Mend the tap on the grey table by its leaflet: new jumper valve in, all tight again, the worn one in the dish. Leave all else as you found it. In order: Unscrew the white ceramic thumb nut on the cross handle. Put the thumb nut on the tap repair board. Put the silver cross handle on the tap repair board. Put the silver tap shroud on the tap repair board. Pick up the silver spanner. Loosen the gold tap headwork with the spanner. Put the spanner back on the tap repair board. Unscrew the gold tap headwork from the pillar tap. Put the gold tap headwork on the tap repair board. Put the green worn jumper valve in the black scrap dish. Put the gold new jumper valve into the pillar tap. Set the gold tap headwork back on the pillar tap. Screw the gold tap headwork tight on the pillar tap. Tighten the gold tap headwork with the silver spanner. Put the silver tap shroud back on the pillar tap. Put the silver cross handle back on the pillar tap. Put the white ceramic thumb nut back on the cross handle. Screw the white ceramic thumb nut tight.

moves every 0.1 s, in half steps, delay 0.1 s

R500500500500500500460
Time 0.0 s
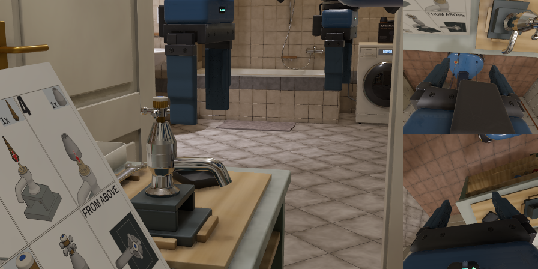C512 R561532506500600500463500407094e607497445 L500529413500600500537500593094e553489356

R498500493500502500460 L501502493
R494498483500506500460 L505506483
R485500466501514501500 L509510462
R475502445503524503460 L513514438
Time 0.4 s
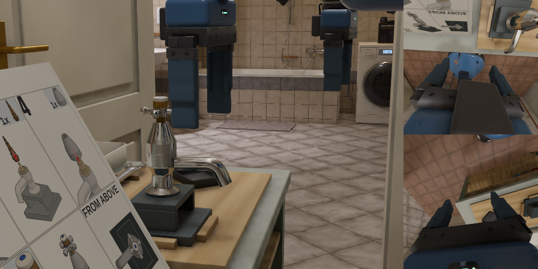C512 R560532503500600500460500408080e607498444 L501530410500600500537500593094e554490354

R468502424503530506467 L518514415
R462498410503536506500 L522514402
R460496403501540504500 L525512396501500501500
R459494402499540504500 L524510392
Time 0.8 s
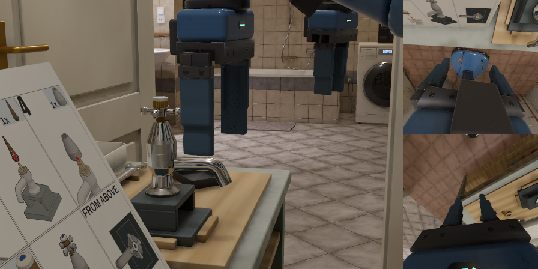C512 R552532486497600503439501421040e610500435 L505533391500600501537500593094e562496342

R457494400497538506500 L522508391500500503500
R453494396497540506500 L522504394500500503500
R450494396496540504500 L522502394500500503500
R452494398496540504500 L522504391
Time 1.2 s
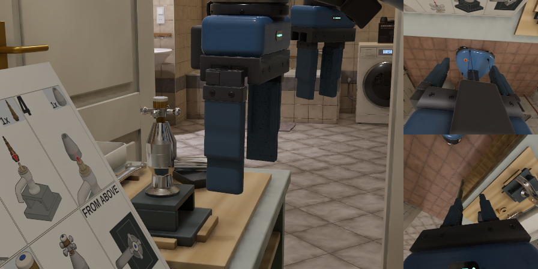C512 R542531463495600504418498443040e612501428 L511534367498600502537499593094e575501328

R455494400494540503500 L524506389497500500500
R456496402493538504500 L524508389
R457498400493538504500 L525508388497500497500
R460496400493540502500 L528506388496500496500
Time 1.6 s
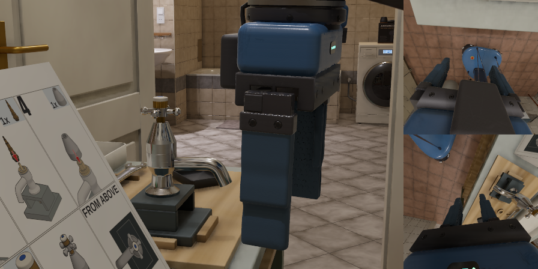C512 R533530441493600503405494471040e610501425 L516536343498600502537499593094e588502319

R460494400493540499500 L527506389496500496500
R457494400493540499500 L522506391
R457496400494540500500 L518506398
R462498399496540499500 L516504412
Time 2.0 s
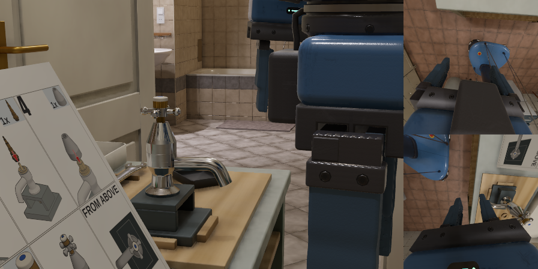C512 R524529419494600501400494501040e603500421 L522537319500600501537499593094e598502320

R466496394496540496500 L513502435
R467492393496540496500 L508500457
R470492396497540494500 L504500476
R474492397498538493500
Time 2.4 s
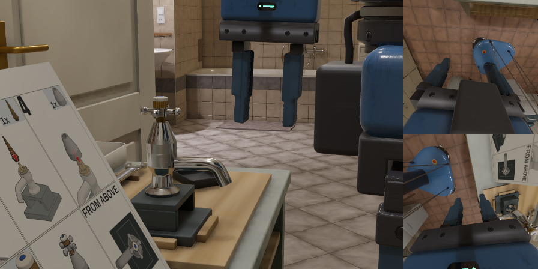C512 R517528396497600500405497532040e593496414 L525537306500600500537500593094e599501323

R480488406500536494500
R487484418500532497500
R495484439499524501500
R501488462499516501500
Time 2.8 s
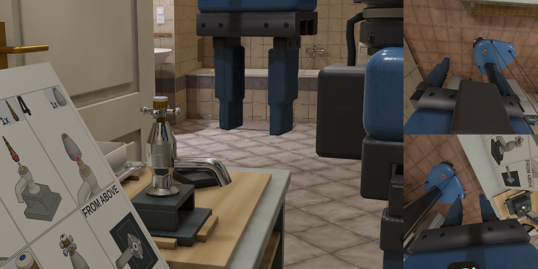C512 R513526376501600501417500555040e584491405 L524537305500600500537500593094e599501324

R503492483
R501496496
hold
R500500500500502500500
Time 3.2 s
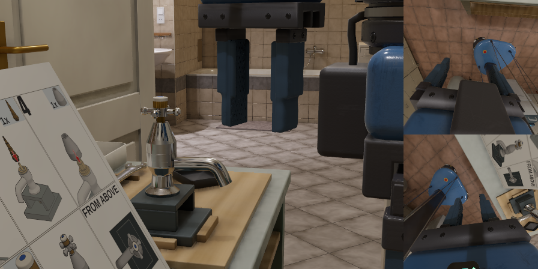C512 R513524373500600500419500559040e583490403 L525537305500600500537500593094e599501324

hold
hold
R500498500 B502498501
B506492502
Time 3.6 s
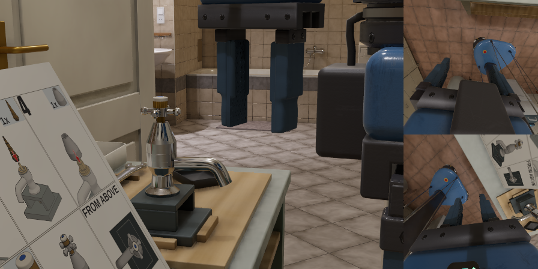C512 R513524372500600501420500560040e583490403 L525537305500600500537500593094e599501324

B511484503
B516476505
B522469507
B527463508
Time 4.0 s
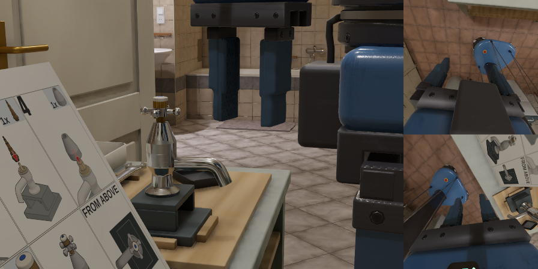C512 R511524380500600501419499559040e581490410 L523537313500600500536500593094e598501331

B530457510
B533453511
B536450512
B538448512
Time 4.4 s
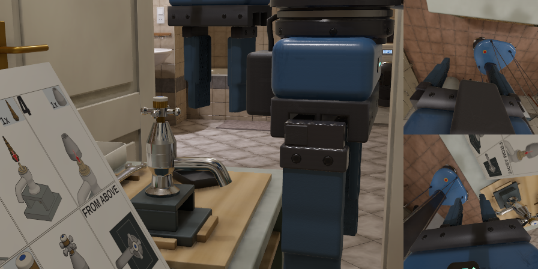C512 R504524400500600501417500556040e574490431 L519537334500600500533500595094e593501352

L499500501 B538446512
B538446512
B537448512
B536451512
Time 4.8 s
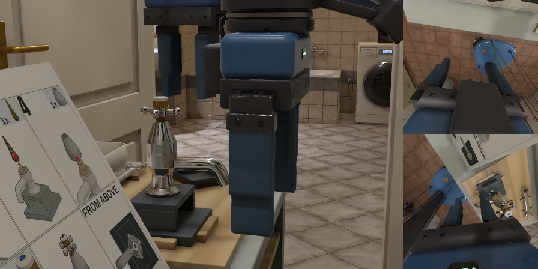C512 R495524425500600500415500553040e564490457 L512537359500600500529500596094e586501379

B533454511
B529459509
B525465508
B520471507
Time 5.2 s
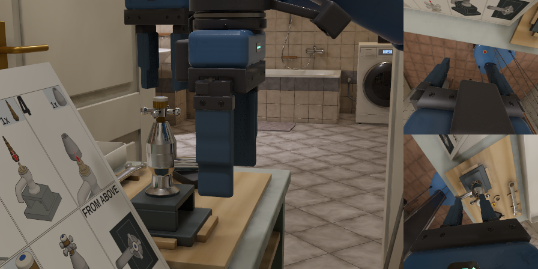C512 R487524444500600500414500551040e555490479 L506537379500600500526500597094e579501403

B515478505
B510485503
hold
hold
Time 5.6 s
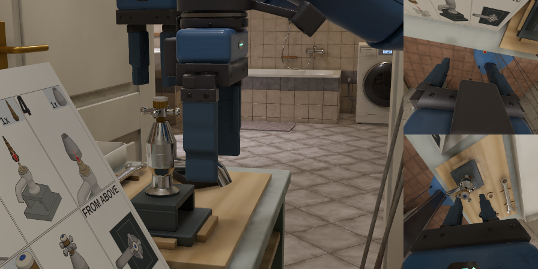C512 R484524453500600500413500549040e550490490 L504537387500600499525500597094e576501414

hold
hold
hold
hold
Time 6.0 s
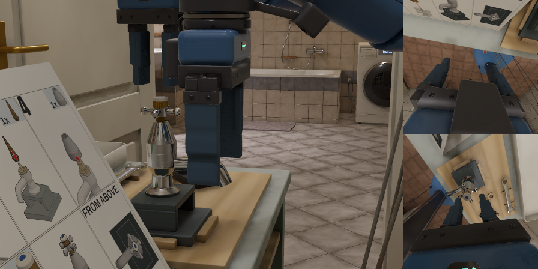C512 R484524451500600501413500549040e550490490 L504537386500600500525500597094e576501414

R503500500
R507502493
R508508489
R506514491
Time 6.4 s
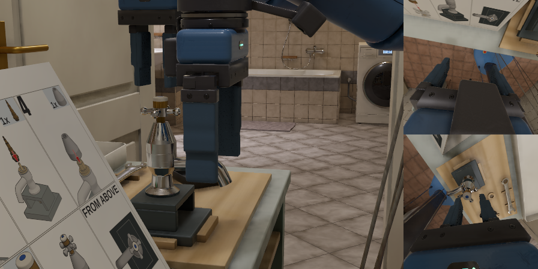C512 R485525451500600500413500549040e550490490 L504537387500600500525500597094e576501414

R504522496
R501528499
R500524503
R500514503
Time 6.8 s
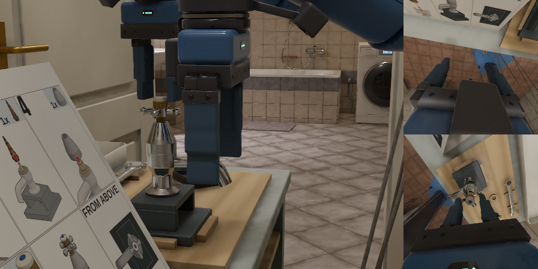C512 R486530450500600501413500549040e551491490 L504537386500600500525500597094e576501414

hold
hold
R501498499500500500460
hold
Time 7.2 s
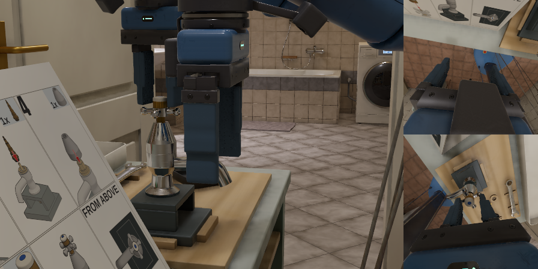C512 R486531450500600500413500549040e552491491 L504537387500600500525500597094e576501414

R500500500
hold
hold
hold
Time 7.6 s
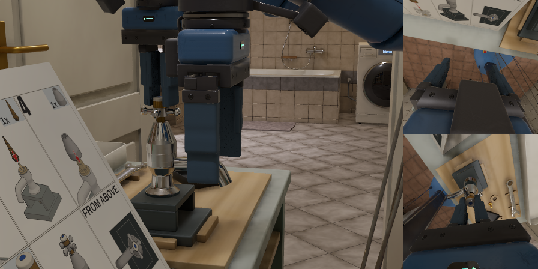C512 R486531450500600500413500549020e552491491 L504537386500600500525500597094e576501414

hold
hold
R497500503500456500500
R497500503500412500500
R497500503500396500500
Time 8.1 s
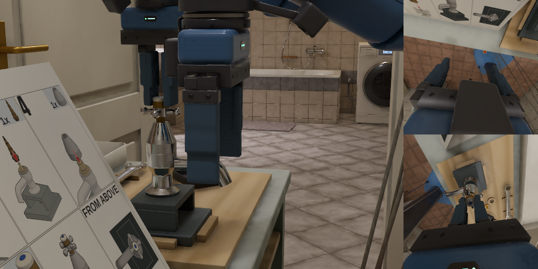C512 R486531450501600500404500528020e552491491 L504537386500600500525500597094e576501414

R499500501500394500500
R499500501500396500500
R499500501500396500500
R500500503500396500500
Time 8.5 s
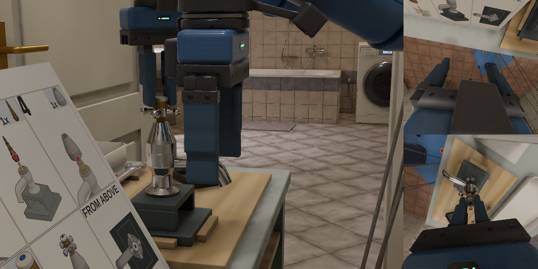C512 R485531450500600501413500451020e552491491 L504537386500600500525500597094e576501414

R501500501500396500500
R503500503500396500500
R503500503500396500500
R504500504501396499500
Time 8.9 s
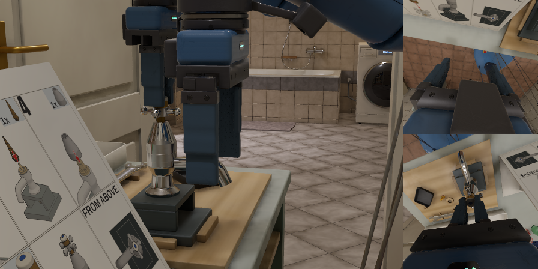C512 R485531449499600500475500403020e552491490 L504537386500600500525500597094e576501414

R504500504501396499500
R504500507501396499500
R504500507501396499500
R504500507501396499500
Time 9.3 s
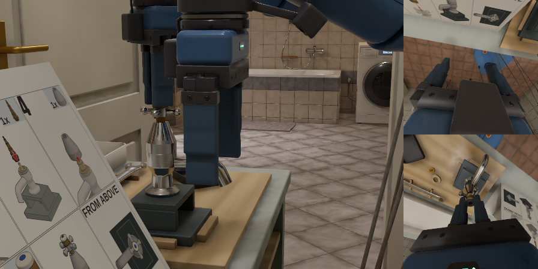C512 R485531449499600500552500414020e552491490 L504537386500600500525500597094e576501414

R503500508503398500500
R503500508503398500500
R502500510503396500500
R500500511503396500500
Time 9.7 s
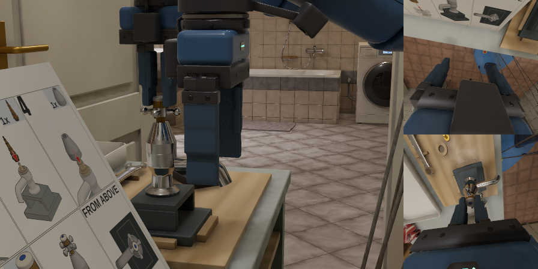C512 R486531449500600499597500477020e552491490 L504537386500600500525500597094e576501414

R499500513503396500500
R497500511501396501500
R497500511501398501500
R496500510501398501500
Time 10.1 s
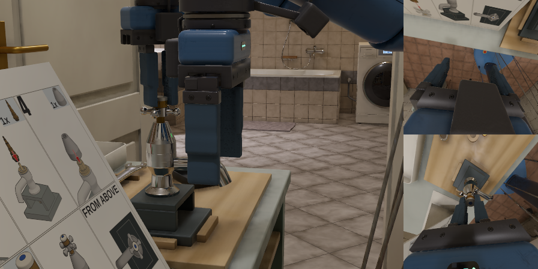C512 R486531449500600499584500554020e552491490 L504537386500600500525500597094e576501414

R496500510501396501500
R494500509501396501500
R494500509501398501500
R493500507501398501500
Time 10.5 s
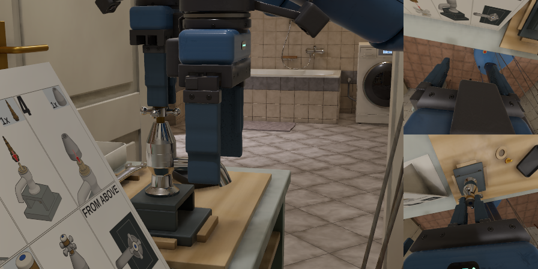C512 R486531449501600500520500598020e552491491 L504537386500600500525500597094e576501414

R494500506501404501500
R494500506501440501500
R493500504501480501500
hold
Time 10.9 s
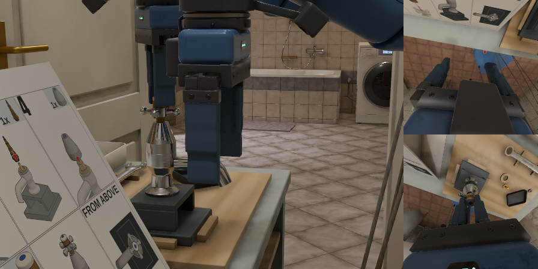C512 R486531450501600500465500594020e552491491 L504537386500600500525500597094e576501414

hold
R494500503501502501514
R494500503501502501511
hold
hold
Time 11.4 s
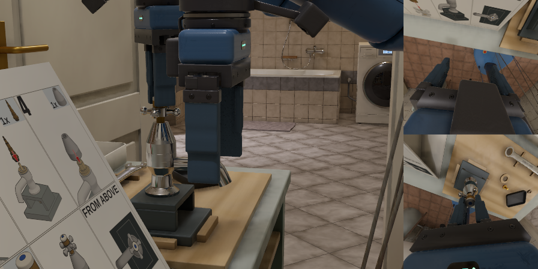C512 R486531450501600500465500594029e552491491 L504537386500600500525500597094e576501414

R500500500500524500500
R503498500500564500500
R503498500501590501500
R503500500501598501500
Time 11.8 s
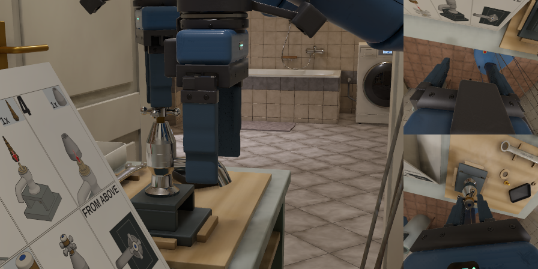C512 R485531450501600500487500599031e552491491 L504537387500600500525500597094e576501414

R500500500500600500500
R499500501500600500500
R499500501500600500500
R500498500499600501500
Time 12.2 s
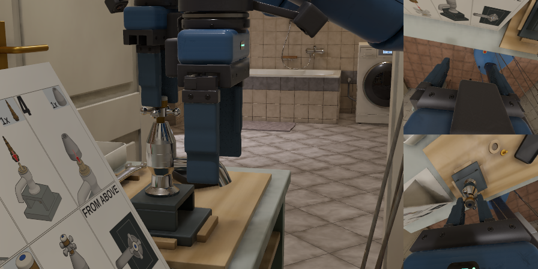C512 R486531450500600500559500581031e552491490 L504537387500600500525500597094e576501414

R500498500499600501500
R500500500500600500500
R500500500500600500500
R501498499500600500500
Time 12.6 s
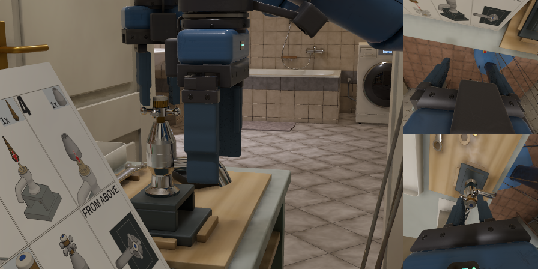C512 R486531450500600500599500517031e552491491 L504537387500600500525500597094e576501414

R501500499500600500500
R500500500500600500500
R500500500500600500500
R501500501500600500500
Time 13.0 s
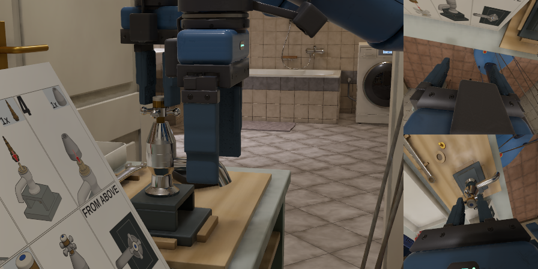C512 R486531450499600500582501443031e552491491 L504537387500600500525500597094e576501414

R501500501500600500500
R501498501500600500500
R500498500500600500500
R500500500499600501500
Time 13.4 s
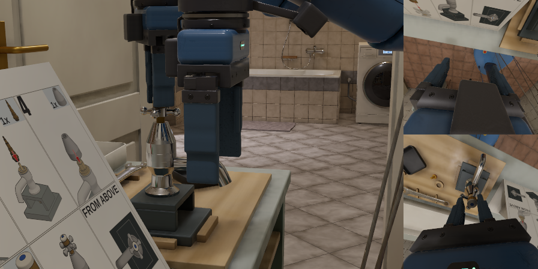C512 R486531450500600501520501402031e552491491 L504537387500600500525500597094e576501414

R500500500499600501500
R500500500500600500500
R500498500500600500500
R500500500500600500500
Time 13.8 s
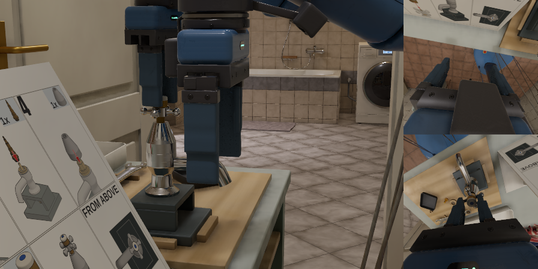C512 R486531450500600501446500416031e552491491 L504537387500600500525500597094e576501414

R500500500500600500500
R500500500500600500500
R500500500500578500500
R500500500500536500500
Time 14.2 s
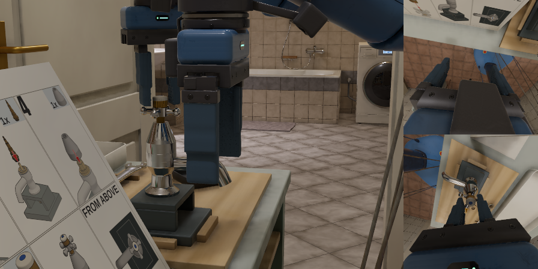C512 R486531450500600501403500477031e552491491 L504537387500600500525500597094e576501414

hold
R501498501499500501500
R501498501499500501469
R500500500
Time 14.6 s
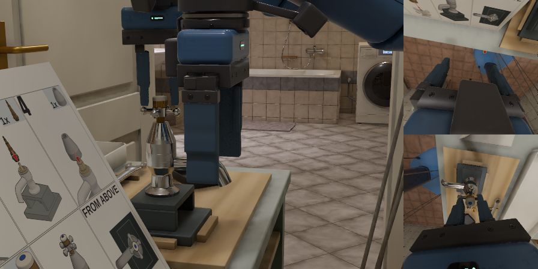C512 R486531450500600500400500493031e552491491 L504537387500600500525500597094e576501414

hold
hold
hold
hold
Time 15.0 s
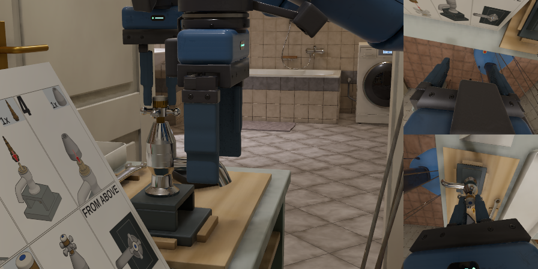C512 R486531450500600500400500493020e552491491 L504537387500600500525500597094e576501414

R500500500500478500500
R500500500500436500500
R500500500501408499500
R501500499501400499500
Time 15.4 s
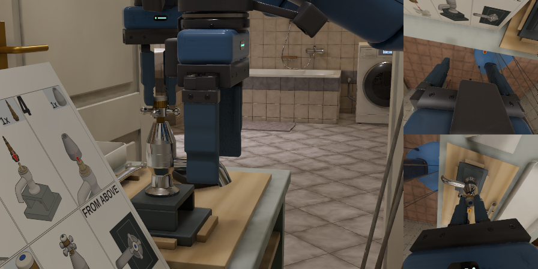C512 R485531450500600500404500471020e552491491 L504537387500600500525500597094e576501414

R503500500500400500500
R503500500500400500500
R503500500501400499500
R504500501501400499500
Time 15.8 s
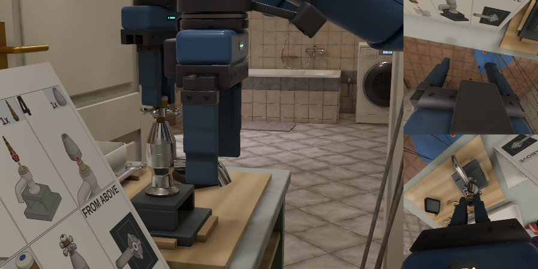C512 R485531450499600500451500413020e552491491 L504537386500600500525500597094e576501414

R503500503501400499500
R503500503501400499500
R504500504501400499500
R504500504501400499500
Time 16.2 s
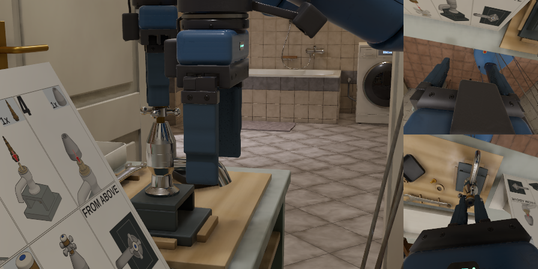C512 R485531449499600500526500403020e551491490 L504537386500600500525500597094e576501414

R503500506501400499500
R502500507501400499500
R502500507501400499500
R502500510500400500500
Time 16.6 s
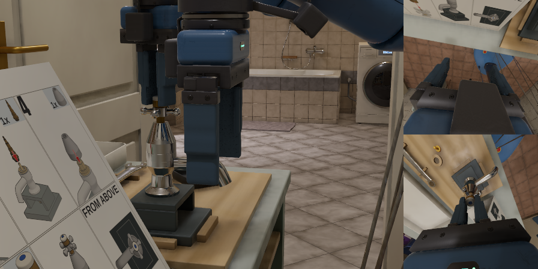C512 R485531449500600500586500449020e551491490 L504537386500600500525500597094e576501414

R502500510501400501500
R499500510503400500500
R499500510503400500500
R496500510501402501500
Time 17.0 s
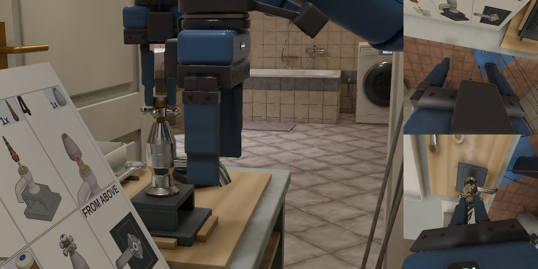C512 R486531449500600499597500524020e552491490 L504537386500600500525500597094e576501414

R496500510501402501500
R494500509501400501500
R494500509501400501500
R494498509501400501500
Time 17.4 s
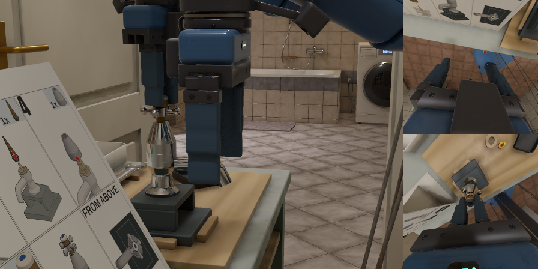C512 R486531449501600499554500584020e552491490 L504537386500600500525500597094e576501414

R493498507501402501500
R493500507501402501500
R493500507501424501500
R493500504501464501500
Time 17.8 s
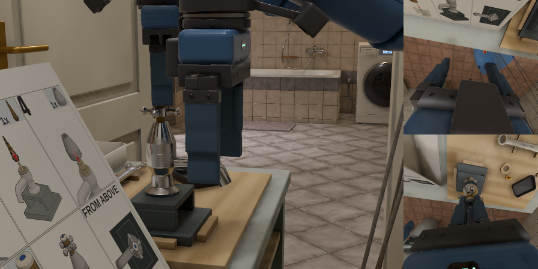C512 R486531450501600500480500598020e552491491 L504537386500600500525500597094e576501414

R493500504
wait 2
R493500504501502501515
R493500504501502501511
hold
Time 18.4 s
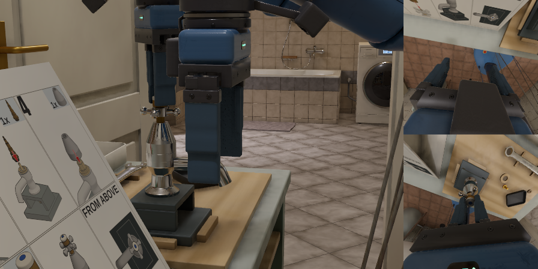C512 R486531450501600500464500593020e552491491 L504537386500600500525500597094e576501414

hold
hold
hold
R501498499500522500500
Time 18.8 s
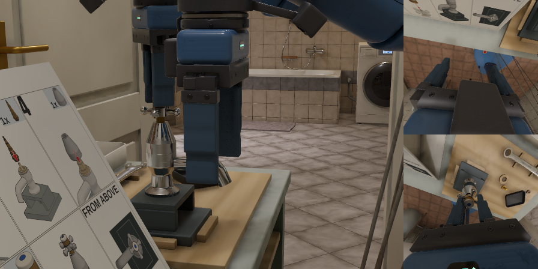C512 R485531450501600500465500594031e551491491 L504537387500600500525500597094e576501414

R504498499499564501500
R503500500499592501500
R500502500500598500500
R497500500500600500500
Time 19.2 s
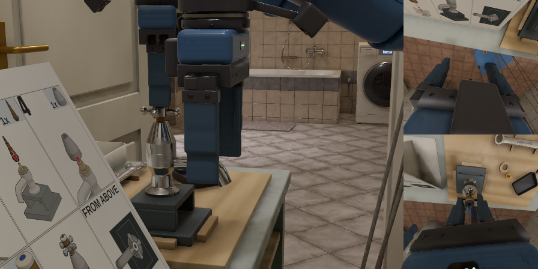C512 R486531450500600500506500600031e552491491 L504537386500600500525500597094e576501414

R500500500500600500500
R500500500500600500500
R500500500500600500500
R500498500500600500500
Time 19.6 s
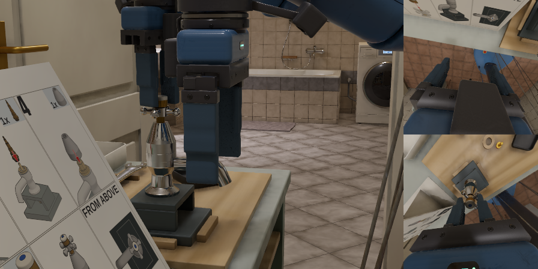C512 R485531450500600500574500568031e552491491 L504537387500600500525500597094e576501414

R503498500500600500500
R501498499500600500500
R500500500500600500500
R500500500500600500500
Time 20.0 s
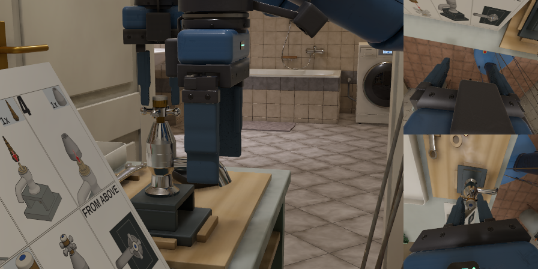C512 R486531450500600500600500498031e552491491 L504537387500600500525500597094e576501414

R500500500500600500500
R500498500500600500500
R501498501500600500500
R501500501500600500500
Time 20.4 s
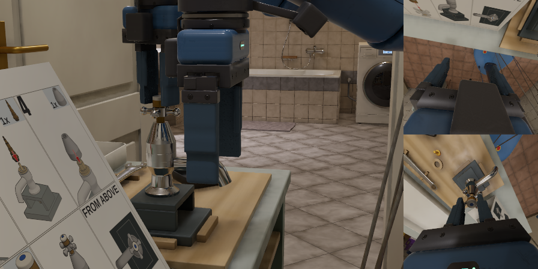C512 R486531450500600500570501429031e552491490 L504537387500600500525500597094e576501414

R501500501500600500500
R500500500500600500500
R500500500500600500500
R500498500499600501500
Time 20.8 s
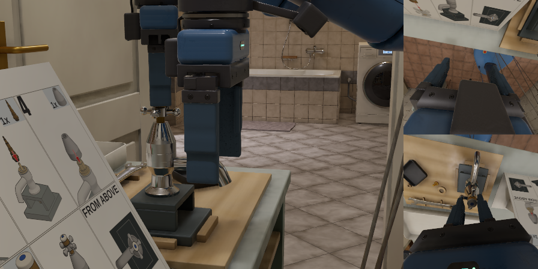C512 R486531450500600501501501400031e552491491 L504537387500600500525500597094e576501414

R500498500499600501500
R500498500500600500500
R500500500500600500500
R500500500500600500500
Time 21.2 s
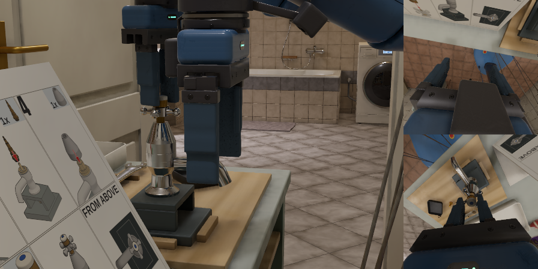C512 R486531450500600501431500428031e552491491 L504537387500600500525500597094e576501414

R500502500500600500500
R500500500500578500500
R501500501500536500500
hold
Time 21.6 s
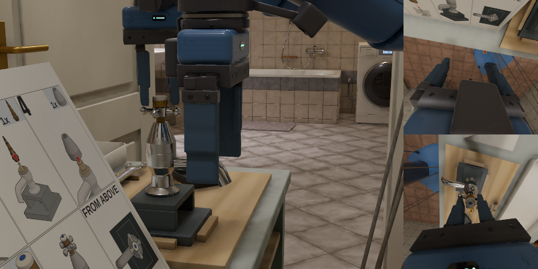C512 R486531450500600501401500489031e552491491 L504537387500600500525500597094e576501414

R500500500500500500500
R500500500500500500469
hold
hold
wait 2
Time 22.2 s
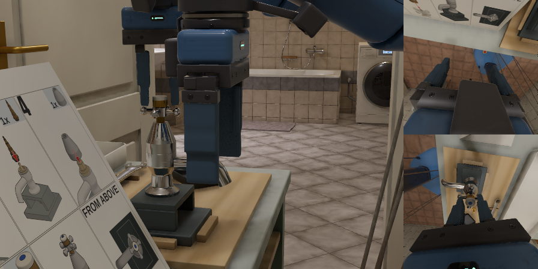C512 R486531450500600501400500493025e552491491 L504537387500600500525500597094e576501414

hold
R500498500500478500500
R500500500500436500500
R500500500500408500500
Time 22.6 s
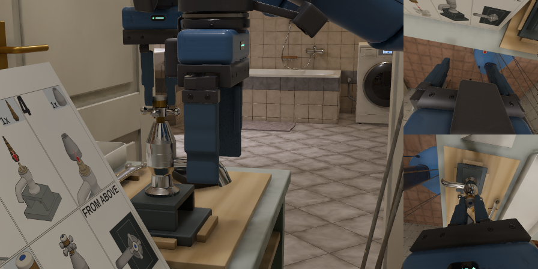C512 R486531450500600501401500486020e552491491 L504537387500600500525500597094e576501414

R500498500500402500500
R501498499500400500500
R503498500500400500500
R503498500501400499500
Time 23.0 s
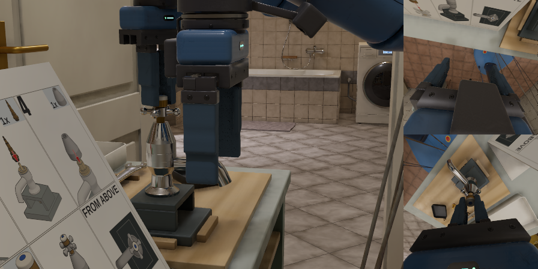C512 R485531450499600501436500424020e552491491 L504537386500600500525500597094e576501414

R503498503501400499500
R503498503500400500500
R504498504501400499500
R504498504501400499500
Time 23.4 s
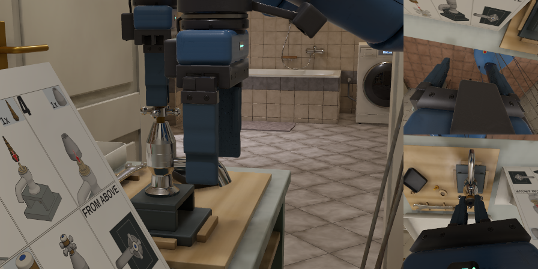C512 R485531449499600500507500400020e552491490 L504537386500600500525500597094e576501414

R503498506501400499500
R504498507501400499500
R504498507501400499500
R504498507501400499500
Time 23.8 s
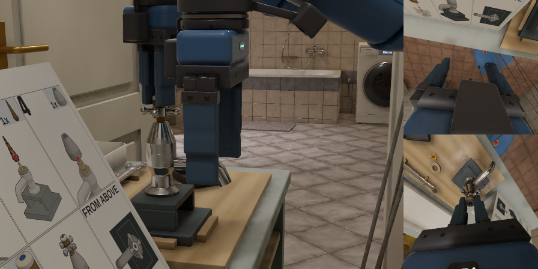C512 R485531449499600499574500433020e552491490 L504537386500600500525500597094e576501414

R503498508503400500500
R502498510503400500500
R502498510503400500500
R499498510503400500500
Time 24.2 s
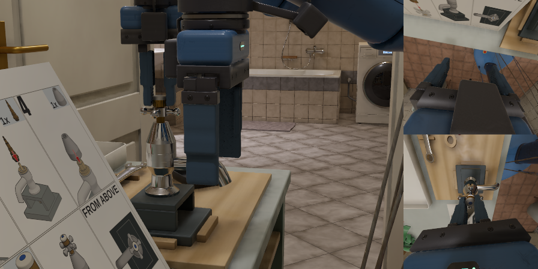C512 R486531449500600499600500504020e552491490 L504537386500600500525500597094e576501414

R499496510503400500500
R497496509501402501500
R496498510501402501500
R494498509501400501500
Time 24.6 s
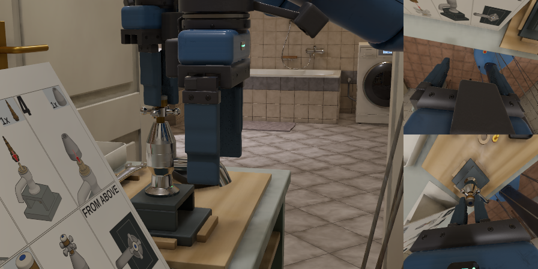C512 R486531449500600499569500572020e552491491 L504537386500600500525500597094e576501414

R493498507501400501500
R494498506501400501500
R494498506501400501500
R493498504501424501500
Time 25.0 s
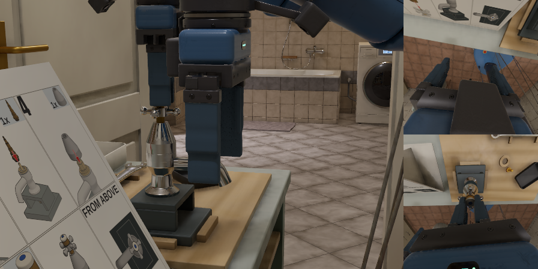C512 R486531449501600499499501600020e552491491 L504537386500600500525500597094e576501414

R494498503501466501500
R494498503501492501500
hold
hold
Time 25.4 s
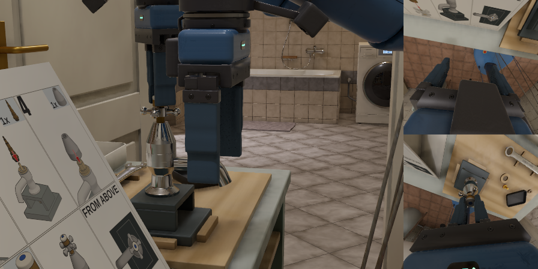C512 R486531450501600500464501593020e552491491 L504537387500600500525500597094e576501414

R494498503501502501514
R494498503501502501511
hold
hold
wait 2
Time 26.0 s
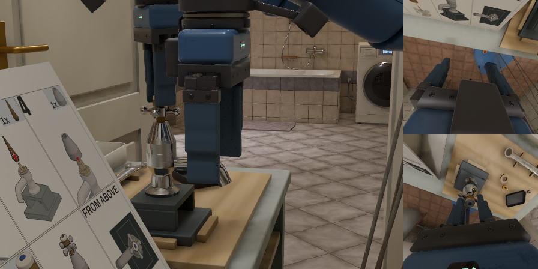C512 R486531450501600500465500594033e552491491 L504537387500600500525500597094e576501414

R501500499500524500500
R501498499500564500500
R500498500501590501500
R499500501501598501500
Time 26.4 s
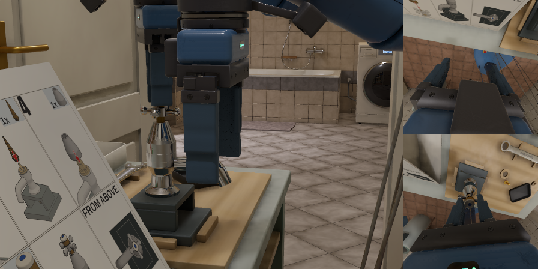C512 R486531450501600500487500599031e551491490 L504537387500600500525500597094e576501414

R499500501499600501500
R499500501499602501500
R501500501500600500500
R503500500500600500500
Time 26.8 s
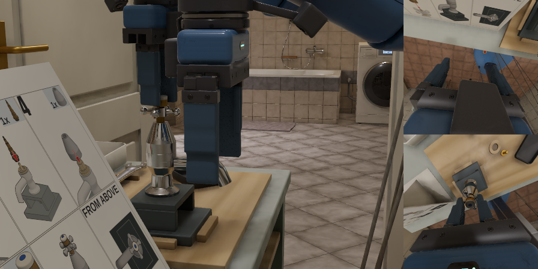C512 R485531450500600500560500580031e552491491 L504537387500600500525500597094e576501414

R501500499500600500500
R501500499500600500500
R500498500500600500500
R500498500500600500500
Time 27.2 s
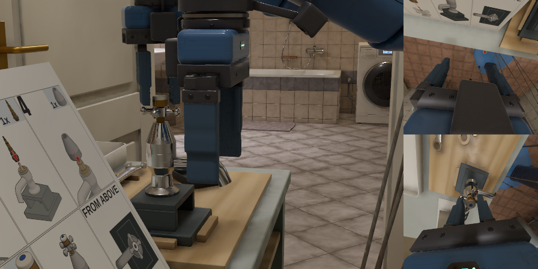C512 R486531450500600500599500517031e552491491 L504537387500600500525500597094e576501414

R500500500500600500500
R500500500500600500500
R500500500500600500500
R500500500500600500500
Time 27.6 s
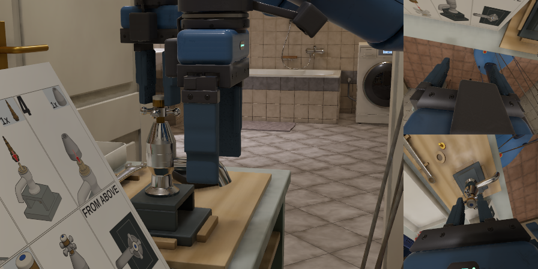C512 R486531450500600500582501443031e552491490 L504537387500600500525500597094e576501414

R500500500500600500500
R499500501499600501500
R501500501499600501500
R501498501500600500500
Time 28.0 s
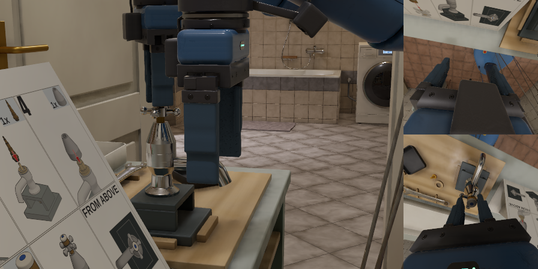C512 R485531450500600500520500402031e552491491 L504537386500600500525500597094e576501414

R501498501500600500500
R500498500500600500500
R500500500500600500500
R501500499500600500500
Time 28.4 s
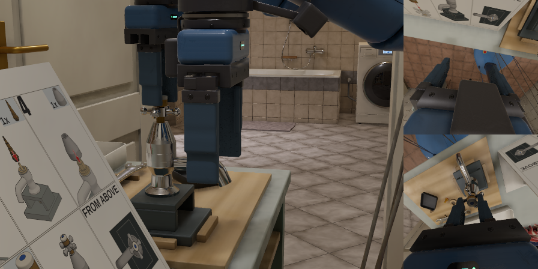C512 R486531450500600501446500416031e552491491 L504537387500600500525500597094e576501414

R501500499500600500500
R500498500500600500500
R500498500499576501500
R500500500500536500500
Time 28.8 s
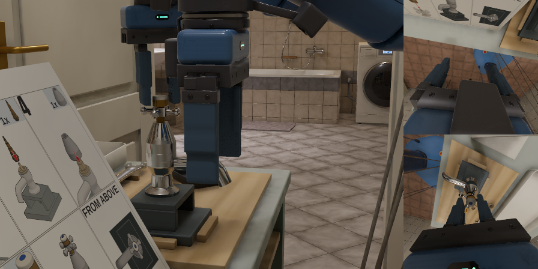C512 R486530450500600501403501477031e552491490 L504537387500600500525500597094e576501414

R500500500
hold
R500500500500500500469
hold
hold
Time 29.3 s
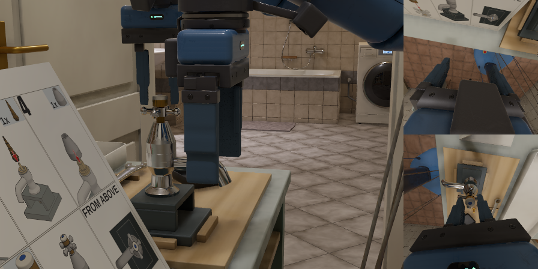C512 R485531450501600501400501494031e551491490 L504537387500600500525500597094e576501414

hold
hold
hold
R500498500499476501500
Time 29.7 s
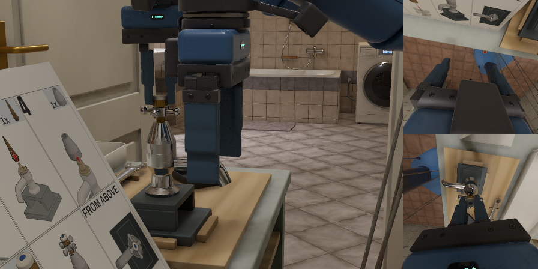C512 R486531450501600501400501493020e551491490 L504537387500600500525500597094e576501414

R500498500499436501500
R500498500500408500500
R500498500500400500500
R500498500500400500500
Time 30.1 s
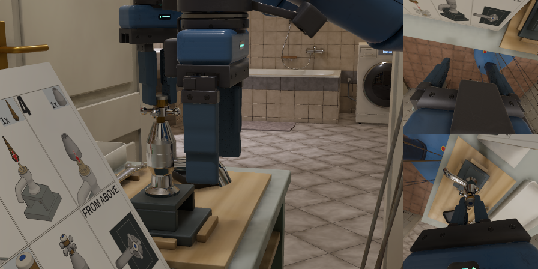C512 R485531450500600500417500445019e552491491 L504537386500600500525500597094e576501414

R501498501500400500500
R501500501500400500500
R503500503500400500500
R503500503500400500500
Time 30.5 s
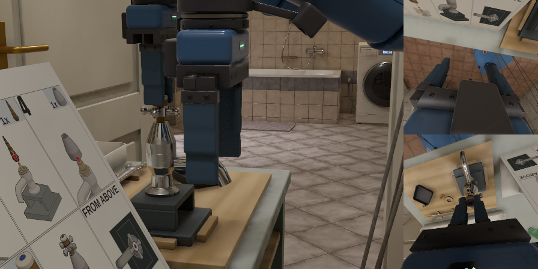C512 R485531449500600500478500402019e551491490 L504537386500600500525500597094e576501414

R504500504500400500500
R504500504500400500500
R503500506501400499500
R503500506501400499500
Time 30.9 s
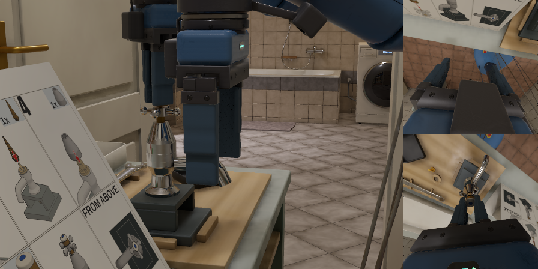C512 R485530449499600500552500415019e552491490 L504537386500600500525500597094e576501414

R502500507503400500500
R502500507503400500500
R503500508501400499500
R502500510503400500500
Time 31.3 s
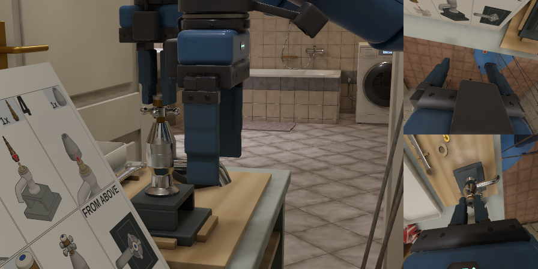C512 R486530449500600499597500475019e552491490 L504537386500600500525500597094e576501414

R500498508503400500500
R499498510503400500500
R499498510501400501500
R497500509501402501500
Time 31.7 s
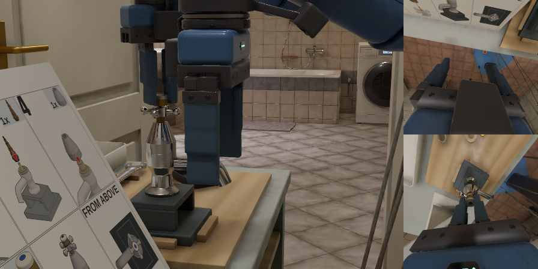C512 R486530449500600500587500550019e552491490 L504537386500600500525500597094e576501414

R497500509503402500500
R497500509503400500500
R496502507500400500500
R497502506500400500500
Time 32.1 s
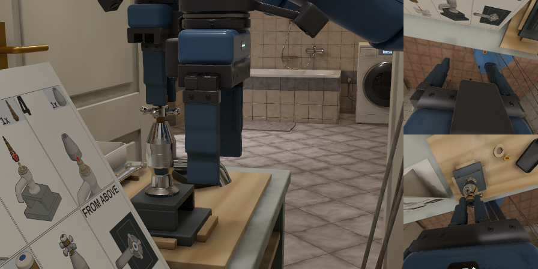C512 R486530449501600500527500596019e552491490 L504537386500600500525500597094e576501414

R496500504501400501500
R496498504501424501500
R496496504501464501500
R497492503
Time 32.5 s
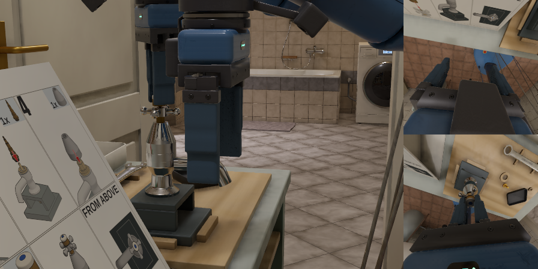C512 R486530450501600500466500594019e552491490 L504537387500600500525500597094e576501414

R496492501
R496494501
hold
hold
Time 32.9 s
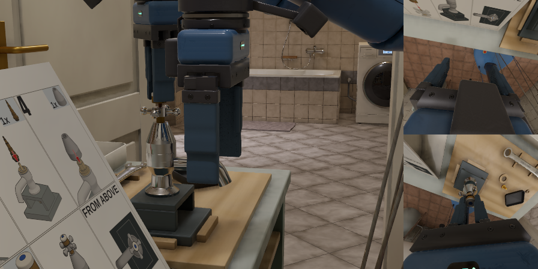C512 R486529450500600501464500593019e551491490 L504537387500600500525500597094e576501414

hold
hold
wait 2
R503498500
hold
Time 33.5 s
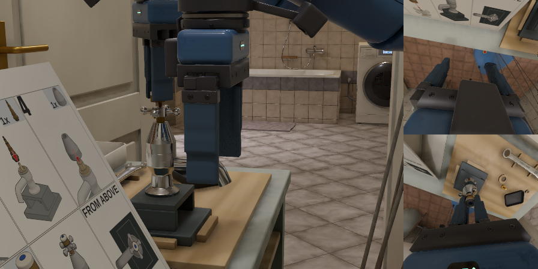C512 R485529450500600501465499594019e551491490 L504537386500600500525500597094e576501414

hold
hold
R499490501500502500500
R499482504500508500500
R499482518500522500500
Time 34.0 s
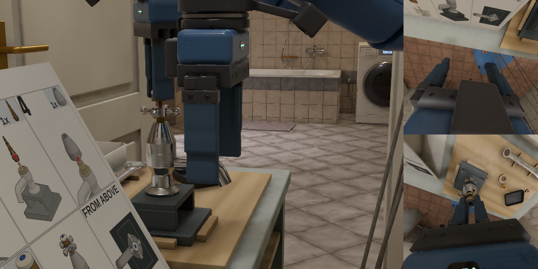C512 R486528450500600501465499594019e551491490 L504537387500600500525500597094e576501414

R498486534500540500500
R494496552500562500500
R493508565500578500500
R493522562500588500500
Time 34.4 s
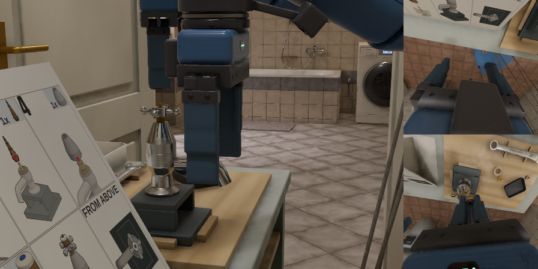C512 R485525457500600500495500600019e552492493 L504537386500600500525500597094e576501414

R495538554500594500500
R504558548500596500500
R512578542501596501500
R520590531501596501500
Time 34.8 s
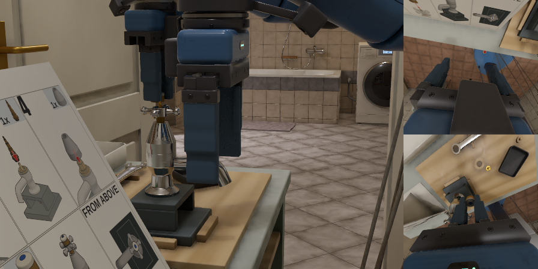C512 R484534470501600500561500579019e555495500 L504537387500600500525500597094e576501414

R522596521499594501500
R523600514499592501500
R523598511500588500500
R520586511501572501500
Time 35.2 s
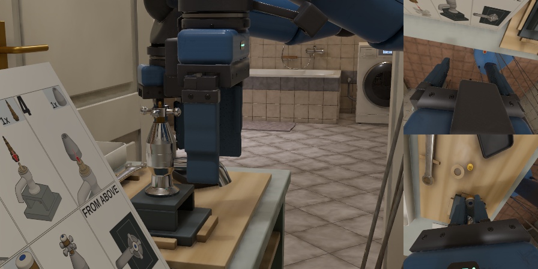C512 R489555475500600500598500518019e563498504 L504537387500600500525500597094e576501414

R516572510501552501500
R511556505500530500500
R504538501499512501500
R500524500499504501500
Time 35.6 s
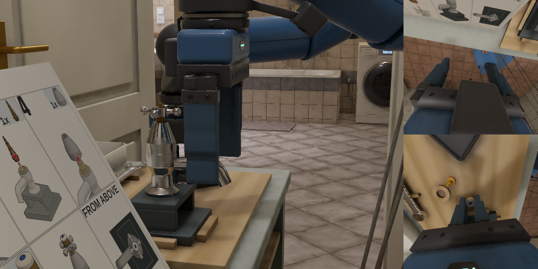C512 R492572477500600501597500477019e565499505 L504537387500600500525500597094e576501414

R500514500
R500506500
hold
hold
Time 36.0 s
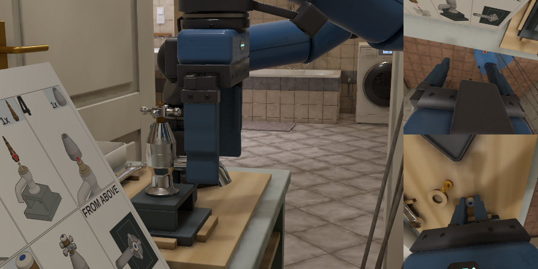C512 R492576477500600500597500475019e565499504 L504537387500600500525500597094e576501414

R501500499500500500521
hold
R500500500
hold
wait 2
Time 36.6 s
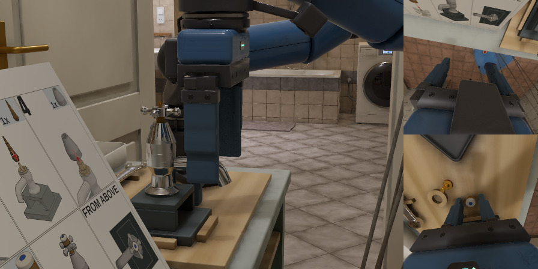C512 R492576477500600500597500475041e565499504 L504537387500600500525500597094e576501414

R500496500
R500488500
R500478500500500500517
R497460500500498500500
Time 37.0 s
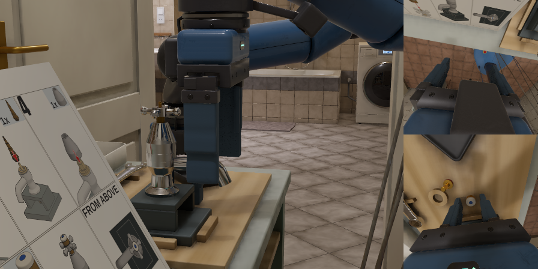C512 R492575477500600500597500475040e565499504 L504537387500600500525500597094e576501414

R493440499500496500500
R487420496500490500500
R482410493501482499500
R476404490501472499500
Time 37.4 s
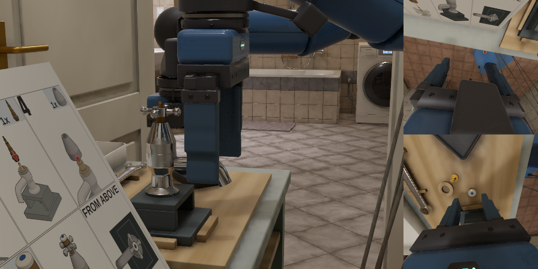C512 R491562476499600500598501479056e566499505 L504537387500600500525500597094e576501414

R473400485500466500500
R473400476500464500500
R478408468501464499500
R485424458501464499500
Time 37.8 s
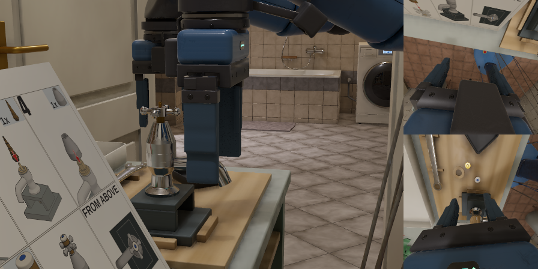C512 R485540473499600500600501503057e559496502 L504537387500600500525500597094e576501414

R494442449500464500500
R502458438500462500500
R509474428499464499500
R510488432499468499500
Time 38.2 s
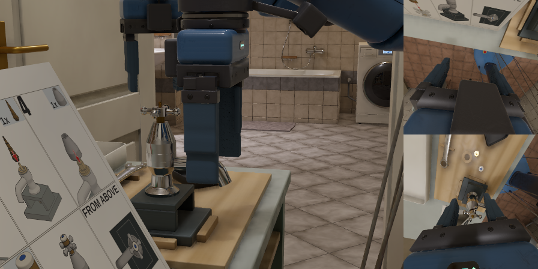C512 R483527462499600500595501531057e552492495 L504537387500600500525500597094e576501414

R509500445500474500500
R508510466500482500500
R505514486500490500500
hold
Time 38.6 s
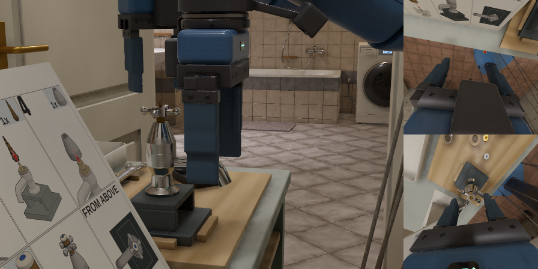C512 R485526450500600500587500550057e551490490 L504537386500600500525500597094e576501414

hold
R500500500
hold
hold
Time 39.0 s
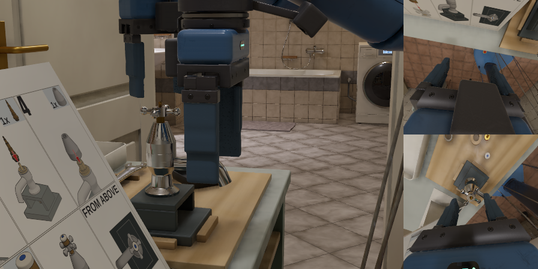C512 R486528449500600500586500551057e551490490 L504537387500600500525500597094e576501414

hold
R503506500
R504514501
R503522503
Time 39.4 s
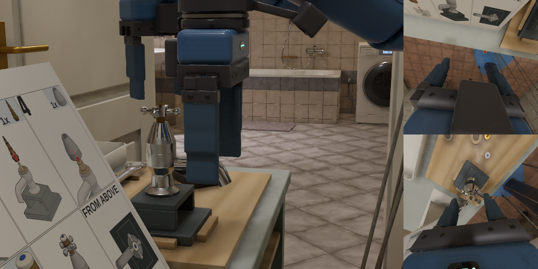C512 R486529449500600500586500551057e551491490 L504537386500600500525500597094e576501414

R500526503
R501522501
R501514501
R501506501
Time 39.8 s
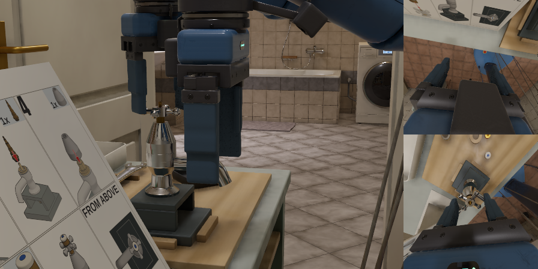C512 R486533450500600500586500551057e552491491 L504537387500600500525500597094e576501414

hold
R500500500500500500460
R500500500500500500460
R500500500500500500460
hold
R500498500500500500460
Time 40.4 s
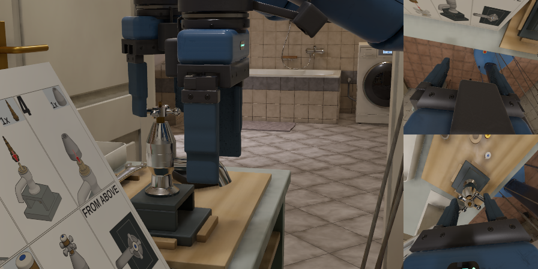C512 R486534450500600500586500551051e553492491 L504537387500600500525500597094e576501414

R504500501500500500490
R503500503500500500490
R503500503500500500490
hold
hold
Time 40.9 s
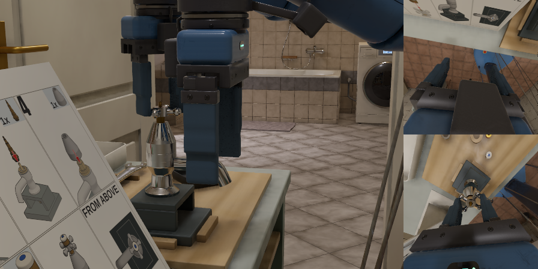C512 R486534450499600500586501551042e553492491 L504537386500600500525500597094e576501414

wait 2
R504488501
R504476501
R503466503
R503462506
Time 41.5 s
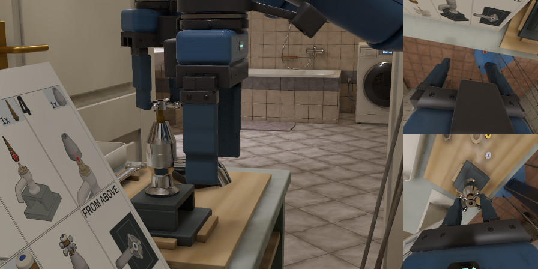C512 R486531450500600500586500551042e553492491 L504537386500600500525500597094e576501414

R503470520499500501500
R506484537497500503500
R508500558
R511514575
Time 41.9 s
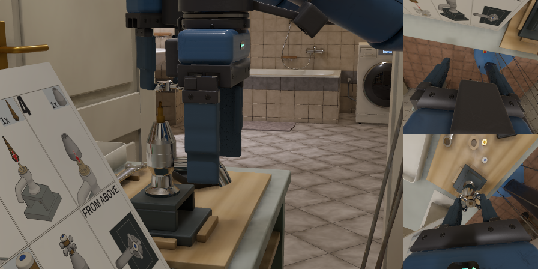C512 R487526456498600499586503551042e553492493 L504537386500600500525500597094e576501414

R523532580501500499500
R537550574503500497500
R546568564503500497500
R550578554
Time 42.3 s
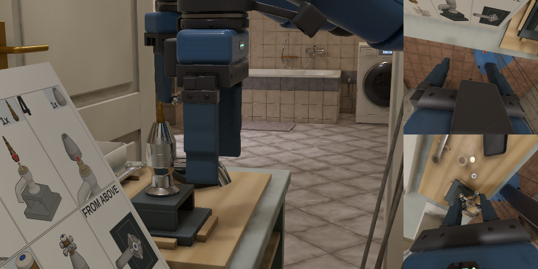C512 R493535472500600499586501551042e562497502 L504537387500600500525500597094e576501414

R552582544
R550584540
R552586539
R550586537
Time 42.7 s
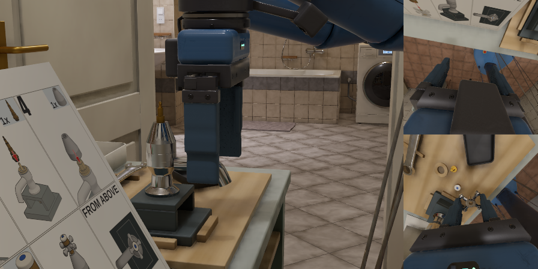C512 R504553482500600500586500551042e577501509 L504537386500600500525500597094e576501414

R541580529
R533570521
R520556511
R507540504
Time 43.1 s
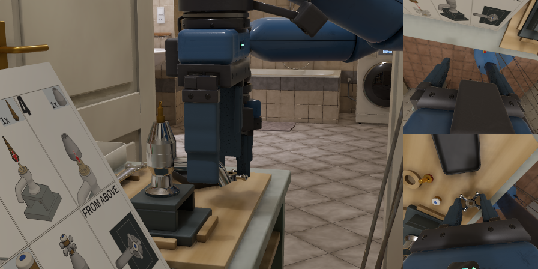C512 R513571488500600500586500551042e588502513 L504537387500600500525500597094e576501414

R501524501
R500514503
hold
R500500500
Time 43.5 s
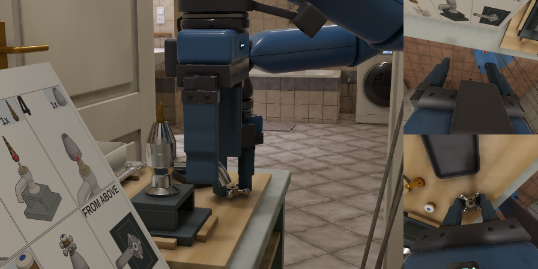C512 R513576489500600500586500551042e588502513 L504537386500600500525500597094e576501414

hold
hold
R500500500500500500516
hold
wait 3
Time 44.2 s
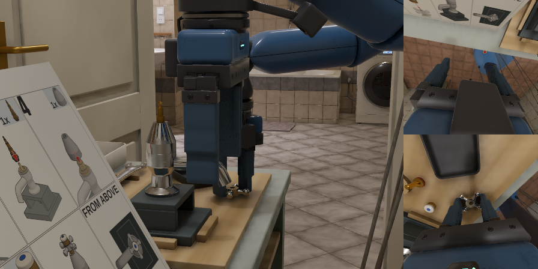C512 R513576489500600500586500551048e588502513 L504537387500600500525500597094e576501414

hold
R501494499
R501484499
R499470499
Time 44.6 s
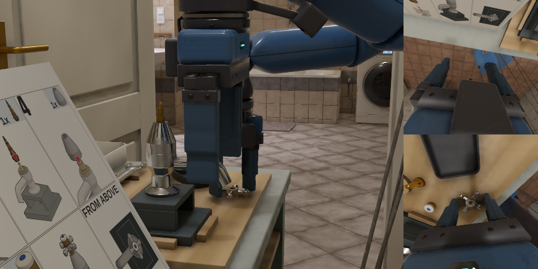C512 R513575489500600500586500551058e588502513 L504537387500600500525500597094e576501414

R494452497500502500505
R484436490500504500500
R471426478500508500500
R461422471501514499500
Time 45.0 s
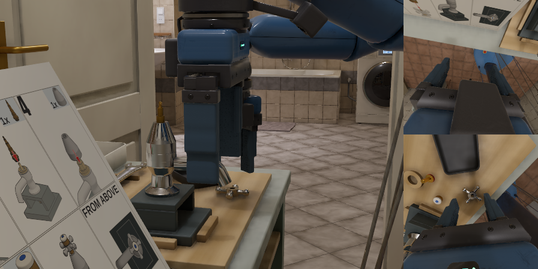C512 R512565488499600500587501550058e587502513 L504537387500600500525500597094e576501414

R457422470501516499497
R451424464500518500500
R448426456500520500500
R448430447500520500500
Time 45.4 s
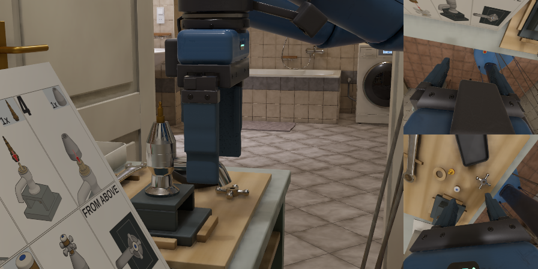C512 R502548481500600500592500539060e576501509 L504537387500600500525500597094e576501414

R451436441499520499500
R456444433499520499500
R468452424500520500500
R478464423500520500500
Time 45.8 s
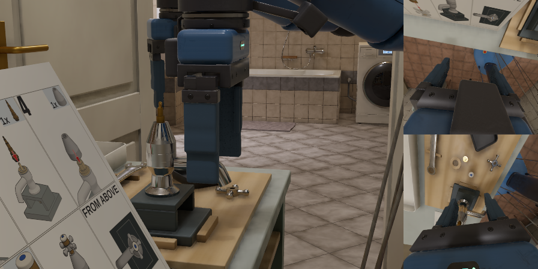C512 R491534468500600500597500524060e561497500 L504537387500600500525500597094e576501414

R482474430500516500500
R486484445500512500500
R492490465499508501500
R497496480
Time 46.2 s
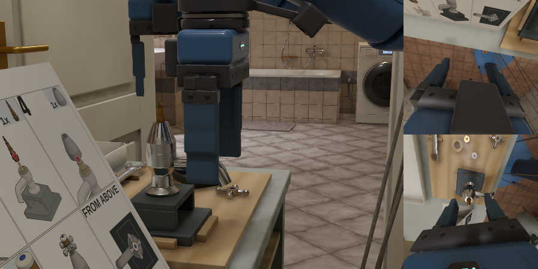C512 R487528452500600501599500511060e552492491 L504537386500600500525500597094e576501414

R498498493
hold
hold
hold
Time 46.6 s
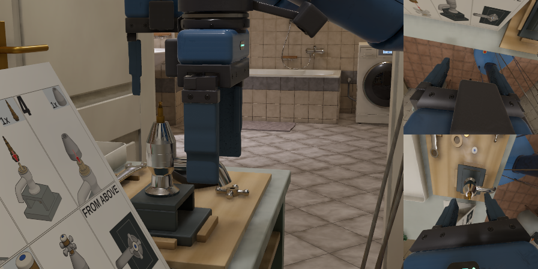C512 R487527450500600500599500510060e552491490 L504537387500600500525500597094e576501414

R497506500
R494512500
R494524500
R497538500
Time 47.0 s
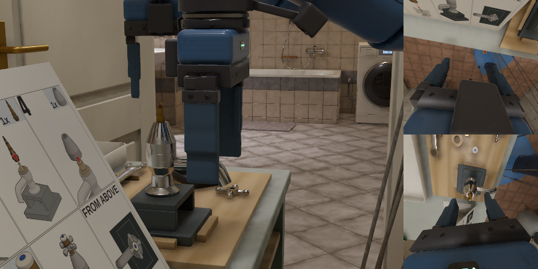C512 R486528450500600500599500510060e552491490 L504537386500600500525500597094e576501414

R501550499
R503556497
R501554499
R500544500
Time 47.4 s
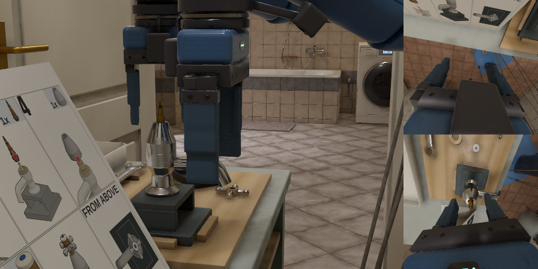C512 R486539449500600500599500510060e553492491 L504537387500600500525500597094e576501414

R499530501
R499518501
hold
hold
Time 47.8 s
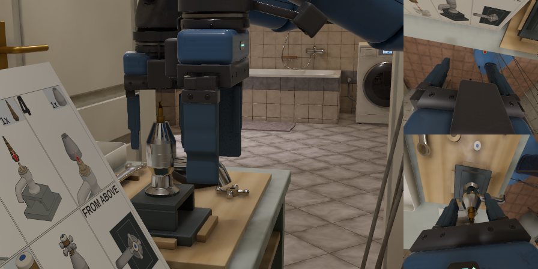C512 R485546449500600500599500510060e553492491 L504537387500600500525500597094e576501414

R500500500500500500460
R500500500500500500460
R500498500500500500460
hold
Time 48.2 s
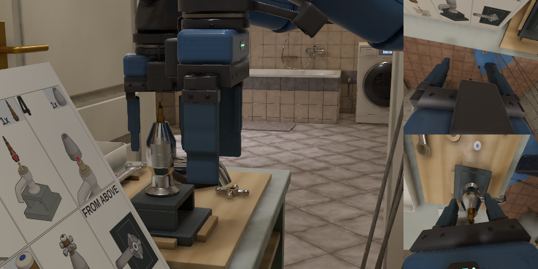C512 R485547449500600500599500510060e553492491 L504537387500600500525500597094e576501414

R500500500500500500460
R499500501500500500490
R499500501500500500490
R499500501500500500490
hold
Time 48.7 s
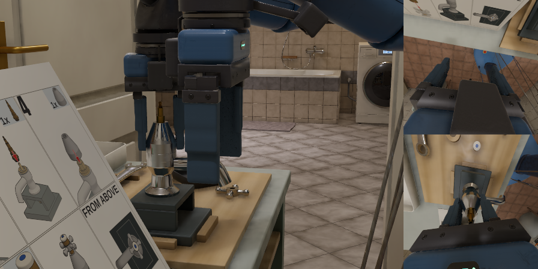C512 R486547449500600500599500510042e553492491 L504537386500600500525500597094e576501414

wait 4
R499490501
R499476501
R499458501
R500442503
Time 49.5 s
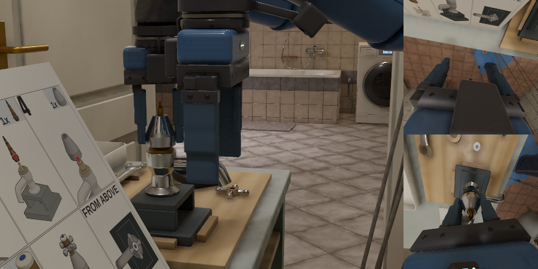C512 R485543450500600500599500510042e553492491 L504537387500600500525500597094e576501414

R501436499
R500438497
R499452499
R500472500
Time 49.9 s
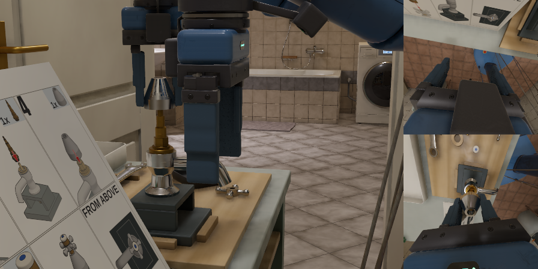C512 R485530450500600500599500510042e552491490 L504537387500600500525500597094e576501414

R500488500
hold
hold
hold
R504492504500502500500
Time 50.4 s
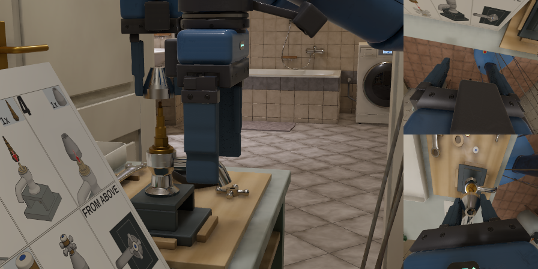C512 R485527450500600500599500510042e551490490 L504537387500600500525500597094e576501414

R511486508499506501500
R526490519497510506500
R540500533496514507500
R553514543496518504500
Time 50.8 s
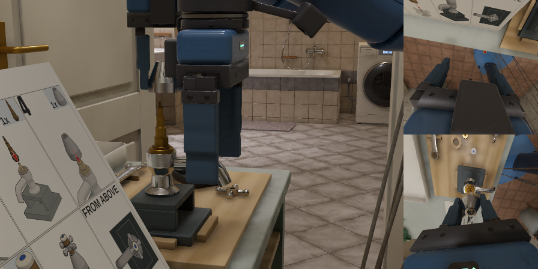C512 R488525452498600499600502506042e554492492 L504537386500600500525500597094e576501414

R563530547500520500500
R562556546503520494500
R554578542506520491500
R544590537503520494500
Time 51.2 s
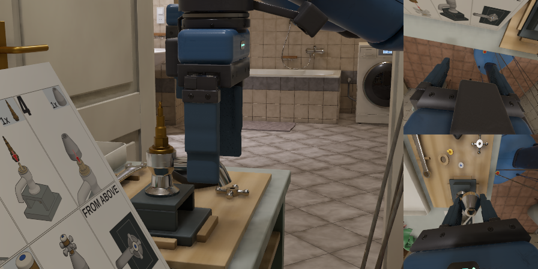C512 R501533462497600499600503491042e568499501 L504537387500600500525500597094e576501414

R537596533501520499500
R533600526500520500500
R529600519500518500500
R521592515500516500500
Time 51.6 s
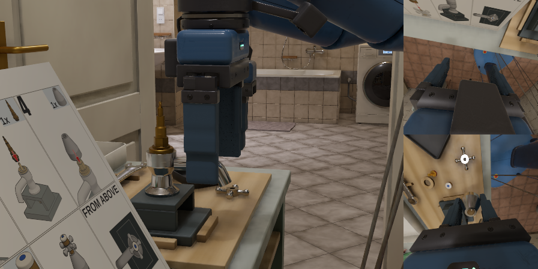C512 R509554469500600500597500476042e579502508 L504537386500600500525500597094e576501414

R513578510499512501500
R506560506499506501500
R501542501
R500526500
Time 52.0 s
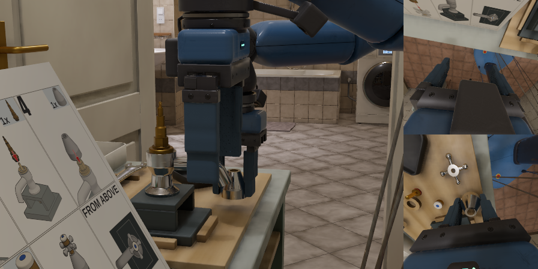C512 R513572471500600500594500467042e582502510 L504537387500600500525500597094e576501414

R501514499
R500506500
hold
R500500500
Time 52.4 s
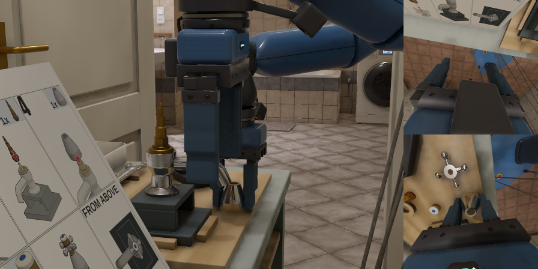C512 R513576471500600500595500467042e581502509 L504537387500600500525500597094e576501414

hold
R500500500500500500518
hold
hold
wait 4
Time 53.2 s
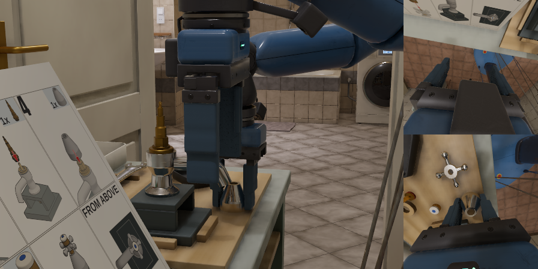C512 R513576471500600500594500467046e581502509 L504537387500600500525500597094e576501414

hold
hold
R500490500
R500476500
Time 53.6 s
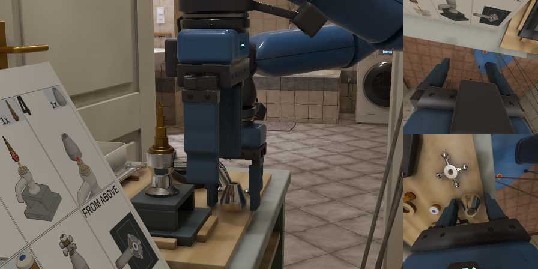C512 R513576471500600500594500467060e581502509 L504537387500600500525500597094e576501414

R499458501
R497442500500500500480
R492436503
R485440507
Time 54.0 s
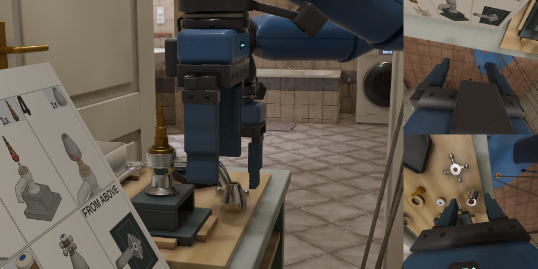C512 R512565471499600500595500467060e582502510 L504537387500600500525500597094e576501414

R473448516
R458458526501498499500
R440470539
R424478549500496500500
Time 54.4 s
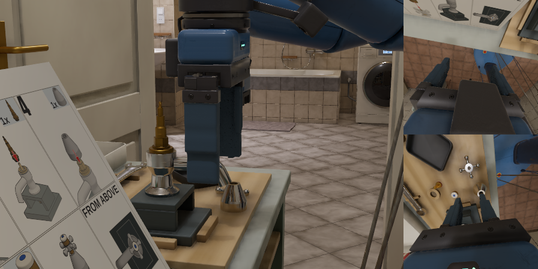C512 R505555476500600500595500468040e579502509 L504537387500600500525500597094e576501414

R417492554
R415506554501496501500
R415514557501496501500
R416516558
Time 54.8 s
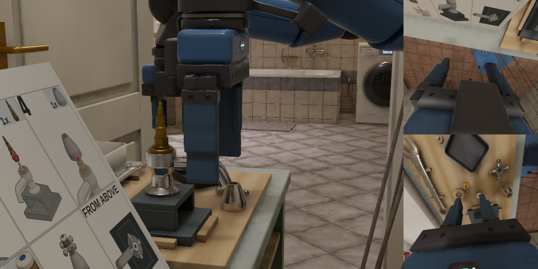C512 R486554488500600500596500471040e566499507 L504537387500600500525500597094e576501414

R417518556501498501500
R420518554501496501500
R430516546
R444514535500498500500
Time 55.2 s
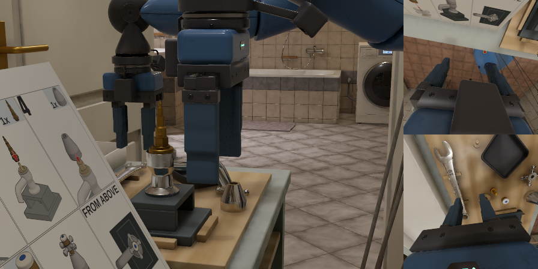C512 R468558500500600500596500473040e549493509 L504537387500600500525500597094e576501414

R462512522
R479508513500498503500
R490502507
R499500501
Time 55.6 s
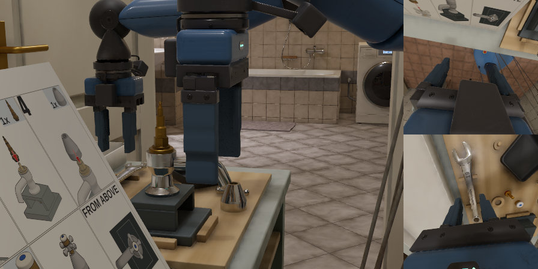C512 R461561505500600500597500474040e540488510 L504537387500600500525500597094e576501414

hold
hold
hold
hold
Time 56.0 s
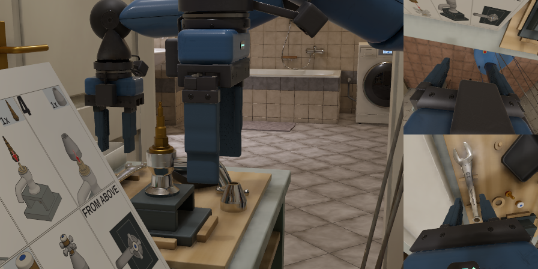C512 R461560505499600500597501474040e540488510 L504537387500600500525500597094e576501414

R499500499
hold
hold
R500500500
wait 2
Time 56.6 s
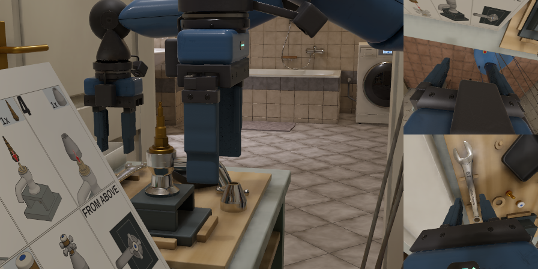C512 R461561505499600500597501474040e539487510 L504537387500600500525500597094e576501414

R501504499
R503510494
R503516491
R501518493
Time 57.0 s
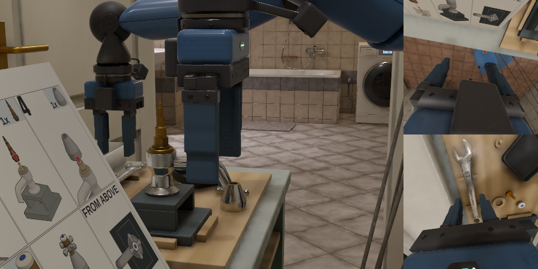C512 R461562504500600500597500474040e539487510 L504537387500600500525500597094e576501414

R501518496
R501518499
R501522501
R501526501
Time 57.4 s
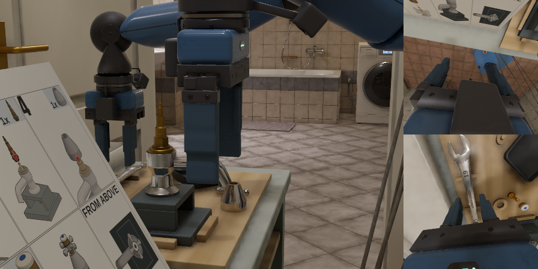C512 R461567503500600500597500474040e538487509 L504537387500600500525500597094e576501414

R501534501
R500538500
R500528500
R500514500
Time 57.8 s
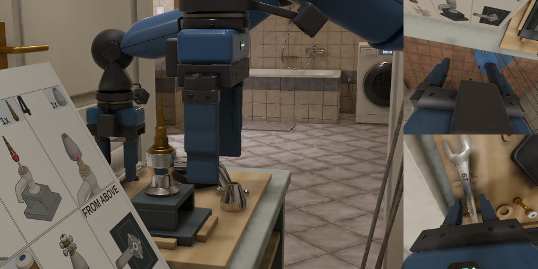C512 R461574503500600500597500474040e535485509 L504537387500600500525500597094e576501414

R500506500
hold
hold
R500498500500500500460
hold
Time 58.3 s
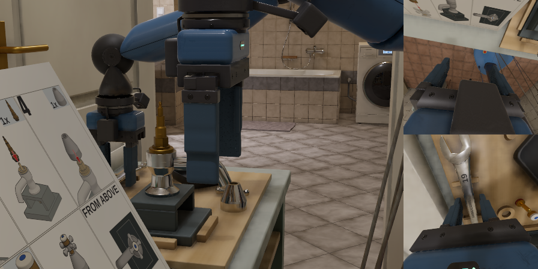C512 R461576503499600500597501474040e534484509 L504537387500600500525500597094e576501414

hold
hold
hold
hold
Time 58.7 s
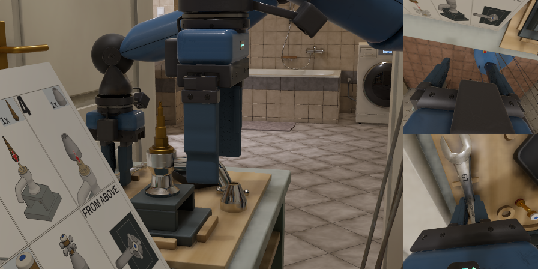C512 R461576503500600500597500474019e534484509 L504537387500600500525500597094e576501414

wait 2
R500488500
R501478501
R504472499500508500500
R507468496500518500500
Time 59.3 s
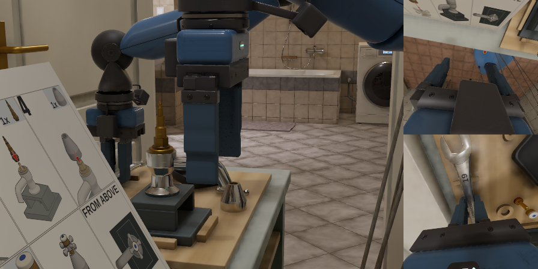C512 R461573503499600500597501474019e536485509 L504537387500600500525500597094e576501414

R508464491500534500500
R511464489501550499500
R514462486500562500500
R518458484500570500500
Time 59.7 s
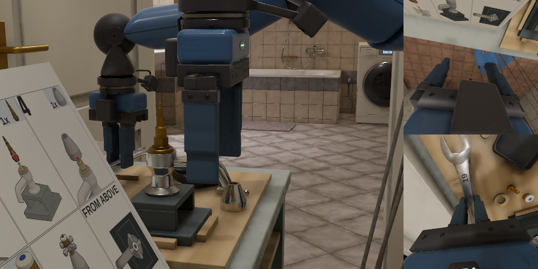C512 R463566502499600500587501450019e540488509 L504537387500600500525500597094e576501414

R519456480500574500500
R519456477500574500500
R522458477499574499500
R525460477499574499500
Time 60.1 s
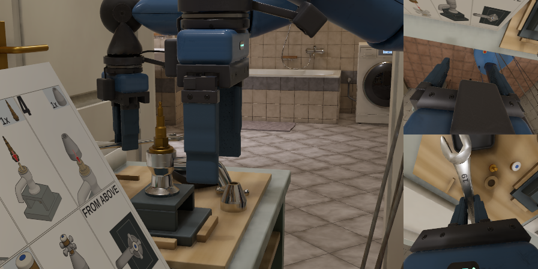C512 R467557497499600501548501412019e547492508 L504537387500600500525500597094e576501414

R526462476500574500500
R526462473500574500500
R525466474500574500500
R525472477500574500500
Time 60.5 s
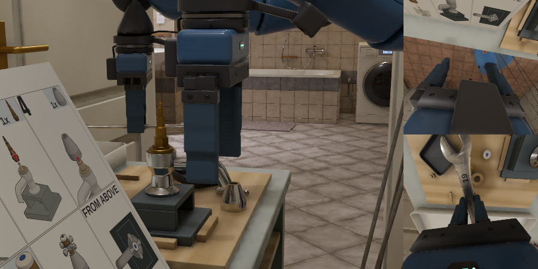C512 R473548492499600501492501400019e551494506 L504537387500600500525500597094e576501414

R522478480499574499500
R519486480499574499500
R518492481500574500500
R517496486500574500500
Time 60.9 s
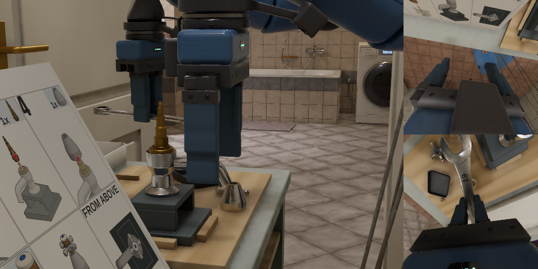C512 R478543487500600501439501421019e555495505 L504537387500600500525500597094e576501414

R513500490500574500500
R508504491500574500500
R506508494499566501500
R504510499499554501500
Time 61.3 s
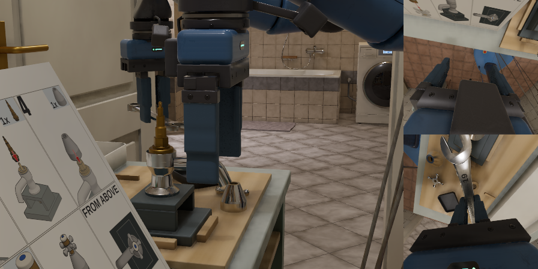C512 R480543484500600501406501466019e557496505 L504537387500600500525500597094e576501414

R503510500500538500500
R501506499500522500500
R500502500500510500500
R500500500
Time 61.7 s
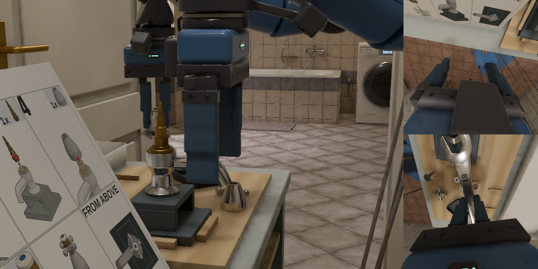C512 R481546484500600500400500497019e558496505 L504537387500600500525500597094e576501414

hold
hold
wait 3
R501496501
hold
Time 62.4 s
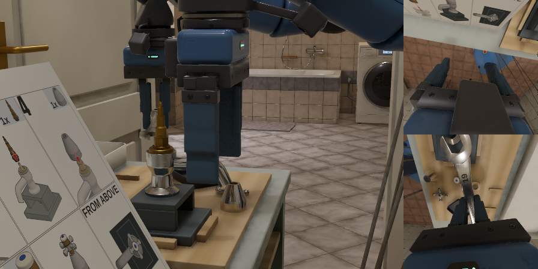C512 R481546484500600501400500498019e558496505 L504537387500600500525500597094e576501414

R500498500500502500500
hold
hold
R503498494
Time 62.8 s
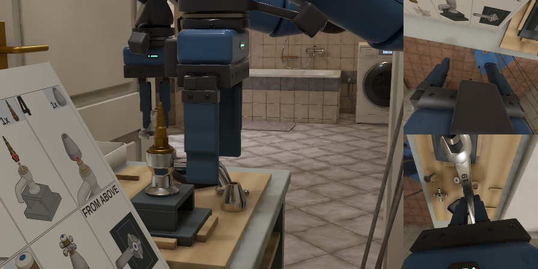C512 R481546484500600501400500499019e558496505 L504537387500600500525500597094e576501414

R505500489
R505500483
R505500480
R505498480
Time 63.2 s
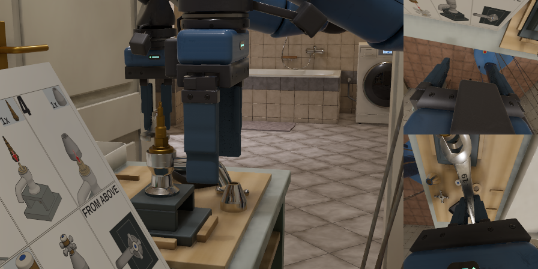C512 R482546481500600501400500499019e558496504 L504537387500600500525500597094e576501414

R507498482
R507498482
R507498479
R505498474
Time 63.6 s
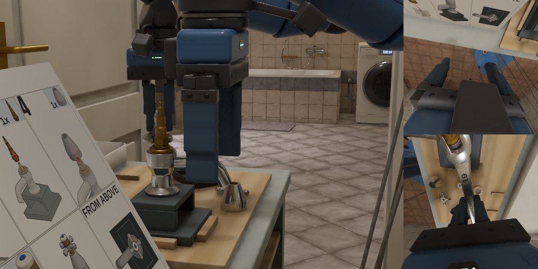C512 R483546479500600501400500499019e558496503 L504537387500600500525500597094e576501414

R505498477
R503498483
hold
hold
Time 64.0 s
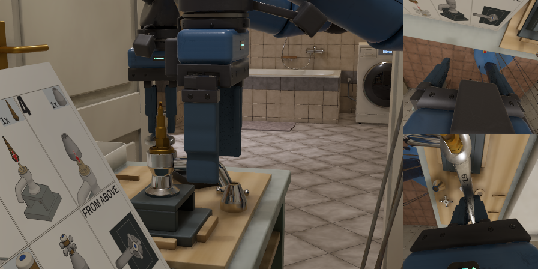C512 R484546476501600501400501499019e558496502 L504537387500600500525500597094e576501414

R497498492499496501500
R494496492499494501500
R490496490499490501500
R486498489499484501500
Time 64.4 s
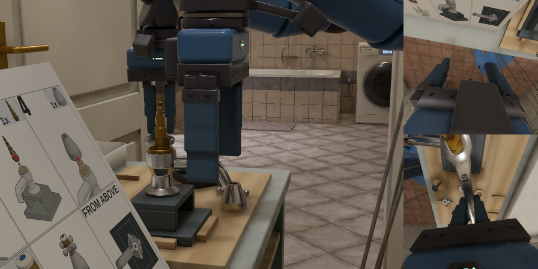C512 R484546476501600501400501497019e558496502 L504537387500600500525500597094e576501414

R483498489497478503500
R480498489497476503500
R479498488499474501500
R477498486499474501500
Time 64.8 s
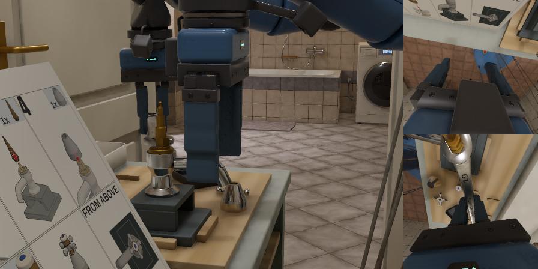C512 R480546475501600501401501483019e555495501 L504537387500600500525500597094e576501414

R480498486497476500500
R481498485497478500500
R481498485499476501500
R483496486499476501500
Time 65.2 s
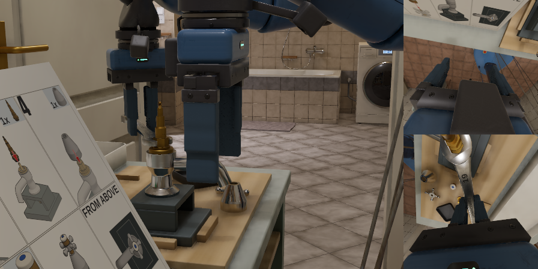C512 R476546474501600501406501467019e551493500 L504537387500600500525500597094e576501414

R488496486497480500500
R491496486497484500500
R494496489497486500500
R497498492
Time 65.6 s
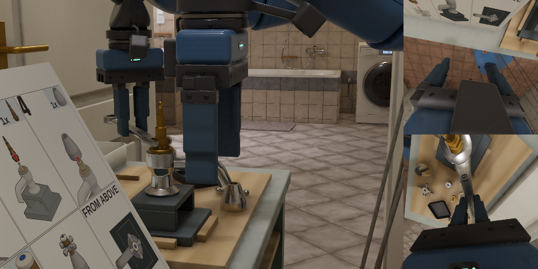C512 R472546472500600502411501454019e548491499 L504537387500600500525500597094e576501414

R501498493497496500500
hold
hold
R496498501
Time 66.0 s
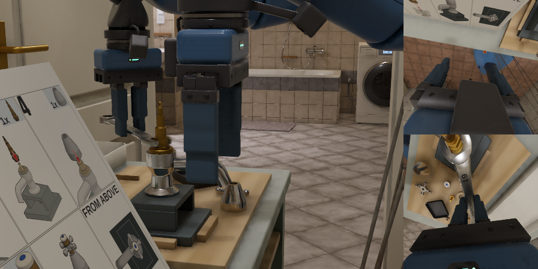C512 R472546472499600501412500452019e547491498 L504537387500600500525500597094e576501414

R489500511
R479498522
R475498526
R478498523
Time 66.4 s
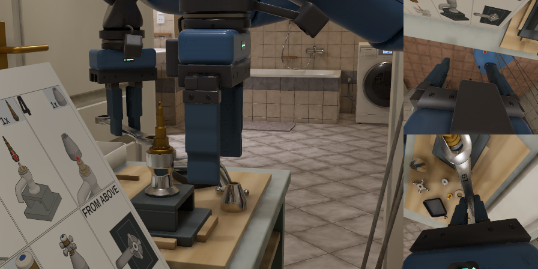C512 R469546474500600501412500452019e545490499 L504537386500600500525500597094e576501414

R483500517
R492494509500492500500
R499488501500482500500
R501482501500468500500
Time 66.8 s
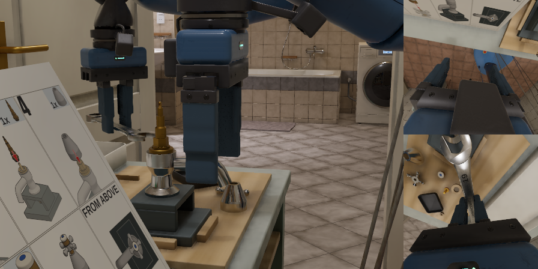C512 R466546478500600500415500448019e543488500 L504537387500600500525500597094e576501414

R503478506500454500500
R499482510500440500500
R496488513500430500500
R496496518501428499500
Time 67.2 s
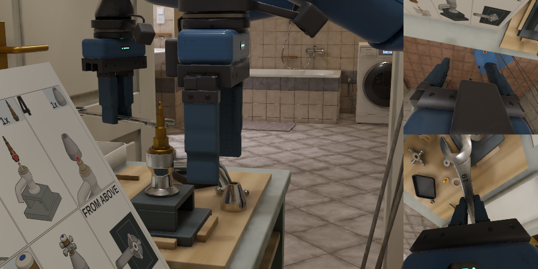C512 R466542479500600500441500419019e543489501 L504537386500600500525500597094e576501414

R496504521501428499500
R496516527500426500500
R498524531500426500500
R498536537500428500500
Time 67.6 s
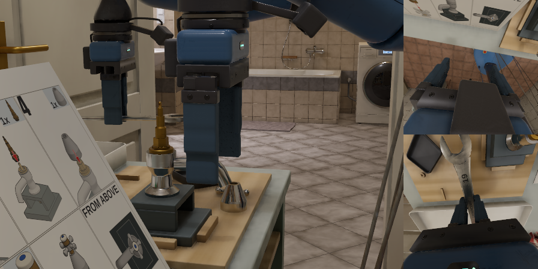C512 R465544484500600500494500400019e542489502 L504537386500600500525500597094e576501414

R495544540500428500500
R492548540500426500500
R491548536500426500500
R493548535501426501500
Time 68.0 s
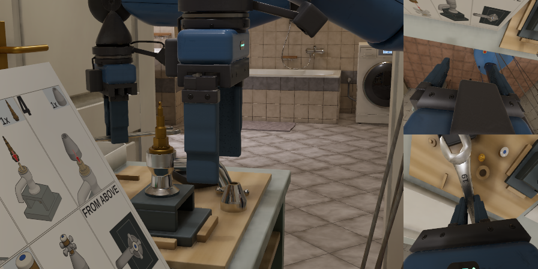C512 R463555493500600500548500412019e542489505 L504537387500600500525500597094e576501414

R498546534501428501500
R498546531500430500500
R493544527500434500500
R493538521500448500500
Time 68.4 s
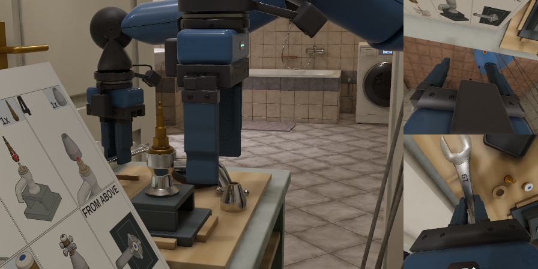C512 R462566500500600500587500451019e539487508 L504537387500600500525500597094e576501414

R496530516500462500500
R500526508501478501500
R500520503501492501500
R500516500500498500500
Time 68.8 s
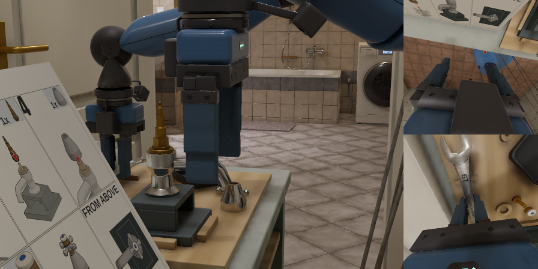C512 R461573503500600500596500474019e536485509 L504537387500600500525500597094e576501414

R500512500
hold
hold
hold
hold
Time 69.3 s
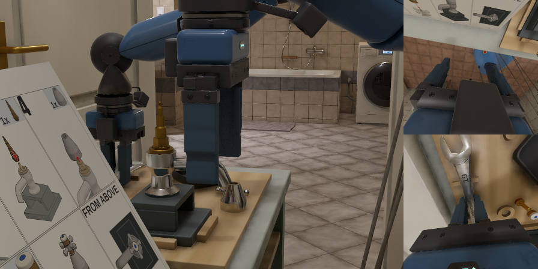C512 R461575503500600500597500474019e534483509 L504537387500600500525500597094e576501414

R501500499500500500521
hold
R500498500
hold
hold
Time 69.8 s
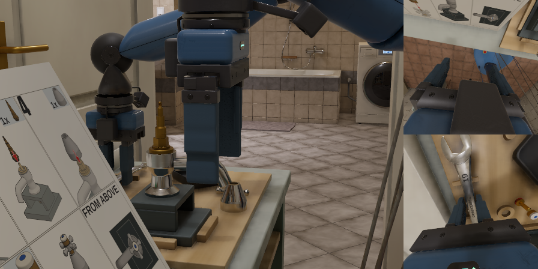C512 R461575503500600500597500474033e534483509 L504537387500600500525500597094e576501414

hold
R501494501
R501486501
R503470500500502500494
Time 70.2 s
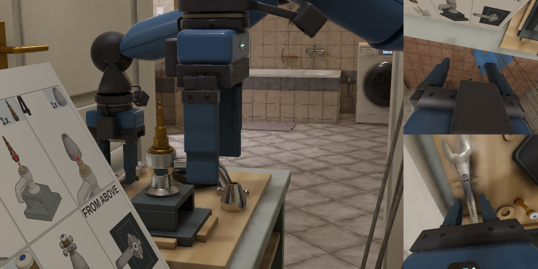C512 R461574503500600500597500474040e534484509 L504537387500600500525500597094e576501414

R503454500500506500500
R507442490500520500500
R510434476500538500504
R516432463500558500500
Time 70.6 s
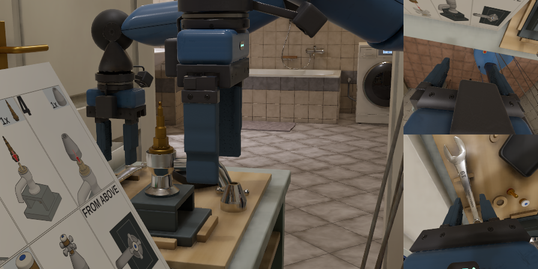C512 R462563502499600500593501463035e539488509 L504537387500600500525500597094e576501414

R523434453500578500500
R526438447499592499500
R523442444499596499500
R523446442499596499500
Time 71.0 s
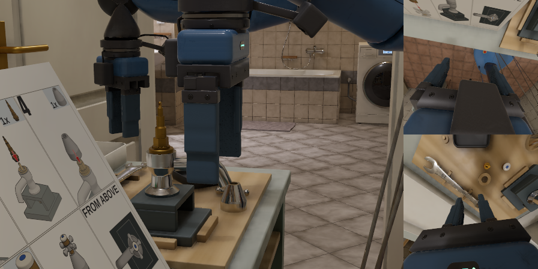C512 R467549491499600500555501417034e546491506 L504537387500600500525500597094e576501414

R524448440500596500500
R526450439500596500500
R527450437499596499500
R527452435499598499500
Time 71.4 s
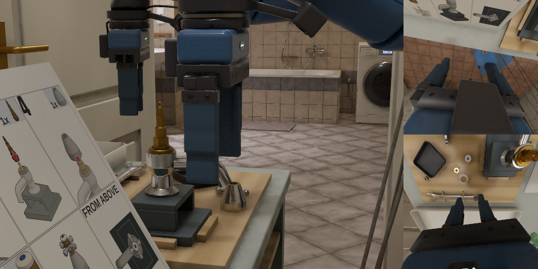C512 R472538478499600501485501401034e548492502 L504537387500600500525500597094e576501414

R526452436500596500500
R526456436500596500500
R529460433499596499500
R529472436497596500500
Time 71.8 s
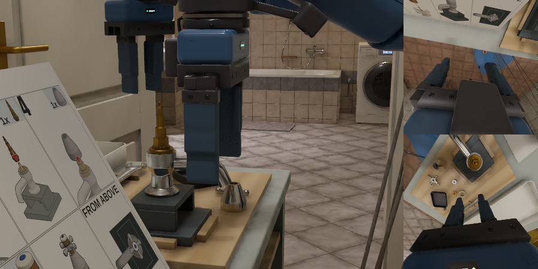C512 R478527464500600501422500437034e549491496 L504537387500600500525500597094e576501414

R529486442499598501500
R526498453500590500500
R519506466499580499500
R511510477499562499500
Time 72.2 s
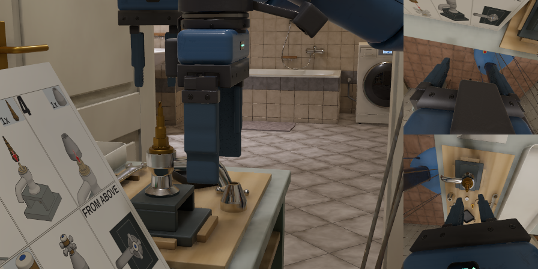C512 R484525452500600501400500502034e550490491 L504537386500600500525500597094e576501414

R504514487500540500500
R500512494500522500500
hold
hold
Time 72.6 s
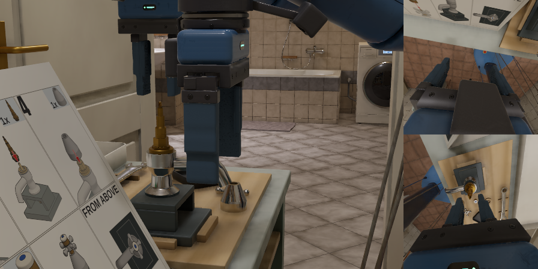C512 R485527449501600501405500530034e551490490 L504537387500600500525500597094e576501414

hold
R503506500
R503514500500498500500
R503526500
R503538500
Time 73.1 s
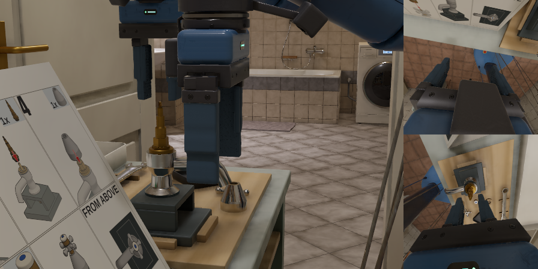C512 R486530449500600501404500529034e551491490 L504537387500600500525500597094e576501414

R503548503
R500554503
R500548500
R500536500
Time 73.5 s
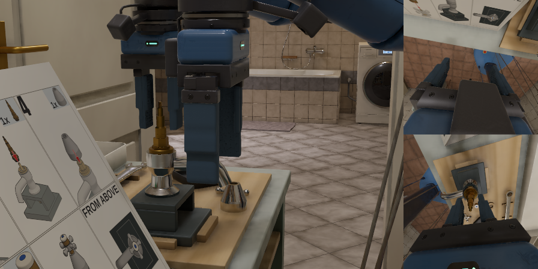C512 R486541450501600501404501529034e553492491 L504537387500600500525500597094e576501414

R501524499
R501514499
R501506499
hold
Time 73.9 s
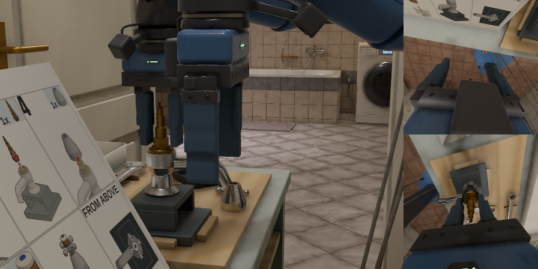C512 R486545449501600501404500529034e553492491 L504537387500600500525500597094e576501414

hold
R500498500500500500466
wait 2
R500500500
hold
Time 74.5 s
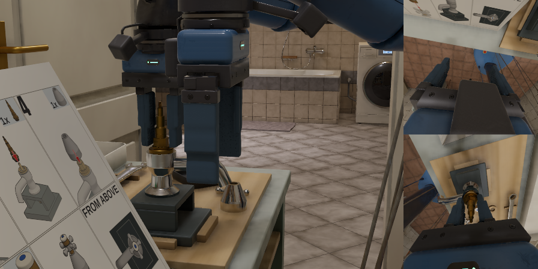C512 R486545449501600501404500529023e553492491 L504537387500600500525500597094e576501414

hold
hold
hold
R501500501500454500500
R501500501500408500500
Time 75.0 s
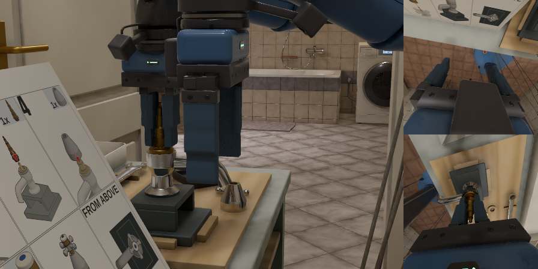C512 R486545449500600501403500524018e553492491 L504537387500600500525500597094e576501414

R501500501500394500500
R501500501500392500500
R503500500500392500500
R503500500500392500500
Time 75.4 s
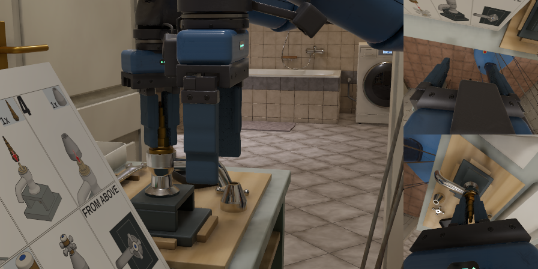C512 R486545449500600501416500446018e554492491 L504537386500600500525500597094e576501414

R504500501500392500500
R504498501501392499500
R504498501501392499500
R504498501501392499500
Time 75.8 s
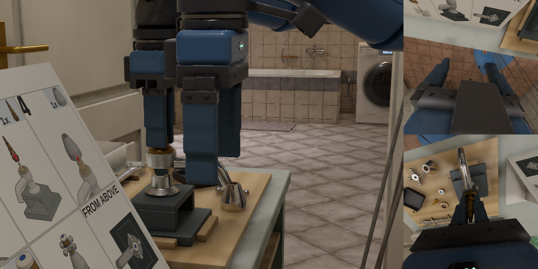C512 R485545449499600500483500401018e554492491 L504537386500600500525500597094e576501414

R504498501501394499500
R504500501501392499500
R504500501501392499500
R503500503501392499500
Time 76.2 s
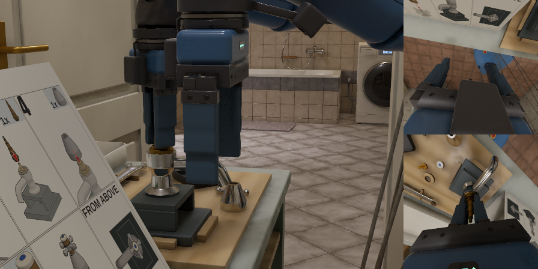C512 R485545449499600500561500421018e554492491 L504537386500600500525500597094e576501414

R503500503501392499500
R503500503503392500500
R501498504503394500500
R501498504501394499500
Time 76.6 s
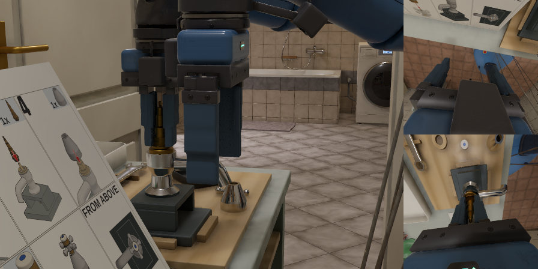C512 R486545449500600500600500491018e553492491 L504537386500600500525500597094e576501414

R501498504500392500500
R500498503501392501500
R500498503503392500500
R500498503500392500500
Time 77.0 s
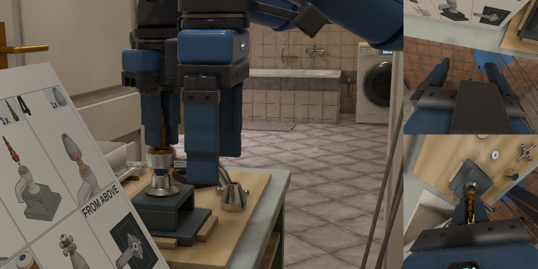C512 R486545449500600500574500567018e554492491 L504537386500600500525500597094e576501414

R499498504500394500500
R499498504501394501500
R497498503501392501500
R497498503500400500500
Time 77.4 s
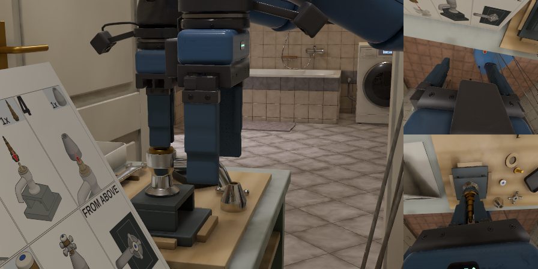C512 R486545449500600500502500600018e554492491 L504537386500600500525500597094e576501414

R499498501500438500500
R497498500
hold
hold
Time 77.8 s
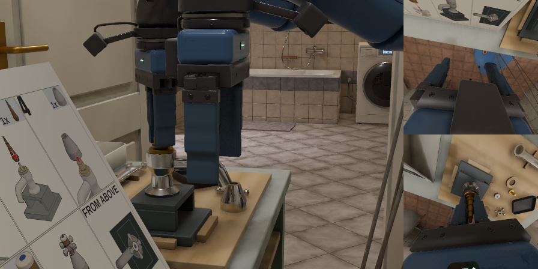C512 R486545449500600500464500593018e553492491 L504537387500600500525500597094e576501414

R497498500500500500515
R497498500500500500514
hold
hold
hold
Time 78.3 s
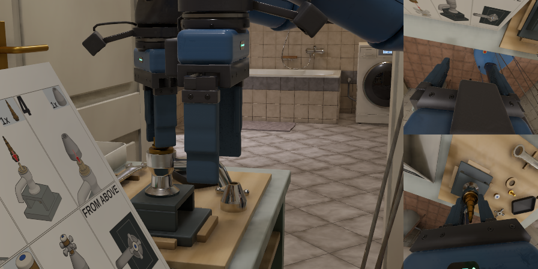C512 R486545449500600500464500593033e553492491 L504537387500600500525500597094e576501414

hold
R501500501501524501500
R501498501501566501500
R501498499500594500500
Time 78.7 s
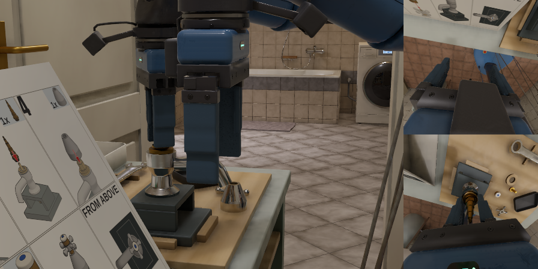C512 R486545449500600501478499598032e553492491 L504537387500600500525500597094e576501414

R500500500500604500500
R500500500500606500500
R500500500499606501500
R500500500499604501500
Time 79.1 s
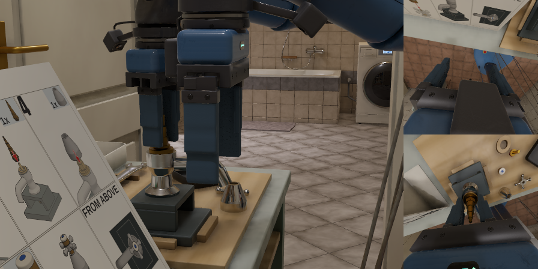C512 R486545449500600500554500584032e553492491 L504537387500600500525500597094e576501414

R500500500500604500500
R499500499500604500500
R499500499500606500500
R500498500500606500500
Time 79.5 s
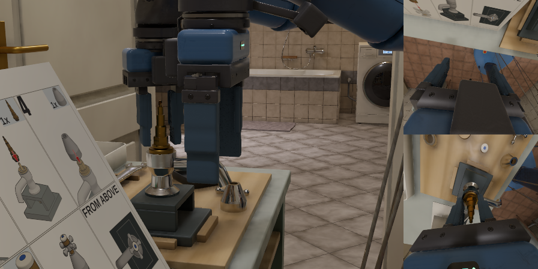C512 R486545449499600500598501519032e553492491 L504537387500600500525500597094e576501414

R501500501500604500500
R501500501500604500500
R500498500500604500500
R500498500500604500500
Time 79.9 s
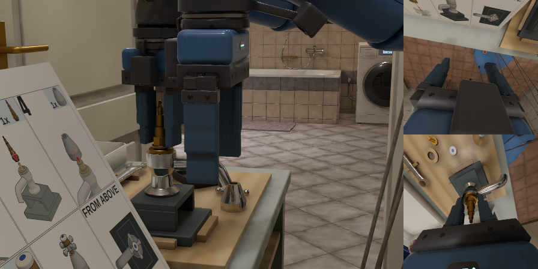C512 R486545449500600500582501442032e553492491 L504537387500600500525500597094e576501414

R500500500500604500500
R500502500500606500500
R500500500499606501500
R500498500499604501500
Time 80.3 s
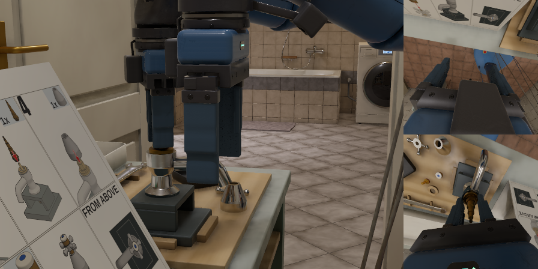C512 R486545449500600501515501401032e553492491 L504537387500600500525500597094e576501414

R501498499500604500500
R500500500500606500500
R501500501500606500500
R501500501500604500500
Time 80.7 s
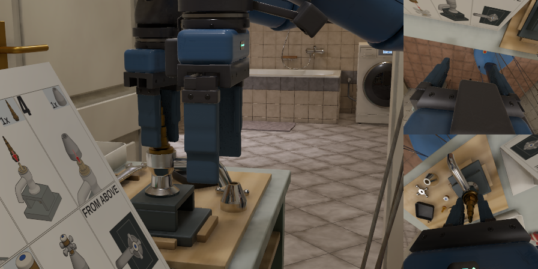C512 R486545449500600501439500421032e553492491 L504537387500600500525500597094e576501414

R500500500500604500500
R499500499499604501500
R501498499499604501500
R501500499500582500500
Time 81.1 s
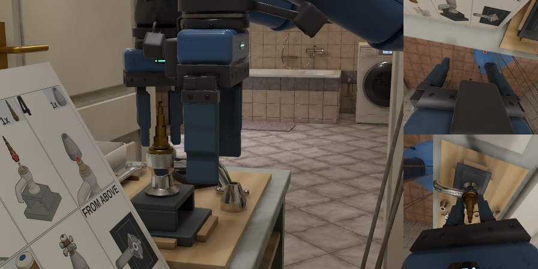C512 R485545449500600500401500489032e553492491 L504537387500600500525500597094e576501414

R500500500500538500500
hold
R500500500500500500500
R500500500500500500468
hold
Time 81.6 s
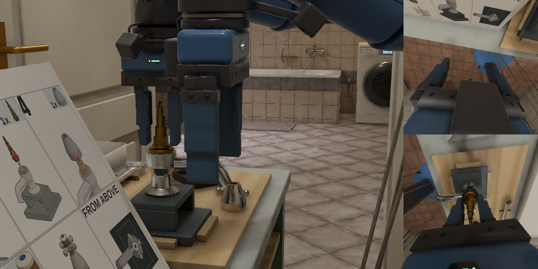C512 R486545449500600500401500516032e553492491 L504537387500600500525500597094e576501414

hold
hold
hold
hold
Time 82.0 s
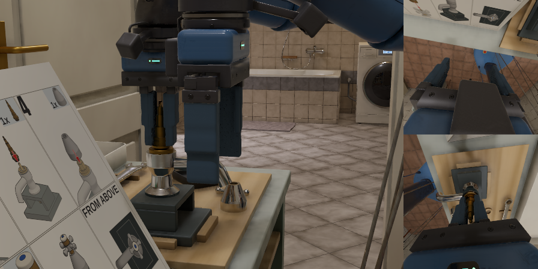C512 R486545449500600500401500516018e553492491 L504537387500600500525500597094e576501414

R500498500500476500500
R500498500500434500500
R500498500500404500500
R500498500500396500500
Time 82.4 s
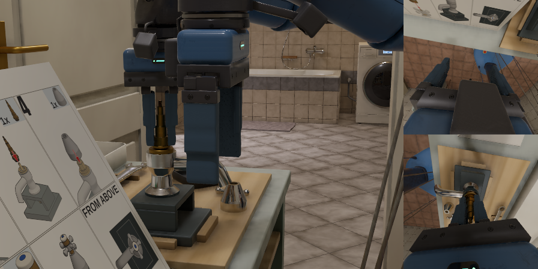C512 R486545449500600500402500482018e553492491 L504537387500600500525500597094e576501414

R500498500500396500500
R500498503500396500500
R500498503500394500500
R500498503500394500500
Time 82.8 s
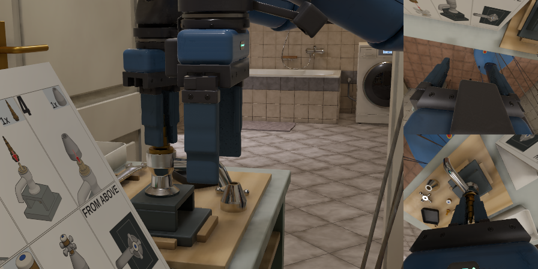C512 R486545449500600500444500417018e553492491 L504537386500600500525500597094e576501414

R500498503500396500500
R500498503500396500500
R500498503500394500500
R500498503500394500500
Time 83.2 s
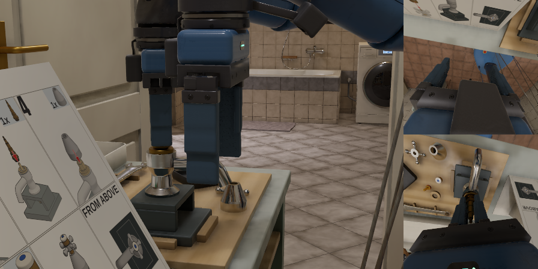C512 R486545449500600500522500402018e553492491 L504537386500600500525500597094e576501414

R501498501500396500500
R501498501500396500500
R500498503500396500500
R500500503500394500500
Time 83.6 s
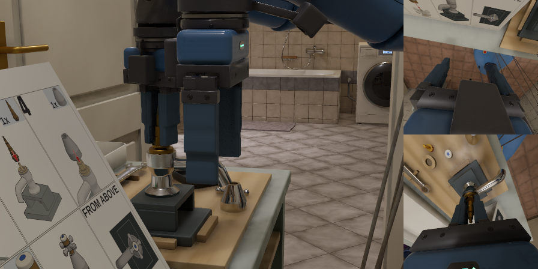C512 R486545449500600500585500448018e554492491 L504537386500600500525500597094e576501414

R500500503500394500500
R501498501500396500500
R501498501500396500500
R500500500500394500500
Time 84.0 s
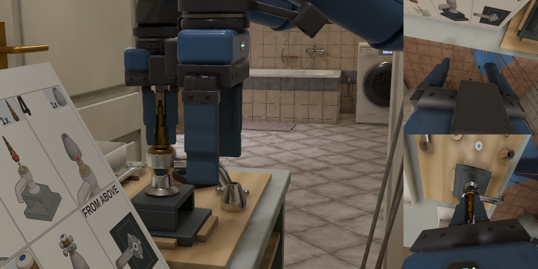C512 R486545449500600500597500525018e553492491 L504537386500600500525500597094e576501414

R500500500501394501500
R500500500500396500500
R500500500500396500500
R501500501500394500500
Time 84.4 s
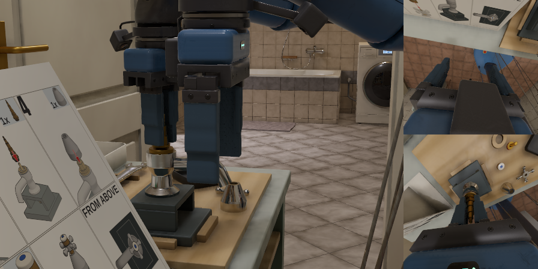C512 R486545449500600500549500587018e553492491 L504537387500600500525500597094e576501414

R501498501500394500500
R501498501500396500500
R501498501500420500500
R501498501500462500500
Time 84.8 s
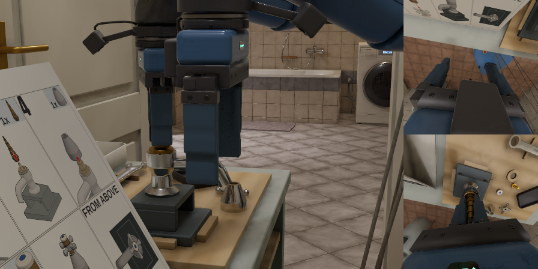C512 R486545449500600500473500596018e553492491 L504537386500600500525500597094e576501414

hold
hold
R501498501500500500514
hold
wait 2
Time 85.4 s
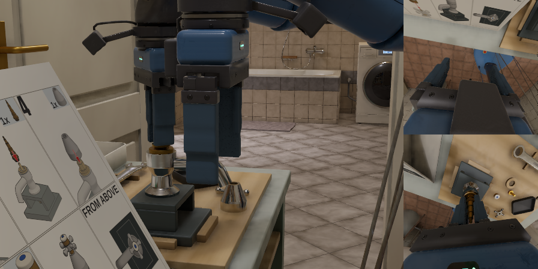C512 R486545449500600500464500593018e553492491 L504537386500600500525500597094e576501414

hold
hold
R500500500500508500500
R499500499500546500500
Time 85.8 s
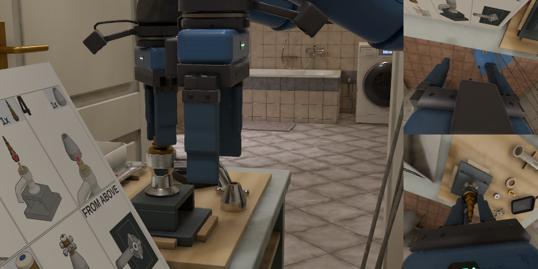C512 R486544449500600500465500594032e554492491 L504537387500600500525500597094e576501414

R499500499500584500500
R500498500500602500500
R501498501500604500500
R501500501500604500500
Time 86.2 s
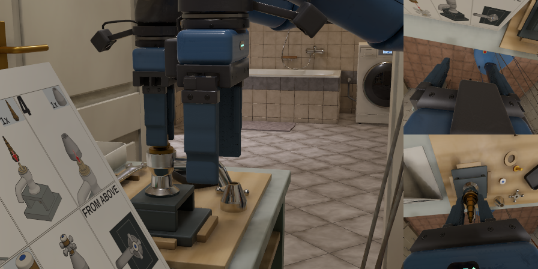C512 R486544449500600500527500596032e553492491 L504537387500600500525500597094e576501414

R500500500500604500500
R500500500500606500500
R500500500500606500500
R500500500500604500500
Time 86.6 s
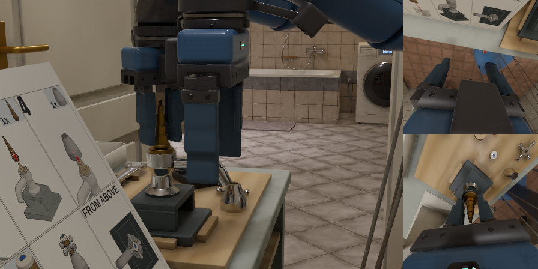C512 R486544449500600500588500547032e553492491 L504537387500600500525500597094e576501414

R500500500500604500500
R500500500500604500500
R500500500500604500500
R500500500500606500500
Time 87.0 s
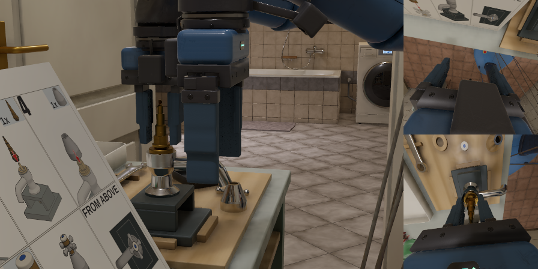C512 R486545449500600500595500470032e553492491 L504537387500600500525500597094e576501414

R500500500500606500500
R500500500500604500500
R500500500500604500500
R500498500500604500500
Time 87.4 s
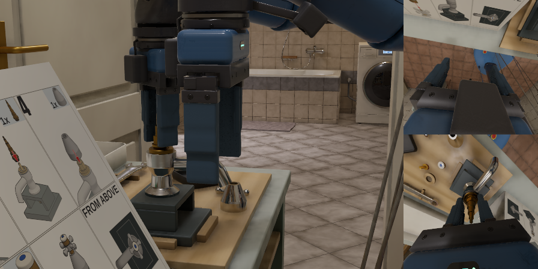C512 R486545449500600500544501410032e553492491 L504537387500600500525500597094e576501414

R503498500500604500500
R501500499500606500500
R500502500499606501500
R500500500499604501500
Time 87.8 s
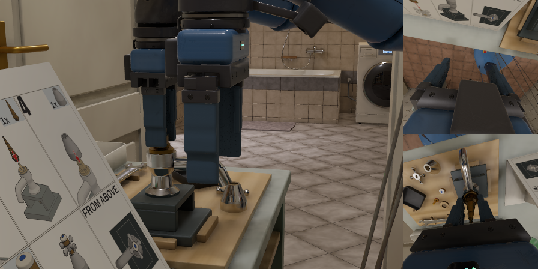C512 R486545449500600501465501406032e553492491 L504537387500600500525500597094e576501414

R501500501500604500500
R501498501500604500500
R500498500500606500500
R500498500500606500500
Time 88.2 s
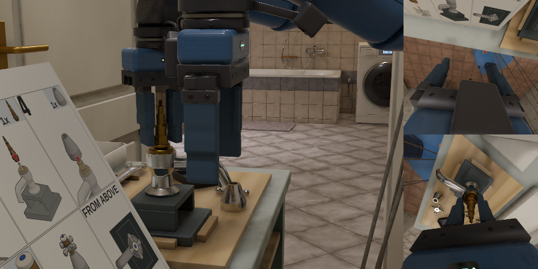C512 R486545449500600501408500460032e553492491 L504537387500600500525500597094e576501414

R500498500500596500500
R500500500500560500500
hold
hold
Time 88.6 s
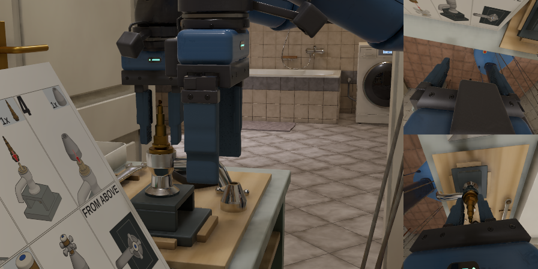C512 R486545449501600501401500516032e553492491 L504537387500600500525500597094e576501414

R500498500500500500468
hold
hold
hold
R500500500
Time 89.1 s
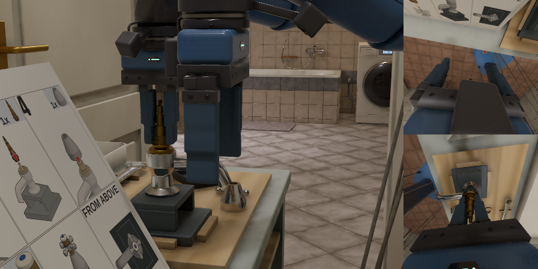C512 R486544449501600501401500516019e553492491 L504537387500600500525500597094e576501414

hold
R500500500500492500500
R500500500500454500500
R500500500500416500500
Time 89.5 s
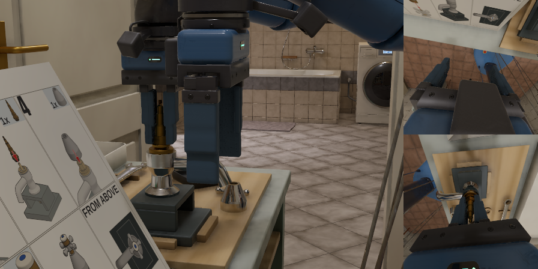C512 R486544449501600501400500509018e553492491 L504537387500600500525500597094e576501414

R500500500500400500500
R500500500500396500500
R500500500500394500500
R500498500500394500500
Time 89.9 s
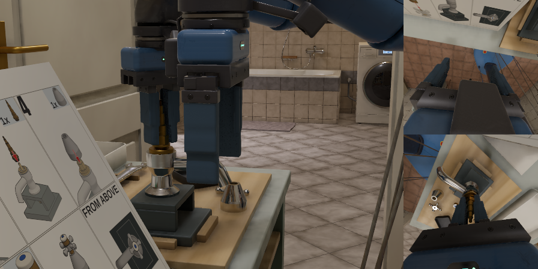C512 R486544449500600501422500437018e553492491 L504537387500600500525500597094e576501414

R501498501500396500500
R501498501500396500500
R503500500500396500500
R503500500500394500500
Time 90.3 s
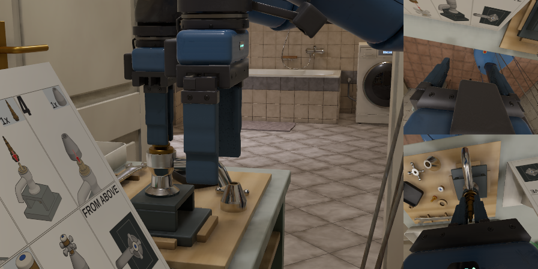C512 R486544449499600500491500400018e553492491 L504537386500600500525500597094e576501414

R501500501501394499500
R501500501501396499500
R501500501500396500500
R501500501501394499500
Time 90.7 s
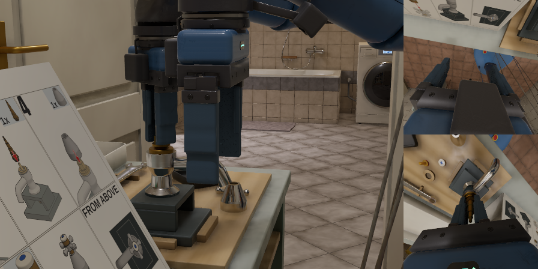C512 R486544449499600500566500425018e553492491 L504537386500600500525500597094e576501414

R501498501501394499500
R501498504500396500500
R501500504500396500500
R500500503501394499500
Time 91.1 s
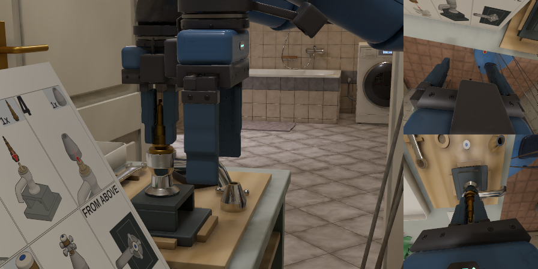C512 R486544449500600500600500495018e554492491 L504537386500600500525500597094e576501414

R500500503501394499500
R500500503500396500500
R499500504500396500500
R499500504500396500500
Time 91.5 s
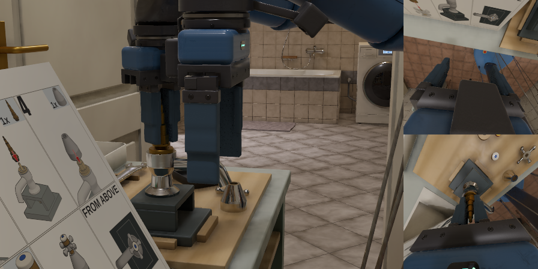C512 R486544449500600500572500569018e553492491 L504537386500600500525500597094e576501414

R499500504501396501500
R499500504501394501500
R499500504500394500500
R499500501500404500500
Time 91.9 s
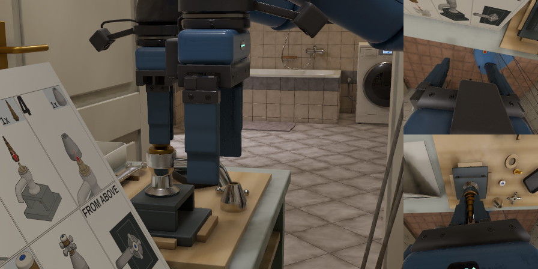C512 R486544449500600500500500600018e553492491 L504537386500600500525500597094e576501414

R499500501500440500500
hold
hold
hold
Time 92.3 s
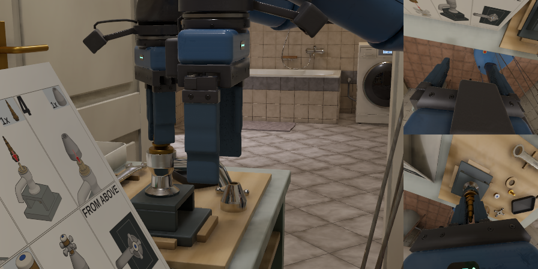C512 R486544449500600500464500593018e553492491 L504537386500600500525500597094e576501414

R499500501500500500515
R499500501500500500514
hold
hold
R500498500500524500500
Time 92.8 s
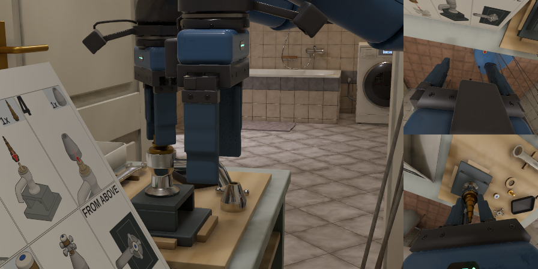C512 R486544449500600500464500593032e553492491 L504537387500600500525500597094e576501414

R501498499501564501500
R501498499501590501500
R500500500500598500500
R500500500500598500500
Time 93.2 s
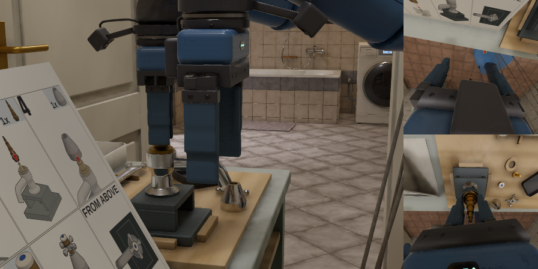C512 R486544449500600500514500599032e553492491 L504537387500600500525500597094e576501414

R500498500500598500500
R500498500500600500500
R500500500500600500500
R501500501500600500500
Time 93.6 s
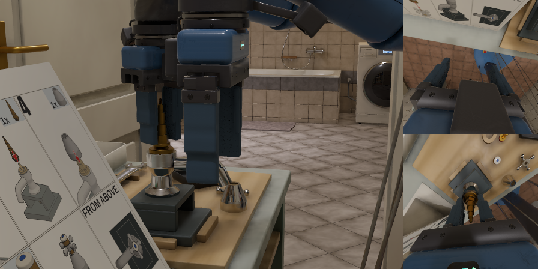C512 R486544449500600500579500562032e553492491 L504537387500600500525500597094e576501414

R500500500499598501500
R500500500500598500500
R500500500500600500500
R500500500500600500500
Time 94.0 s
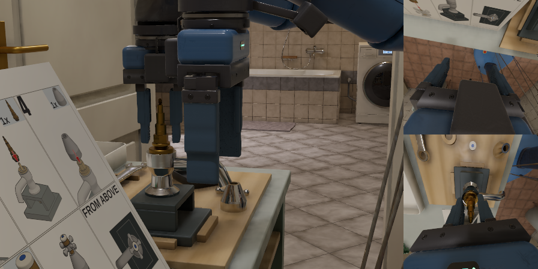C512 R486544449500600500600500491032e553492491 L504537387500600500525500597094e576501414

R501498501500598500500
R501498499500598500500
R501500499500600500500
R500500500500600500500
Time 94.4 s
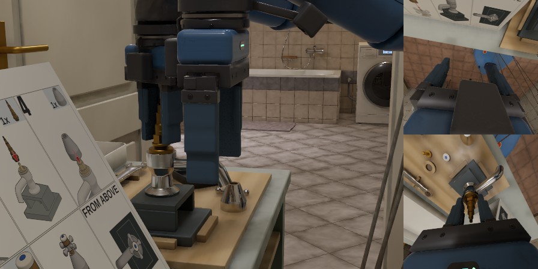C512 R486544449500600500566500425032e553492491 L504537387500600500525500597094e576501414

R500500500500598500500
R500498500500598500500
R500498500500600500500
R500500500500600500500
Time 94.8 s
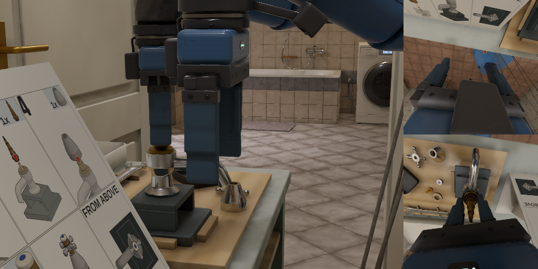C512 R486544449500600501495501400032e553492491 L504537387500600500525500597094e576501414

R500500500500598500500
R500500500500576503500
R500500500500536503500
R501500501500508500500
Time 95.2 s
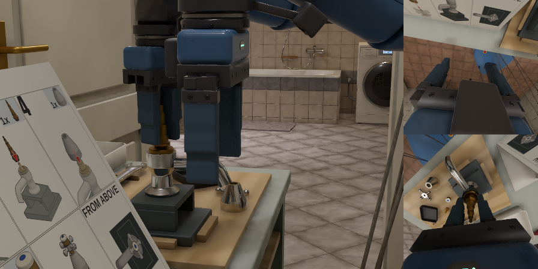C512 R486544449499600501438500422032e553492491 L504537387500600500525500597094e576501414

hold
R500500500500500500468
hold
hold
hold
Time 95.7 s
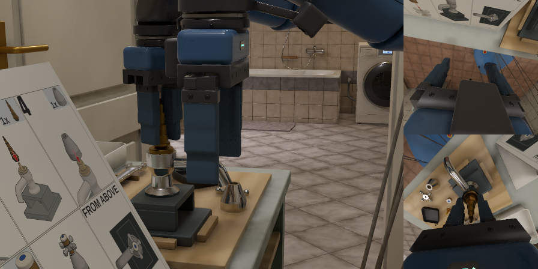C512 R486544449500600501437500423032e553492491 L504537387500600500525500597094e576501414

hold
hold
R501498501500476500500
R501498501500436500500
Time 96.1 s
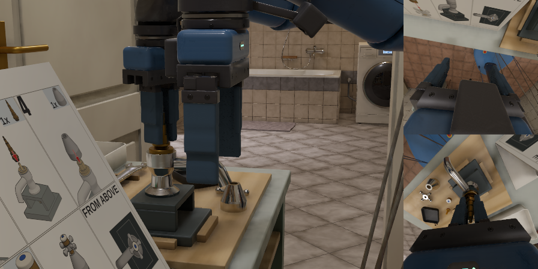C512 R486544449499600501437500423018e553492491 L504537386500600500525500597094e576501414

R501498501501410499500
R503498500501400499500
R503498500500400500500
R501498501501400499500
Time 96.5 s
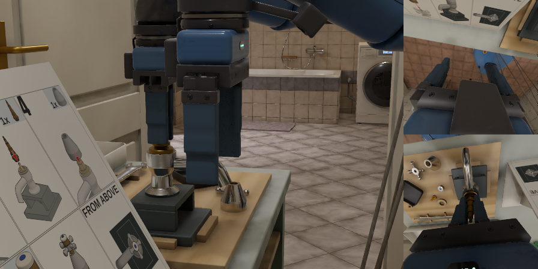C512 R486544449499600500493500400018e554492491 L504537386500600500525500597094e576501414

R501498501501400499500
R501500501501400499500
R501500501501400499500
R501500501500400500500
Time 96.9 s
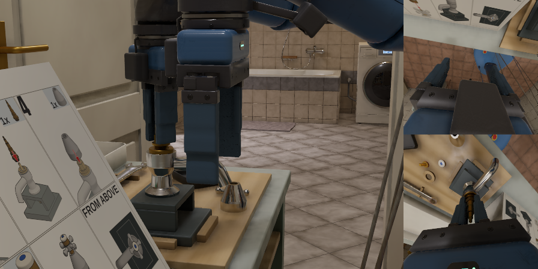C512 R486544449499600500564500423018e553492491 L504537386500600500525500597094e576501414

R501500501500402500500
R503498503501402499500
R503498503501400499500
R501498501500400500500
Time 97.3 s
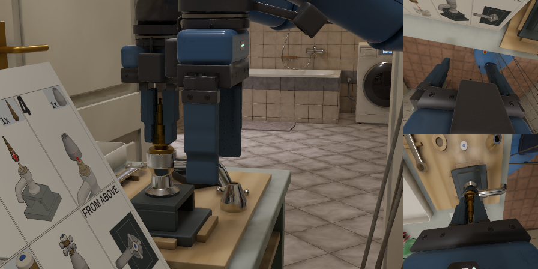C512 R486544449500600500599500488018e553492491 L504537386500600500525500597094e576501414

R500498503500400500500
R500498503501400501500
R500498503501400501500
R501500501501400499500
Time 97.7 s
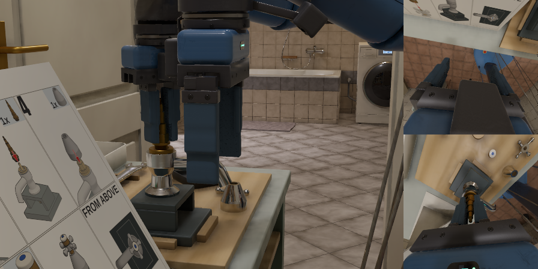C512 R486544449500600500579500561018e553492491 L504537386500600500525500597094e576501414

R501498501501424499500
R500494503500464500500
R501492501
R501492501
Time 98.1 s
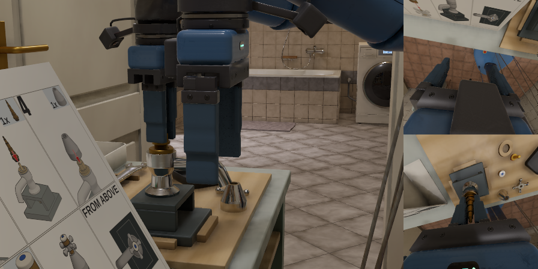C512 R486543449500600500537500593018e553492491 L504537386500600500525500597094e576501414

hold
R500496500
hold
hold
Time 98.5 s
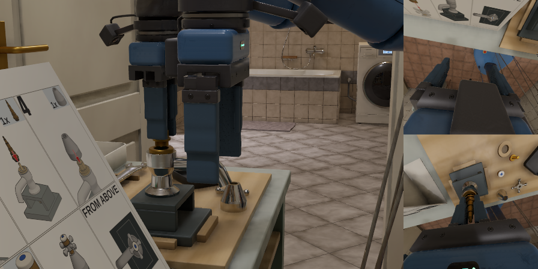C512 R486542449500600500537500593018e553492491 L504537387500600500525500597094e576501414

hold
hold
R500488500
R500478500
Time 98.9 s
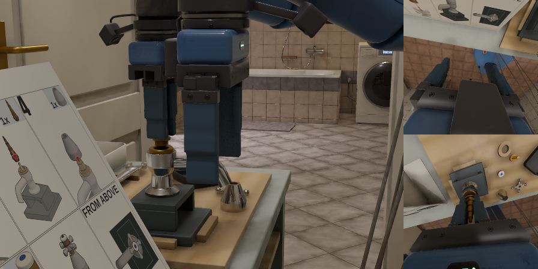C512 R486542449500600500537500593018e553492491 L504537387500600500525500597094e576501414

R500468503
R499464507
R496474518500498500500
R495490531
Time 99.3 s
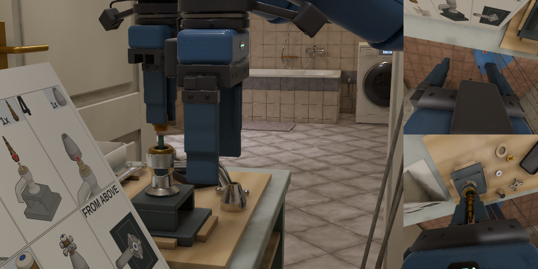C512 R486536450500600500537500593018e553492491 L504537386500600500525500597094e576501414

R492512548500496500500
R490530562500494500500
R487542574500494500500
R486548578500494500500
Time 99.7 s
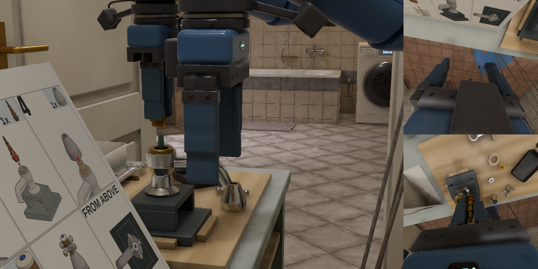C512 R484538460500600500534500594018e554494496 L504537386500600500525500597094e576501414

R482550582501496501500
R480552587501496501500
R482552588500494500500
R484552588500494500500
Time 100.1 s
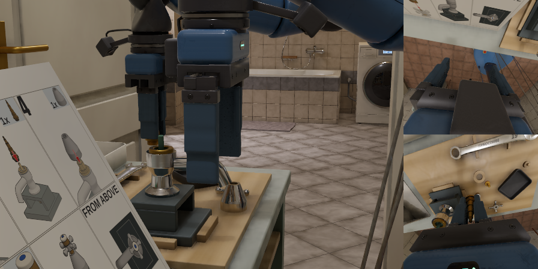C512 R480550478500600500530500595018e556495503 L504537387500600500525500597094e576501414

R486554584501494501500
R486556578
R490554562501496501500
R491548544
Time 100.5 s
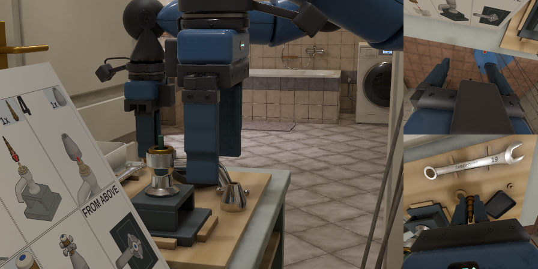C512 R476562497500600500526500596018e555496509 L504537387500600500525500597094e576501414

R496538527
R502530513
R503520503
R503512500
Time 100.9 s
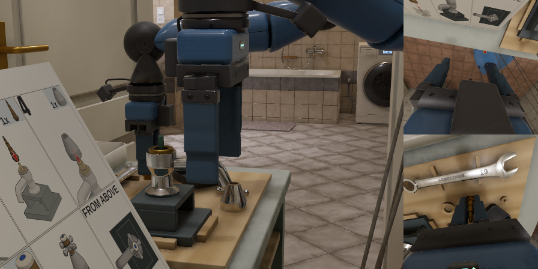C512 R476571504500600500525500597018e553495511 L504537387500600500525500597094e576501414

hold
R500500500
hold
hold
R500500500500500500516
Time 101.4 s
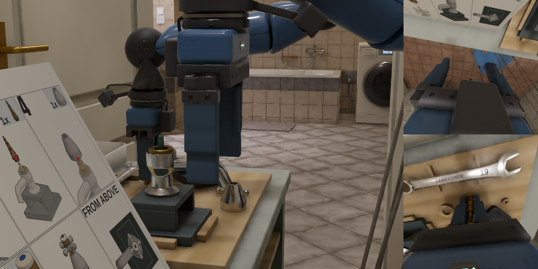C512 R476573504500600500525500597018e553495511 L504537387500600500525500597094e576501414

hold
hold
hold
hold
hold
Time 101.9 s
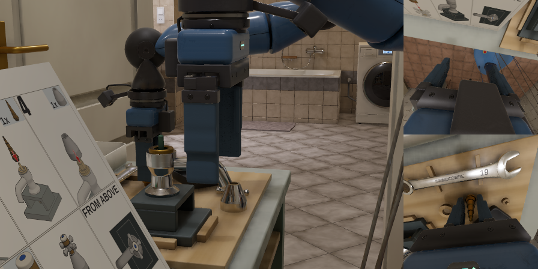C512 R476573504500600500525500597034e553495511 L504537387500600500525500597094e576501414

R500498500
R500490500
R501478501
R503458500
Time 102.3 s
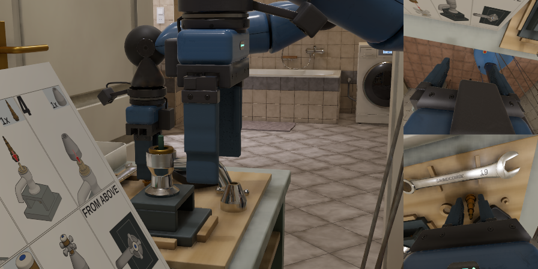C512 R476572504500600500525500597034e553495511 L504537387500600500525500597094e576501414

R503436500500500500492
R503422497
R503416494
R504424482
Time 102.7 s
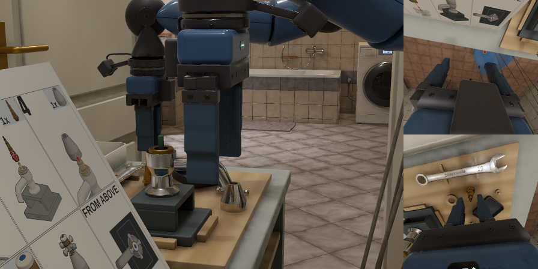C512 R476557504499600500525500597026e556496511 L504537387500600500525500597094e576501414

R507436465
R509450442
R513462423
R518472406
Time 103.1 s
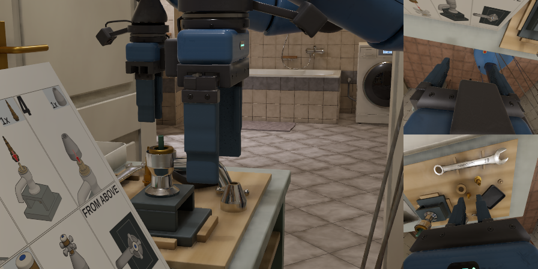C512 R478544494499600500525500597026e556496508 L504537387500600500525500597094e576501414

R521478395
R520482396
R518482404
R518484406
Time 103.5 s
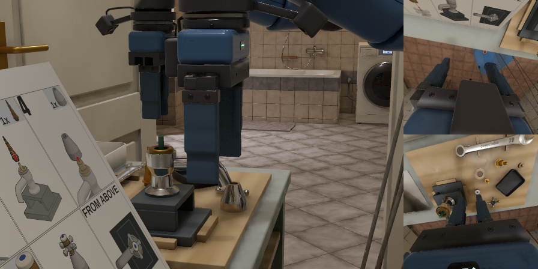C512 R482539472500600501525499597026e556495501 L504537386500600500525500597094e576501414

R518490409
R514498422
R509506439
R504514465
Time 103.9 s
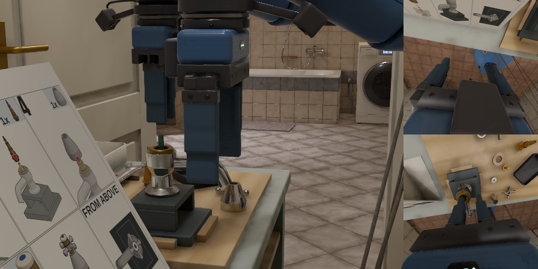C512 R486538453500600501525499597026e554493493 L504537386500600500525500597094e576501414

R500516486
R500510497
hold
hold
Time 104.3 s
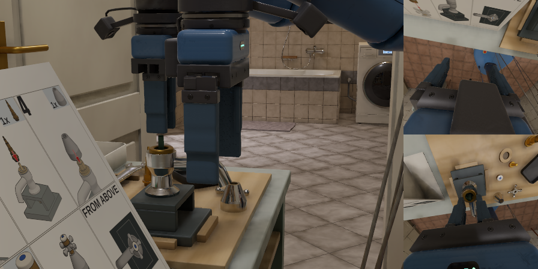C512 R486540450500600500525500597026e553492491 L504537387500600500525500597094e576501414

hold
R501504496
R501510493
R500516494
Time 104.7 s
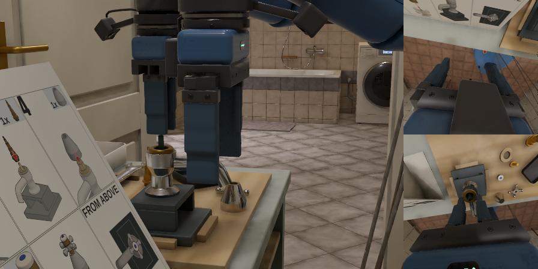C512 R486541449500600500525500597026e553492491 L504537387500600500525500597094e576501414

R500520497
R500516497
R501510499
R500504500
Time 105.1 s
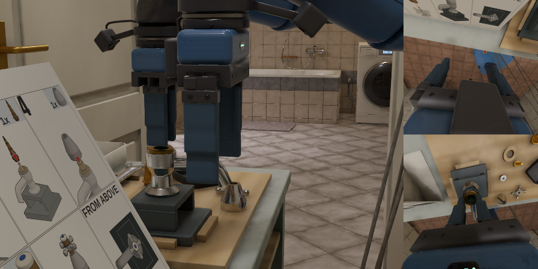C512 R486545448500600500525500597026e553492491 L504537387500600500525500597094e576501414

hold
hold
R500500500500500500474
hold
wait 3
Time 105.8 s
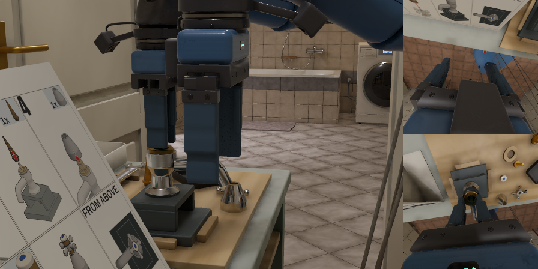C512 R486545449500600500525500597026e553492491 L504537387500600500525500597094e576501414

hold
hold
hold
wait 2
R501488499
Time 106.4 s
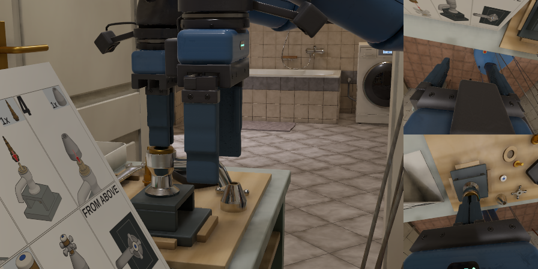C512 R486545449500600500525500597006e553492491 L504537387500600500525500597094e576501414

R501476501
R503460503
R503450508
R505456521
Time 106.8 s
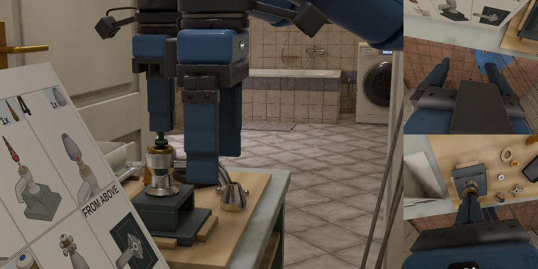C512 R486539449499600500525500597006e554492491 L504537387500600500525500597094e576501414

R508470535
R511488555
R512504573
R516526587
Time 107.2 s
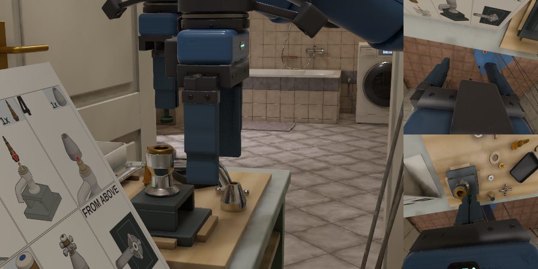C512 R488533459500600500525500597006e556494495 L504537386500600500525500597094e576501414

R519540596
R519548596
R516548593
R516550587
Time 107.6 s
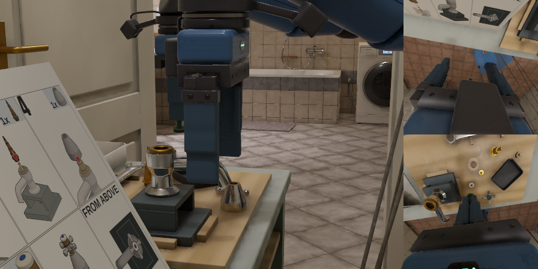C512 R492542480500600500525500597006e565499504 L504537387500600500525500597094e576501414

R517552583
R517556583
R515558582
R514554575
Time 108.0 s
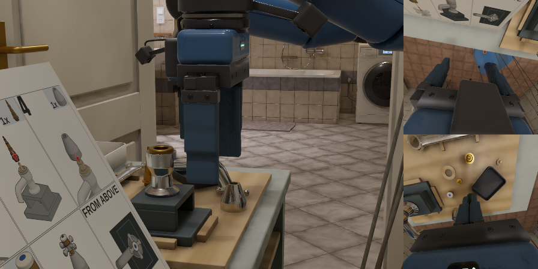C512 R495555498500600500525500597006e573501511 L504537387500600500525500597094e576501414

R514544563
R509530542
R505518524
R503508511
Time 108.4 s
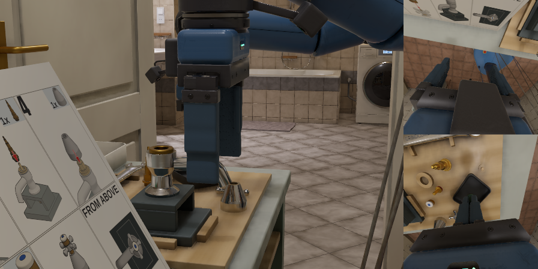C512 R497563510500600500525500597006e577502513 L504537387500600500525500597094e576501414

hold
hold
hold
R499506499
R500514497
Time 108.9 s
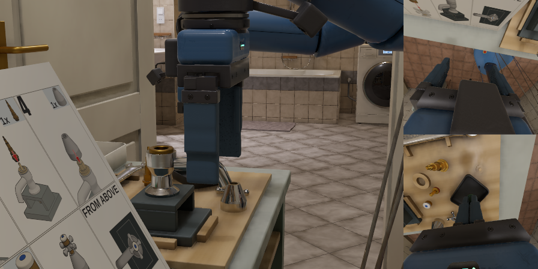C512 R498564511500600500525500597006e578502513 L504537387500600500525500597094e576501414

R501520499
R503524500
R500522500
R500516500
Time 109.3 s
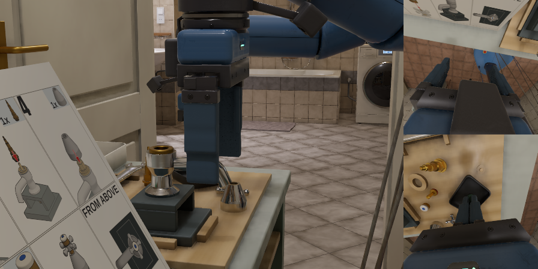C512 R498568511500600500525500597006e578502513 L504537387500600500525500597094e576501414

hold
hold
hold
R501500499500500500520
hold
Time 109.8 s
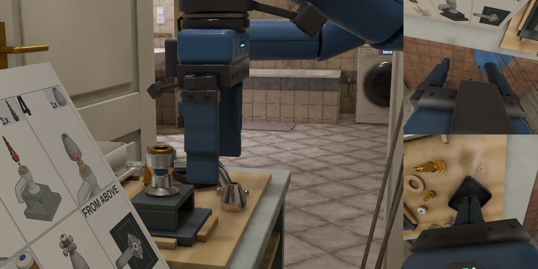C512 R498570511500600500525500597006e577502513 L504537387500600500525500597094e576501414

R500500500
hold
hold
hold
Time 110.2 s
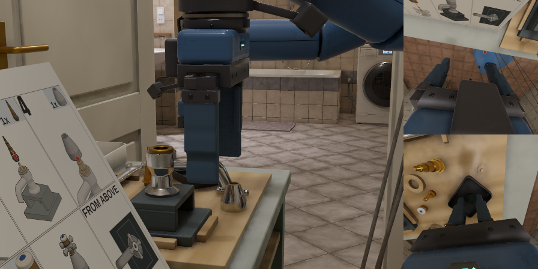C512 R498571511500600500525500597026e577502513 L504537387500600500525500597094e576501414

R500494500
R501484499
R501474499
R500462497
R494460489
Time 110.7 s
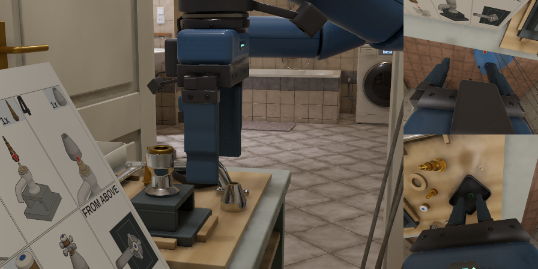C512 R498567511500600500525500597026e578502513 L504537387500600500525500597094e576501414

R485470478
R474486461
R464504443
R461516437
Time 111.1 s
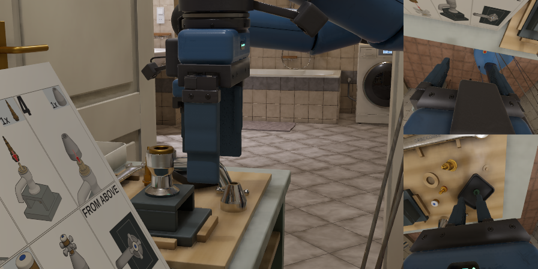C512 R495561506500600500525500597026e575501512 L504537387500600500525500597094e576501414

R465522441
R472520454
R481512471
R490506485
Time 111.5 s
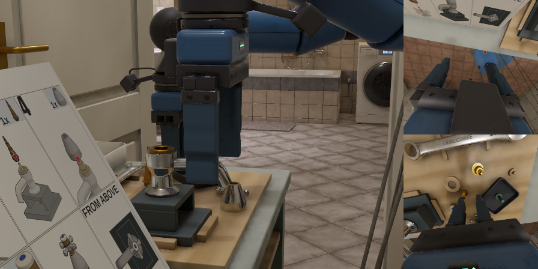C512 R487565493500600501525499597026e565499509 L504537386500600500525500597094e576501414

hold
hold
hold
R500504497
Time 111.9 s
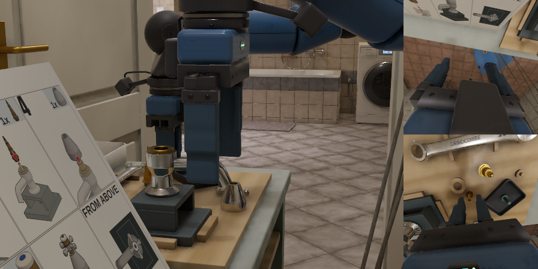C512 R486566491500600500525500597026e564499508 L504537387500600500525500597094e576501414

R503510494
R501516496
R501522499
R499518499
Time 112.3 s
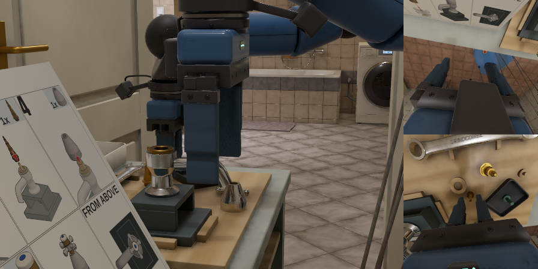C512 R486568490500600500525500597026e564499508 L504537387500600500525500597094e576501414

R499512499
hold
hold
R500498500500500500474
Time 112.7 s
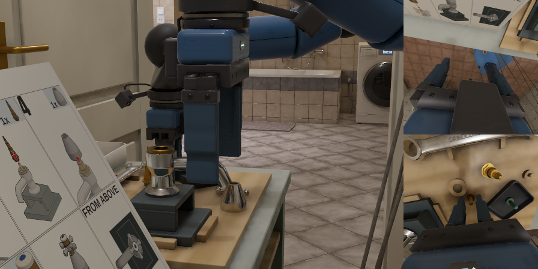C512 R486571490500600500525500597026e563498508 L504537387500600500525500597094e576501414

R501500501
hold
hold
hold
hold
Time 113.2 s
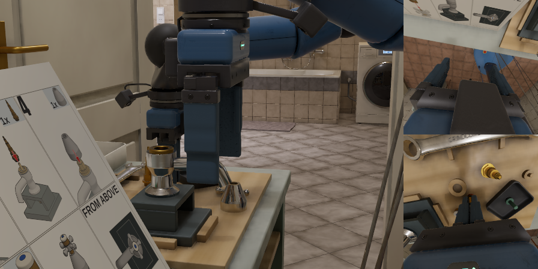C512 R486571490500600500525500597007e563498508 L504537387500600500525500597094e576501414

hold
hold
R500490500
R499476499
R497456494
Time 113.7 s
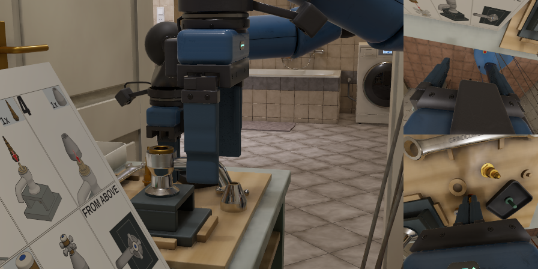C512 R486570490500600500525500597006e563498508 L504537387500600500525500597094e576501414

R498438487
R501424473
R502418455
R503422436
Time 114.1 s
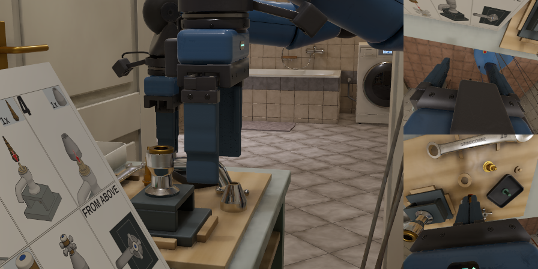C512 R486555486499600500525500597006e563498507 L504537387500600500525500597094e576501414

R503430422
R503440414
R503448411
R501462412
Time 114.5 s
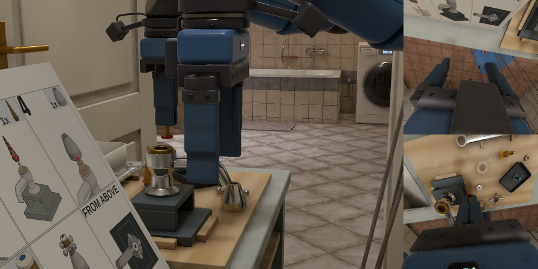C512 R486541468500600501525499597006e559496501 L504537387500600500525500597094e576501414

R500476417
R497490431
R499504449
R498512470
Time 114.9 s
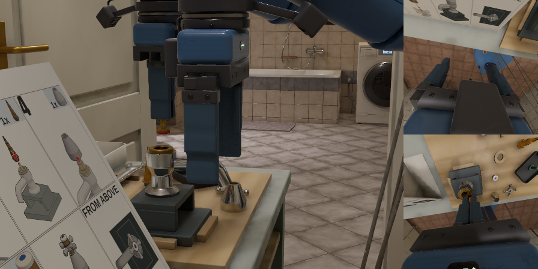C512 R486536451500600501525499597006e554493493 L504537386500600500525500597094e576501414

R498516487
R500510494
hold
hold
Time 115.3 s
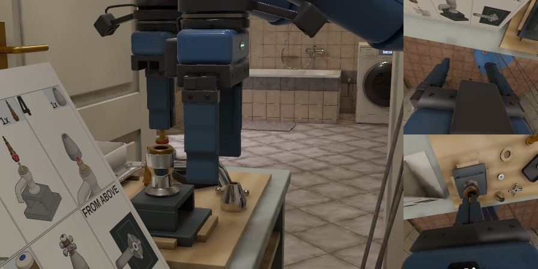C512 R486539448500600500525500597006e553492491 L504537387500600500525500597094e576501414

R497506503
R494512506
R496514504
R499514501
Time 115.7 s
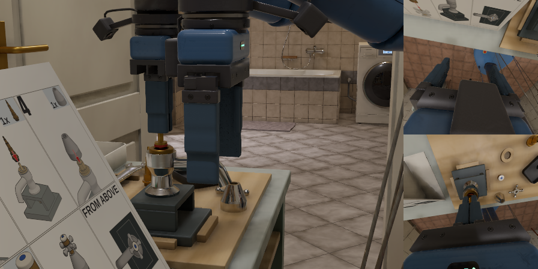C512 R485541449500600500525500597006e553492491 L504537386500600500525500597094e576501414

R500516500
R500516500
R500512500
R500508500
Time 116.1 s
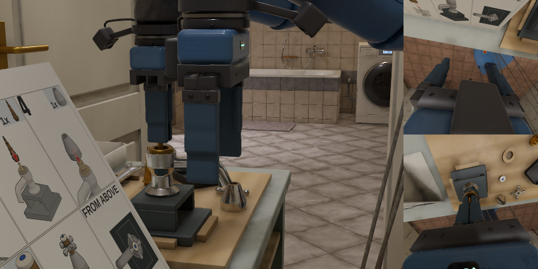C512 R485544449500600500525500597006e553492491 L504537387500600500525500597094e576501414

R500504500
hold
hold
R500500500500500500520
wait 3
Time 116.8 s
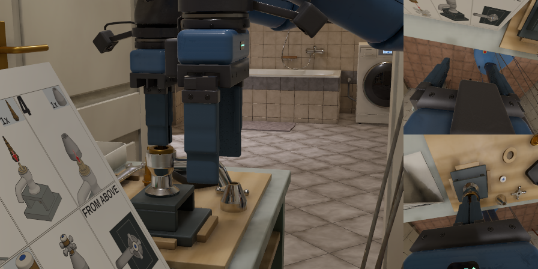C512 R485545449500600500525500597006e553492491 L504537387500600500525500597094e576501414

hold
hold
R500494500
R501484501
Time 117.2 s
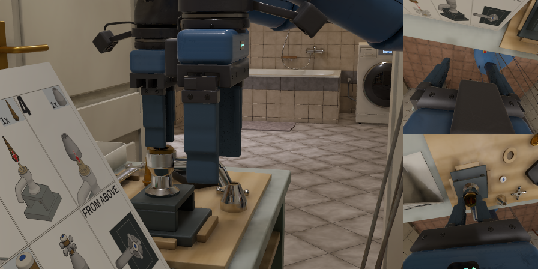C512 R485545449500600500525500597026e553492491 L504537387500600500525500597094e576501414

R500470503500500500508
R497454509
R495452517
R495462528
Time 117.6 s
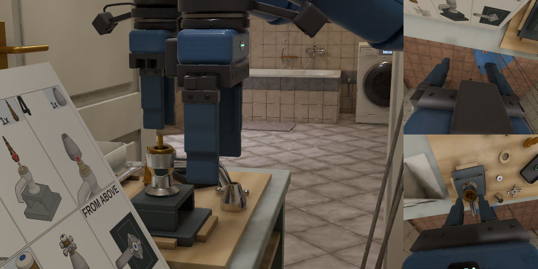C512 R485537450500600500525500597034e553492491 L504537386500600500525500597094e576501414

R491480547
R487502568
R486520584
R486530589
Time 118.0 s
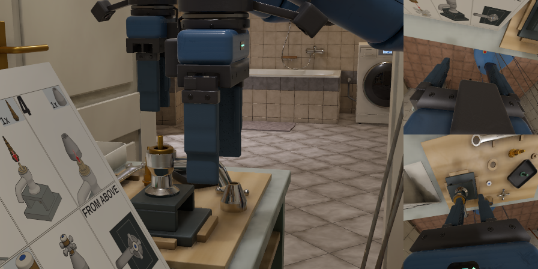C512 R483535462500600500525500597034e553493495 L504537386500600500525500597094e576501414

R486536595
R483540601
R483540604
R483536604
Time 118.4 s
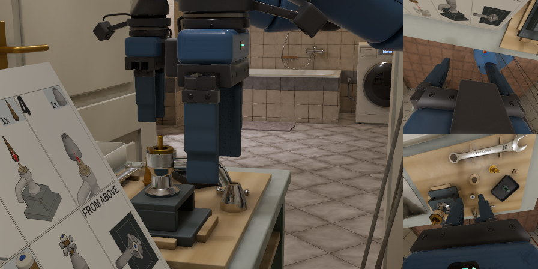C512 R479543484500600500525500597034e555495504 L504537387500600500525500597094e576501414

R484538591
R490542571
R495538545
R500530523
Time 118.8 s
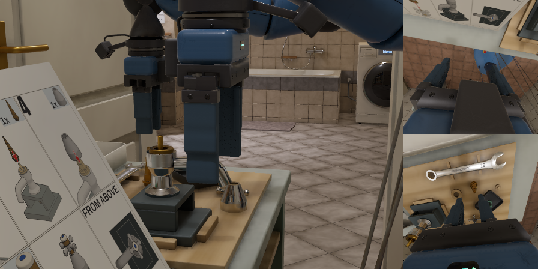C512 R476552502500600500525500597034e556496510 L504537387500600500525500597094e576501414

R502518507
R501508501
hold
hold
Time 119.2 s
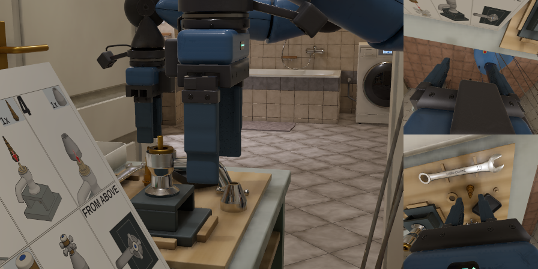C512 R476555504500600500525500597034e556496511 L504537386500600500525500597094e576501414

hold
R499504499
R497512497500498500500
R497526497
R500538497
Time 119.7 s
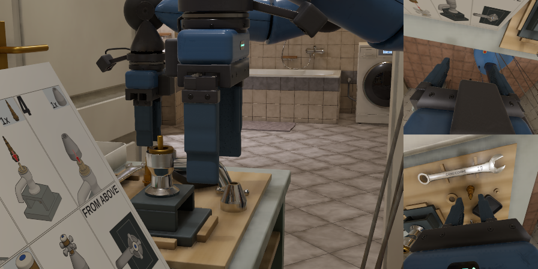C512 R476558504500600500524500597034e556496511 L504537387500600500525500597094e576501414

R501548499
R501552499
R500546500
R499536501
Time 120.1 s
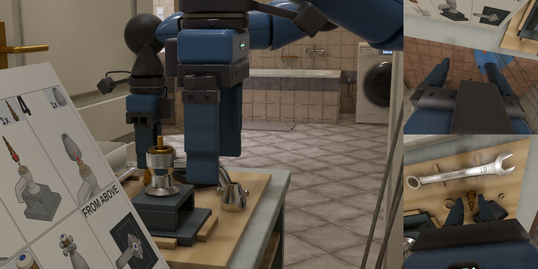C512 R476568504500600500524500597034e555496510 L504537387500600500525500597094e576501414

R499526501
R499516501
hold
hold
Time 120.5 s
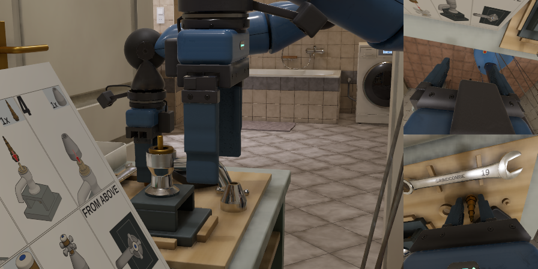C512 R475574504500600500524500597034e553495510 L504537387500600500525500597094e576501414

R503500500500500500466
hold
hold
hold
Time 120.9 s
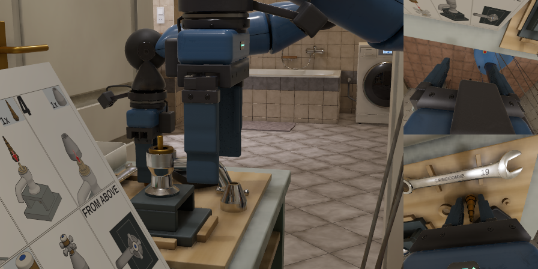C512 R476574504500600500524500597034e553495510 L504537387500600500525500597094e576501414

hold
hold
hold
hold
R499490501
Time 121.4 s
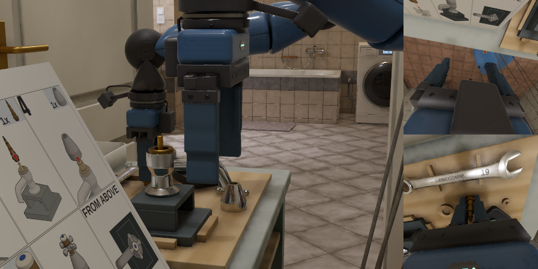C512 R476574504500600500524500597018e553495510 L504537387500600500525500597094e576501414

R499478499
R500462489
R504448476
R508436457
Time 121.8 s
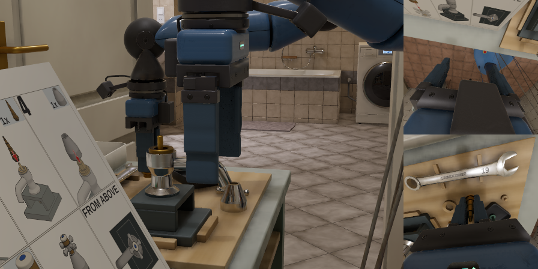C512 R476567502500600500524500597018e554495510 L504537387500600500525500597094e576501414

R513430440
R516430429
R513432423
R513434418499498499500
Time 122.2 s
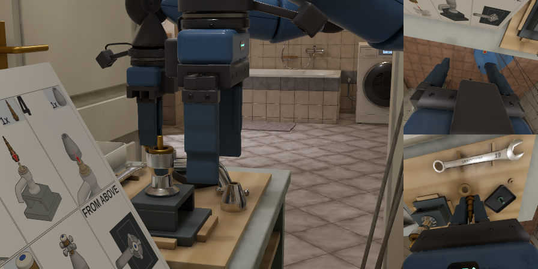C512 R479552489500600501524500597018e557496507 L504537387500600500525500597094e576501414

R513438412
R517446408
R521452403
R521460406
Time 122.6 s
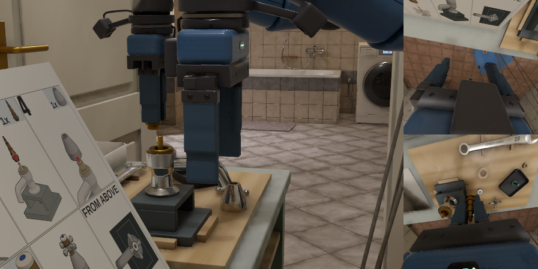C512 R482539469500600500523500597018e555495500 L504537387500600500525500597094e576501414

R520470413500498500500
R514486430
R509500450
R502512472
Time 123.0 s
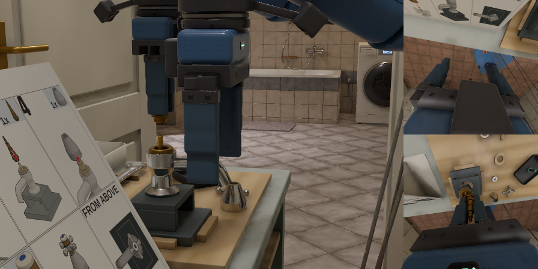C512 R486534452500600501522499597018e553492492 L504537386500600500525500597094e576501414

R498514487
R500508497
R500502500
hold
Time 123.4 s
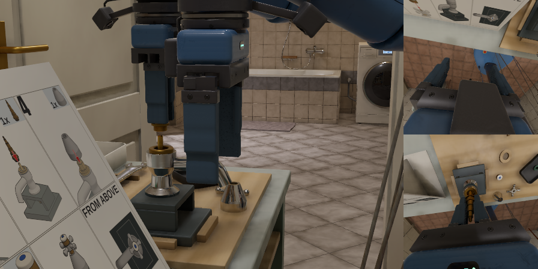C512 R486537449500600500522500597018e553492491 L504537387500600500525500597094e576501414

hold
R500506500
R500514500
R500518500
R499518499
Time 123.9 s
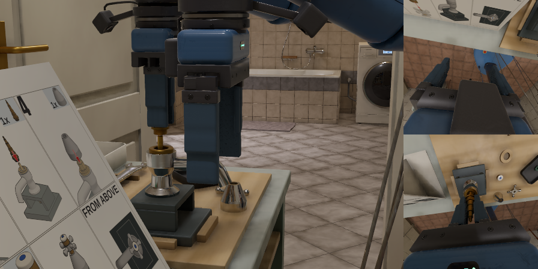C512 R486539449500600500522500597018e553492491 L504537386500600500525500597094e576501414

R500518500
R501514501
R500512503
R499508501
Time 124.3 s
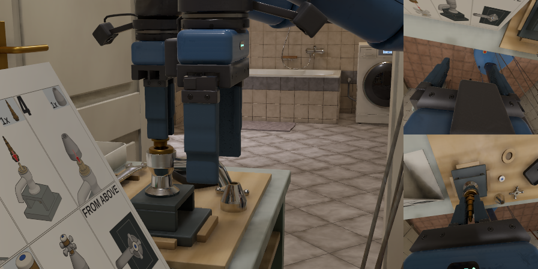C512 R486542449500600500522500597018e553492491 L504537387500600500525500597094e576501414

R500504500
hold
hold
hold
R500500500500544500500
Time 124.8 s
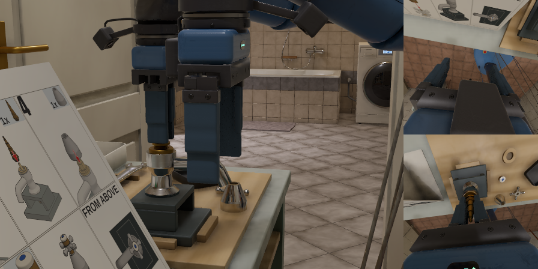C512 R486544449500600500522500597018e553492491 L504537387500600500525500597094e576501414

R500500500500590500500
R500500500500606500500
R500500500500606500500
R501500501500606500500
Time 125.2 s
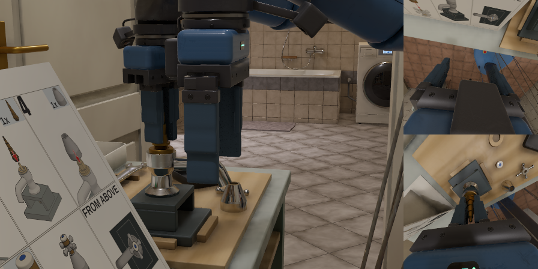C512 R486544449500600500569500572018e553492491 L504537387500600500525500597094e576501414

R501500501499606501500
R501500501500606500500
R501500501500606500500
R501500501500608500500
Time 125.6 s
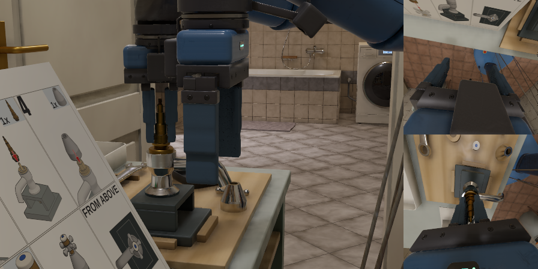C512 R486544449500600500600500499018e553492491 L504537386500600500525500597094e576501414

R501500501500608500500
R500500500500606500500
R500500500500606500500
R500500500500606500500
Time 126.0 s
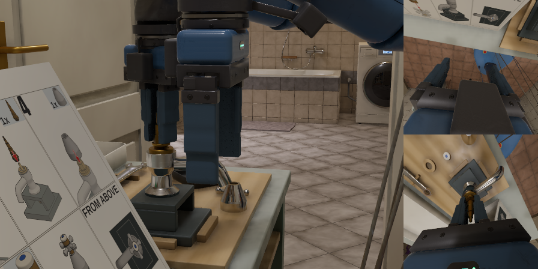C512 R486544449500600500567500426018e553492491 L504537386500600500525500597094e576501414

R501500501500606500500
R501500501500606500500
R503500500500606500500
R503500500501608501500
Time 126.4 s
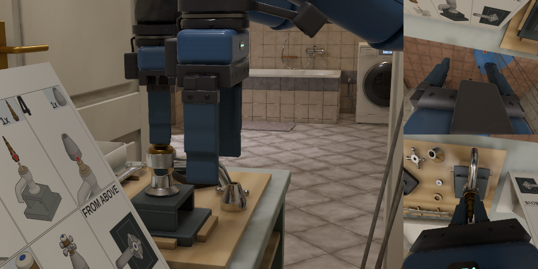C512 R486544449500600500493500400018e553492491 L504537386500600500525500597094e576501414

R503500500500606500500
R503500500500606500500
R501498499500606500500
R501498499500606500500
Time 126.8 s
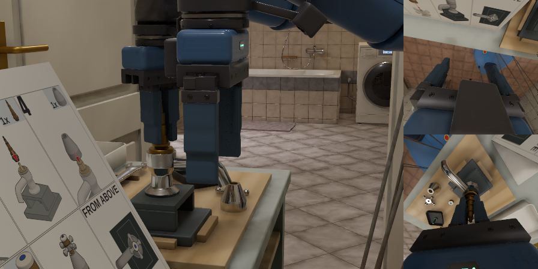C512 R486544449500600501422500437018e553492491 L504537387500600500525500597094e576501414

R500498500500606500500
R501498499500608500500
R501496499501608501500
R501496499500606500500
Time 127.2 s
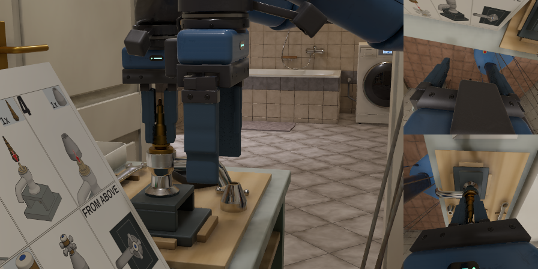C512 R486544449500600500401500514018e553492491 L504537387500600500525500597094e576501414

R501496499500598500500
R501496499501560501500
R501496499500520500500
R501496499500504500500
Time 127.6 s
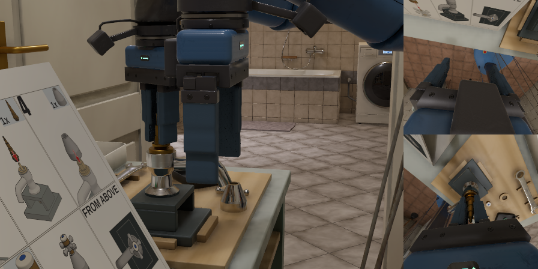C512 R486544449500600500431500572018e553492491 L504537387500600500525500597094e576501414

hold
hold
R501496499500498500514
hold
hold
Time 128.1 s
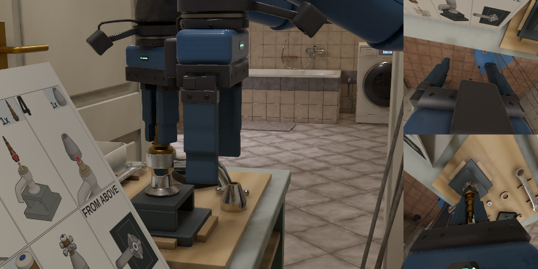C512 R486544449500600500432500573018e553492491 L504537387500600500525500597094e576501414

hold
R501502501500494500500
R500502500500456500500
R499502501500416500500
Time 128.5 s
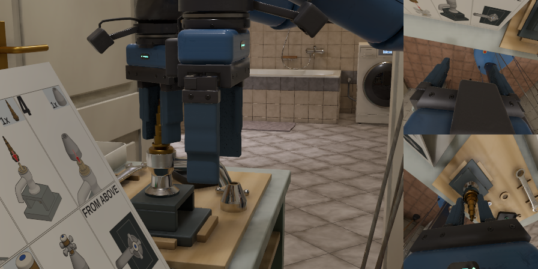C512 R486544449500600500430500572032e553492491 L504537386500600500525500597094e576501414

R499502501500398500500
R501500501500396500500
R500500500500396500500
R500500500500394500500
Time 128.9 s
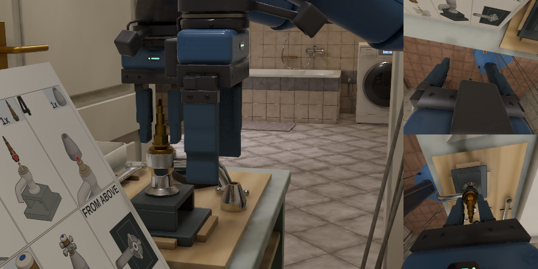C512 R486544449500600500400500509032e553492491 L504537387500600500525500597094e576501414

R500500500500394500500
R500500500500396500500
R500500500501396499500
R500498500501396499500
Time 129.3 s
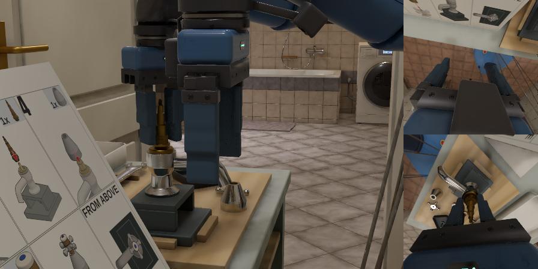C512 R486544449499600500425500434032e553492491 L504537387500600500525500597094e576501414

R500498500500394500500
R500498500500394500500
R500500500500396500500
R500500500500396500500
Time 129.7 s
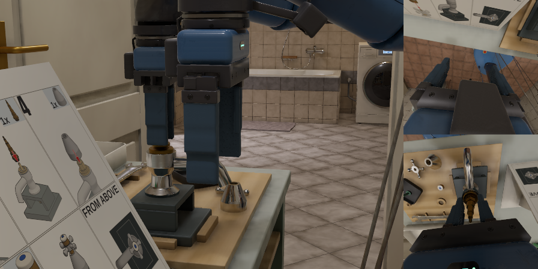C512 R486544449500600501496501400032e553492491 L504537387500600500525500597094e576501414

R500500500500396500500
R500500500500396500500
R500500500501394499500
R501500499501394499500
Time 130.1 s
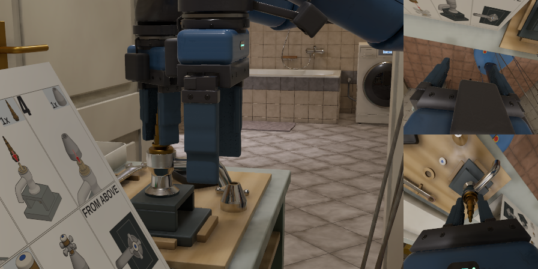C512 R486544449499600500569500428032e553492491 L504537387500600500525500597094e576501414

R501498499500396500500
R500498500500396500500
R500498500500396500500
R500498500500396500500
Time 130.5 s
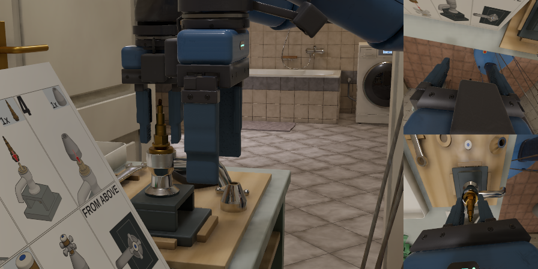C512 R486544449500600500600500500032e553492491 L504537387500600500525500597094e576501414

R500500500500394500500
R500500500500394500500
R500500500500396500500
R499500501500402500500
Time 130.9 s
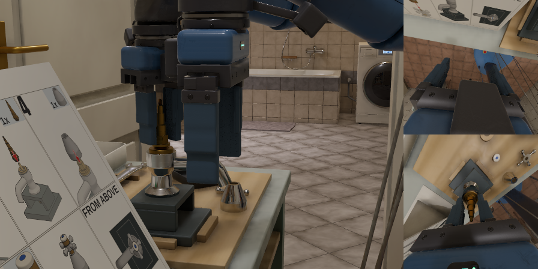C512 R486544449500600500569500572032e553492491 L504537387500600500525500597094e576501414

R499500501500440500500
R500498500500480500500
hold
R500500500500500500468
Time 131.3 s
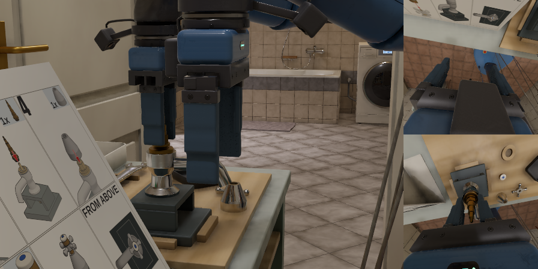C512 R485544449500600500529500596032e553492491 L504537387500600500525500597094e576501414

R500500500
hold
hold
hold
hold
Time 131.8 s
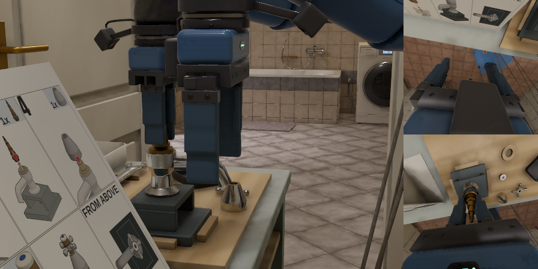C512 R485544449500600500529500596019e553492491 L504537387500600500525500597094e576501414

R500500497500508500500
R500500497500544500500
R500500497499584501500
R500500500499602501500
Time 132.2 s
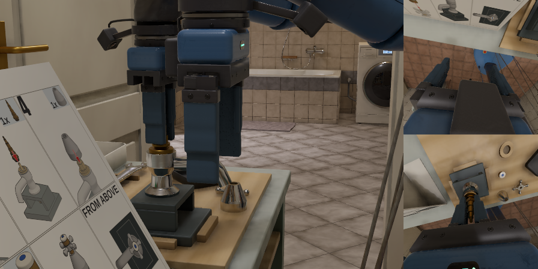C512 R485544449500600500543500590018e553492491 L504537387500600500525500597094e576501414

R501500499500606500500
R501500499500606500500
R501500499499606501500
R500500497500606500500
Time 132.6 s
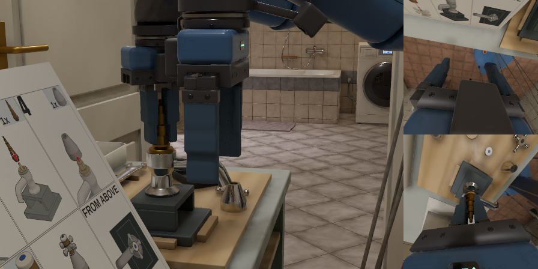C512 R486544449500600500594500533018e553492491 L504537387500600500525500597094e576501414

R500500497500604500500
R500500497500604503500
R499500499500606500500
R499500499500606500500
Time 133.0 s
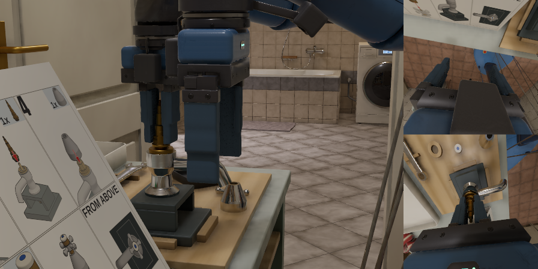C512 R486544449500600500589500455018e553492491 L504537387500600500525500597094e576501414

R499500499500604503500
R499500499499604501500
R499500499500606500500
R499500499500606500500
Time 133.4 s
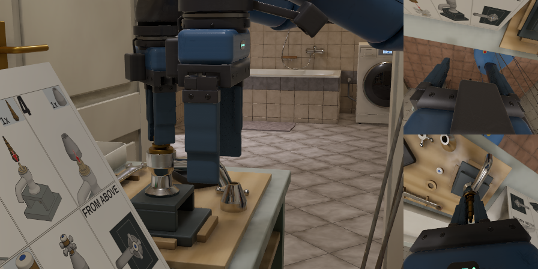C512 R486544449500600500529500404018e553492491 L504537387500600500525500597094e576501414

R497500500499604501500
R497500500501604501500
R499500499501604501500
R499500499500606503500
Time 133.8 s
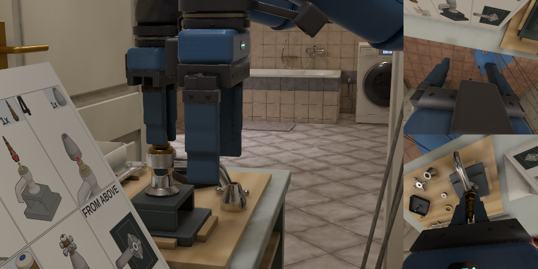C512 R486544449500600501451501413018e553492491 L504537386500600500525500597094e576501414

R500500500499606501500
R500500500500604500500
R500500500500604500500
R500500500501606501500
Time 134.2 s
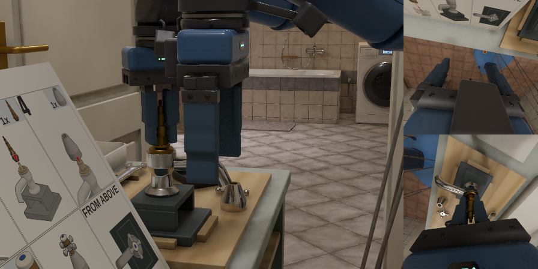C512 R486544449500600501403501475018e553492491 L504537387500600500525500597094e576501414

R500500500501606501500
R500500500499604501500
R500500500500598500500
R500500500500560500500
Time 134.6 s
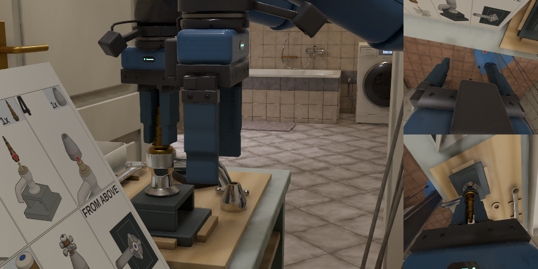C512 R486544449500600500415500552018e553492491 L504537387500600500525500597094e576501414

R500500500500520500500
hold
hold
R500500500500500500514
hold
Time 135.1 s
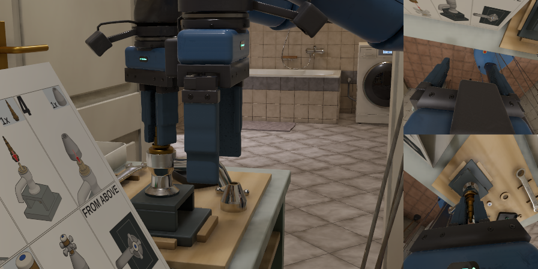C512 R486544449501600500432500573018e553492491 L504537387500600500525500597094e576501414

hold
hold
hold
hold
R501498501500478500500
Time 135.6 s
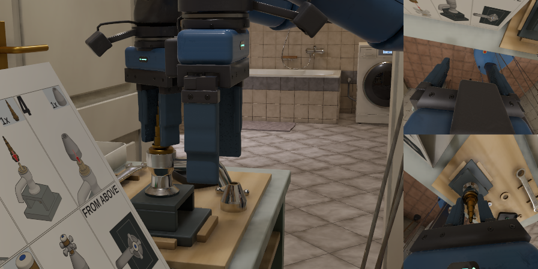C512 R485545449501600500432500573032e553492491 L504537387500600500525500597094e576501414

R503498500500436500500
R501500499500410500500
R499500499500402500500
R497500500500400500500
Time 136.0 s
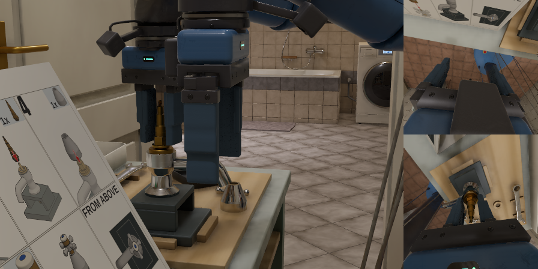C512 R486544449500600500408500540032e553492491 L504537387500600500525500597094e576501414

R500500500500400500500
R500498500500402500500
R500498500500402500500
R500498500500400500500
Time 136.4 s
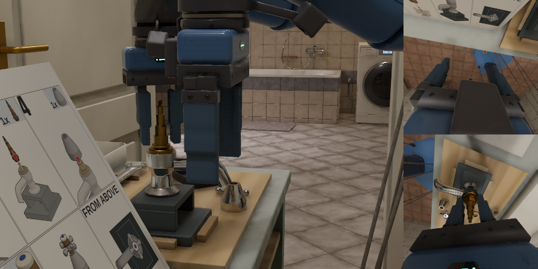C512 R485544449500600501406500466032e553492491 L504537387500600500525500597094e576501414

R501500501500400500500
R501500501500402500500
R500498500500402500500
R500498500501400499500
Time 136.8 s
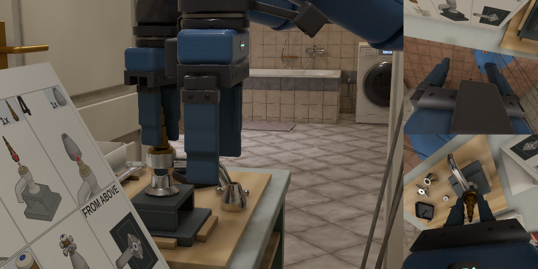C512 R486544449499600500456500410032e553492491 L504537387500600500525500597094e576501414

R500500500501400499500
R500500500500402500500
R500500500500402500500
R500500500500402500500
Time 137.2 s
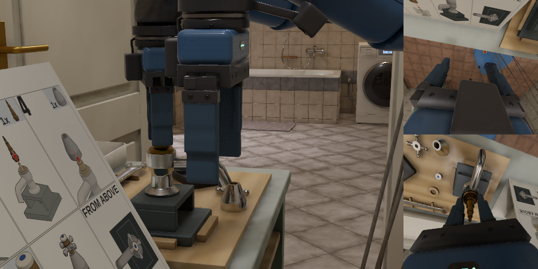C512 R485544449499600500530501405032e553492491 L504537387500600500525500597094e576501414

R500500500500400500500
R500500500500400500500
R501500501500402500500
R501500501501402499500
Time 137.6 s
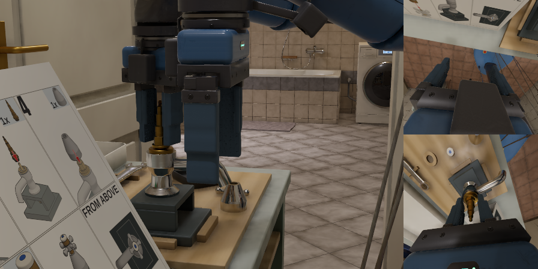C512 R485544449499600500588500452032e553492491 L504537387500600500525500597094e576501414

R501500501501400499500
R500498500500422500500
R500498500500464500500
hold
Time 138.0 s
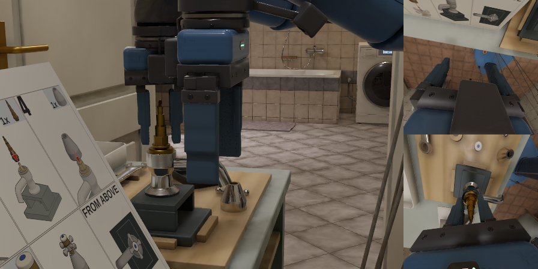C512 R486544449500600500598500519032e553492491 L504537387500600500525500597094e576501414

hold
R500500500500500500468
hold
hold
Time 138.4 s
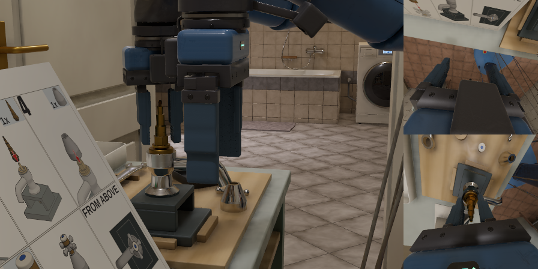C512 R486544449500600500597500523031e553492491 L504537387500600500525500597094e576501414

hold
hold
hold
R499500499499524501500
R499500499499564501500
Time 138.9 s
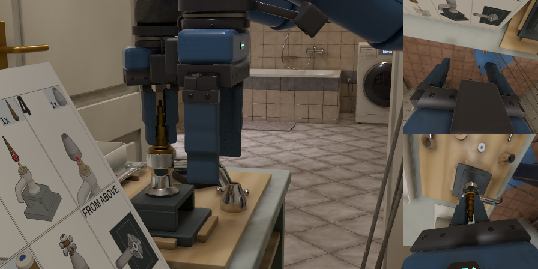C512 R486544449500600500597500523018e553492491 L504537387500600500525500597094e576501414

R499500499500590500500
R499500499500598500500
R499500499500600503500
R499500499501600501500
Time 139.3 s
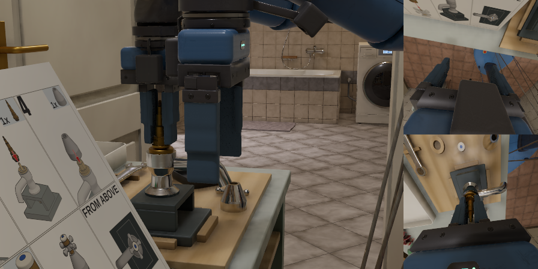C512 R486544449500600500593500464018e553492491 L504537387500600500525500597094e576501414

R500500500500598500500
R500500500499598501500
R500500500500600500500
R499500499500600500500
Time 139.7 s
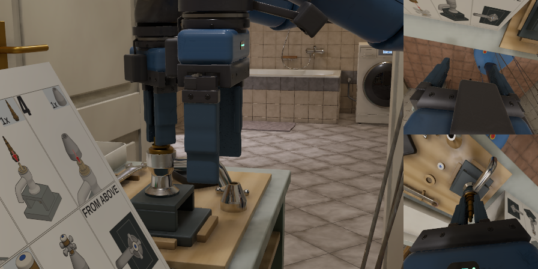C512 R486544449500600500542500409018e553492491 L504537387500600500525500597094e576501414

R499500499500598503500
R499500499500598503500
R500500500500600500500
R499500499500600500500
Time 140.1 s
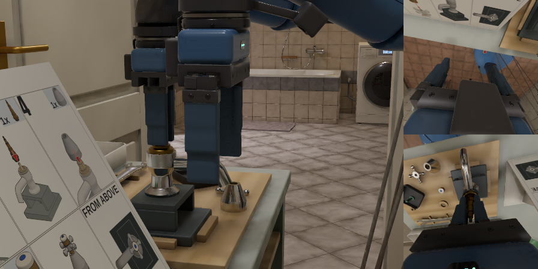C512 R486544449500600500468500405018e553492491 L504537387500600500525500597094e576501414

R499500499500600500500
R499500499500600500500
R499500499501598501500
R499500499501598501500
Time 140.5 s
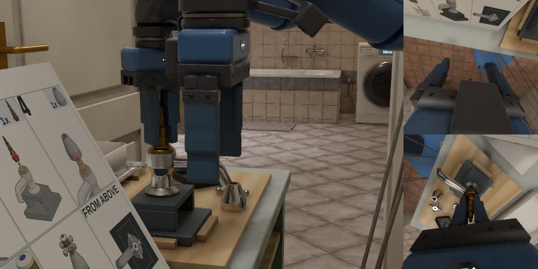C512 R486545449500600500411500454018e553492491 L504537387500600500525500597094e576501414

R500500500500600500500
R500500500499600501500
R500502500501598501500
R500500500500598500500
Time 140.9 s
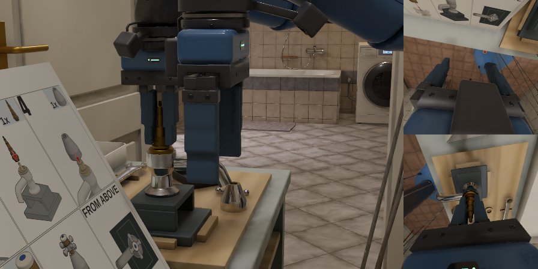C512 R486545449500600500404500528018e553492491 L504537387500600500525500597094e576501414

R500500500499578501500
R500500500500536500500
R500500500500508500500
hold
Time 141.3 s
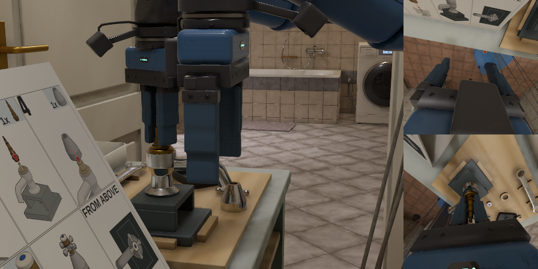C512 R486545449501600500431500573018e553492491 L504537387500600500525500597094e576501414

hold
R500500500500500500515
R500500500500500500514
hold
hold
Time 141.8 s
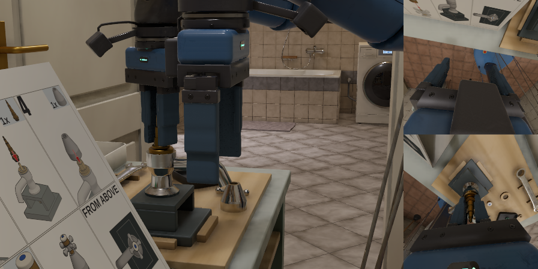C512 R486545449501600500432500573028e553492491 L504537387500600500525500597094e576501414

hold
hold
R500500500500478500500
R500500500500436500500
R500498500500410500500
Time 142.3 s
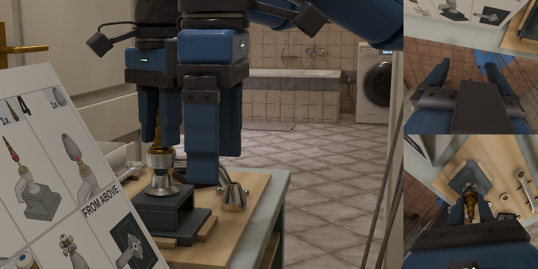C512 R486545449501600500427500568032e553492491 L504537387500600500525500597094e576501414

R501498499500402500500
R501498499500400500500
R501500501500402500500
R501500501500402500500
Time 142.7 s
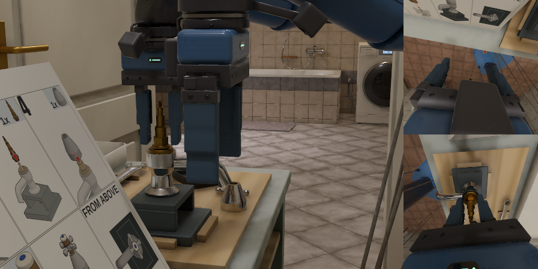C512 R486545449500600501400500502032e553492491 L504537387500600500525500597094e576501414

R500498500500400500500
R500498500500400500500
R500500500500402500500
R500500500500402500500
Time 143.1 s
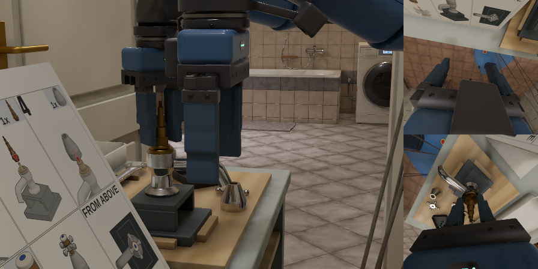C512 R486544449500600501426500433032e553492491 L504537387500600500525500597094e576501414

R500500500501402499500
R500500500501400499500
R500498500500400500500
R500498500500402500500
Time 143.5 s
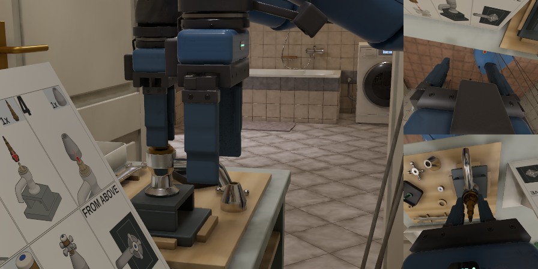C512 R486545449500600501493501400032e553492491 L504537387500600500525500597094e576501414

R500500500500402500500
R500500500500400500500
R500500500500400500500
R500500500501400499500
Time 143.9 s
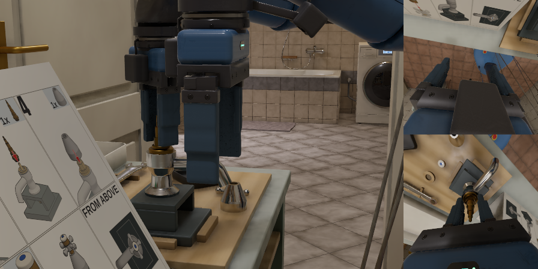C512 R486544449499600500563501423032e553492491 L504537387500600500525500597094e576501414

R500500500501402499500
R500500500500402500500
R500500500500402500500
R501500501500424500500
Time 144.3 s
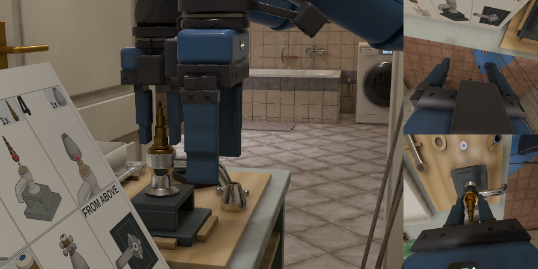C512 R486545449500600500599500488032e553492491 L504537387500600500525500597094e576501414

R500500500500464500500
R500500500
hold
R500500500500500500468
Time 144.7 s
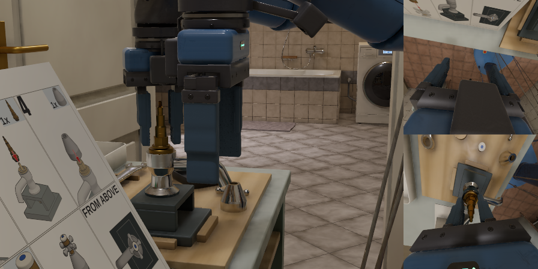C512 R486545449500600500597500522032e553492491 L504537387500600500525500597094e576501414

hold
hold
hold
R500498500
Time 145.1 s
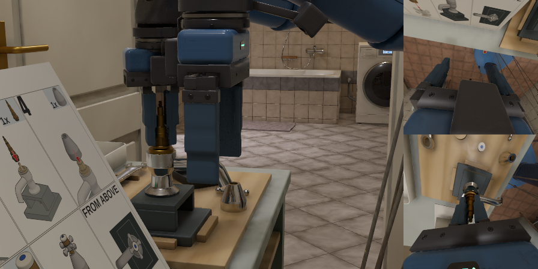C512 R486545449500600500597500523018e553492491 L504537387500600500525500597094e576501414

hold
R500498500500524500500
R500498500500564500500
R500498500500590500500
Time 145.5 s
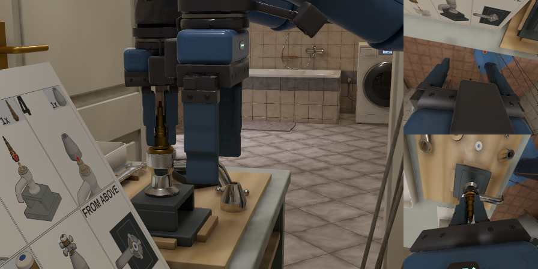C512 R486545449500600500600500508018e553492491 L504537387500600500525500597094e576501414

R500498500500598500500
R500498500500600500500
R500498500501600501500
R500498500501600501500
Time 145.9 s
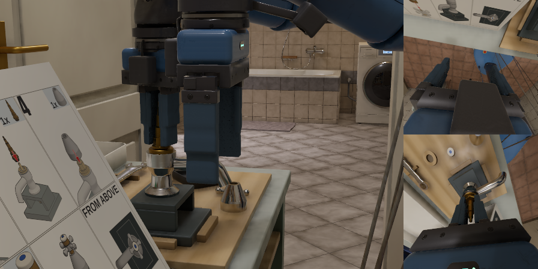C512 R486545449500600500579500438018e553492491 L504537387500600500525500597094e576501414

R501498499499602501500
R501498499499600501500
R500498500500600500500
R500498500500600500500
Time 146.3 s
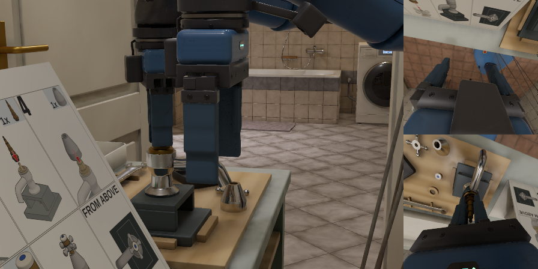C512 R486545449500600500513500401018e553492491 L504537387500600500525500597094e576501414

R500496500501600501500
R500498500501600501500
R500498500500600500500
R500498500500600500500
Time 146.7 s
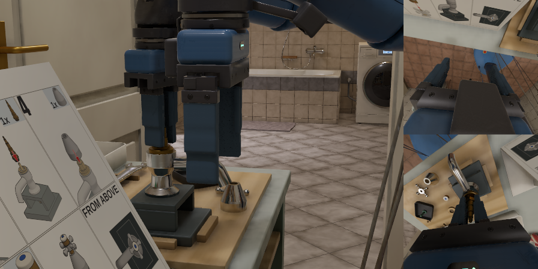C512 R486545449500600501441500420018e553492491 L504537387500600500525500597094e576501414

R500498500501600501500
R500498500500600500500
R500498500500600500500
R500498500501596501500
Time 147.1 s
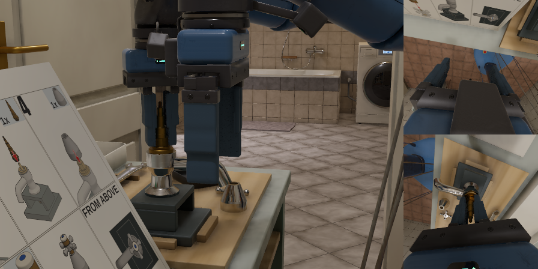C512 R486545449500600500401501483018e553492491 L504537387500600500525500597094e576501414

R499498499501586501500
R499498499500574500500
R499498499499562501500
R499498499501550501500
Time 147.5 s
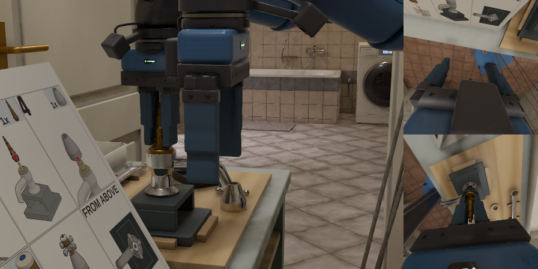C512 R486545449501600500410500544018e553492491 L504537387500600500525500597094e576501414

R499498499500540500500
R499498499500528500500
R500498500500516500500
hold
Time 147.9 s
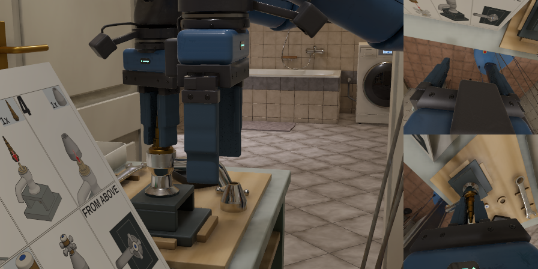C512 R486545449501600500423500564019e553492491 L504537387500600500525500597094e576501414

hold
R500498500500502500515
hold
hold
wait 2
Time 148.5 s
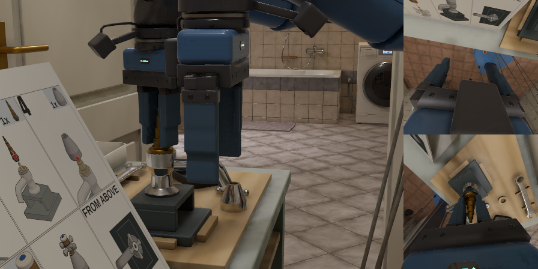C512 R485545449501600500424500565032e553492491 L504537387500600500525500597094e576501414

hold
hold
hold
R503486500
R503470500
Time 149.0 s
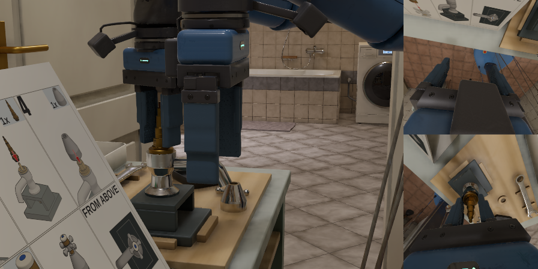C512 R486545449501600500424500565034e553492491 L504537387500600500525500597094e576501414

R500448500
R499432499500500500506
R499430499500498500500
R500440500500492500500
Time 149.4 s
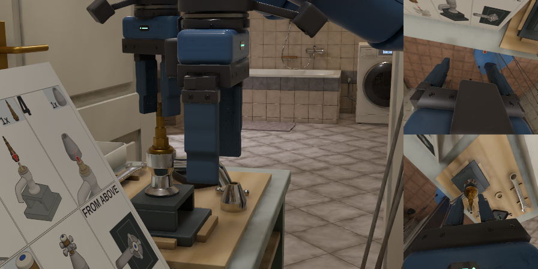C512 R485532449500600500424500565036e552491490 L504537387500600500525500597094e576501414

R496458507500476500500
R492476517500458500500
R488488527501434501500
R486496534500416503500
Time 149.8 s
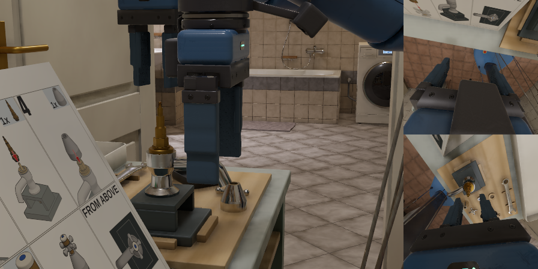C512 R484524451500600500410500544040e550490490 L504537386500600500525500597094e576501414

R485508538500408500500
R482518541503402497500
R478528548503400497500
R473536557500402500500
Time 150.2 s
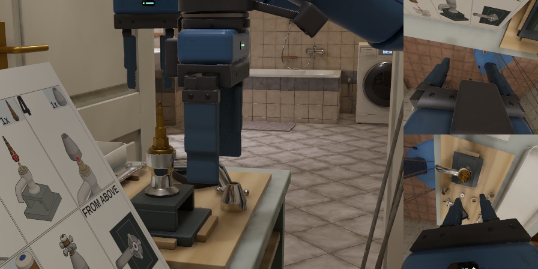C512 R480527460500600501403500474040e549491493 L504537387500600500525500597094e576501414

R473544563500402500500
R473546565500400500500
R474546564500400500500
R474546558500402500500
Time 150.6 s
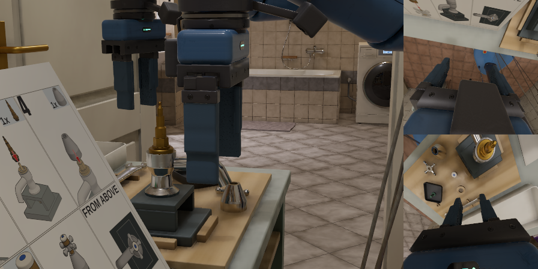C512 R474537474500600500448500415040e549492499 L504537387500600500525500597094e576501414

R474548556501402501500
R475548557501402501500
R476548560500402500500
R476546560500400500500
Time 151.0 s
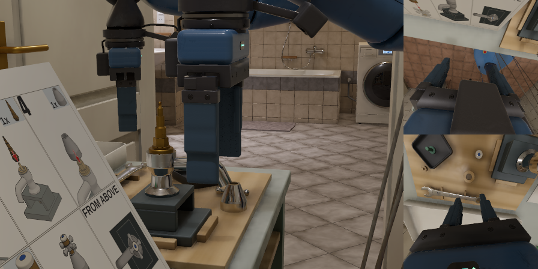C512 R469548487500600500520500402040e547491504 L504537386500600500525500597094e576501414

R475546557500400500500
R477542553501402501500
R481532543500412503500
R488526530500424500500
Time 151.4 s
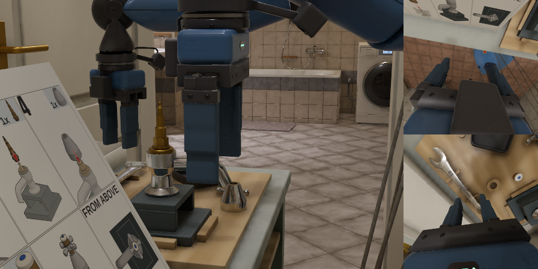C512 R463557499500600500581500442040e542489508 L504537387500600500525500597094e576501414

R490518519500446500500
R495510511501468501500
R499504504501486501500
hold
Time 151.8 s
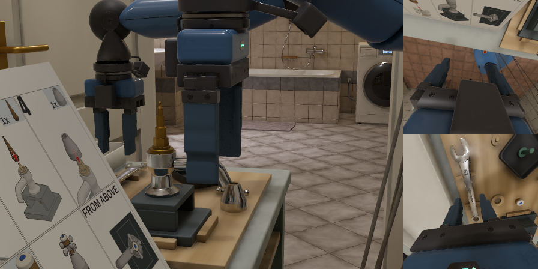C512 R461561503500600500597500474040e540488509 L504537387500600500525500597094e576501414

hold
R501504501500500500500
R500512503
R499516501
R499516501
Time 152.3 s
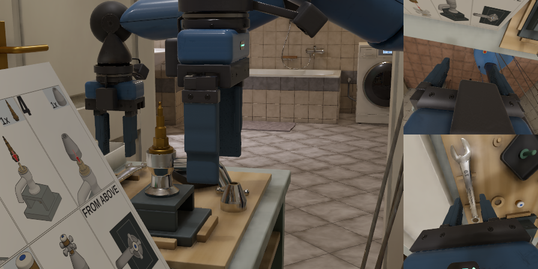C512 R461562503500600500597500474040e539488509 L504537387500600500525500597094e576501414

R499516501
R499518501
R500522500
R500526500
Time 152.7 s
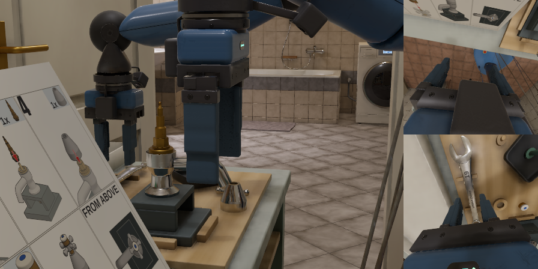C512 R461566503500600500597500474040e538487509 L504537387500600500525500597094e576501414

R501530501
R501532501
R501526499
R501516499
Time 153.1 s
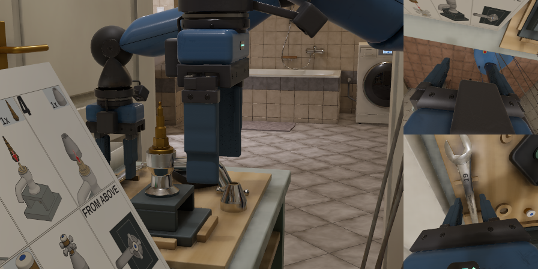C512 R461573503500600500597500474040e535485509 L504537387500600500525500597094e576501414

hold
hold
R500500500500500500460
hold
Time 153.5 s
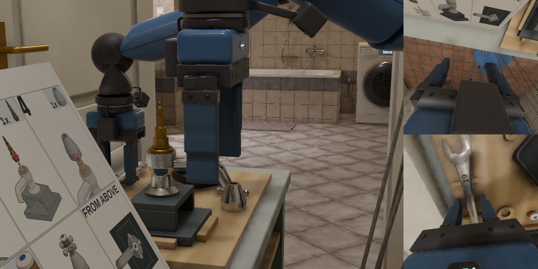C512 R461575503500600500597500474040e534484509 L504537387500600500525500597094e576501414

R500498500
hold
hold
hold
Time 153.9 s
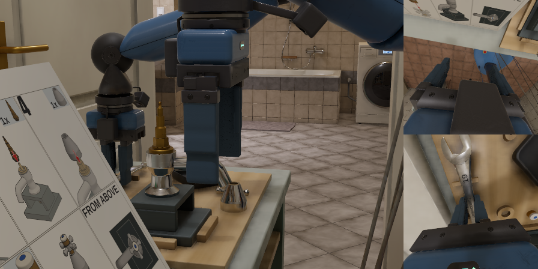C512 R461575503500600500597500474019e534484509 L504537387500600500525500597094e576501414

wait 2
R500490500
R500478500500502500500
R503470497500510500500
R507466493500520500500
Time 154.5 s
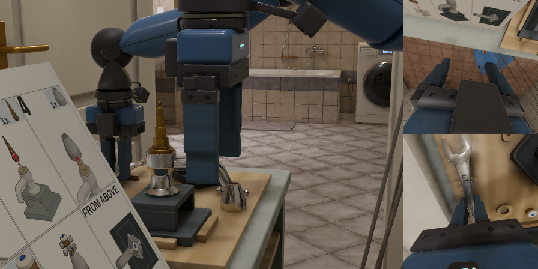C512 R461572503500600500596500473019e535485509 L504537387500600500525500597094e576501414

R508460489500536500500
R511456483500550500500
R515454476500564500500
R518452473500572500500
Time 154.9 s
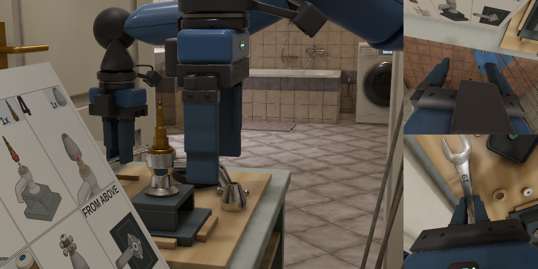C512 R463563500499600500583501444019e541488509 L504537387500600500525500597094e576501414

R518450470500574500500
R518450467499576499500
R518452470499576499500
R519452471500576500500
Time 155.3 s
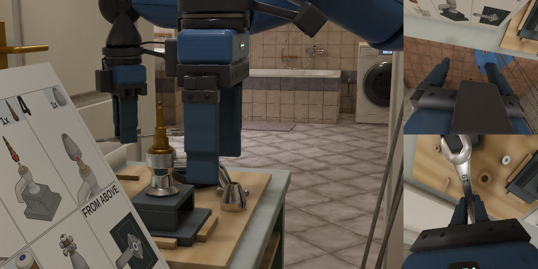C512 R467552493500600500538500408019e546491507 L504537387500600500525500597094e576501414

R517456474500576500500
R514464474500576500500
R514474474500576500500
R515480476500576500500
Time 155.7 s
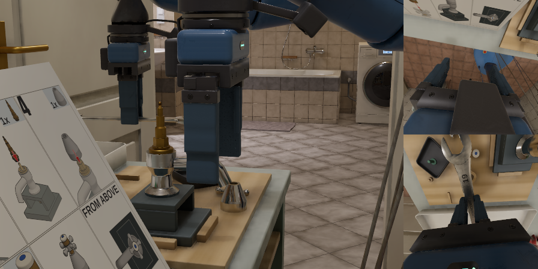C512 R471544487499600501480501402019e549492505 L504537387500600500525500597094e576501414

R514486480500576500500
R510492484499576501500
R507500487499576501500
R506508491499574499500
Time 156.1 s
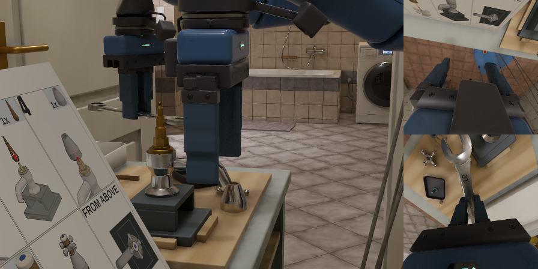C512 R473541483499600501429500429019e550493503 L504537387500600500525500597094e576501414

R503514494499568499500
R500516497500556500500
R501514499500540500500
R503508500500524500500
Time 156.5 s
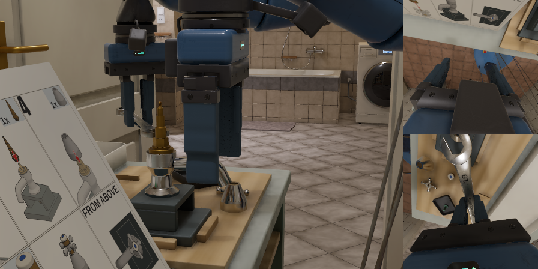C512 R474545482500600501405501470019e551493503 L504537387500600500525500597094e576501414

R501502501499510501500
R500500500
R500498500500500500500
hold
R501498499
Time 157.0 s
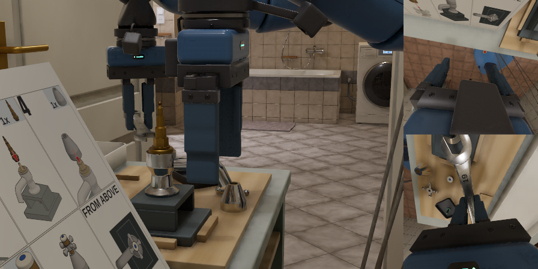C512 R474546482500600500403500477019e551493503 L504537387500600500525500597094e576501414

R503500494
R505500489500502500500
R508500486
R508498483
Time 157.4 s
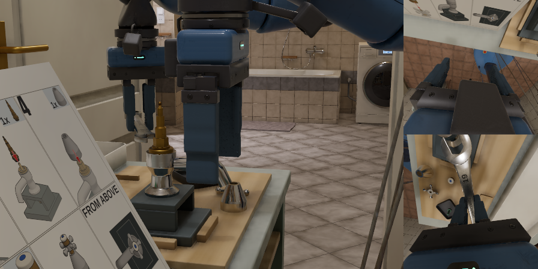C512 R475546481500600500402500478019e551493503 L504537387500600500525500597094e576501414

R510498481
R511498483
R512500481
R512500479
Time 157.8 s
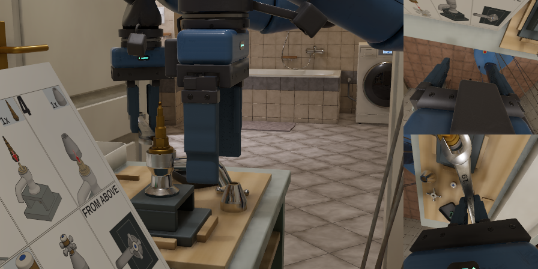C512 R477546477500600501402500478019e553494502 L504537387500600500525500597094e576501414

R514500474
R514498471
R507496482
hold
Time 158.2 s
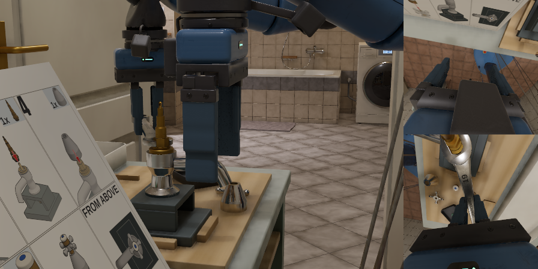C512 R479546474500600501402500478019e554494501 L504537387500600500525500597094e576501414

hold
hold
R501498499499502501500
R504496499499504501500
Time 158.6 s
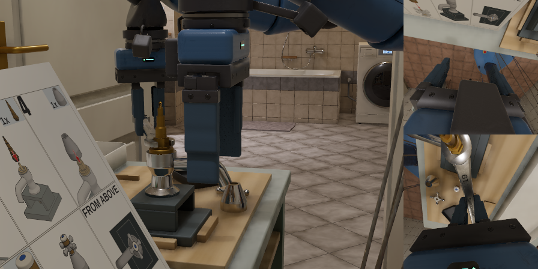C512 R479546473501600501402501478019e554494500 L504537387500600500525500597094e576501414

R507496498499508501500
R511498500500512500500
R516498501500516500500
R518500501499520499500
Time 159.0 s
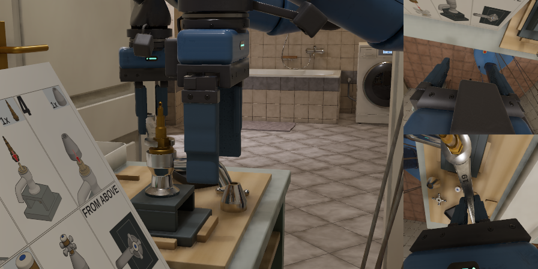C512 R481546474500600501401500484019e555495501 L504537387500600500525500597094e576501414

R518500501499518499500
R518498501499518499500
R520498500499520499500
R520500500499520499500
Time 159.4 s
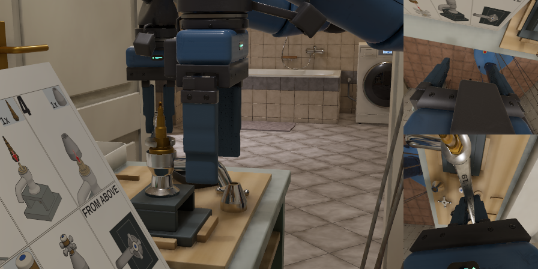C512 R484546474500600501400500496019e558496502 L504537387500600500525500597094e576501414

R518500501499518499500
R517500500499516499500
R514500500499512499500
R511500500499510499500
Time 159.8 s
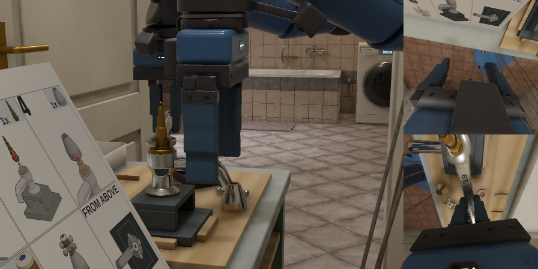C512 R486546474499600501400499507019e561497503 L504537387500600500525500597094e576501414

R510500498
hold
hold
R506500497500502497500
R501500499500496497500
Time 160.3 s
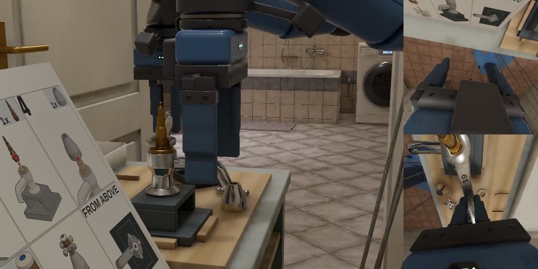C512 R486546474499600500400499508019e561497503 L504537387500600500525500597094e576501414

R497500497500494500500
R496500499500494500500
R493500507
R493500518
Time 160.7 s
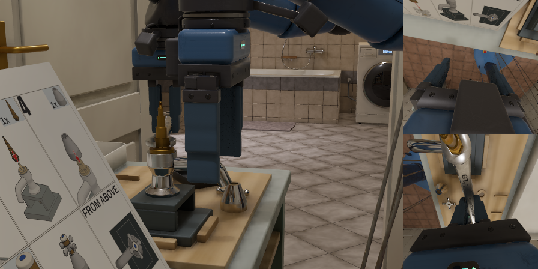C512 R486546474500600500400500504019e560497502 L504537387500600500525500597094e576501414

R493500527500500500500
R492500531
R492500528
R493498524500500500500
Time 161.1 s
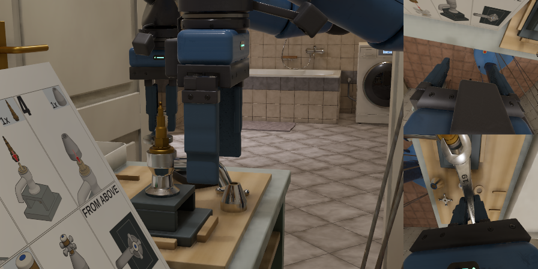C512 R484546480500600500400500503019e560497504 L504537387500600500525500597094e576501414

R496494513500492500500
R499492504500484500500
R500486503501468501500
R500480503500454500500
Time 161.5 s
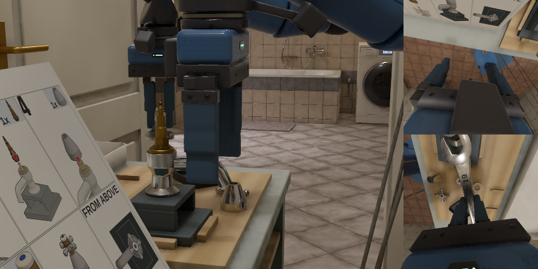C512 R483545483500600500400500494019e559497505 L504537387500600500525500597094e576501414

R499480504501442499500
R493486507501432499500
R490492507500428500500
R487498510500428500500
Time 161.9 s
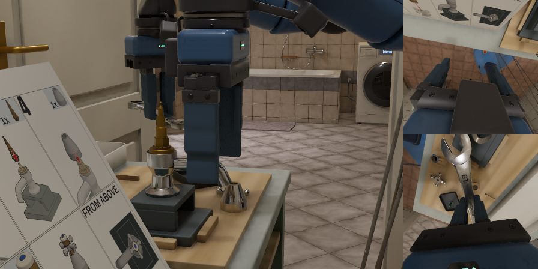C512 R482542484500600501414500449019e558496505 L504537387500600500525500597094e576501414

R485506513500428500500
R482512519500428500500
R479518522500428500500
R476524524500426500500
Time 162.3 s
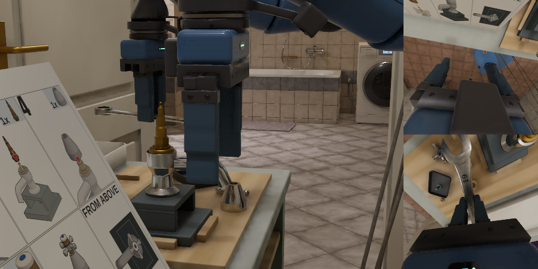C512 R478544487500600501454500411019e556496505 L504537387500600500525500597094e576501414

R474530524500426500500
R469536523500428500500
R469540523500428500500
R471540525500428500500
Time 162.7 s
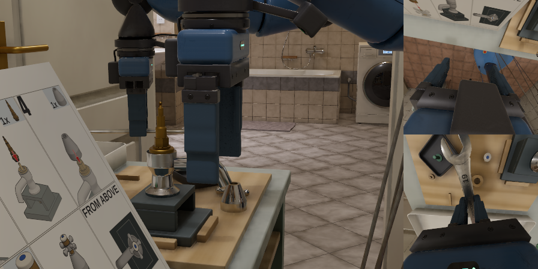C512 R472552493500600500509500400019e551494507 L504537387500600500525500597094e576501414

R474540527501428501500
R475540526501426501500
R476540524500426500500
R478540523500428500500
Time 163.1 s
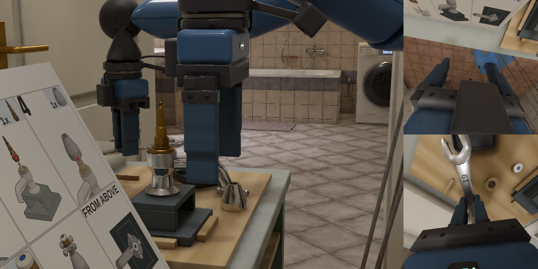C512 R466561498500600501561500421019e545491508 L504537387500600500525500597094e576501414

R482536519500432500500
R485530516500436500500
R489524511499448501500
R494522509500464503500
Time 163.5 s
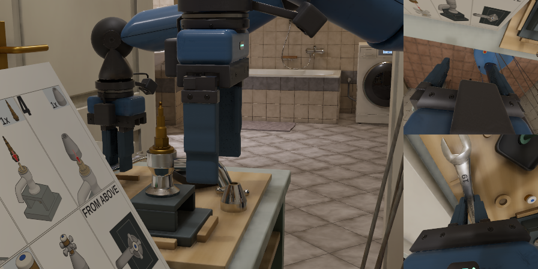C512 R462569502500600500592500461019e538487509 L504537387500600500525500597094e576501414

R500522506501480501500
R501520501500492500500
R501516499500498500500
R501512499
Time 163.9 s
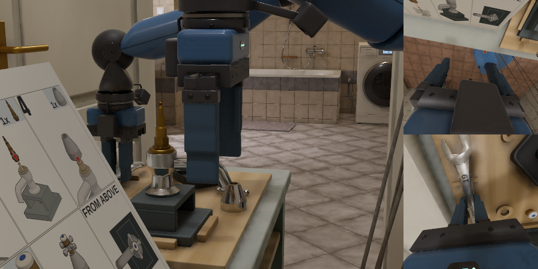C512 R462574503500600500596500474019e535485509 L504537387500600500525500597094e576501414

R500506500
hold
R500504500
hold
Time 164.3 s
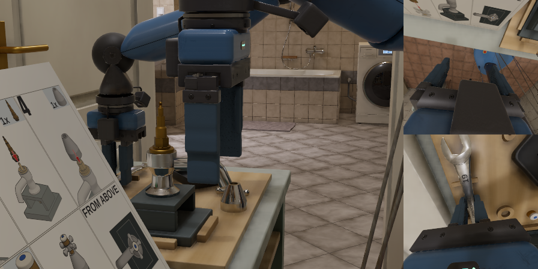C512 R462575503500600501596501474019e534484509 L504537386500600500525500597094e576501414

R500504500500498500521
hold
hold
hold
hold
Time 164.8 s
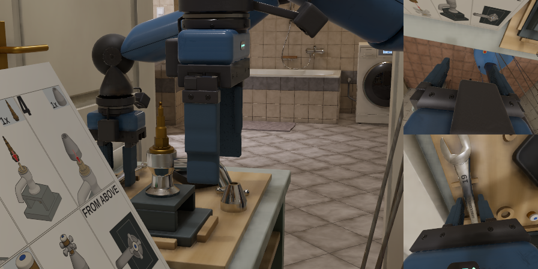C512 R462576503500600501597500474040e534484509 L504537387500600500525500597094e576501414

hold
R501498499
R501490499
R500478497500500500520
R503464497
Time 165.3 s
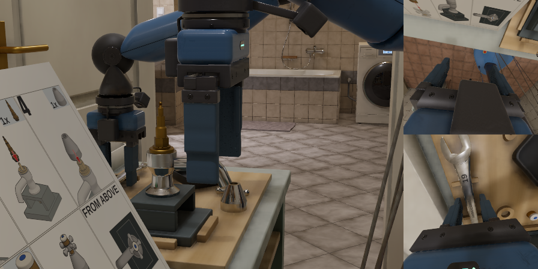C512 R462575503500600501597501474040e535484509 L504537387500600500525500597094e576501414

R510454496
R522452488499502499500
R539456477
R562466459500502500500
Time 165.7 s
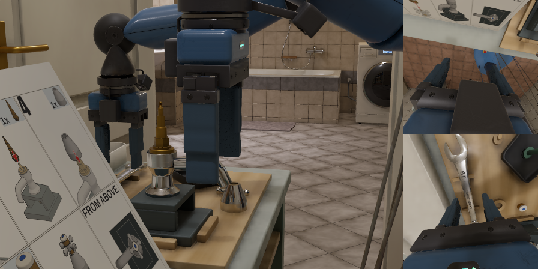C512 R464566502500600500597500474059e541489509 L504537387500600500525500597094e576501414

R578476448500504500500
R587484442500504500500
R590492442500504500500
R592498445499504499500
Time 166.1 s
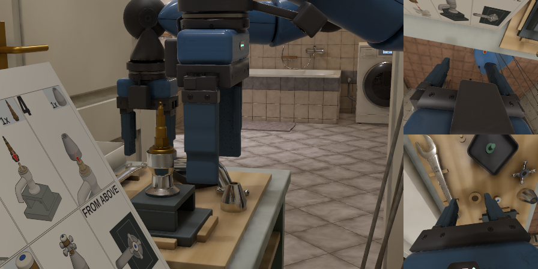C512 R479559491499600500596501472060e558497507 L504537387500600500525500597094e576501414

R592502445500504497500
R591504443
R588506443499504499500
R574512455
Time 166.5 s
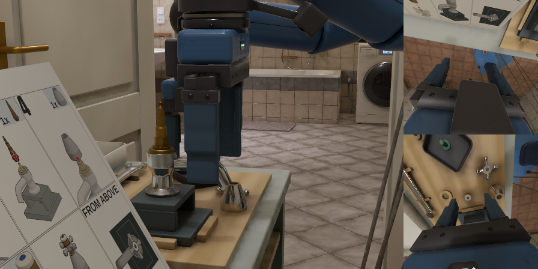C512 R499559479499600501595501469060e574501508 L504537387500600500525500597094e576501414

R555516467499502499500
R532518481
R515520493
hold
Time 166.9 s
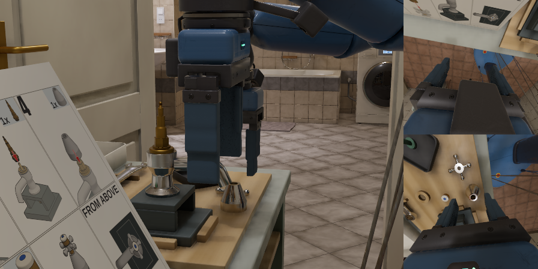C512 R512562472499600500595501467060e582502510 L504537386500600500525500597094e576501414

hold
hold
R500500500
hold
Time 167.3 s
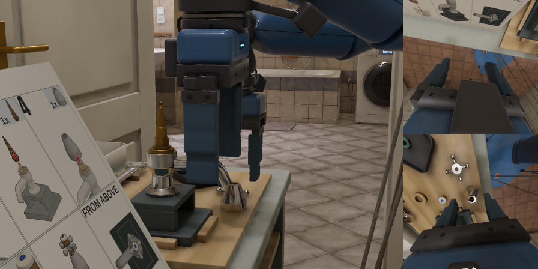C512 R512564471500600500595500467060e582502510 L504537387500600500525500597094e576501414

R501506499
R501514499
R500528500
R497538500
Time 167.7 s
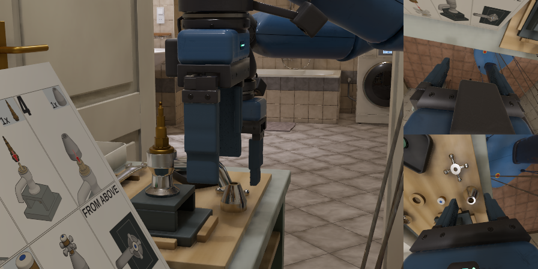C512 R513567471500600500595500467060e582502510 L504537387500600500525500597094e576501414

R500540500
R501536499
R501526499
R500514500
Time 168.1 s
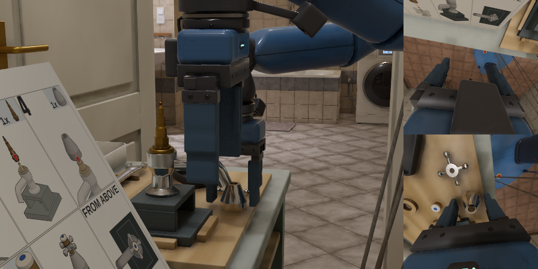C512 R512575471500600500595500467060e581502509 L504537387500600500525500597094e576501414

R501506501
hold
hold
R500500500500502500460
R500500500500502500460
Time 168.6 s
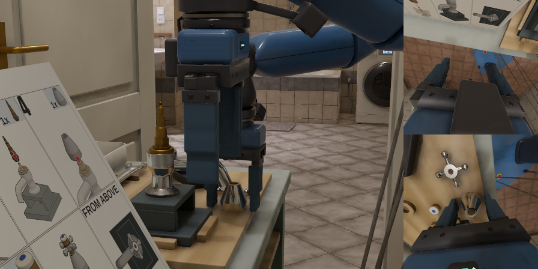C512 R513576471500600500595500467060e581502509 L504537387500600500525500597094e576501414

R500498500500500500460
hold
R500500500500500500460
R500500500500500500490
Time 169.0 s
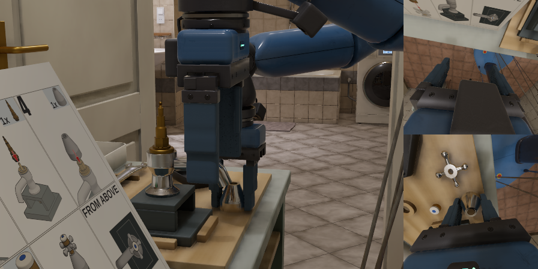C512 R512576471500600500594500467042e581502509 L504537387500600500525500597094e576501414

R500500500500500500490
R500500500500500500490
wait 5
R500490500
R500476500
R493454499
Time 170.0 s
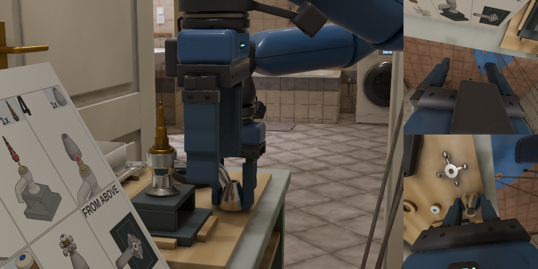C512 R512575471500600500594500467042e581502509 L504537387500600500525500597094e576501414

R484434499
R475418498
R469408498
R462400496
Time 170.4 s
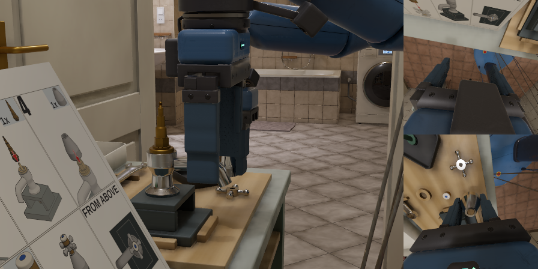C512 R508559471500600500594500467042e580502509 L504537387500600500525500597094e576501414

R456396491
R452402478
R450412468
R448430456500500503500
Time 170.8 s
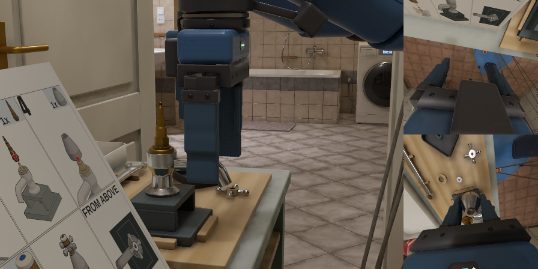C512 R499537467500600500594500467042e569500504 L504537387500600500525500597094e576501414

R451450444499500504500
R458470437500500500500
R466484437
R477492452501500499500
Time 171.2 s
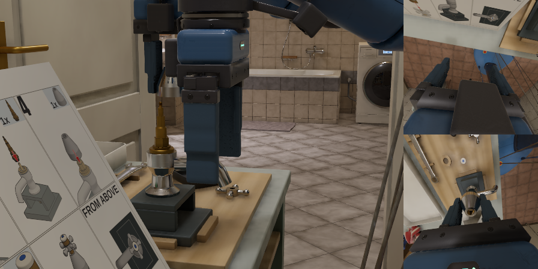C512 R488527455499600500594501467042e556494495 L504537387500600500525500597094e576501414

R487496471
R494498486
R500500497
hold
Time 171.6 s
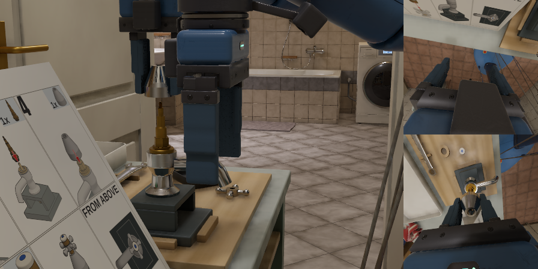C512 R486527449500600501594501467042e551490490 L504537386500600500525500597094e576501414

hold
R501508499
R500516497
R500526497
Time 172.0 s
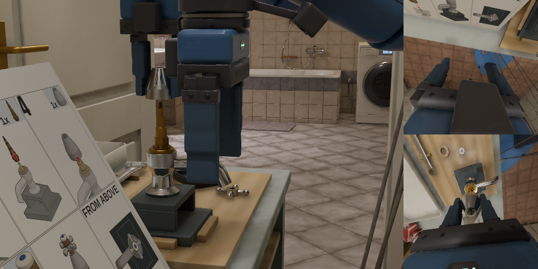C512 R486528449500600501594501467042e551491490 L504537387500600500525500597094e576501414

R499532499
R500536500
R500538500
R500538500
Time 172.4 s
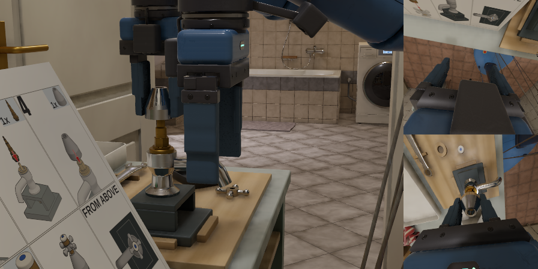C512 R486536449500600501594500467042e552491490 L504537387500600500525500597094e576501414

R499536501
R499534501
R501532501
R501526501
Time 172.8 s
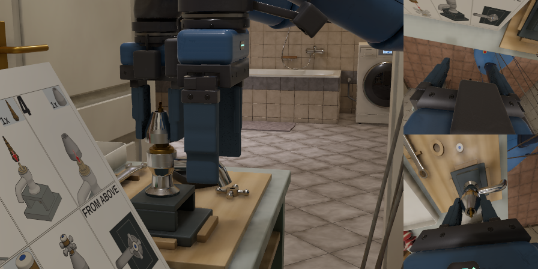C512 R485544449500600501594500467042e553492491 L504537387500600500525500597094e576501414

R500520500
R500514500
R500510500
hold
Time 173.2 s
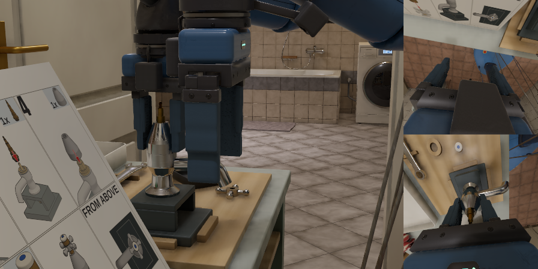C512 R486547449500600500594501467042e553492491 L504537387500600500525500597094e576501414

hold
R500506500
R500504500
R499500499
R499498499
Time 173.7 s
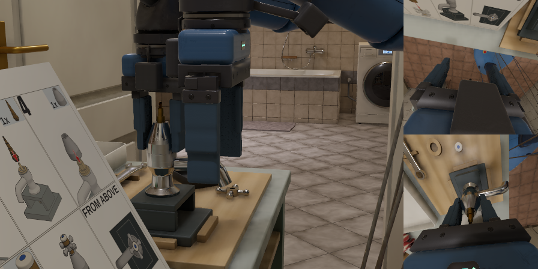C512 R486547449500600500594500467042e553492491 L504537387500600500525500597094e576501414

R499496499
hold
hold
R499496499500500500518
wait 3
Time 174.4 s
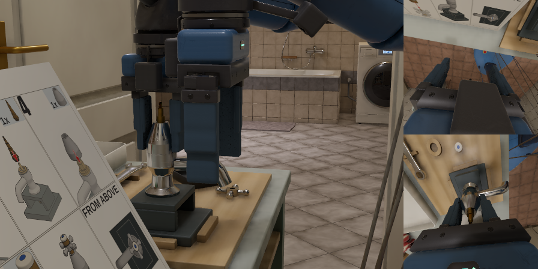C512 R486547449500600501594500467042e553492491 L504537387500600500525500597094e576501414

hold
hold
R503494500
R501484501
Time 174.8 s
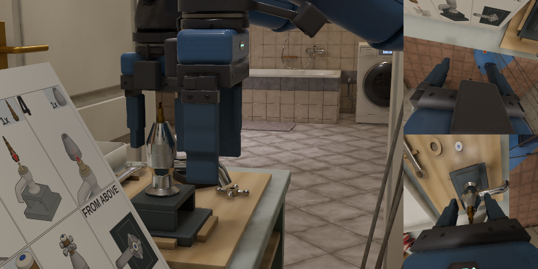C512 R486546449500600500594500467060e553492491 L504537386500600500525500597094e576501414

R501466501
R501444501
R501430499500500500503
R500430497
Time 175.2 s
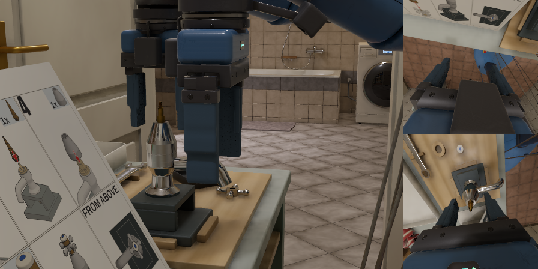C512 R486537449499600500594501467060e553492491 L504537387500600500525500597094e576501414

R501444501500496500500
R507466510500492500500
R517488525500486500495
R529508542501478499500
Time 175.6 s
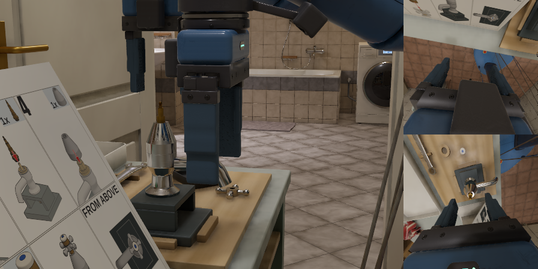C512 R487526450499600500596501471063e552491490 L504537386500600500525500597094e576501414

R536530555501472499500
R543550562500466500505
R546562564500462500500
R544572567500462500500
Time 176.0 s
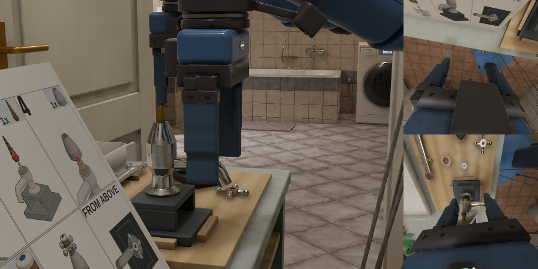C512 R495534462499600500600501494058e561497498 L504537387500600500525500597094e576501414

R539578566500464500500
R538578559500464500500
R538580556500462500500
R539586555500462500500
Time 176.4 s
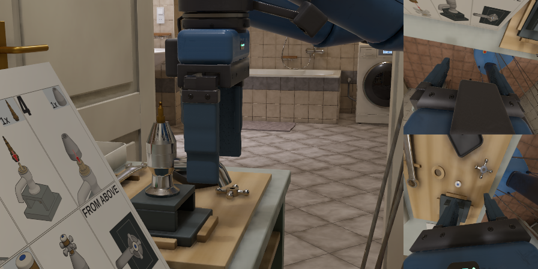C512 R504552476500600499597500523058e575501507 L504537387500600500525500597094e576501414

R539582552501466501500
R530568546501470501500
R522550535500476500500
R513532521500484500500
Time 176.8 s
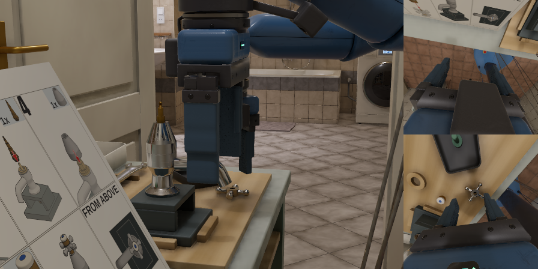C512 R512568487500600500589500546058e586502513 L504537387500600500525500597094e576501414

R506516511501492501500
hold
hold
hold
R501504496500504500500
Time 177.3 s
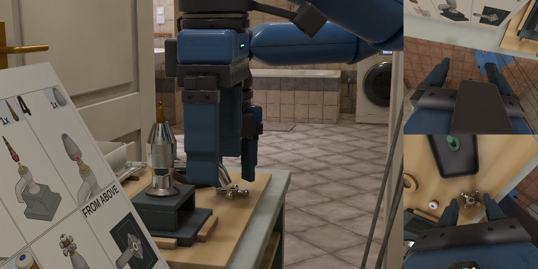C512 R513572489499600500586500551058e589502513 L504537387500600500525500597094e576501414

R501510493500506500500
R503514494
R501516499500502500500
R503516500
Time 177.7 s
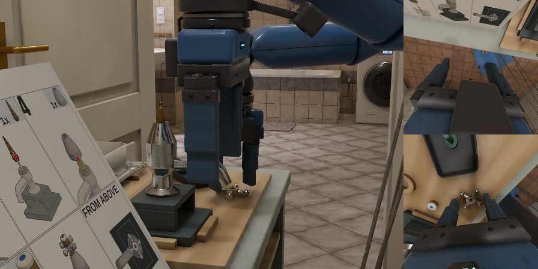C512 R513574488499600500587501549058e588502513 L504537387500600500525500597094e576501414

R500510500
R500504500
hold
R500500500500500500460
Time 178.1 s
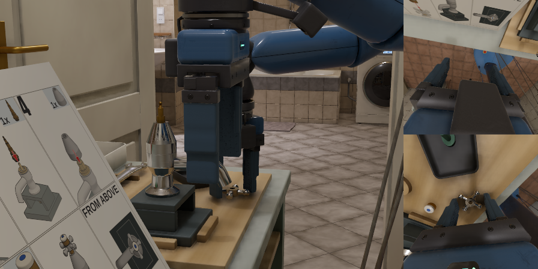C512 R513576488499600500588500548058e588502513 L504537387500600500525500597094e576501414

R500500500500500500460
R500500500500500500460
hold
R501500501500500500460
R501500501500500500490
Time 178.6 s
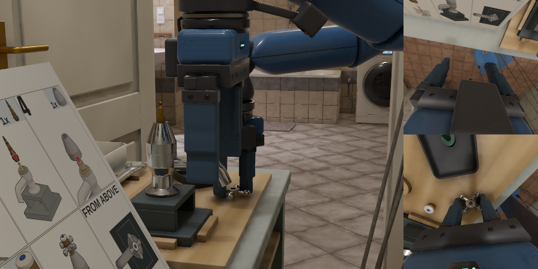C512 R513576488500600500588500548042e588502513 L504537387500600500525500597094e576501414

R500500500500500500490
R500500500500500500490
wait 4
R501490499
R500476497
R491454492
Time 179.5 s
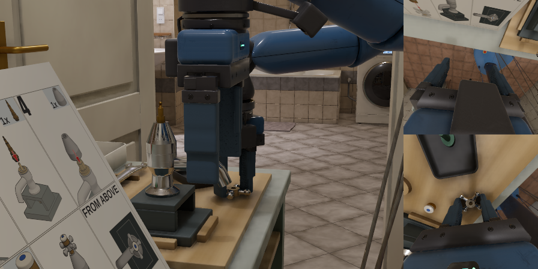C512 R513575488499600500588500548042e588502513 L504537387500600500525500597094e576501414

R481434485
R464422474
R451418464
R447414463500498497500
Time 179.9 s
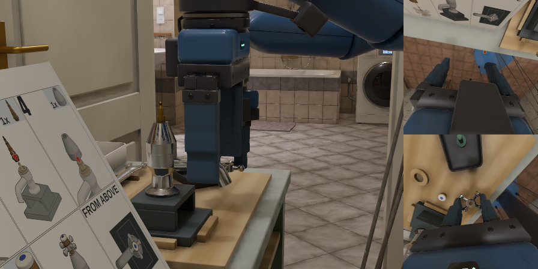C512 R509562485499600500588501548042e585502512 L504537387500600500525500597094e576501414

R446410461
R451412456500498500500
R457416450
R457422444499498501500
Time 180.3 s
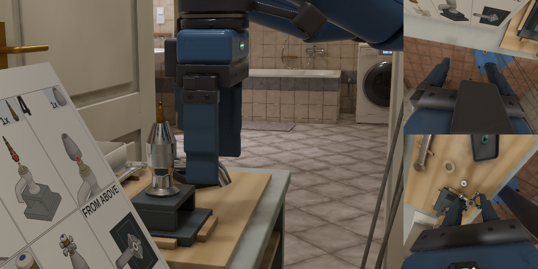C512 R498543476500600500587500549042e570500506 L504537387500600500525500597094e576501414

R455430437499498504500
R465448433497498506500
R478466431497498503500
R485482435500498497500
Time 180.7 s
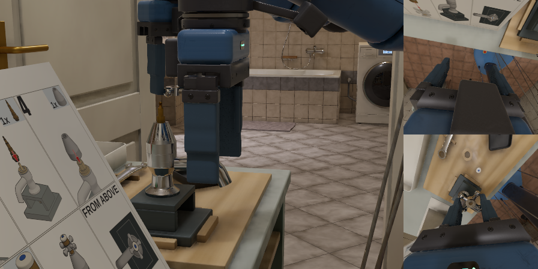C512 R489528462497600499586503551042e558495497 L504537387500600500525500597094e576501414

R486494442503500494500
R491502461501500496500
R497508477
hold
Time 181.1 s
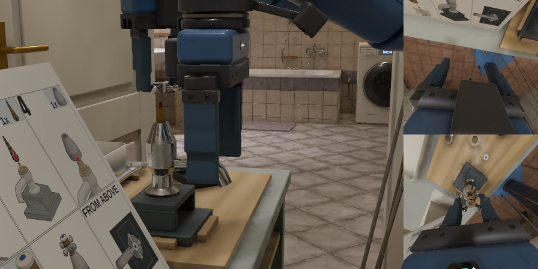C512 R486526450500600501586500551042e551490490 L504537386500600500525500597094e576501414

hold
hold
R500500500
hold
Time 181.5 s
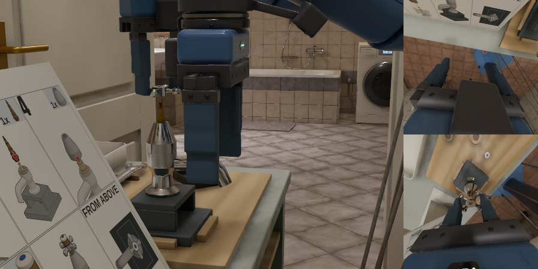C512 R486527449500600500586500551042e551490490 L504537387500600500525500597094e576501414

R500506500
R503512500500502500500
R503518500
R501520501
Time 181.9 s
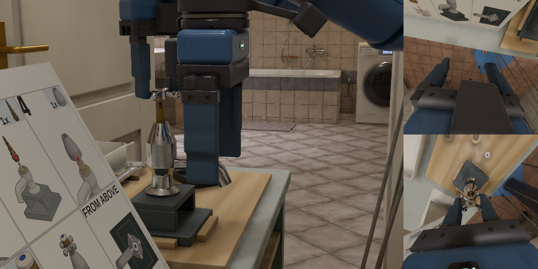C512 R486528449500600500586500551042e551491490 L504537386500600500525500597094e576501414

R501520501
R500518500
R501516499
R501510499
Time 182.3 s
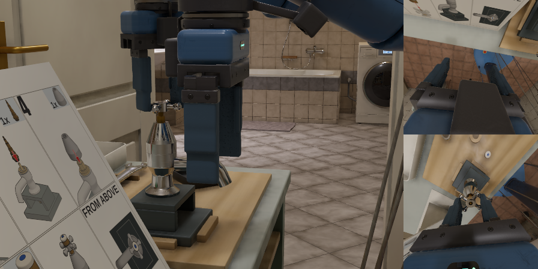C512 R486533449500600500586500550042e552491490 L504537387500600500525500597094e576501414

R501504499
hold
hold
R501502499500500500516
hold
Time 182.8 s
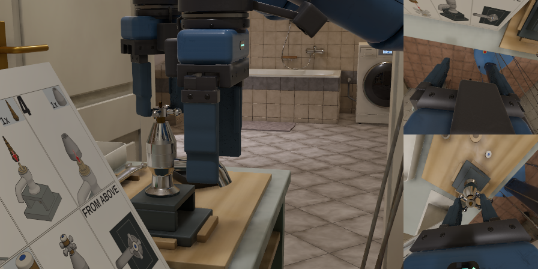C512 R486534449500600500586500550042e552491490 L504537387500600500525500597094e576501414

hold
hold
hold
hold
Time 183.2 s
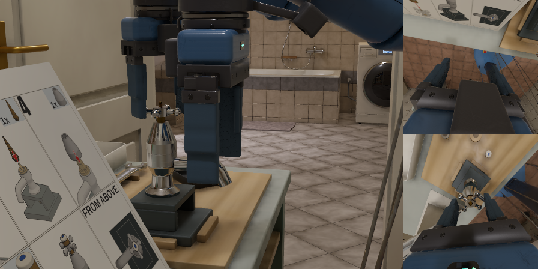C512 R486535449500600500586500550058e552491490 L504537386500600500525500597094e576501414

R499494501
R500486503
R501474501500500500482
R501464501
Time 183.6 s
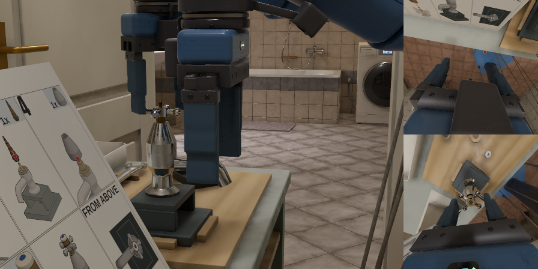C512 R486532449500600500586500550058e552491490 L504537387500600500525500597094e576501414

R499464510500504500500
R496474524500510500500
R492488543500516500500
R488502561500522500500
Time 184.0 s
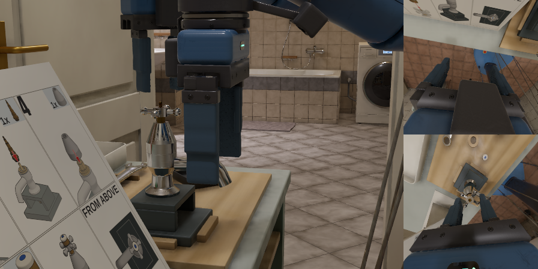C512 R485526453500600500589500546040e551491491 L504537386500600500525500597094e576501414

R488518567500528500500
R492530560500530500500
R501546551500532500500
R511564544500532500500
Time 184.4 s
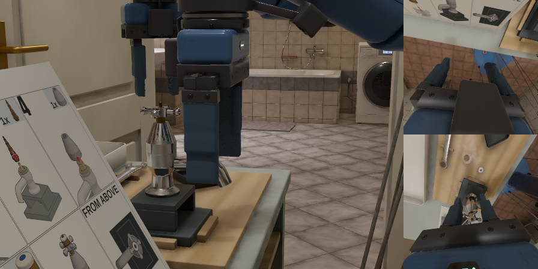C512 R483531466500600499597501526040e553493497 L504537387500600500525500597094e576501414

R516580535500532500500
R522590527501532501500
R526596522501532501500
R529596522500532500500
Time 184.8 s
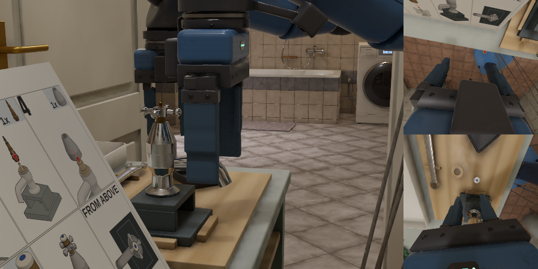C512 R487549473500600500600500501040e560497502 L504537387500600500525500597094e576501414

R526588517500530500500
R519574510500526500500
R511556505500520500500
R504534501500512500500
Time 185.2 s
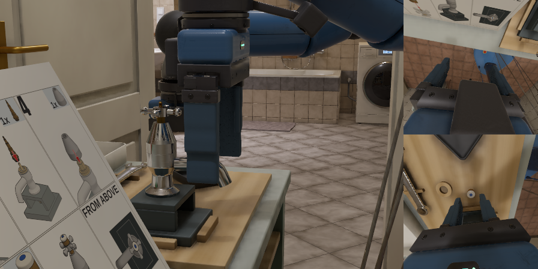C512 R492568477500600500598500479040e566499505 L504537387500600500525500597094e576501414

R501516499500506500500
hold
R500500500
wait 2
R499502501500514500500
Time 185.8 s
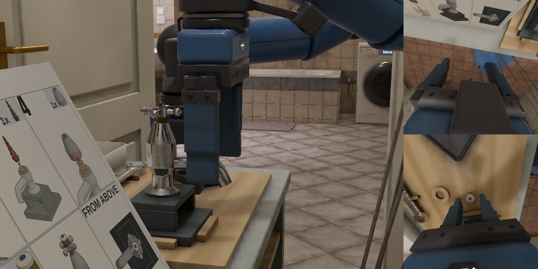C512 R492571477500600500597500475040e566499505 L504537387500600500525500597094e576501414

R499508501501528501500
R499516501500524503500
R499520501499514501500
R501518501500508500500
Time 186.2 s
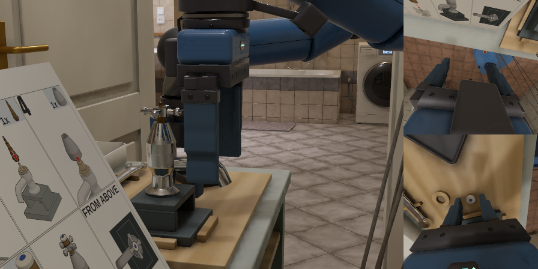C512 R492573477499600500592501462040e566499505 L504537387500600500525500597094e576501414

R501514501
hold
hold
hold
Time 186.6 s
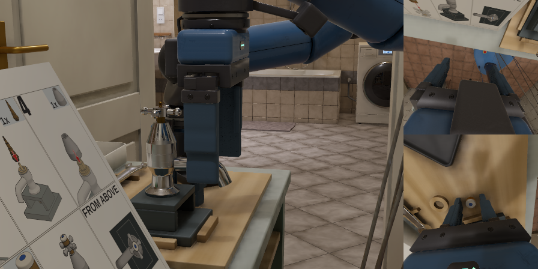C512 R492576477499600500591501459040e565499504 L504537387500600500525500597094e576501414

R500500500500500500460
hold
hold
hold
hold
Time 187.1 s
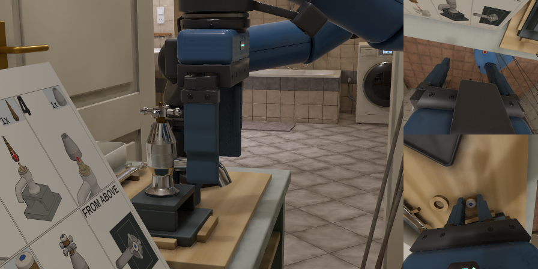C512 R492576477499600500591501459022e565499504 L504537387500600500525500597094e576501414

hold
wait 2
R500490500
R500476500500498500500
R500460500500490500500
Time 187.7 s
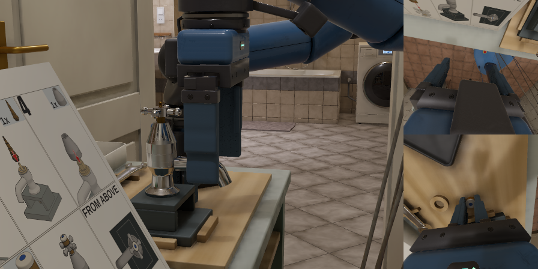C512 R492576477499600500591501459020e565499505 L504537387500600500525500597094e576501414

R499444499499480499500
R494428494500464497500
R490418493501446499500
R481414490500428500500
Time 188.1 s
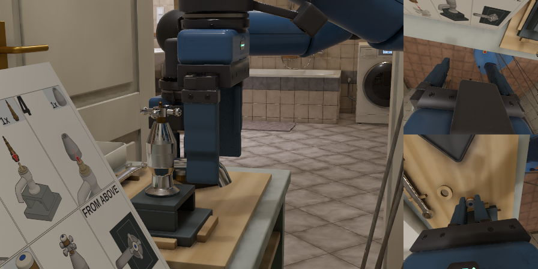C512 R492564477500600500597500474020e566499505 L504537387500600500525500597094e576501414

R476414488500416500500
R474414481501412499500
R474414475501412499500
R480418469500410500500
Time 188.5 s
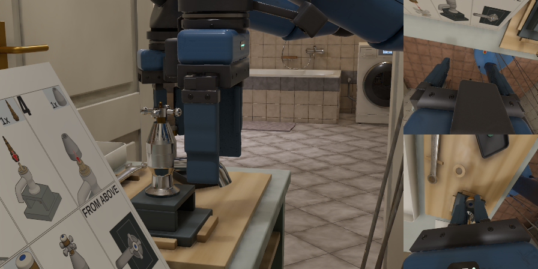C512 R487544474500600500594500534020e561497502 L504537387500600500525500597094e576501414

R485428463500410500500
R494446455501410499500
R499460446500410500500
R505476441500412500500
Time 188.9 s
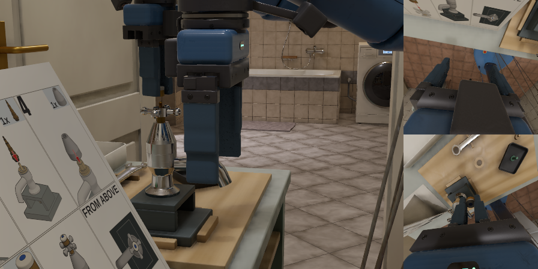C512 R484529466500600501551500586020e553493497 L504537387500600500525500597094e576501414

R510486438499414499500
R512496445499424499500
R509500459500436500500
R507508476500456500500
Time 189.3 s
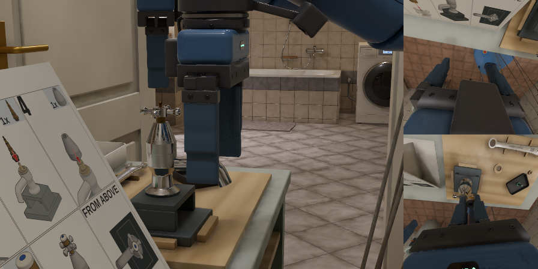C512 R485525453500600500489500599020e551491491 L504537386500600500525500597094e576501414

R504510487500474500500
R501506496499488501500
R500502500
hold
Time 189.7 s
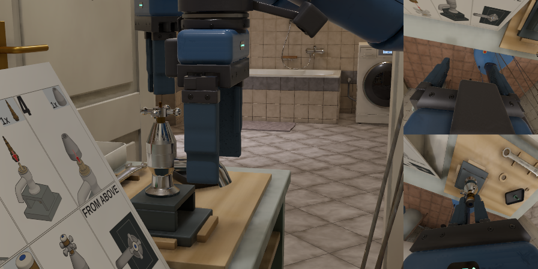C512 R486527449500600500466500594020e551491490 L504537387500600500525500597094e576501414

hold
R499506501
R499512501
R499514501
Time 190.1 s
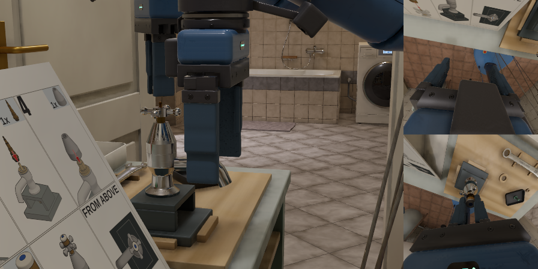C512 R486528449500600500466500594020e551491490 L504537386500600500525500597094e576501414

R499514501
R500512500
R501508499
R501508499
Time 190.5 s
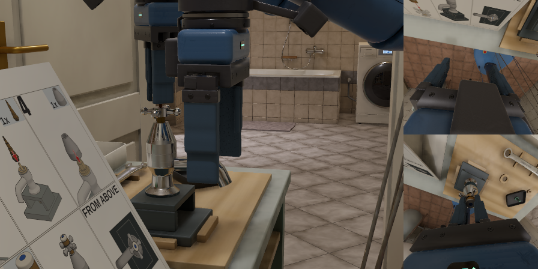C512 R486530449500600500466500594020e552491490 L504537387500600500525500597094e576501414

R500502500
hold
hold
R500502500
hold
R499504499
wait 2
R499504501500542500500
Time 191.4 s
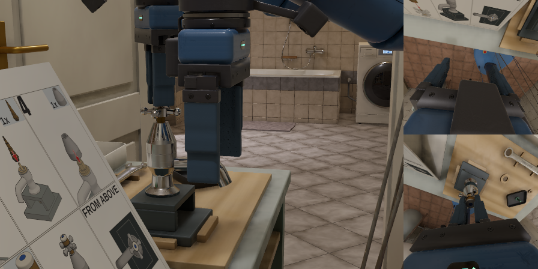C512 R486531449500600500466500594020e552491490 L504537387500600500525500597094e576501414

R499504501500586500500
R499504501500602500500
R499504501500604500500
R499504501500604500500
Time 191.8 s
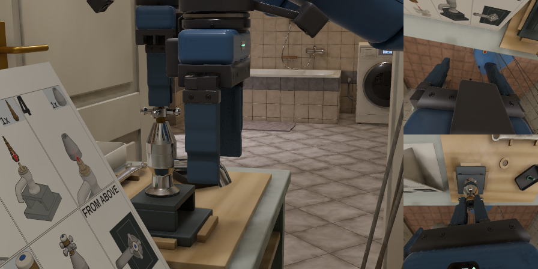C512 R486531449500600500516500599020e552491490 L504537386500600500525500597094e576501414

R499502501500604500500
R499502501500604500500
R500502500500602500500
R500502503500602500500
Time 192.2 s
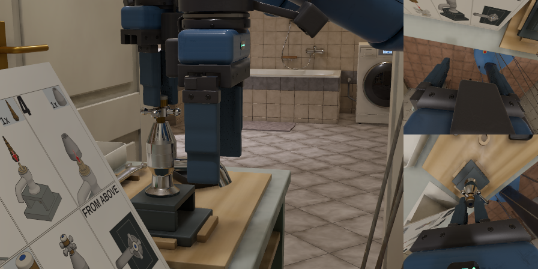C512 R486531449500600500581500558020e552491490 L504537386500600500525500597094e576501414

R500502503500604500500
R500502503500604500500
R500502503500604500500
R500502500500604500500
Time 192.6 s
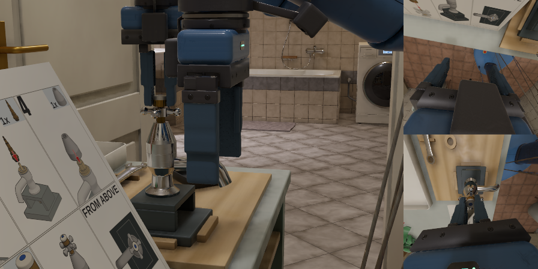C512 R486531449500600500599500484020e552491490 L504537386500600500525500597094e576501414

R500502500500604500500
R500502500500604500500
R501502501500604500500
R501502501500602500500
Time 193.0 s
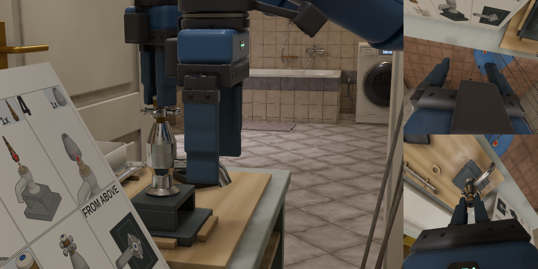C512 R486531449500600500558500419020e551491490 L504537387500600500525500597094e576501414

R500502500500602500500
R500502500501604501500
R500502500501604501500
R501502499500604500500
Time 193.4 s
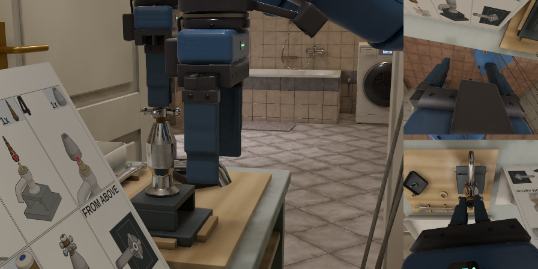C512 R486531449500600500484500401020e552491490 L504537387500600500525500597094e576501414

R501500499500604500500
R501500499500602500500
R501500499500602500500
R500500497500602500500
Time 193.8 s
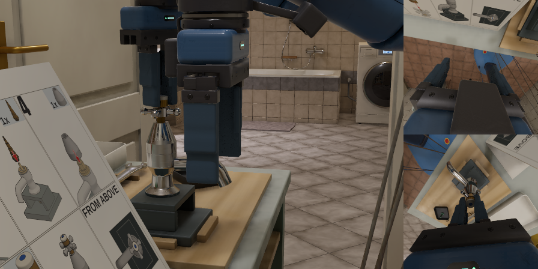C512 R486531449500600501419500442020e552491490 L504537387500600500525500597094e576501414

R500500497500602500500
R500500497500602500500
R500500497500602500500
R500500497500602500500
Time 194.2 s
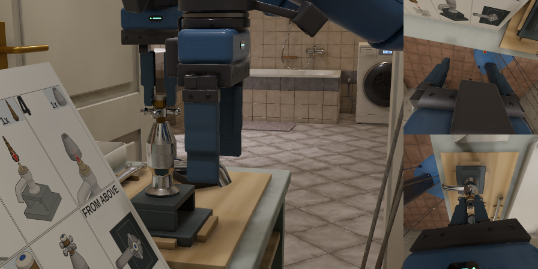C512 R486531449500600501401500516020e552491490 L504537387500600500525500597094e576501414

R499500499500594500500
R499500499499558501500
R499500499499520501500
hold
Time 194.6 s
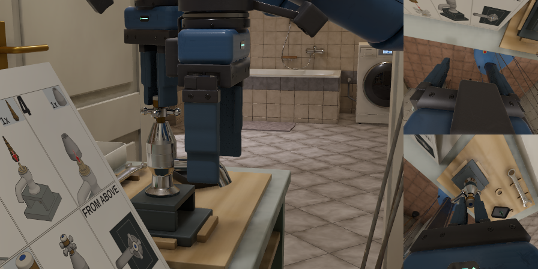C512 R486531449500600501431500572020e552491490 L504537387500600500525500597094e576501414

R499500499500500500500
R499500499500500500514
R499500499500500500511
hold
hold
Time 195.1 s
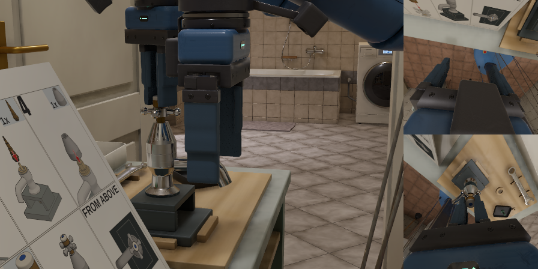C512 R486531449500600501432500573020e552491490 L504537387500600500525500597094e576501414

hold
hold
R500498500500492500500
R500498500500456500500
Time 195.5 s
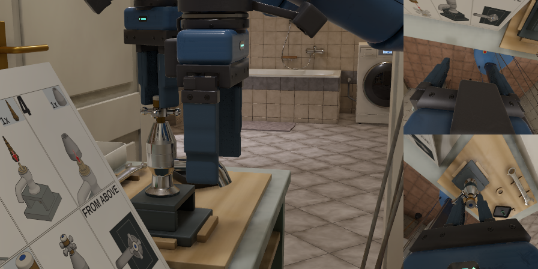C512 R486531449500600501431500573031e552491490 L504537386500600500525500597094e576501414

R500500500500420500500
R500500500500404500500
R501500501500400500500
R501502501500398500500
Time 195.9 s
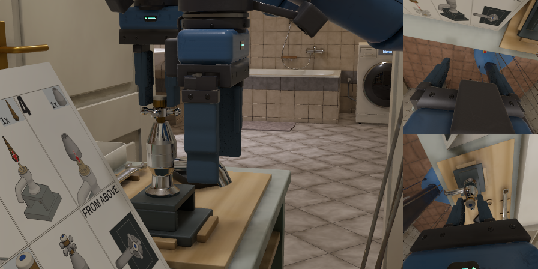C512 R486531449500600501402500521031e552491490 L504537387500600500525500597094e576501414

R500502500500400500500
R500500500500400500500
R500498500501398499500
R500498500501400499500
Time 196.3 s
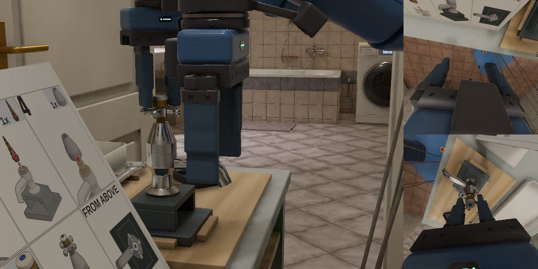C512 R486531449499600500416500446031e552491490 L504537387500600500525500597094e576501414

R501498499500400500500
R503500500500400500500
R503500500500400500500
R500500500500400500500
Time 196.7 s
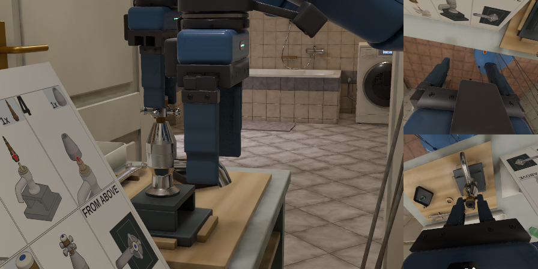C512 R486531449499600501477500403031e552491490 L504537387500600500525500597094e576501414

R500500500501400499500
R500500500501400499500
R500500500500398500500
R500500500500398500500
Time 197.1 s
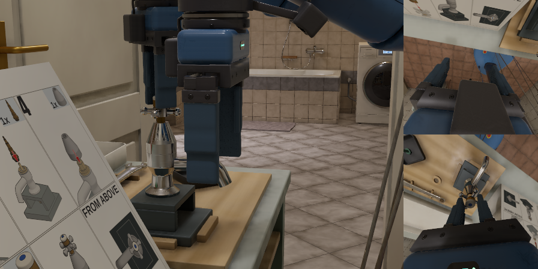C512 R486531449500600500551501414031e552491490 L504537387500600500525500597094e576501414

R501498499500400500500
R501498499500400500500
R500500500500400500500
R500500500501400499500
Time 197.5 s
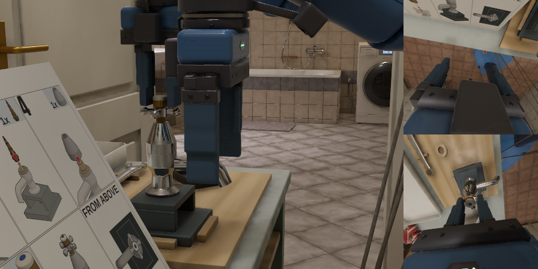C512 R486531449499600500597501474031e552491490 L504537387500600500525500597094e576501414

R500500500501400499500
R500500500500400500500
R500500503500400500500
R500500503500400500500
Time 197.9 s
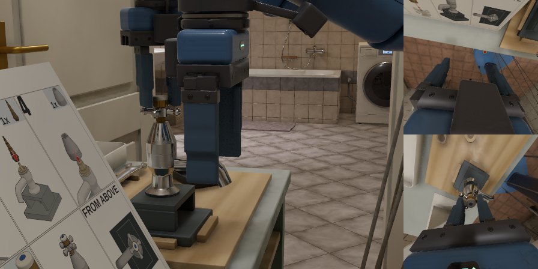C512 R486531449500600500587500549031e552491490 L504537386500600500525500597094e576501414

R500498500500406500500
R500498500500442500500
R500500500500480500500
hold
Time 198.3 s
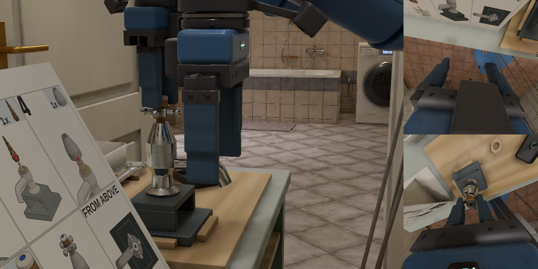C512 R486531449500600500549500587031e552491490 L504537387500600500525500597094e576501414

R500500500500500500469
hold
hold
hold
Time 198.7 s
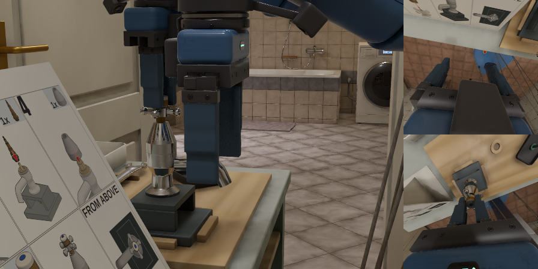C512 R486531449500600500549500587020e552491490 L504537387500600500525500597094e576501414

R500498500500508500500
R500498500500544500500
R500498500499582501500
R501498499499598501500
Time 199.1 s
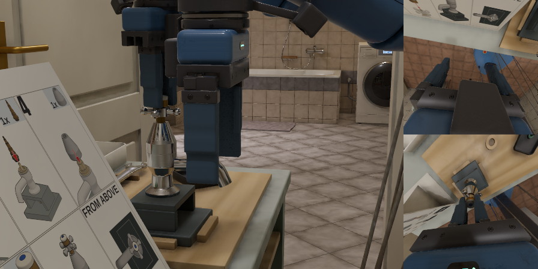C512 R486531449500600500567500574020e552491490 L504537387500600500525500597094e576501414

R501498499500600500500
R500498500500600500500
R500498500499600501500
R500498500500600500500
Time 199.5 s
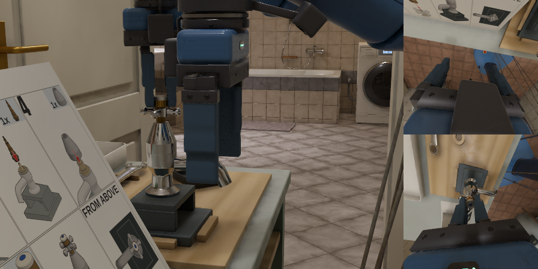C512 R486531449500600500600500506020e552491490 L504537387500600500525500597094e576501414

R500500500500600500500
R500498500501600501500
R500498500501600501500
R500498500500600500500
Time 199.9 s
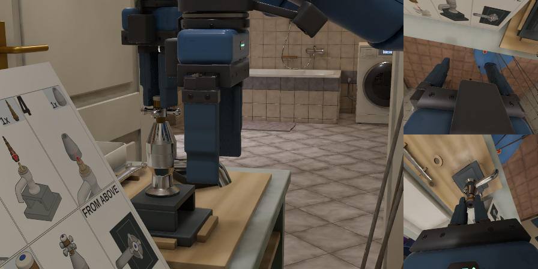C512 R486531449500600500576500435020e552491490 L504537387500600500525500597094e576501414

R499498499499602501500
R499498499500602503500
R499498499501600501500
R499498499500600500500
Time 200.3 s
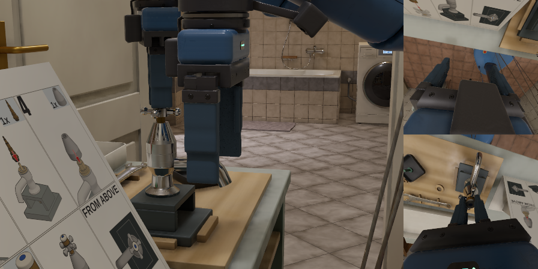C512 R486531449500600500509500400020e552491490 L504537387500600500525500597094e576501414

R500498497500600500500
R500498497501600501500
R500498497500600500500
R499498499499600501500
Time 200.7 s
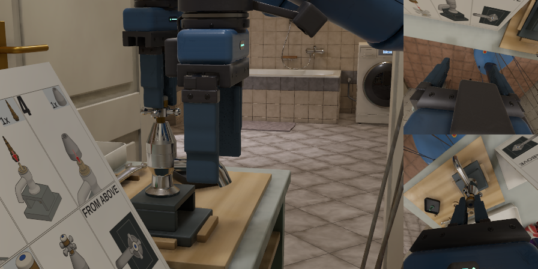C512 R486531449500600501437501422020e552491490 L504537387500600500525500597094e576501414

R499498499499600501500
R499498499500602500500
R499498499500602500500
R499498499500600503500
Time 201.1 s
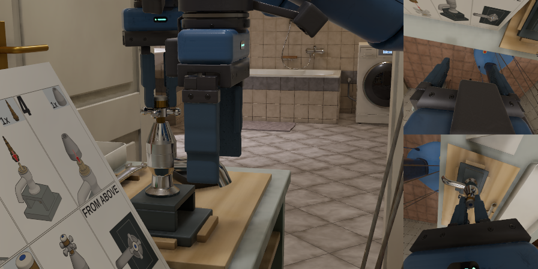C512 R486531449501600501401501489020e551491490 L504537387500600500525500597094e576501414

R500498500501600501500
R500498500500600500500
R500498500499594501500
R500498500500558500500
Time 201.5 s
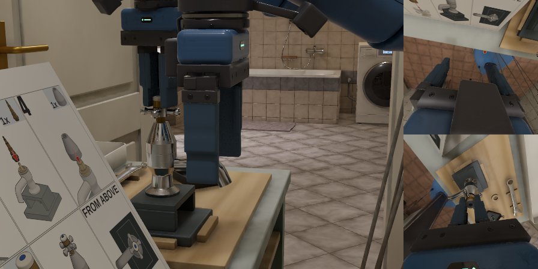C512 R486531449501600500420500560020e552491490 L504537387500600500525500597094e576501414

R500498500500520500500
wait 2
R500498500500500500515
R500498500500500500511
hold
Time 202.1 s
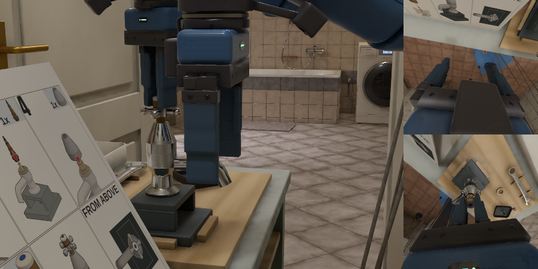C512 R486531449501600500432500573020e552491490 L504537387500600500525500597094e576501414

hold
hold
hold
R500500500500492500500
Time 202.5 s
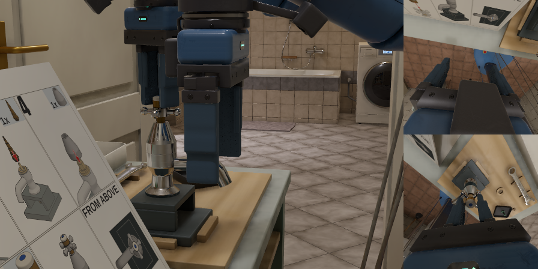C512 R486531449500600500432500573031e552491490 L504537387500600500525500597094e576501414

R500500500500456500500
R500498500500418500500
R500498500500404500500
R500500500500400500500
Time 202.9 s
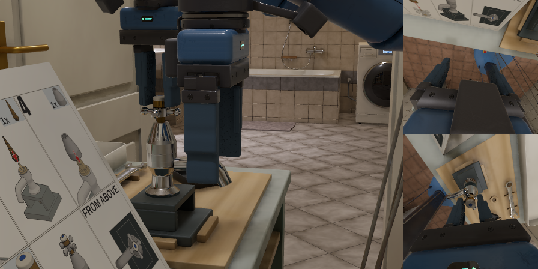C512 R486531449500600500408500539031e551491490 L504537387500600500525500597094e576501414

R501500501500400500500
R501500501500400500500
R500500500500398500500
R500500500500398500500
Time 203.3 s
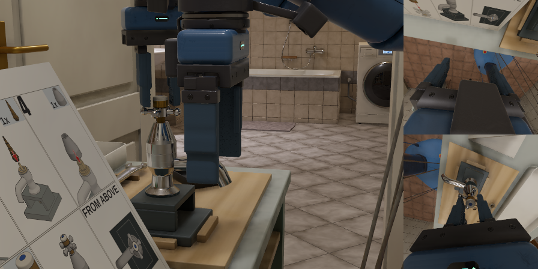C512 R486531449500600501407500464031e552491490 L504537387500600500525500597094e576501414

R501500499500400500500
R501500499500400500500
R500498500500400500500
R500498500501400499500
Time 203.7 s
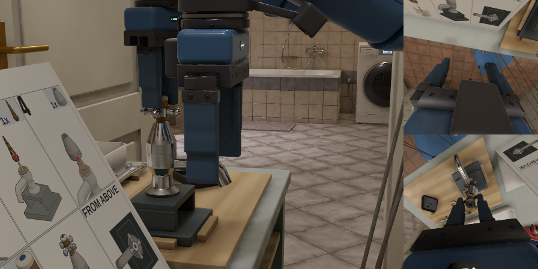C512 R486531449499600500459500409031e552491490 L504537387500600500525500597094e576501414

R500500500501400499500
R500500500500400500500
R500500500500400500500
R500500500500400500500
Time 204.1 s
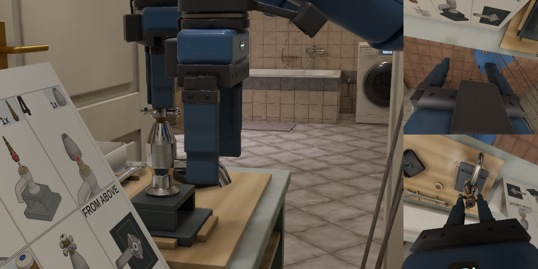C512 R486531449500600500534500406031e552491490 L504537387500600500525500597094e576501414

R501498499500400500500
R501498499500400500500
R500500500500398500500
R501500501500398500500
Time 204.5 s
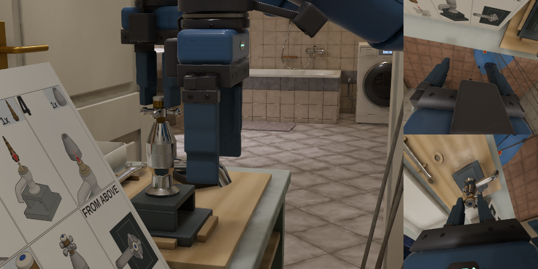C512 R486531449500600500590500456031e552491490 L504537387500600500525500597094e576501414

R501500501500400500500
R500500500500400500500
R500500500501400499500
R500500500500400500500
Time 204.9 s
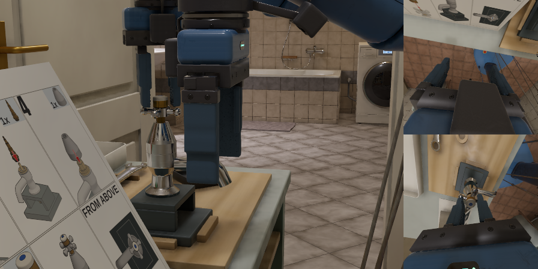C512 R486531449500600500595500532031e552491490 L504537387500600500525500597094e576501414

R501500499500400500500
R501500501500406500500
R500500500500442500500
hold
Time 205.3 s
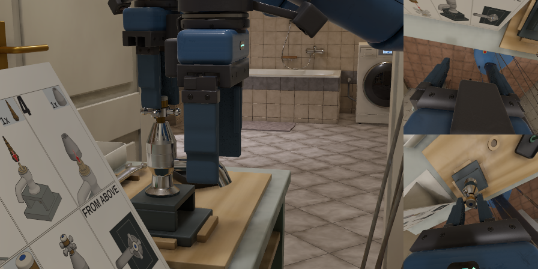C512 R486531449500600500552500586031e552491490 L504537387500600500525500597094e576501414

hold
R500498500500500500469
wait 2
R501500501
hold
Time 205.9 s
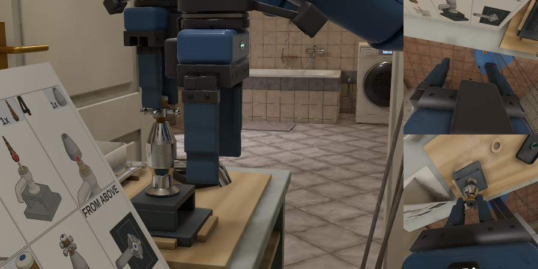C512 R486531449500600500549500587024e552491490 L504537387500600500525500597094e576501414

hold
R500500500500506500500
R500500500500542500500
R500500500499582501500
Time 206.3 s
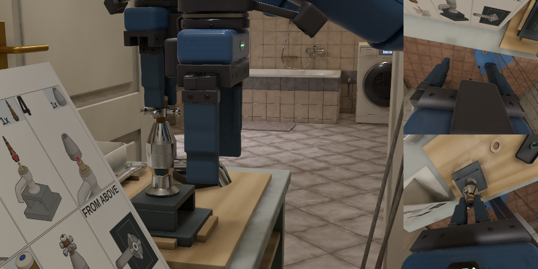C512 R486531449501600500550500586020e552491490 L504537387500600500525500597094e576501414

R500498500500598503500
R501498501501600501500
R501498501500600500500
R501498501500600500500
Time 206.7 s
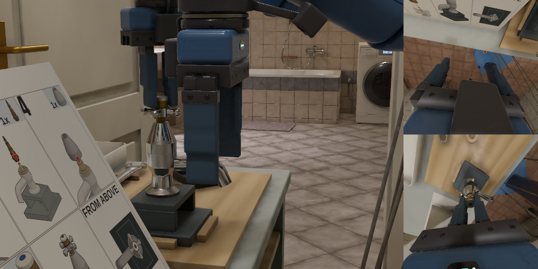C512 R486531449500600500594500535020e552491490 L504537386500600500525500597094e576501414

R501498501500600500500
R500498500500602500500
R501498499501602501500
R501498499501600501500
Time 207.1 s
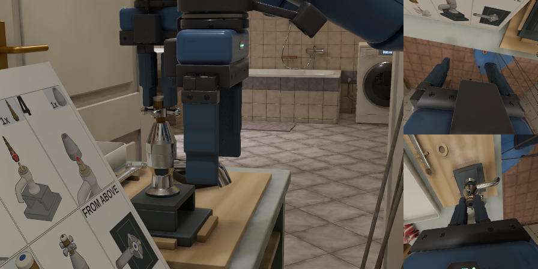C512 R486531449500600500591500459020e552491490 L504537386500600500525500597094e576501414

R501498499500600500500
R501498499499600501500
R501500499501600501500
R501500499500600500500
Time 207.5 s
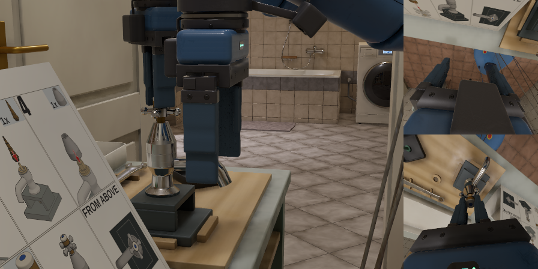C512 R486531449500600500537500407020e552491490 L504537387500600500525500597094e576501414

R501500499500600500500
R501500499500602500500
R501500499500602500500
R501498499500600500500
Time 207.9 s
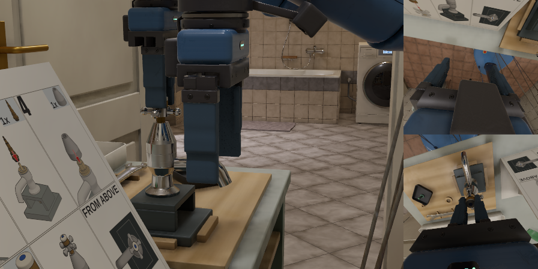C512 R486531449500600501462501408020e552491490 L504537387500600500525500597094e576501414

R501498499500600500500
R501498499500600500500
R500498497500600500500
R500498497500600500500
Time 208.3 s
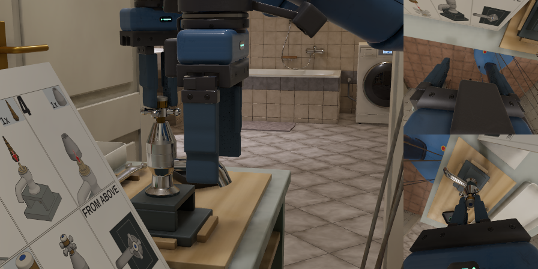C512 R486531449500600500408500460020e552491490 L504537387500600500525500597094e576501414

R500498497500600500500
R500498497500602500500
R500498497500602500500
R500500500500594500500
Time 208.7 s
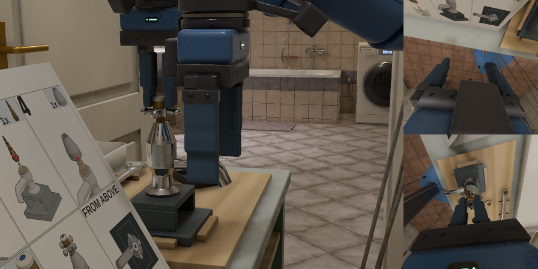C512 R486531449500600500407500536020e552491490 L504537387500600500525500597094e576501414

R500500500500558500500
hold
hold
hold
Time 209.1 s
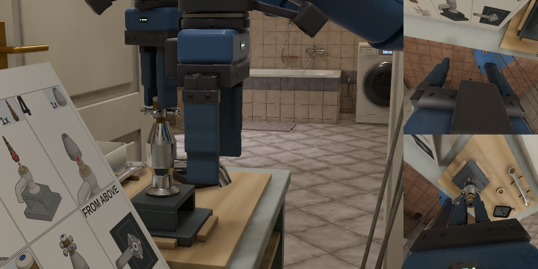C512 R486531449500600500432500573020e552491490 L504537386500600500525500597094e576501414

R500498500500500500514
R500498500500500500511
hold
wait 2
R500500500
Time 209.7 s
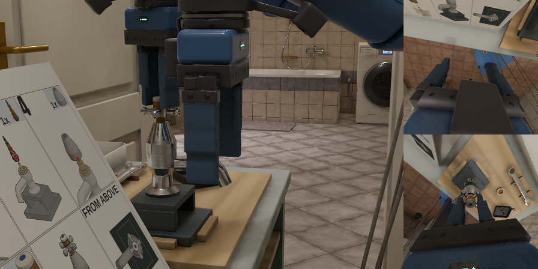C512 R486531449500600500432500573031e552491490 L504537386500600500525500597094e576501414

R500502500500478500500
R501502499500436500500
R501500499500408500500
R500500500500400500500
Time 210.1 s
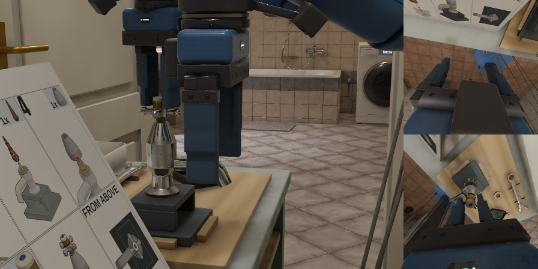C512 R486532449500600500417500556031e552491490 L504537387500600500525500597094e576501414

R500500500500400500500
R500500500500400500500
R500498500500400500500
R500498500500400500500
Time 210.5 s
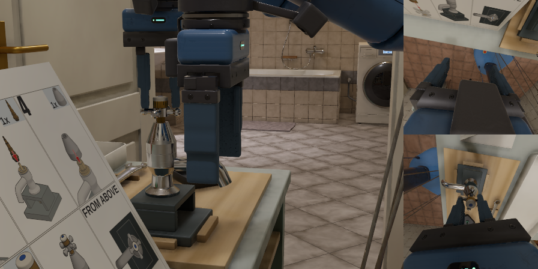C512 R486532449500600501402500482031e552491490 L504537387500600500525500597094e576501414

R501498499500400500500
R500498500500400500500
R501498501501398499500
R501500501501398499500
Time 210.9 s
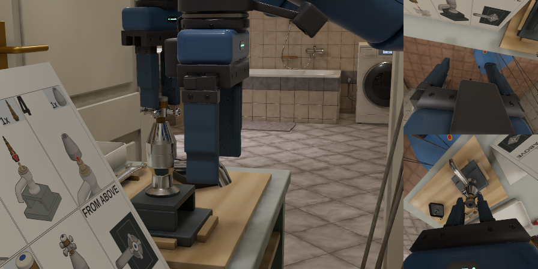C512 R486531449499600500442500419031e552491490 L504537387500600500525500597094e576501414

R500500500500400500500
R501500501500400500500
R501500501500400500500
R500500500500400500500
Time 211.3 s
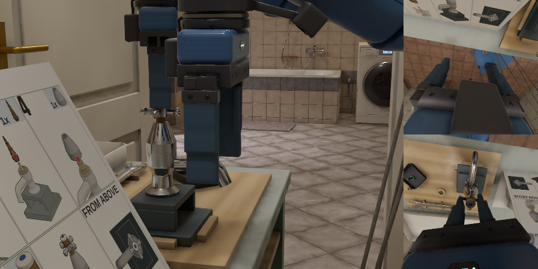C512 R486531449499600500515501401031e552491490 L504537387500600500525500597094e576501414

R499500499500400500500
R500498500501400499500
R500498500501400499500
R500500500500400500500
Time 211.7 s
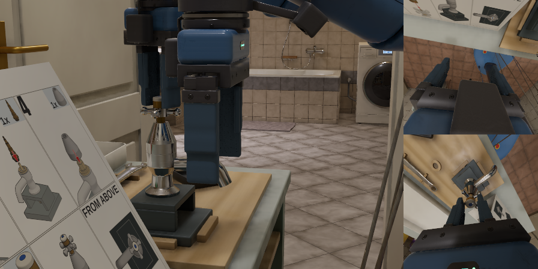C512 R486531449500600500580500440031e552491490 L504537387500600500525500597094e576501414

R500500500500400500500
R500500500500398500500
R500500500500398500500
R500500500500400500500
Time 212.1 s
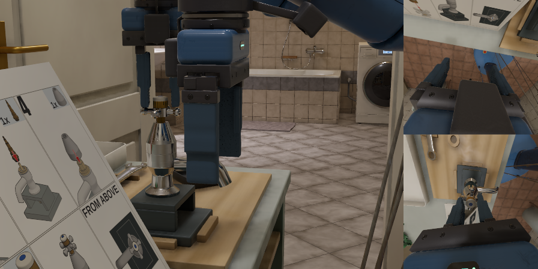C512 R486531449500600500599500513031e552491490 L504537387500600500525500597094e576501414

R500500500500400500500
R500500500500400500500
R501500501500422500500
R501500501500464500500
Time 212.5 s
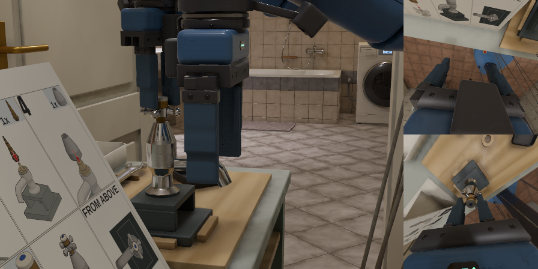C512 R486531449500600500562500578031e552491490 L504537387500600500525500597094e576501414

hold
hold
R500500500500500500469
hold
hold
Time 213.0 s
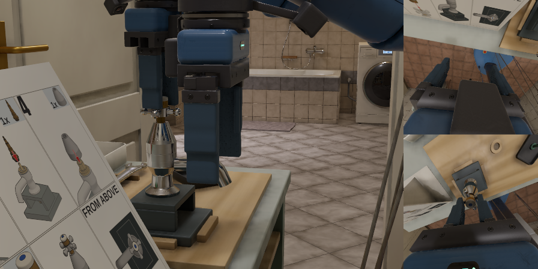C512 R486532449500600500549500587031e552491490 L504537387500600500525500597094e576501414

hold
hold
hold
hold
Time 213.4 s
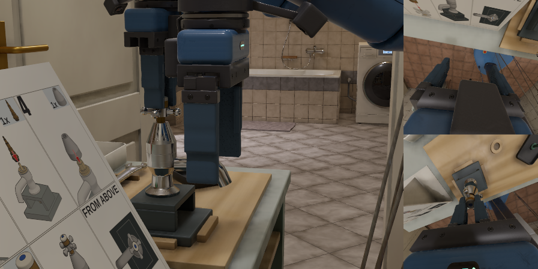C512 R486532449500600500549500587019e552491490 L504537386500600500525500597094e576501414

hold
R501498499500524500500
R501498499500566500500
R501498499500594500500
R500498500500604500500
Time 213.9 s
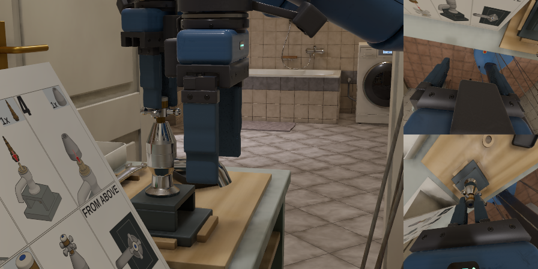C512 R486532449500600500575500567019e552491490 L504537387500600500525500597094e576501414

R501498501500604500500
R500498500500604500500
R500498500500604500500
R500498500500604500500
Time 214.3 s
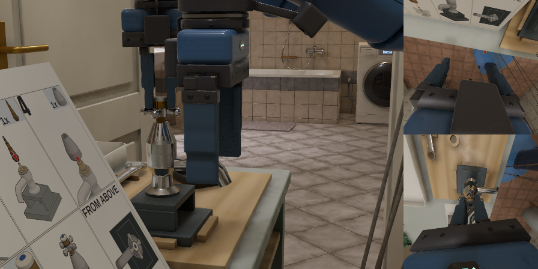C512 R486532449500600500600500493019e552491490 L504537386500600500525500597094e576501414

R499498499500604500500
R499500499500604500500
R500500497501604501500
R500500497500604500500
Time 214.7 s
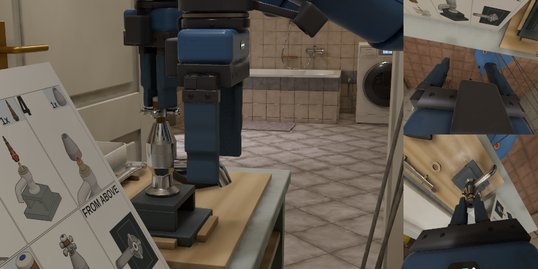C512 R486532449500600500564500424019e552491490 L504537387500600500525500597094e576501414

R501500499499604501500
R501498499499604501500
R501498499500604500500
R501498499500606500500
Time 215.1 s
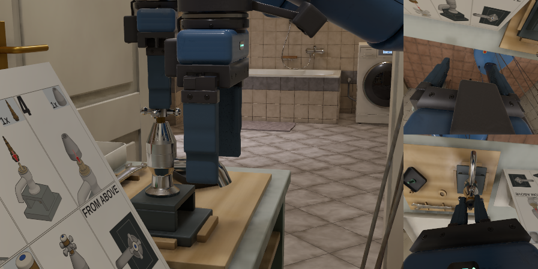C512 R486532449500600500490500400019e552491490 L504537387500600500525500597094e576501414

R501498499500604500500
R501498499500604500500
R501498499500606500500
R500498500499606501500
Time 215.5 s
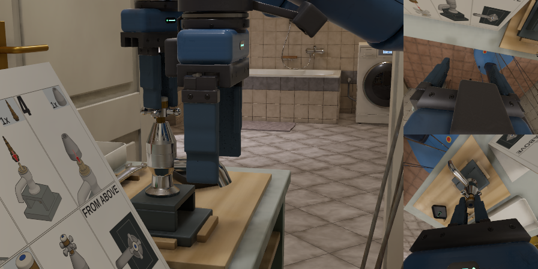C512 R486532449500600501422501437020e552491490 L504537387500600500525500597094e576501414

R500498500499606501500
R500498500500608500500
R501498501500600500500
R501500501500588500500
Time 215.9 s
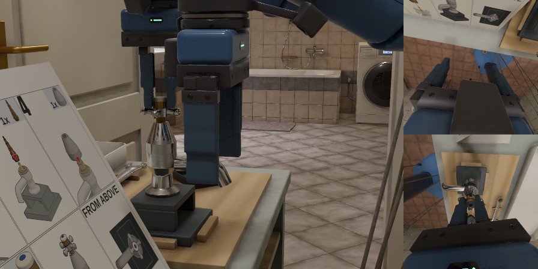C512 R486532449500600500401500512020e552491490 L504537386500600500525500597094e576501414

R501500501500576500500
R501500501500564500500
R501500501500552500500
R500500500500542500500
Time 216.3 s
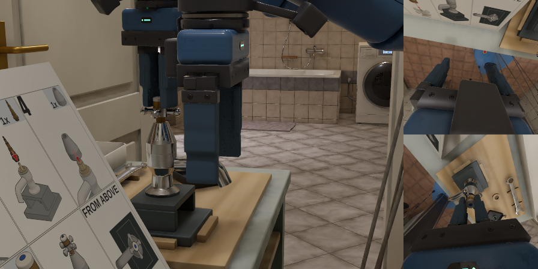C512 R486532449500600500421500561020e552491490 L504537387500600500525500597094e576501414

R501500499500528500500
hold
hold
R500500500500500500520
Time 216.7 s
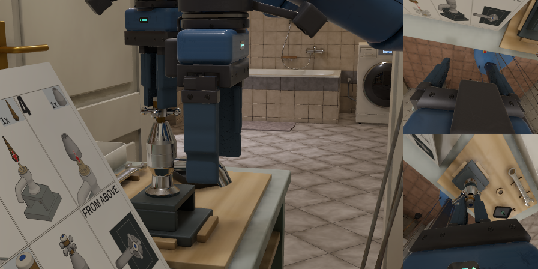C512 R486532449500600500431500573020e552491490 L504537387500600500525500597094e576501414

hold
hold
hold
hold
hold
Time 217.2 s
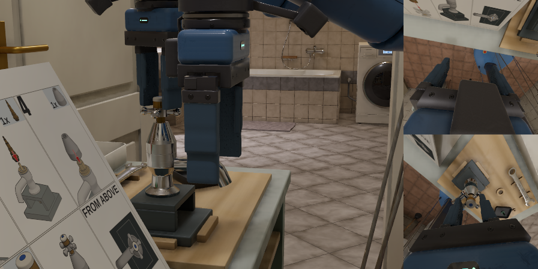C512 R486532449500600500431500573040e552491490 L504537386500600500525500597094e576501414

R500496500
R501488499
R501480499500500500530
R501474501
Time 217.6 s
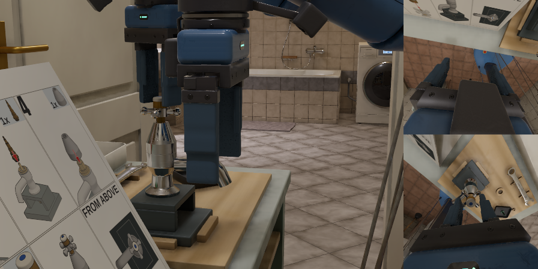C512 R486530449500600500431500573040e552491490 L504537387500600500525500597094e576501414

R504474504
R513484513499500501500
R527498524499500504500
R543512536499500504500
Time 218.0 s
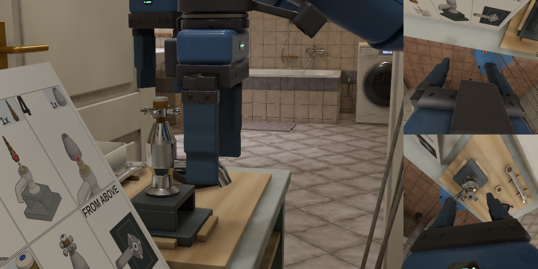C512 R488526451499600499431500573070e552491491 L504537386500600500525500597094e576501414

R556522546
R566526553
R572526558500500500500
R573526560
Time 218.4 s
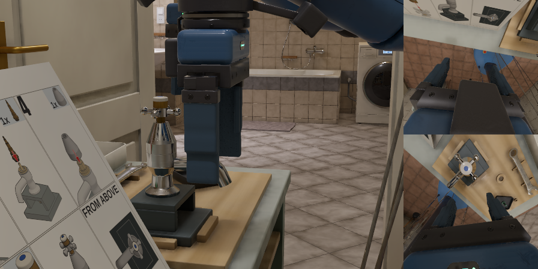C512 R501530461497600499431499573070e565498499 L504537387500600500525500597094e576501414

R574524558
R573514557
R569504555
R560502547501500499500
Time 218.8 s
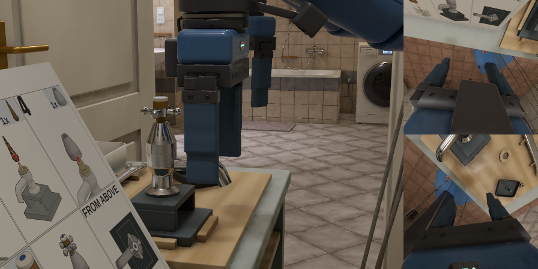C512 R517534474497600498431499573070e583502510 L504537387500600500525500597094e576501414

R550506537503500497500
R534510525503500494500
R519510512503500494500
R507506504
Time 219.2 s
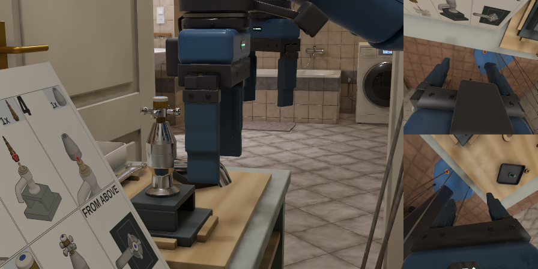C512 R527536482499600500431500573070e594502516 L504537387500600500525500597094e576501414

hold
R500500500
hold
hold
R507500496500498500500
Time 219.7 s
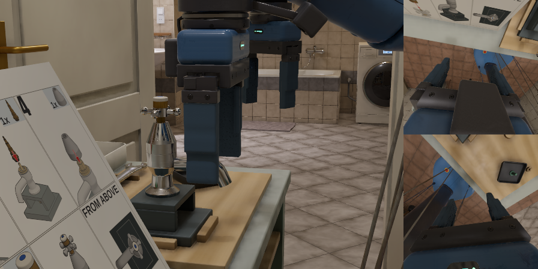C512 R527536482500600500431500573070e595502517 L504537387500600500525500597094e576501414

R514502491500494500500
R527500478500486500500
R539498468500480500500
R546500467500478500500
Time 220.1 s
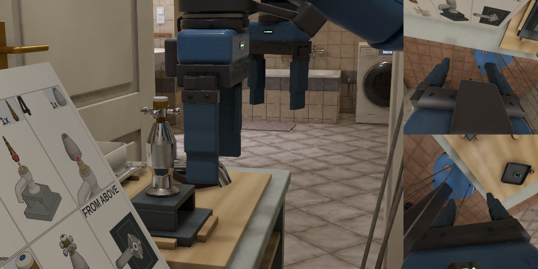C512 R531536478500600500426500567070e596502518 L504537387500600500525500597094e576501414

R543500470500478500500
R534502477499482499500
R522502485499490499500
R510502493500496500500
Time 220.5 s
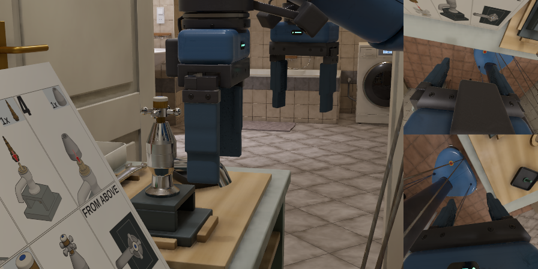C512 R540537473500600501417500556070e599502521 L504537387500600500525500597094e576501414

hold
hold
hold
R499488499496500504500
R499476496492500509500
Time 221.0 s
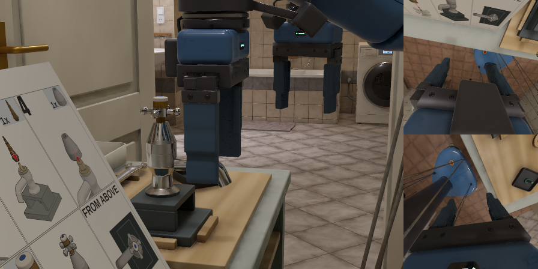C512 R541537472500600501416499555070e599501522 L504537387500600500525500597094e576501414

R499462496490500510500
R499454496490500510470
R496460496493496510500
R489470495494490509500
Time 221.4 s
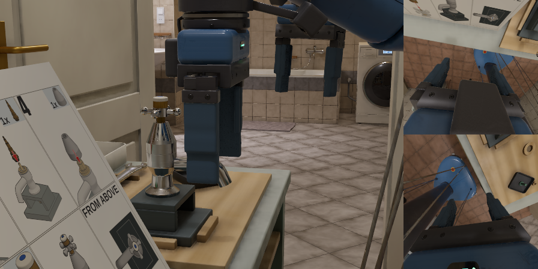C512 R540529471492600494417497555070e600501524 L504537387500600500525500597094e576501414

R472480489499474507500
R452488481503456508500
R433494471507438510500
R419496466510422510500
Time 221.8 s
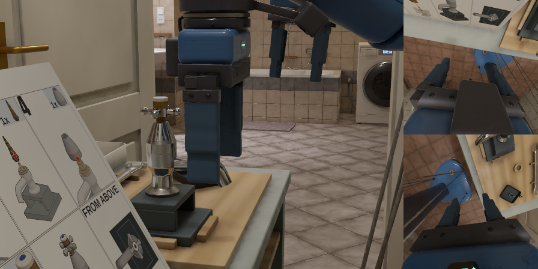C512 R534525469488599490408492537045e597502520 L504537387500600500525500597094e576501414

R410496463513414510500
R407496460514410508500
R409496462514408505500
R410496463514408503500
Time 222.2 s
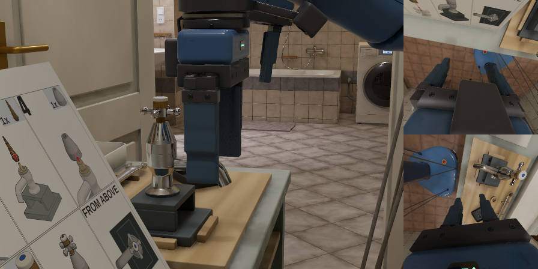C512 R515524460487599491405485474040e580502507 L504537387500600500525500597094e576501414

R410496463516408498500
R412498462515410496500
R424500466514420494500
R443502475510434493500
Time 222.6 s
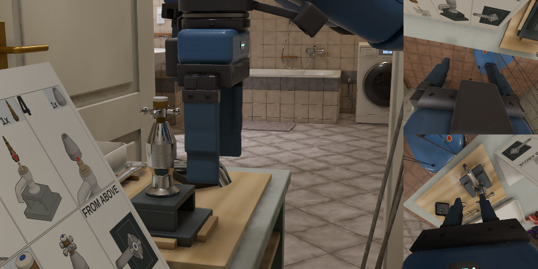C512 R495523452494600496444493417040e560496495 L504537387500600500525500597094e576501414

R466506486507454493500
R484510496504472496500
R494506500501486499500
hold
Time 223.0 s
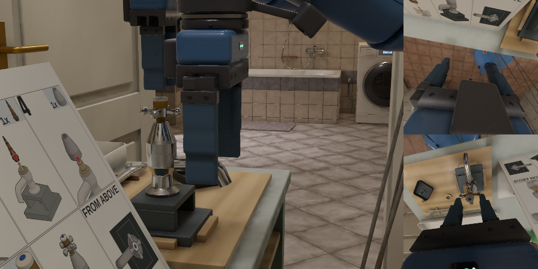C512 R486525448500600501479501402040e550490489 L504537386500600500525500597094e576501414

hold
hold
R500508503
R501514504
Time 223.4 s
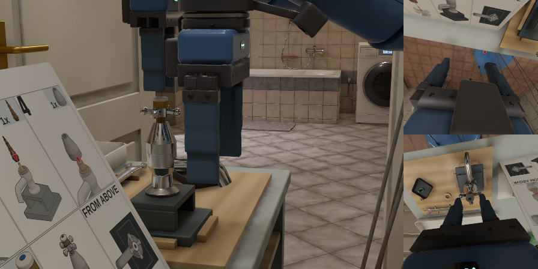C512 R486525448500600501480501402040e550490489 L504537387500600500525500597094e576501414

R501520504
R501522501
R501518501
R501512501
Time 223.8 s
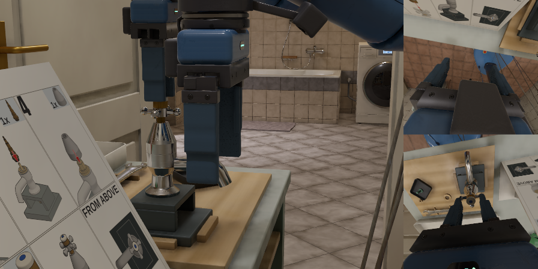C512 R486529449500600501480501402040e551491490 L504537387500600500525500597094e576501414

R501506501
hold
R500500500500500500460
hold
hold
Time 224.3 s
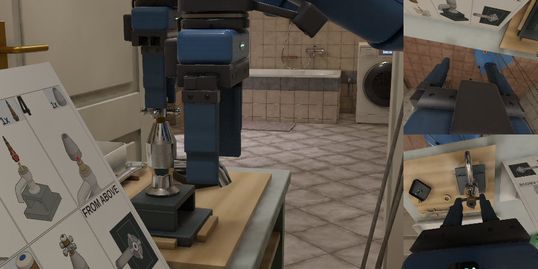C512 R486531449500600501480501402040e552491490 L504537387500600500525500597094e576501414

hold
hold
hold
hold
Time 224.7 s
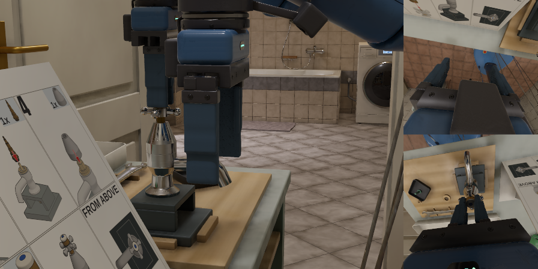C512 R486531449500600501480501402020e552491490 L504537386500600500525500597094e576501414

hold
hold
R501500501500542500500
R500500503500582500500
R500500503500596500500
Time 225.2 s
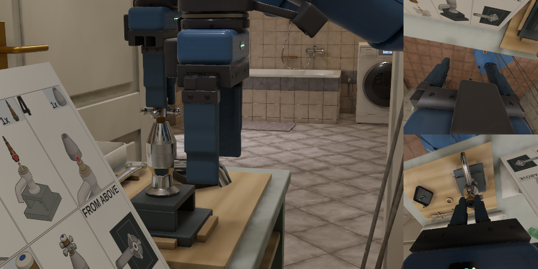C512 R486531449500600500460500408021e552491490 L504537386500600500525500597094e576501414

R500500503500598500500
R500500503500598500500
R500500503500598500500
R500500503500598500500
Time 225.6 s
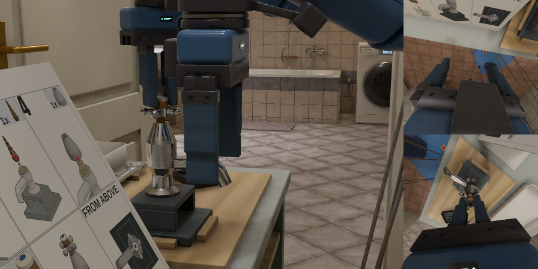C512 R486531449500600500409500458020e552491490 L504537386500600500525500597094e576501414

R501500501500598500500
R500502500500590500500
R500502500501580501500
R500502500501570501500
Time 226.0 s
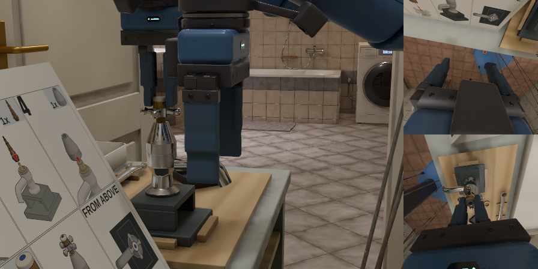C512 R486531450500600500403500526020e552491491 L504537387500600500525500597094e576501414

R500502500500558500500
R500502500500546500500
R499502501500534500500
R497500500500520500500
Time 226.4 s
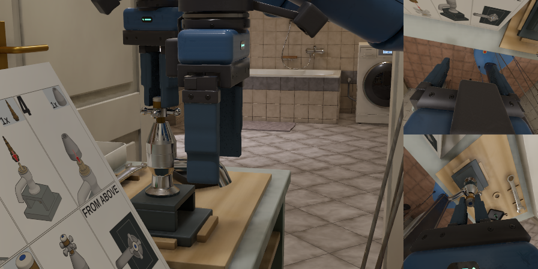C512 R486531450500600501421500562020e552491490 L504537386500600500525500597094e576501414

hold
hold
R497498500
R497496500
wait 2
R497496500499500501520
hold
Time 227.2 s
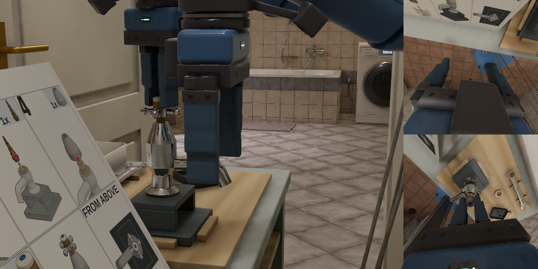C512 R486531450501600501425500566020e552491490 L504537386500600500525500597094e576501414

hold
hold
hold
hold
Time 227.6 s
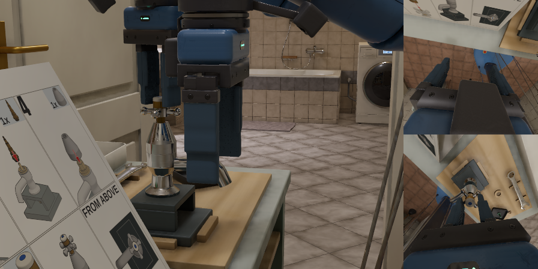C512 R486531450500600500425500566039e552491491 L504537387500600500525500597094e576501414

R500494500
R501484499
R504478499500500500530
R507478501
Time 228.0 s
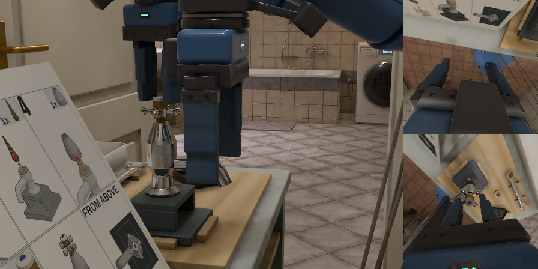C512 R486529449500600500425500566040e552491490 L504537387500600500525500597094e576501414

R518486507
R536498515499498504500
R554512522497498506500
R571524530497498503500
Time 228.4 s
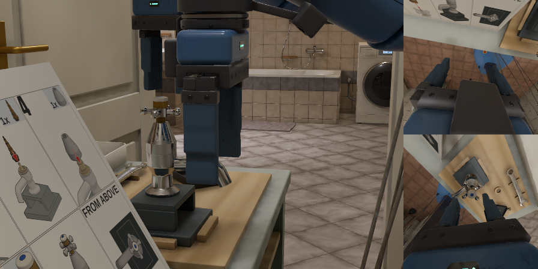C512 R490526451499600499425499566060e555493492 L504537386500600500525500597094e576501414

R583528535499496501500
R590528537
R590524537501498499500
R587522540
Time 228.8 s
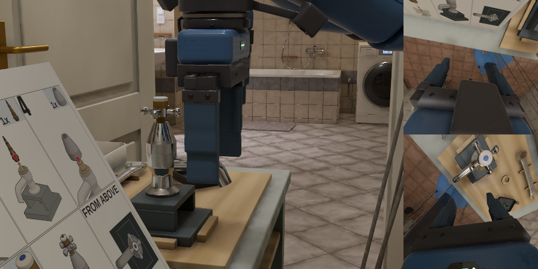C512 R508532458497600498423499564070e572500502 L504537387500600500525500597094e576501414

R588518541501496496500
R591514541503496494500
R587510537504498496500
R573506529503498497500
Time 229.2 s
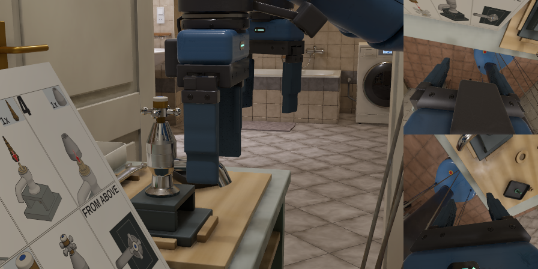C512 R527536467499600499422499563070e589502514 L504537386500600500525500597094e576501414

R553504520
R534504514
R518502507
hold
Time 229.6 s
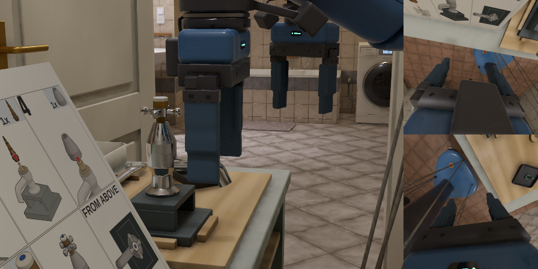C512 R540537472499600500421499562070e599502522 L504537387500600500525500597094e576501414

hold
hold
hold
hold
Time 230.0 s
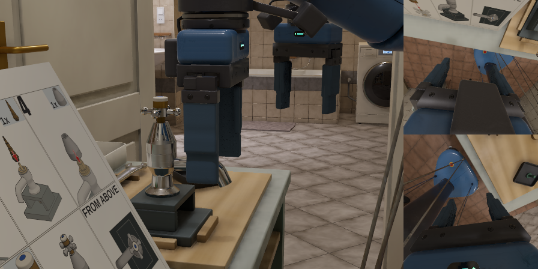C512 R541537473500600500421500562070e599501522 L504537387500600500525500597094e576501414

hold
hold
hold
hold
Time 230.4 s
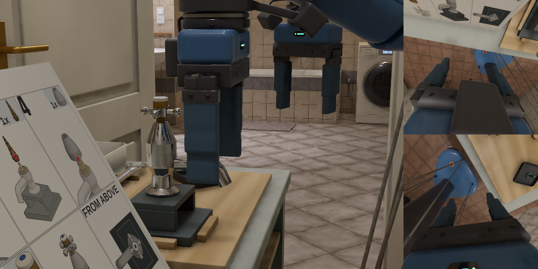C512 R541537473500600500421500562070e599501522 L504537387500600500525500597094e576501414

hold
hold
hold
hold
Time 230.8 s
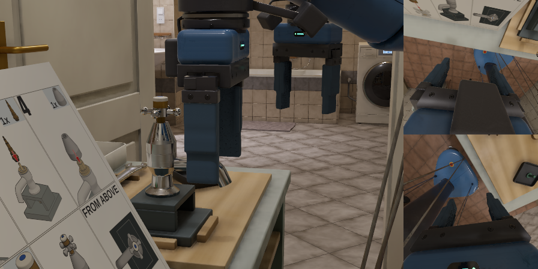C512 R541537473500600500421500562070e599501522 L504537387500600500525500597094e576501414

done
